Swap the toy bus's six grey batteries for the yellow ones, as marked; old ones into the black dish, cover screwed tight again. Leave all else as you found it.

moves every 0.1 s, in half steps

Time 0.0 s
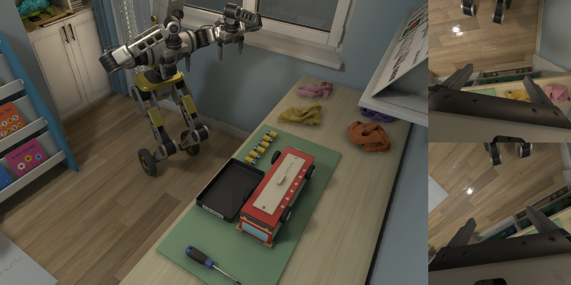C542 R458674558500600500582500558110e395652544 L520676607500600500582500557110e552654663

hold
R500498500 L500496500
R500490500e500490500 L500490500e500490500
R500478500e500476500 L500478500e500478500
R500468500e500466500 L500468500e501466502
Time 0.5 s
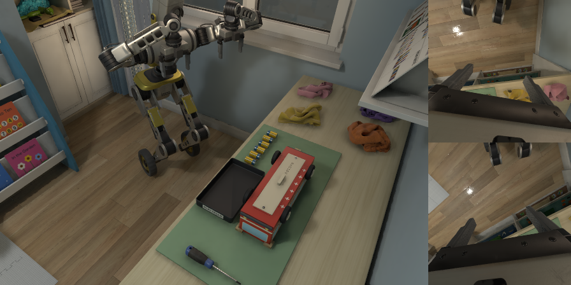C542 R458670558500600500582500558110e395649544 L520672607500600500582500557110e551652662

R500460500e500460500 L500460500e500460500
R500450500e503456501 L500450500e499456498
R500448500e503454501 L500448500e499454498
R500452500e501454502 L500452500e500454500
R500456500e500456500 L500458500e500456500
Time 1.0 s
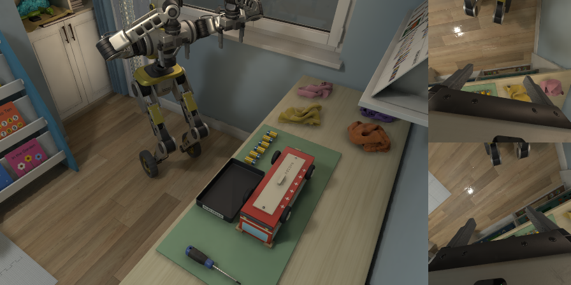C542 R458657558500600500582500558110e395637545 L520659607500600500582500557110e551640662

R500456500e500456500 L500456500e500456500
R500456500e500456500 L500456500e500456500
R500456500e500456500 L500456500e500456500
R500458500e500456500 L500456500e500456500
R500458500e500458500 L500456500e500456500
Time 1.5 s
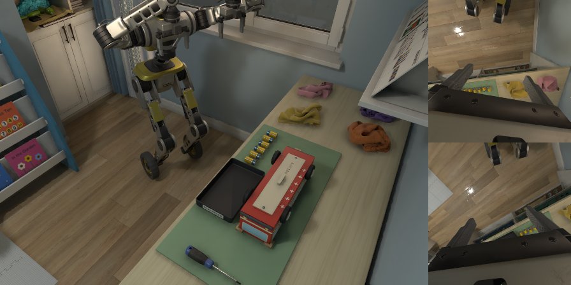C542 R458645558500600500582500558110e395625545 L520647607500600500582500557110e551627662

R500458500e500458500 L500458500e500458500
R500458500e500458500 L500460500e500458500
R500458500e500458500 L500460500e500458500
R500458500e500458500 L500458500e500458500
R500458500e500458500 L500458500e500458500
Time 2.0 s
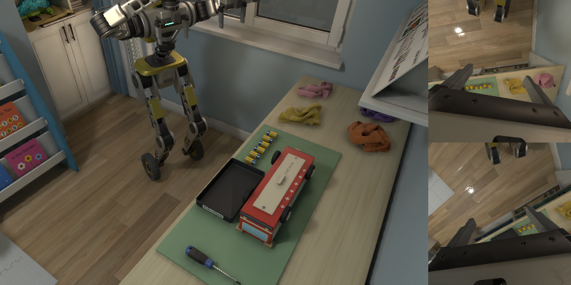C542 R458634558500600500582500558110e395614545 L520635607500600500582500557110e551616662

R500460500e500458500 L500460500e500460500
R500460500e500460500 L500460500e500460500
R500460500e500460500 L500460500e500460500
R500466500e499462498 L500464500e501462502
R500476500e497468497 L500476500e503468503
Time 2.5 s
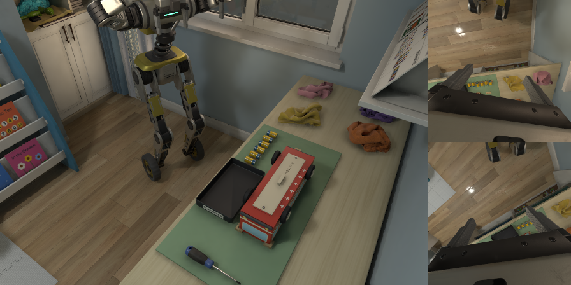C542 R458623558500600500582500558110e395603545 L520625607500600500582500557110e551605662

R500488500e497482497 L500488500e503480503
R500496500
hold
hold
hold
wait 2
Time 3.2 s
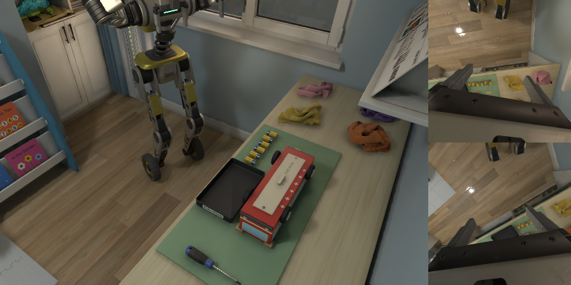C542 R458623558500600500582500558110e395600544 L520624607500600500582500557110e552602663

L497500499499498503500
L492504497498498505500
L484508494498496510500
L476510491498492514500
L469512490497488519500e502504504
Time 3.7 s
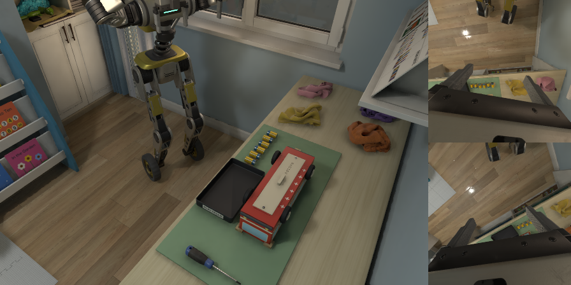C542 R458623558500600500582500558110e395600544 L515626605492600498579508561110e552604663

L462512488497486523500e502506505
L457512486497484528500e504510505
L450512485498480534500e506514504
L443510486499476538500e508516508
L438504484503472542500e506512508
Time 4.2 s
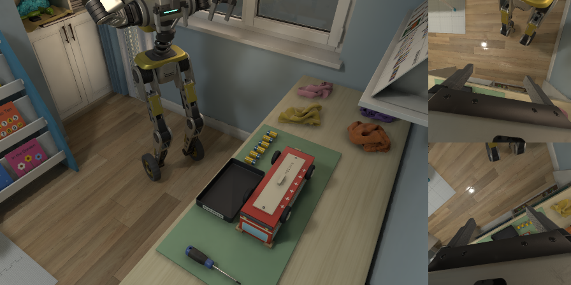C542 R458623558500600500582500558110e395600544 L502629601464593492560530574110e553607664

L435498481506470548500e506514508
L433492482510466552500e509522509
L434484479514460557500e509524509
L437474476520456559500e508520512
L442466473526454563500e508522512
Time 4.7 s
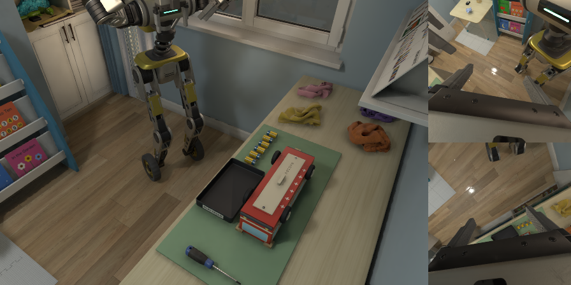C542 R458623558500600500582500558110e395601544 L485625595427566482510536593110e555611666

L452460466531452569500e506520515
L464456459537450573500
L480454454542448575500
L497454449549448577500
L515460441554448581500e505522517
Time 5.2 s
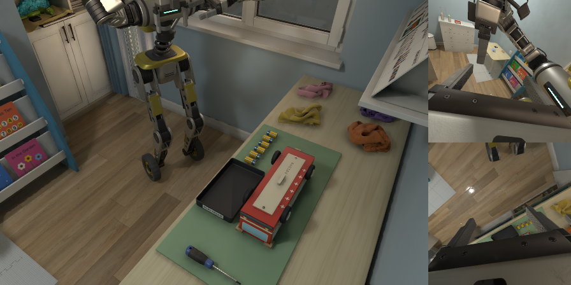C542 R458623558500600500582500558110e395601544 L479613583411518458455484588110e557618670

L534472434558446581500
L553488433562446584500
L569508434564446585500
L582530439564446585500
L592552446564444585500
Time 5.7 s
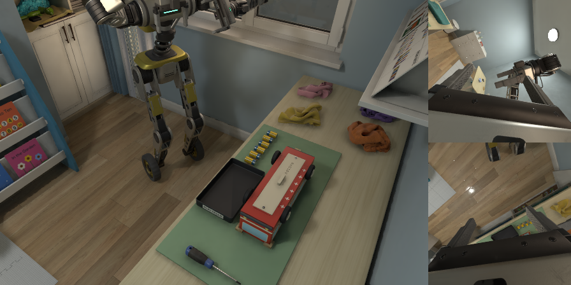C542 R458623558500600500582500558110e395601544 L497616566441493419469410531110e558624675

L599574456566442584500
L601592471564440579500
L601608486560438572500
L597618503557438564500
L591620519556440552500
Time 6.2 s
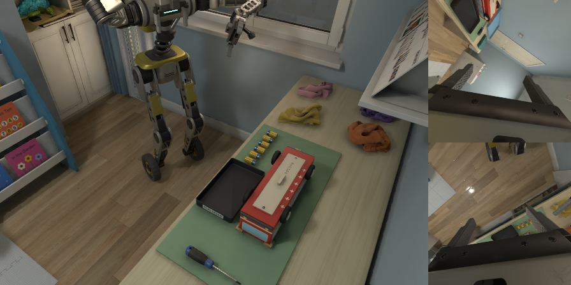C542 R458623558500600500582500558110e395601544 L523644562492522403537410476110e558630680

L584616531554444537500e500508504
L572610540553450525500e500514500
L559602548555460515500e500518496
L546588554556470508500e500514489
L534574557556480503500e501510488
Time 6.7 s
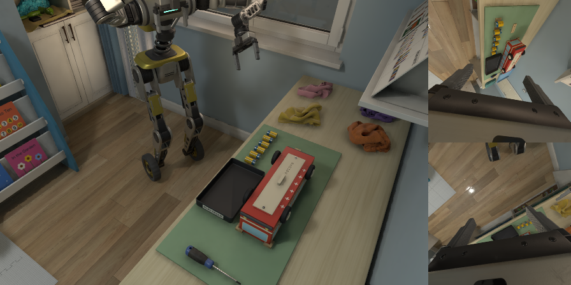C542 R458623558500600500582500558110e395600544 L539671575518567428564437457110e558633680

L523562557555492500500e500512485
L513548558553502501500e499512483
L501536556551510501500e500512485
L491526554547516503500e499514483
L487518550543520507500e500508485
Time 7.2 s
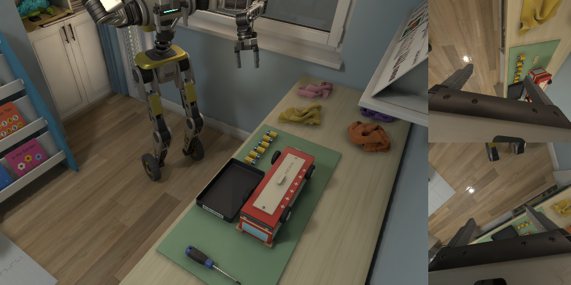C542 R458623558500600500582500558110e395600544 L540681590513593466561465428110e558637676

L485512544537522510500e499506483
L483504540533522510500e499512487
L483500536529522511500e499510487
L485500531523520512500e499504487
L487498525517518510500e499506494
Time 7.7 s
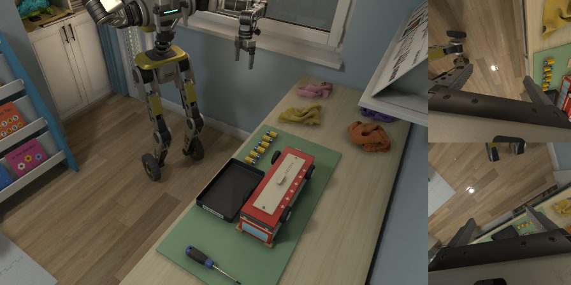C542 R458623558500600500582500558110e395601544 L536682600499600491546492412110e558639673

L489496520514514507500e499506492
L493496514509510505500e498504496
L495498509506506504500
hold
hold
hold
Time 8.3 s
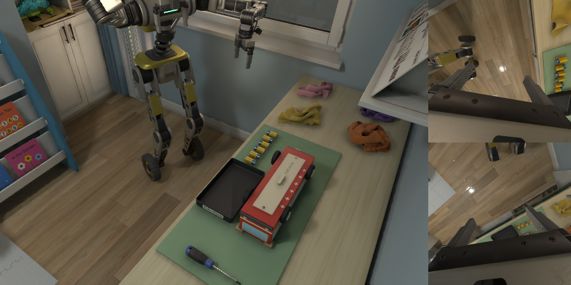C542 R458623558500600500582500558110e395600544 L534681603495600497540500408110e558640672

B503500497
B512500485
B526499468
L501502493 B540498452
B549498441
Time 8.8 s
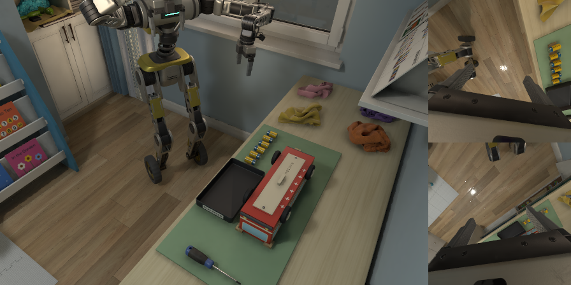C542 R454622545500600500587500548110e391600539 L535681581494600498530500405110e564640652

R498502496 B553497436
B552497437
L498500501 B546497443
B536498454
B523499470
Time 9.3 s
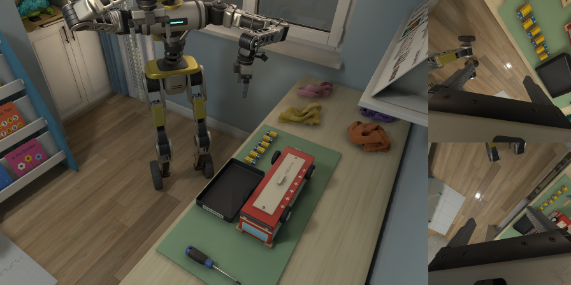C542 R442623521500600500596500529110e379600528 L529682539494600500509500400110e573640600

B510500487
R502498504 L502498505 B506500495
R503498503 B512500492
B523500483
B534499475
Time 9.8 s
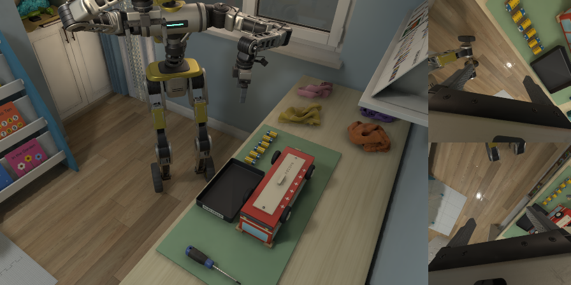C542 R440622514500600500597500525110e377600524 L528681528494600499505499400110e574640587

R498502496 L498502496 B543499468
B551498462
B557498457
B562498454
L499500498 B565497451
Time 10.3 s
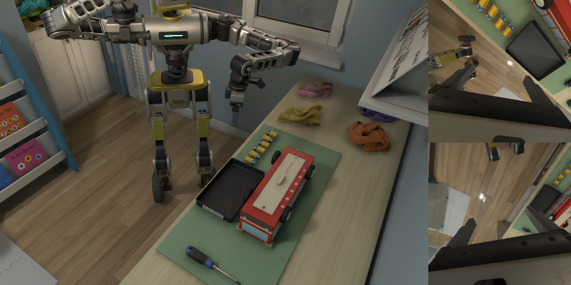C542 R430623487500600500600500509110e369600508 L518681487494600500489500401110e573640541

B567497449
R497500499 B568497449
B568497450
B565497451
B561497454
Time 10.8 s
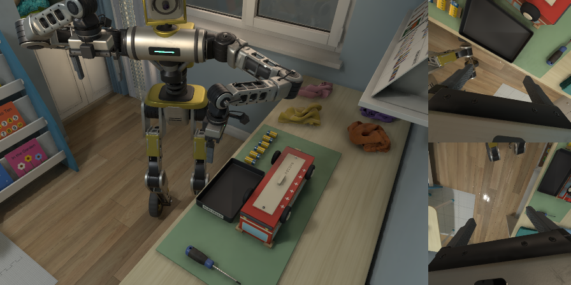C542 R412623457500600500600500490110e356600489 L499681440494600502470500405110e563640482

B556497457
B550498462
B543499468
B534499475
B524499481
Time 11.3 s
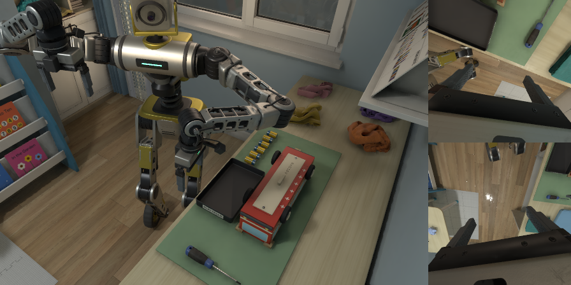C542 R397623439500600500598500478110e345600478 L481682412495600503459500409110e549640443

B515500488
R503498503 L503498503
hold
hold
R498500501 L498500501
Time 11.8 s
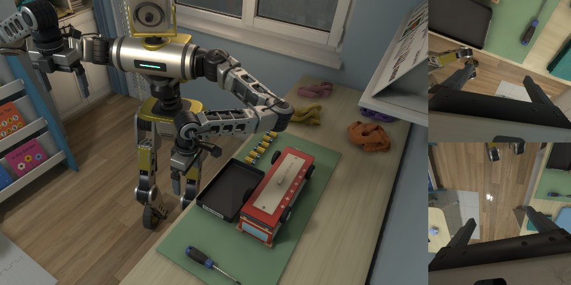C542 R395622438500600500597500477110e344600476 L479681410494600502458500409110e546640438

hold
hold
hold
R499510498500518500460e497488512 L508510483500500500460
R500524496500538500460e495474524 L517522464500500500460
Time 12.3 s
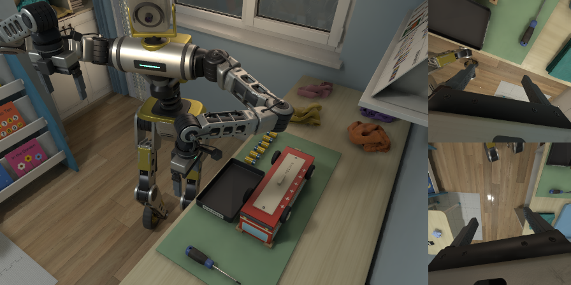C542 R395624438500600500595500468084e343599477 L480683407495600502457500409086e546640438

R502538495500560500460e495464533 L529534448500500500460
R502548495500580500484e495472528 L537544435500500500468
R501558493500596500500e494490516 L542556422
R500566491500604500500e494504505 L542564413
R500570491499606498500e493506503 L543570409
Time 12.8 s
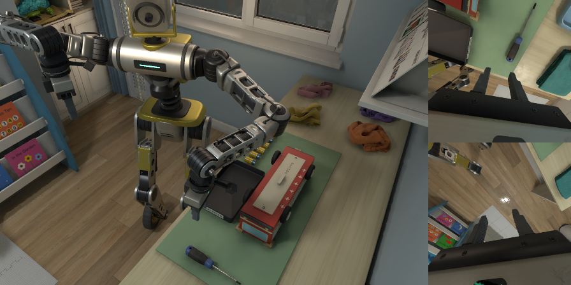C542 R396639435500600500540500408054e342595482 L491697387494600503458500409039e545644437

R501570493499608498500e494510501 L541576410
R501568493500608500500e495514494 L537590420
R503566492500604500500 L527600438
R506558493500590500500 L517598464
R506548495500572500500 L509588485
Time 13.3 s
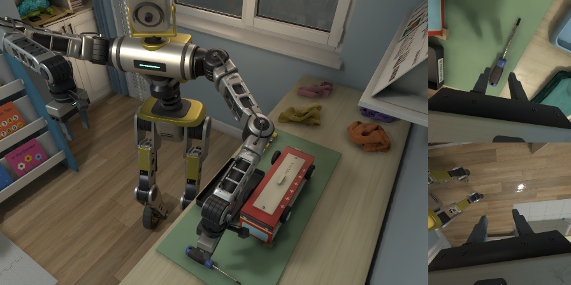C542 R397657433500600500451501413054e341597481 L499722371494600503458501409039e533652432

R503532497498550501500 L500564496
R498518496500532500500 L496542502
R498508496500516500500 L496520502
hold
hold
hold
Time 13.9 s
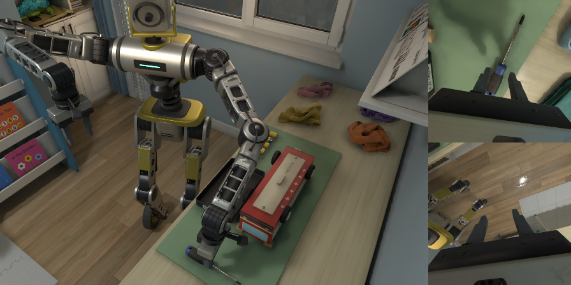C542 R397661432500600500434500425054e342598479 L498730371495600503458500409039e530656433

R500498500500526500500 L497522499498514501500
R498498501500556500500e505484506 L494542496498524501500
R500500500500574500500 L494546496500518500500
R501500502500584500500 L497534497
R501500502500590500500 L500520500
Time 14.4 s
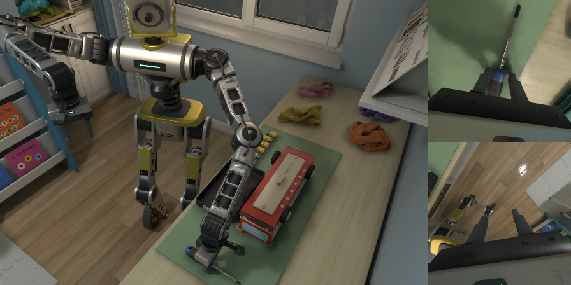C542 R396661432500600500406500467054e343595480 L497738371495600503447499415039e525660432

R500498500500592500500e510476509 L500506500500500500460
R500498500500592500500
R499498498500592500500 L500496500
R500500500500592500500 L500478500
R500500500500592500500 L498456501
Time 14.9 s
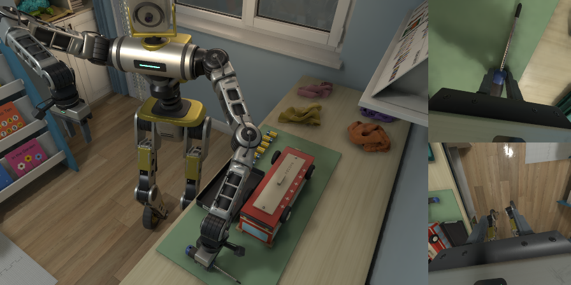C542 R396660432500600500414500551054e346590482 L497737371495600503447500415026e525660432

R500498500500590500500e517474508 L492428501501496508500
R499500498500586500500 L485406505504492520500
R500500500500572500500 L471390513508486538500e552464510
R500500500500556500500 L457384521514482555500
R500500500500538500500 L448382525515478563500
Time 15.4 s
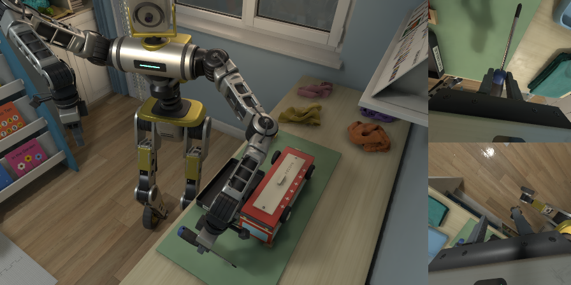C542 R395660432500600500469500595054e349584484 L491712373468595506457491410026e538652435

R502500499500524500500e499500498 L446384526515478563500
R501500502 L445384529515478563500
L441388530516478565500
L434402538516478565500
L425420544515478563500e537522543
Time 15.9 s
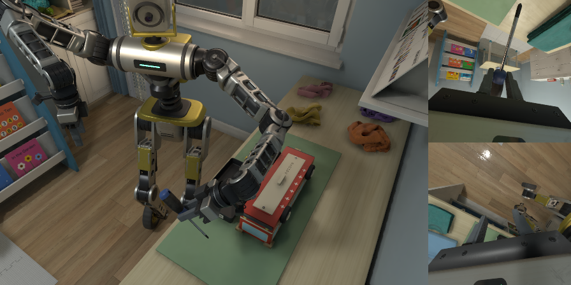C542 R395660433500600500479500598054e349584484 L475682382420560505484486402026e549653444

L417440554513478564500e532532547
L413456560513478564500e523546551
L419472560514480557500e510554546
L429484551513484549500e496560539
L446492535507488536500e485558531
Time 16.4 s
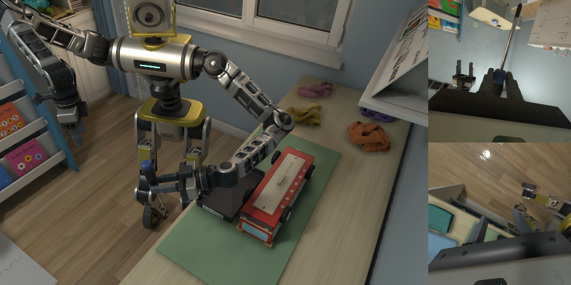C542 R395660433500600500479500598054e349585484 L454672397401511492508496400026e554665456

L466496522504492524500e481550526
L485498511503496512500e488530516
hold
hold
hold
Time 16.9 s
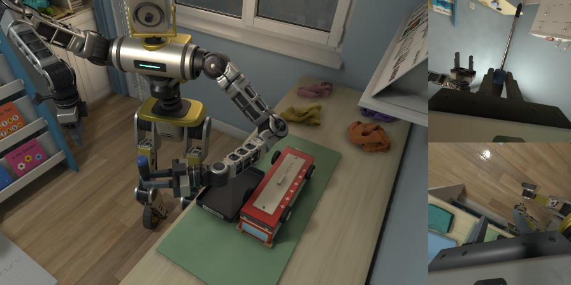C542 R395660433500600500479500598054e349584484 L449671400401500488512500401026e551672460

B500500502
B501500507
B502500515
B503500523
R502500499 B504500531
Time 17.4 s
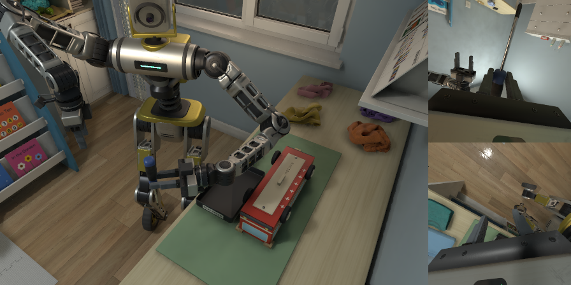C542 R400660429500600500474500597054e351584479 L456671399401500483517500401026e554672463

B506500539
L502500499 B507500546
B507501552
B508501558
R502500499 B509500564
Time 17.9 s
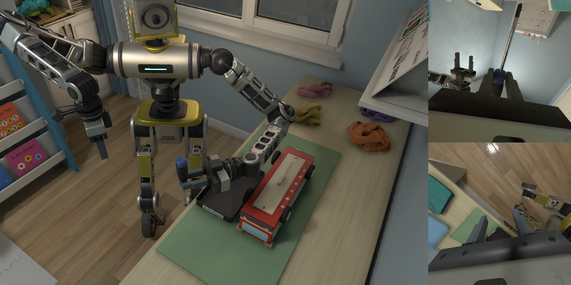C542 R419660417500600500456500590054e360584458 L479671398407500464536500407026e562672479

B510500569
B510501573
B511501576
L503498501 B511501579
L500498500500498500500 B512501581
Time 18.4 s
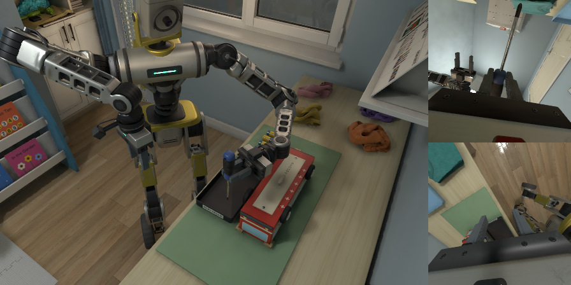C542 R449660406500600500432500573054e381584429 L513671405421500439561500421026e569672506

B512501582
B512501582
L500500500 B511501582
B511501581
B511501579
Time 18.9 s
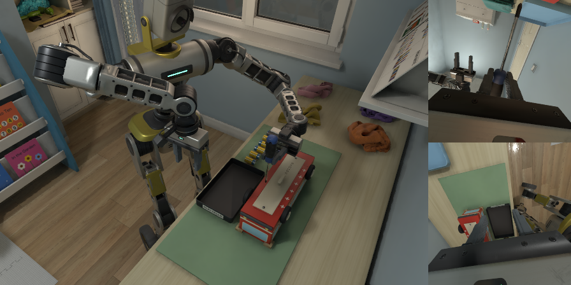C542 R484660405500600500413500549054e412585406 L545671424444500417583500444026e567672537

B511500576
B510500573
B510501569
B509501564
B508500558
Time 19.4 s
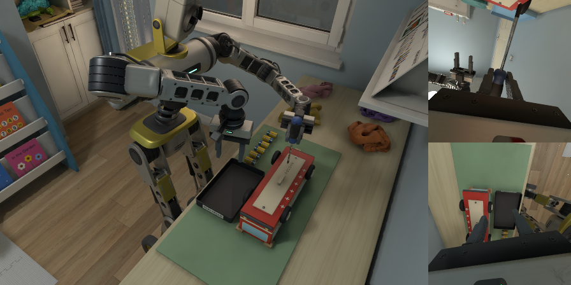C542 R513660413500600500403500525054e444584394 L567671447468500405595500468026e558672563

B507500552
B507500545
L499500498 B506500538
B505500531
R497500499 B503500524
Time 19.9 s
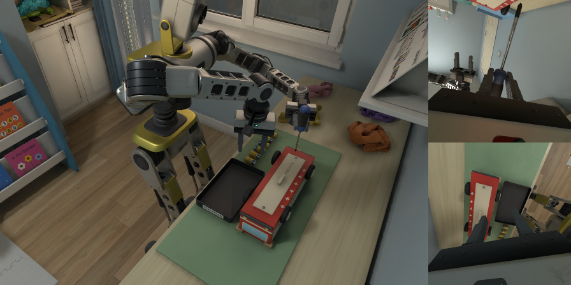C542 R528660420500600500400500510054e465584391 L576671461482500402598500482026e550672576

B502500516
R497500499 L499500498500502500500 B501500507
hold
hold
hold
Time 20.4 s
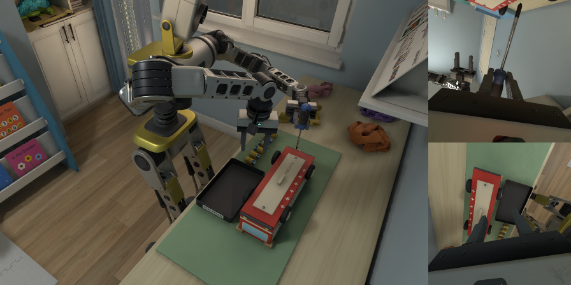C542 R530660421500600500400500508054e468585391 L577671463483500401599500483026e548672578

hold
R526494524 L505514502
R554486548 L510526507500498500500
R578480568 L513532510
R591474578 L510530507500496500500
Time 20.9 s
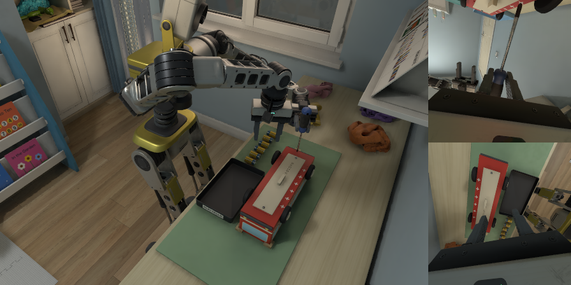C542 R543657432500600500400500508054e478584398 L579677464484500401599500484026e547674577

R594474583 L503518503
R592476584500498500500
R593480586
R592486584
R588494579
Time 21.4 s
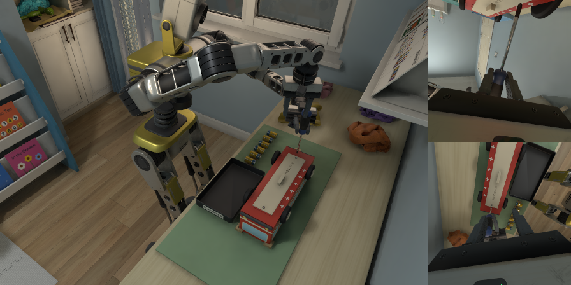C542 R568651455499600500400499507054e501590422 L579678465485500401599500485026e546675577

R577498571
R557500554
R537498534
R519498513
hold
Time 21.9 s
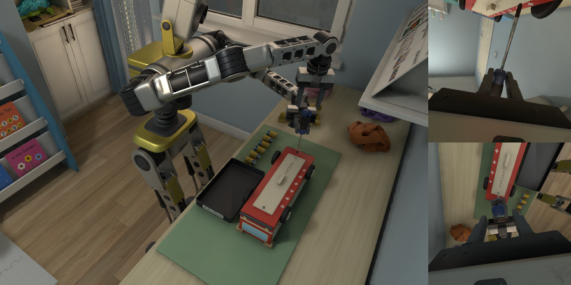C542 R579651466499600500400499507054e512601441 L579678465485500401599500485026e546675577

hold
hold
R501524497500498496500
R503550497502498495500
R504562494503500497500
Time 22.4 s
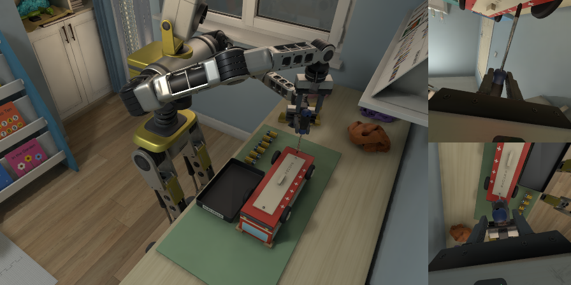C542 R579658465502600501400502506054e511601438 L579678465485500401599500485026e546675577

R505564496
R503556497
R500546500e508524488
R498536501
R500530500
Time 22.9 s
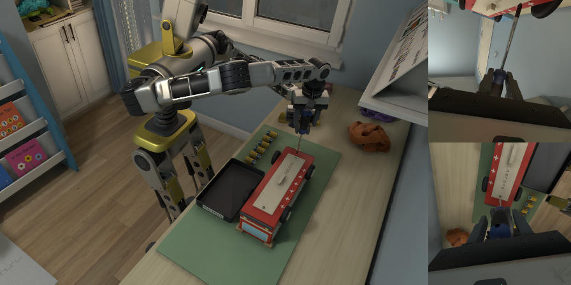C542 R580671465502600501400502506054e513607435 L579678465485500401599500485026e546675577

R499518498
hold
hold
R500498500500500500460
R500498500500500500460
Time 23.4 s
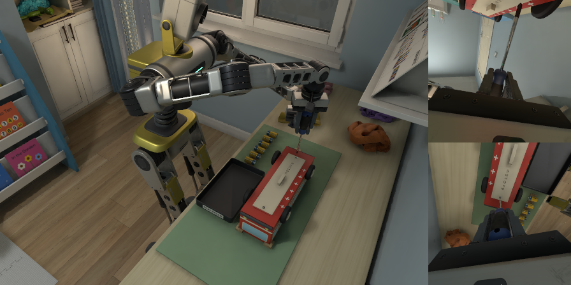C542 R579673464502600501400502506032e514608434 L579678465485500401599500485026e546675577

R500500500500500500463
hold
hold
hold
L500500500500500500518
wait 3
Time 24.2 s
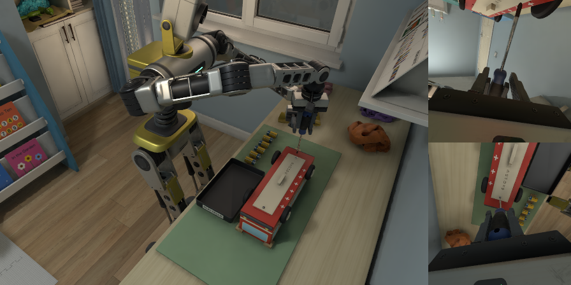C542 R579673464502600501400502506032e514608434 L579678465485500401599500485044e546675577

L501500513
L504500533e486502517
L509498549e476506524
L508500553e473506523
R502500499500520500500 L507500550
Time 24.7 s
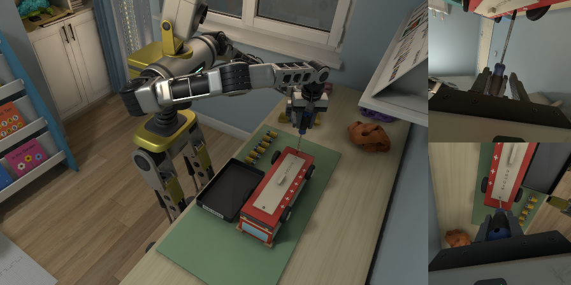C542 R579673464502600501400502506032e514608434 L581678474486500401599500486044e541676582

R502506499498554501500e503508503 L504502540
R503508501499576503500 L502502525
R502510499499578503500 L502502510
R502508499499560503500
R500502500501528502500
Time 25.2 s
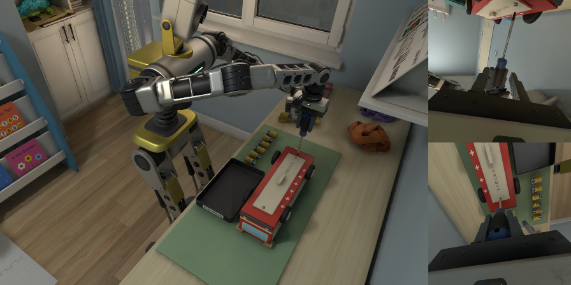C542 R580675464501600499420501560032e514610437 L581678480485500401599500485044e539675585

hold
hold
R500500500
R499504498
R497512497
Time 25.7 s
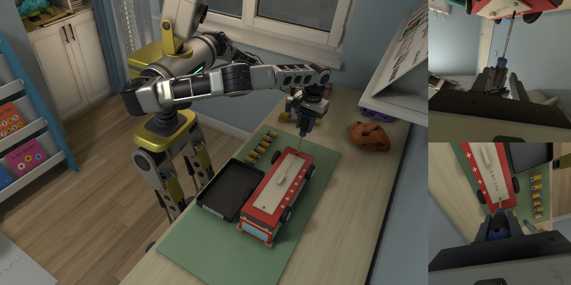C542 R579676464500600500422500562032e514610436 L581678480485500401599500485044e539675585

R497516497
R497516499
R501512502500476500500
R503506501500430500500
R504504500500398500500
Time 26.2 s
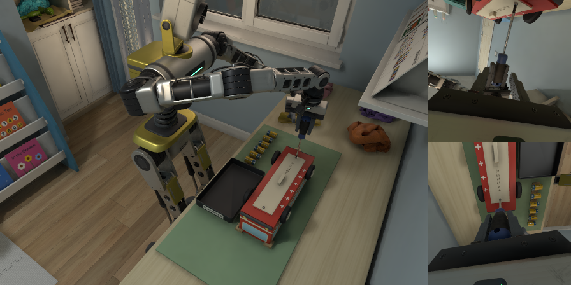C542 R579678464500600500406500533032e515611435 L581678480485500401599500485044e539675585

R504506500500388500500
R505506502500386500500
R505504502500386500500
R503504503500386500500
R503504503501386497500
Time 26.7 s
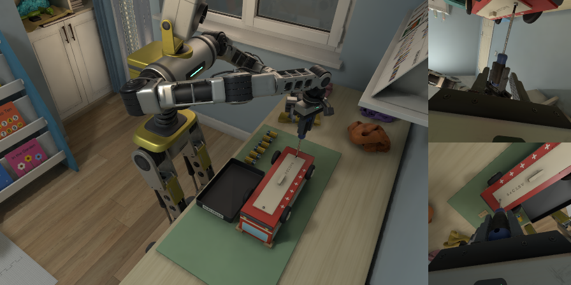C542 R581678464500600500425500434032e516615435 L581678480485500401599500485044e539675585

R503504503502386499500
R504504505502386499500
R502504505499386498500
R501504506501386497500
R500504504502386499500
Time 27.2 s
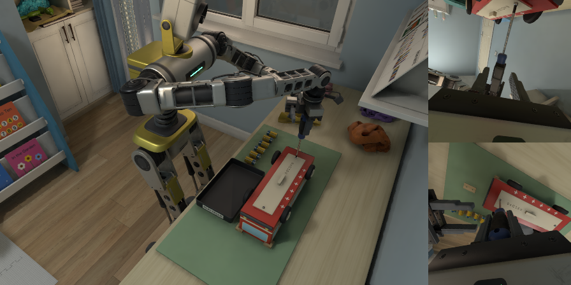C542 R582678466500600500521500402032e516618435 L581678480485500401599500485044e539675585

R500504504502386499500
R500504504502386499500
R498504505502386499500
R498504505502386499500
R497506503502384499500
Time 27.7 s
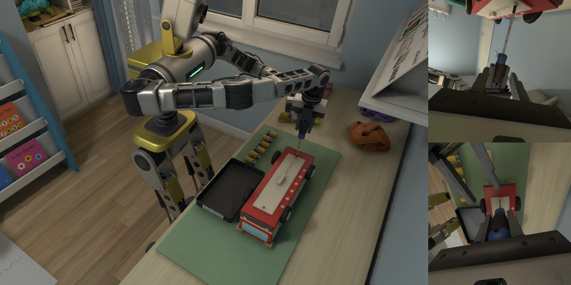C542 R580678467499600500595500470032e516619434 L581678480485500401599500485044e539675585

R496506502502384499500
R498504501502386499500
R497504499501386502500
R499504498501386502500
R498504496502386499500
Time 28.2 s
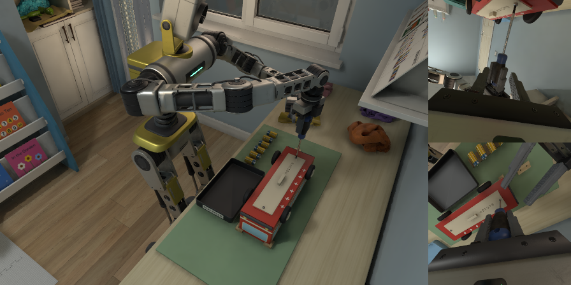C542 R579678467499600499573501569032e516621433 L581678480485500401599500485044e539675585

R498504496502386499500
R500504496500386500500
R501502497500386500500
R501502497500412500500
R502502499500456500500
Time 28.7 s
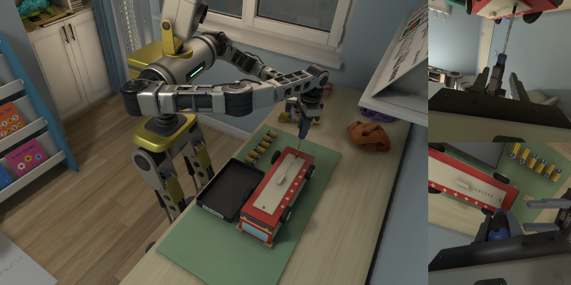C542 R578678465500600499489501599032e516622431 L581678480485500401599500485044e539675585

hold
hold
R500494500
R501486502502508499500
R500486504502550499500e499484503
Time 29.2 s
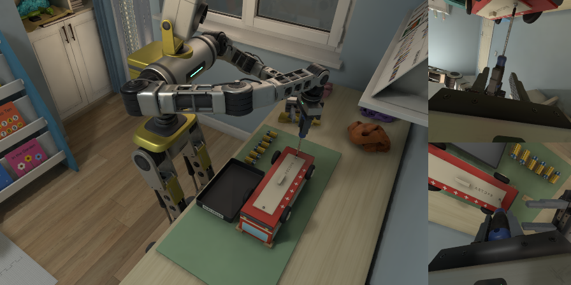C542 R578676466500600500495500600032e516621431 L581678480485500401599500485044e539675585

R500494504500594500500
R502498504498614501500
R502500504500618500500
R500500504500618500500
R502502504500618500500
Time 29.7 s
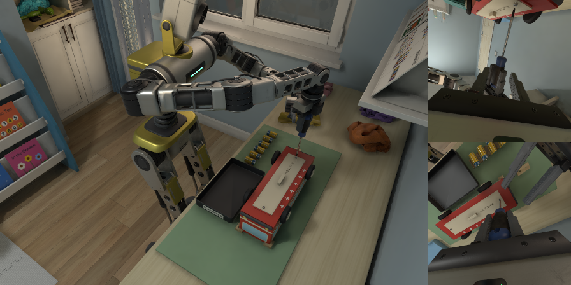C542 R579676467499600500585501553032e516619433 L581678480485500401599500485044e539675585

R503502503500618500500
R504500500500618500500
R504498500499618498500
R504498500499618498500
R502500499500618500500
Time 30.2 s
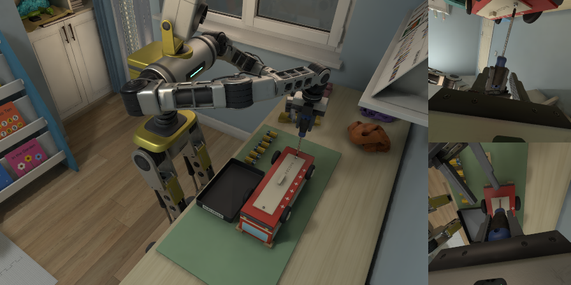C542 R581676467500600500585500448032e516618434 L581678480485500401599500485044e539675585

R501500497500618500500
R503500497500618500500
R503500497500618500500e499488507
R503500497500618500500
R501498497500618500500
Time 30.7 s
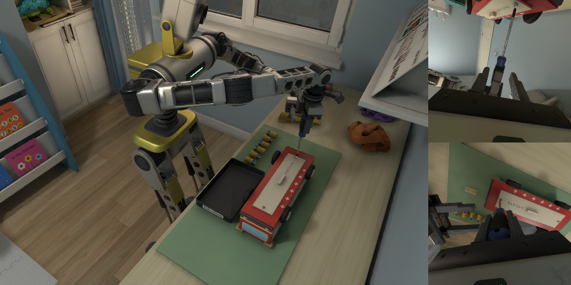C542 R582676466500600500491500400032e516616435 L581678480485500401599500485044e539675585

R500498496500618500500
R500500496500618500500
R498500496500618500500
R497500497500618500500
R497500497500618500500
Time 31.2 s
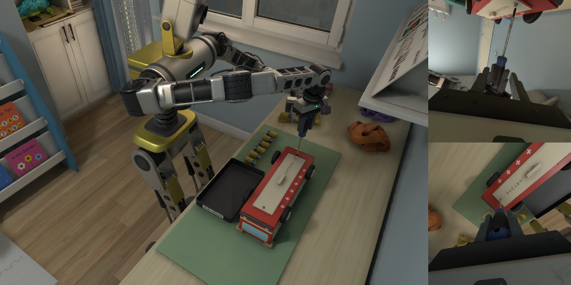C542 R581676464501600500407501464032e515614435 L581678480485500401599500485044e539675585

R497500497500610500500
R496500500500568500500
R497500499500524500500
hold
hold
R500508500
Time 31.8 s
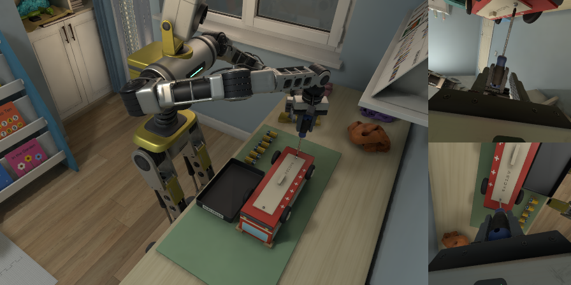C542 R580676464501600500400501505032e515612435 L581678480485500401599500485044e539675585

R500514500501492502500
R501512502501450502500
R503506503500406500500
R503506503500386500500
R503506503500382500500
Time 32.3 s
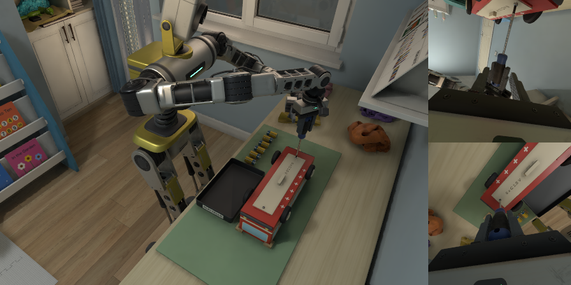C542 R581678464500600500414500450032e516615435 L581678480485500401599500485044e539675585

R504506505502380499500
R504506505502380499500
R502506505502380499500
R502506505502380499500
R501506506502380499500
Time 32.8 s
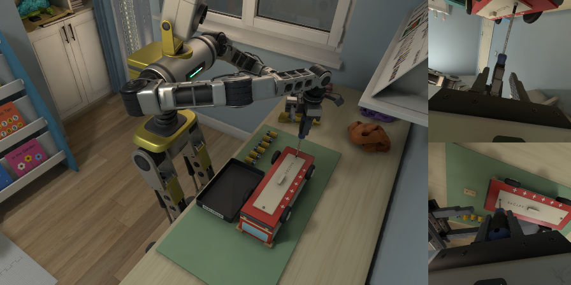C542 R582678466499600500507500400032e516618436 L581678480485500401599500485044e539675585

R500506504502382499500
R499506503502382499500e499500494
R499506503502380499500
R497504503502380499500
R496504502502380499500
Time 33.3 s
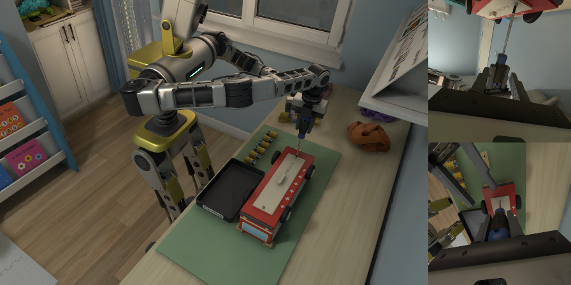C542 R581678467500600499592500461032e516619435 L581678480485500401599500485044e539675585

R497504499502380499500
R497504499502380499500
R497506499502380499500
R497506499500380500500
R498506496500380500500
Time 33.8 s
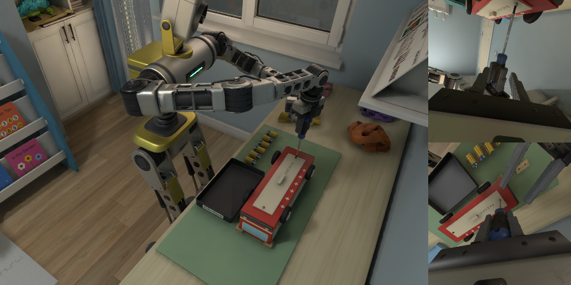C542 R579678467500600499575500566032e516620432 L581678480485500401599500485044e539675585

R498506496501380502500
R500504496501382502500
R500504496500390500500
R500496496502430499500
R501490497500482500500
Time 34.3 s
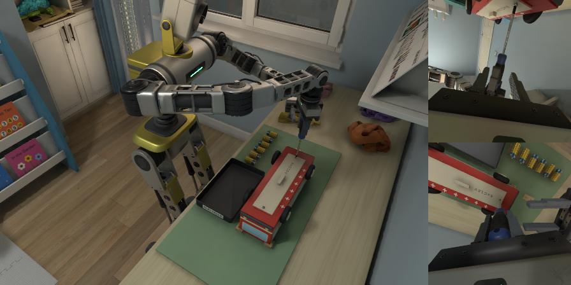C542 R578677465500600500490500600032e516621430 L581678480485500401599500485044e539675585

R501488502500544500500
R501494506500592500500
R502498504500612500500
R502500504500618500500
R502498504500618500500e500488509
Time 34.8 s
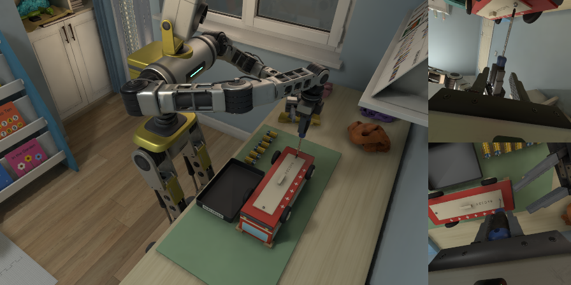C542 R579676466500600500563500578032e516620432 L581678480485500401599500485044e539675585

R504498505500618500500
R506500504500618500500
R505500502500618500500
R504500500500618500500
R504498500499618498500
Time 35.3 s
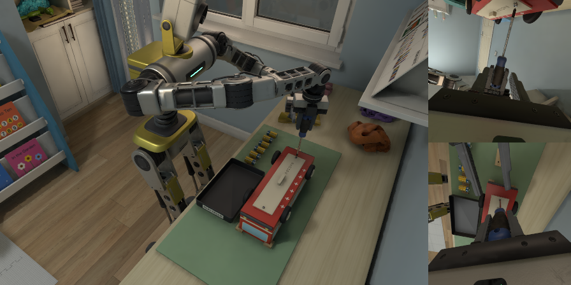C542 R581676467499600500598501478032e516618435 L581678480485500401599500485044e539675585

R504500498499618498500
R503500497500618500500
R503500497500618500500
R503498497500618500500
R500498496500618500500
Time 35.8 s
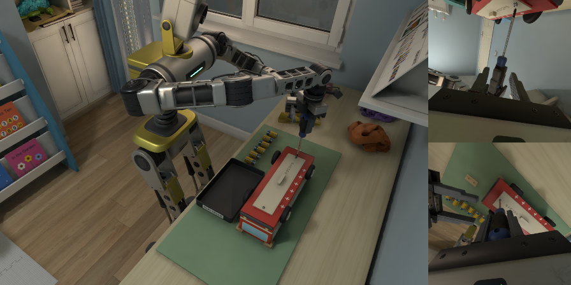C542 R582676466500600500524500403032e516617436 L581678480485500401599500485044e539675585

R500500496500618500500
R500500496500618500500e496486502
R498500496500618500500
R498500496500618500500
R498498495500618500500
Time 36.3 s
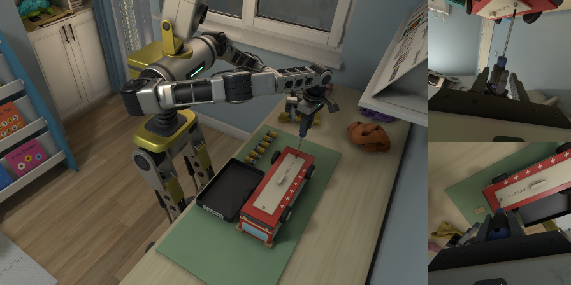C542 R582676464501600500424501435032e515614435 L581678480485500401599500485044e539675585

R497498497500618500500
R496498500500610500500
R496500500500568500500
R497500499501524502500
R500500500
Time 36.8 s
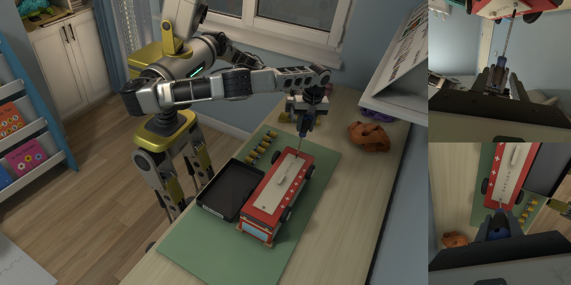C542 R580676464500600500400500505032e515612435 L581678480485500401599500485044e539675585

R501500502500500500500
hold
R500500500
R497508499
R496516502500492500500
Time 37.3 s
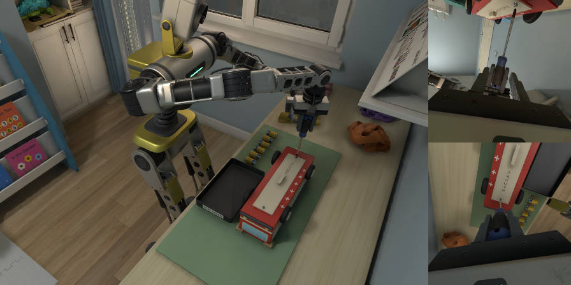C542 R580677464500600500400500505032e515613435 L581678480485500401599500485044e539675585

R501512502500452500500
R503506503500406500500
R505506502500386500500
R503506503500382500500
R503506503500380500500
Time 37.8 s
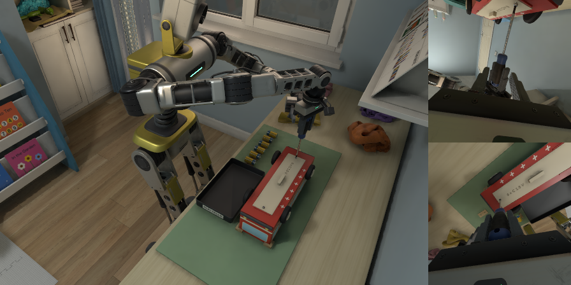C542 R581678464500600500427500432032e516616435 L581678480485500401599500485044e539675585

R502506504500380500500
R502504504502380499500
R500504504502380499500
R501504506502382499500
R501504506500382500500
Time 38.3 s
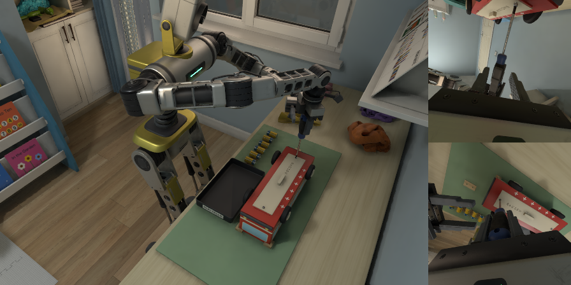C542 R581678466500600500528500404032e516618435 L581678480485500401599500485044e539675585

R498504505502380499500
R497504503502380499500
R495504502502380499500
R496504502502380499500e500500491
R496504500503380501500
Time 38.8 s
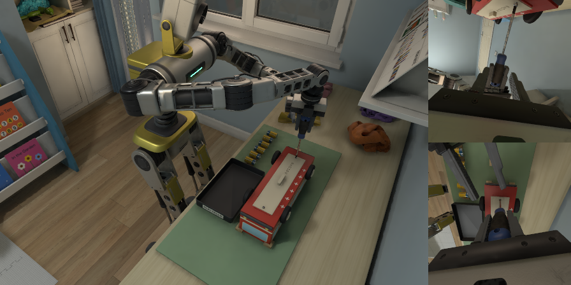C542 R580678467500600499599500483032e516619433 L581678480485500401599500485044e539675585

R497504499501382502500
R497504499501382502500
R497506499501380502500
R497504497500380500500
R498504496500380500500
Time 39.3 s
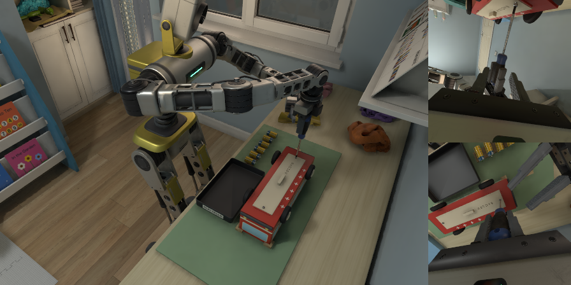C542 R578677467500600499559501581032e516620431 L581678480485500401599500485044e539675585

R500504496501380502500
R500504496501390502500
R501496497500430500500
R502490499500482500500
R501486502500544500500
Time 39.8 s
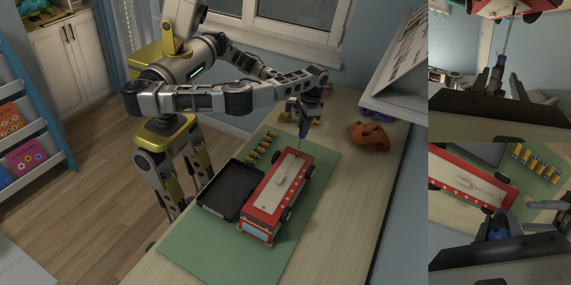C542 R578677465500600499490501600032e516621431 L581678480485500401599500485044e539675585

R500490504500594500500
R502498504500614500500
R502502504500618500500
R502500504500618500500
R502498504502618499500e500488504
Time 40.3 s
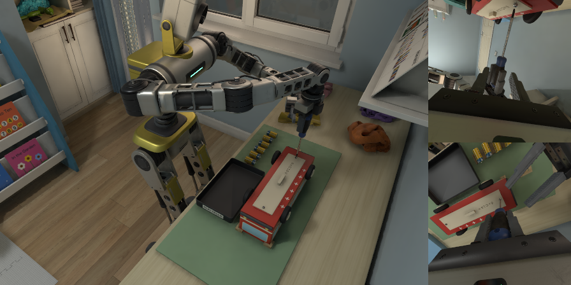C542 R579676467499600499578501562032e516620433 L581678480485500401599500485044e539675585

R502500504502618499500
R503500503500618500500
R505500502500618500500
R504500500500618500500
R504500498500618500500
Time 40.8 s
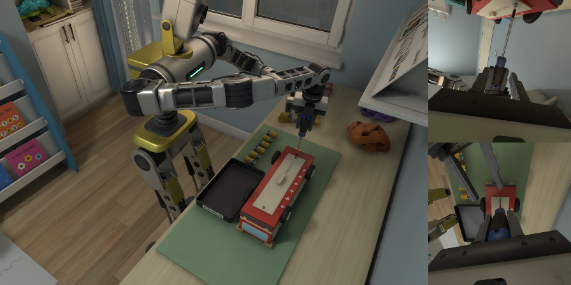C542 R581676467500600501590500457032e516618434 L581678480485500401599500485044e539675585

R504500498500618500500
R504500498500618500500
R503500497498618501500
R500500496500618500500
R500500496500618500500
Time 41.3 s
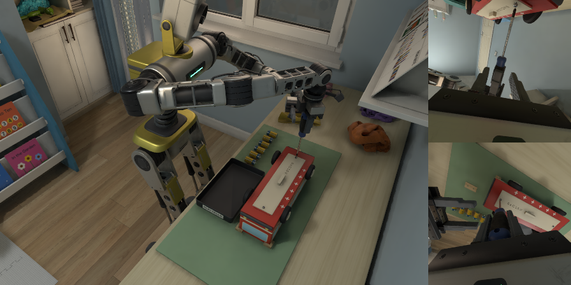C542 R582676466500600500502500400032e516617435 L581678480485500401599500485044e539675585

R499500494500618500500
R498500496500618500500e496482502
R497500497500618500500
R497500497500618500500
R497500497500618500500
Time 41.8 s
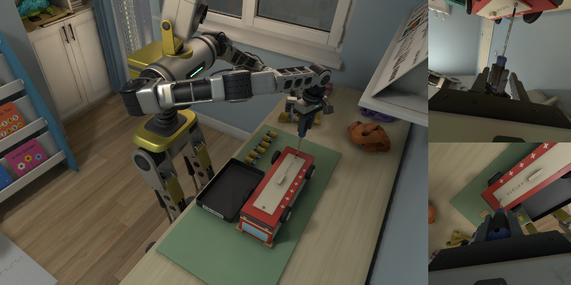C542 R581676464501600500411501454032e515613435 L581678480485500401599500485044e539675585

R497498497500610500500
R499498498501568502500
R500500500501524502500
hold
hold
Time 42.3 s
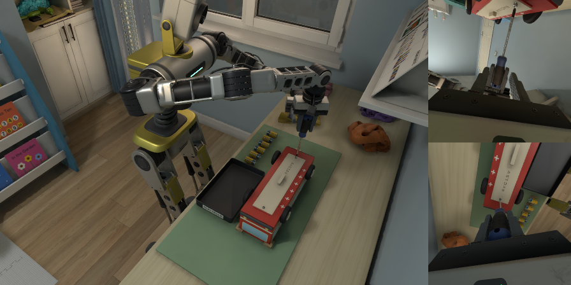C542 R580676464500600500400500505032e515612435 L581678480485500401599500485044e539675585

R497508499
R497514499500492500500
R500512500500452500500
R503506501500406500500
R503506503500384500500
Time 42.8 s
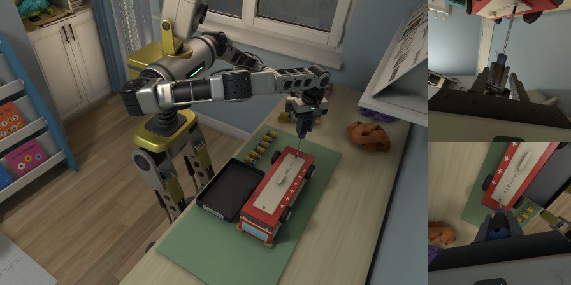C542 R580677464500600500405500470032e515614435 L581678480485500401599500485044e539675585

R503506503500380500500
R502506505500380500500
R502506505500380500500
R502506505500380500500
R502506504502382499500
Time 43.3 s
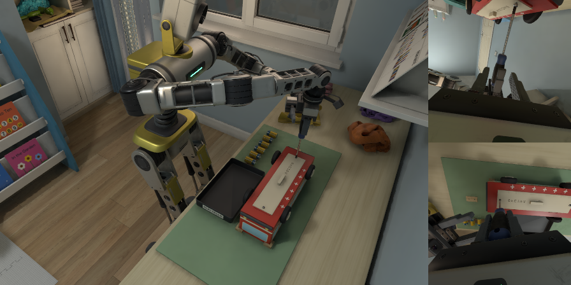C542 R582677465500600500485500401032e516617435 L581678480485500401599500485044e539675585

R500504504502380499500
R498504505502380499500
R498504505500380500500
R497506503500380500500
R496506502503380501500
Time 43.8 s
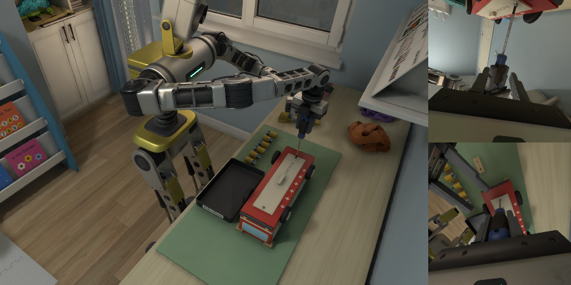C542 R581677467500600499581500442032e516619434 L581678480485500401599500485044e539675585

R498506501503380501500
R496506502501380502500
R496504500500380500500
R497504499502380499500
R498504496503380501500
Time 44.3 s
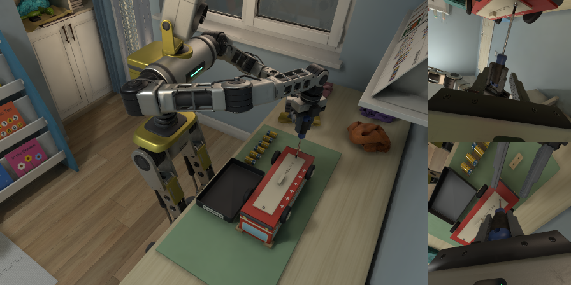C542 R579677467500600500588500547032e516620432 L581678480485500401599500485044e539675585

R498504496501380502500
R498504496500380500500
R498504496500380500500
R500502496500390500500e498498495
R501496497500430500500
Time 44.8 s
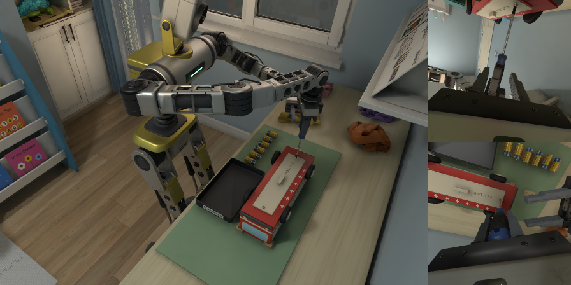C542 R578677465500600500499500600032e516621430 L581678480485500401599500485044e539675585

R500488500500482500500
R499486503500544500500
R499492503500592500500
R499500503500614500500
R502500504500618500500
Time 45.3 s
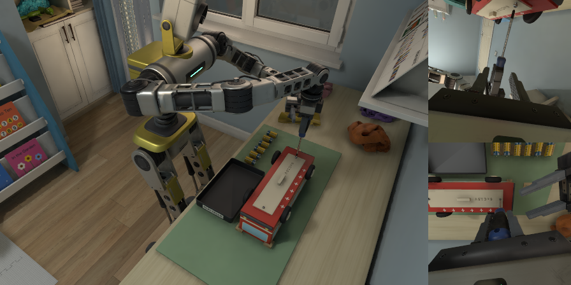C542 R578676466500600500544500590032e516619431 L581678480485500401599500485044e539675585

R502500504500618500500
R503500503500618500500
R503500503500618500500
R503498503500618500500
R503498503500618500500
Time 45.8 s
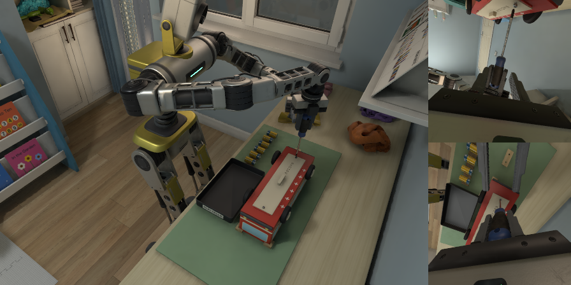C542 R580676467499600500600501501032e516618433 L581678480485500401599500485044e539675585

R504500500500618500500
R504500500500618500500
R504500498499618498500e496488502
R501500497499618498500
R501500497500618500500
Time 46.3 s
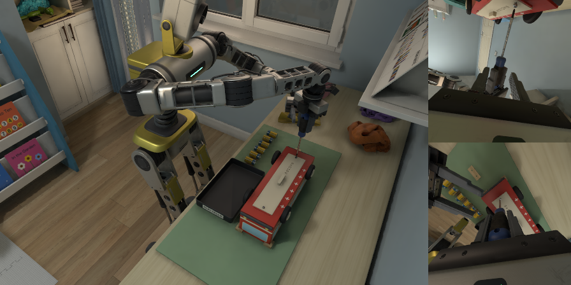C542 R581676467500600500545500411032e516617434 L581678480485500401599500485044e539675585

R503500497500618500500
R502500495500618500500
R501500493500618500500
R499498494500618500500
R498498496500618500500
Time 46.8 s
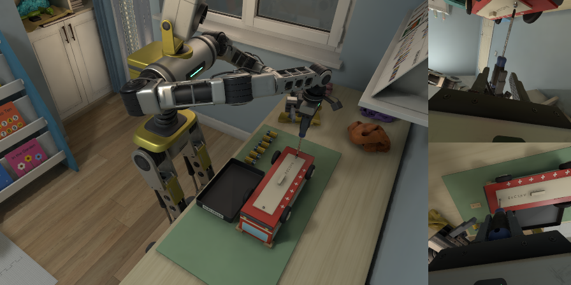C542 R581676464500600500440500420032e515615435 L581678480485500401599500485044e539675585

R497498499500618500500
R496500500500618500500e497484503
R495500498500610500500
R497498499500568500500
R500498500501524502500
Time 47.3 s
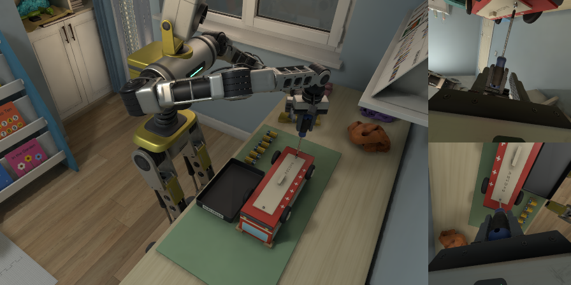C542 R580676464501600500400501503032e515612435 L581678480485500401599500485044e539675585

R500500500500504500500
hold
R499498498500500500500
hold
R500502500
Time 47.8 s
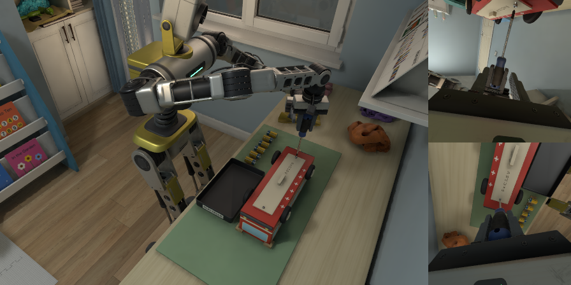C542 R580675464500600500400500505032e515612435 L581678480485500401599500485044e539675585

R500510500
R500516500500492500500
R501512502500450500500
R503506503500406500500
R504506505500386500500
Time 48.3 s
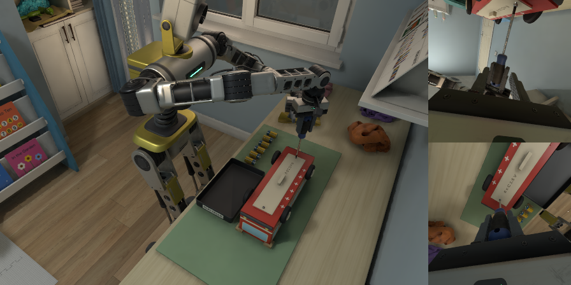C542 R580677464500600500405500469032e515614435 L581678480485500401599500485044e539675585

R504506505500382500500
R504506505500380500500
R503506503502380499500
R502506504502382499500
R502506504502382499500
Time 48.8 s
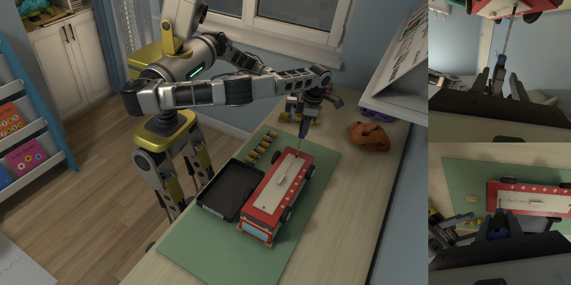C542 R582677465500600500484500401032e516617435 L581678480485500401599500485044e539675585

R501506506500380500500
R500506504500380500500
R497506503502380499500
R496506502502380499500
R496506502502382499500
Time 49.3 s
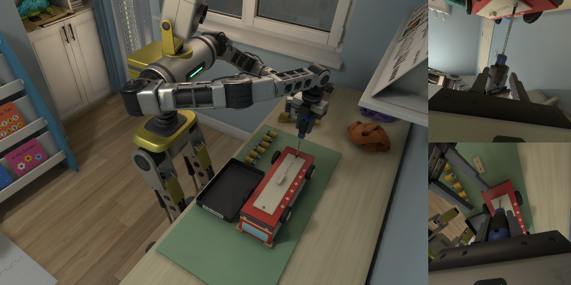C542 R581677467500600500582500442032e516619434 L581678480485500401599500485044e539675585

R496508502501382502500e498502495
R496508500501380502500
R496506500500380500500
R497506499501380502500
R498506496501380502500
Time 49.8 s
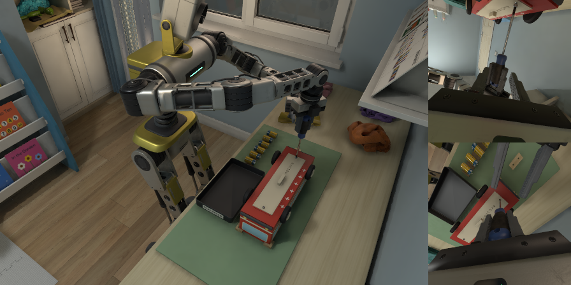C542 R579677467500600500588500547032e516619432 L581678480485500401599500485044e539675585

R497506497500380500500
R498506496500382500500
R500506496501382502500
R500504496501388502500
R500498496500430500500
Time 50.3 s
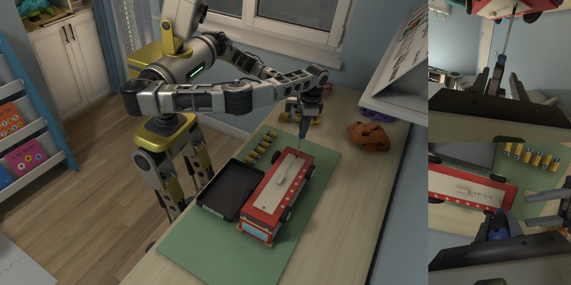C542 R578677465500600500499500600032e516621431 L581678480485500401599500485044e539675585

R499492498500482500500
R499490503500544500500
R500492504500592500500
R500496504500614500500
R502498504500618500500
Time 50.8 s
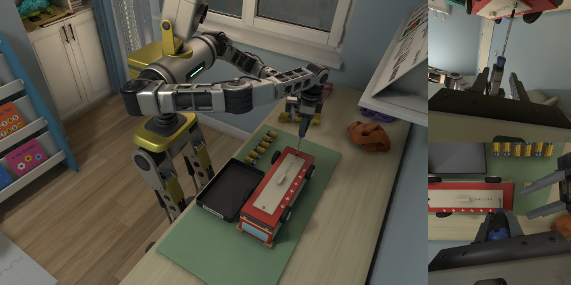C542 R578676466500600500544500590032e516620431 L581678480485500401599500485044e539675585

R502498504500618500500
R503498503500618500500e498486510
R503498503500618500500
R505498502500618500500
R505500502500618500500
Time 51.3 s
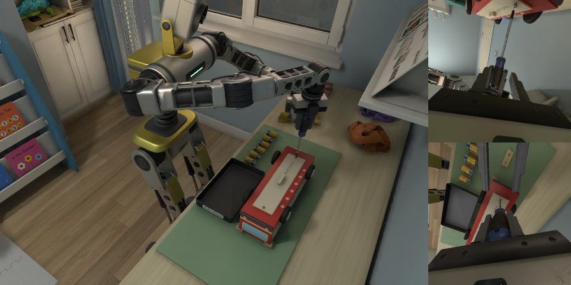C542 R580675467499600500600501500032e516618434 L581678480485500401599500485044e539675585

R504502500499618498500
R504500500499618498500
R504500498500618500500
R503500497500618500500
R503500497500618500500
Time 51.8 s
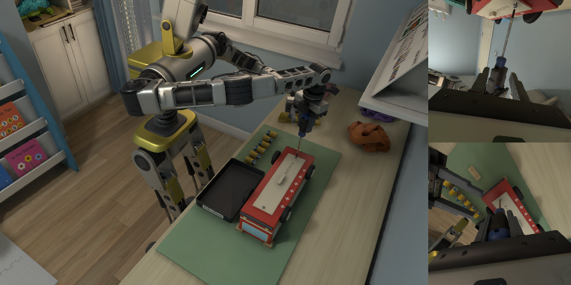C542 R582676467500600500545500411032e516617435 L581678480485500401599500485044e539675585

R502500495500618500500
R500500496500618500500
R498500496500618500500
R498500495500618500500
R498500496500618500500
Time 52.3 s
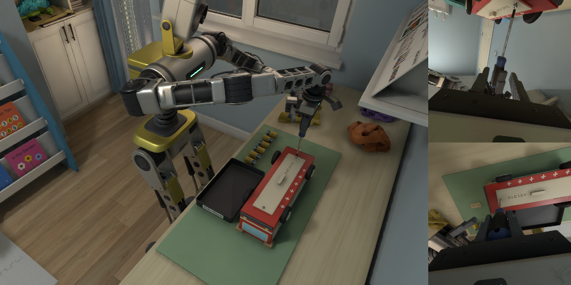C542 R581676465500600500440500420032e515615435 L581678480485500401599500485044e539675585

R497500499500618500500
R496500500500618500500
R493500499500610500500e496480502
R495498498500568500500
R498498501501524502500
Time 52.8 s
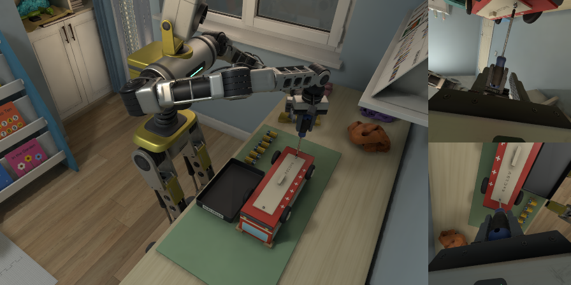C542 R580676464501600500400501503032e515611435 L581678480485500401599500485044e539675585

hold
R500502500500500500500
R500500500
hold
hold
hold
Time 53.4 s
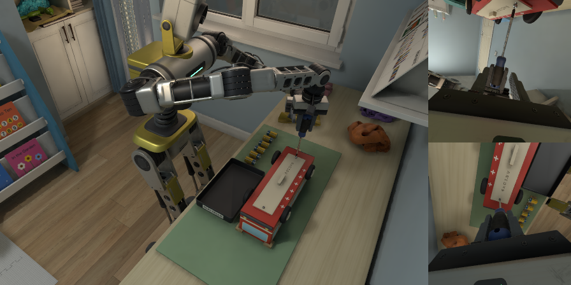C542 R580676464500600500400500505032e515611435 L581678480485500401599500485044e539675585

R501506497
R503514497500492500500
R502512499500452500500
R503506501500406500500
R503506503500386500500
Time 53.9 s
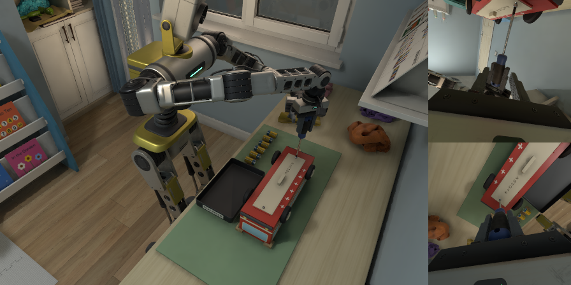C542 R581677464500600500409500459032e515614435 L581678480485500401599500485044e539675585

R503506503500382500500
R502504505500380500500
R502504504500380500500
R500504504500380500500
R500504504502380499500
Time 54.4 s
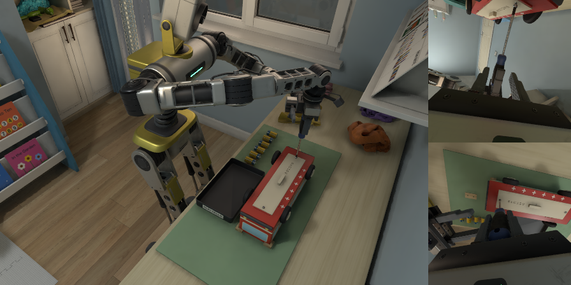C542 R582677466500600500496500400032e516617435 L581678480485500401599500485044e539675585

R498504505502382499500
R498504505500382500500
R498504505500380500500
R497504503501380502500
R496504502503380501500
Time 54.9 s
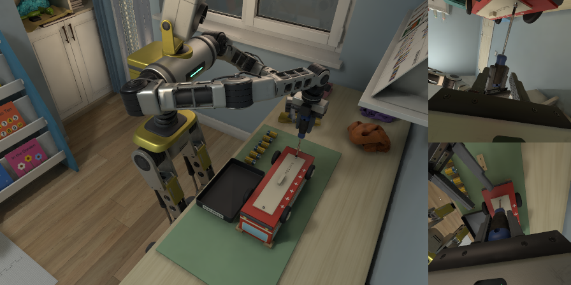C542 R581677467500600499587500451032e516618434 L581678480485500401599500485044e539675585

R496504502503380501500
R496504502501380502500
R497506499500380500500
R497506497502382499500
R498506496503382501500
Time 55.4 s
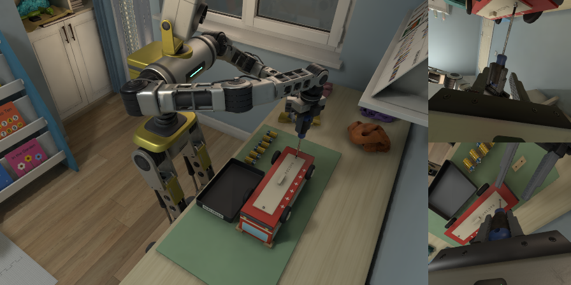C542 R579677467500600500583500557032e516620432 L581678480485500401599500485044e539675585

R498506496501380502500
R498504496500380500500
R498504496500380500500e497498493
R500504496500390500500
R501498497500430500500
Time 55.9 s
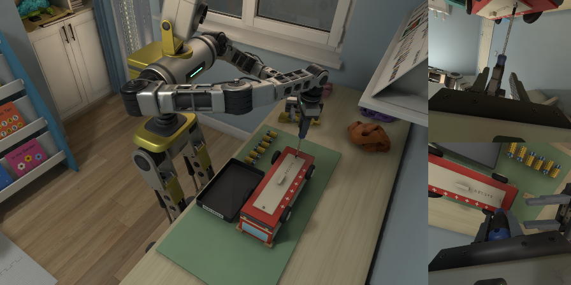C542 R578677465500600500493500600032e516620431 L581678480485500401599500485044e539675585

R502490499500482500500
R501488502500544500500
R500494504500592500500
R500498504500614500500
R502498504500618500500
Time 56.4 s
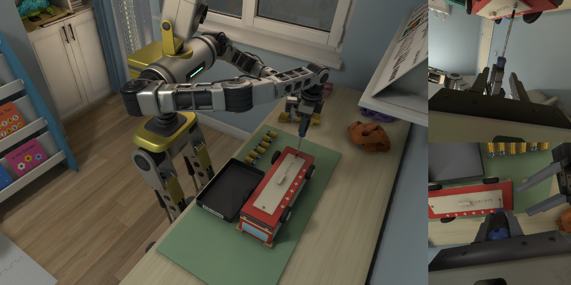C542 R579675467500600500554500584032e516619432 L581678480485500401599500485044e539675585

R502500504500618500500
R502500504500618500500
R503500501500618500500
R504500500500618500500
R504500500500618500500
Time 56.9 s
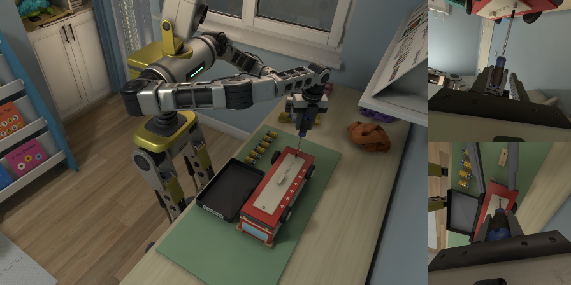C542 R580676467499600500599501489032e516618434 L581678480485500401599500485044e539675585

R504498500499618498500
R504498498499618498500
R503498497500618500500
R503500497500618500500e499488507
R503500497500618500500
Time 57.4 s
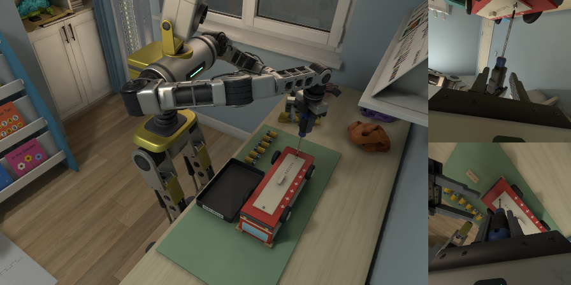C542 R582675466500600500535500406032e516617435 L581678480485500401599500485044e539675585

R501498497500618500500
R499498498500618500500
R499500498500618500500
R498502496500618500500
R498500496500618500500
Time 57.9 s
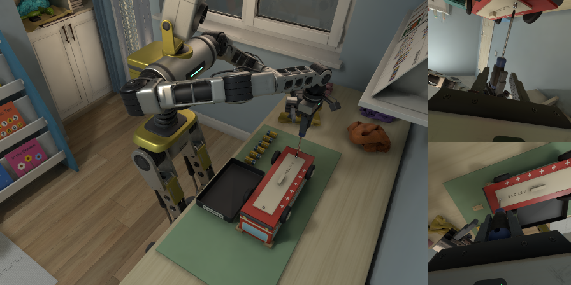C542 R581676465500600500431500427032e515615435 L581678480485500401599500485044e539675585

R498500496500618500500
R497498497500618500500
R497498497500610500500
R497500499500568500500
R497500499500524500500
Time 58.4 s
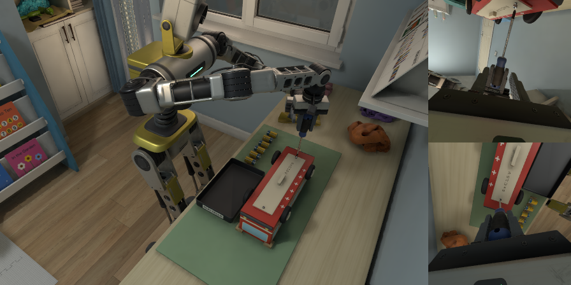C542 R580676464500600500400500504032e515612435 L581678480485500401599500485044e539675585

hold
hold
R501508502501500502500
R502514504501492502500
R502512504500452500500
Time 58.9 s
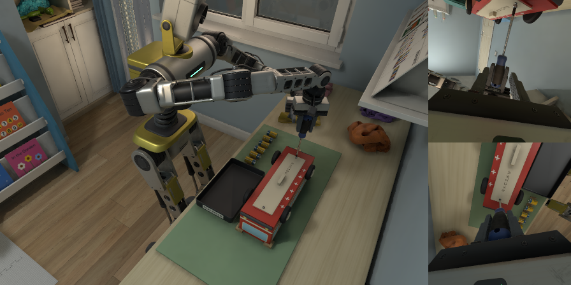C542 R580677464500600500400500498032e515613435 L581678480485500401599500485044e539675585

R503506503500408500500
R505504502500386500500
R505504502500382500500
R503504501502382499500
R503502501502380499500
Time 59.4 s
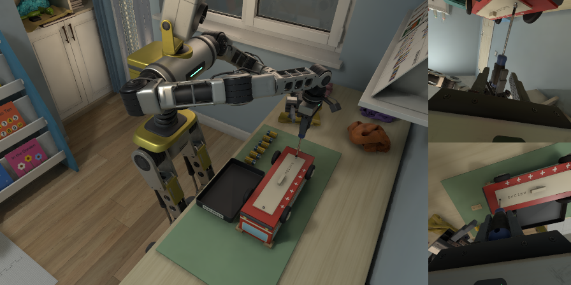C542 R581677465500600500452500412032e516616436 L581678480485500401599500485044e539675585

R501504502502380499500
R501504502499382498500
R499504503499382498500
R499504503500382500500e499500498
R499504503500382500500
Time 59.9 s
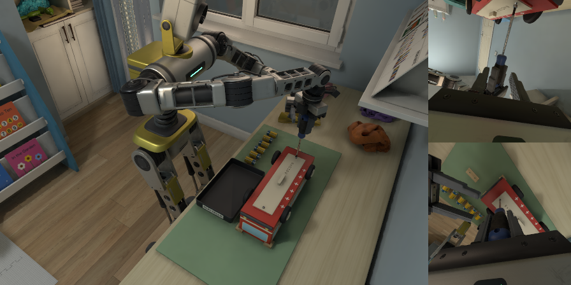C542 R581677467500600500557500418032e516617435 L581678480485500401599500485044e539675585

R499504503500382500500
R498504501502382499500
R498504501502382499500
R496504502502382499500
R496504500500382500500
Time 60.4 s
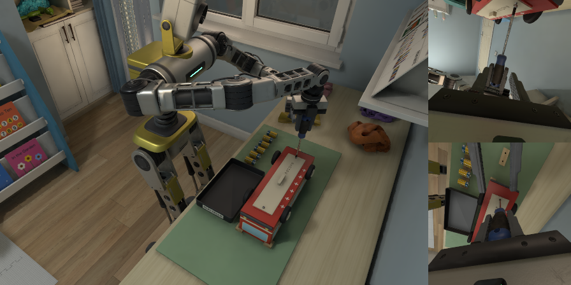C542 R580677467500600500599500514032e516619433 L581678480485500401599500485044e539675585

R497504499500382500500
R497504497503382501500
R497504497501380502500
R497504499500388500500
R497504499500430500500
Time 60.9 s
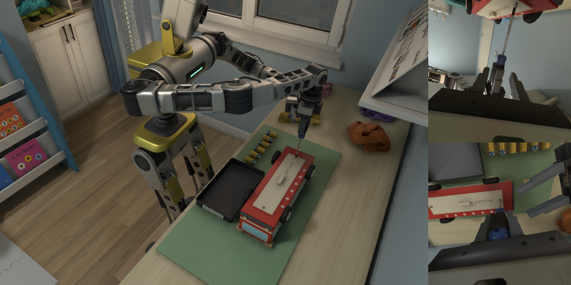C542 R578677466501600499538500592032e516620431 L581678480485500401599500485044e539675585

hold
R500504500
R500504500501500502500
hold
hold
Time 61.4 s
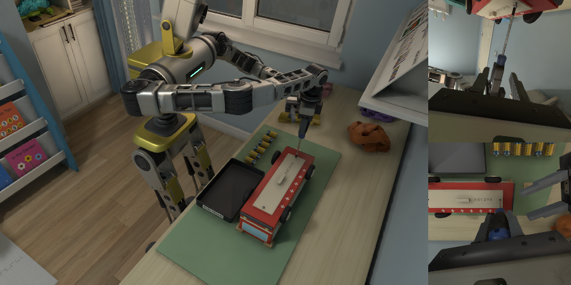C542 R578677466500600500534500594032e516620431 L581678480485500401599500485044e539675585

R500492500
R500482500501508502500
R496468495500544500500
R492462486500584500500 L501498502502502499500
R482474469500606500500e483468462 L503496512513504494500
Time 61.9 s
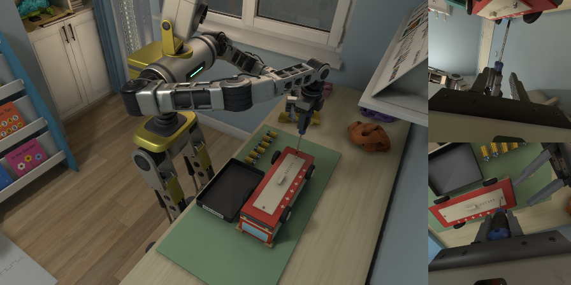C542 R577670464500600500570500572032e515617429 L581678480484502401599499484044e540674585

R473492455500614500500 L505494522526506489500
R468500447500616500500 L503494527537508486500
R464500448502616499500 L501496526545510482488
R465500450500616500500 L498504516548512481500
R467500451500616500500 L498510501551512482500
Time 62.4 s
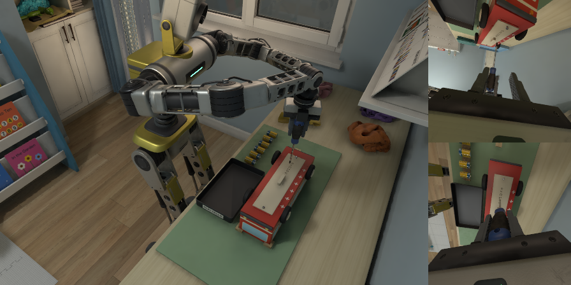C542 R569670451500600500596500472032e508611413 L582678486479542412596492474044e547658590

R469500450500616500500 L495516485551512482500
R468500448501616502500e467476460 L494522472548510481500
R469500446501616502500e465470465 L490526463548510481500
R470500448500616500500 L490530458550510480500
R469500446500616500500 L492530458550510480500
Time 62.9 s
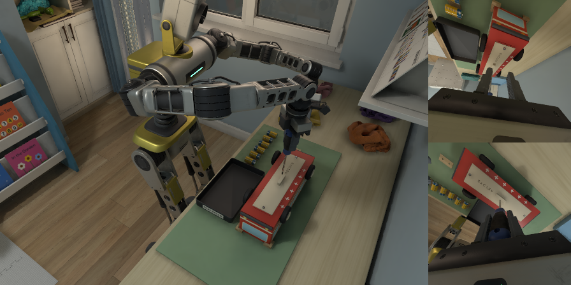C542 R561671436500600500519500402032e499604402 L580684477483580443591491460032e560656575

R467498445500616500500 L492528458550512480500
R468498447500618500500 L492526458550512480500
R468498447498618501500 L495524459548510481500
R467498449501616502500e461472482 L494524461547510482500
R465496450501616502500 L491522465543510483500
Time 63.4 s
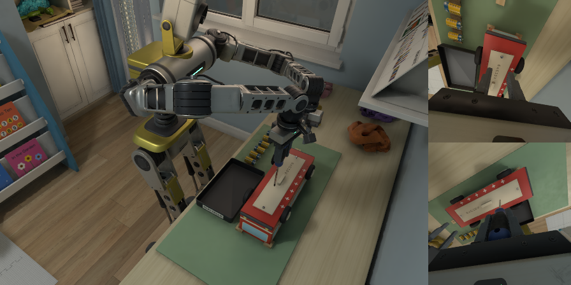C542 R552670420500600500421500438032e488598395 L578691465495599486585497448032e570653545

R467498449500616500500 L491516475534508487500
R468500448500616500500e462488479 L494508485522504490500
R468506453500614500500e464500474 L498504495
R471514458498610501500e469514470 L499502498502500499500
R476520465501598502500
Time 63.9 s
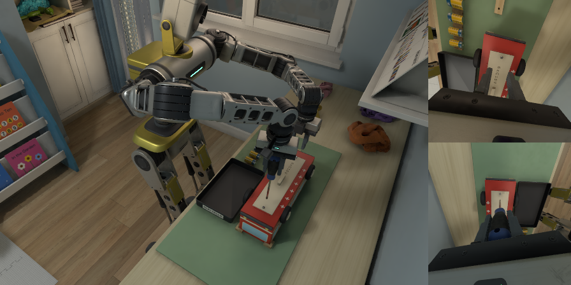C542 R542672408500600500408500538032e478596388 L577692463500600500584500445032e570651533

R482522473501580502500
R492512486500546500500
hold
R500498500
hold
R500502500
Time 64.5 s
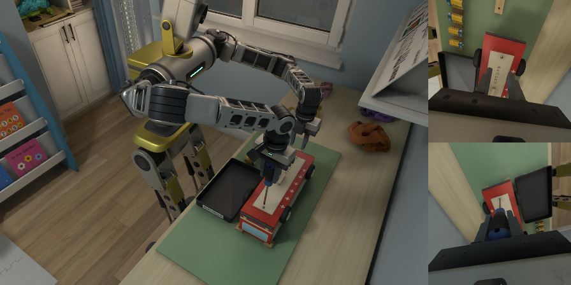C542 R540674405500600500422500563032e475596387 L577692463500600500584500445032e570651533

R500508500
R500516500
R501518502
R501516502500492500500
R502510499500454500500
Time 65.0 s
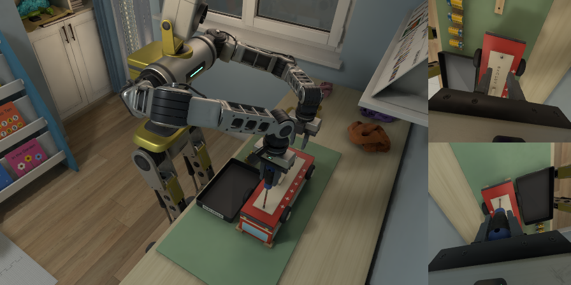C542 R541678405500600500418500557032e476598387 L577692463500600500584500445032e570651533

R502504499500414500500
R502504499500394500500
R504504498500388500500
R504504500500388500500
R504504500500390500500e502516495
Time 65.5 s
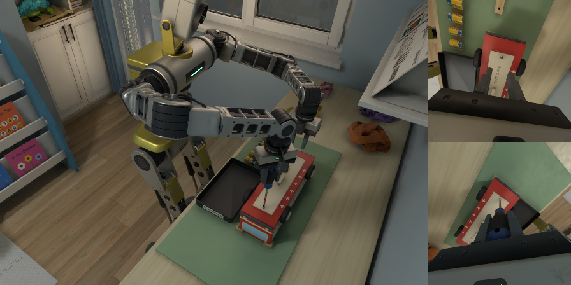C542 R542678405500600500407500463032e476603384 L577693463500600500584500445032e570651533

R503504501500390500500
R503504501500388500500
R503504501501388497500
R503504503501388497500e499514494
R503506503499388498500
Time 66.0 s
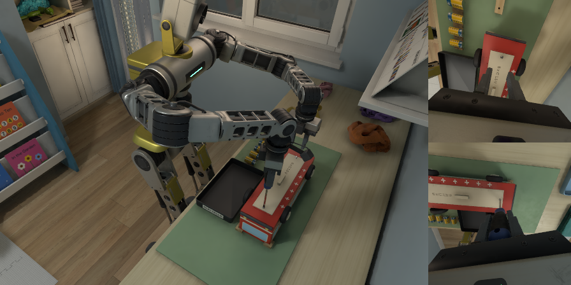C542 R543678406499600500485500401032e477607382 L577692463500600500584500445032e570651533

R503506501499388498500
R501504502502390499500
R499504503502390499500e495512494
R497504503502388499500
R496504502502388499500
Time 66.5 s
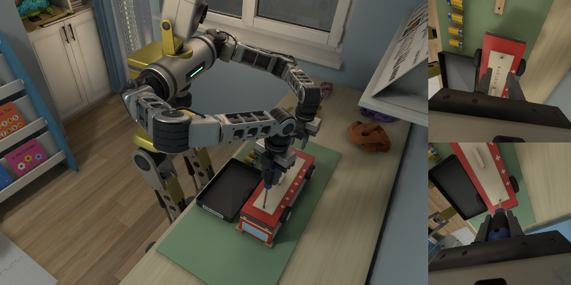C542 R543678408500600500577500437032e477610381 L577692463500600500584500445032e570651533

R496504502502388499500
R496504500502388499500e496510495
R496504500502388499500
R496506500500390500500
R496506500500390500500
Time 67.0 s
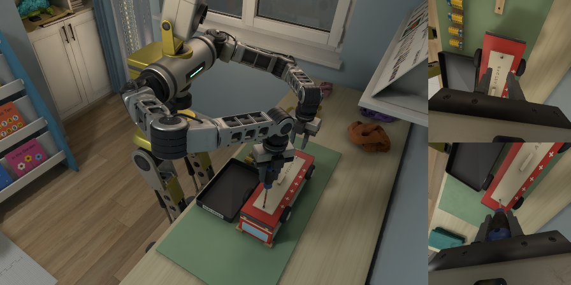C542 R541678408500600499594500534032e475613380 L577692463500600500584500445032e570651533

R497504497500388500500e496508495
R496504495501388502500
R498504495501388502500
R498504495501390502500
R500504496500398500500e499506498
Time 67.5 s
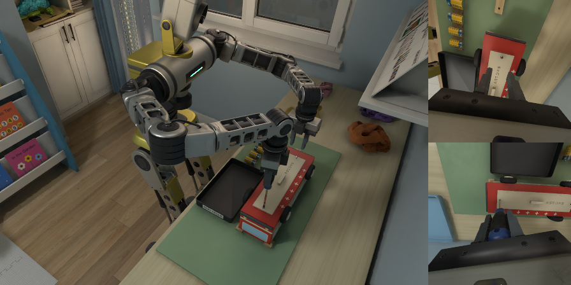C542 R540678407500600500519500598032e474616378 L577692463500600500584500445032e570651533

R499496498500434500500
R500490500500484500500
R501488502500544500500
R500492504500592500500
R500498504500614500500e502488504
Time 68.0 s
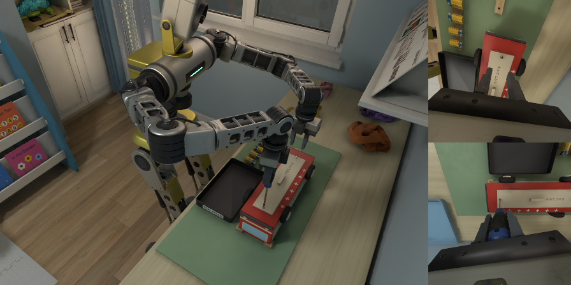C542 R540676407500600500545500589032e474615379 L577693463500600500584500445032e570651533

R502500504500618500500
R503498503500618500500
R503500503502618499500e502486505
R503500503502618499500
R503500501500618500500
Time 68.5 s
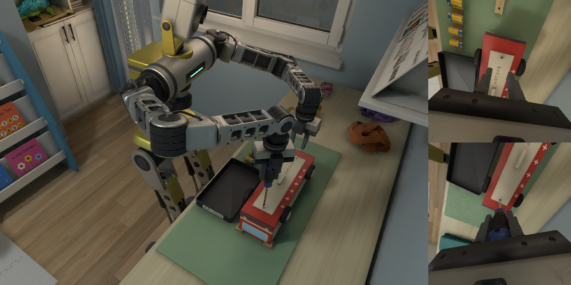C542 R541676408500600500600500500032e475612380 L577693463500600500584500445032e570651533

R504500500500618500500
R506500499500618500500e505486506
R505500498500618500500
R503500497500618500500
R501500497500618500500
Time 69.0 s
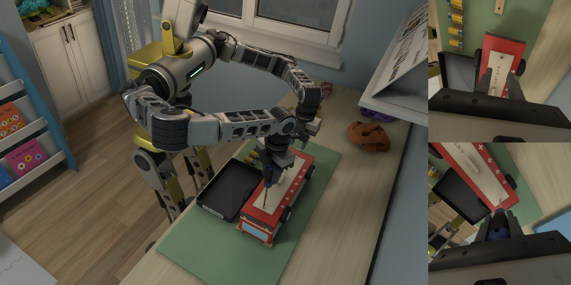C542 R543676407500600500544500410032e476609381 L577692463500600500584500445032e570651533

R503500497500618500500e501480508
R500500496500618500500
R500498496500618500500
R498498496500618500500
R498498496500618500500
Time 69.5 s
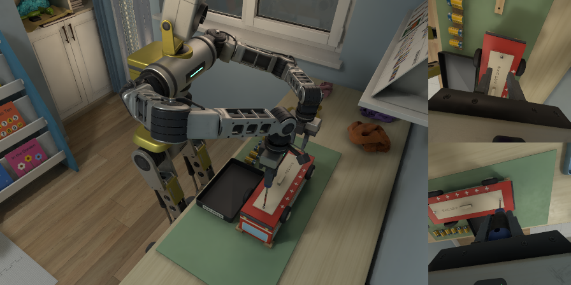C542 R543676405501600500439500421032e476605383 L577693463500600500584500445032e570651533

R498500496500618500500e502480510
R498502496501618502500
R497500497501618502500
R496498500500610500500
R496498500498568501500
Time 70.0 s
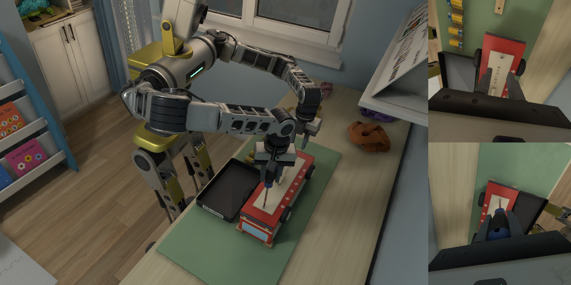C542 R541676405500600500401500512032e476600385 L577692463500600500584500445032e570651533

R498498501500524500500
hold
R500500500500500500500
R500502500
R500508500
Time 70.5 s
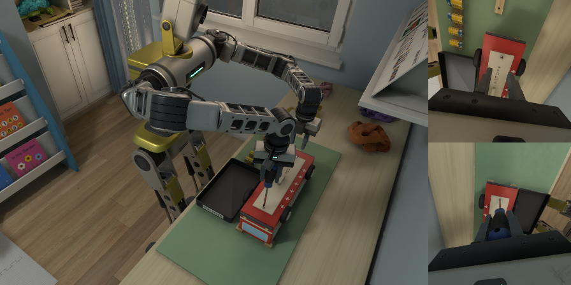C542 R541677405500600500401500516032e476600385 L577692463500600500584500445032e570651533

R502516499500492500500
R503512501500452500500e505508498
R503506501500406500500e502514495
R504508500500384500500
R503508501502382499500
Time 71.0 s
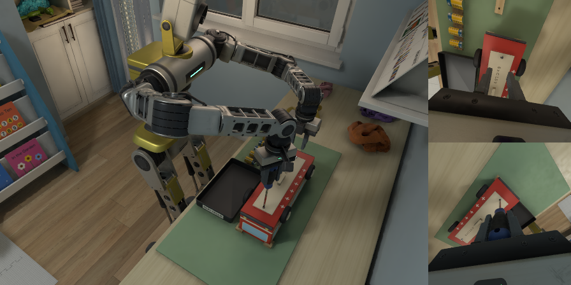C542 R543678405500600500413499450032e477603384 L577693463500600500584500445032e570651533

R503508503502382499500
R502508504500380500500e501516493
R500506504500380500500e499514494
R500506504502380499500
R499506503502380499500
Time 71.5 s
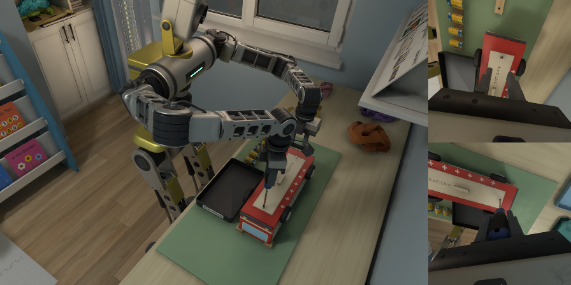C542 R543678407500600500506500400032e477607382 L577693463500600500584500445032e570651533

R499506503502380499500e497514493
R497506503502380499500
R498506505500380500500
R497506503502380499500
R496506502502380499500e495514494
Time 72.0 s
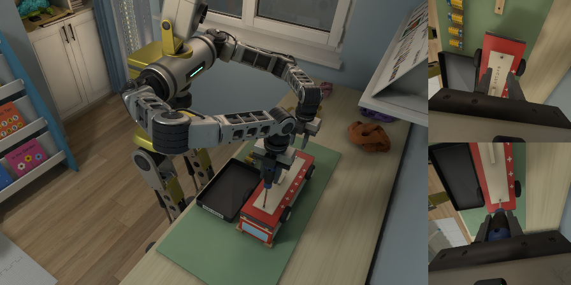C542 R542678408500600500592500461032e476611381 L577692463500600500584500445032e570651533

R496506502502382499500
R496506502502382499500
R497506499503380501500
R497506499501380502500e496510495
R497504499500380500500
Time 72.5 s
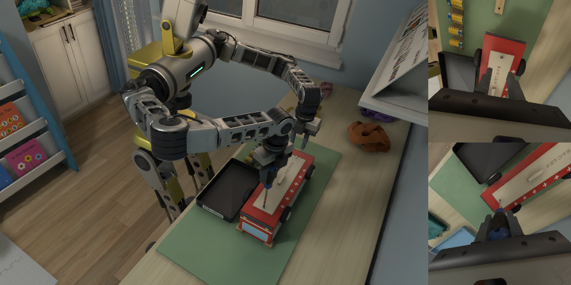C542 R540678408500600499576501565032e475614379 L577692463500600500584500445032e570651533

R498504496502380499500
R500504496503380501500e496512495
R500504496502388499500
R502496499500430500500
R500490500500482500500
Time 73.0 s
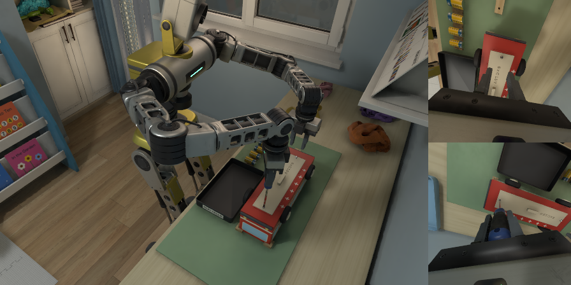C542 R540677407499600500501500600032e475616379 L577693463500600500584500445032e570651533

R501488502500544500500
R500492504501592497500e499486503
R502498504500614500500e500482504
R502500504500618500500
R503500503500618500500
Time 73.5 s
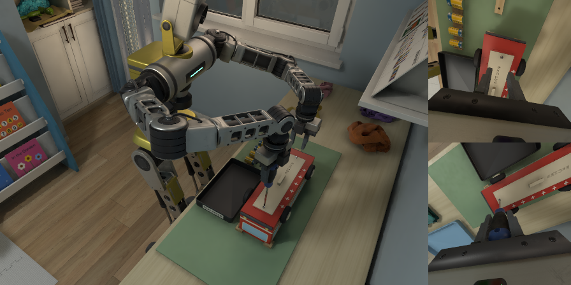C542 R541676408500600500579500561032e475613380 L577693463500600500584500445032e570651533

R503498501500616500500
R503498501500618500500e502486505
R503500503500618500500
R503500501500618500500
R502500499500618500500e502486505
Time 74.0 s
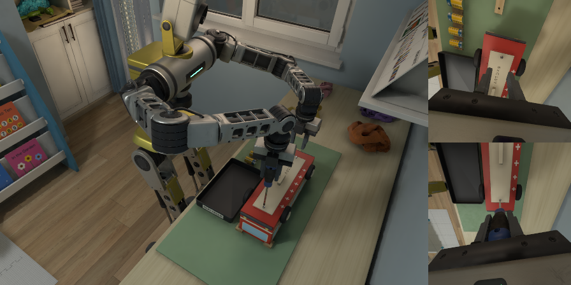C542 R542676408500600500590500457032e476610381 L577692463500600500584500445032e570651533

R504500498500618500500
R505500498499618498500
R503500497500618500500
R500500496500618500500e501482506
R500498496500618500500
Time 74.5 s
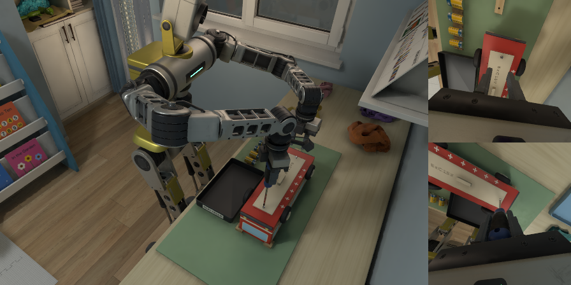C542 R543676406500600500502500400032e476607382 L577692463500600500584500445032e570651533

R498498496498618501500
R498498496500618500500
R498498496500618500500e500478509
R497500497500618500500
R499500498500618500500
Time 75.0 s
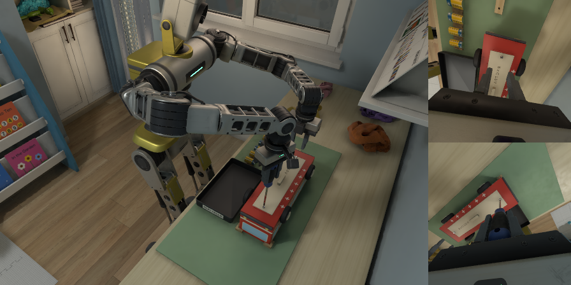C542 R542676405500600500411500454032e476602384 L577692463500600500584500445032e570651533

R497500499500618500500
R497500499500610500500e499494503
R497500499500568500500
R499500498500524500500
hold
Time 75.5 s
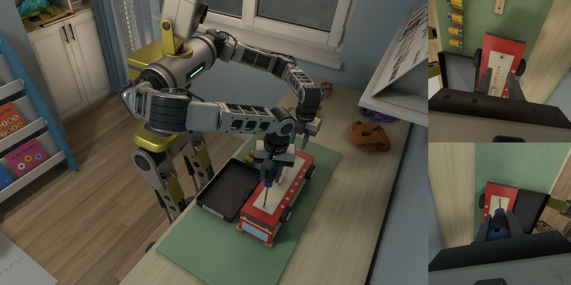C542 R541676405500600500401500516032e476600385 L577693463500600500584500445032e570651533

hold
R500508500500500500500
R500516500500492500500
R501512502501452502500
R503506503500408500500
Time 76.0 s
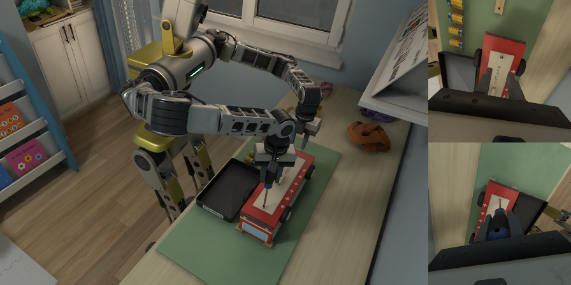C542 R542678405500600499400500492032e476601384 L577692463500600500584500445032e570651533

R503506503500386500500
R503506501502380499500
R501506502502380499500
R502506504502380499500
R502506504500380500500e503514497
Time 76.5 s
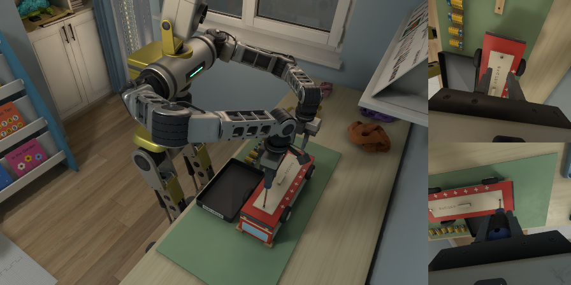C542 R543678406500600500463500407032e476607382 L577692463500600500584500445032e570651533

R502506504500382500500
R500506504500382500500
R498506505502380499500
R497506503502380499500e498514495
R497506503502380499500
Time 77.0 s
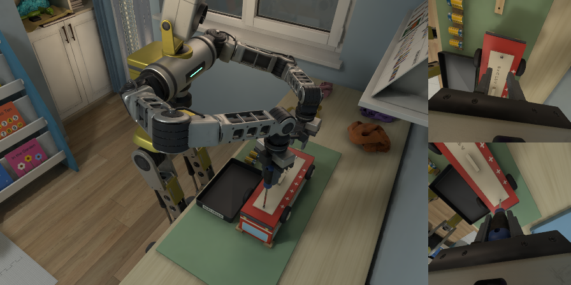C542 R543678408500600499566499425032e476610381 L577692463500600500584500445032e570651533

R497504503502380499500
R496504502503380501500
R496504502503380501500e496508495
R496504500502380499500
R496504500500380500500
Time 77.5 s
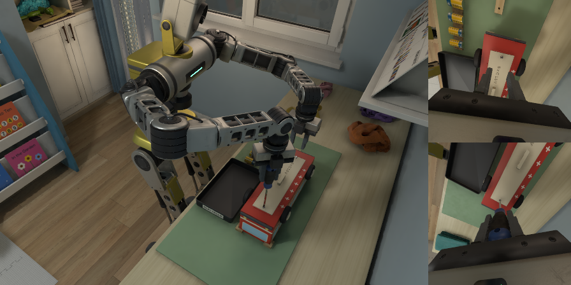C542 R541678408500600500597500526032e475613380 L577692463500600499584500445032e570651533

R497506499500382500500
R499506498501382502500
R498506496502380499500e498512496
R498506496502380499500
R500504496502388499500
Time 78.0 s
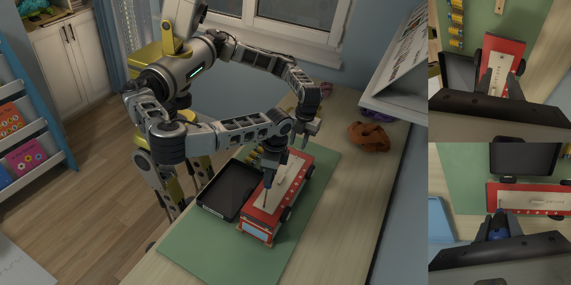C542 R540677407500600500521500598032e475616379 L577692463500600500584500445032e570651533

R501498497500430500500
R500490500502482499500
R499488503500544500500e499486503
R500492504500592500500e502480505
R502498504500614500500
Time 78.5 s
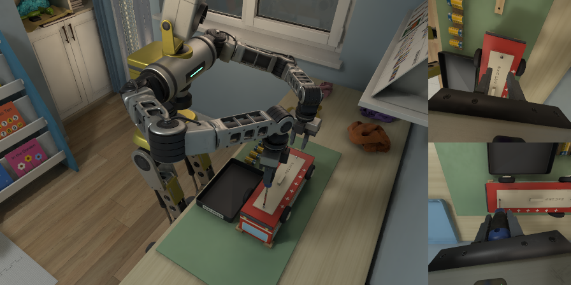C542 R540676407500600500545500589032e474615379 L577692463500600500584500445032e570651533

R502498504500618500500
R502498504500618500500
R503498503500618500500
R504500500500618500500e502486505
R504500500500618500500
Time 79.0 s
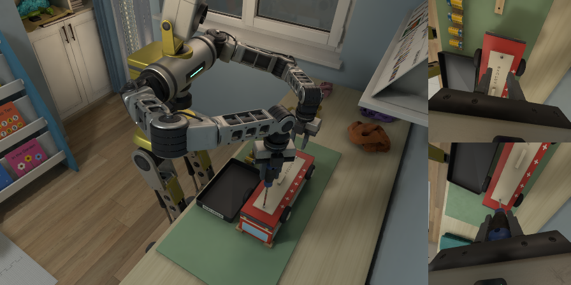C542 R542676408500600500600500500032e475612380 L577693463500600500584500445032e570651533

R504500500499618498500
R504500500499618498500
R504500498500618500500e502484505
R503500497500618500500
R500500496500618500500
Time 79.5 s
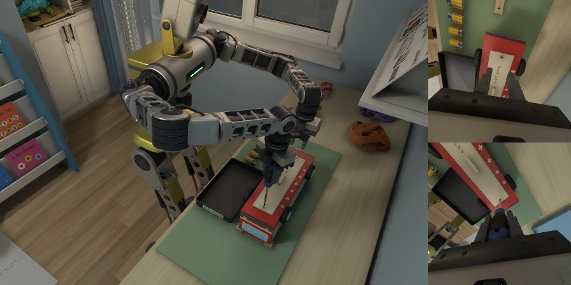C542 R543676407500600500544500410032e476609381 L577692463500600500584500445032e570651533

R500500496500618500500
R500498496500618500500e501484506
R501498497500618500500
R501500497500618500500
R498502495500618500500e499480507
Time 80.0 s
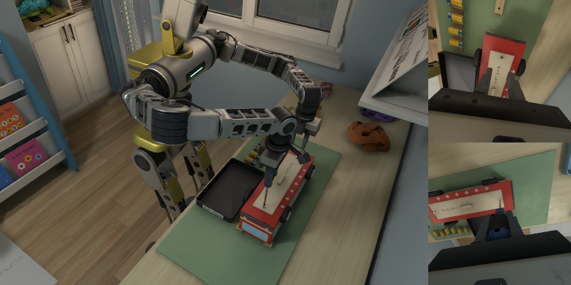C542 R543676405500600500439500421032e476606382 L577693463500600500584500445032e570651533

R498500496500618500500
R497498499500616500500
R498500501500618500500
R496500500500610500500
R498500501500568500500
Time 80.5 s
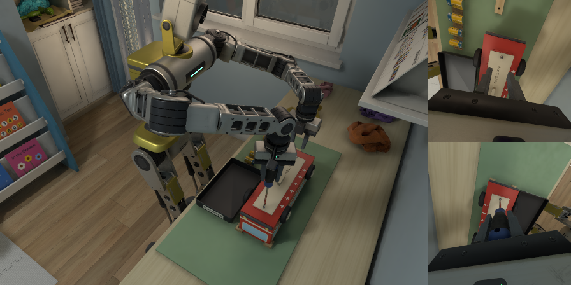C542 R541676405500600500401500512032e476601384 L577693463500600500584500445032e570651533

R498500501501524502500
hold
R500500500500500500500
R500498500
R500500500
R499508498
R499516498500492500500e503502501
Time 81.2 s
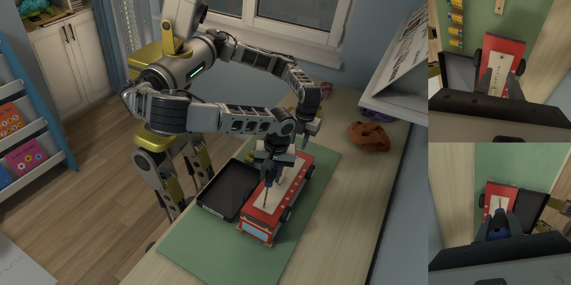C542 R541677405500600500401500516032e476601385 L577692463500600500584500445032e570651533

R502512499500452500500e504508498
R503506501500408500500e502514495
R503506501500386500500
R503506501500380500500
R503506503500380500500
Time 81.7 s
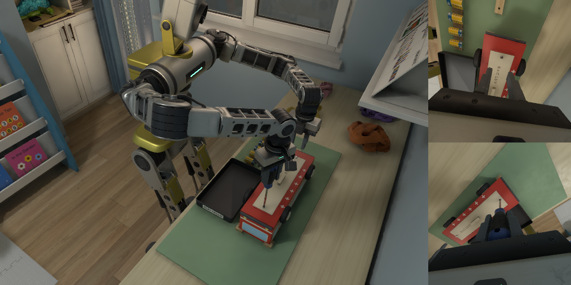C542 R543677405500600500419500441032e476604383 L577692463500600500584500445032e570651533

R502506504500382500500
R502506504502382499500e499516494
R499506503502380499500
R500506504502380499500
R500506504500380500500
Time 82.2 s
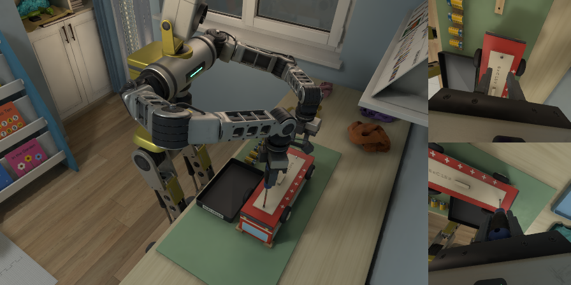C542 R543677407500600500517500401032e476608382 L577692463500600500584500445032e570651533

R499506503500380500500e500512496
R499506503502380499500
R496504502502380499500
R496504502502382499500
R496504502500382500500e496512495
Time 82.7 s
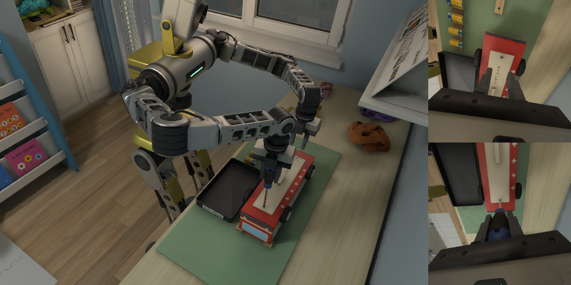C542 R542677408500600500596500471032e476612380 L577692463500600500584500445032e570651533

R496504502500380500500
R497504499500380500500
R497504497503380501500e496510495
R497504497503380501500
R497504499500380500500
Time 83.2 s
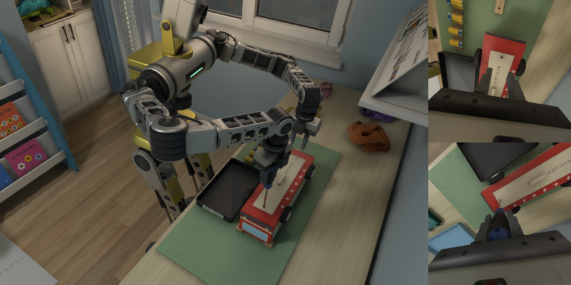C542 R540677408500600500568500573032e475614379 L577692463500600500584500445032e570651533

R499506498500380500500
R499504498503390501500e499506498
R499496498502430499500
R499490503502482499500
R500488504500544500500 L500500500
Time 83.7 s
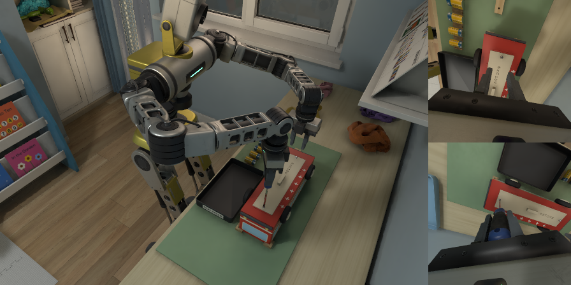C542 R540677407500600500502500600032e474616379 L577693463500600500584500445032e570651533

R500492504500592500500
R502498504500614500500
R503500503500618500500e504486505
R503500503500618500500
R503500503502618499500
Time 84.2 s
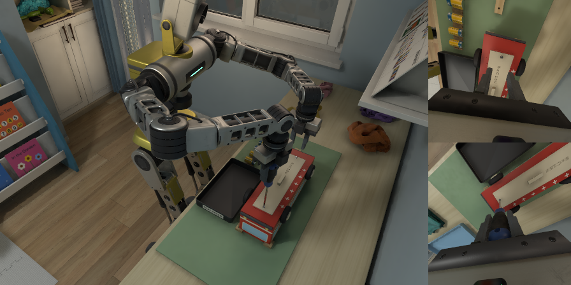C542 R541676408500600500585500552032e475613380 L577692463500600500584500445032e570651533

R504500500500618500500
R506498499500618500500e503482507
R504498500500618500500
R504498500500618500500
R503500497500618500500
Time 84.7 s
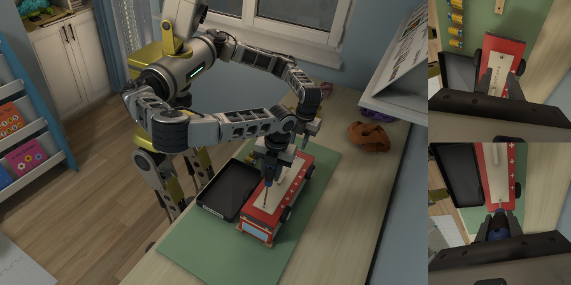C542 R543676408500600500585500447032e476610381 L577693463500600500584500445032e570651533

R503500497500618500500
R503498497500618500500e503484507
R503498497500618500500
R501500497500618500500
R500502496500618500500e501482508
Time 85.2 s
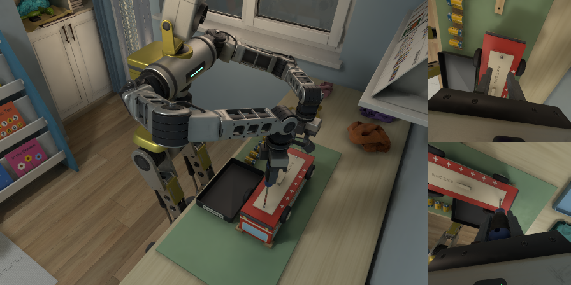C542 R544676407500600501490501400032e476607382 L577693463500600500584500445032e570651533

R498500496498618501500
R498498496498618501500
R497500497500616500500
R497500497500618500500
R495502498500618500500e500478509
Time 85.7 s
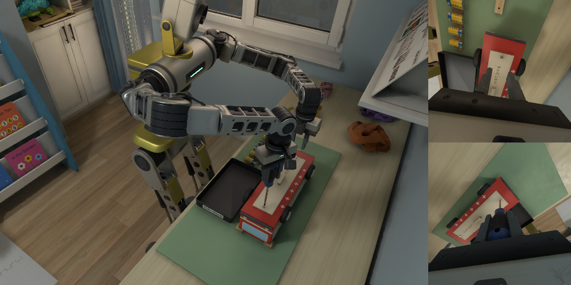C542 R542676405500600500407500464032e476602384 L577692463500600500584500445032e570651533

R496500500500610500500
R497498499500568500500
R499498498500524500500
hold
R500500500
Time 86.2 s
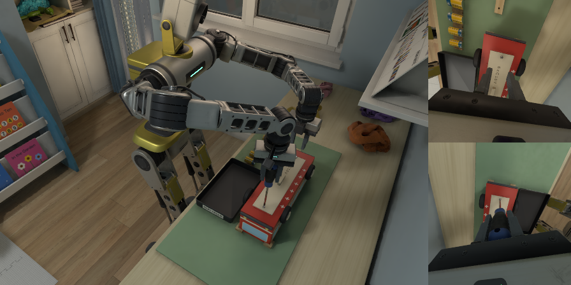C542 R541676405500600500401500516032e476599385 L577693463500600500584500445032e570651533

R500502500500500500500
R500508500
R500514500500492500500
R501512502500452500500
R503506501500408500500
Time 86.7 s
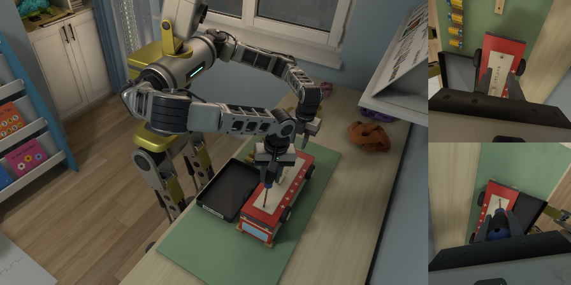C542 R542677405500600499400500492032e476600385 L577692463500600500584500445032e570651533

R503506501500386500500
R503506503502380499500e501518493
R503506503502380499500
R502506504500380500500
R502506504500380500500
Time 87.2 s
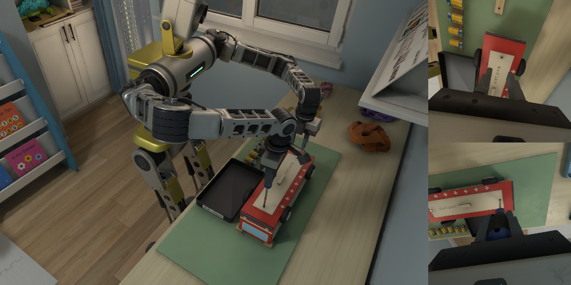C542 R543677406500600499462499407032e477605383 L577693463500600500584500445032e570651533

R502506504502380499500
R499506503502382499500e498512495
R499506503502382499500
R500506504502380499500
R500506504502380499500
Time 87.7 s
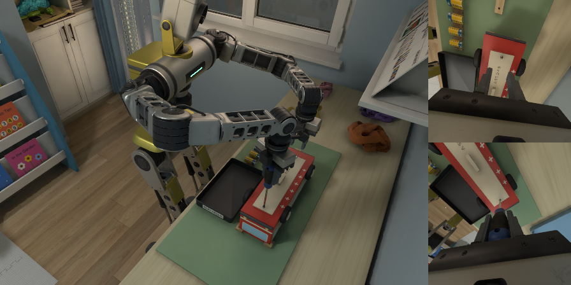C542 R543677408500600500566500425032e477609382 L577692463500600500584500445032e570651533

R497506503502380499500
R496504502502380499500e495512494
R496506502502380499500
R496506500502380499500
R496506500502380499500
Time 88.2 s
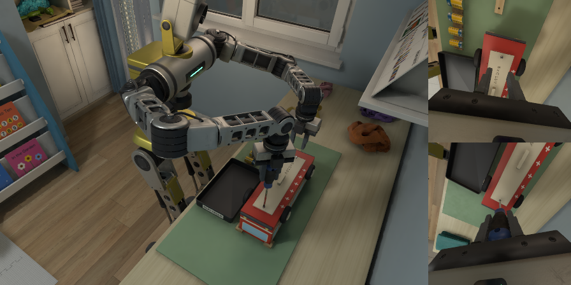C542 R541677408500600500597500526032e476613380 L577692463500600499584500445032e570651533

R497506497502380499500e496510495
R497504497500380500500
R498504496500380500500
R498504496500380500500
R500504496502390499500e497506497
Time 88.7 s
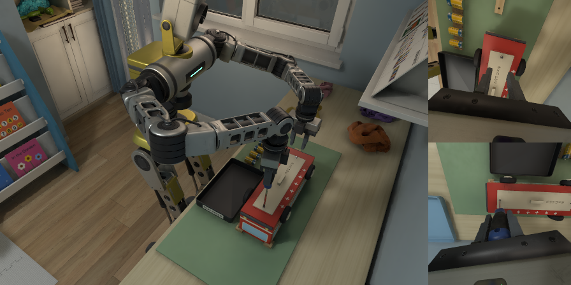C542 R540677407500600500520500598032e475616379 L577693463500600500584500445032e570651533

R501498497502430499500
R500490500500482500500
R499488503500544500500
R500492504500592500500
R502498504500614500500
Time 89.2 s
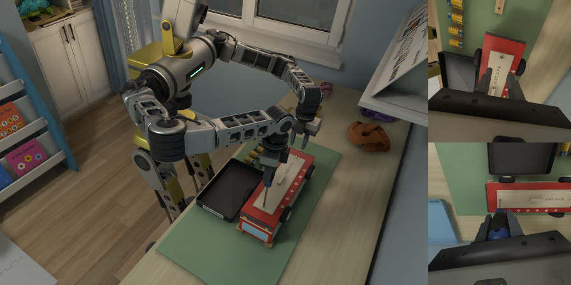C542 R540676407500600500545500589032e474614379 L577692463500600500584500445032e570651533

R502500505500618500500e502488504
R502500504500618500500
R503498503500618500500
R504498500500618500500e502486505
R504498500500618500500
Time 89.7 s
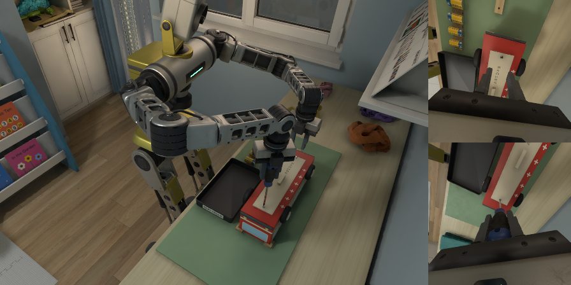C542 R541676408500600500600500500032e475611380 L577693463500600500584500445032e570651533

R505500502500618500500
R506500499499618498500e502486505
R503500497499618498500
R503500497500618500500
R502502495500618500500e503484507
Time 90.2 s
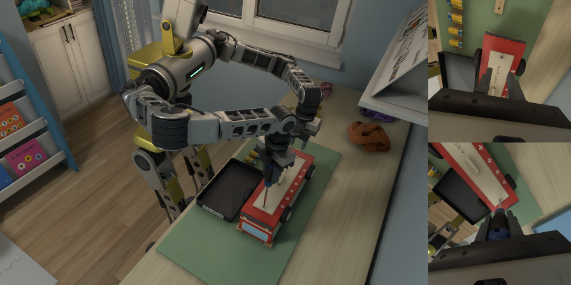C542 R543676407500600500544500410032e476608382 L577692463500600500584500445032e570651533

R502500495500618500500
R500498496500618500500
R498500496500618500500
R499498498500618500500e500480509
R499498498500616500500
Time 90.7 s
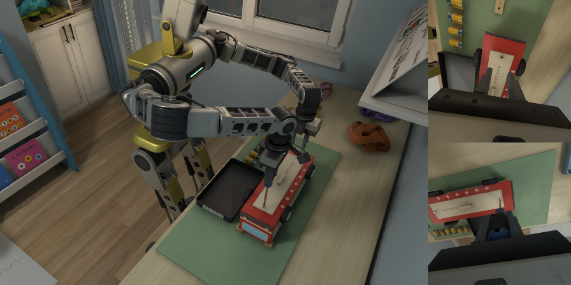C542 R543676405500600500439500421032e476604383 L577693463500600500584500445032e570651533

R498498496500618500500
R497500497500618500500
R497500499500618500500e501474513
R497502499500610500500e502492504
R497500499500568500500
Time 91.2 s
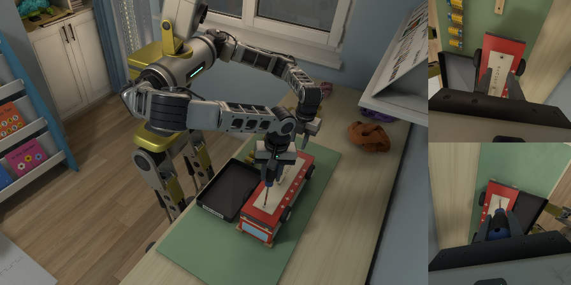C542 R542676405500600500401500512032e476599385 L577692463500600500584500445032e570651533

R497502499501524502500
hold
hold
R500508500500500500500
R500516500500492500500
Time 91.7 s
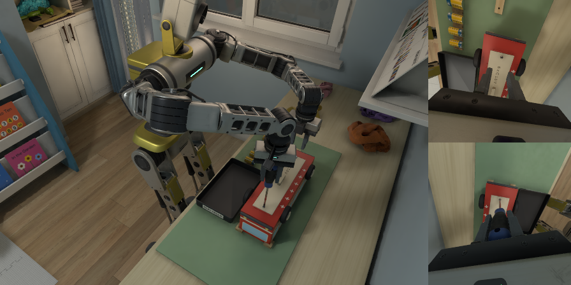C542 R541677405500600500401500516032e476600385 L577692463500600500584500445032e570651533

R500514500500452500500
R503508501500408500500
R503508501500386500500
R503508501502380499500
R503506501502380499500
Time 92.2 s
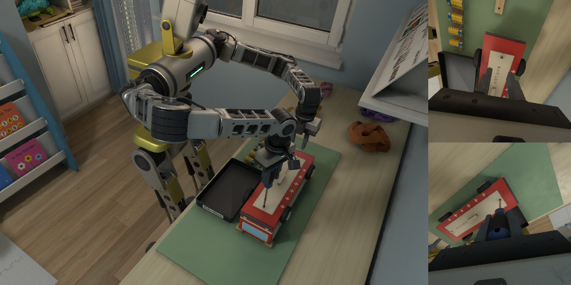C542 R543677405500600500426500432032e476605383 L577692463500600500584500445032e570651533

R502506504500380500500
R502506504500380500500e500514496
R500504504502380499500
R500504504502382499500
R498504505502380499500
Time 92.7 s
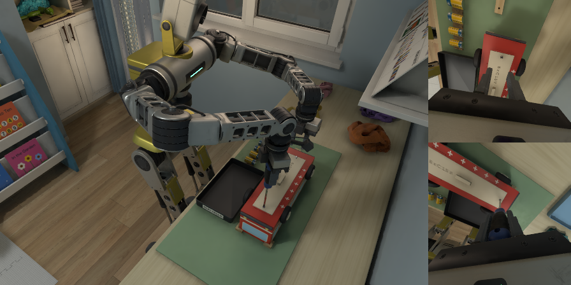C542 R543677407500600500527500404032e476609381 L577692463500600500584500445032e570651533

R498504505500380500500e498512495
R498504505502380499500
R497504503503380501500
R496504502502380499500e498514495
R494506501502380499500
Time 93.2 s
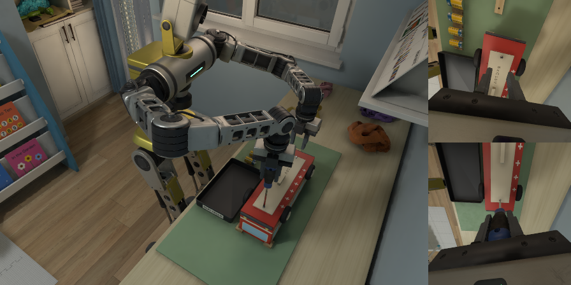C542 R542677408500600500598500482032e476612380 L577692463500600500584500445032e570651533

R496506500502380499500
R496506500501380502500e496510495
R497506499501380502500
R497506497501380502500
R498506496503380501500
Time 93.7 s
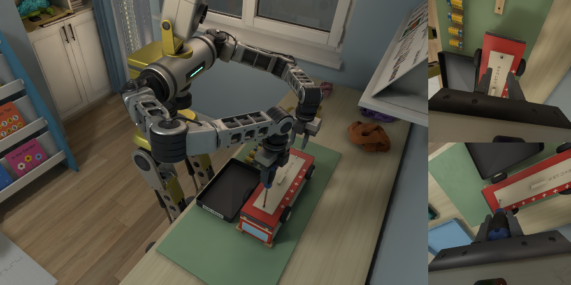C542 R540677408500600499560501580032e475615379 L577692463500600500584500445032e570651533

R498506496503382501500e497508497
R499504498502390499500
R500498500500430500500
R500490500500480500500
R499490503502542499500
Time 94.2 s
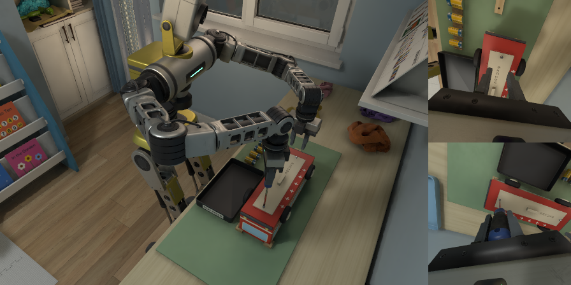C542 R540676407500600500506500600032e474616379 L577693463500600500584500445032e570651533

R499494503502594499500
R500498504500614500500e502486504
R502498504500616500500
R503498503500618500500
R503500501500618500500e504488505
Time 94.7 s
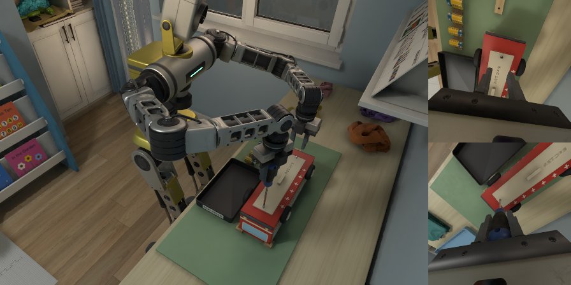C542 R541676408500600500590500543032e475614379 L577692463500600500584500445032e570651533

R503500501500618500500
R505498502500618500500
R504500500500618500500e505488506
R504500500500618500500
R504498498500618500500
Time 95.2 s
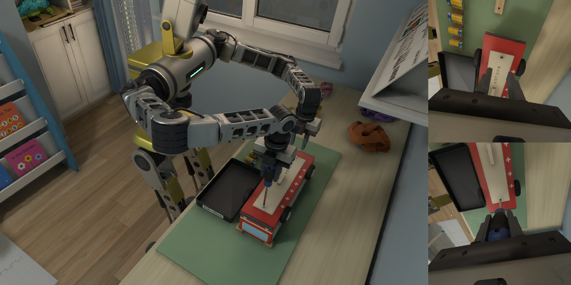C542 R542676408500600500579500438032e476611381 L577693463500600500584500445032e570651533

R503498497499618498500e502486505
R502500495499618498500
R501500497500618500500
R501500497500618500500e501480508
R501500497500618500500
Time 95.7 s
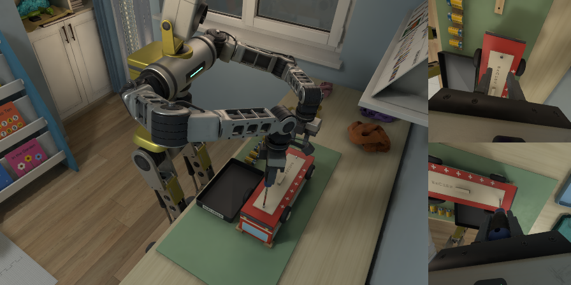C542 R543676406500600500480500402032e476607382 L577693463500600500584500445032e570651533

R498498496500618500500
R498498496500618500500
R498500496500618500500
R497500497500618500500e500480509
R497500497500618500500
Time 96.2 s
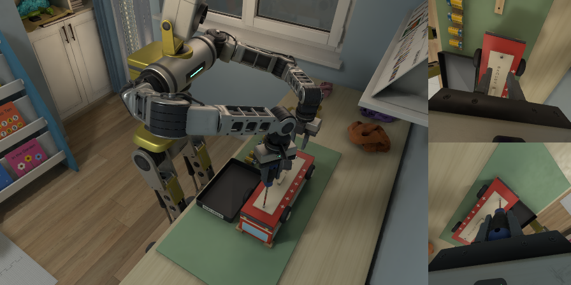C542 R542676405500600500403500475032e476602384 L577693463500600500584500445032e570651533

R497500499500610500500
R498500501500568500500
R497498499500524500500
hold
R500500500
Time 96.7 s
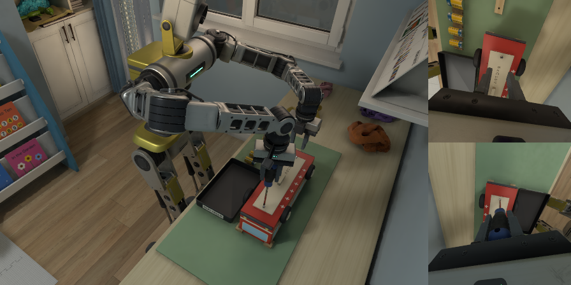C542 R541675405500600500401500516032e475600385 L577692463500600500584500445032e570651533

hold
R500508500
R500516500500494500500
R502512499500456500500
R503504501501414502500e505512496
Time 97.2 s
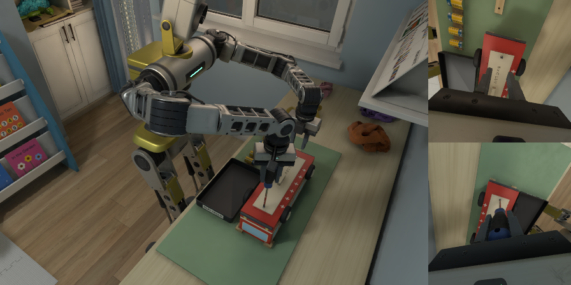C542 R542677405500600500400500494032e476601384 L577692463500600500584500445032e570651533

R503504503501394502500
R503504503500388500500
R503504503502388499500
R503504503502390499500
R502504504502390499500e500514496
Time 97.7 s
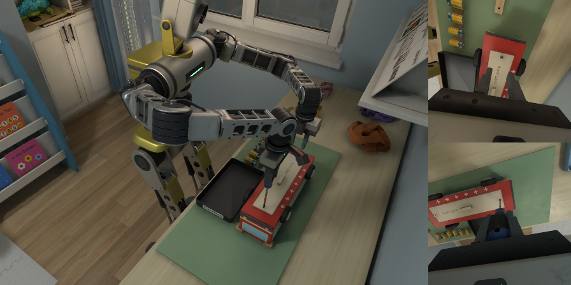C542 R543677406500600500453500412032e477606383 L577693463500600500584500445032e570651533

R502504504502390499500
R500504504502388499500
R500504504502388499500
R498504505502390499500
R498506505502390499500e498512495
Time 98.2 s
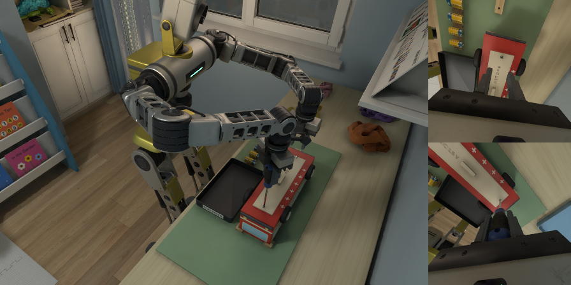C542 R543677408500600499552500414032e476610381 L577692463500600500584500445032e570651533

R497506503502388499500
R497506503502388499500
R496506502502390499500
R496506500503390501500e496510495
R496506500503388501500
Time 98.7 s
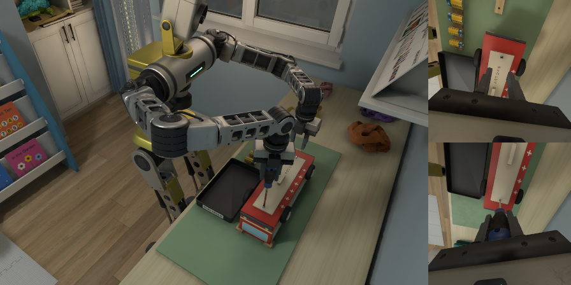C542 R541677408500600500600500501032e476612380 L577693463500600500584500445032e570651533

R496506500500388500500
R497506497500390500500
R497506497503390501500e496510495
R498504496503390501500
R498504496500396500500
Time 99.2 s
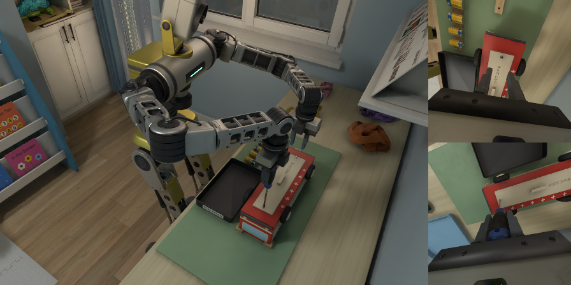C542 R540677407500600500552500586032e475615379 L577692463500600500584500445032e570651533

R499504498500434500500
hold
hold
hold
R498494501
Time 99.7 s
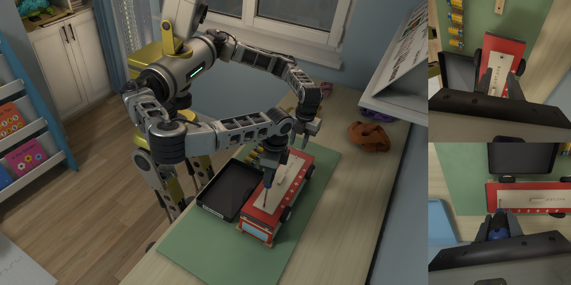C542 R540677407500600500534500594032e474616379 L577692463500600500584500445032e570651533

R498482495
R492468473
R485462447
R476474421e456492485
R471490406e451500483
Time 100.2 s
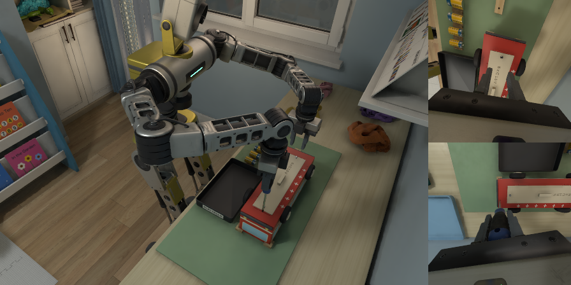C542 R536670394500600500534500594032e468614376 L577692463500600500584500445032e570651533

R467498396e451508483
R464500400500502500500e454510485 L498502496500500500503
R468498413 L487508482
R473494429 L474516461500500500495
R483494451 L461526441
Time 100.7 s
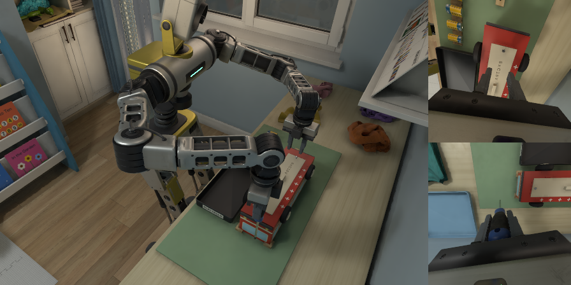C542 R528669370500600501535499594032e457616373 L573695457500600500584500445030e569652529

R491496469 L452532432
R496498486 L450530428
L453526429
L462526445
L475528463e484502463
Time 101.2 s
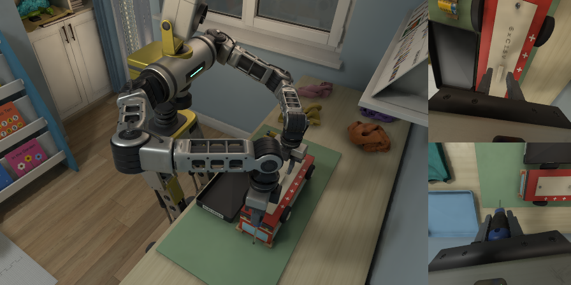C542 R527669368500600500535500594032e455616372 L561703439500600500584500445030e563655512

L486530478
L492530486
L495534494
L499532498
L500518500
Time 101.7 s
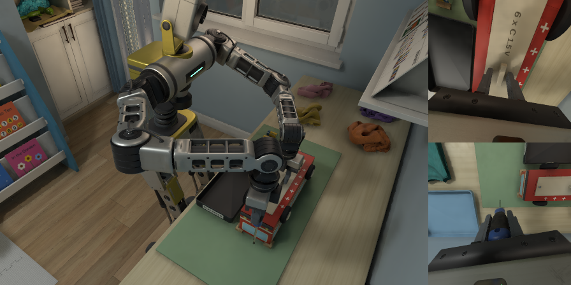C542 R527669368500600500535500594032e456616372 L560711437500600500584500445030e560658509

L500506500
hold
hold
L502500499
L503498497500500500470
hold
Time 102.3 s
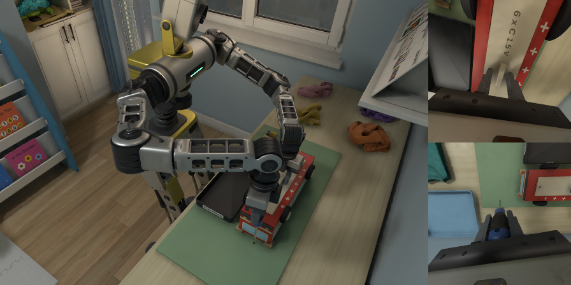C542 R527669368500600500535500594032e456616372 L560711436500600500584500445016e560658508

hold
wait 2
L500496500
L502492499
L502488499
L500484500
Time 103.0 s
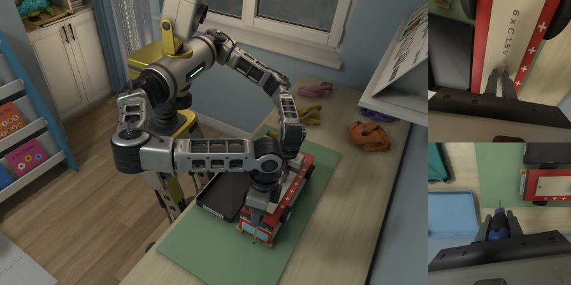C542 R527669368500600500535500594032e456616372 L560710436500600500584500445011e560657508

L500478500
L503476501
L503484501
hold
hold
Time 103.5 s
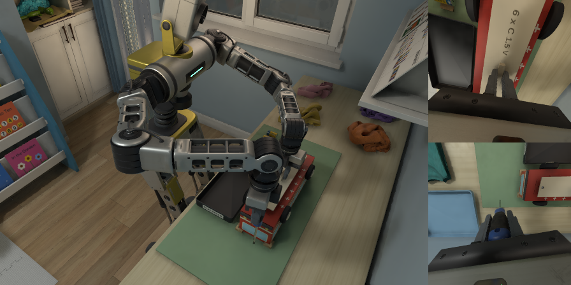C542 R527669368500600500535500594032e456616372 L561706436500600499584500445011e561656508

L505486506
L511474515
L525472531500486500500
L536478547500472500500
L547488562500460500500
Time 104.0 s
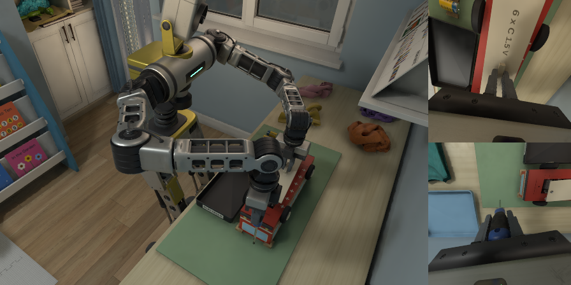C542 R527669368500600500535500594032e455616372 L566700443500600499589499454011e564654514

L553494570501452502500
L556496576503448501500
L555496579502448499500
L553498579500448500500
L551500580500448500500e508498573
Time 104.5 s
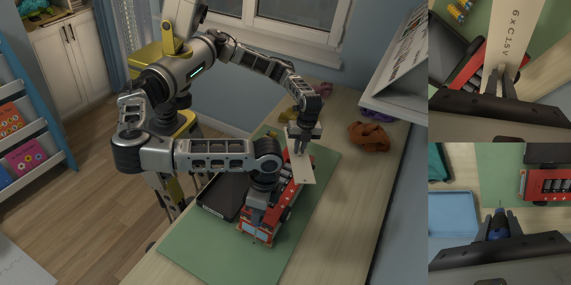C542 R527669368500600500535500594032e455616372 L580699463500600500600500501011e568656533

L551500580500448500500e507494569
L552500578500448500500
L553502579501448502500
L552502582500448500500
L554502581502448499500
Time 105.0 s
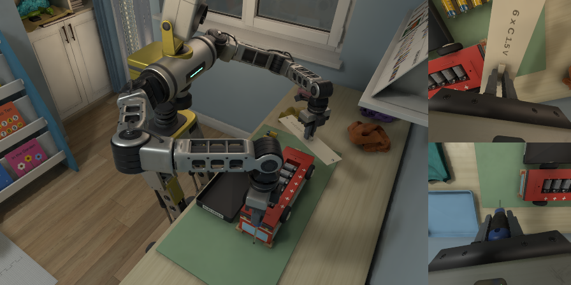C542 R527669368500600500535500594032e455617373 L594700485500600500587500548011e568655552

L554502577502450499500
L550508572500450500500
L545520567500450500500
R500500500 L539544557500464500500
L531566545500480500500
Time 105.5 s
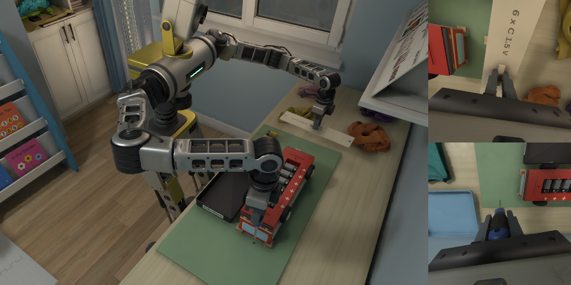C542 R527669368500600500535500594032e456617372 L607705504500600500558500581011e566656562

L525584531502492499500
L519594518
L512592512e491524491
L509582509e492520488
L508564508499500498500
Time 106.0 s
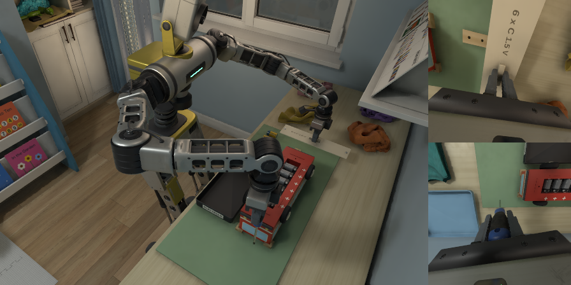C542 R527669368500600500535500594032e456616373 L612728509500600501555499583011e563662561

L504550505
L503534503
L501522502
L501514502
L501512502
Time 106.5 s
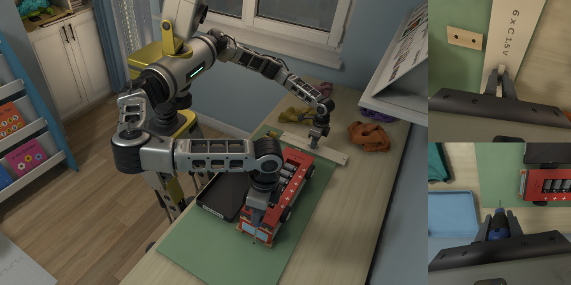C542 R527669368500600500535500594032e456616372 L613738510500600500555499583011e562666559

hold
hold
hold
L500500500500500500519
hold
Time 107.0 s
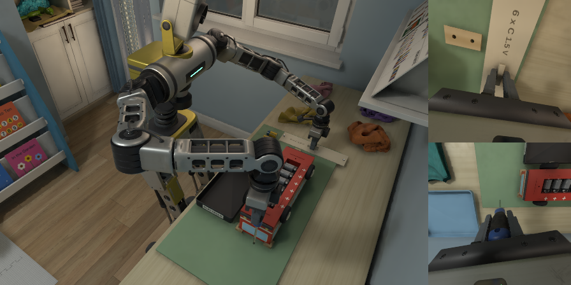C542 R527669368500600500535500594032e456616373 L613739510500600500555499583029e562666558

hold
hold
L498482501
L497450499
L500414500
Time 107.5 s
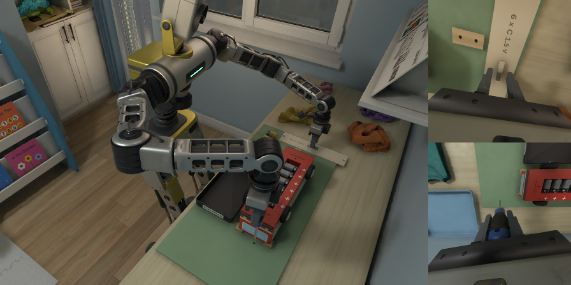C542 R527669368500600500535500594032e456616372 L612731510501600500555499583030e562664560

L500388500
L490382487
L472394462
L453426433e514480478
L440464409
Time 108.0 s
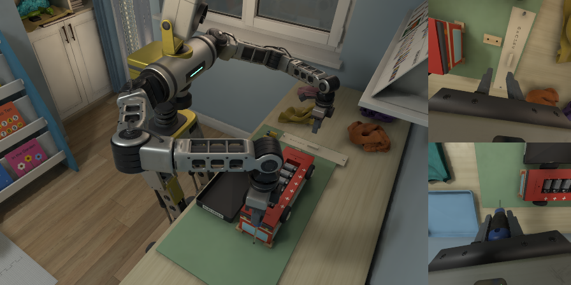C542 R527669368500600500535500594032e456616372 L605706500501600500555499583030e566656562

L430488396
L425492391
L421490391
L420492389
L424500394
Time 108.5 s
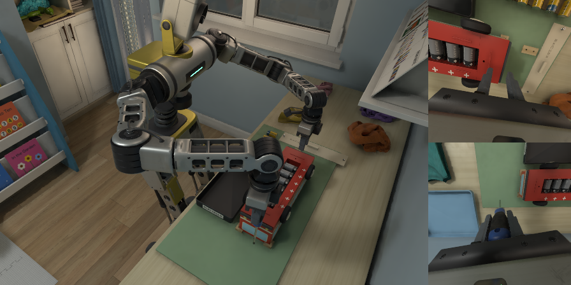C542 R527669368500600500535500594032e456616372 L584703470501600501555499583030e567660542

L433510407e492508423
L447520430
L467528456
L481526478
L492514492
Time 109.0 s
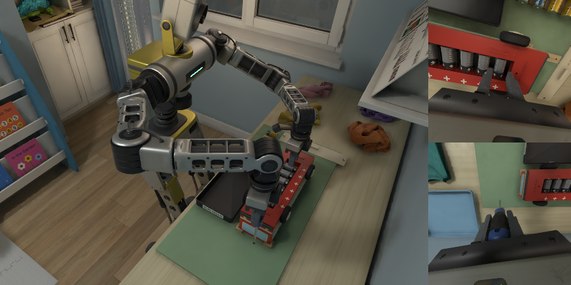C542 R527669368500600500535500594032e456616372 L574709456500600501555499583030e564663527

hold
hold
L500518500
L500536500
L500540500
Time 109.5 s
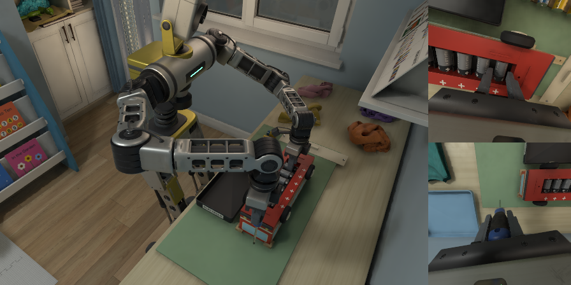C542 R527669368500600500535500594032e456616373 L574714456500600501555499583030e563665527

L500534500
L498520501
L498508501
hold
hold
L500500500500500500470
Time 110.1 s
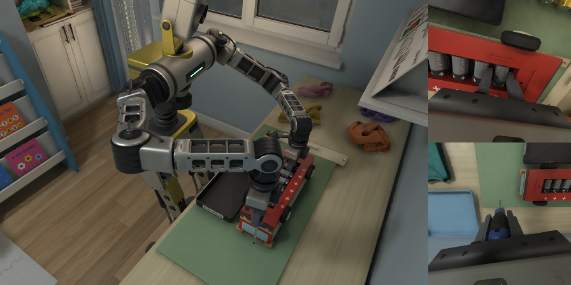C542 R527669368500600500535500594032e456616372 L574718456500600500555499583030e562667528

hold
hold
L500500500
L500498500
L500484500
L497466499
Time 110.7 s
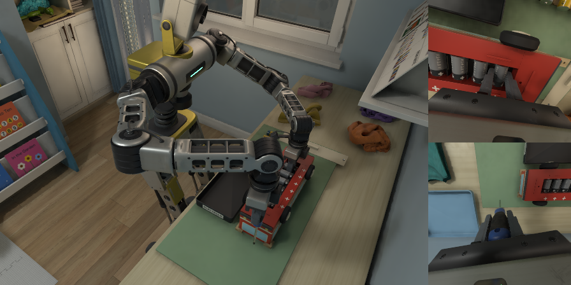C542 R527669368500600500535500594032e456616372 L574717456500600500555499583025e563666528

L497452499
L500448500
L502450499
L500458500
L500474500
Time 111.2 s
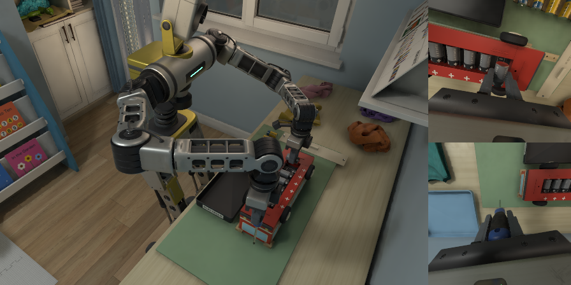C542 R527669368500600500535500594032e456616372 L574704456501600500555499583025e565662527

hold
hold
hold
L471502489
L437504477
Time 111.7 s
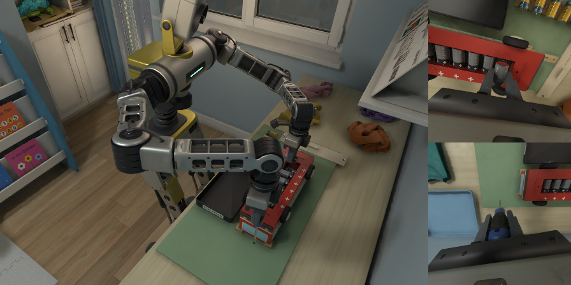C542 R527669368500600500535500594032e456616372 L570703455500600500555500583025e565662526

L409502468e489506470
L395498461e491494460
L391496457e493482450
L392498454e486486443
L391498452e471498434
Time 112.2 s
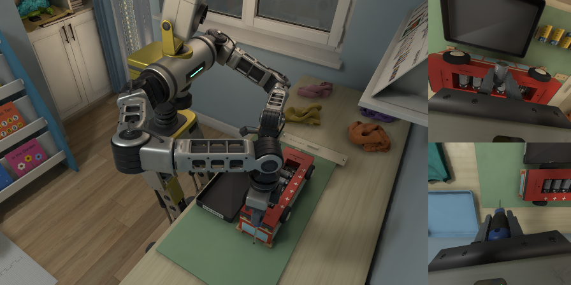C542 R527669368500600500535500594032e456617373 L541703443501600500555499583025e561661514

L389500451e458508431
L394518453e451516434
L409544457
L446580476
L480604494498500501500
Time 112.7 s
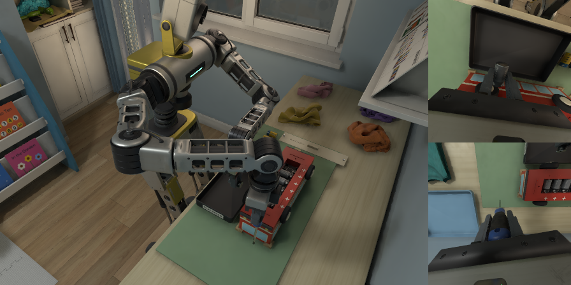C542 R527669368500600500535500594032e456617373 L519716433501600501555499583025e549666499

L497604503
L501586506
L502562504
L500544500
L497532499
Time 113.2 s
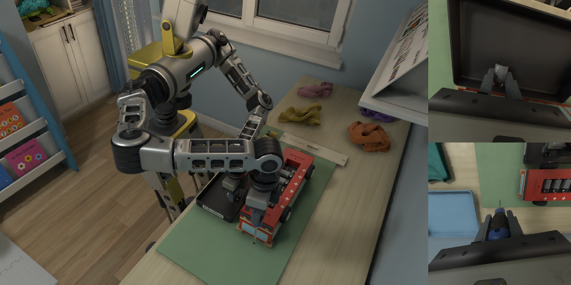C542 R527669368500600500535500594032e456617373 L519734434500600500555500583025e544674502

L499524498
L500514500
hold
hold
hold
L500500500500500500515
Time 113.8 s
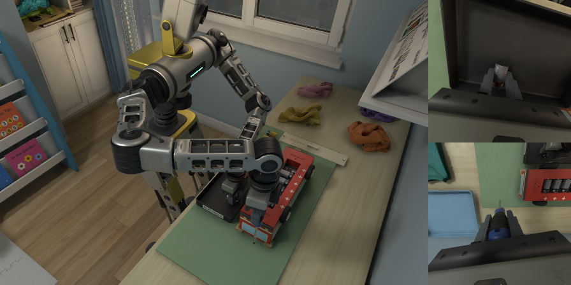C542 R527669368500600500535500594032e456617373 L519737434500600500555500583025e543676502

L500500500500500500506
hold
hold
L500482500
L497452499
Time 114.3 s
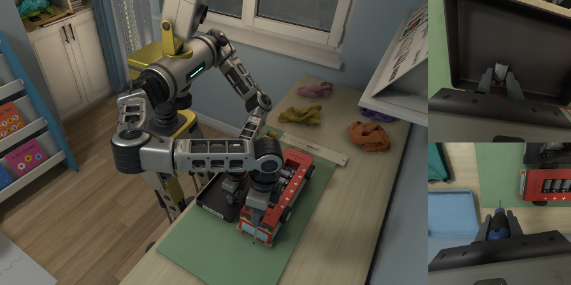C542 R527669368500600500535500594032e456617373 L519734434500600500555500583031e544675502

L497420499
L498394501
L516388491
L540398476
L566424457
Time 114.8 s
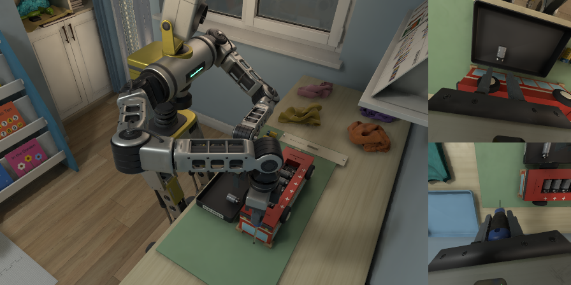C542 R527669368500600500535500594032e456617373 L524707430500600500555500583031e549666498

L588458441
L595488434
L590508436
L570522451
L542530471
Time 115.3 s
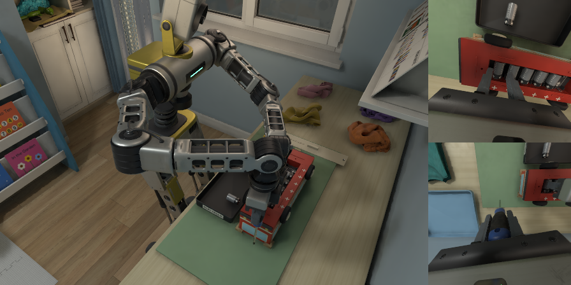C542 R527669368500600500535500594032e456617373 L546707415499600501555500583031e546655488

L521528484
hold
hold
hold
L498518501
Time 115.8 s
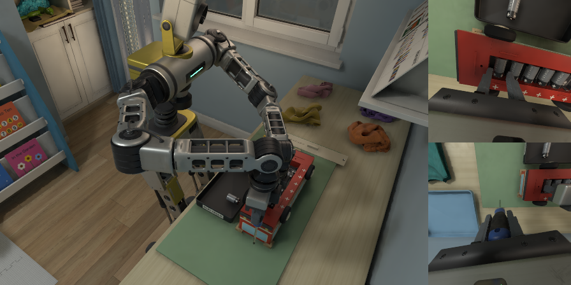C542 R527669368500600500535500594032e456617373 L548710414500600500555500583031e544655486

L498534501
L498538501
L496532502
L497520503
L500506500
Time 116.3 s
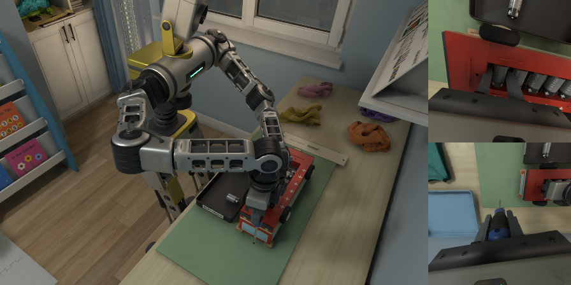C542 R527669368500600500535500594032e456617373 L547718415500600500555500583031e542658487

hold
hold
L500500500500500500469
hold
hold
hold
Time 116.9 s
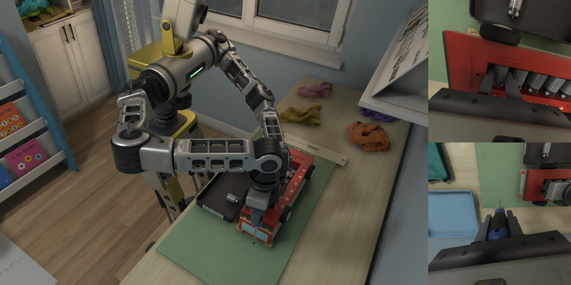C542 R527669368500600500535500594032e456617373 L547718414500600500555500583025e541658486

L501496502
L501482502e510488502
L498464501
L498454501
L496450502
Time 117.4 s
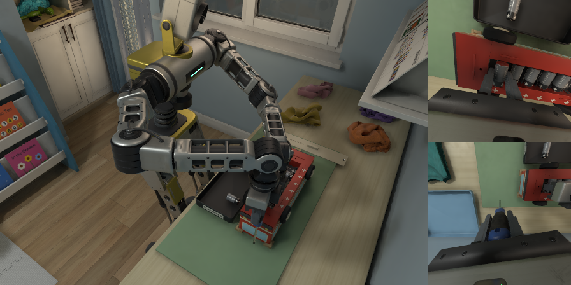C542 R527669368500600500535500594032e456616372 L547710415500600500555500583025e544655487

L497450499
L499458498
L499476498
hold
hold
hold
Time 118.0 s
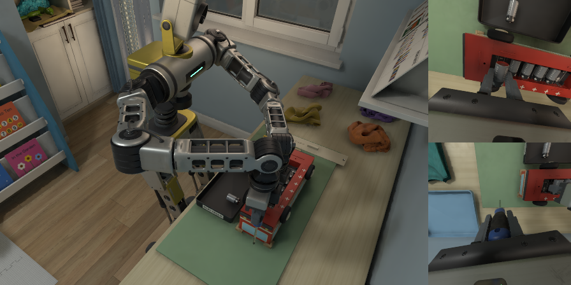C542 R527669368500600500535500594032e456616372 L546703414500600500555500583025e545652487

L486502528
L472506561
L464506586e548540573
L458502597e546536578
L458498606e542528580
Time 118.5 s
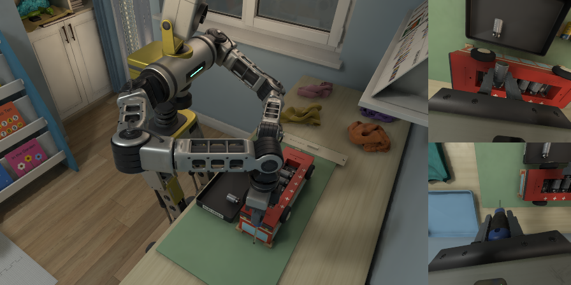C542 R527669368500600500535500594032e456616372 L539704431501600499555500583025e554660501

L461502609e542512580
L465528599e529516575
L472560580e512532567
L486588548
L498602521
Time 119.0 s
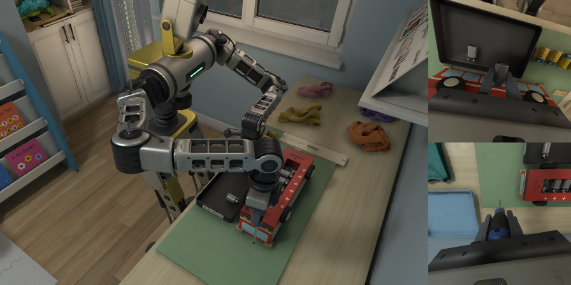C542 R527669368500600500535500594032e456617373 L531715453500600500555500583025e560667520

L499596507
L495578502
L495556498
L496538495e483522501
L499528498
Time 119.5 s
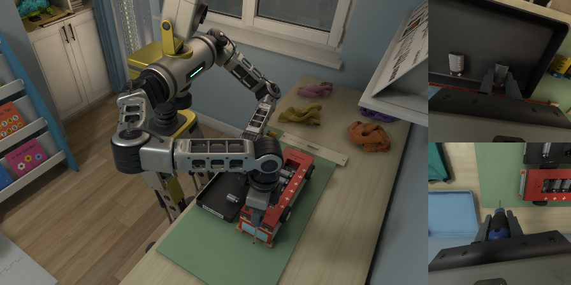C542 R527669368500600500535500594032e456616373 L530735454500600500555500583025e555676522

L501520502
L501510502
hold
hold
L500500500500500500514
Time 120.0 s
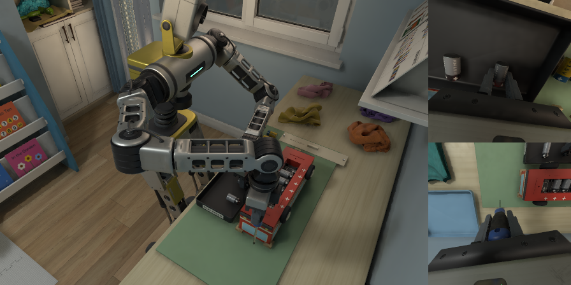C542 R527669368500600500535500594032e456616372 L530737454500600500555500583025e554677522

L500500500500500500506
L500494500
L501466502
L499432503
L500402500
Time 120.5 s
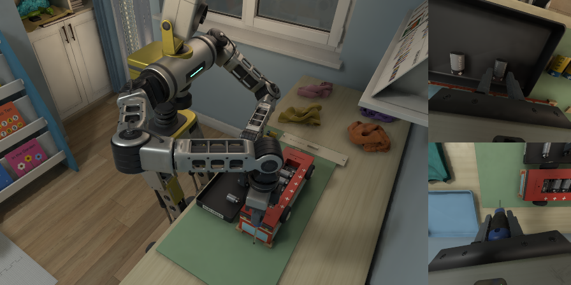C542 R527669368500600500535500594032e456616372 L530730454500600500555500583031e556675522

L508384499
L539388494e533446490
L576408488
L606442482
L619476478
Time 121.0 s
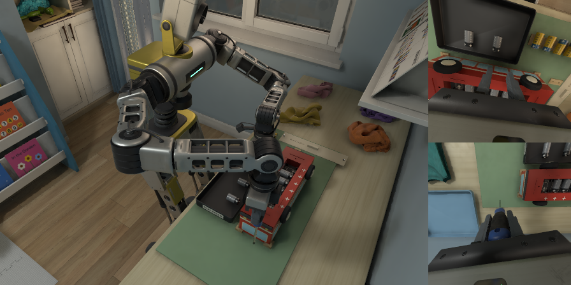C542 R527669368500600500535500594032e456617372 L545704452500600500555500583031e563662521

L618502480
L605516486
L571526493
L538532496
L514524498
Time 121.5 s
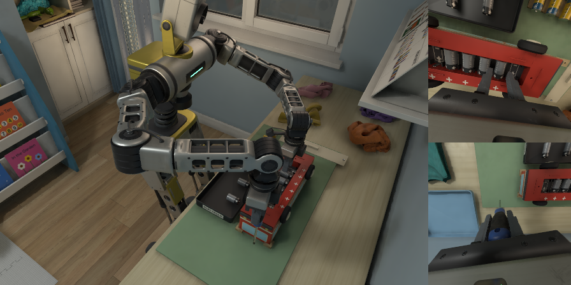C542 R527669368500600500535500594032e456616373 L568709448500600500555500583031e565659521

hold
hold
hold
L501518502
L501536502
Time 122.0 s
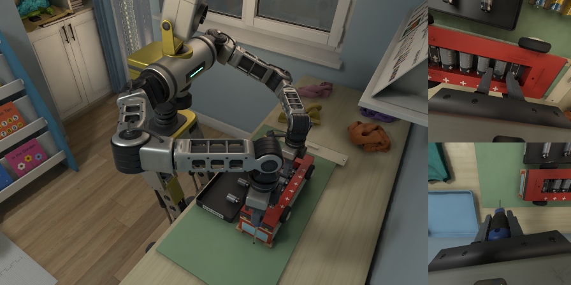C542 R527669368500600500535500594032e456617373 L568711448500600500555500583031e564660521

L500540500
L499534498
L498522501
hold
hold
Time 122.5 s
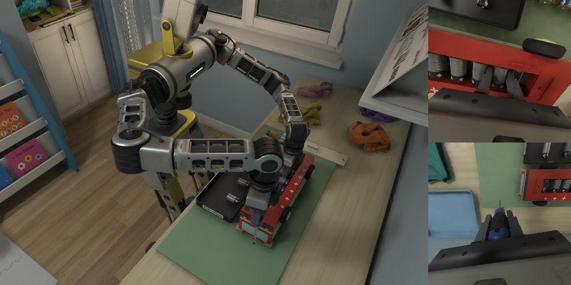C542 R527669368500600500535500594032e456617372 L568718448500600500555500583031e563663521

L500498500500498500469
hold
L500500500500500500500
hold
L500496500
L500482500
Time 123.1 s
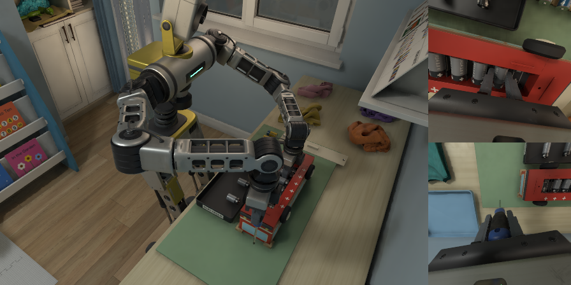C542 R527669368500600500535500594032e456617373 L568718449500600500555500584024e563663521

L502466499e509480500
L502452499
L500446500
L500448500
L502456499
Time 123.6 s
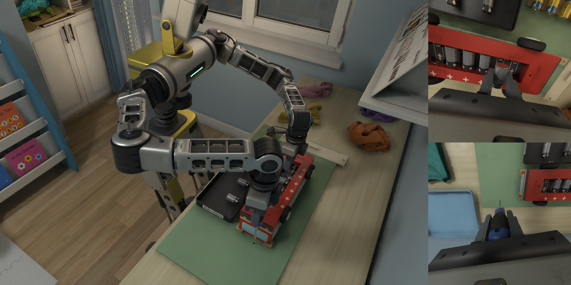C542 R527669368500600500535500594032e456616372 L569705448500600500555500584024e565658521

L502474499
hold
hold
hold
L465500509
L427502519
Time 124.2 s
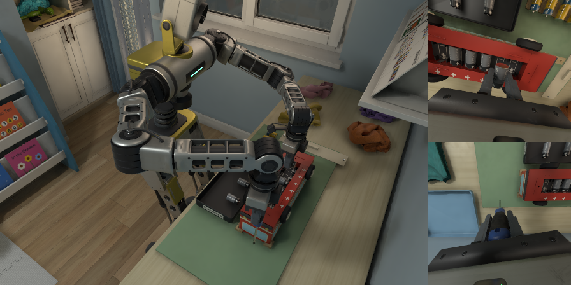C542 R527669368500600500535500594032e456616372 L566703449500600500555500584024e565657521

L401502529
L387500531e496516511
L379498532e500500500
L376498531e502488486
L380510529e497494477
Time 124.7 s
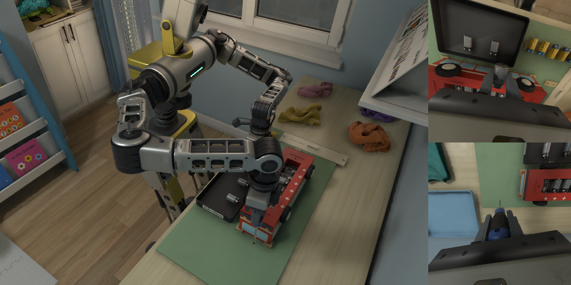C542 R527669368500600500535500594032e456617372 L535703457501600500555500584024e565660522

L391530531e484518479
L426572522e477540493
L463608510
L486612504
L496594502
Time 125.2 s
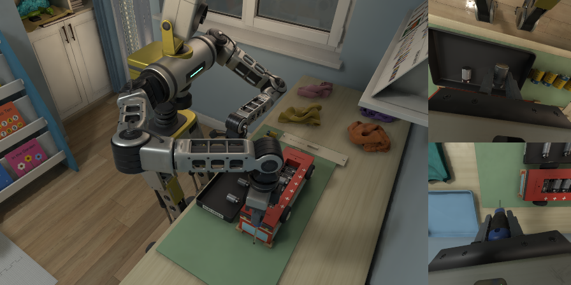C542 R527669368500600500535500594032e456616373 L518723461500600501555499584024e559669521

L501568502
L501548502e485526511
L500534500
L497526499
hold
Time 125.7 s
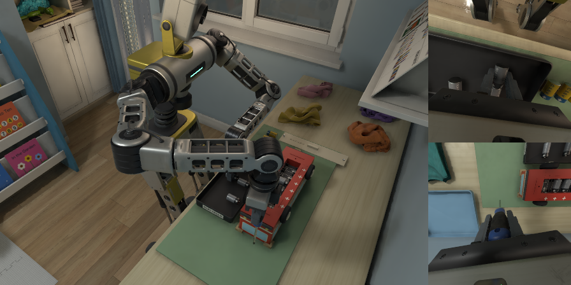C542 R527669368500600500535500594032e456617373 L518737462500600500555500584024e556675523

L500504500
hold
hold
L500500500500500500514
L500500500500500500506
L500494500
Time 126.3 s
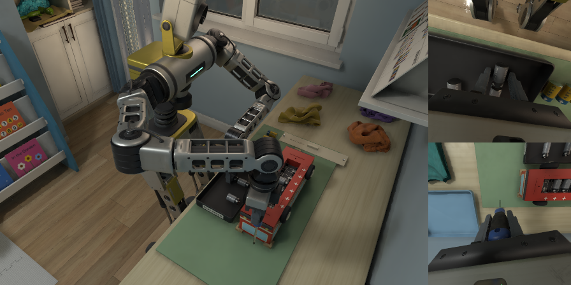C542 R527669368500600500535500594032e456617373 L518737462500600500555500584031e555676523

L499466503
L501432502
L501400497
L502384490
L522388471e521446464
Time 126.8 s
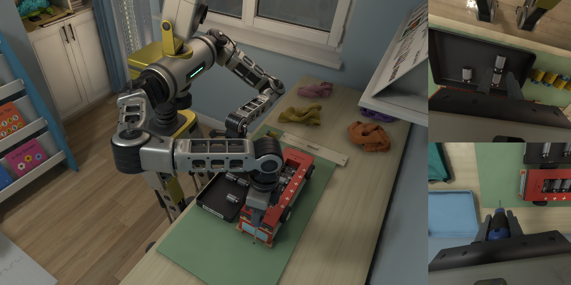C542 R527669368500600500535500594032e456617373 L518717461500600500555500584030e559669521

L547406448
L569442423
L579478408
L585494401
L588498397
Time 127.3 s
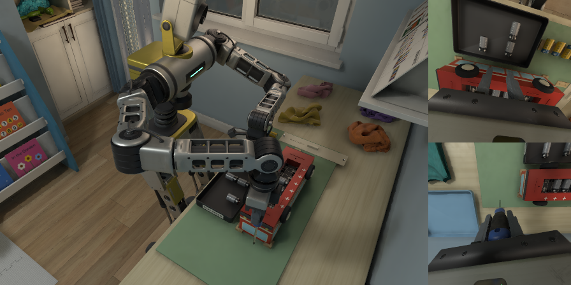C542 R527669368500600500535500594032e456617373 L537703440500600501555499584030e560658508

L580506405
L569518419
L548528446
L529534472
L513524490
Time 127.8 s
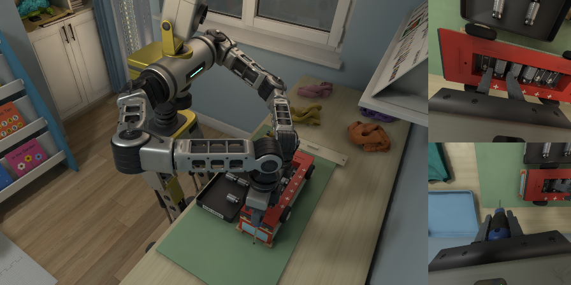C542 R527669368500600500535500594032e456617373 L552708423500600501555500584030e553654495

hold
L500502500
hold
L500504500
L498518501
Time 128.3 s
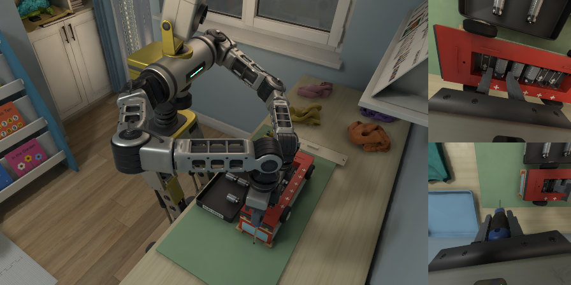C542 R527669368500600500535500594032e456617373 L553710422500600500555500584030e552654495

L496532502
L496538502
L496534502e496508500
L498520501
L500506500
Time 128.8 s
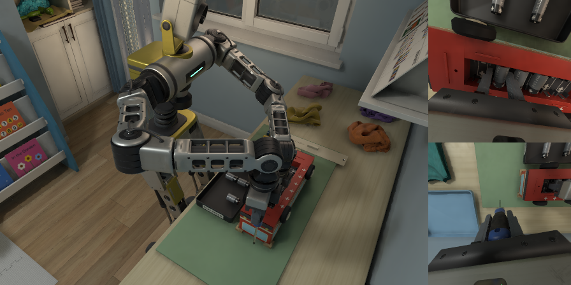C542 R527669368500600500535500594032e456616372 L552718423500600500555500584030e551657495

hold
L500500500500500500469
hold
hold
hold
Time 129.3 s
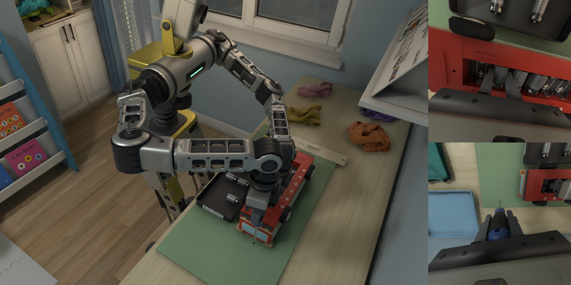C542 R527669368500600500535500594032e456616373 L552718423500600501555499584025e551657495

L499496498
L499482498
L499466498
L500456500
L501452502
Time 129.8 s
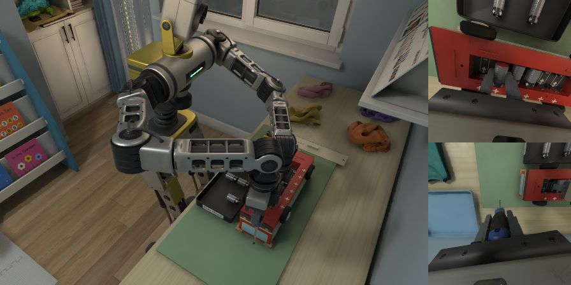C542 R527669368500600500535500594032e456616372 L552711422500600500555500584024e552655495

L501450502
L500454500
L500472500
hold
hold
hold
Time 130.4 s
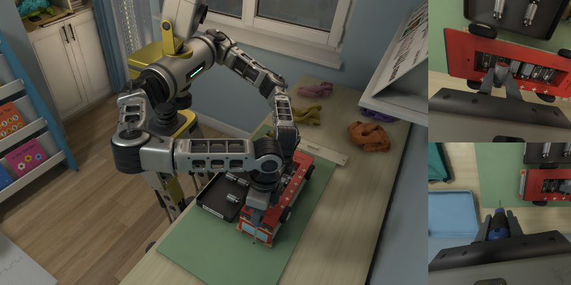C542 R527669368500600500535500594032e456616373 L552703423500600500555500584024e554651495

L487502530
L474502564
L467502593e545522581
L463502608
L461502614
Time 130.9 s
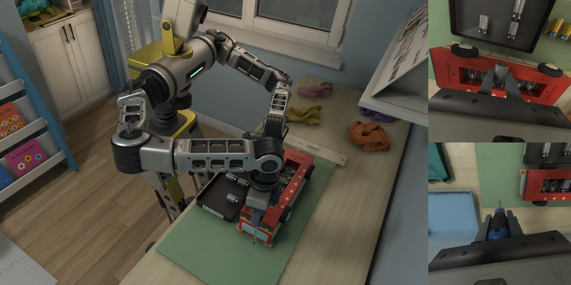C542 R527669368500600500535500594032e456617373 L545703441501600499555500584024e562656511

L462504611
L468530600
L476562583
L486588548
L496600515
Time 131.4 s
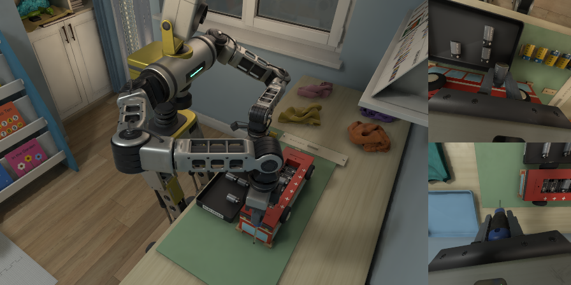C542 R527669368500600500535500594032e456616373 L538715464500600500555500584024e564665531

L500596500e484532507
L500578500
L501554502
L499536503
L499526503
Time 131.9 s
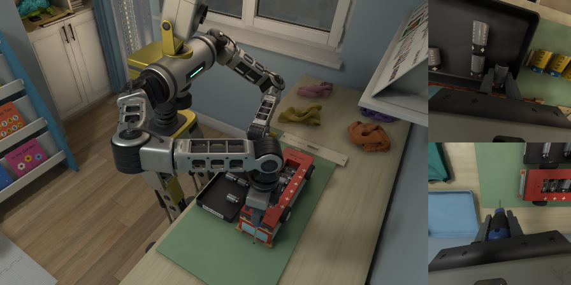C542 R527669368500600500535500594032e456617373 L538734464500600500555500584024e560671532

L500520500
L500512500
hold
hold
hold
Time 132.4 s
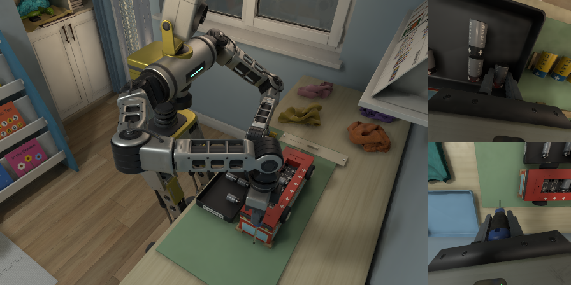C542 R527669368500600500535500594032e456617373 L537737464500600500555500584024e560673532

L502500499500500500515
L502500499500500500506
hold
hold
hold
hold
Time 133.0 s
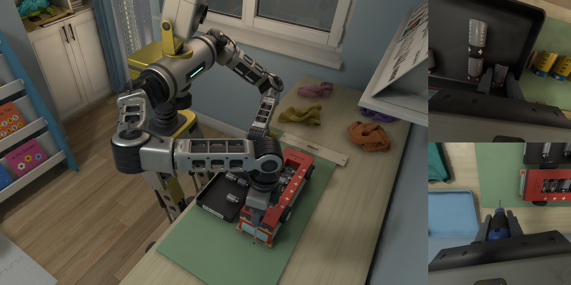C542 R527669368500600500535500594032e456617373 L538737464500600500555500584030e560673532

L500482500
L499450498
L499418498
L498392501e525456493
L509386491
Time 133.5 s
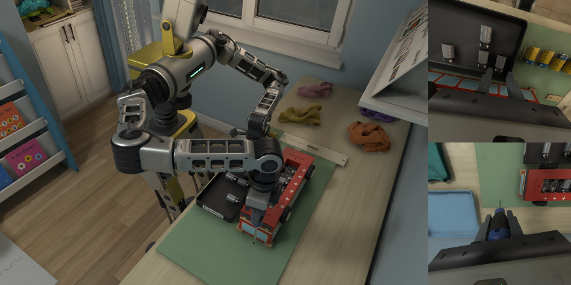C542 R527669368500600500535500594032e456617372 L538717464500600500555500584030e563667532

L532398473
L557424451
L578458428
L582488420
L577508422
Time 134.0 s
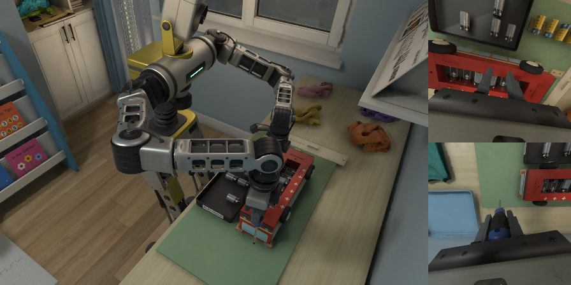C542 R527669368500600500535500594032e456617373 L555704447500600501555500584030e566656520

L561522440
L540532462
L522528481
hold
hold
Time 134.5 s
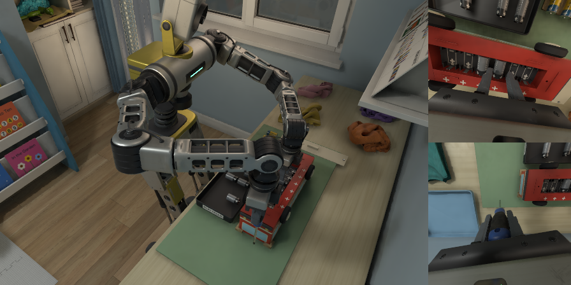C542 R527669368500600500535500594032e456617373 L563709440500600501555500584030e563656512

L500502500
hold
L500512500
L498528501
L498538501e496510502
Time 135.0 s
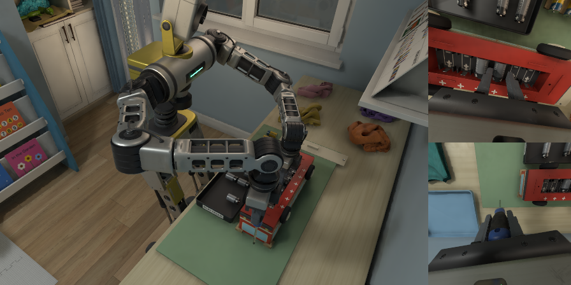C542 R527669368500600500535500594032e456617373 L563713440500600500555500584030e562658512

L500536500
L500526500
hold
hold
L500500500499500498469
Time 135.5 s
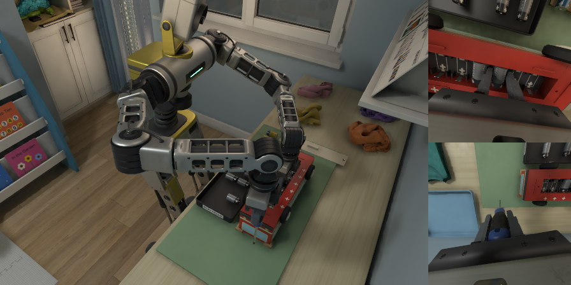C542 R527669368500600500535500594032e456617373 L563718440500600500555500584030e562659512

hold
L500500500500500500500
hold
L500498500
L502484499
L502468499
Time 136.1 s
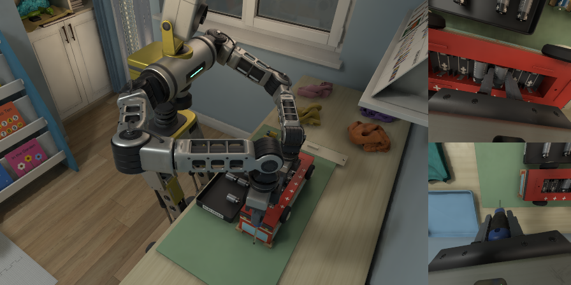C542 R527669368500600500535500594032e456617373 L563716440501600500555500584024e562659512

L503456501
L503452503
L501452502
L498458501
L497474499
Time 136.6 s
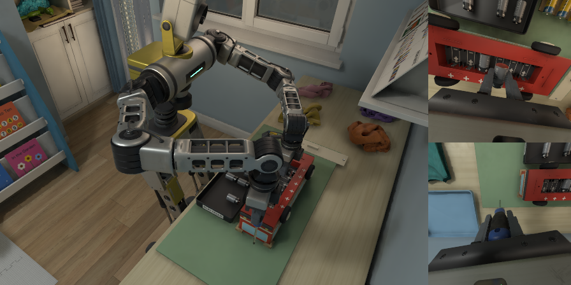C542 R527669368500600500535500594032e456617373 L563704440501600500555500584024e564654513

hold
L500500500
hold
L495500504
L470500522
L443500543
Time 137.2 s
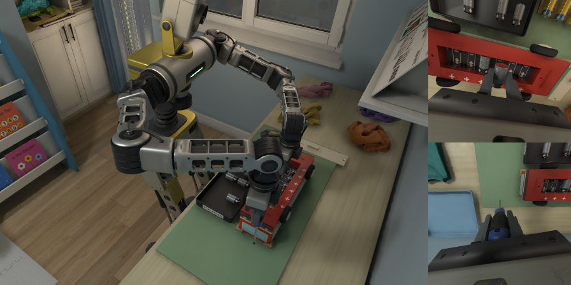C542 R527669368500600500535500594032e456617373 L560704442501600500555500584024e564654514

L423500563e511516550
L411500577e510516552
L406504583e505522550
L405508582e500526544
L407518581e494528536
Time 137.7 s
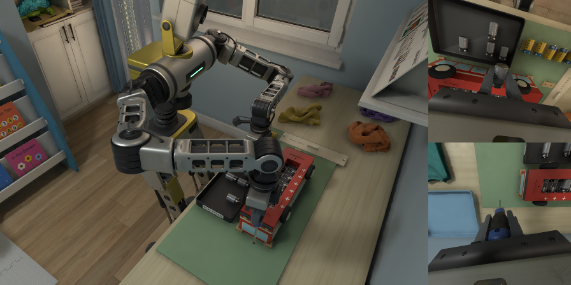C542 R527669368500600500535500594032e456617372 L537704462501600499555500584024e566660528

L412536574
L439570549
L470598520
L491602504
L502588499
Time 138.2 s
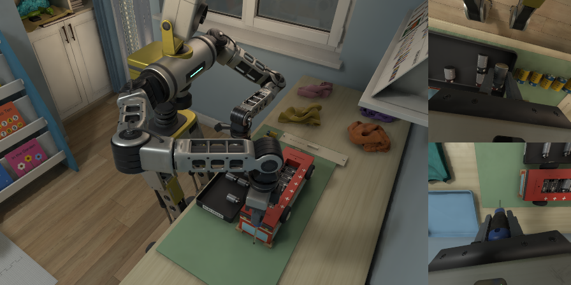C542 R527669368500600500535500594032e456616372 L523724473500600501555499584024e561671534

L504566498
L501546497
L501532497
L502526499
hold
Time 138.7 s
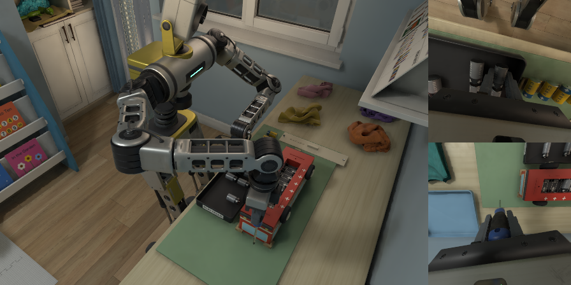C542 R527669368500600500535500594032e456616373 L524737472501600500555500584024e558676536

L500504500
hold
hold
L500502500500500500514
L500502500500500500506
hold
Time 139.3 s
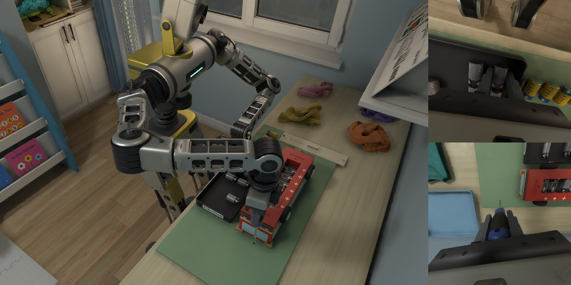C542 R527669368500600500535500594032e456617373 L524738472501600500555499584030e558676536

hold
L500480500e509486496
L501446502
L503414501
L502392499
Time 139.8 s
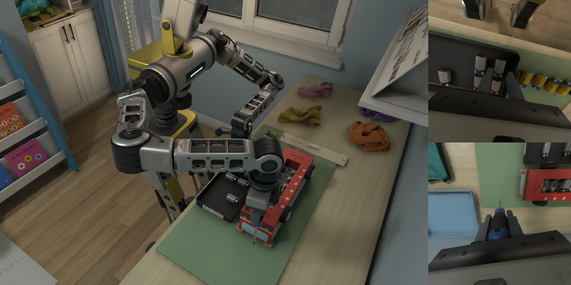C542 R527669368500600500535500594032e456616372 L524724472501600500555500584030e561672535

L514390483
L535402456
L560430432
L576464416e508462448
L585486405e501466443
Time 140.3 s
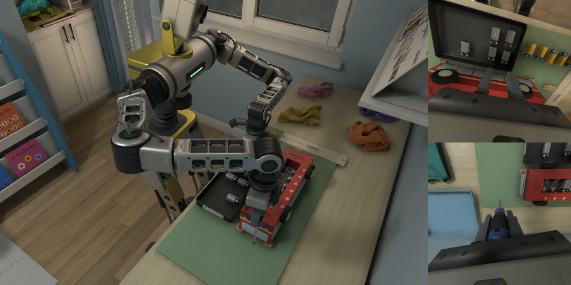C542 R527669368500600500535500594032e456616372 L538705456500600501555499584030e565661525

L587494396e492468433
L582502398
L572512407
L556522429
L535530456
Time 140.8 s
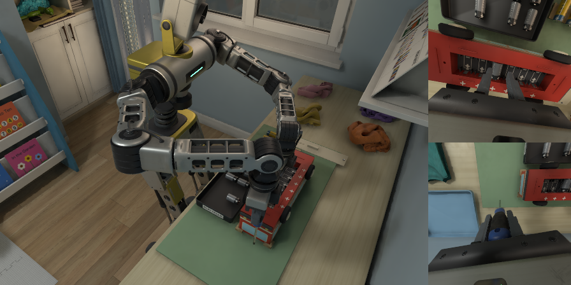C542 R527669368500600500535500594032e456616372 L557708433500600501555499584030e560655506

L517528479
L506516493
hold
hold
L498518501
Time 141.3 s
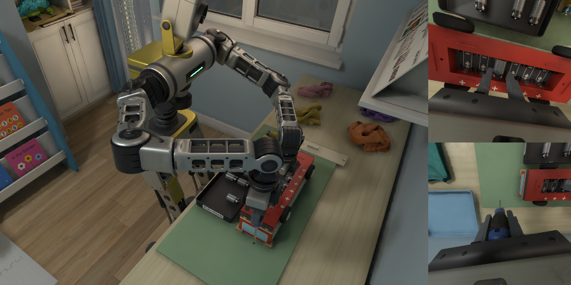C542 R527669368500600500535500594032e456616372 L558711431501600500555500584030e558655504

L496532502
L496538502
L500532500
L500520500
hold
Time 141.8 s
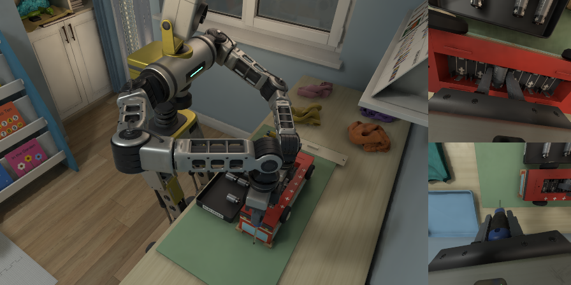C542 R527669368500600500535500594032e456616372 L558718432501600500555500584030e557659504

hold
L500500500500500500469
hold
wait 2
L500496500
L500484500
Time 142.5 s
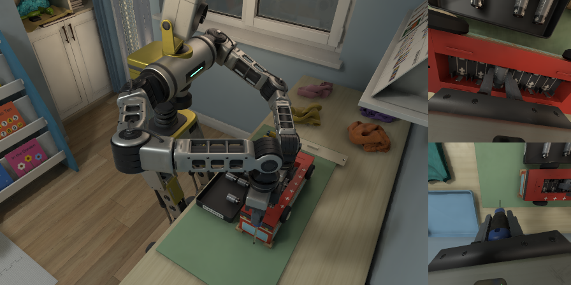C542 R527669368500600500535500594032e456616372 L558718432500600500555500584024e557659504

L499468498
L499454498
L500450500
L500450500e513472499
L500458500
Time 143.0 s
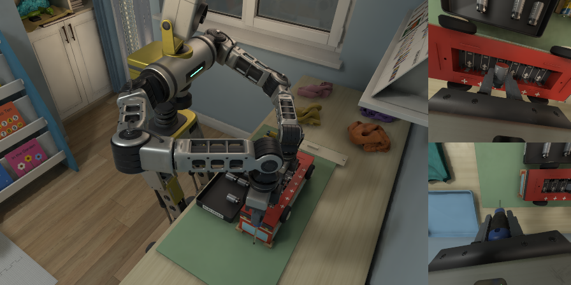C542 R527669368500600500535500594032e456617372 L558707431501600500555500584024e559654504

L500474500
hold
hold
hold
L467500515
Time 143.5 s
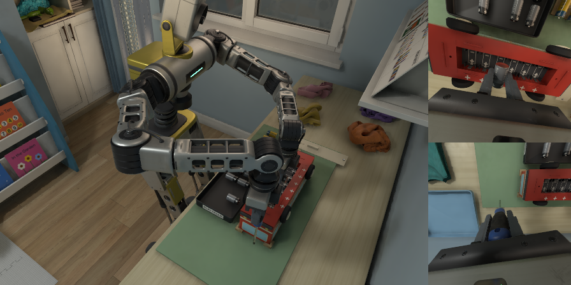C542 R527669368500600500535500594032e456617373 L557704432501600500555499584024e560652504

L433500532
L410500544
L395500549
L387500550e496522511
L385504551
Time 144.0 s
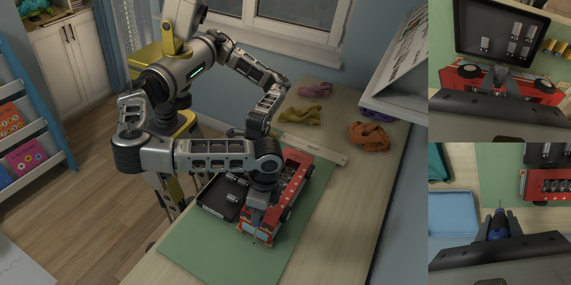C542 R527669368500600500535500594032e456617373 L530704444501600500555500584024e560658509

L387516552
L397536550
L434572534
L470602516
L494606505
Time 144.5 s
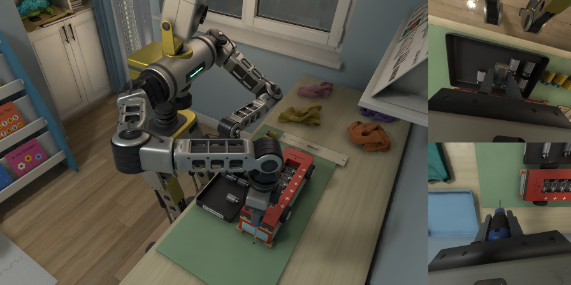C542 R527669368500600500535500594032e456617373 L512722453501600501555499584024e555670511

L498590501e487528515
L500564500
L497542499
L498530501
L499522503
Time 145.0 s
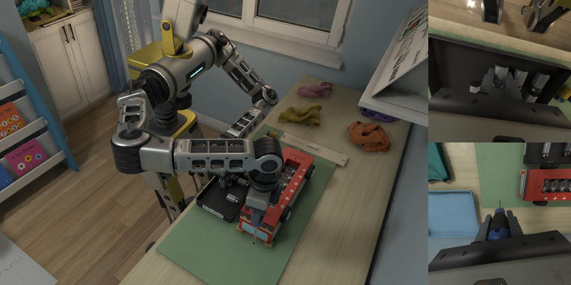C542 R527669368500600500535500594032e456617373 L512736453501600500555499584024e551675513

L499512503
L500504500
hold
hold
L500500500500500500514
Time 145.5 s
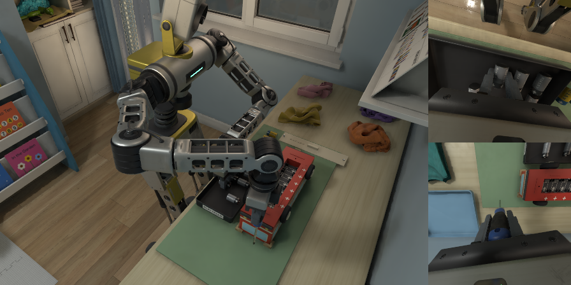C542 R527669368500600500535500594032e456617373 L511737453500600500555500584027e551676513

L500500500500500500506
L500494500
L500468500
L503438503
L518418521
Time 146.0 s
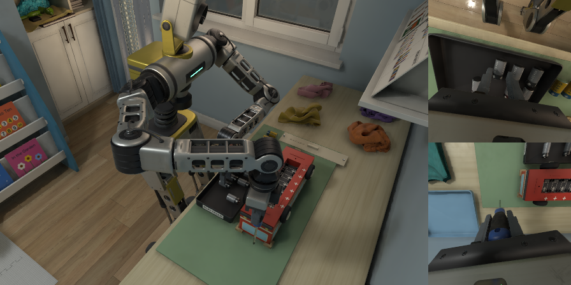C542 R527669368500600500535500594032e456617373 L512728453500600500555500583030e553674513

L537414543e545460537
L556436571500500500505e553460570
L571466591
L579494599502500499497
L579514594
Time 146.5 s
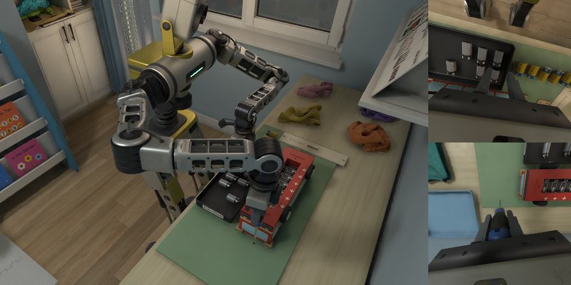C542 R527669368500600500535500594032e456617373 L529717475501600500555500583033e564665534

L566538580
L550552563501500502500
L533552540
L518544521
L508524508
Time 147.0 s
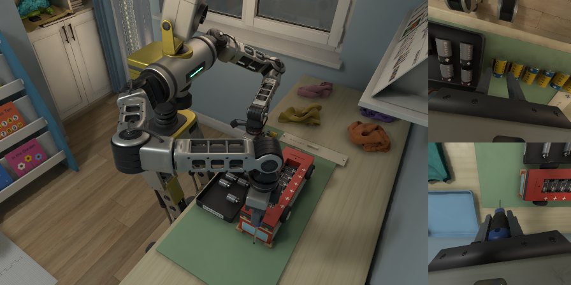C542 R527669368500600500535500594032e456617373 L539729487500600500555500583033e564664554

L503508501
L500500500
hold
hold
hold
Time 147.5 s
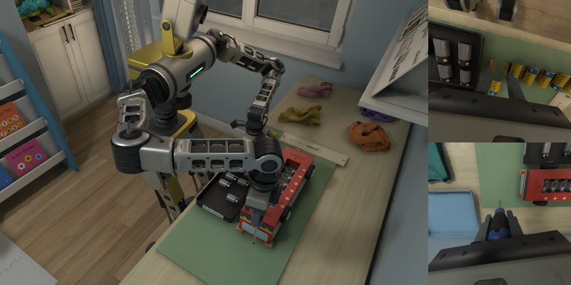C542 R527669368500600500535500594032e456617373 L539729487500600500555500583033e564665555

hold
L505500498
L533500481
L563500465e512484477
L564500463
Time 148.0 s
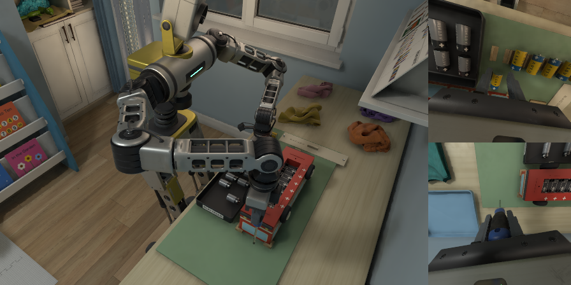C542 R527669368500600500535500594032e456616373 L548729482500600500555500584033e565663552

L548498470
L526498484
hold
hold
hold
L505522496
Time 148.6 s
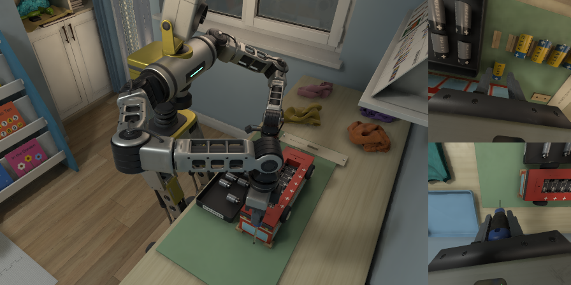C542 R527669368500600500535500594032e456616372 L553729479500600500555500583033e566662550

L509544491500502500500
L506550495
L503560501
L501560506
L505504498501500502500
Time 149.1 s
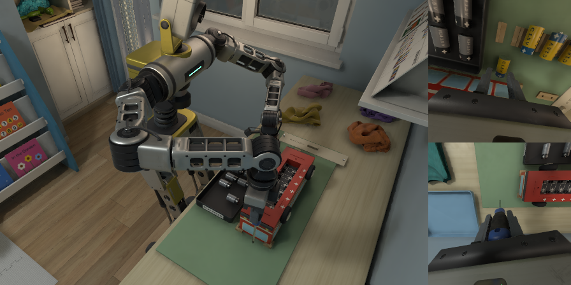C542 R526669368500600500535500594032e456616373 L555731476506599491556505583033e565664551

L504504498503500501500
L503504497506500504500
hold
R503500501 L497504503
hold
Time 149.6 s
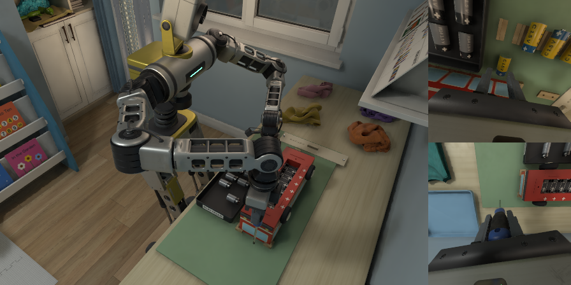C542 R527669368500600500535500594032e456616373 L556731476506599490556505583033e565664552

R499502498 L495502504504500498500
L492494506500500491500
L486492513496502482500
L485496520494502476500
L488500516495500483500
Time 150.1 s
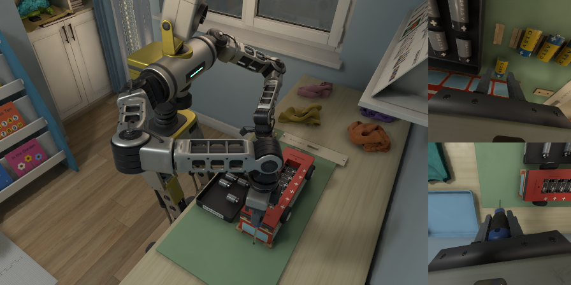C542 R527669368500600500535500594032e456617372 L553730478518598488556500583033e564664554

hold
L498500501
hold
hold
hold
L507520497499500498500
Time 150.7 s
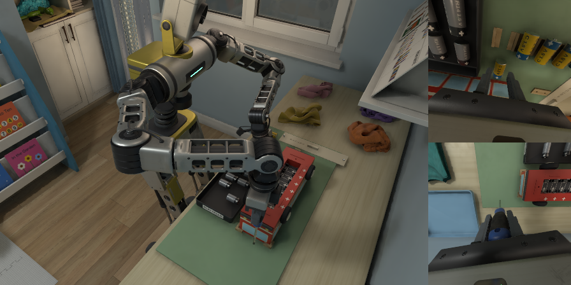C542 R527669368500600500535500594032e456617372 L552730479521597487556499583033e563665555

L513538494
L511540495
L508530494
L503518497e499500494
L501506497500500500467
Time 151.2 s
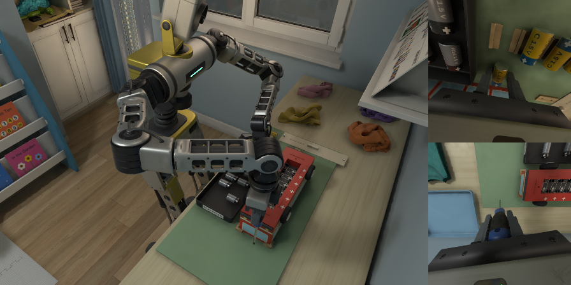C542 R527669368500600500535500594032e456616372 L555739478521597487556499583033e562668553

hold
hold
hold
L498496501
L495482504
L492466508
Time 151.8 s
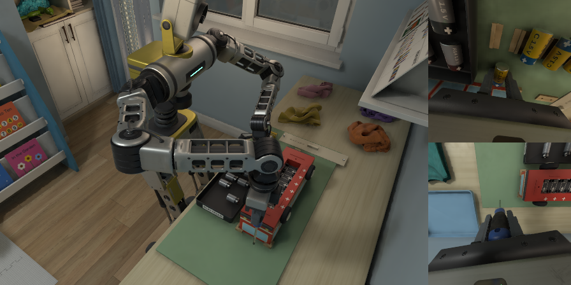C542 R527669368500600500535500594032e456616372 L554737478521597486556499583025e562667553

L490452507
L491440504
L495424504
L499410503
L499396492e523456488
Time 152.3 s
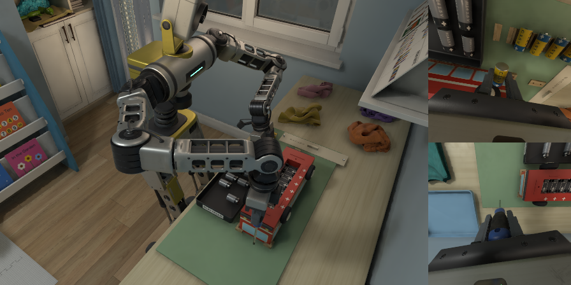C542 R527669368500600500535500594032e456616372 L553718480522597486556499583025e565660555

L498394475e524458465
L494422437e520474426
L492458403e509492393
R500500500 L491482386e497500381
L491496381499498498500e487498383
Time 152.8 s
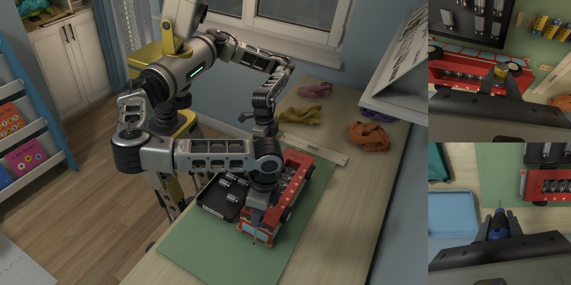C542 R527669368500600500535500594032e456616372 L551701461521597487556499583025e569655534

L490504380
L490508380
L488506380
L488506385
L492518398
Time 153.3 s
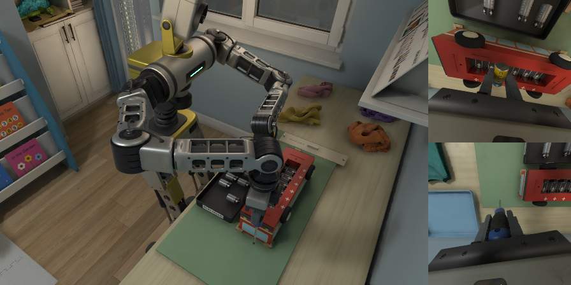C542 R527669368500600500535500594032e456616372 L548702429522597488555498583025e559654504

L496530417
L497536444
L497532469
L499520487
L501508497
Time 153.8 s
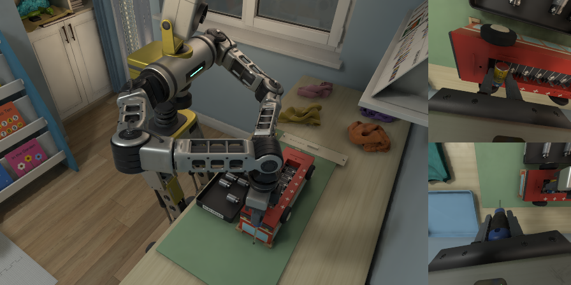C542 R527669368500600500535500594032e455616372 L547710415522597487555499583025e550655493

hold
hold
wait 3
L501500502
hold
hold
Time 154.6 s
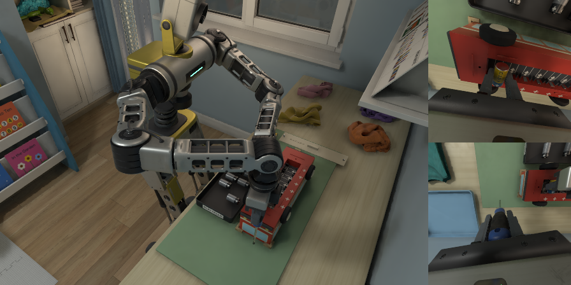C542 R527669368500600500535500594032e455616372 L547710415522597487555499583025e550656493

hold
L498510496498498501500
L499520492
L498526495
L499528498499500498500
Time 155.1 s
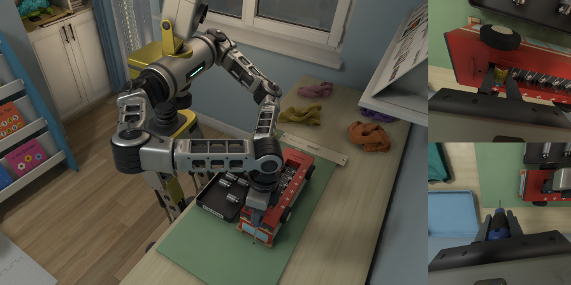C542 R527669368500600500535500594032e455616372 L547715414522597486555499584025e549657493

L500526500e497504499
L497520499
L498518501
L498518501
hold
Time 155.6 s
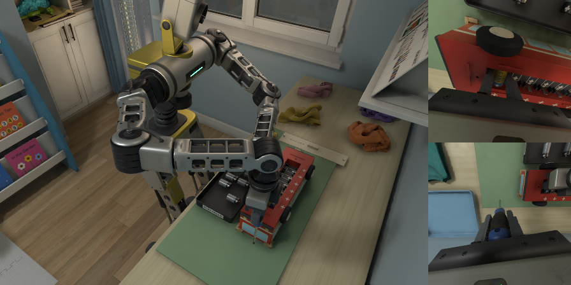C542 R527669368500600500535500594031e456616372 L547718414523596486555499584025e548658493

hold
L497504499
L497498499
L497496499
R500498500
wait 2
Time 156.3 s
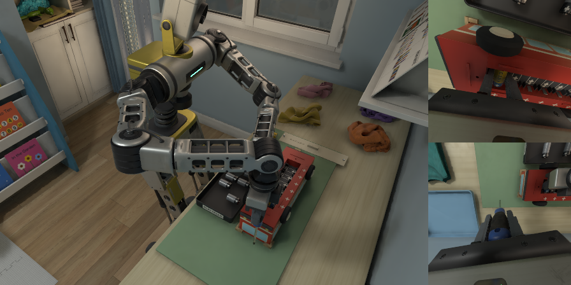C542 R527669368500600500535500594031e456616372 L547718414523596486554499584025e548658493

L497496499501500502514
L497496499500500500506
L497498499498500501500
hold
L500496500
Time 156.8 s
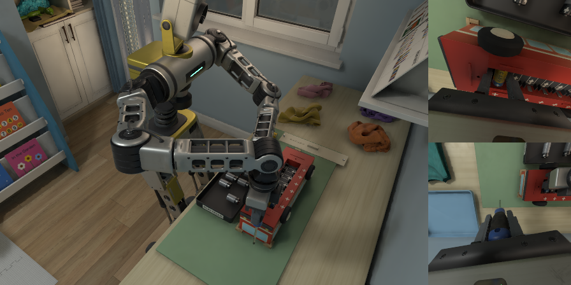C542 R527669368500600500535500594031e456616372 L546717414522596486555500584030e548658493

L499470503501500502500
L498442510
L498438545504500505505
L497454582507500510500
L500478609508500512500e556502582
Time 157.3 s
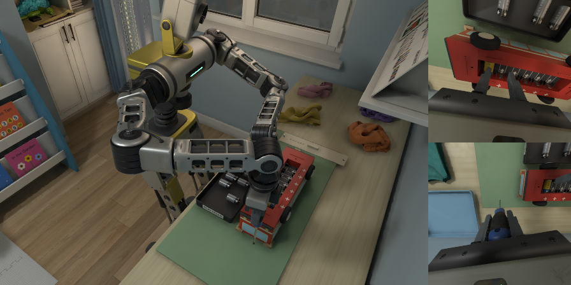C542 R527669368500600500535500594031e455616372 L546705426517598488555500584035e556655500

L502496622509500511500
L500502629509498511500
L499502630509498511500
L499504632509500511500
L501508635508500512503e520502620
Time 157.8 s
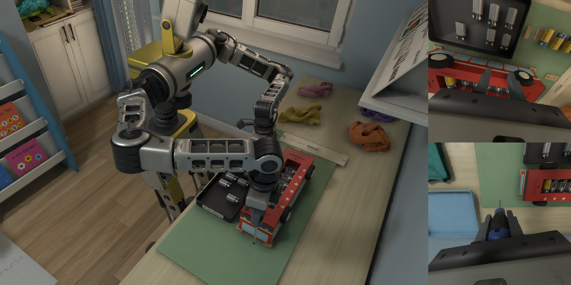C542 R527669368500600500535500594031e456616372 L546705461508600495555500584035e566658528

L503512634508500512500e511498624
L501522631509500511500e500496623
L498544615509500509494
L498568595
L500582568503500503500
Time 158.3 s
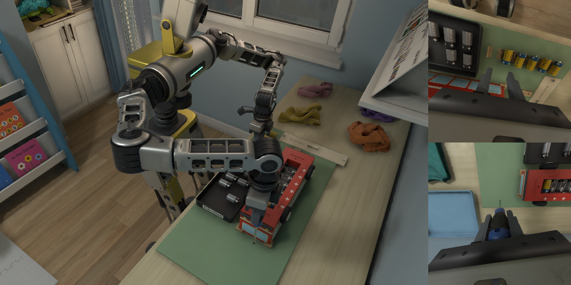C542 R527669368500600500535500594031e455616372 L546716491501600500555500584032e565659559

L502580545
L502564525
L502544514
L501522508
hold
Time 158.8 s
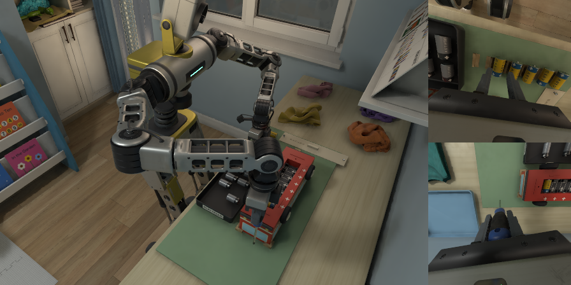C542 R527669368500600500535500594031e456616372 L546729496500600501555499584032e561662566

L500500500
hold
L499504498
L497522497
L495540498
L497542497
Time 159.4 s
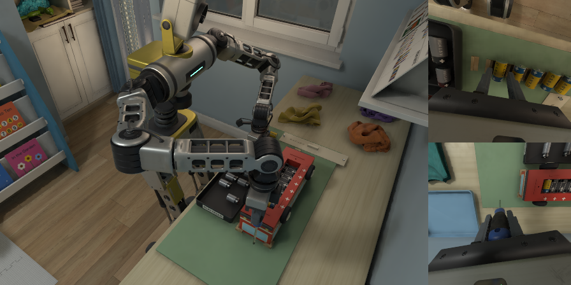C542 R527669368500600500535500594031e456616372 L546734495500600501555499584032e560665565

L499534498
L499518498
L500506500500502500467
L500500500
hold
hold
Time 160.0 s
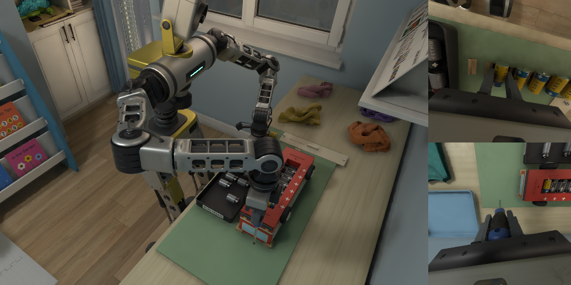C542 R527669368500600500535500594031e456616372 L546738495500600501555499583025e560666564

L500496500
L499482498
L501462497e512482501
L502442495e515474500
L501428493500498500500e514474498
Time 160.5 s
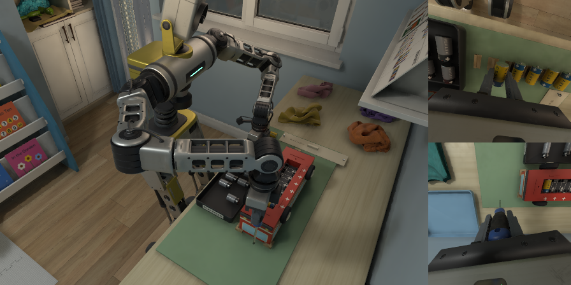C542 R527669368500600500535500594031e456616372 L546728494500600500555500583025e561663564

L500410491e517470495
L499400487e520466487
L501400467e525468463
L501410443
L505440412
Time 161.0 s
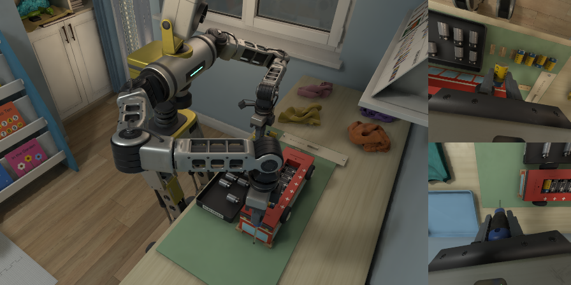C542 R527669368500600500535500594031e456616372 L546703485500600500555499584025e567655556

L510470390
L513492381
L514502380
L514504378
L510502375
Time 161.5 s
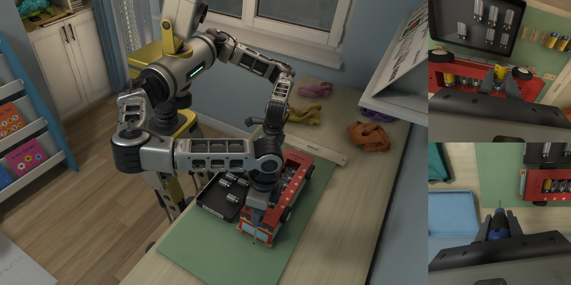C542 R527669368500600500535500594031e456616372 L549701452500600501555499584025e567655525

L511500377
L512502383
L510514399
L507528418
L505534443
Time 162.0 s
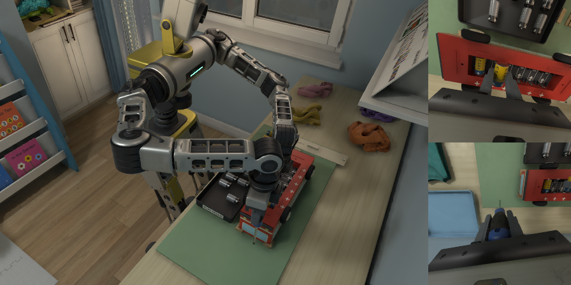C542 R527669368500600500535500594031e456616372 L551705425500600501555499584025e556652498

L505532467
L505520487
hold
hold
hold
L500516500e500500500
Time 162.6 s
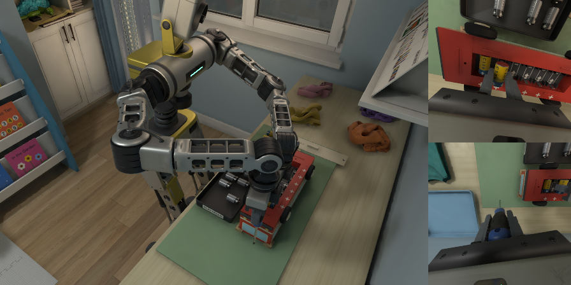C542 R527669368500600500535500594031e456616372 L552708422500600500555499584025e552653495

L501530502
L502530499
L500526500
L498522501
L498520501
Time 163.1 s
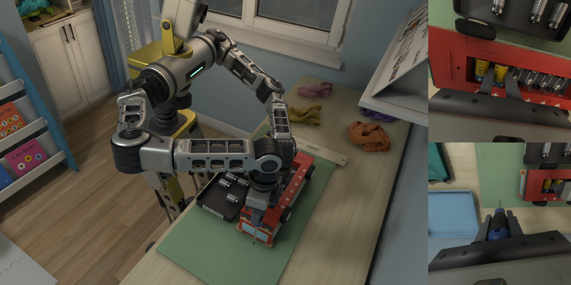C542 R527669368500600500535500594031e456616372 L552716422500600501555499584025e551655494

L498518501
L497518499
L497514499
L497508499
L497502499
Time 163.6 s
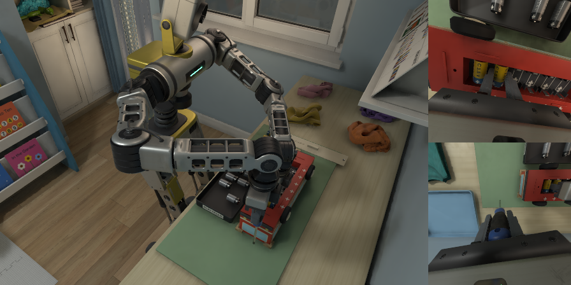C542 R527669368500600500535500594031e456616372 L552718423501600501555499584025e551656494

L499496498
hold
hold
L499496498498500501515
L499496498498500501506
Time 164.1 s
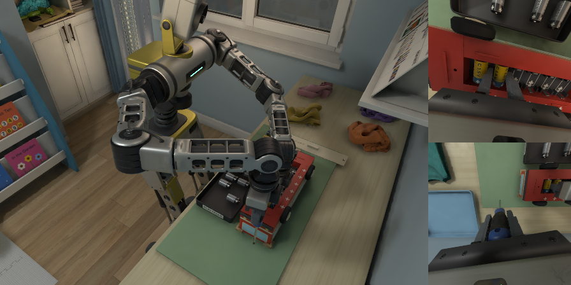C542 R527669368500600500535500594031e456616372 L552717423500600501555499584038e551656495

L499496498500500500500
L497498497
L500496500
L500470500
L502442505
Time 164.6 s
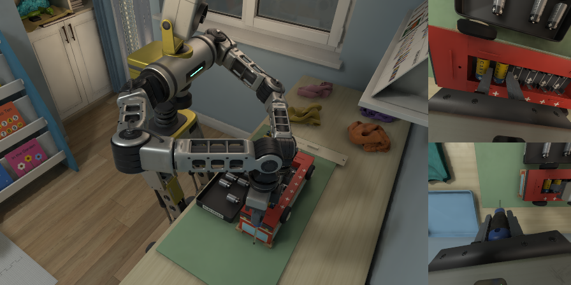C542 R527669368500600500535500594031e456616372 L552712422500600500555500584031e551655494

L503440542
L502456582500500500505e559494579
L499478612
L497496626
L499502630503500501497
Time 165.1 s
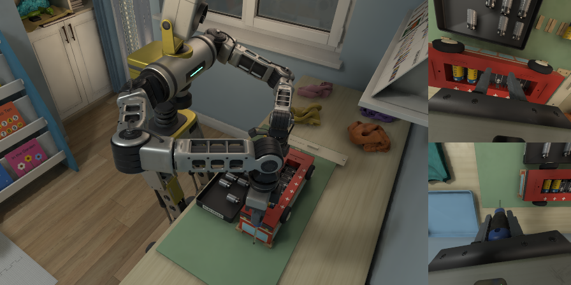C542 R527669368500600500535500594031e456616372 L552704448501600499555500584035e565655516

L500504629
L498506628
L498508628e511494624
L498512628e501488626
L499520625e486494627
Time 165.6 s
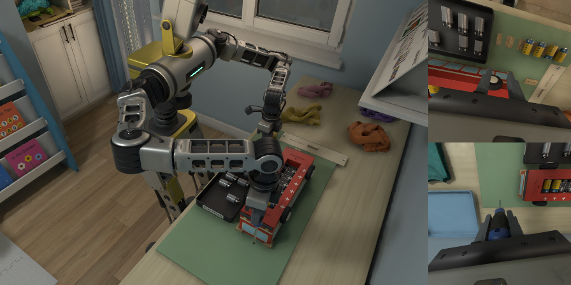C542 R527669368500600500535500594031e456616372 L551706482501600500555500584033e569655549

L501546616e474500619
L503570600
L499582572
L497582547
L496564530
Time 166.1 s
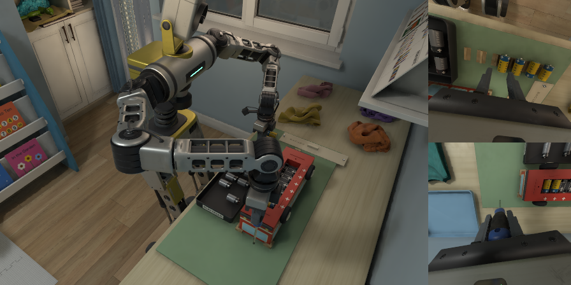C542 R527669368500600500535500594031e456616372 L551725502500600501555499584033e561657572

L497542519
L500520509
hold
L500502500
hold
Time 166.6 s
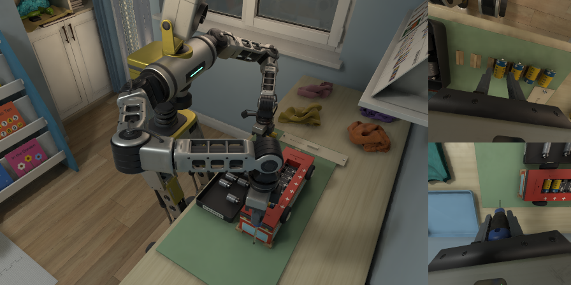C542 R527669368500600500535500594031e456616372 L551729504500600501555499584033e559658574

L498504501
L497522499
L499540498498498501500
L500542500
L501534502
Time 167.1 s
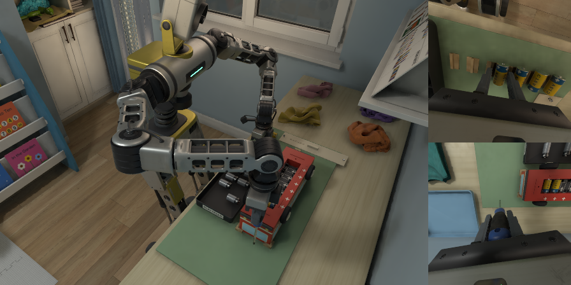C542 R527669368500600500535500594031e456616372 L551737504500600500554500584033e558661573

L501518502
L499506503500500500467
hold
L497500499
hold
L499498498
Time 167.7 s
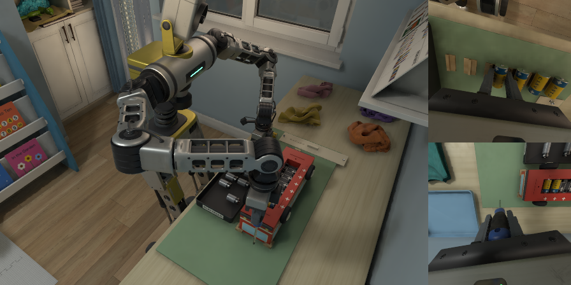C542 R527669368500600500535500594031e456616372 L551738504500600500554500584025e558662573

L499480498
L502460499500502500500
L504444498500518500500
L503432497500538500500e515464500
L503416492500564500500
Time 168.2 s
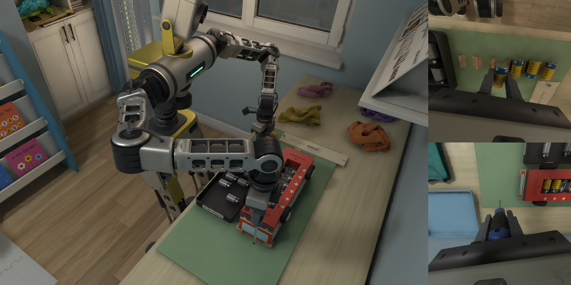C542 R527669368500600500535500594031e456616372 L551724504500600500570500571025e560657574

L503406488502586499500
L501408478502598499500
L500418465500604500500
L503438448500606500500
L508458429500604500500
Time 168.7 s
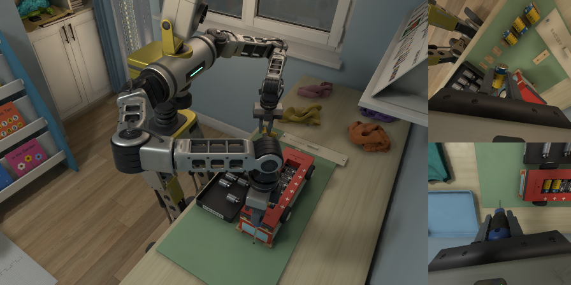C542 R527669368500600500535500594031e456616372 L552703494500600500599500485025e566648567

L511478407500604500500e530486401
L512490394500604500500
L512498390500604500500
L511502388499606498500
L510502389497606499500
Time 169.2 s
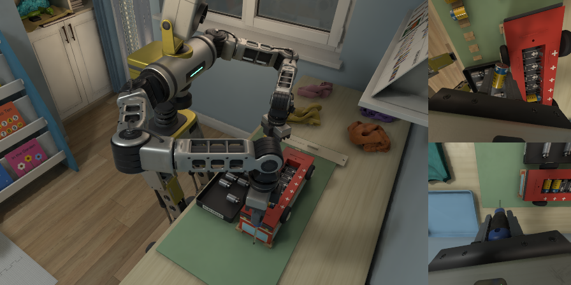C542 R527669368500600500535500594031e456616372 L556701465500600501542501409025e572646538

L508502389497604499500
L508502389497604499500
L509506391497602499500
L509516402498588501500
L508528420499568498500
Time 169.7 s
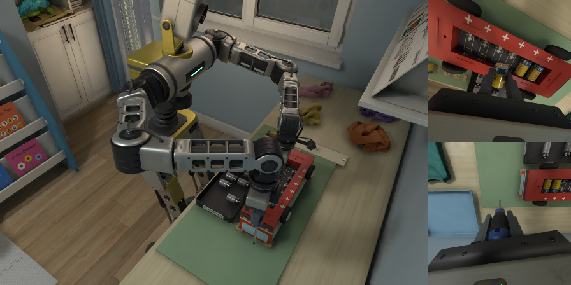C542 R527669368500600500535500594031e456616372 L558704437499600500455500411025e565644510

L507534447499540498500
L503532468
L502520486
L501508497
hold
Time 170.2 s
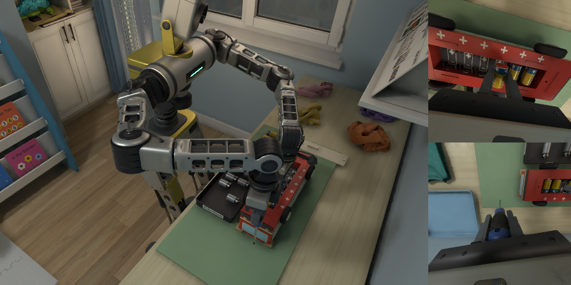C542 R527669368500600500535500594031e456616372 L558709431500600500445500416025e560647502

hold
L500512500
L500526500498500501500
L500530500
L503526501e497506499
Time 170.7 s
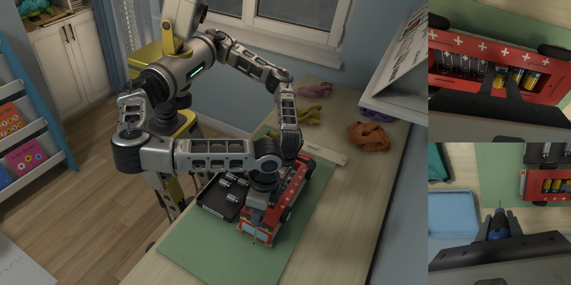C542 R527669368500600500535500594031e456616372 L559714431500600500445499416025e560649502

L503522501
L501518502
L502518499
L502520499
L502514499
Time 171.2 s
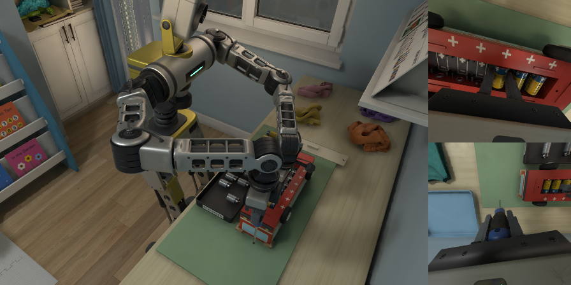C542 R527669368500600500535500594031e456616372 L559718431500600500445499416025e559650502

hold
L500502500
L500498500
L499496498
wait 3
L499496498500500500514
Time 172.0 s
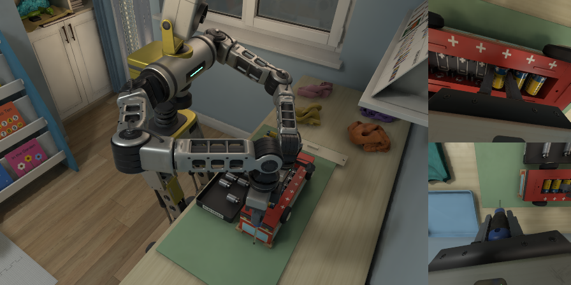C542 R527669368500600500535500594031e456616372 L559718431500600500445500416025e559650502

L499496498500500500506
hold
hold
L501486502500496500500
L500462504500488500500
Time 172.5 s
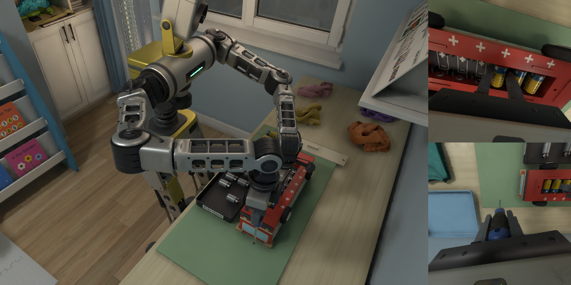C542 R527669368500600500535500594031e456616372 L558716431500600500446500416031e559650502

L500446511500466500500
L503446521500436500505
L502460545500412500500e528484544
L499480572500402500497
L499496590501400502500
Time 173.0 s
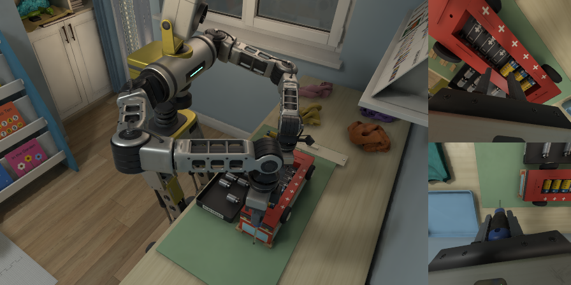C542 R527669368500600500535500594031e456616372 L558704441501600499505499400033e566646513

L499502592501400502500
L500502588503400501500
L495504588501400502500
L495504588501400502500e509508584
L500502590501400502500
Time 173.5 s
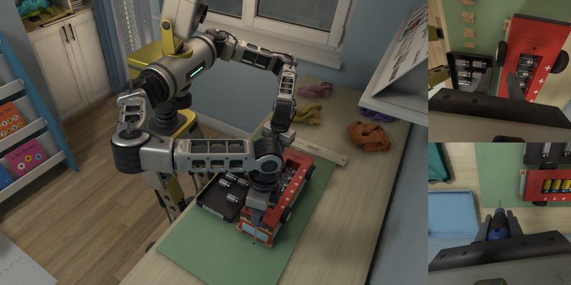C542 R527669368500600500535500594031e455616372 L557705465500600499584499445033e571649536

L502502589503402501500
L500500590503400501500
L500500588500400500500
L500504590500400500500
L501510585501400502500
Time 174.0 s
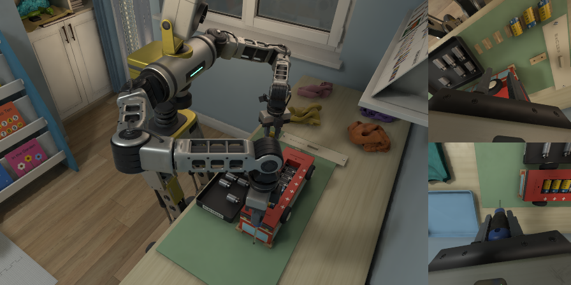C542 R527669368500600500535500594031e456616372 L557705489501600499594499535033e568651561

L500518579501400502500e473492578
L500534574503418501500
L499558572502448499500
L497574563500474500500
L498578545
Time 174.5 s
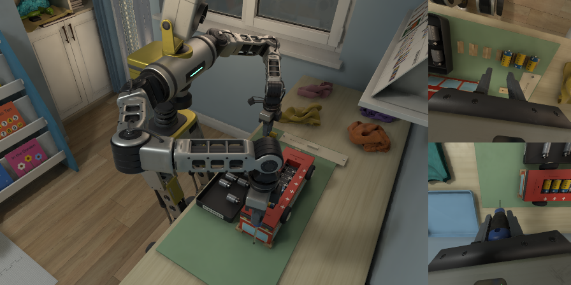C542 R527669368500600500535500594031e456616372 L557717509500600500555500583033e559651580

L500566529
L499548518
L500530509
hold
L500502500
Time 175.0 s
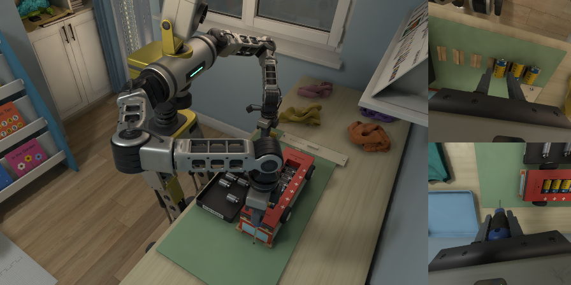C542 R527669368500600500535500594031e456616372 L557729513500600500555500584033e556653582

hold
hold
L498522501
L498544501500498500500
L498546501
L501532502
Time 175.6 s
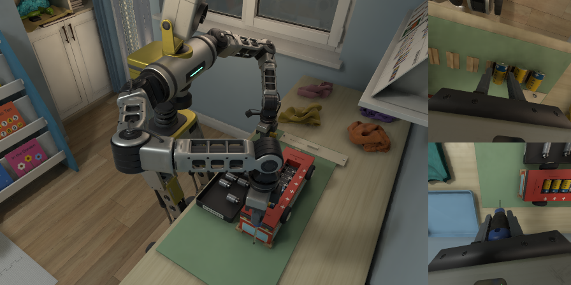C542 R527669368500600500535500594031e456616372 L557736513500600500554500584033e556656581

L501516502
L500506500500500500467
hold
hold
hold
L500496500
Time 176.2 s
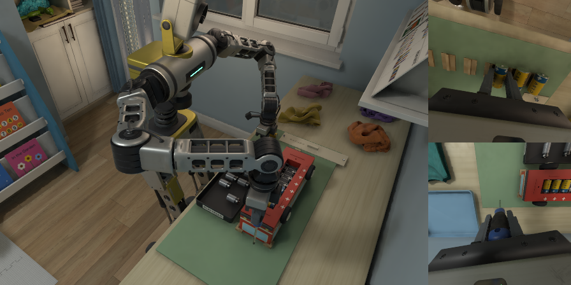C542 R527669368500600500535500594031e456616372 L557738514500600500554500584025e556657581

L499480498
L501460497500502500500
L498442496500518500500
L496430495500538500500
L498416490500564500500e512462503
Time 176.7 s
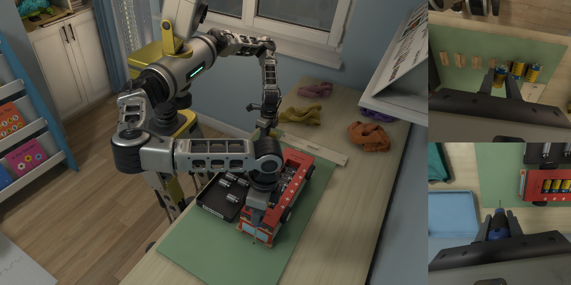C542 R527669368500600500535500594031e456616372 L556726513500600500566500576025e556652583

L502408486500586500500e516458497
L503412477500600500500
L502424466502604499500
L507442447502604499500
L510460428501604502500
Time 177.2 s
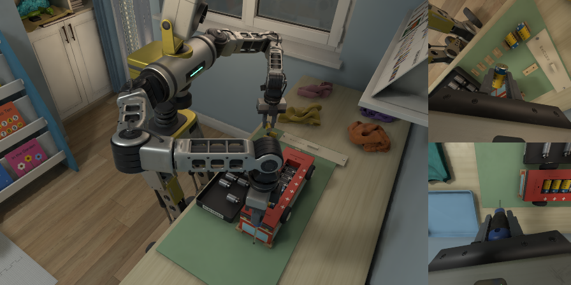C542 R527669368500600500535500594031e456616372 L557704505501600500600499495025e563645576

L511476412500606500500
L510490399499606498500e536504399
L507498392500604500500e530500390
L507502388500604500500e521498390
L510504389497604499500
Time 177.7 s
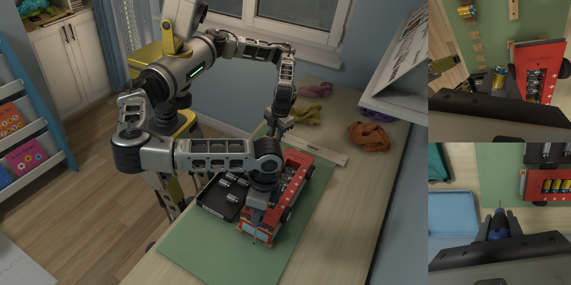C542 R527669368500600500535500594031e456616372 L560701478500600500551501414025e571646548

L511504392497604499500
L510502390497604499500
L508504389499602498500
L506514399499588498500
L507524416497570499500
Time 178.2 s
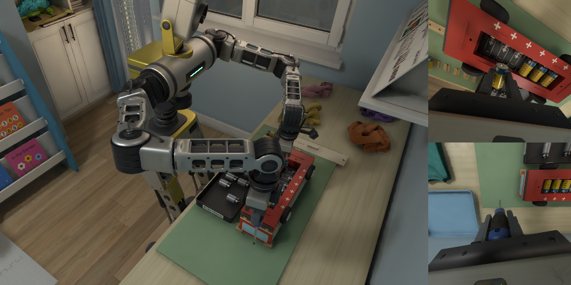C542 R527669368500600500535500594031e456616372 L563703448500600501461501408025e569645519

L507532442498540501500
L505532467
L503520488
L501506497
hold
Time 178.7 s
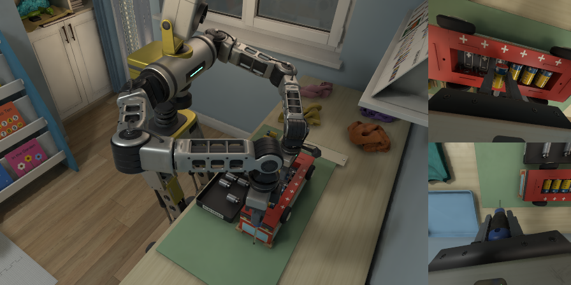C542 R527669368500600500535500594031e456616372 L564709440500600500445500416025e565647511

hold
L504510498
L507522497
L505528498
L502526499
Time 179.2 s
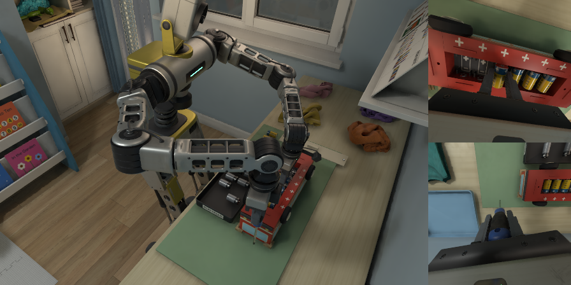C542 R527669368500600500535500594031e456616372 L565714439499600500445500416025e564649510

L500522500499500498500
L501520502
L502518499
L502518499
L502512499
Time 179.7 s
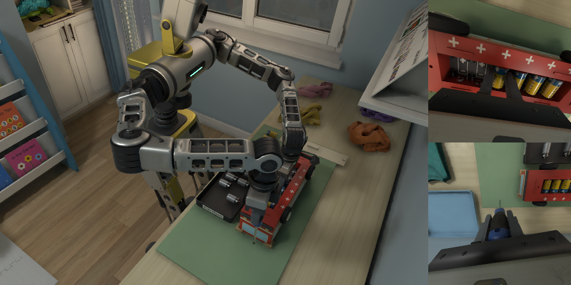C542 R527669368500600500535500594031e456616372 L564717439500600500445500416025e563652510

hold
L502500499e503492501
L504494498
hold
L504492498
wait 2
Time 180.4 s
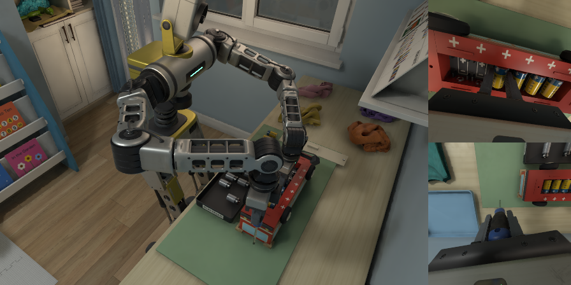C542 R527669368500600500535500594031e456616372 L564717439500600500445500416025e564650510

L502494499499500498514
L502494499500500500506
hold
hold
L499486503500496500500
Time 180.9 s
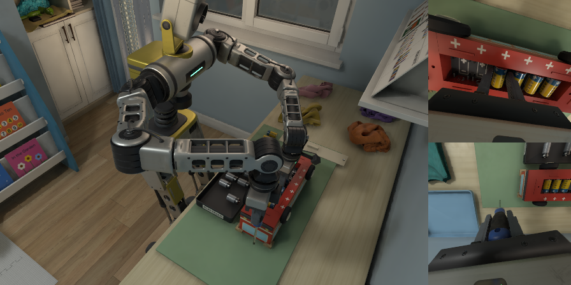C542 R527669368500600500535500594031e456616372 L565716439500600500446500416031e564650510

L501460502500490500500
L502446510500468500500
L502448523500436500500
L501466546500412500505
L499488572500402500500e524500575
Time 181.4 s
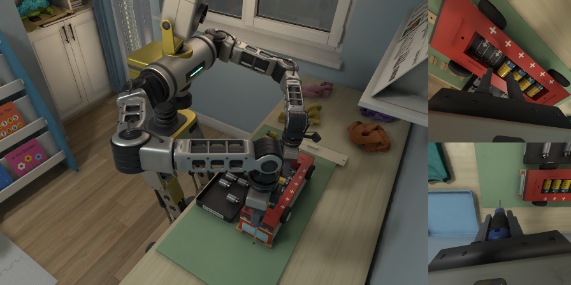C542 R527669368500600500535500594031e456616372 L565705447500600499495499400036e567646517

L499500590500400500500
L499500590501400502497
L497500587501400502500
L496502585501400502500
L495502588503400501500
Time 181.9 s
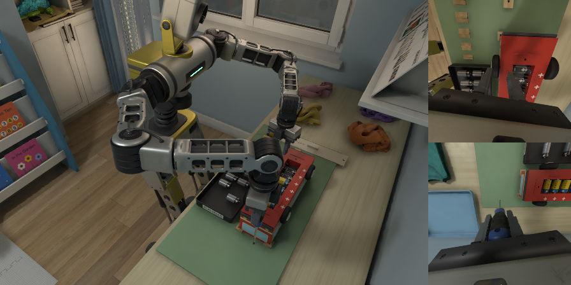C542 R527669368500600500535500594031e456616372 L564705471500600499578499437033e571649540

L498500589503400501500e494502586
L498500589500400500500e489498588
L498500589500400500500e483496591
L498500589501400502500
L500504588501400502500
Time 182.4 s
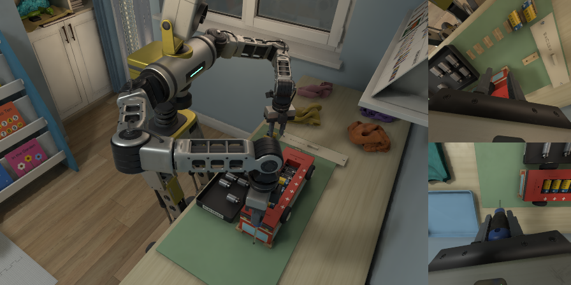C542 R527669368500600500535500594031e456616372 L563705495501600500596499526033e567649565

L501510585501402502500
L501518581501402502500
L501536576500418500500
L500562574502448499500
L501576565502474499500
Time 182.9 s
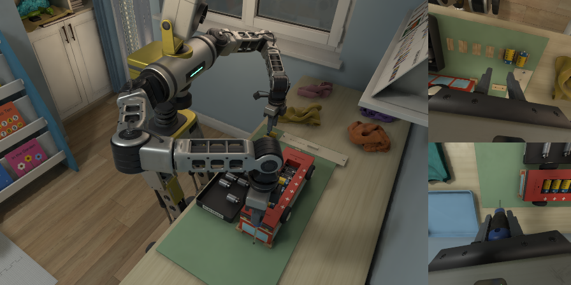C542 R527669368500600500535500594031e456616372 L563715516500600501557499582033e556647585

L499578547500490500500
L499566531
L498548521
L500528511
L500512504
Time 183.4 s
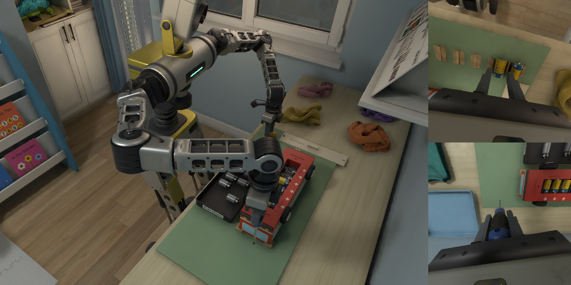C542 R527669368500600500535500594031e456616372 L563729522500600500555500584033e552649589

hold
hold
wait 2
L501522502
L501544506
L500546504e504512489
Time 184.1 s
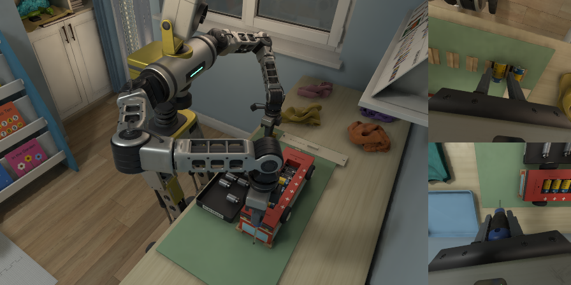C542 R527669368500600500535500594031e456616372 L563735523500600501555499584033e552651589

L500532500
L501516497
L499506498500498500467
hold
L501500502500500500500
hold
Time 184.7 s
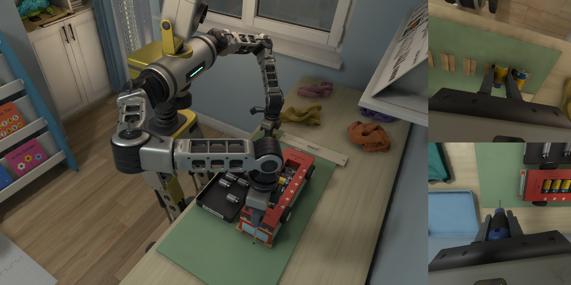C542 R527669368500600500535500594031e456616372 L563738523500600500554500584024e553652587

L501496502
L498480501
L497462499
L500444496
L504428494
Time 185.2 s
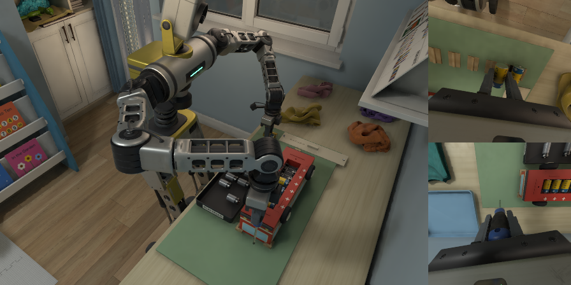C542 R527669368500600500535500594031e456616372 L563730523500600500554500584025e553649589

L504408489
L503394481
L503394462
L505408437
L508446409e556516418
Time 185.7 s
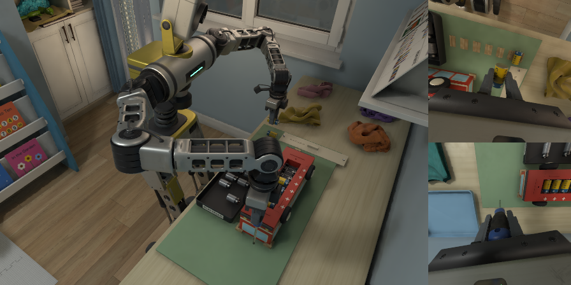C542 R527669368500600500535500594031e456616372 L564704514500600500554500584025e557644586

L510480389
L510500380
L510504380
L508504380
L506502381
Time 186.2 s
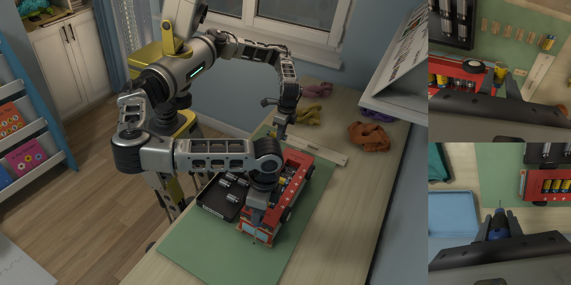C542 R527669368500600500535500594031e456616372 L566702483500600501554499584025e569651555

L506502381
L509502382
L509510393e492496398
L506522410
L506530438
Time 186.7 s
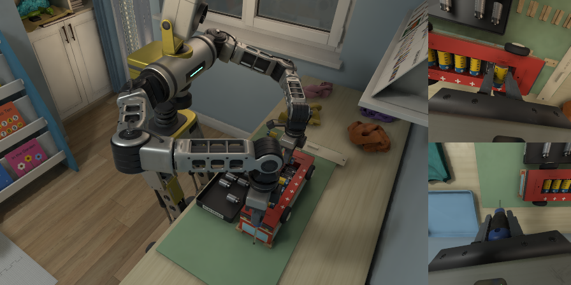C542 R527669368500600500535500594031e456616372 L568705453500600501554499584025e568652525

L504534465
L505522487
hold
L500500500500502500500
hold
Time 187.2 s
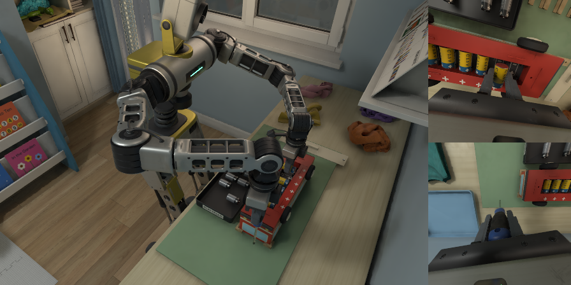C542 R527669368500600500535500594031e456616372 L569709448500600500555500584025e566654521

L501500502500500500500
L501502502
L498512501
L496524500
L496530500
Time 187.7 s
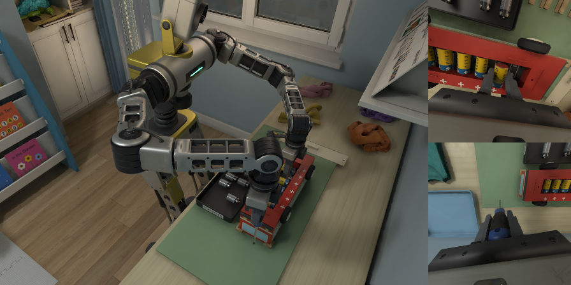C542 R527669368500600500535500594031e456616372 L568712449500600501555500584025e566655521

L497530499
L497524499
L498520501
L499520503
L499522503
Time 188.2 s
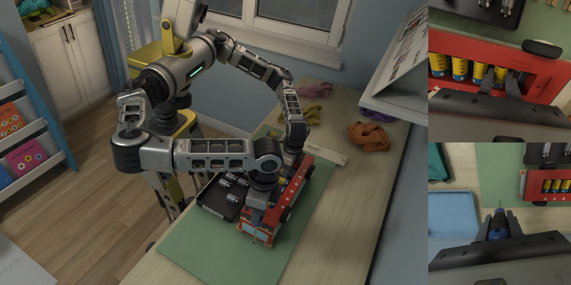C542 R527669368500600500535500594031e456616372 L568717448500600500555500584025e565658521

hold
hold
L499506503
L499500503
hold
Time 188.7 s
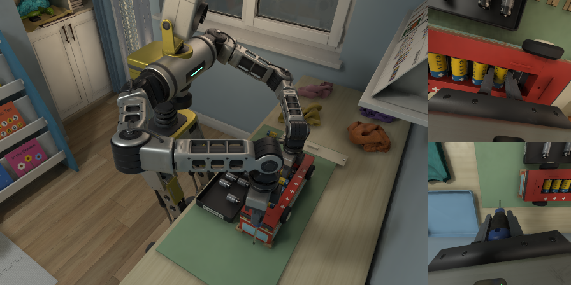C542 R527669368500600500535500594031e456616372 L568718448500600500555500584025e565658521

L498498501
hold
hold
L498500501500502500514
L498500501500502500506
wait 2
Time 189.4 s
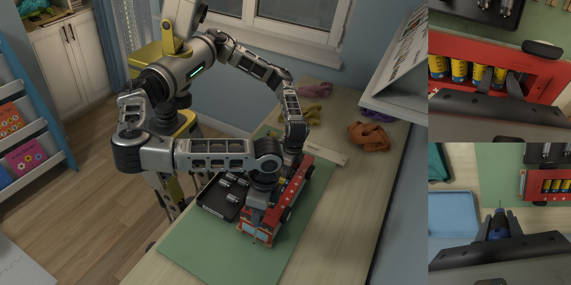C542 R527669368500600500535500594031e456616372 L568718448500600500556500583031e565658521

L500494500
L503466501
L505440506
L506440539500498500505e522472539
L504458579e524480579
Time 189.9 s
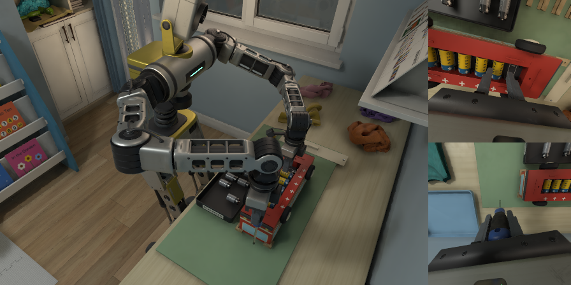C542 R527669368500600500535500594031e456616372 L568708452501600500555500583034e567654524

L505482614e518492610
L502498633501500502497e507496630
L504504636
L505504634
L503504630
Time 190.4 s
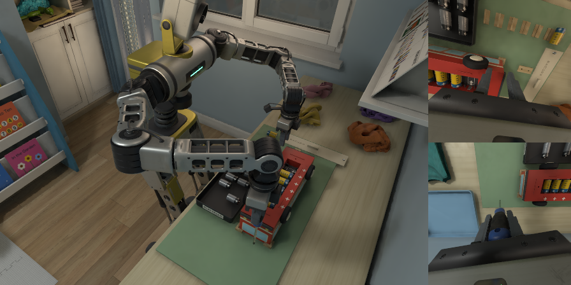C542 R527669368500600500535500594031e456616372 L569706485500600500555500584033e568652558

L499504625
L499508625
L501516624
L501536616
L500560598
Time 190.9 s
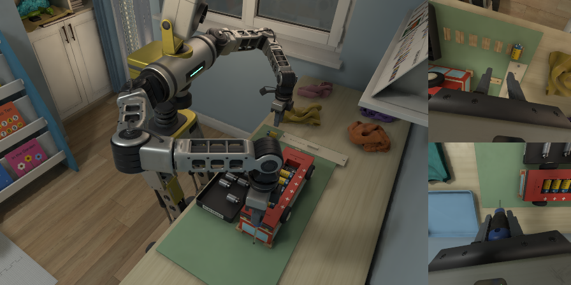C542 R527669368500600500535500594031e456616372 L569710519500600500555500584033e554644589

L501576572
L501580548
L501568528
L500546515
L499524507
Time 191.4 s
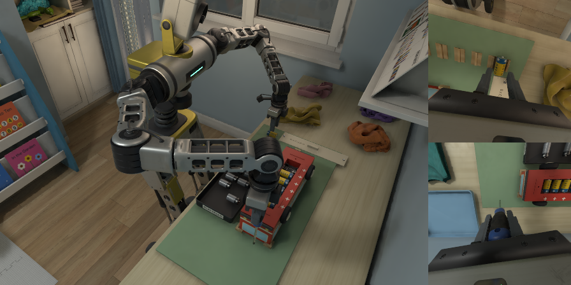C542 R527669368500600500535500594031e456616372 L570728531500600500555500584033e549644594

hold
hold
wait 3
L499498498
hold
hold
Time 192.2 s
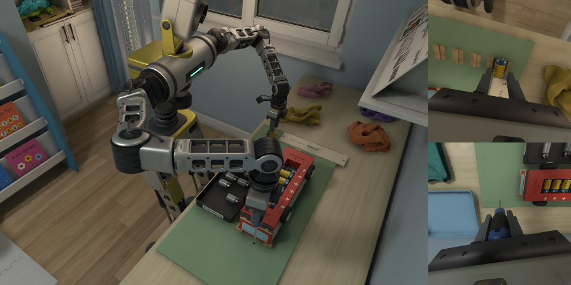C542 R527669368500600500535500594031e456616372 L569729531500600500555500584033e549644594

hold
L497520499
L497540497
L498542496
L500532500e509508490
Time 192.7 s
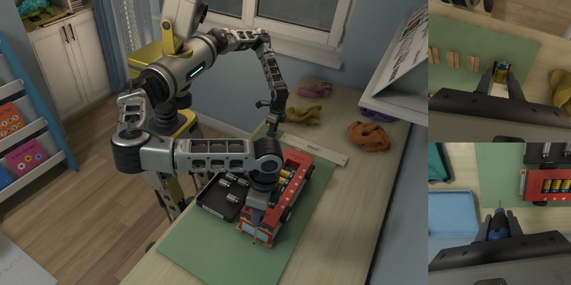C542 R527669368500600500535500594031e456616372 L569736531500600500555500584033e550648592

L500518500
L502506499499500498467
L500500500
hold
hold
L500498500
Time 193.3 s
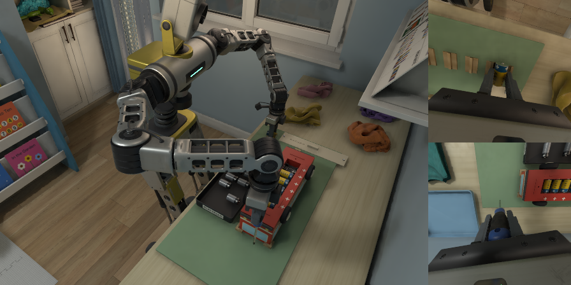C542 R527669368500600500535500594031e456616372 L569737531500600500555500584025e551648591

L499482503
L499464503500502500500
L500446500500518500500
L499430498500538500500
L502412495500564500500
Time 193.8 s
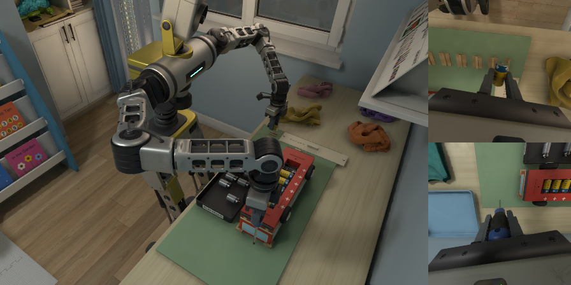C542 R527669368500600500535500594031e456616372 L569724531501600500571500571025e549643594

L504400489500586500500
L503404477502600499500
L503418462503604501500
L504442441501604502500
L507466422500604500500e550518441
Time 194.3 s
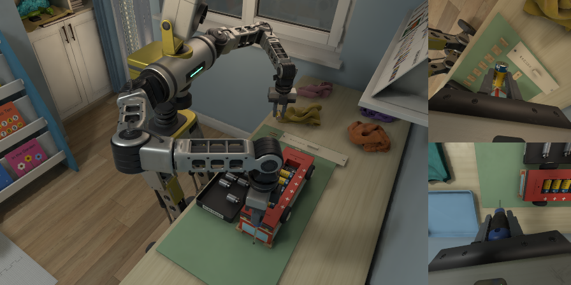C542 R527669368500600500535500594031e456616372 L570702520500600500599500485025e552640592

L503486404500606500500e559522421
L500498391500606500500
L502504385500604500500
L505502384499604498500
L508502385497604499500
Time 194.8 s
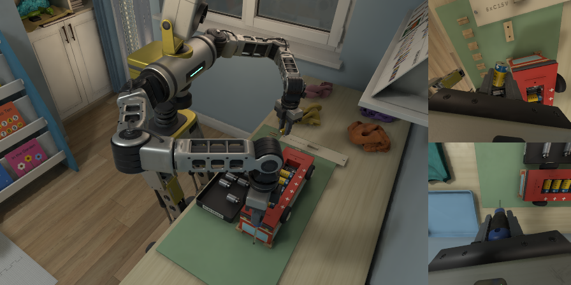C542 R527669368500600500535500594031e456616372 L571702491500600500541500409025e567647565

L508504389497604499500
L509502391499604498500
L509498391499602498500e511488392
L508506400500588500500
L507518416498568501500
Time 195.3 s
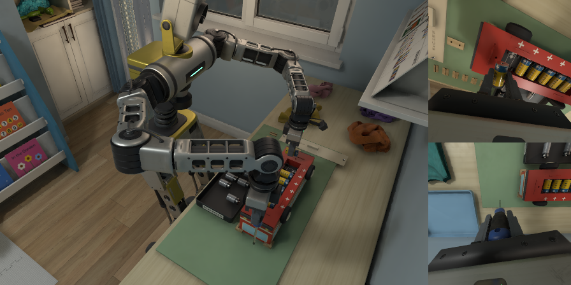C542 R527669368500600500535500594031e456616372 L574703462499600501454500411025e571646536

L505528443497538499500
L504530470
L501520488
L501506497
hold
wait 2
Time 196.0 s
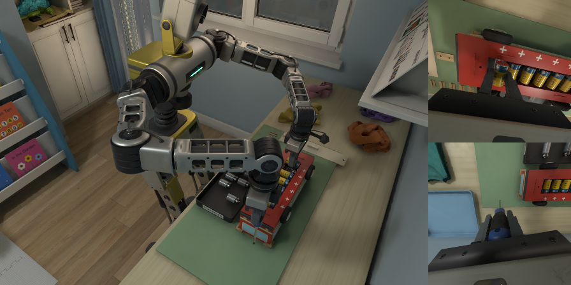C542 R527669368500600500535500594031e456616372 L574708456500600500445500416025e570648527

hold
hold
L501500502
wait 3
L496514502
L494528505
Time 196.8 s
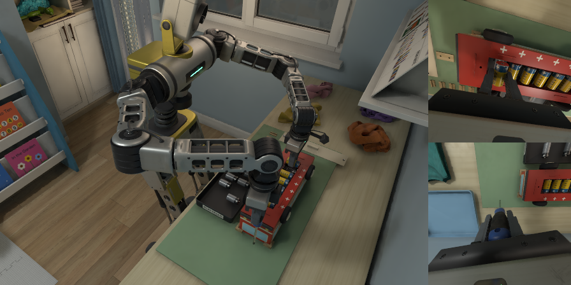C542 R527669368500600500535500594031e456616372 L574709456500600500445500416025e570649528

L495532504
L499528503
L499526503
L498522501
L498520501
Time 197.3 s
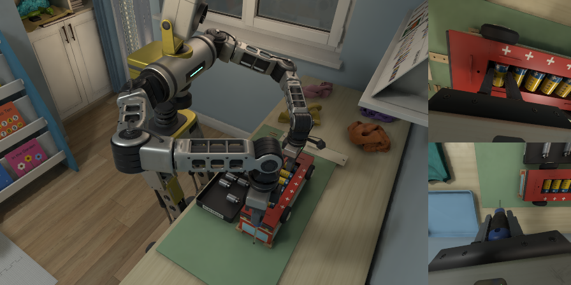C542 R527669368500600500535500594031e456616372 L574716457501600500445500416025e569652528

L498522501
hold
hold
L496506500
L496502500
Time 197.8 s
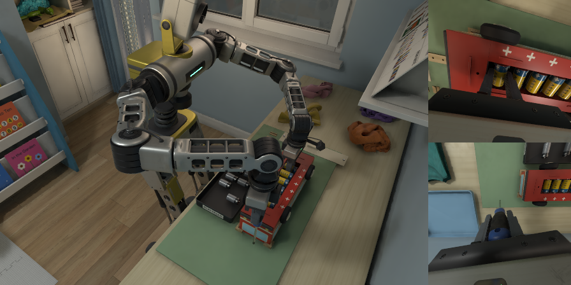C542 R527669368500600500535500594031e456616372 L574717457501600500445500416025e569653528

L496500500
hold
hold
L497500499501500502514
L497500499501500502506
L497500499
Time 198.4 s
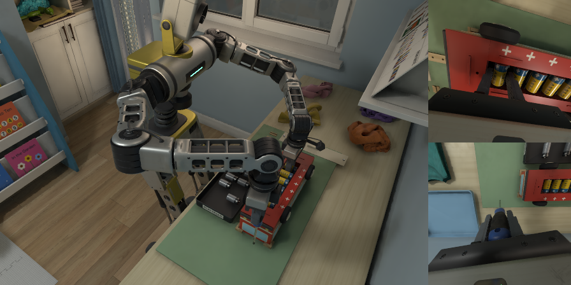C542 R527669368500600500535500594031e456616372 L574717457500600500445500416031e569653528

hold
L498484501500496500500
L498456501500486500500
L504440505498460501500
L511444515500426500504
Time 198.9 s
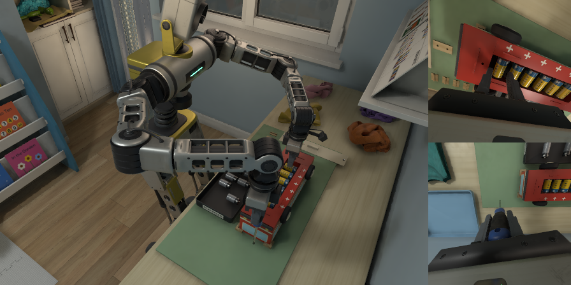C542 R527669368500600500535500594031e456616372 L574708458500600499465499406031e570650529

L523464531500402500500e509486529
L537484549500394500500
L545496561501392502497
L546500565501392502500
L548500564500392500500
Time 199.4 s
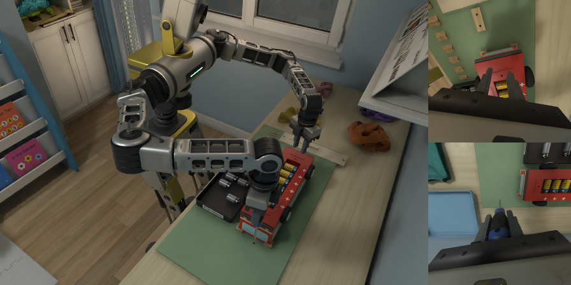C542 R527669368500600500535500594031e456616372 L584705473500600499560500420032e571650542

L550504563500392500500
L553506564500392500500e495500548
L549508566500392500500e494498546
L545508563500392500500e493500543
L545510563500392500500e493500538
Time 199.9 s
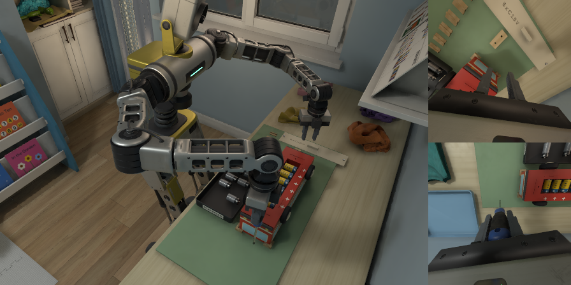C542 R527669368500600500535500594031e456616372 L597706490501600500600500509032e569650555

L545512561500392500500
L542514556500392500500
L539528553500404500500
L539546553500426500500
L535566550502454499500
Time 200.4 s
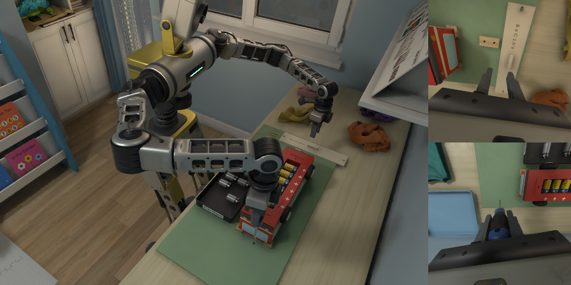C542 R527669368500600500535500594031e456616372 L608715505500600500559500581032e566652563

L531580536500480500500
L521578523
L514560516
L507534510
L502514504
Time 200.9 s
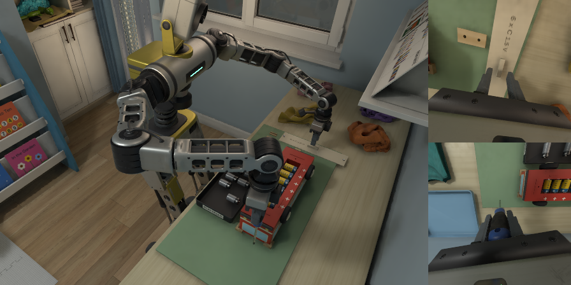C542 R527669368500600500535500594031e456616372 L612730510500600500555500583032e565658561

hold
hold
hold
L501520502
L501538502
L499540503
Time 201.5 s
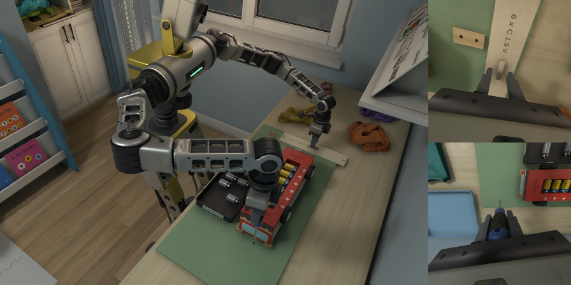C542 R527669368500600500535500594031e456616372 L613735510500600500555500583032e564660560

L501530502
L501516502502500499500
L501506502502500499468
L500500500
hold
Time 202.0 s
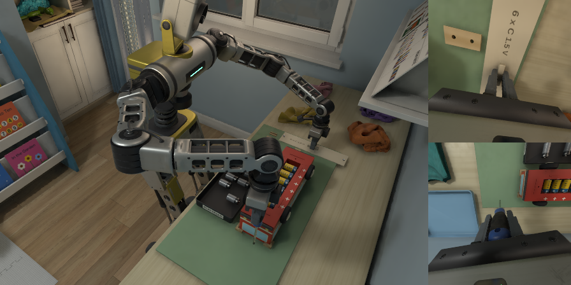C542 R527669368500600500535500594031e456616372 L613739511500600501555499583011e564662559

hold
L500498500
L500488500
L500478500
L499470498e506484508
L499462498e507480510
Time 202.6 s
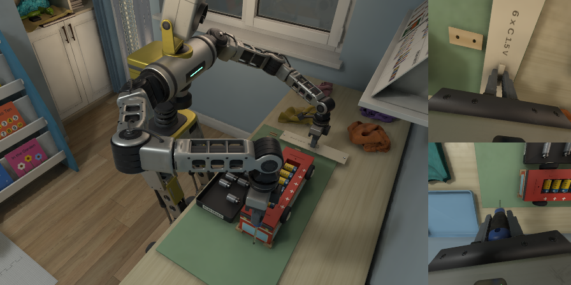C542 R527669368500600500535500594031e456616372 L613735510501600501555499583011e564660560

L498446496e506476515
L498430495e505472517
L495416494e507468516
L491408489
L487406480
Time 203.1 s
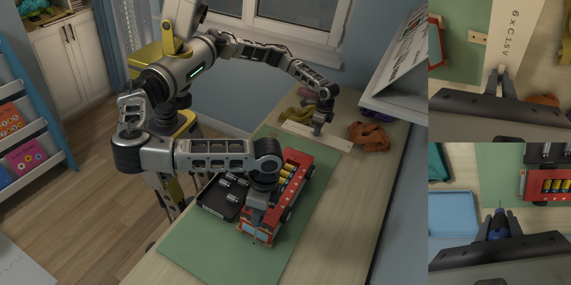C542 R527669368500600500535500594031e456616372 L611715509501600501555499583011e566652564

L481414471501504502500
L472438458501520502500
L462466445500538500500
L453484433498548501500
L448494427498550501500
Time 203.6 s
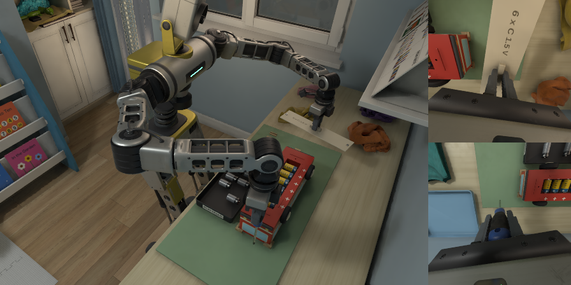C542 R527669368500600500535500594031e456616372 L603701496500600500574499568011e569649560

L445496421500550500500
L445498420500550500500e509502446
L443500420500552500500e508498444
L443502425500552500500
L444500424500550500500
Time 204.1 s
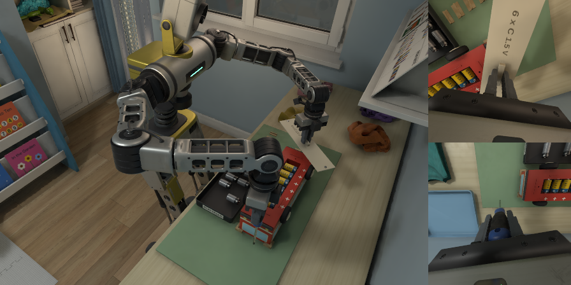C542 R527669368500600500535500594031e456616372 L587701475501600500597499525011e571650545

L445498421498550501500
L445498420498550501500
L445496421500550500500
L446496423500550500500
L446500423500550500500
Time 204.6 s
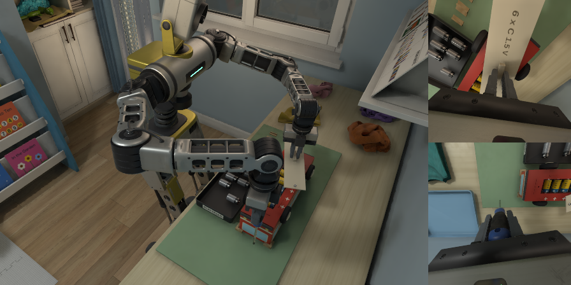C542 R527669368500600500535500594031e456616372 L573700454500600500597500477011e569650525

L447502425499548498500
L450504432497546499500
L462518449498532501500e481498452
L476532465500516500500
L488534479500506500500
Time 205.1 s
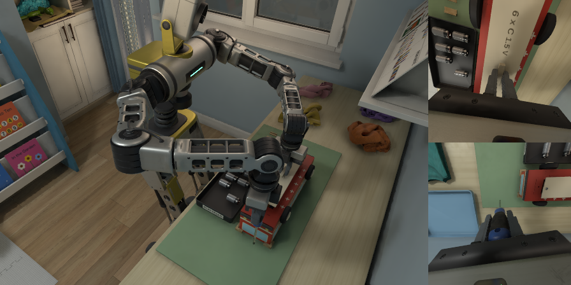C542 R527669368500600500535500594031e456616372 L561704438500600500584500446011e563650510

L493528490
L497516497
hold
hold
hold
L499502498
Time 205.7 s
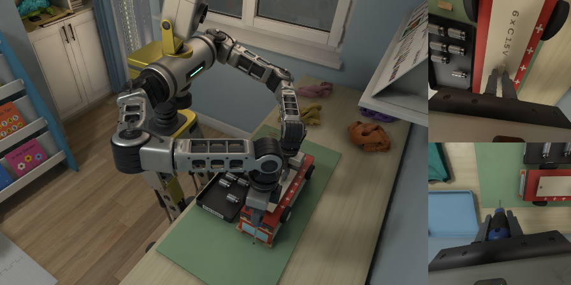C542 R527669368500600500535500594031e456616372 L560708436500600500584500445011e562652508

L499506498
L499508498
L502508499
L500508500
L498506501
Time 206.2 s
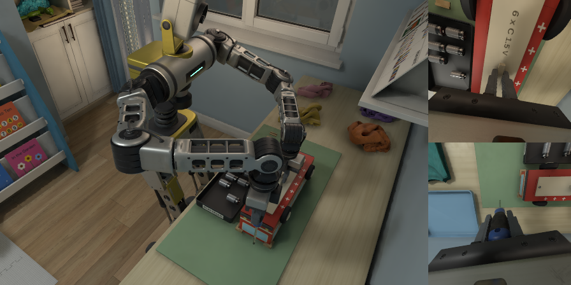C542 R527669368500600500535500594031e456616372 L560710436500600500584500445011e562653508

L498506501
L498508501
hold
L500504500
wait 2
L500504500500500500519
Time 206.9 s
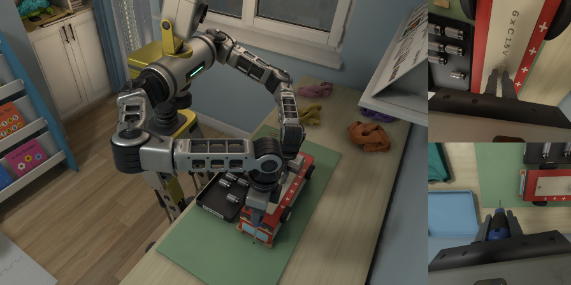C542 R527669368500600500535500594031e456616372 L560711436501600500584499445011e561654508

hold
hold
hold
L501488502498500501514
L504464505496500502500
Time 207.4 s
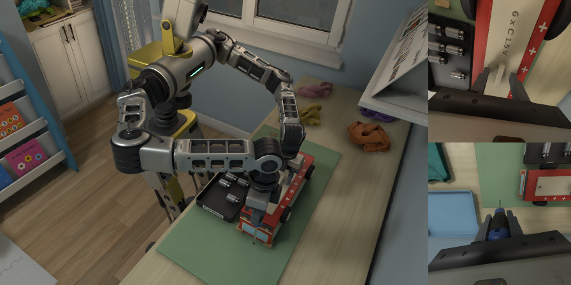C542 R527669368500600500535500594031e456616372 L560710436500600499584499445044e562654508

L511448515483496505500
L517450528464492514500
L524456540452488519500
L526458543446488522500
R507502521500494500500 L526458543446488522500
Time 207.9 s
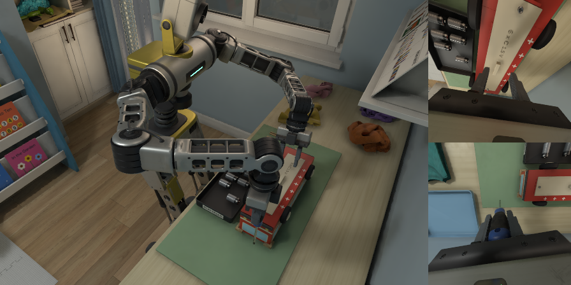C542 R527669368500600500535500594031e456616372 L566697445488591461589492455044e568656534

R521504556500484500500 L527462545446488522500e489522634
R532506587500476500500 L526464550446488522500
R534504596500472500500 L526464554446490522500
R535502598500470500500 L525464557446490522500
R535500598500472500500 L526466558446488522500
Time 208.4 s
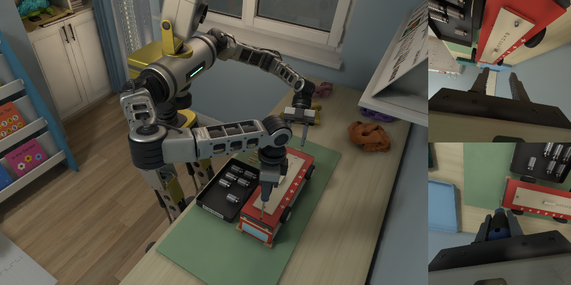C542 R535670392500600500511500599031e464616375 L573687460480557421595491469044e561662567

R531506589500474500500e550492519 L527468560446488522500
R524518573500478500500e540496517 L527468560444488521500
R515522548502484499500e526504510 L526472558447488519500
R506512519502492499500e511502504 L524474555452490519500
L519480544461492515500
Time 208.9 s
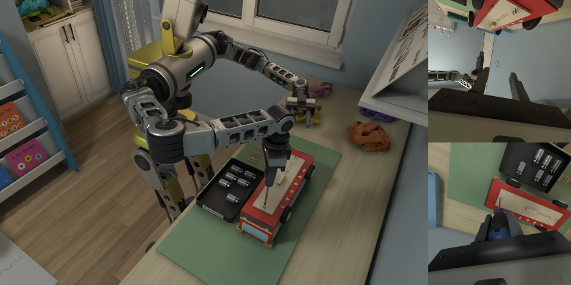C542 R540674405500600500497500600031e474615378 L580679476483511402599497483044e545669585

L514488531472494510500
R500500500 L507494516484496507500e475530493
hold
R500500500 L500502500498500501500
hold
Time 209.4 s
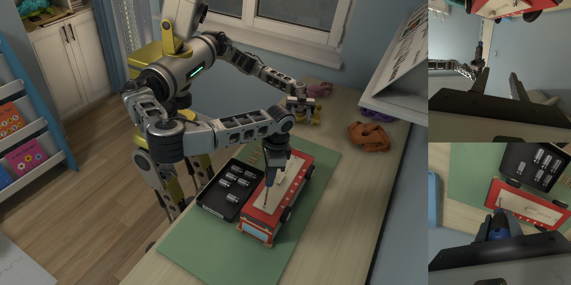C542 R540674405500600500497500600031e474615378 L581678479486500401599499486044e539675585

L500500500
R500504500
R497510503
R498516505
R499516503
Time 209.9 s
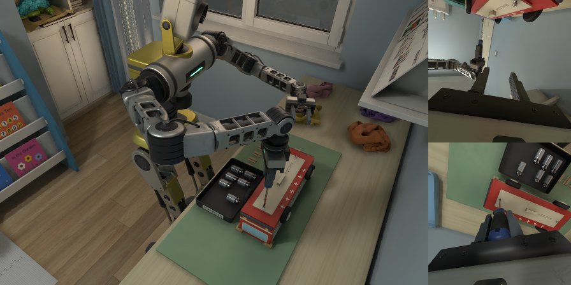C542 R540676406500600500497500600031e474616378 L581678479486500401599499486044e539675584

R501512502500526500500
R501506502500570500500
R502506504500602500500
R503506503500612500500
R503504503500614500500e504490505
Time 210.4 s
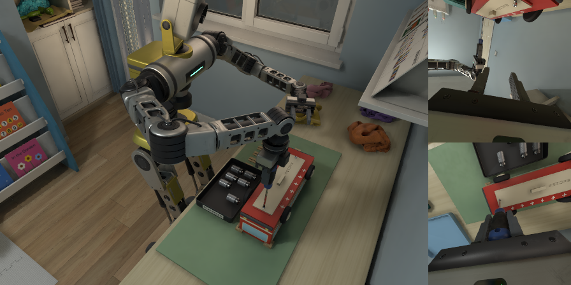C542 R540677407500600500567500575031e475616379 L581678479486500401599499486044e539675584

R505504502500614500500
R505504502500614500500
R506504499499614498500e502488504
R505506498499614498500
R505506498499614498500
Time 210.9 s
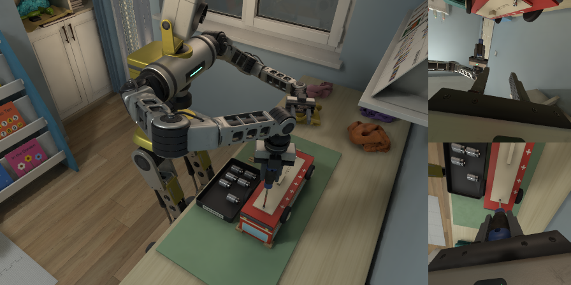C542 R542677408499600500598501478031e476613380 L581678479486500401599499486044e539675585

R505506496499614498500
R505506496499614498500e502488504
R505506496499614498500
R502506495499614498500
R502506495499614498500
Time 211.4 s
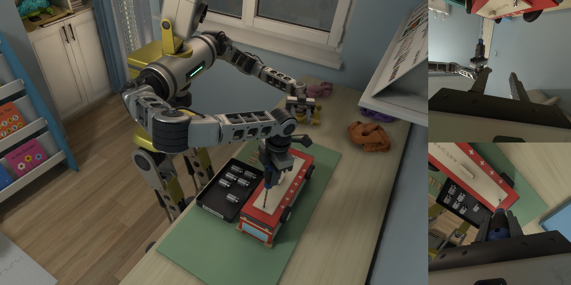C542 R543677406500600500528500404031e476610381 L581678479485500401599499485044e539675584

R502506495499614498500e500486504
R500506496499614498500
R498506496498614501500
R498506496500614500500
R498506496500614500500e498484505
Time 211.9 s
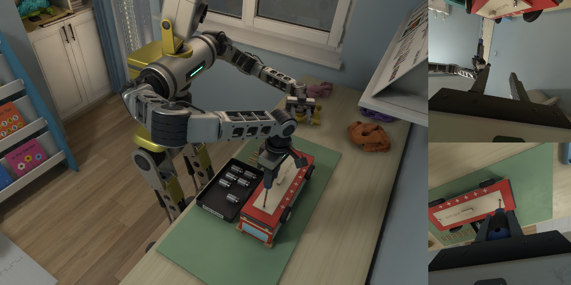C542 R543677405500600500430500429031e476607382 L581678479486500401599499486044e539675584

R497506497500614500500
R497506497498614501500
R495504498500614500500
R496506500500614500500e500480509
R496506500500614500500
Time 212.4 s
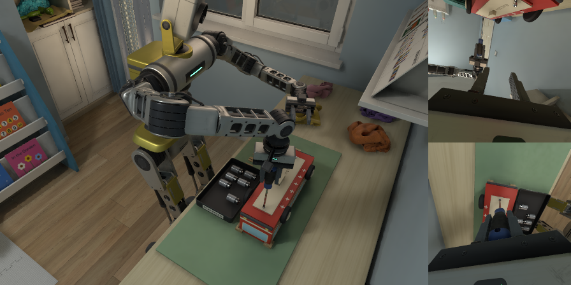C542 R541677404500600500404500527031e475602384 L581678479485500401599499485044e539675584

R496506502498614501500
R498506501500588500500
R500506500500544500500
hold
hold
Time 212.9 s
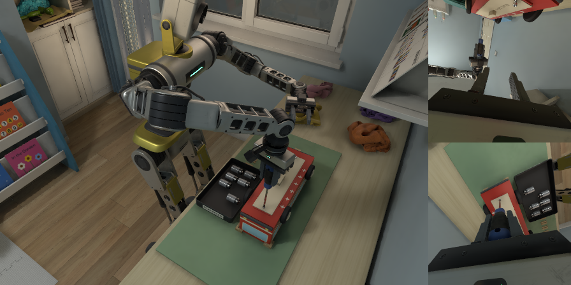C542 R540677405500600500429500571031e476599385 L581678479486500401599499486044e539675584

hold
R500498500
R500492500500492500500
R500490500500450500500
R502492499500406500500
R503498497500386500500
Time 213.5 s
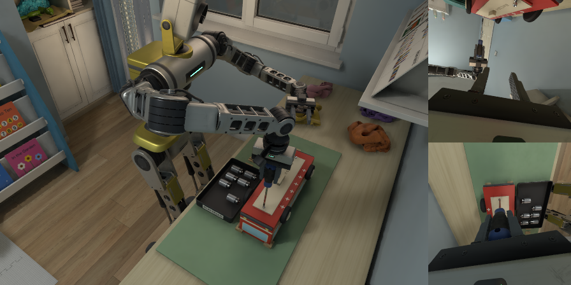C542 R541676404500600500405500530031e475600384 L581678479486500401599499486044e539675585

R505500498500382500500e501516493
R506500499500382500500
R506498499500382500500
R504500500500384500500
R503500503500384500500
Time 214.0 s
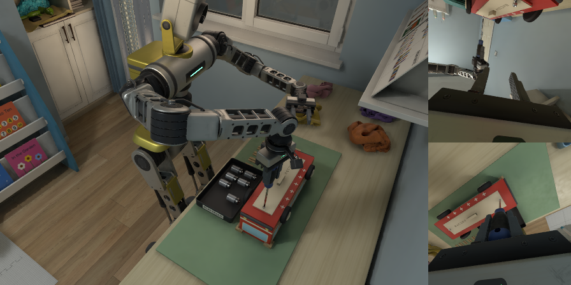C542 R543676404500600500430500429031e476605382 L581678479486500401599499486044e539675585

R502498505500382500500e501510497
R502498505500382500500
R500498504500382500500
R499500503502382499500
R499502503502382499500e498508496
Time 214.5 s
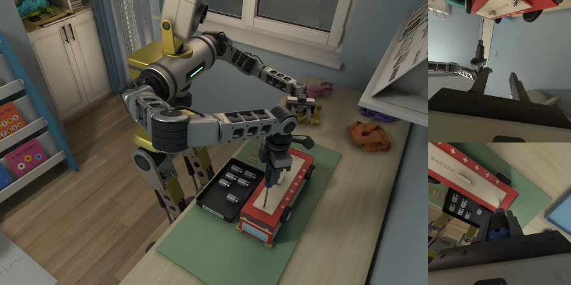C542 R543676406500600500533500405031e476610381 L581678479486500401599499486044e539675585

R497500503500382500500
R498498505500382500500
R497498503500382500500
R498500501500382500500
R496500502500382500500e498508496
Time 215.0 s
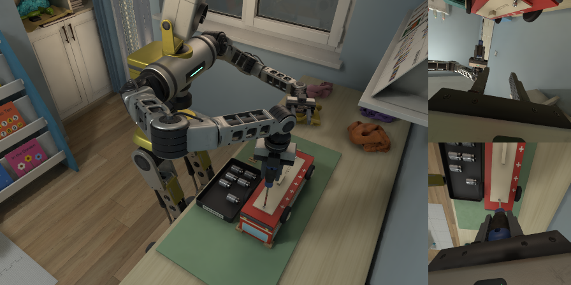C542 R542675408500600500599500487031e476613380 L581678479486500401599499486044e539675585

R496500500500382500500
R495500498500382500500
R495502498500382500500
R497500497500390500500e497502499
R497500499500430500500
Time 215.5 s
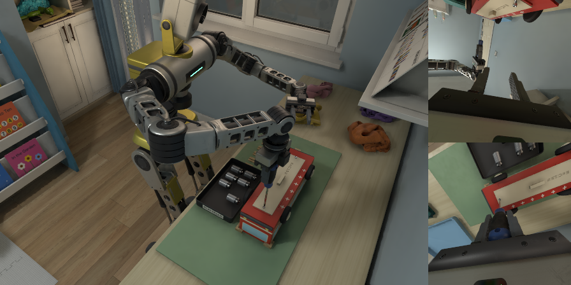C542 R540676407500600500561500579031e474615379 L581678479485500401599500485044e539675584

hold
hold
hold
R500506500
R500514500498508501500
R501512502498548501500
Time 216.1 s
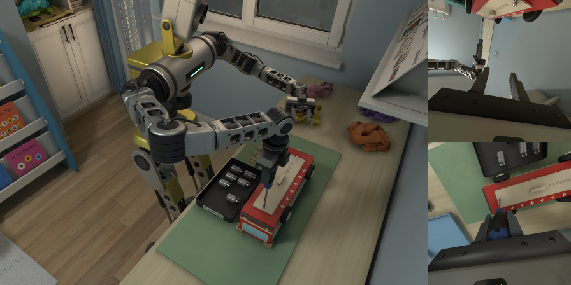C542 R540677407500600500559500580031e474615379 L581678479486500401599499486044e539675585

R503506501500592500500
R504504500500614500500
R504506500500618500500
R504506500500620500500e502488504
R504506498499620498500
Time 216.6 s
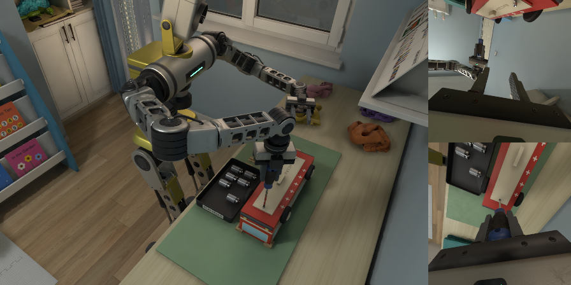C542 R542677408499600500600501494031e476614380 L581678479486500401599499486044e539675585

R504506498499620498500
R505506496500618500500
R505506496500618500500e502490504
R505504496499620498500
R503506497499620498500
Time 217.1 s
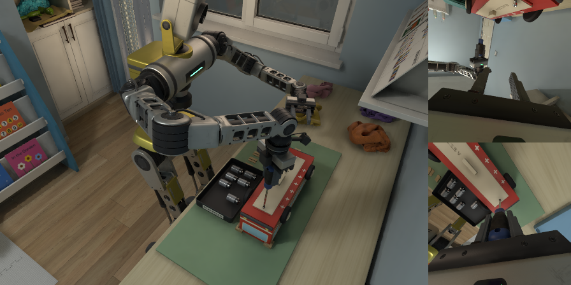C542 R543677407499600500539500408031e476611381 L581678479486500401599499486044e539675585

R502506495499620498500e500486504
R502506495499618498500
R502506495500618500500
R499506494500620500500
R496506495499620498500e497484503
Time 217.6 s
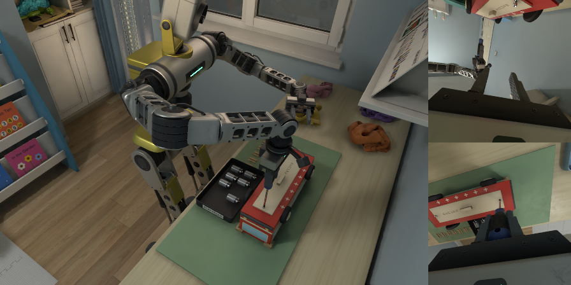C542 R543677405499600501435500424031e476608382 L581678479486500401599499486044e539675585

R497508497497620499500
R497508499498618501500
R497508499500618500500
R496508500499620498500e499482507
R496508502500620500500e500478511
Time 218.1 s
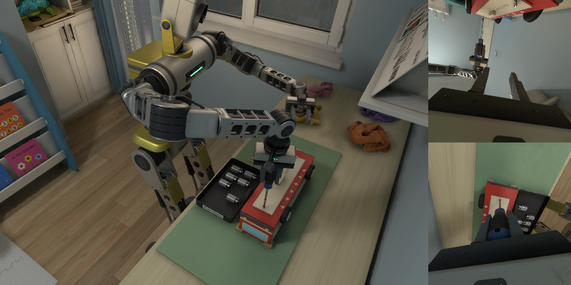C542 R541677404500600500403500524031e476603383 L581678479485500401599499485044e539675584

R498506501500612500500
R500500500500570500500
R499492498500518500500
R501490497500456500500
R501492497499406498500
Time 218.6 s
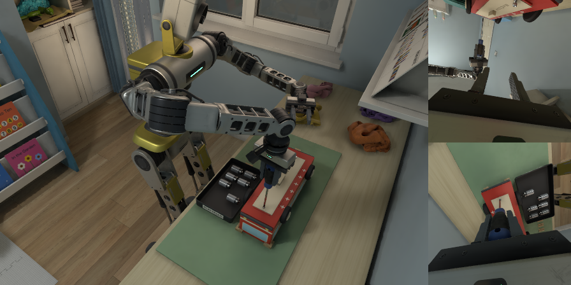C542 R541676404500600500419500559031e475600384 L581678479486500401599499486044e539675585

R504496498500386500500
R504498500500384500500
R504500500500382500500e502514495
R503500503500382500500
R503500503500382500500
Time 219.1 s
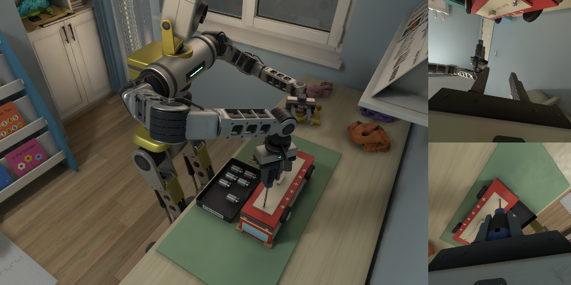C542 R542676404500600500411500455031e476605382 L581678479486500401599499486044e539675585

R504500505500382500500
R503500503500382500500e501510497
R502498504502382499500
R501498506502382499500
R500500504500382500500
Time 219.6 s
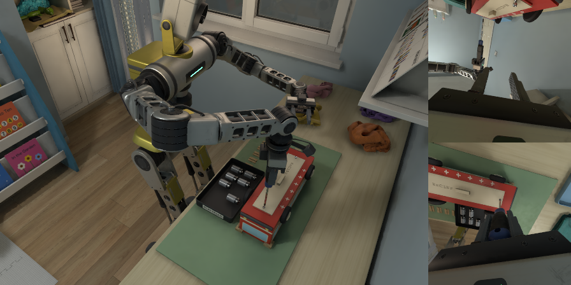C542 R543676406500600500500500400031e476609381 L581678479486500401599500486044e539675585

R500502504500382500500e501510497
R498502505500382500500
R497500503500382500500
R496498502500382500500
R496500502500382500500e497504497
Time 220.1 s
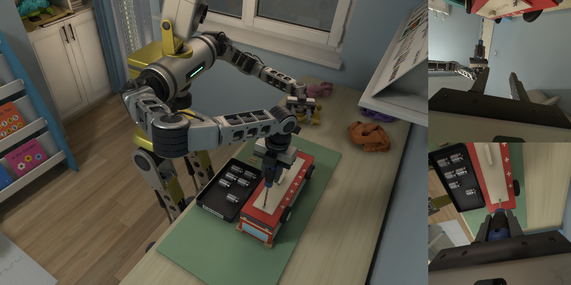C542 R543676408500600500590500456031e476613380 L581678479486500401599499486044e539675585

R496498502500382500500
R496498500500382500500
R497500497500382500500
R497502497500382500500
R497500497500390500500e497506497
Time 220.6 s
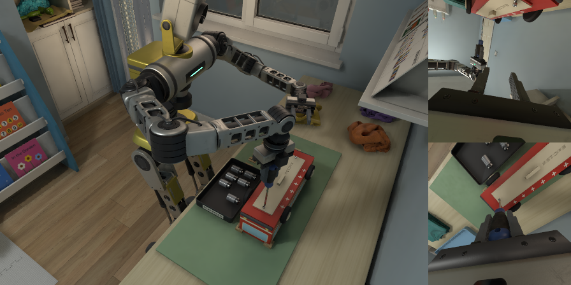C542 R541676407500600500579500561031e475616379 L581678479486500401599499486044e539675585

R497500499500432500500
R500500500500476500500
hold
hold
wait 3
R501500502
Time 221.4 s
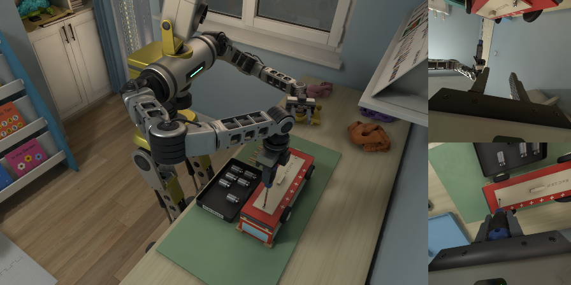C542 R540676407500600500558500582031e475616379 L581678479486500401599499486044e539675585

hold
hold
hold
R498506501
R496512502500506500500
R498510501500548500500
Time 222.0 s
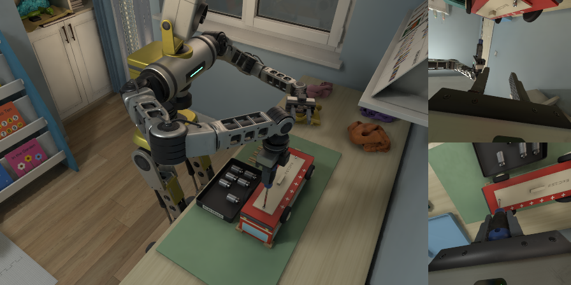C542 R540677407500600500559500581031e475616379 L581678479486500401599499486044e539675585

R503506501500594500500
R505502502503614501500e507488506
R505502502502618499500
R505502502500618500500
R507502501500618500500
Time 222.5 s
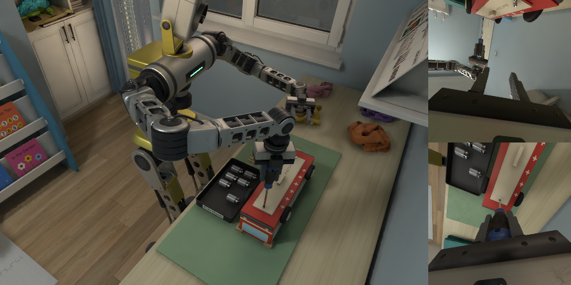C542 R542677408499600500600500494031e476614380 L581678479485500401599499485044e539675584

R506504499502618499500
R505504498501618497500e499488503
R503504497501618497500
R503504497499618498500
R503504497499618498500
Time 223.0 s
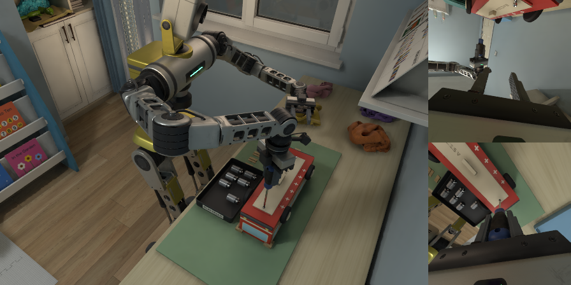C542 R543677407499600500539500408031e477611381 L581678479486500401599499486044e539675585

R503504497501618497500
R502504495501618497500e497486503
R500504496502618499500
R499504498500618500500
R497504499499618498500
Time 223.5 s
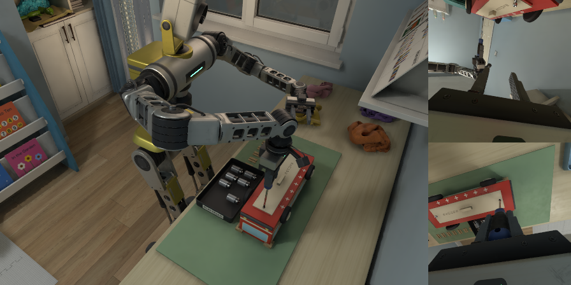C542 R543677405499600500435500424031e476608382 L581678479486500401599499486044e539675585

R497506499499618498500
R497506497501618497500e497484503
R497506499502618499500
R497506499500618500500
R498506501500618500500
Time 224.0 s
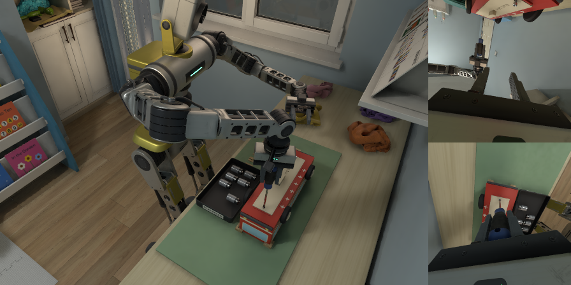C542 R541677404500600500403500525031e476604383 L581678479485500401599499485044e539675584

R496504502499610498500e500480509
R498498501499570498500
R502492499500516500500
R504488498500454500500
R502492499500406500500
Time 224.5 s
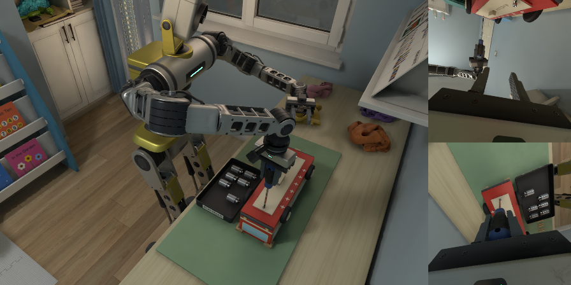C542 R541676405500600500419500558031e475601384 L581678479486500401599500486044e539675585

R504498498500386500500
R504500498500384500500
R504500500500384500500e500512496
R505500502500382500500
R504498505500382500500
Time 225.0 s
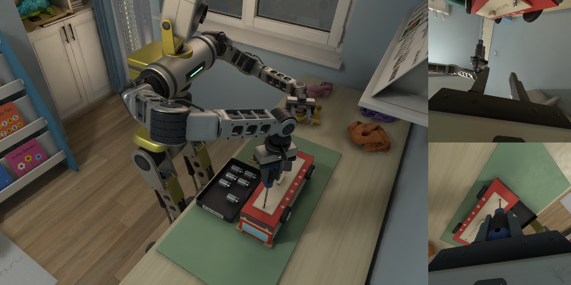C542 R543676405500600500411500455031e476606382 L581678479486500401599499486044e539675585

R503500503500382500500
R502500504502382499500
R502500504502382499500e501510497
R500500504500382500500
R500500504500382500500
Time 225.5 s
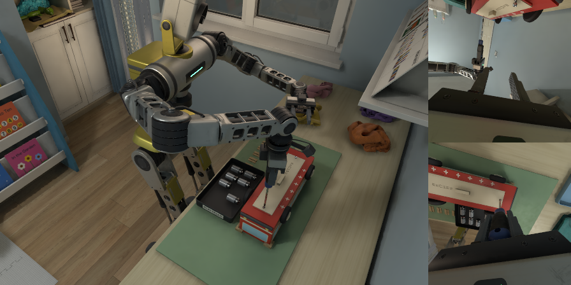C542 R544676406500600500500500400031e476610381 L581678479486500401599500486044e539675585

R498500505500382500500
R497500503500382500500e498508496
R497500503500382500500
R497500503500382500500
R496500502500382500500
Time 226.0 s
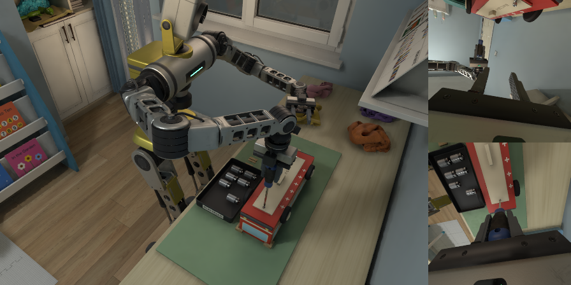C542 R543676408500600500590500456031e476613380 L581678479486500401599499485044e539675585

R496500500500382500500e497506497
R497500499500382500500
R497498497500382500500
R495500498500382500500
R495500498500390500500
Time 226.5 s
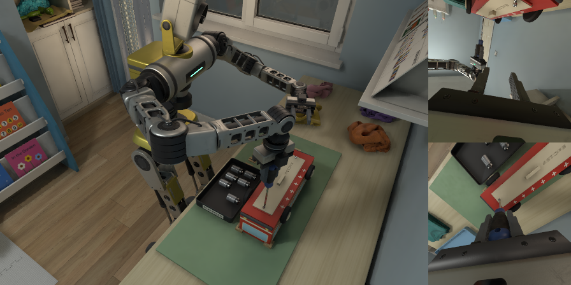C542 R541676408500600500580500560031e475616379 L581678479486500401599500486044e539675585

R499500498500432500500e500500500
R502498499500476500500
R500498500
hold
R500500500500500500500
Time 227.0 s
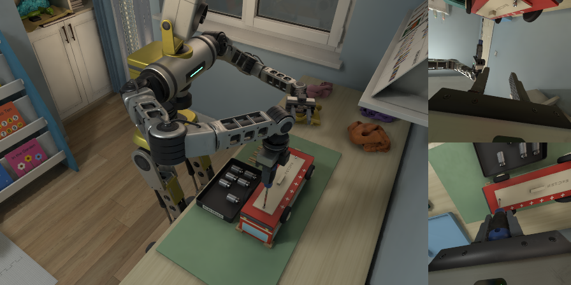C542 R540676407500600500558500582031e474616378 L581678479486500401599499486044e539675585

R500508500
R498514501500508500500
R500512500500548500500
R503506503500592500500
R505506502500614500500
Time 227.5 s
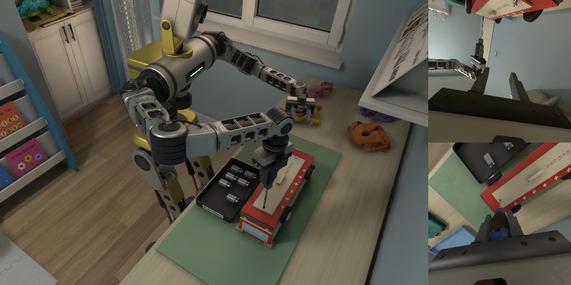C542 R541677408500600499588500548031e475616379 L581678479486500401599499486044e539675585

R505506502500620500500e504488505
R504506500502620499500
R504506500502618499500
R504506500500618500500
R504506500500620500500
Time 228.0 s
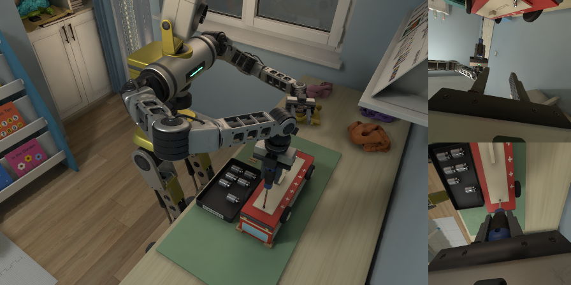C542 R543677408499600499582500443031e476614380 L581678479486500401599499486044e539675585

R504506498502620499500e499488503
R503506497501620497500
R503506497501620497500
R502506495502620499500
R500506496502618499500
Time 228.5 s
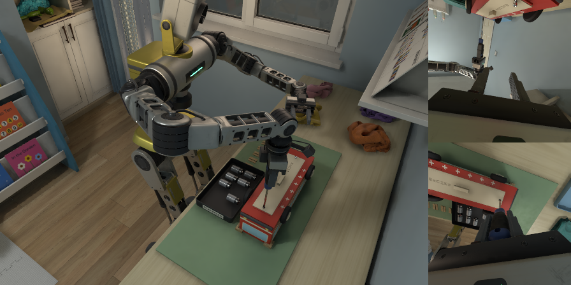C542 R543678406499600500485500401031e476611381 L581678479486500401599499486044e539675585

R498506496499618498500e499488503
R498506496499620498500
R498504496500620500500
R497506497500620500500e497484503
R495506498499620498500
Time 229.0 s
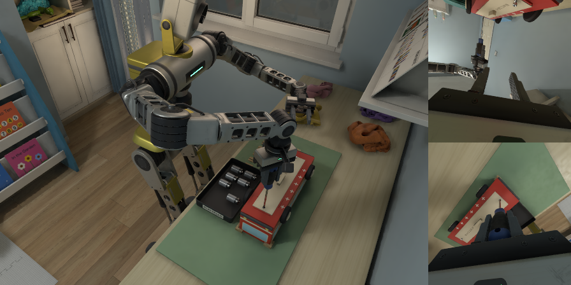C542 R542678404500600500405500470031e476608381 L581678479486500401599499486044e539675584

R495506498499620498500
R497504497500618500500
R497504499500618500500e499482507
R496504502500612500500
R497496503500570500500
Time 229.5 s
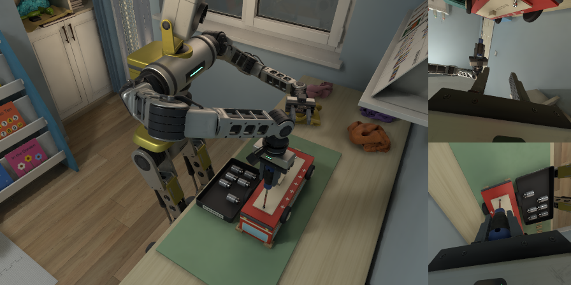C542 R540678405500600500426500567031e475603383 L581678479486500401599500486044e539675584

R499488503500518500500
R501488502500456500500
R502492499500408500500
R503498497500386500500
R505500498500382500500e503512497
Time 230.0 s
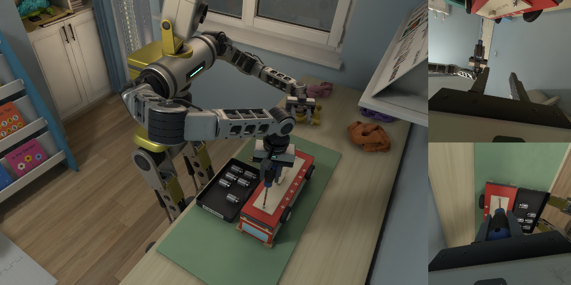C542 R541676404500600500400500509031e475605382 L581678479486500401599499486044e539675585

R505502502500382500500
R505500502499384498500
R503500501499384498500
R502500504500382500500
R502500504500382500500e504510498
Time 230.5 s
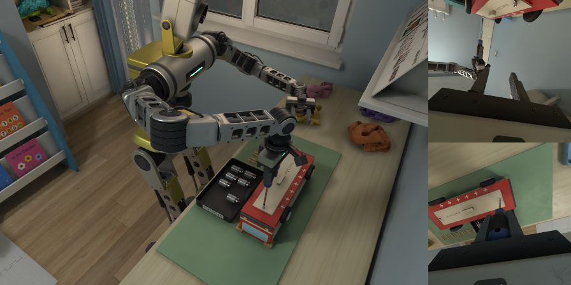C542 R543676405500600500447500415031e475609381 L581678479486500401599499486044e539675585

R503500503500382500500
R502500504500382500500
R501502502500382500500
R499500503500382500500e499506498
R498500505500382500500
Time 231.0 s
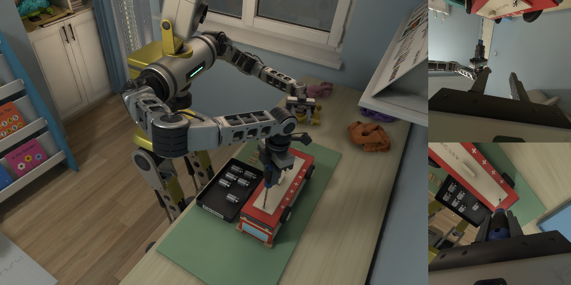C542 R543676407500600500553500415031e476612380 L581678479486500401599500486044e539675584

R498498505500382500500
R496500502500382500500
R496502502500382500500
R497502503500382500500e499506498
R496500500500382500500
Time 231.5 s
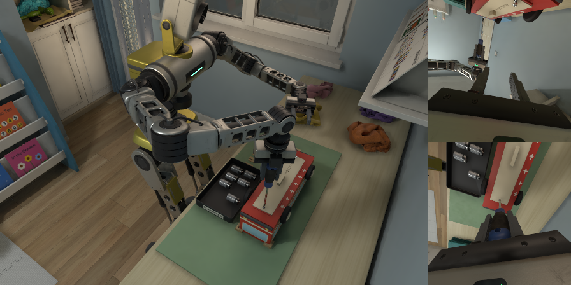C542 R542676408500600500600500509031e476615379 L581678479486500401599499486044e539675585

R495498498500382500500
R495500498500382500500
R497500497500390500500e497506497
R497500499500430500500
hold
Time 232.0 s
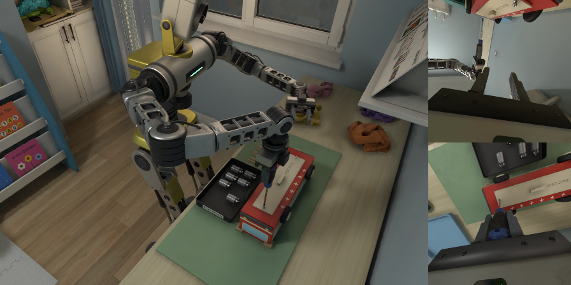C542 R540676407500600500558500582031e474617378 L581678479486500401599499486044e539675585

R500500500
R500500500498500501500
R500500500
R500500500500500500500
R499508498
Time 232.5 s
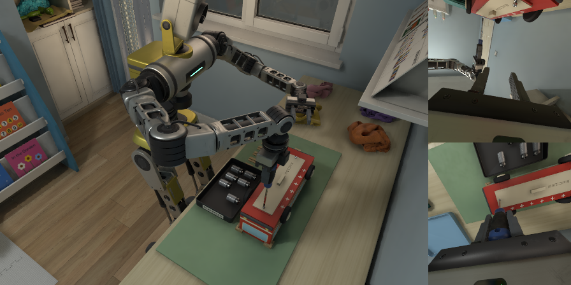C542 R540676407500600500557500582031e475617378 L581678479486500401599499486044e539675584

R499516498500508500500
R500512500500548500500
R503508501501594502500
R503506503501614502500e504488505
R503506503500618500500
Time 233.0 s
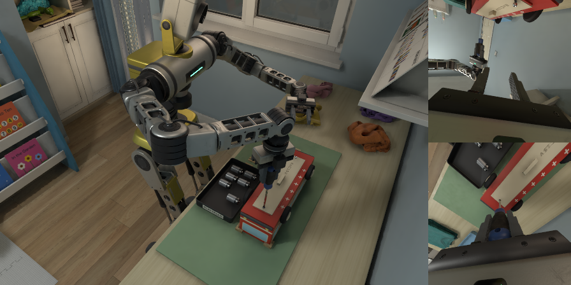C542 R541678408500600500596500527031e475616379 L581678479486500401599499486044e539675584

R503504501500620500500
R504504498500620500500
R504504498502620499500
R504504498500618500500e502488504
R504504498500618500500
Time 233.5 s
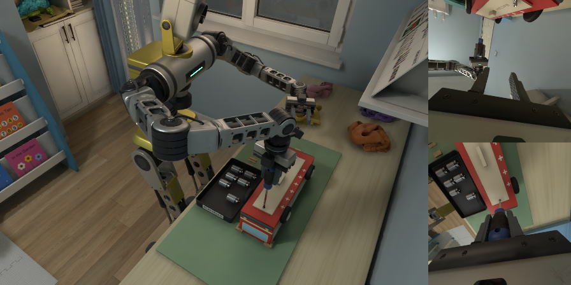C542 R543678407500600500567500426031e476614380 L581678479486500401599499486044e539675584

R503504497500620500500
R503504497502620499500
R503504497502620499500e502488504
R503504497500620500500
R501504497500618500500
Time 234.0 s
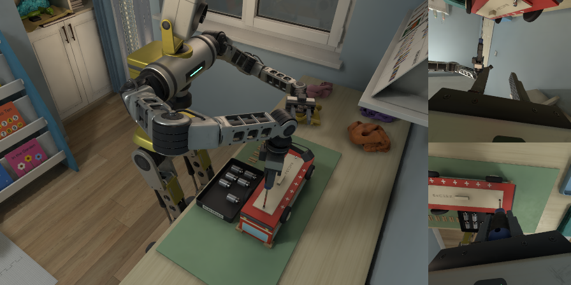C542 R543678405499600500463500407031e476611381 L581678479486500401599499486044e539675584

R498504496499618498500
R498504496499620498500
R497506497501620497500e495484502
R497506497499620498500
R497506499500618500500
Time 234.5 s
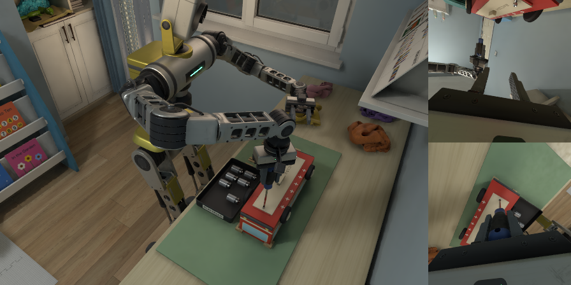C542 R542678404500600500400500491031e475608381 L581678479486500401599499486044e539675584

R497506499500618500500
R496506502500620500500
R496504502499612498500e499482507
R496498502500570500500
R498490501500518500500
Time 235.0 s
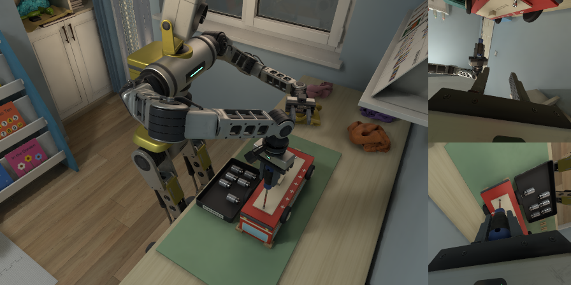C542 R540678405500600500428500570031e475604382 L581678479486500401599500486044e539675585

R502488499500456500500
R504492498500406500500
R504498498500386500500
R504500498500384500500
R504498498500382500500e503512497
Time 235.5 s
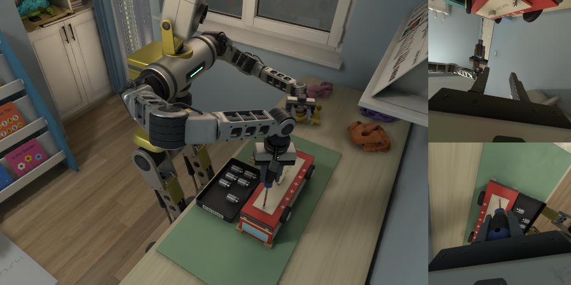C542 R541676404500600500401500487031e475607381 L581678479486500401599499486044e539675585

R504500500500382500500
R506500504499382498500
R505500502500382500500
R503500503500382500500e504506500
R502500504500382500500
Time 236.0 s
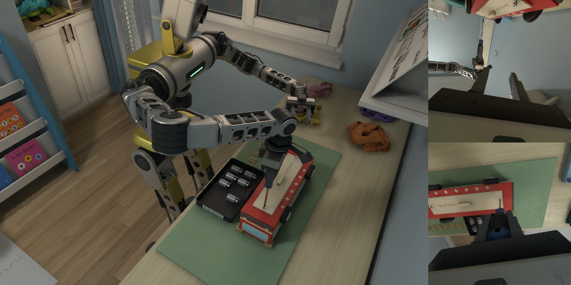C542 R543676405500600500467500405031e476610381 L581678479486500401599500486044e539675585

R500500504500382500500
R500500504500382500500
R500500504500382500500
R498500505500382500500
R496500506501382502500e499506498
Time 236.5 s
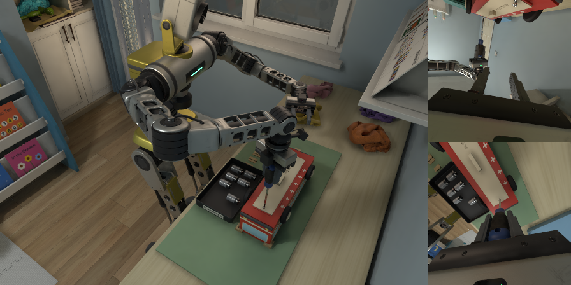C542 R543676407500600500570500429031e476614380 L581678479486500401599500486044e539675585

R495498504501382502500
R496498502500382500500
R496500500500382500500
R496500500500382500500e497504497
R496500500500382500500
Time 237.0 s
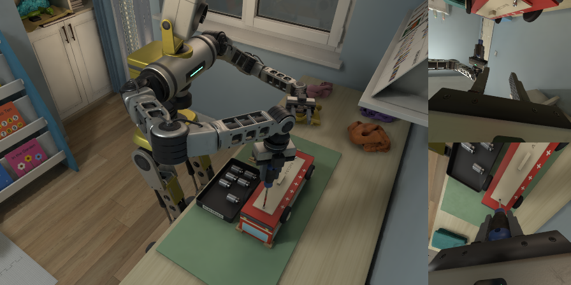C542 R541676408500600500595500531031e475616379 L581678479486500401599499486044e539675584

R497498497500382500500
R497500497500390500500
R497502499500432500500
R500500500500476500500
hold
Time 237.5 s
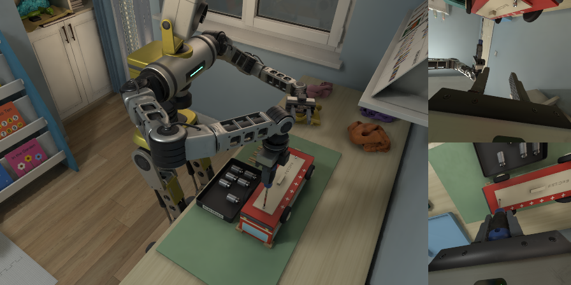C542 R540676407500600500558500582031e474618378 L581678479486500401599500486044e539675584

hold
R500508500500500500500
R500516500500508500500
R503512501500548500500e503496503
R503506503500592500500e507490506
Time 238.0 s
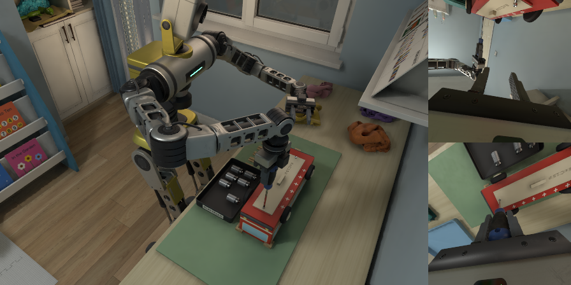C542 R541678407500600500576500565031e475618378 L581678479485500401599499485044e539675584

R503504503500614500500
R503504503502618499500
R504504500502620499500
R504504500502620499500e503492503
R504506500502620499500
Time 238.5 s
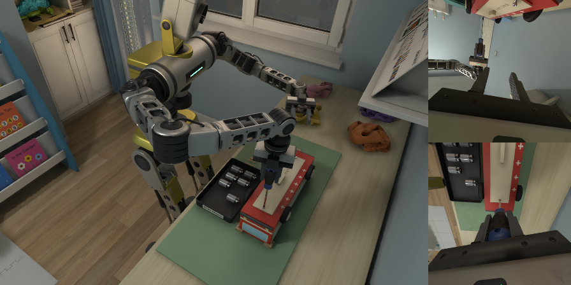C542 R542678408500600500592500462031e476616379 L581678479486500401599499486044e539675585

R504506498502618499500
R504506498502618499500
R504506498502620499500e499488503
R501506497500620500500
R501506497499618498500
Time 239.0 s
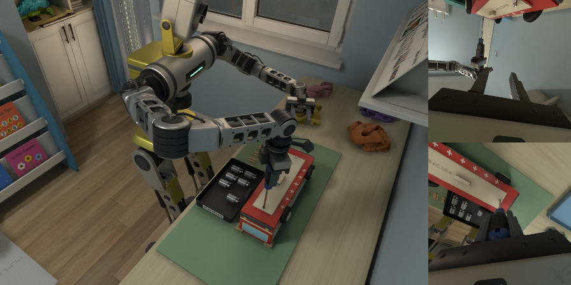C542 R543678406500600500507500400031e476613380 L581678479486500401599499486044e539675584

R500506496501618497500
R499506494502620499500
R500506496502620499500e496488502
R498506496500618500500
R497506499499618498500
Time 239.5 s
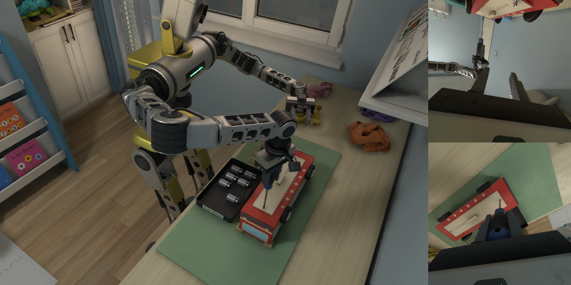C542 R542678404500600500414500449031e476610381 L581678479486500401599499486044e539675585

R497506499499620498500
R497506499499620498500
R497504499500620500500e500486504
R497504499500618500500
R497502499499610498500
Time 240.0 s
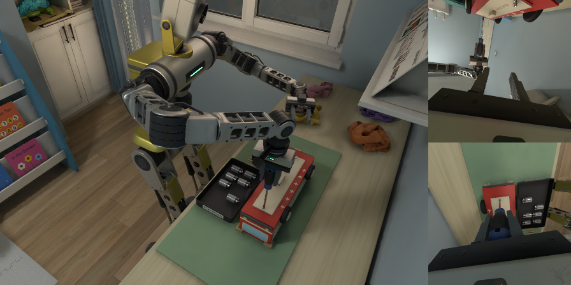C542 R541678405500600500416500554031e475607381 L581678479486500401599499486044e539675585

R497496499499570498500
R499490498499518498500
R502488499500456500500
R504492500498406501500e502504499
R505498498500386500500e504508498
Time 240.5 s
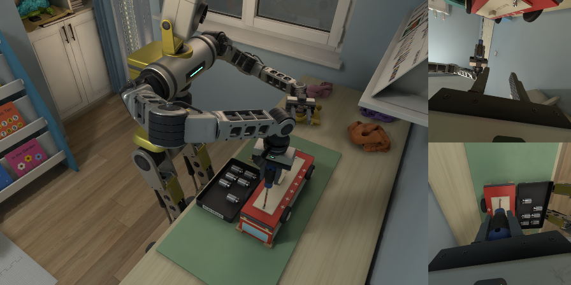C542 R541676404500600500405500530031e475606381 L581678479486500401599499486044e539675585

R504498500500384500500
R503500501500384500500
R503500501500382500500
R503502501500382500500
R503500503500382500500e501512497
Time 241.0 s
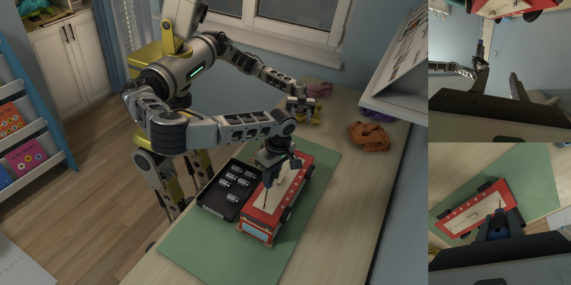C542 R543676405500600500430500429031e475611380 L581678479486500401599499486044e539675584

R502500504500382500500
R502500505500382500500e502506499
R502500505502382499500
R501500506502382499500
R499500503500382500500
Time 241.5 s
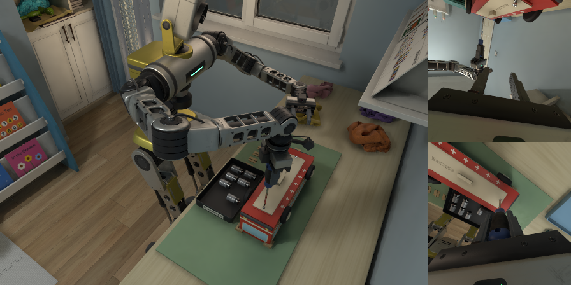C542 R543676407500600501533501405031e476613380 L581678479486500401599499486044e539675585

R497500503500382500500
R497500503500382500500e499506498
R497500503500382500500
R496500502500382500500
R495500502500382500500
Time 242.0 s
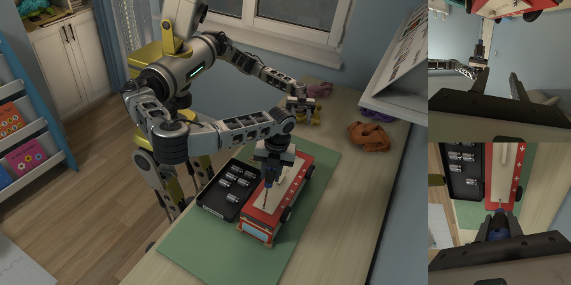C542 R542676408500600500599500487031e476616379 L581678479486500401599499486044e539675584

R496500500500382500500e497500499
R497500497500382500500
R497500499500382500500
R497500499500390500500
R497500499500430500500
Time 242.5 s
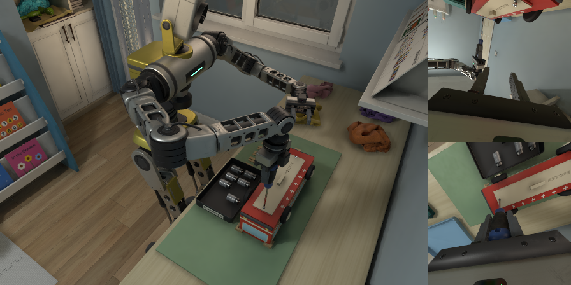C542 R540676407500600500561500579031e475618378 L581678479486500401599500486044e539675585

hold
R500500500500496500500
hold
hold
R500508500
R499514498500508500500
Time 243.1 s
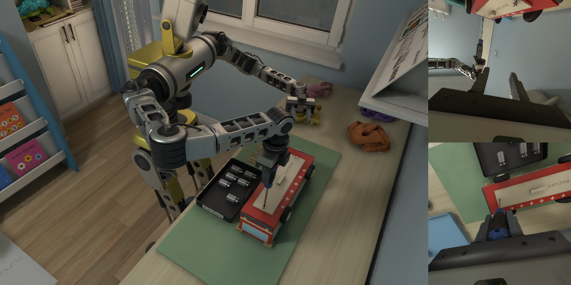C542 R540677407500600500557500582031e475619378 L581678479486500401599499486044e539675584

R500512500500548500500
R501506502500590500500e503492503
R503504503500612500500
R503504503500616500500
R504504500500616500500
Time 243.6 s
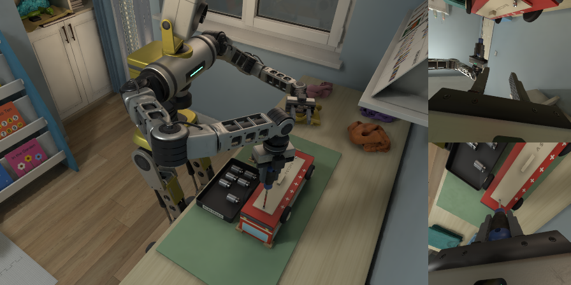C542 R541678408500600500598500518031e475617379 L581678479486500401599499486044e539675584

R504504498500616500500
R504504498502618499500e502488504
R504504498502618499500
R504504498500616500500
R504504498500616500500
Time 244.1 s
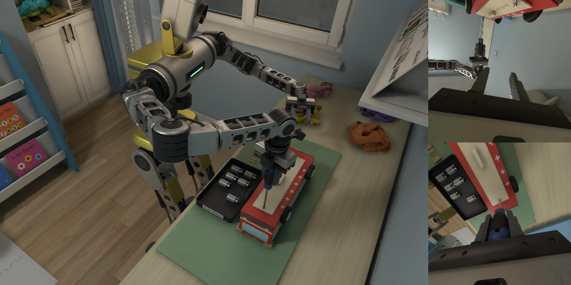C542 R543678407500600500562500422031e476615380 L581678479486500401599499486044e539675585

R501504497502616499500
R500504496502616499500
R500504496500616500500e496486502
R500504496500616500500
R498504495500618500500
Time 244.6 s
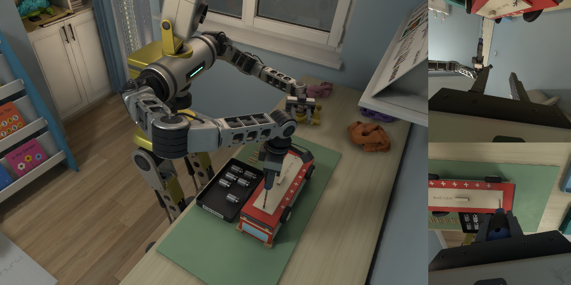C542 R543678405500600500460500408031e476613380 L581678479486500401599499486044e539675585

R498502495500618500500
R497502497500616500500
R497502497499608498500e499488503
R499502498497568499500
R501502497500528500500
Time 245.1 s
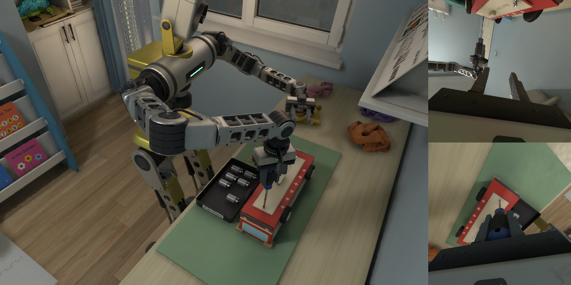C542 R542678404500600500403500476031e475610380 L581678479486500401599499486044e539675585

R501502497500508500500
hold
R500502500497500499500
R502504499497488499500
R501502497500476500500
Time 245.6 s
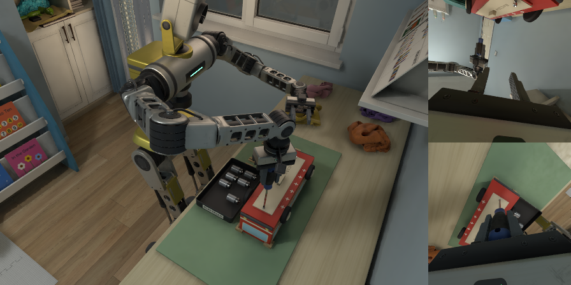C542 R542678404500600500403500476031e475610380 L581678479486500401599499486044e539675585

R501492497500480500500
R500480500499486498500
R504462505497456499500
R509456511500418500500
R519472529500396500500e524494514
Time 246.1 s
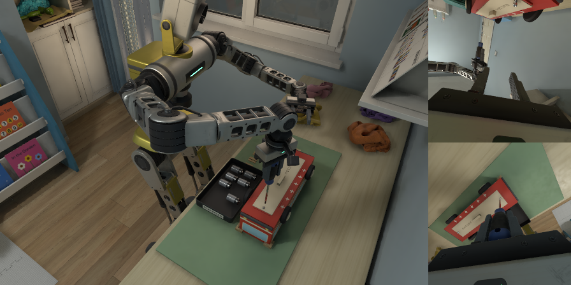C542 R543671405501600500420500440031e475609381 L581678479486500401599499486044e539675585

R526492548500388500500e538500521
R533500555500386500500e546506525
R538502555500386500500
R537500558500388500500
R533500560500388500500
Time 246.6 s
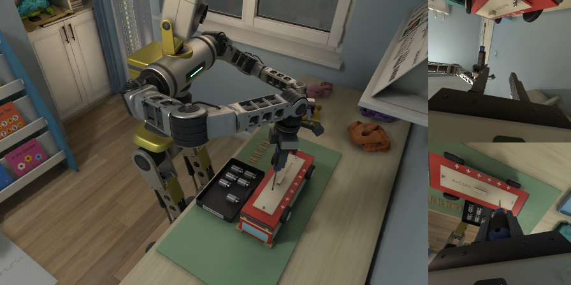C542 R552671420500600500513500401031e487611388 L581678479486500401599500486044e539675585

R535500559500386500500
R536502556500386500500
R536502556502386499500
R533500555502386499500e540506541
R532500558500386500500
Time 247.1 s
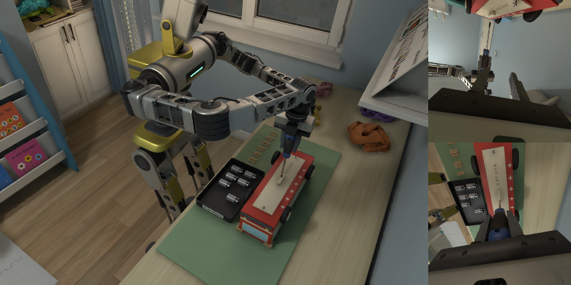C542 R561671436499600500593501464031e499614398 L581678479486500401599499486044e539675585

R532502558500386500500
R535500559500386500500
R535498559502388499500
R531500556501388497500
R532502553499386498500
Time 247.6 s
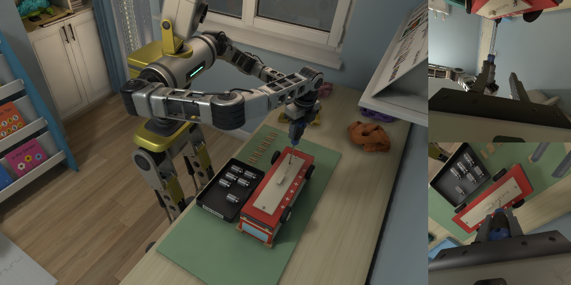C542 R569671452500600500577500564031e509618413 L581678479486500401599500486044e539675584

R534506553500386500500
R533510555500390500500
R529514546500404500500
R521516532499424498500
R512510517499456498500
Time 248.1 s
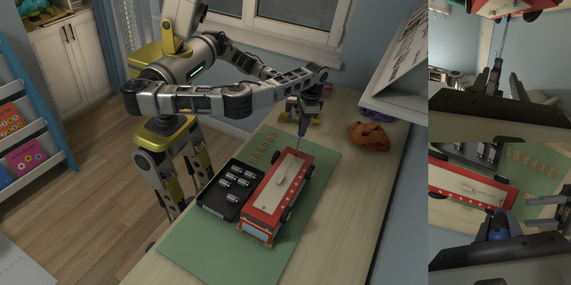C542 R577674465500600500495500600031e515621428 L581678479486500401599500486044e539675584

R504502505500484500500
hold
R500500500
hold
R501506502
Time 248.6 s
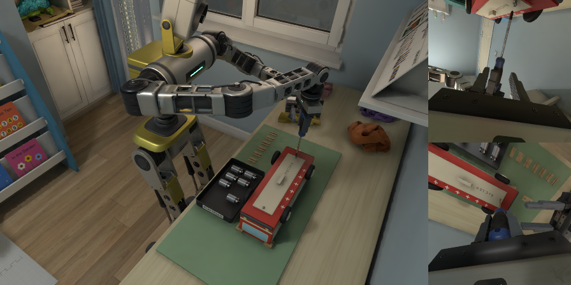C542 R578674465500600500488500599031e516622430 L581678479486500401599499486044e539675584

R501512502
R501514502
R500514500502508499500
R500508500502546499500
R501506502500588500500
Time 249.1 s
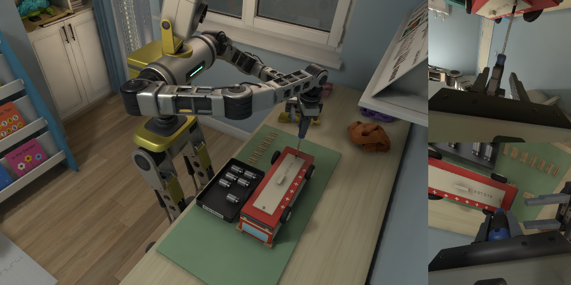C542 R578677466500600500511500599031e516623429 L581678479486500401599499485044e539675584

R502506504500608500500
R502504505500612500500
R503504503500614500500
R503504503500614500500
R505504502502612499500
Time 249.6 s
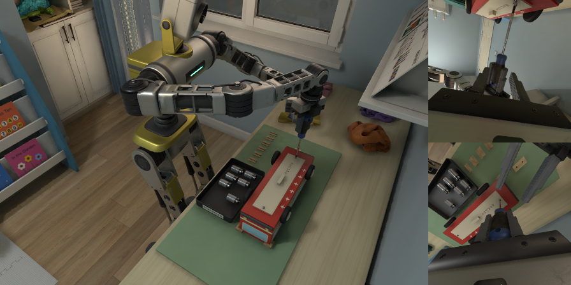C542 R579677467500600499592500540031e516623431 L581678479486500401599499486044e539675584

R505504502502612499500
R506504499500614500500
R506504499500614500500
R505504498502612499500
R503504497502612499500
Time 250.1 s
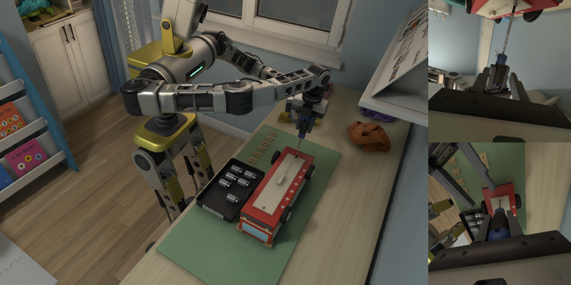C542 R581677467500600500580500440031e516622433 L581678479486500401599499486044e539675584

R503504497500614500500
R503504497500614500500
R503504497500612500500
R503504497500612500500e498492501
R501506497499614498500
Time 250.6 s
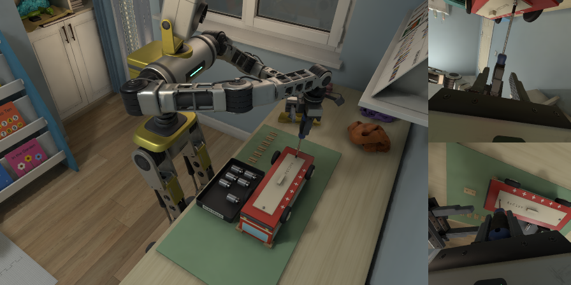C542 R582677465499600500487500401031e516621434 L581678479486500401599499486044e539675584

R501506497499614498500
R500506496500612500500
R500504496502612499500
R498504496499614498500
R497504497499614498500
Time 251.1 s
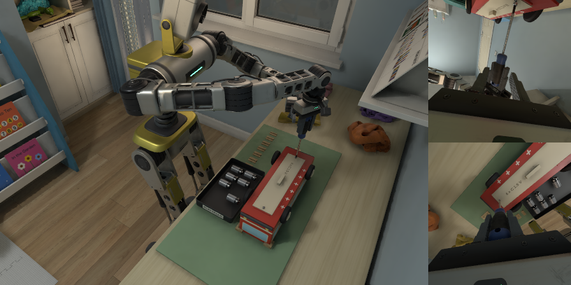C542 R580677464500600500407500462031e516619432 L581678479486500401599499486044e539675584

R497504499499614498500
R497504499500612500500
R498504501500612500500
R498504501500606500500
R498504501500566500500
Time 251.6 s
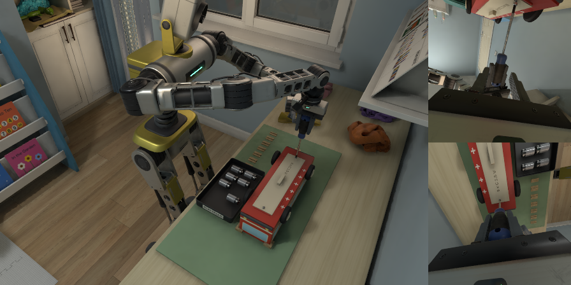C542 R579677464500600500417500556031e515617431 L581678479486500401599499486044e539675584

R500504500500524500500
hold
hold
R502496499
R501490497500492500500
R501490497499452498500
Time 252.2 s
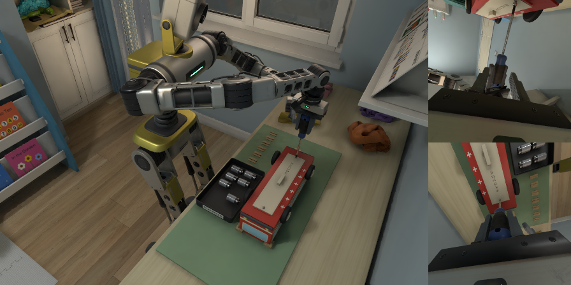C542 R579676464500600500419500558031e515617432 L581678479486500401599500486044e539675584

R502494499499406498500
R504498498500386500500
R504500500500384500500
R504500500500382500500
R504498500500382500500
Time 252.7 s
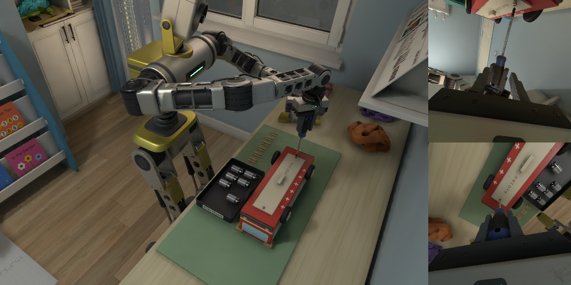C542 R580676463500600500407500463031e516618432 L581678479486500401599499486044e539675584

R503498503500382500500
R502498505500382500500
R502498505500382500500
R502500504500382500500
R500500504500382500500
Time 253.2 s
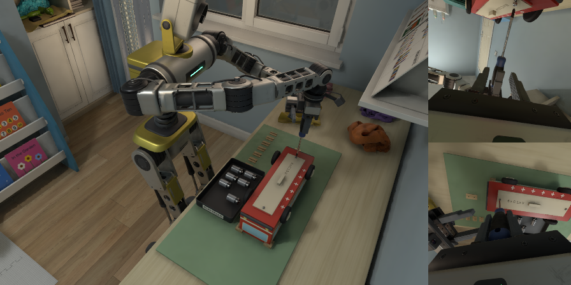C542 R582675465500600500492500400031e516620433 L581678479486500401599499486044e539675584

R498500505500382500500
R497498503500382500500
R497500503500382500500
R496500502500382500500
R496500502500382500500
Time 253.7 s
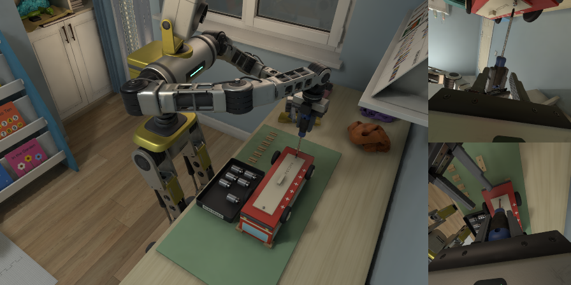C542 R581675467500600500586500448031e516621433 L581678479486500401599499486044e539675584

R496500502500382500500
R496502502501382502500
R496500500501382502500
R496500500500382500500
R497500497500382500500
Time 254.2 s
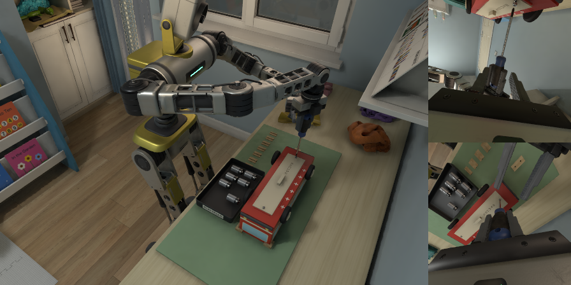C542 R579676467500600500584500554031e516622431 L581678479486500401599500486044e539675584

R497500497500390500500
R499498498500432500500
R499498498500476500500
R500500500
R500500500500500500500
R500502500
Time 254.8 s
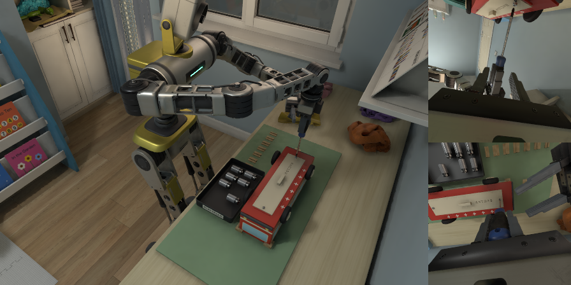C542 R578676466500600500546500589031e516622431 L581678479486500401599499486044e539675584

R500508500
R502514499500508500500
R503512501500548500500
R503506503500594500500
R503504503500614500500
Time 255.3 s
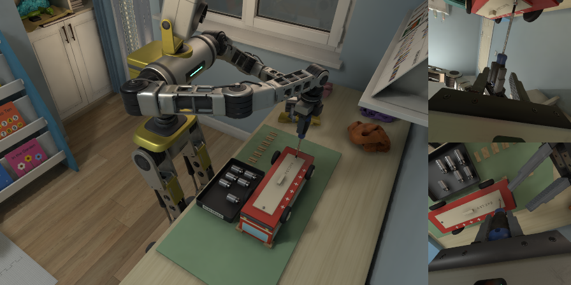C542 R579677467500600500574500567031e516623431 L581678479486500401599499486044e539675584

R505504502500618500500
R507504501500620500500
R507504501499620498500
R506504499499618498500
R505504498499618498500
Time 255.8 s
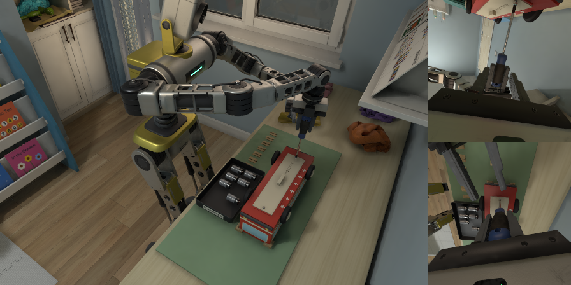C542 R581677467499600500593501464031e517623434 L581678479486500401599499486044e539675584

R505504498499620498500
R505504496499620498500
R505504496499618498500
R505504496499618498500e497490499
R503506497499620498500
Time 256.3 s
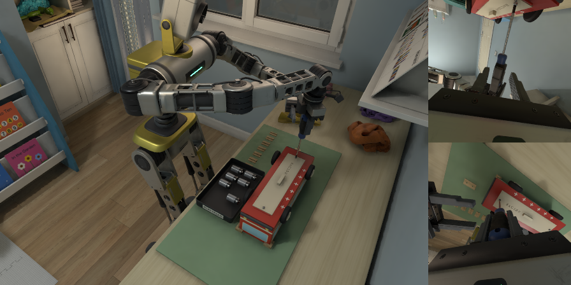C542 R582677465499600500510500400031e516622434 L581678479485500401599499485044e539675584

R503506497499620498500
R500506496499618498500
R499506494499618498500
R498506496499620498500
R498506496499620498500
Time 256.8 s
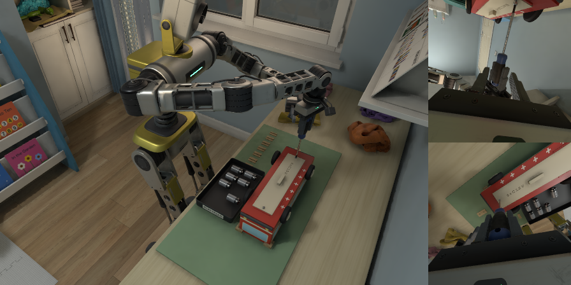C542 R581677464500600500415500447031e516620432 L581678479486500401599499486044e539675585

R497504497499620498500
R497504499499620498500
R497504499500618500500
R498502501500610500500
R498496501498570501500
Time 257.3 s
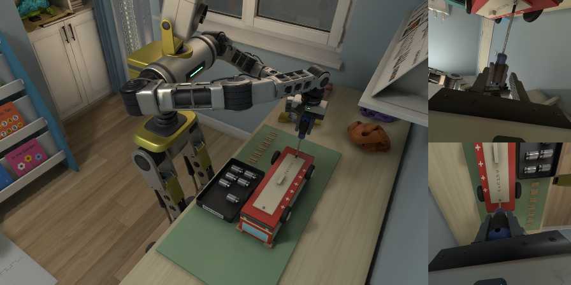C542 R579677464500600501414500550031e515618431 L581678479486500401599499486044e539675585

R500488500498518501500
R501486497499456498500
R504492498500406500500
R505498498500386500500
R504500500500384500500
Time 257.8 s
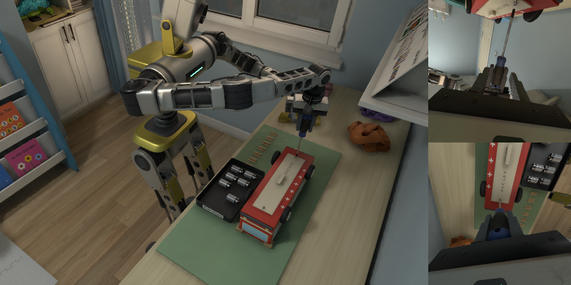C542 R580675463500600500400500506031e516618432 L581678479486500401599499486044e539675585

R504500500500382500500
R503500503500382500500
R504500505500382500500
R502500505500382500500
R502500504500382500500
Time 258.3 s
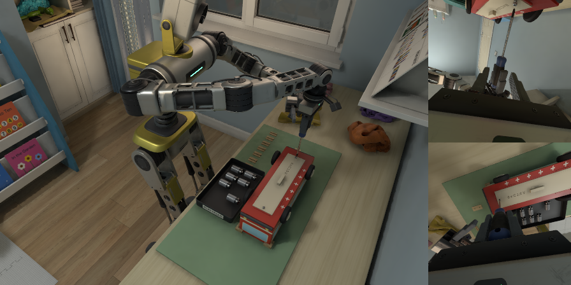C542 R581675464500600500449500414031e516620433 L581678479486500401599499486044e539675585

R502500504500382500500
R502500504502382499500
R500500504502382499500
R497498503500382500500
R495498504500382500500
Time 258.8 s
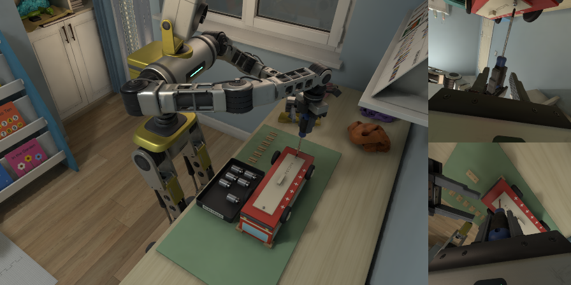C542 R582675466500600500555500416031e516621433 L581678479486500401599499486044e539675585

R495500504500382500500
R496502502500382500500
R498500501500382500500
R497500499500382500500
R496500500500382500500
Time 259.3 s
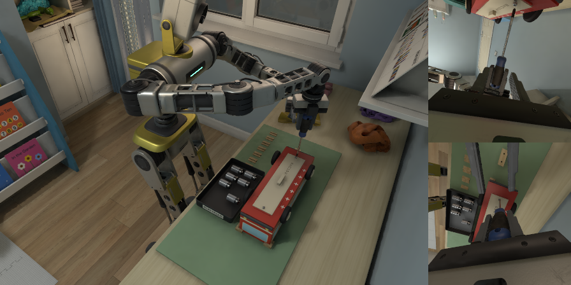C542 R580675467500600500599500512031e516622432 L581678479486500401599499486044e539675585

R495500498500382500500
R497500497500382500500
R497500497500390500500
R499500498500432500500
R499500498500476500500
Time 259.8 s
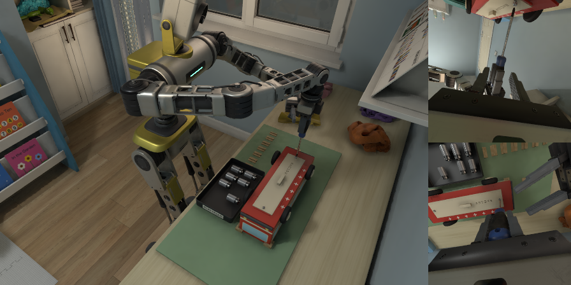C542 R578676466500600500548500588031e516623430 L581678479486500401599499486044e539675585

hold
hold
R498508501500500500500
R499516503500508500500
R501512502500548500500
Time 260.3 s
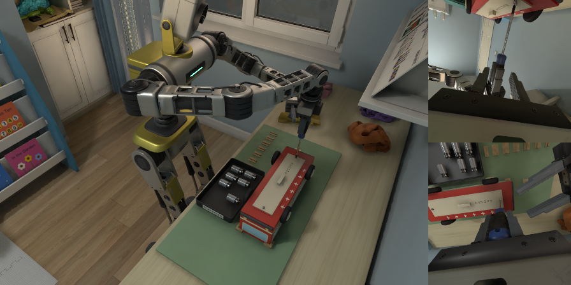C542 R578677466500600500548500588031e516623430 L581678479486500401599499486044e539675585

R502504504498592501500
R503504503498614501500
R504504500500620500500
R504504498500620500500
R504504500500620500500
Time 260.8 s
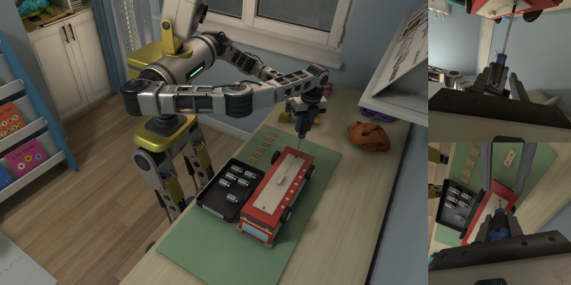C542 R580677467500600500600500508031e516623432 L581678479486500401599499486044e539675585

R504504500500620500500
R504504498500618500500
R504504498500618500500
R505504498500620500500
R503504497500620500500
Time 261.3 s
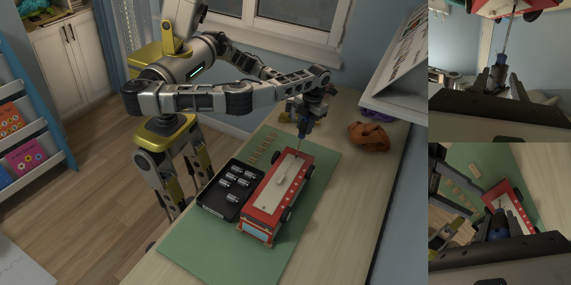C542 R581677466500600500551500414031e516623433 L581678479486500401599499486044e539675584

R503504497500620500500
R502504495500620500500
R500504496500618500500e498492496
R498504496499618498500
R498504496499620498500
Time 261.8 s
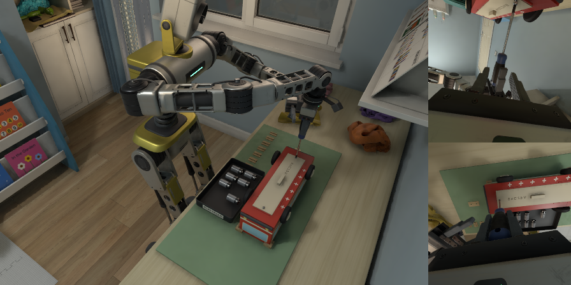C542 R581677464500600500446500416031e516621433 L581678479486500401599499486044e539675584

R498504496500620500500
R498504496500620500500
R497504497499620498500
R497504497499620498500
R497504499500620500500
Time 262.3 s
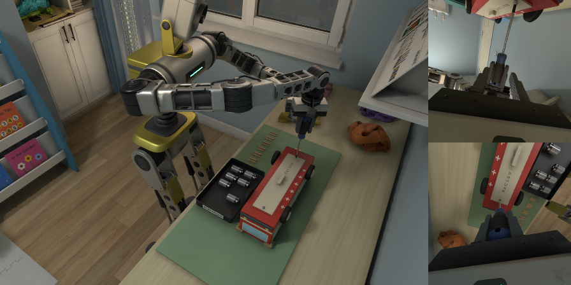C542 R579677463500600500401500511031e516619431 L581678479486500401599499486044e539675585

R498504501498610501500
R501496502498570501500
R500488500500518500500
R502488499500456500500
R502492499499408498500
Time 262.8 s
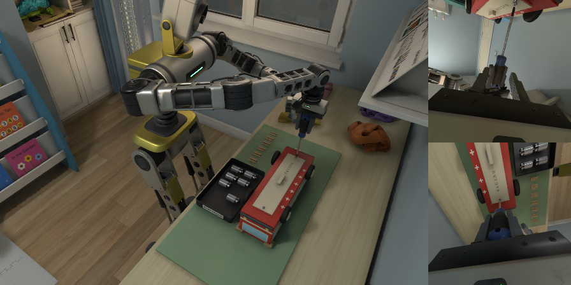C542 R579676464500600500412500547031e515617431 L581678479486500401599499486044e539675585

R504498498500386500500
R504500498500382500500
R503500501500382500500
R503500503500382500500
R503500503500382500500
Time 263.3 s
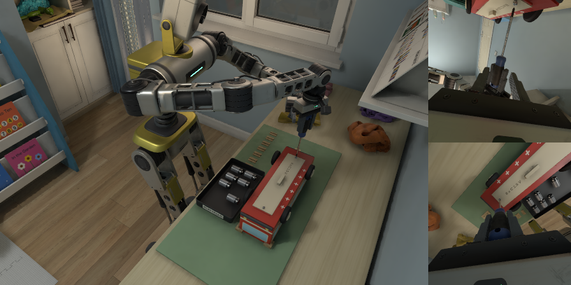C542 R581676464500600500418500443031e516619432 L581678479486500401599499486044e539675585

R502500504500382500500
R502500504500382500500
R502500504500382500500
R502500504502382499500
R500500504502382499500
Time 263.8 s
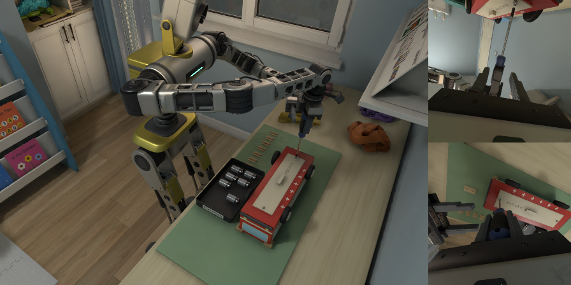C542 R581676465500600500514500401031e516621433 L581678479486500401599499486044e539675585

R500500504500382500500
R498500505500382500500
R497500503500382500500
R496500500500382500500
R496498500500382500500
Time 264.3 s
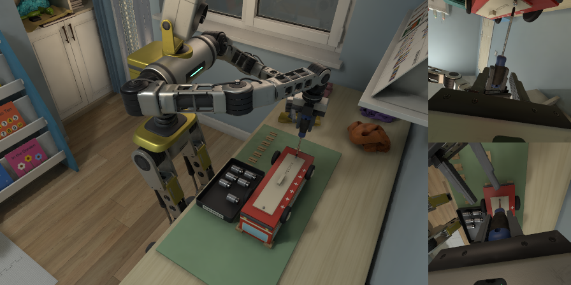C542 R580676467500600500595500468031e516622433 L581678479486500401599499486044e539675585

R494498501500382500500
R496500500500382500500
R497500499500382500500
R497500497500382500500
R497500497500390500500
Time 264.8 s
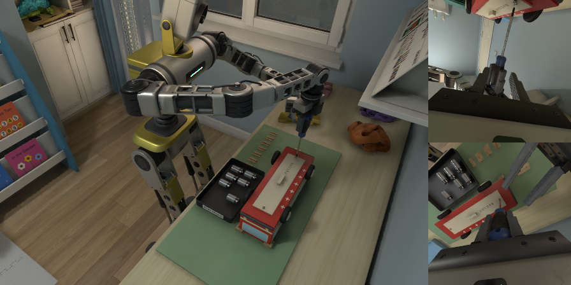C542 R579676467500600500570500571031e516623431 L581678479486500401599500486044e539675585

R497500499500432500500
R498500501500476500500
R500500500
hold
hold
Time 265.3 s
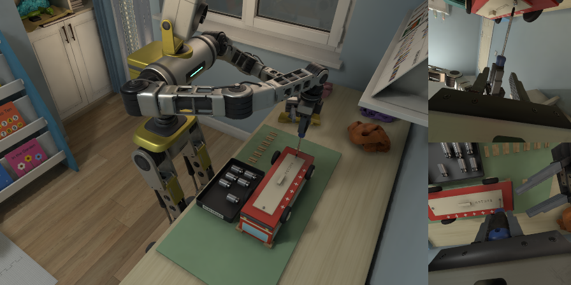C542 R578676466500600500546500589031e516623430 L581678479486500401599499486044e539675585

R500508500
R500516500500508500500
R501514502500548500500
R501506502500592500500
R503506503501614502500
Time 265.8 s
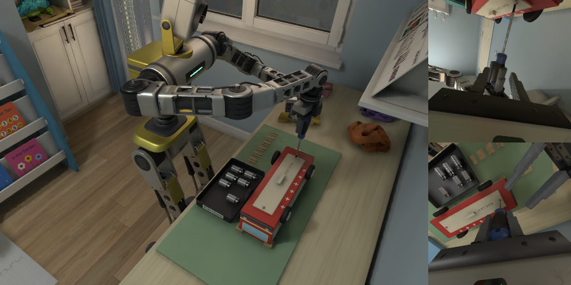C542 R579677467500600500581500559031e516624430 L581678479486500401599499486044e539675585

R503506503501620502500
R503506503500620500500
R504506500500618500500
R506506499501618502500
R505504498500620500500
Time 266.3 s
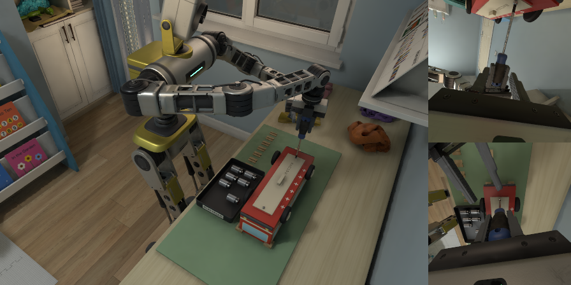C542 R581678467500600500589500454031e516623433 L581678479486500401599499486044e539675585

R504504498500620500500
R503504497502620499500
R503504497500620500500
R503504497500620500500
R501504497500618500500e500490500
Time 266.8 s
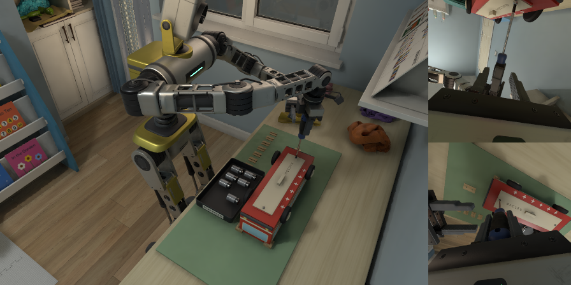C542 R582678465500600500498500400031e516623433 L581678479486500401599499486044e539675584

R500504496500618500500
R500504496500620500500
R498504496499620498500
R498504495499620498500
R498504495500620500500
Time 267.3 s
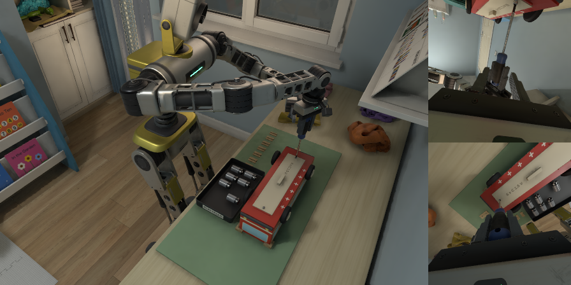C542 R580678463500600500410500457031e516620432 L581678479486500401599499486044e539675585

R496504495500620500500
R497502497497620499500
R496502500497618499500
R496502500498610501500
R497494499500570500500
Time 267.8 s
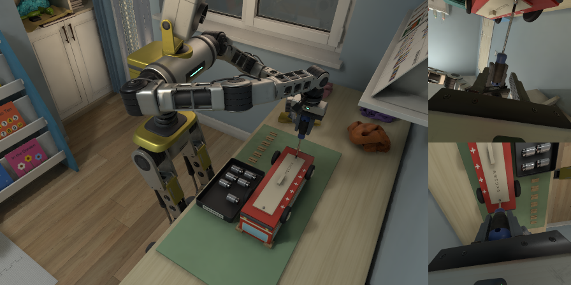C542 R579678464500600500417500556031e515618431 L581678479486500401599499486044e539675585

R501488497500518500500
R504486498498454501500
R504492500500406500500
R504498500500386500500
R504500500500384500500
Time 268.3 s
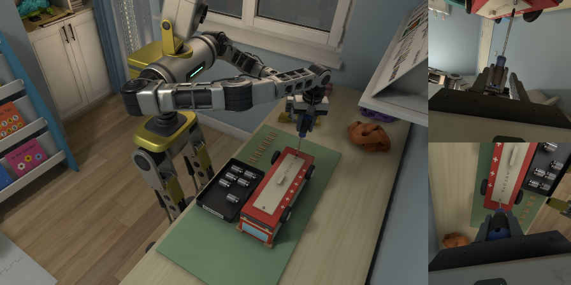C542 R580676463500600500400500495031e516618431 L581678479486500401599499486044e539675585

R505500502499382498500
R504500500500382500500
R503502501500382500500
R502502504500382500500
R502500505500382500500
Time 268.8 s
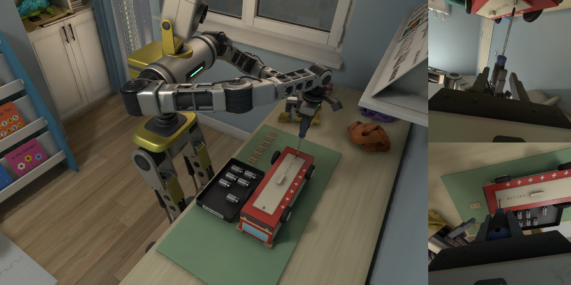C542 R581676464500600500459500409031e516620432 L581678479486500401599499486044e539675585

R502498505500382500500
R502500505500382500500
R500500504500382500500
R498500505500382500500
R498500505500382500500
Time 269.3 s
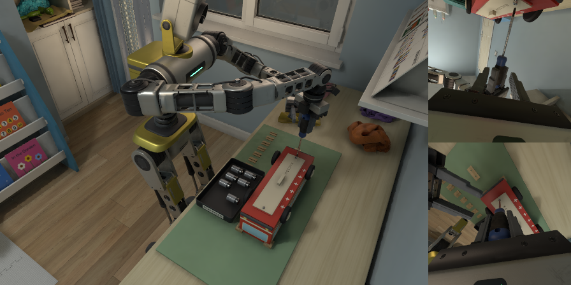C542 R582676466500600500564500423031e516621434 L581678479486500401599499486044e539675585

R497500503500382500500
R495498502501382502500
R494498501501382502500
R496500500500382500500
R496502500500382500500
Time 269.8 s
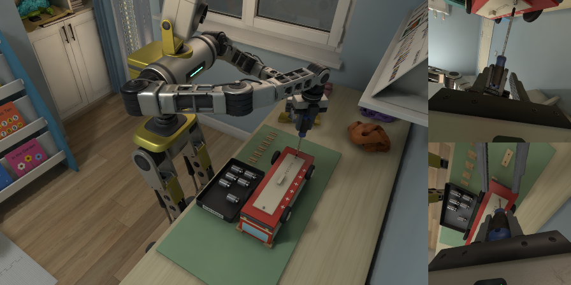C542 R580676467500600500597500523031e516622432 L581678479486500401599499486044e539675585

R496500500500382500500
R495500498500382500500
R497500497500390500500
R498500496500432500500
R499500498500476500500
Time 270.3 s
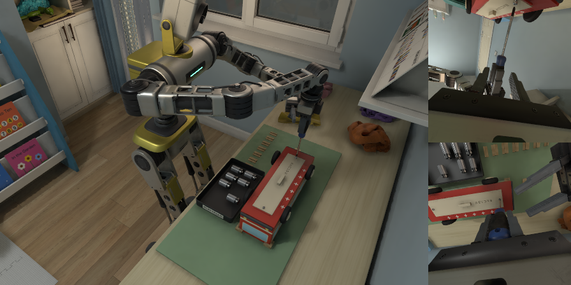C542 R578676466500600500547500589031e516623430 L581678479486500401599499486044e539675585

hold
hold
R501508502
R502516504500508500500
R502512504500548500500
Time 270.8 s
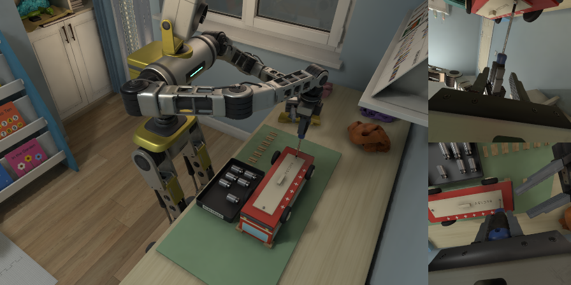C542 R578678467500600499552501585031e516624431 L581678479486500401599499486044e539675584

R502506504500592500500
R504506500502614499500
R504504500502620499500
R505504502500620500500
R505506502500618500500
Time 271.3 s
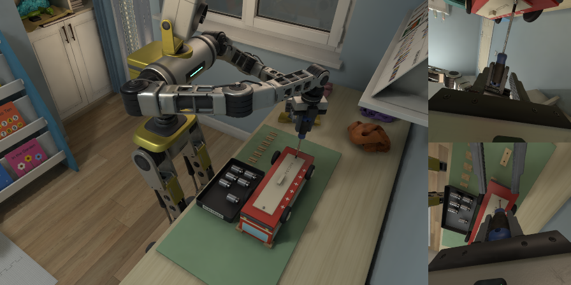C542 R580678467500600500600500497031e516623432 L581678479486500401599499486044e539675585

R506504499500618500500
R505504498502620499500
R505504498502620499500
R505504496500620500500
R503504497499620498500
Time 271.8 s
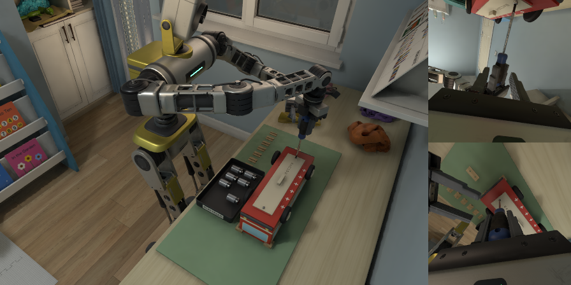C542 R582678466499600500541500409031e517623434 L581678479486500401599499486044e539675585

R503504497499620498500
R502504495501618497500
R500504496499618498500
R500504496499620498500
R500504496499620498500
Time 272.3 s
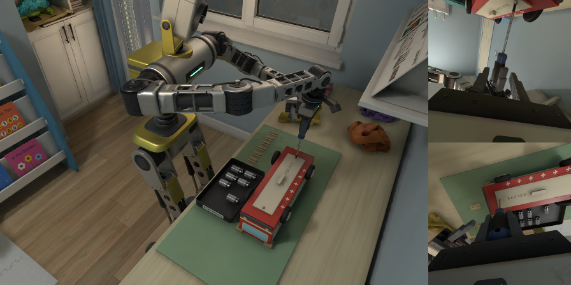C542 R581678464500600500437500422031e516622433 L581678479486500401599499486044e539675585

R498504496499620498500
R498504496499620498500e497488493
R497504497499620498500
R497504499499620498500
R497504499500620500500
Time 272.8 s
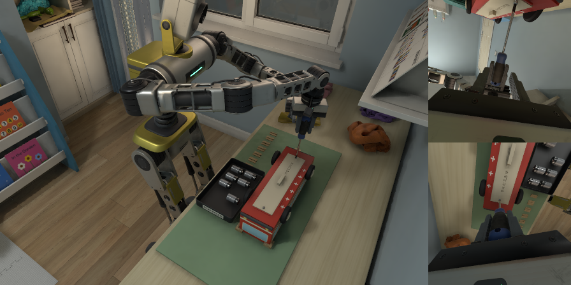C542 R579678464500600500402500522031e516619431 L581678479486500401599499485044e539675584

R498502501500612500500
R498494501500570500500
R500488500500518500500
R502486499500456500500
R504492498500406500500
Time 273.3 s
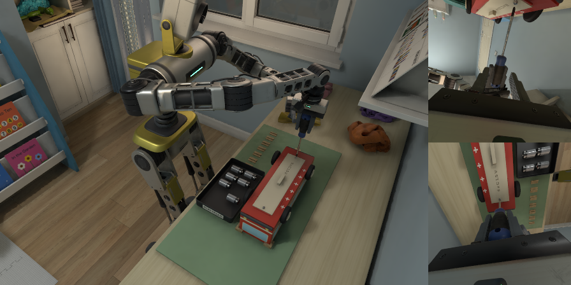C542 R579676464500600500408500538031e515618431 L581678479486500401599500486044e539675584

R504498498500386500500
R504500498499384498500
R504500500499382498500
R504502500500382500500
R505502502500382500500
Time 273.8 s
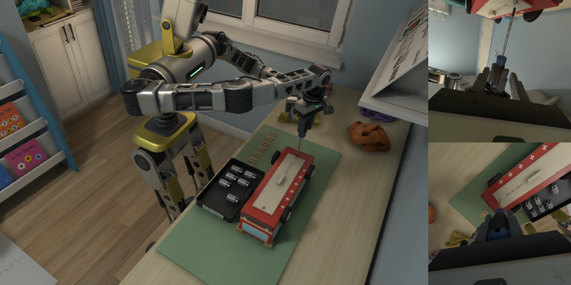C542 R581676464500600500424500435031e516620432 L581678479486500401599499486044e539675584

R504498505500382500500
R502498505500382500500
R501500506500382500500
R500500504500382500500
R498500505500382500500
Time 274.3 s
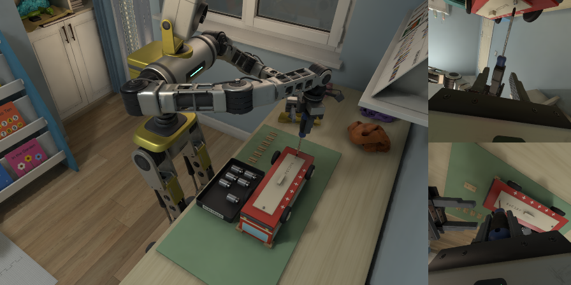C542 R582676466500600500524500403031e516621433 L581678479486500401599499486044e539675584

R497500503500382500500
R497502503500382500500
R498502501500382500500
R496500502500382500500
R496498500500382500500
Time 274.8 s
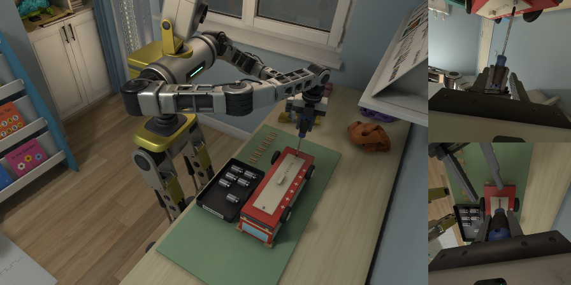C542 R580676467500600500598500479031e516622433 L581678479486500401599499486044e539675584

R496498500500382500500
R496500500500382500500
R496500500500382500500
R497500497500382500500
R498500495500390500500
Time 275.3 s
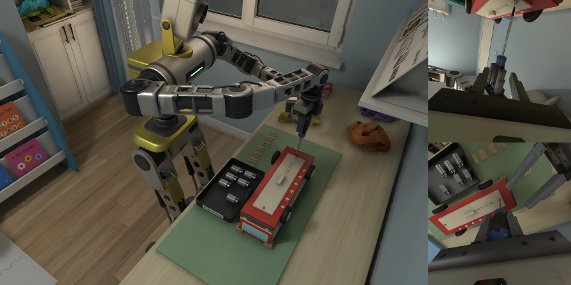C542 R579676466500600500563500578031e516623431 L581678479486500401599499486044e539675584

R498500496498432501500
R500500500498476501500
hold
R500498500500500500500
R499500498
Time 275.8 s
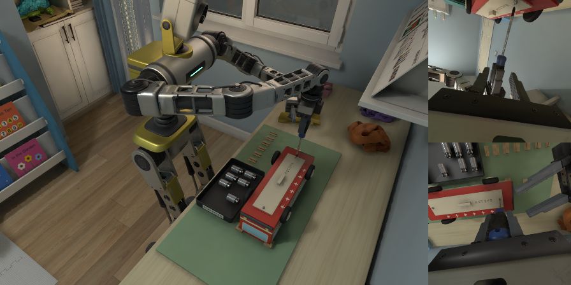C542 R578676466500600500546500589031e516623431 L581678479486500401599499486044e539675584

R498508501
R498516501500508500500
R501512502500548500500
R503506501500592500500
R505504502500614500500
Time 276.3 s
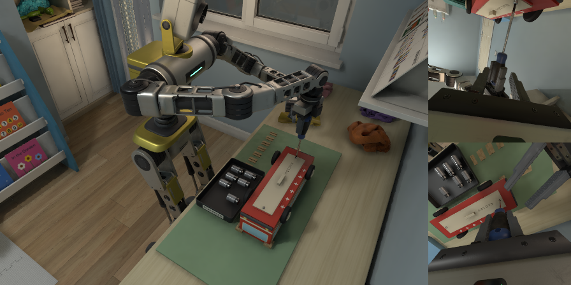C542 R579678467500600500581500559031e516624431 L581678479486500401599499486044e539675584

R505504502500620500500
R504504500500620500500
R504504500500618500500
R504504500500618500500
R504504500500620500500
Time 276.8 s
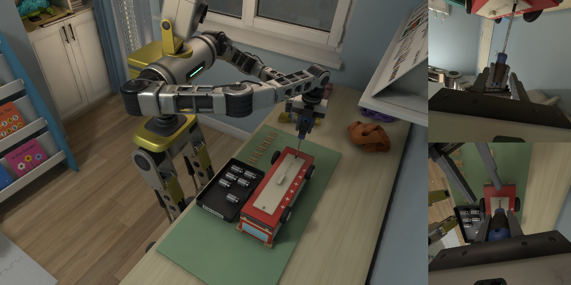C542 R581678467500600500589500454031e516623433 L581678479486500401599499486044e539675584

R504504498500620500500
R501504497500618500500
R501504497500618500500
R503506497500620500500
R503506497500620500500
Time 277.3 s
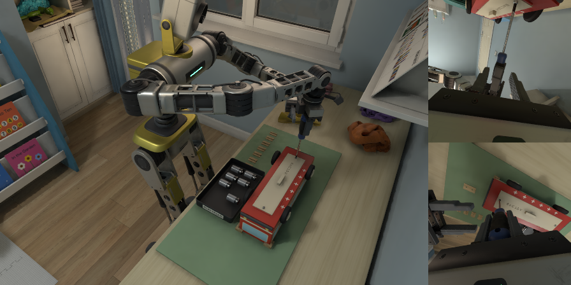C542 R582678465500600500498500400031e516623433 L581678479486500401599499486044e539675584

R500506496500620500500
R500506496500618500500
R499506498500618500500
R497506499499620498500
R497506499499620498500
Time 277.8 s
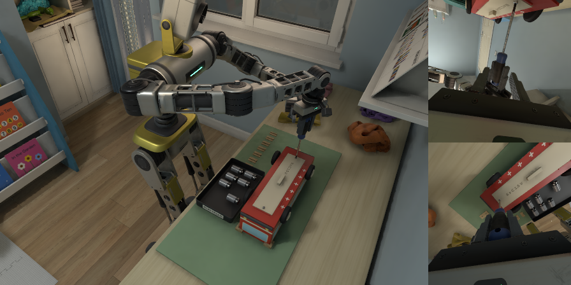C542 R580678464500600500410500457031e516622432 L581678479486500401599499486044e539675584

R497506499500620500500e499490498
R497506499500618500500
R496504502500618500500
R496504502500612500500
R498496501500570500500
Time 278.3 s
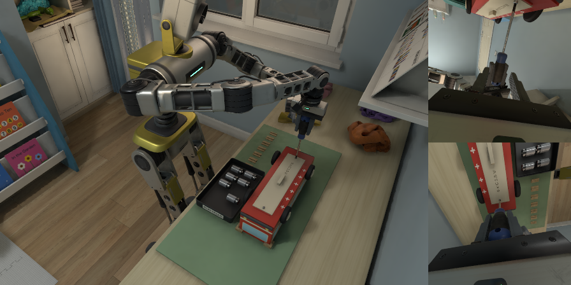C542 R579678464500600500417500556031e516619431 L581678479486500401599499486044e539675585

R498488501500518500500
R500486500500456500500
R504492498500406500500
R506500499500386500500
R506500499500384500500
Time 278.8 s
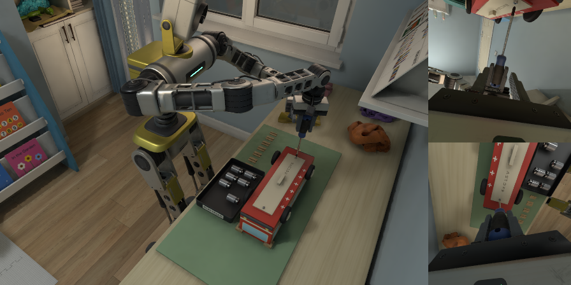C542 R580676464500600500400500496031e516619431 L581678479486500401599499486044e539675585

R504500500499382498500
R503500503499382498500
R503500503500382500500
R504498505500382500500
R504500505500382500500
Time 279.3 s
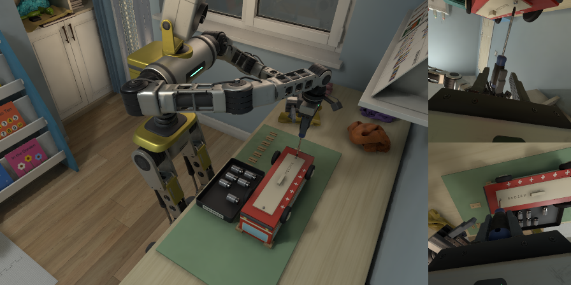C542 R582676465500600500459500409031e516621432 L581678479486500401599499486044e539675585

R502500504500382500500
R499500503500382500500
R499500503500382500500
R499502503500382500500
R497502503500382500500
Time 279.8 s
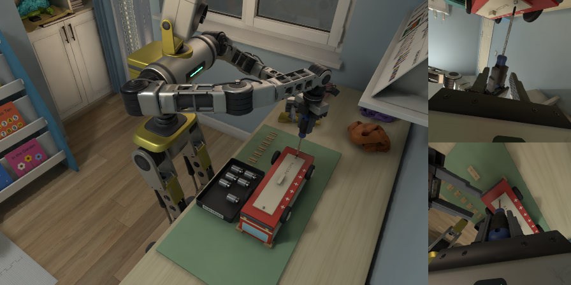C542 R581676466500600500564500423031e516622433 L581678479486500401599499486044e539675585

R495500504500382500500
R495498502500382500500
R496500502500382500500
R496500500500382500500
R496500500500382500500
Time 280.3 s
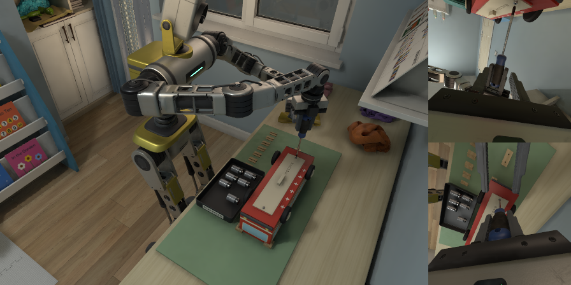C542 R580676467500600500597500523031e516623432 L581678479486500401599500486044e539675585

R496500500500382500500
R497500499500382500500
R497500497500390500500
R498500496500432500500
R499500498498476501500
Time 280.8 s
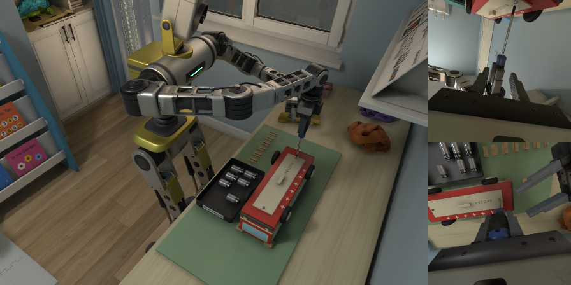C542 R578676466500600500547500588031e516623430 L581678479486500401599499486044e539675585

hold
R501498502500500500500
R500498500
R500500500
R500508500
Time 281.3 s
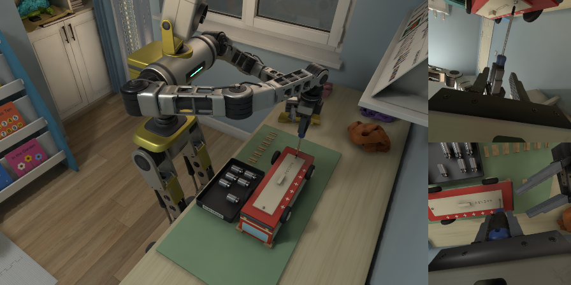C542 R578677466500600500546500589031e516623430 L581678479486500401599499486044e539675584

R500514500500508500500
R501510502500548500500
R502504504500590500500
R503504503500612500500
R505504502500618500500
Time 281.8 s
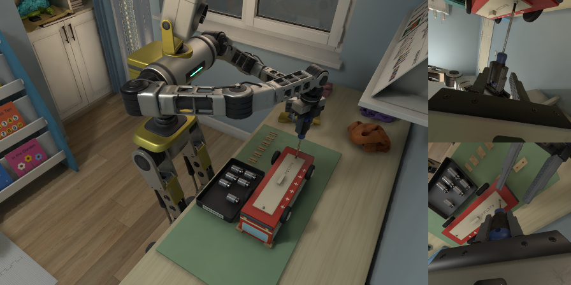C542 R579678467500600500591500541031e516624431 L581678479486500401599499486044e539675585

R504504500502618499500
R504504500500618500500
R506504499500618500500
R505504498500616500500
R503504497500616500500
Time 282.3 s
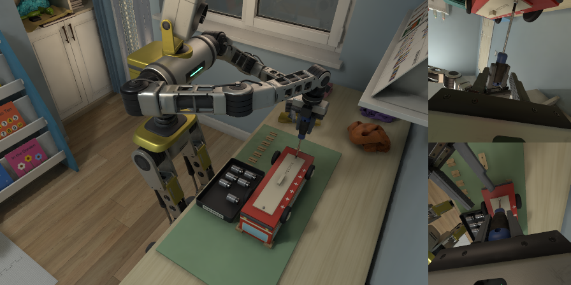C542 R581678467500600500578500438031e517624433 L581678479486500401599499486044e539675585

R503504497499618498500
R501504497499618498500
R500506496500618500500
R500504496502618499500
R500504496500618500500
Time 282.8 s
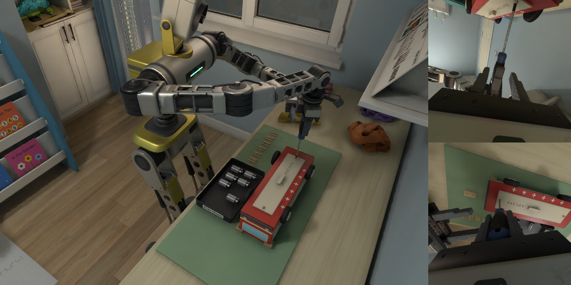C542 R581678465500600500480500402031e516623432 L581678479486500401599499486044e539675585

R498504496500618500500
R497506497500618500500
R497506497500618500500
R497506497500612500500
R499506498500572500500
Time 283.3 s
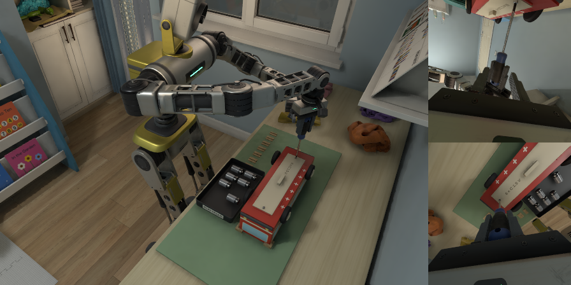C542 R580678464501600500406500465031e516622431 L581678479486500401599499486044e539675585

R500506500500528500500
hold
hold
R502506499500490500500
R501504497500478500500
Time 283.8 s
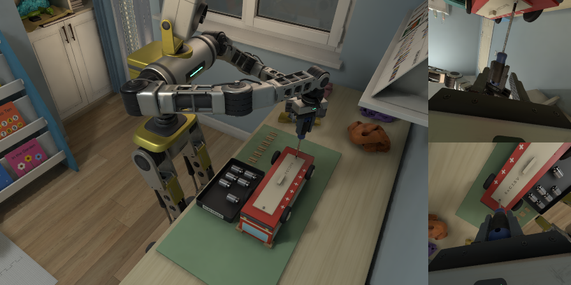C542 R580678464500600500406500465031e516622431 L581678479486500401599499486044e539675585

R499494498500482500500
R499484498500498500500
R499476498500528500500
R497478499500554500500 L498500496
R497482499500560500500 L497500473
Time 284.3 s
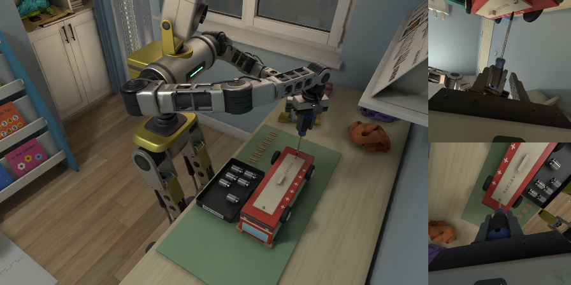C542 R580674463501600500401501486031e516619430 L581678478486500401599499486044e539675584

R500486500501554502500 L493502449
R500492500501532502500 L493500444
R500498500500512500500 L494500452
L495500463500500500500
L495500469
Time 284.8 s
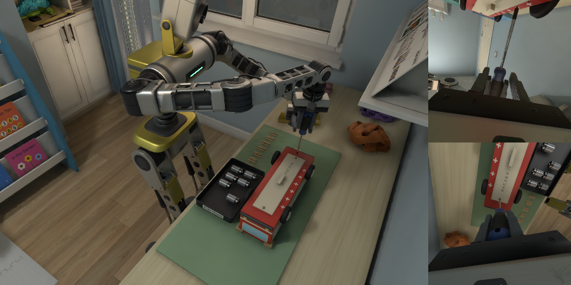C542 R579672463500600500400500506031e515618431 L579678465485500401599499485044e543679576

L496500482e509500490
L498502495500500500460e504496500
L501500502500500500460
L501500502500500500464
L500500500
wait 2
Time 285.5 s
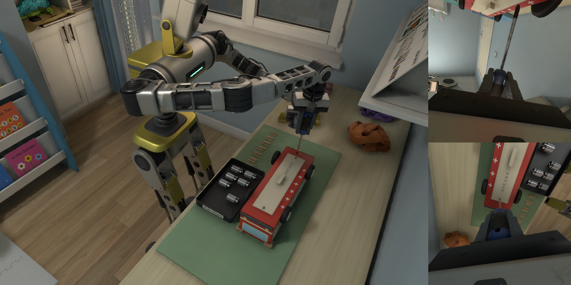C542 R579672463500600500400500506031e515618431 L579678464485500401599499485026e544679575

R500500500500500500523
hold
hold
hold
R500482500
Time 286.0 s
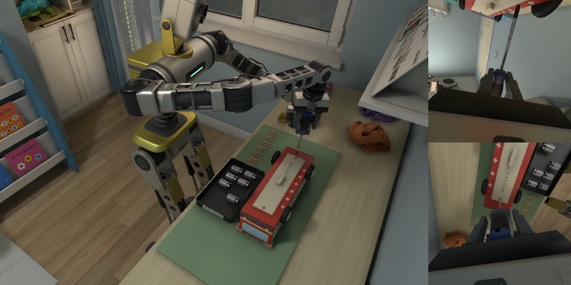C542 R579672463500600500400500506054e515618431 L579678464485500401599500485026e544679575

R502452499
R503426501
R501410502
R485420487
R459450461e473458435
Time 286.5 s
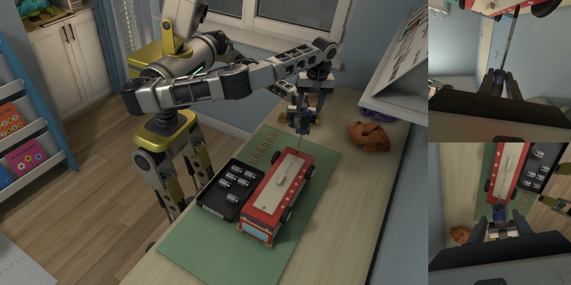C542 R577653461500600500400500506054e514609433 L579678464485500401599499485026e544679575

R440482439
R431502432
R427508434
R424508433
R422508432
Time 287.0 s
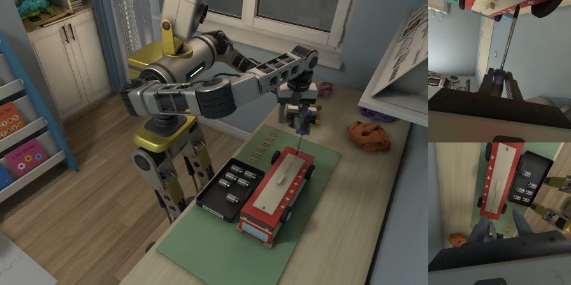C542 R558653443501600500400501506054e501604405 L579678464485500401599500485026e544679575

R421510430
R420514428
R421516430
R429514438 L500492500
R442512447 L498480501
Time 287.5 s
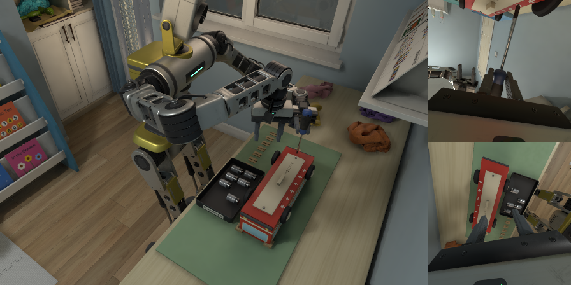C542 R538656425501600500400501506054e481606385 L579677464485500401599500485026e544679575

R455510459 L498470501
R470508472 L499466498
R484504483 L501474497
hold
L500498500
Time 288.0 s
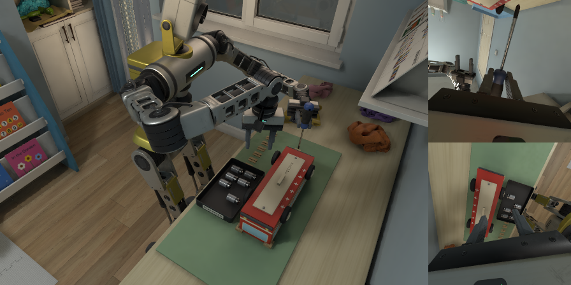C542 R533657420500600500400500506054e473608380 L579671464485500401599499485026e546676576

R500500500
hold
B499500499
B499500493
B498500484
B497500476
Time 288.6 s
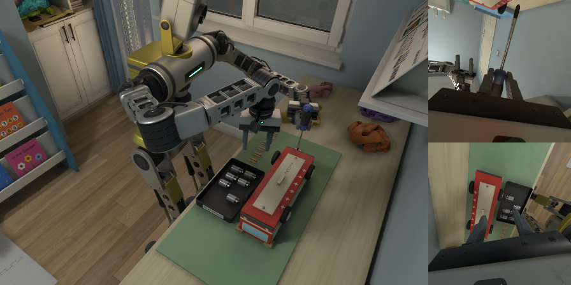C542 R530657418500600500400500509054e470608380 L577671460482500402598500482026e547676574

R497500499 L499500498 B496500468
L499498498 B495500460
B494501453
B493501446
R500500500 B492500440
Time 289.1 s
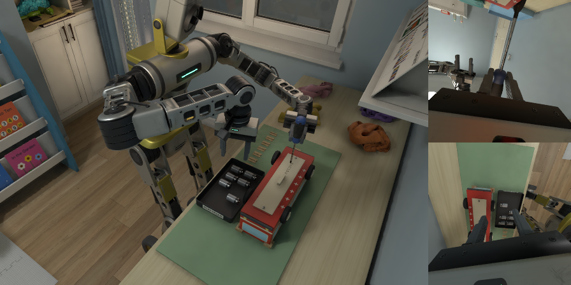C542 R512657409500600500404500526054e448608382 L566671442465500406594500465026e556676561

L497500499 B491500435
B491501430
R498500501 B491501426
B490501422
B489500420
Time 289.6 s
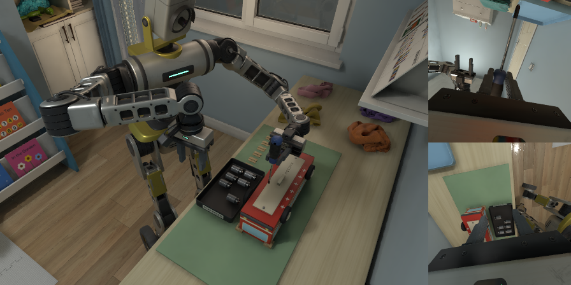C542 R480657401500600500415500552054e413608392 L542671418441500419581500441026e565676536

B489501418
B490501418
B490501418
B490501419
B490501420
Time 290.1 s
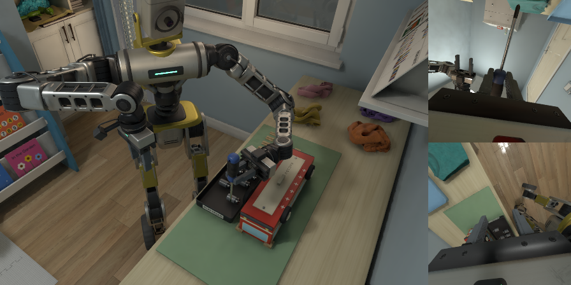C542 R445657403500600500435500576054e378608416 L509671401419500442558499419026e567676506

B490500423
B490500427
B491501431
B492501436
R502500499 B493500441
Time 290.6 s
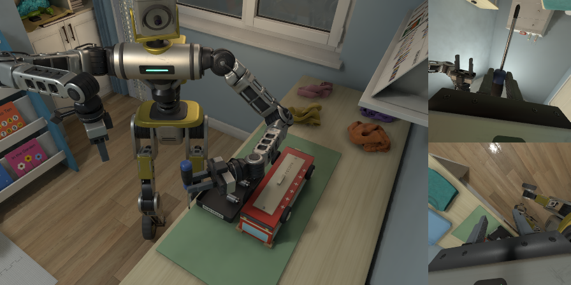C542 R417657414500600500457500590054e354608444 L477671394406500465535500406026e560676480

L502500499 B493500448
B494500455
B495500462
R502500499 B496500469
B497500477
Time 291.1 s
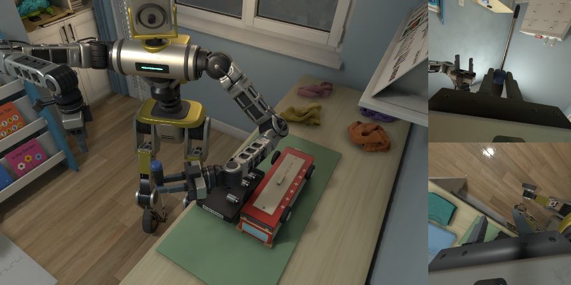C542 R402657423500600500471500596054e344608464 L459671395402500479521499402026e553676465

R502500499 L503500501 B498500486
B499500494
R502500499
hold
hold
hold
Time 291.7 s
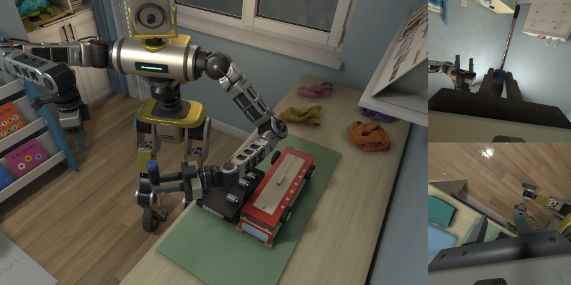C542 R401657424500600500472500596054e343608467 L457671395402500481519500402026e552676464

L514502492499504492500
L528506483496508482500
L542512472493512470500
L554516463493516459500
L564524456491518449500
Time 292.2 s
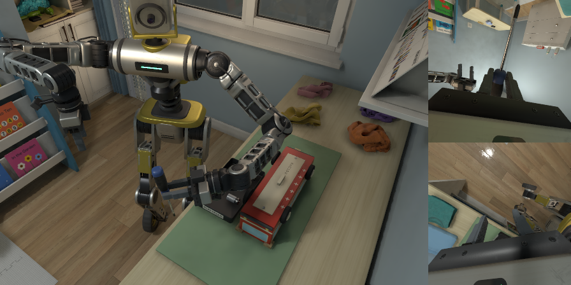C542 R401657424500600500472500596054e343608467 L466673389403520489509492401026e554668457

L569536454488520444500
L566552456489522441500
L557568461489522441500
L547584468489522441500
L543594474488524439500e464478459
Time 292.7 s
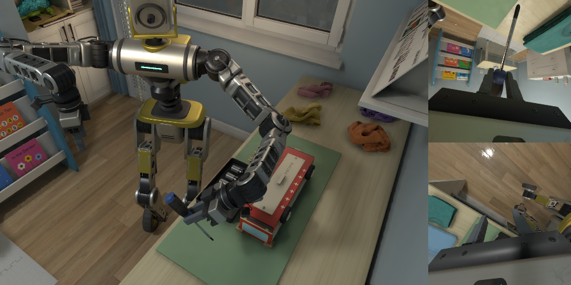C542 R400657424500600500473500596054e343608467 L483689378426567503482485403026e548658443

L541602480488524439500e464482463
L542606481489522441500
L542606481487522442500
L542602481487522442500
L534594483488520448500
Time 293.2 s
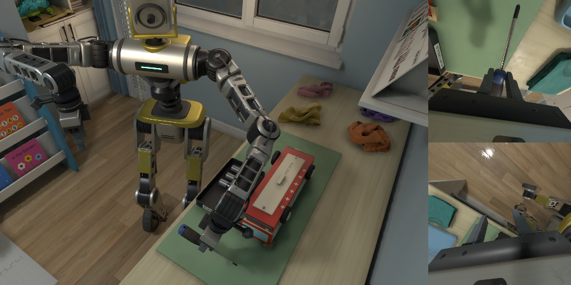C542 R400657424500600500472500596054e343608467 L495716373474596506455493411026e537657435

L522588486490516458500
L509578496495510474500
L499564503
L495544504
L496528502
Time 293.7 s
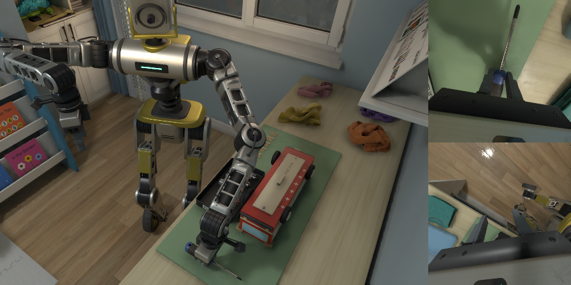C542 R401657424500600500472500596054e343608467 L497735371495600503447500415026e528662433

L497520499
L497516499
L497510499
hold
hold
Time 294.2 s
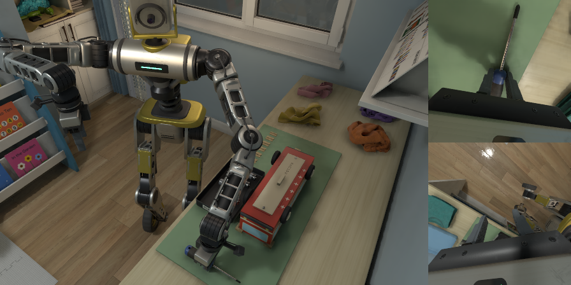C542 R400657424500600500472500596054e343608467 L497739371495600503447500415026e525663433

hold
hold
L501500502500500500514
hold
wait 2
L500496500
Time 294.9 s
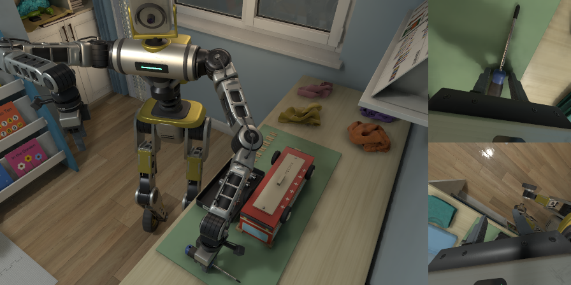C542 R400657424500600500473500596054e343608467 L497739371495600503447500415040e526663433

L499482498
L499464498
L501452497
L504446498500500500530
L494432505e527468497
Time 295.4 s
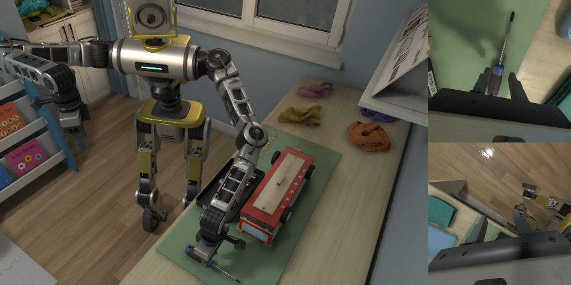C542 R400657424500600500472500596054e343608467 L497729371495600503447499415041e530660433

L481418517
L465414535
L453416547
L445418553
L440420553
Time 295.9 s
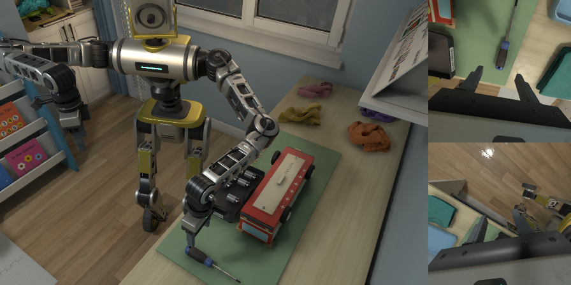C542 R400657424500600500472500596054e343608467 L487706380495600502447499415070e537652433

L446430546
L460444538
L473460527
L482474519
L491486509
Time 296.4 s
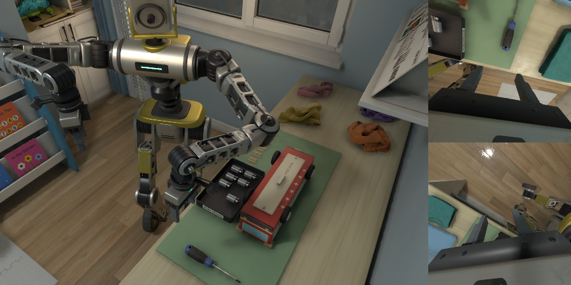C542 R400657424500600500472500596054e343608467 L478692390495600502447499415070e536649432

hold
hold
hold
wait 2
L497502499
hold
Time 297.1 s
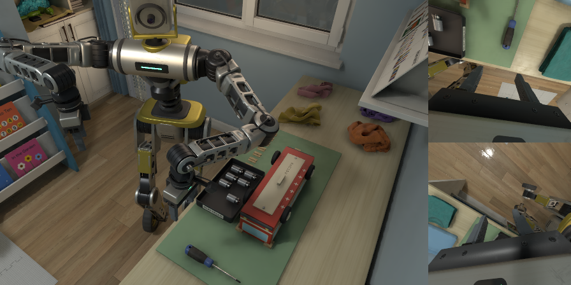C542 R400657424500600500472500596054e343608467 L477692390495600503447500415070e536649432

hold
hold
hold
hold
hold
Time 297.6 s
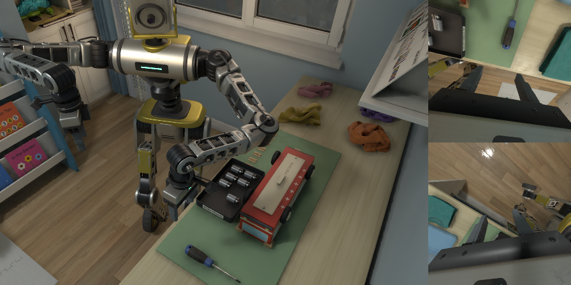C542 R400657424500600500473500596054e343608467 L477692390495600503447500415070e536649432

hold
hold
hold
hold
hold
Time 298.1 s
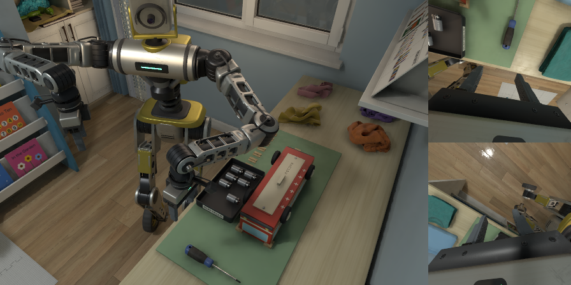C542 R400657424500600500473500596054e343608467 L477692390495600503447500415070e536649431

done
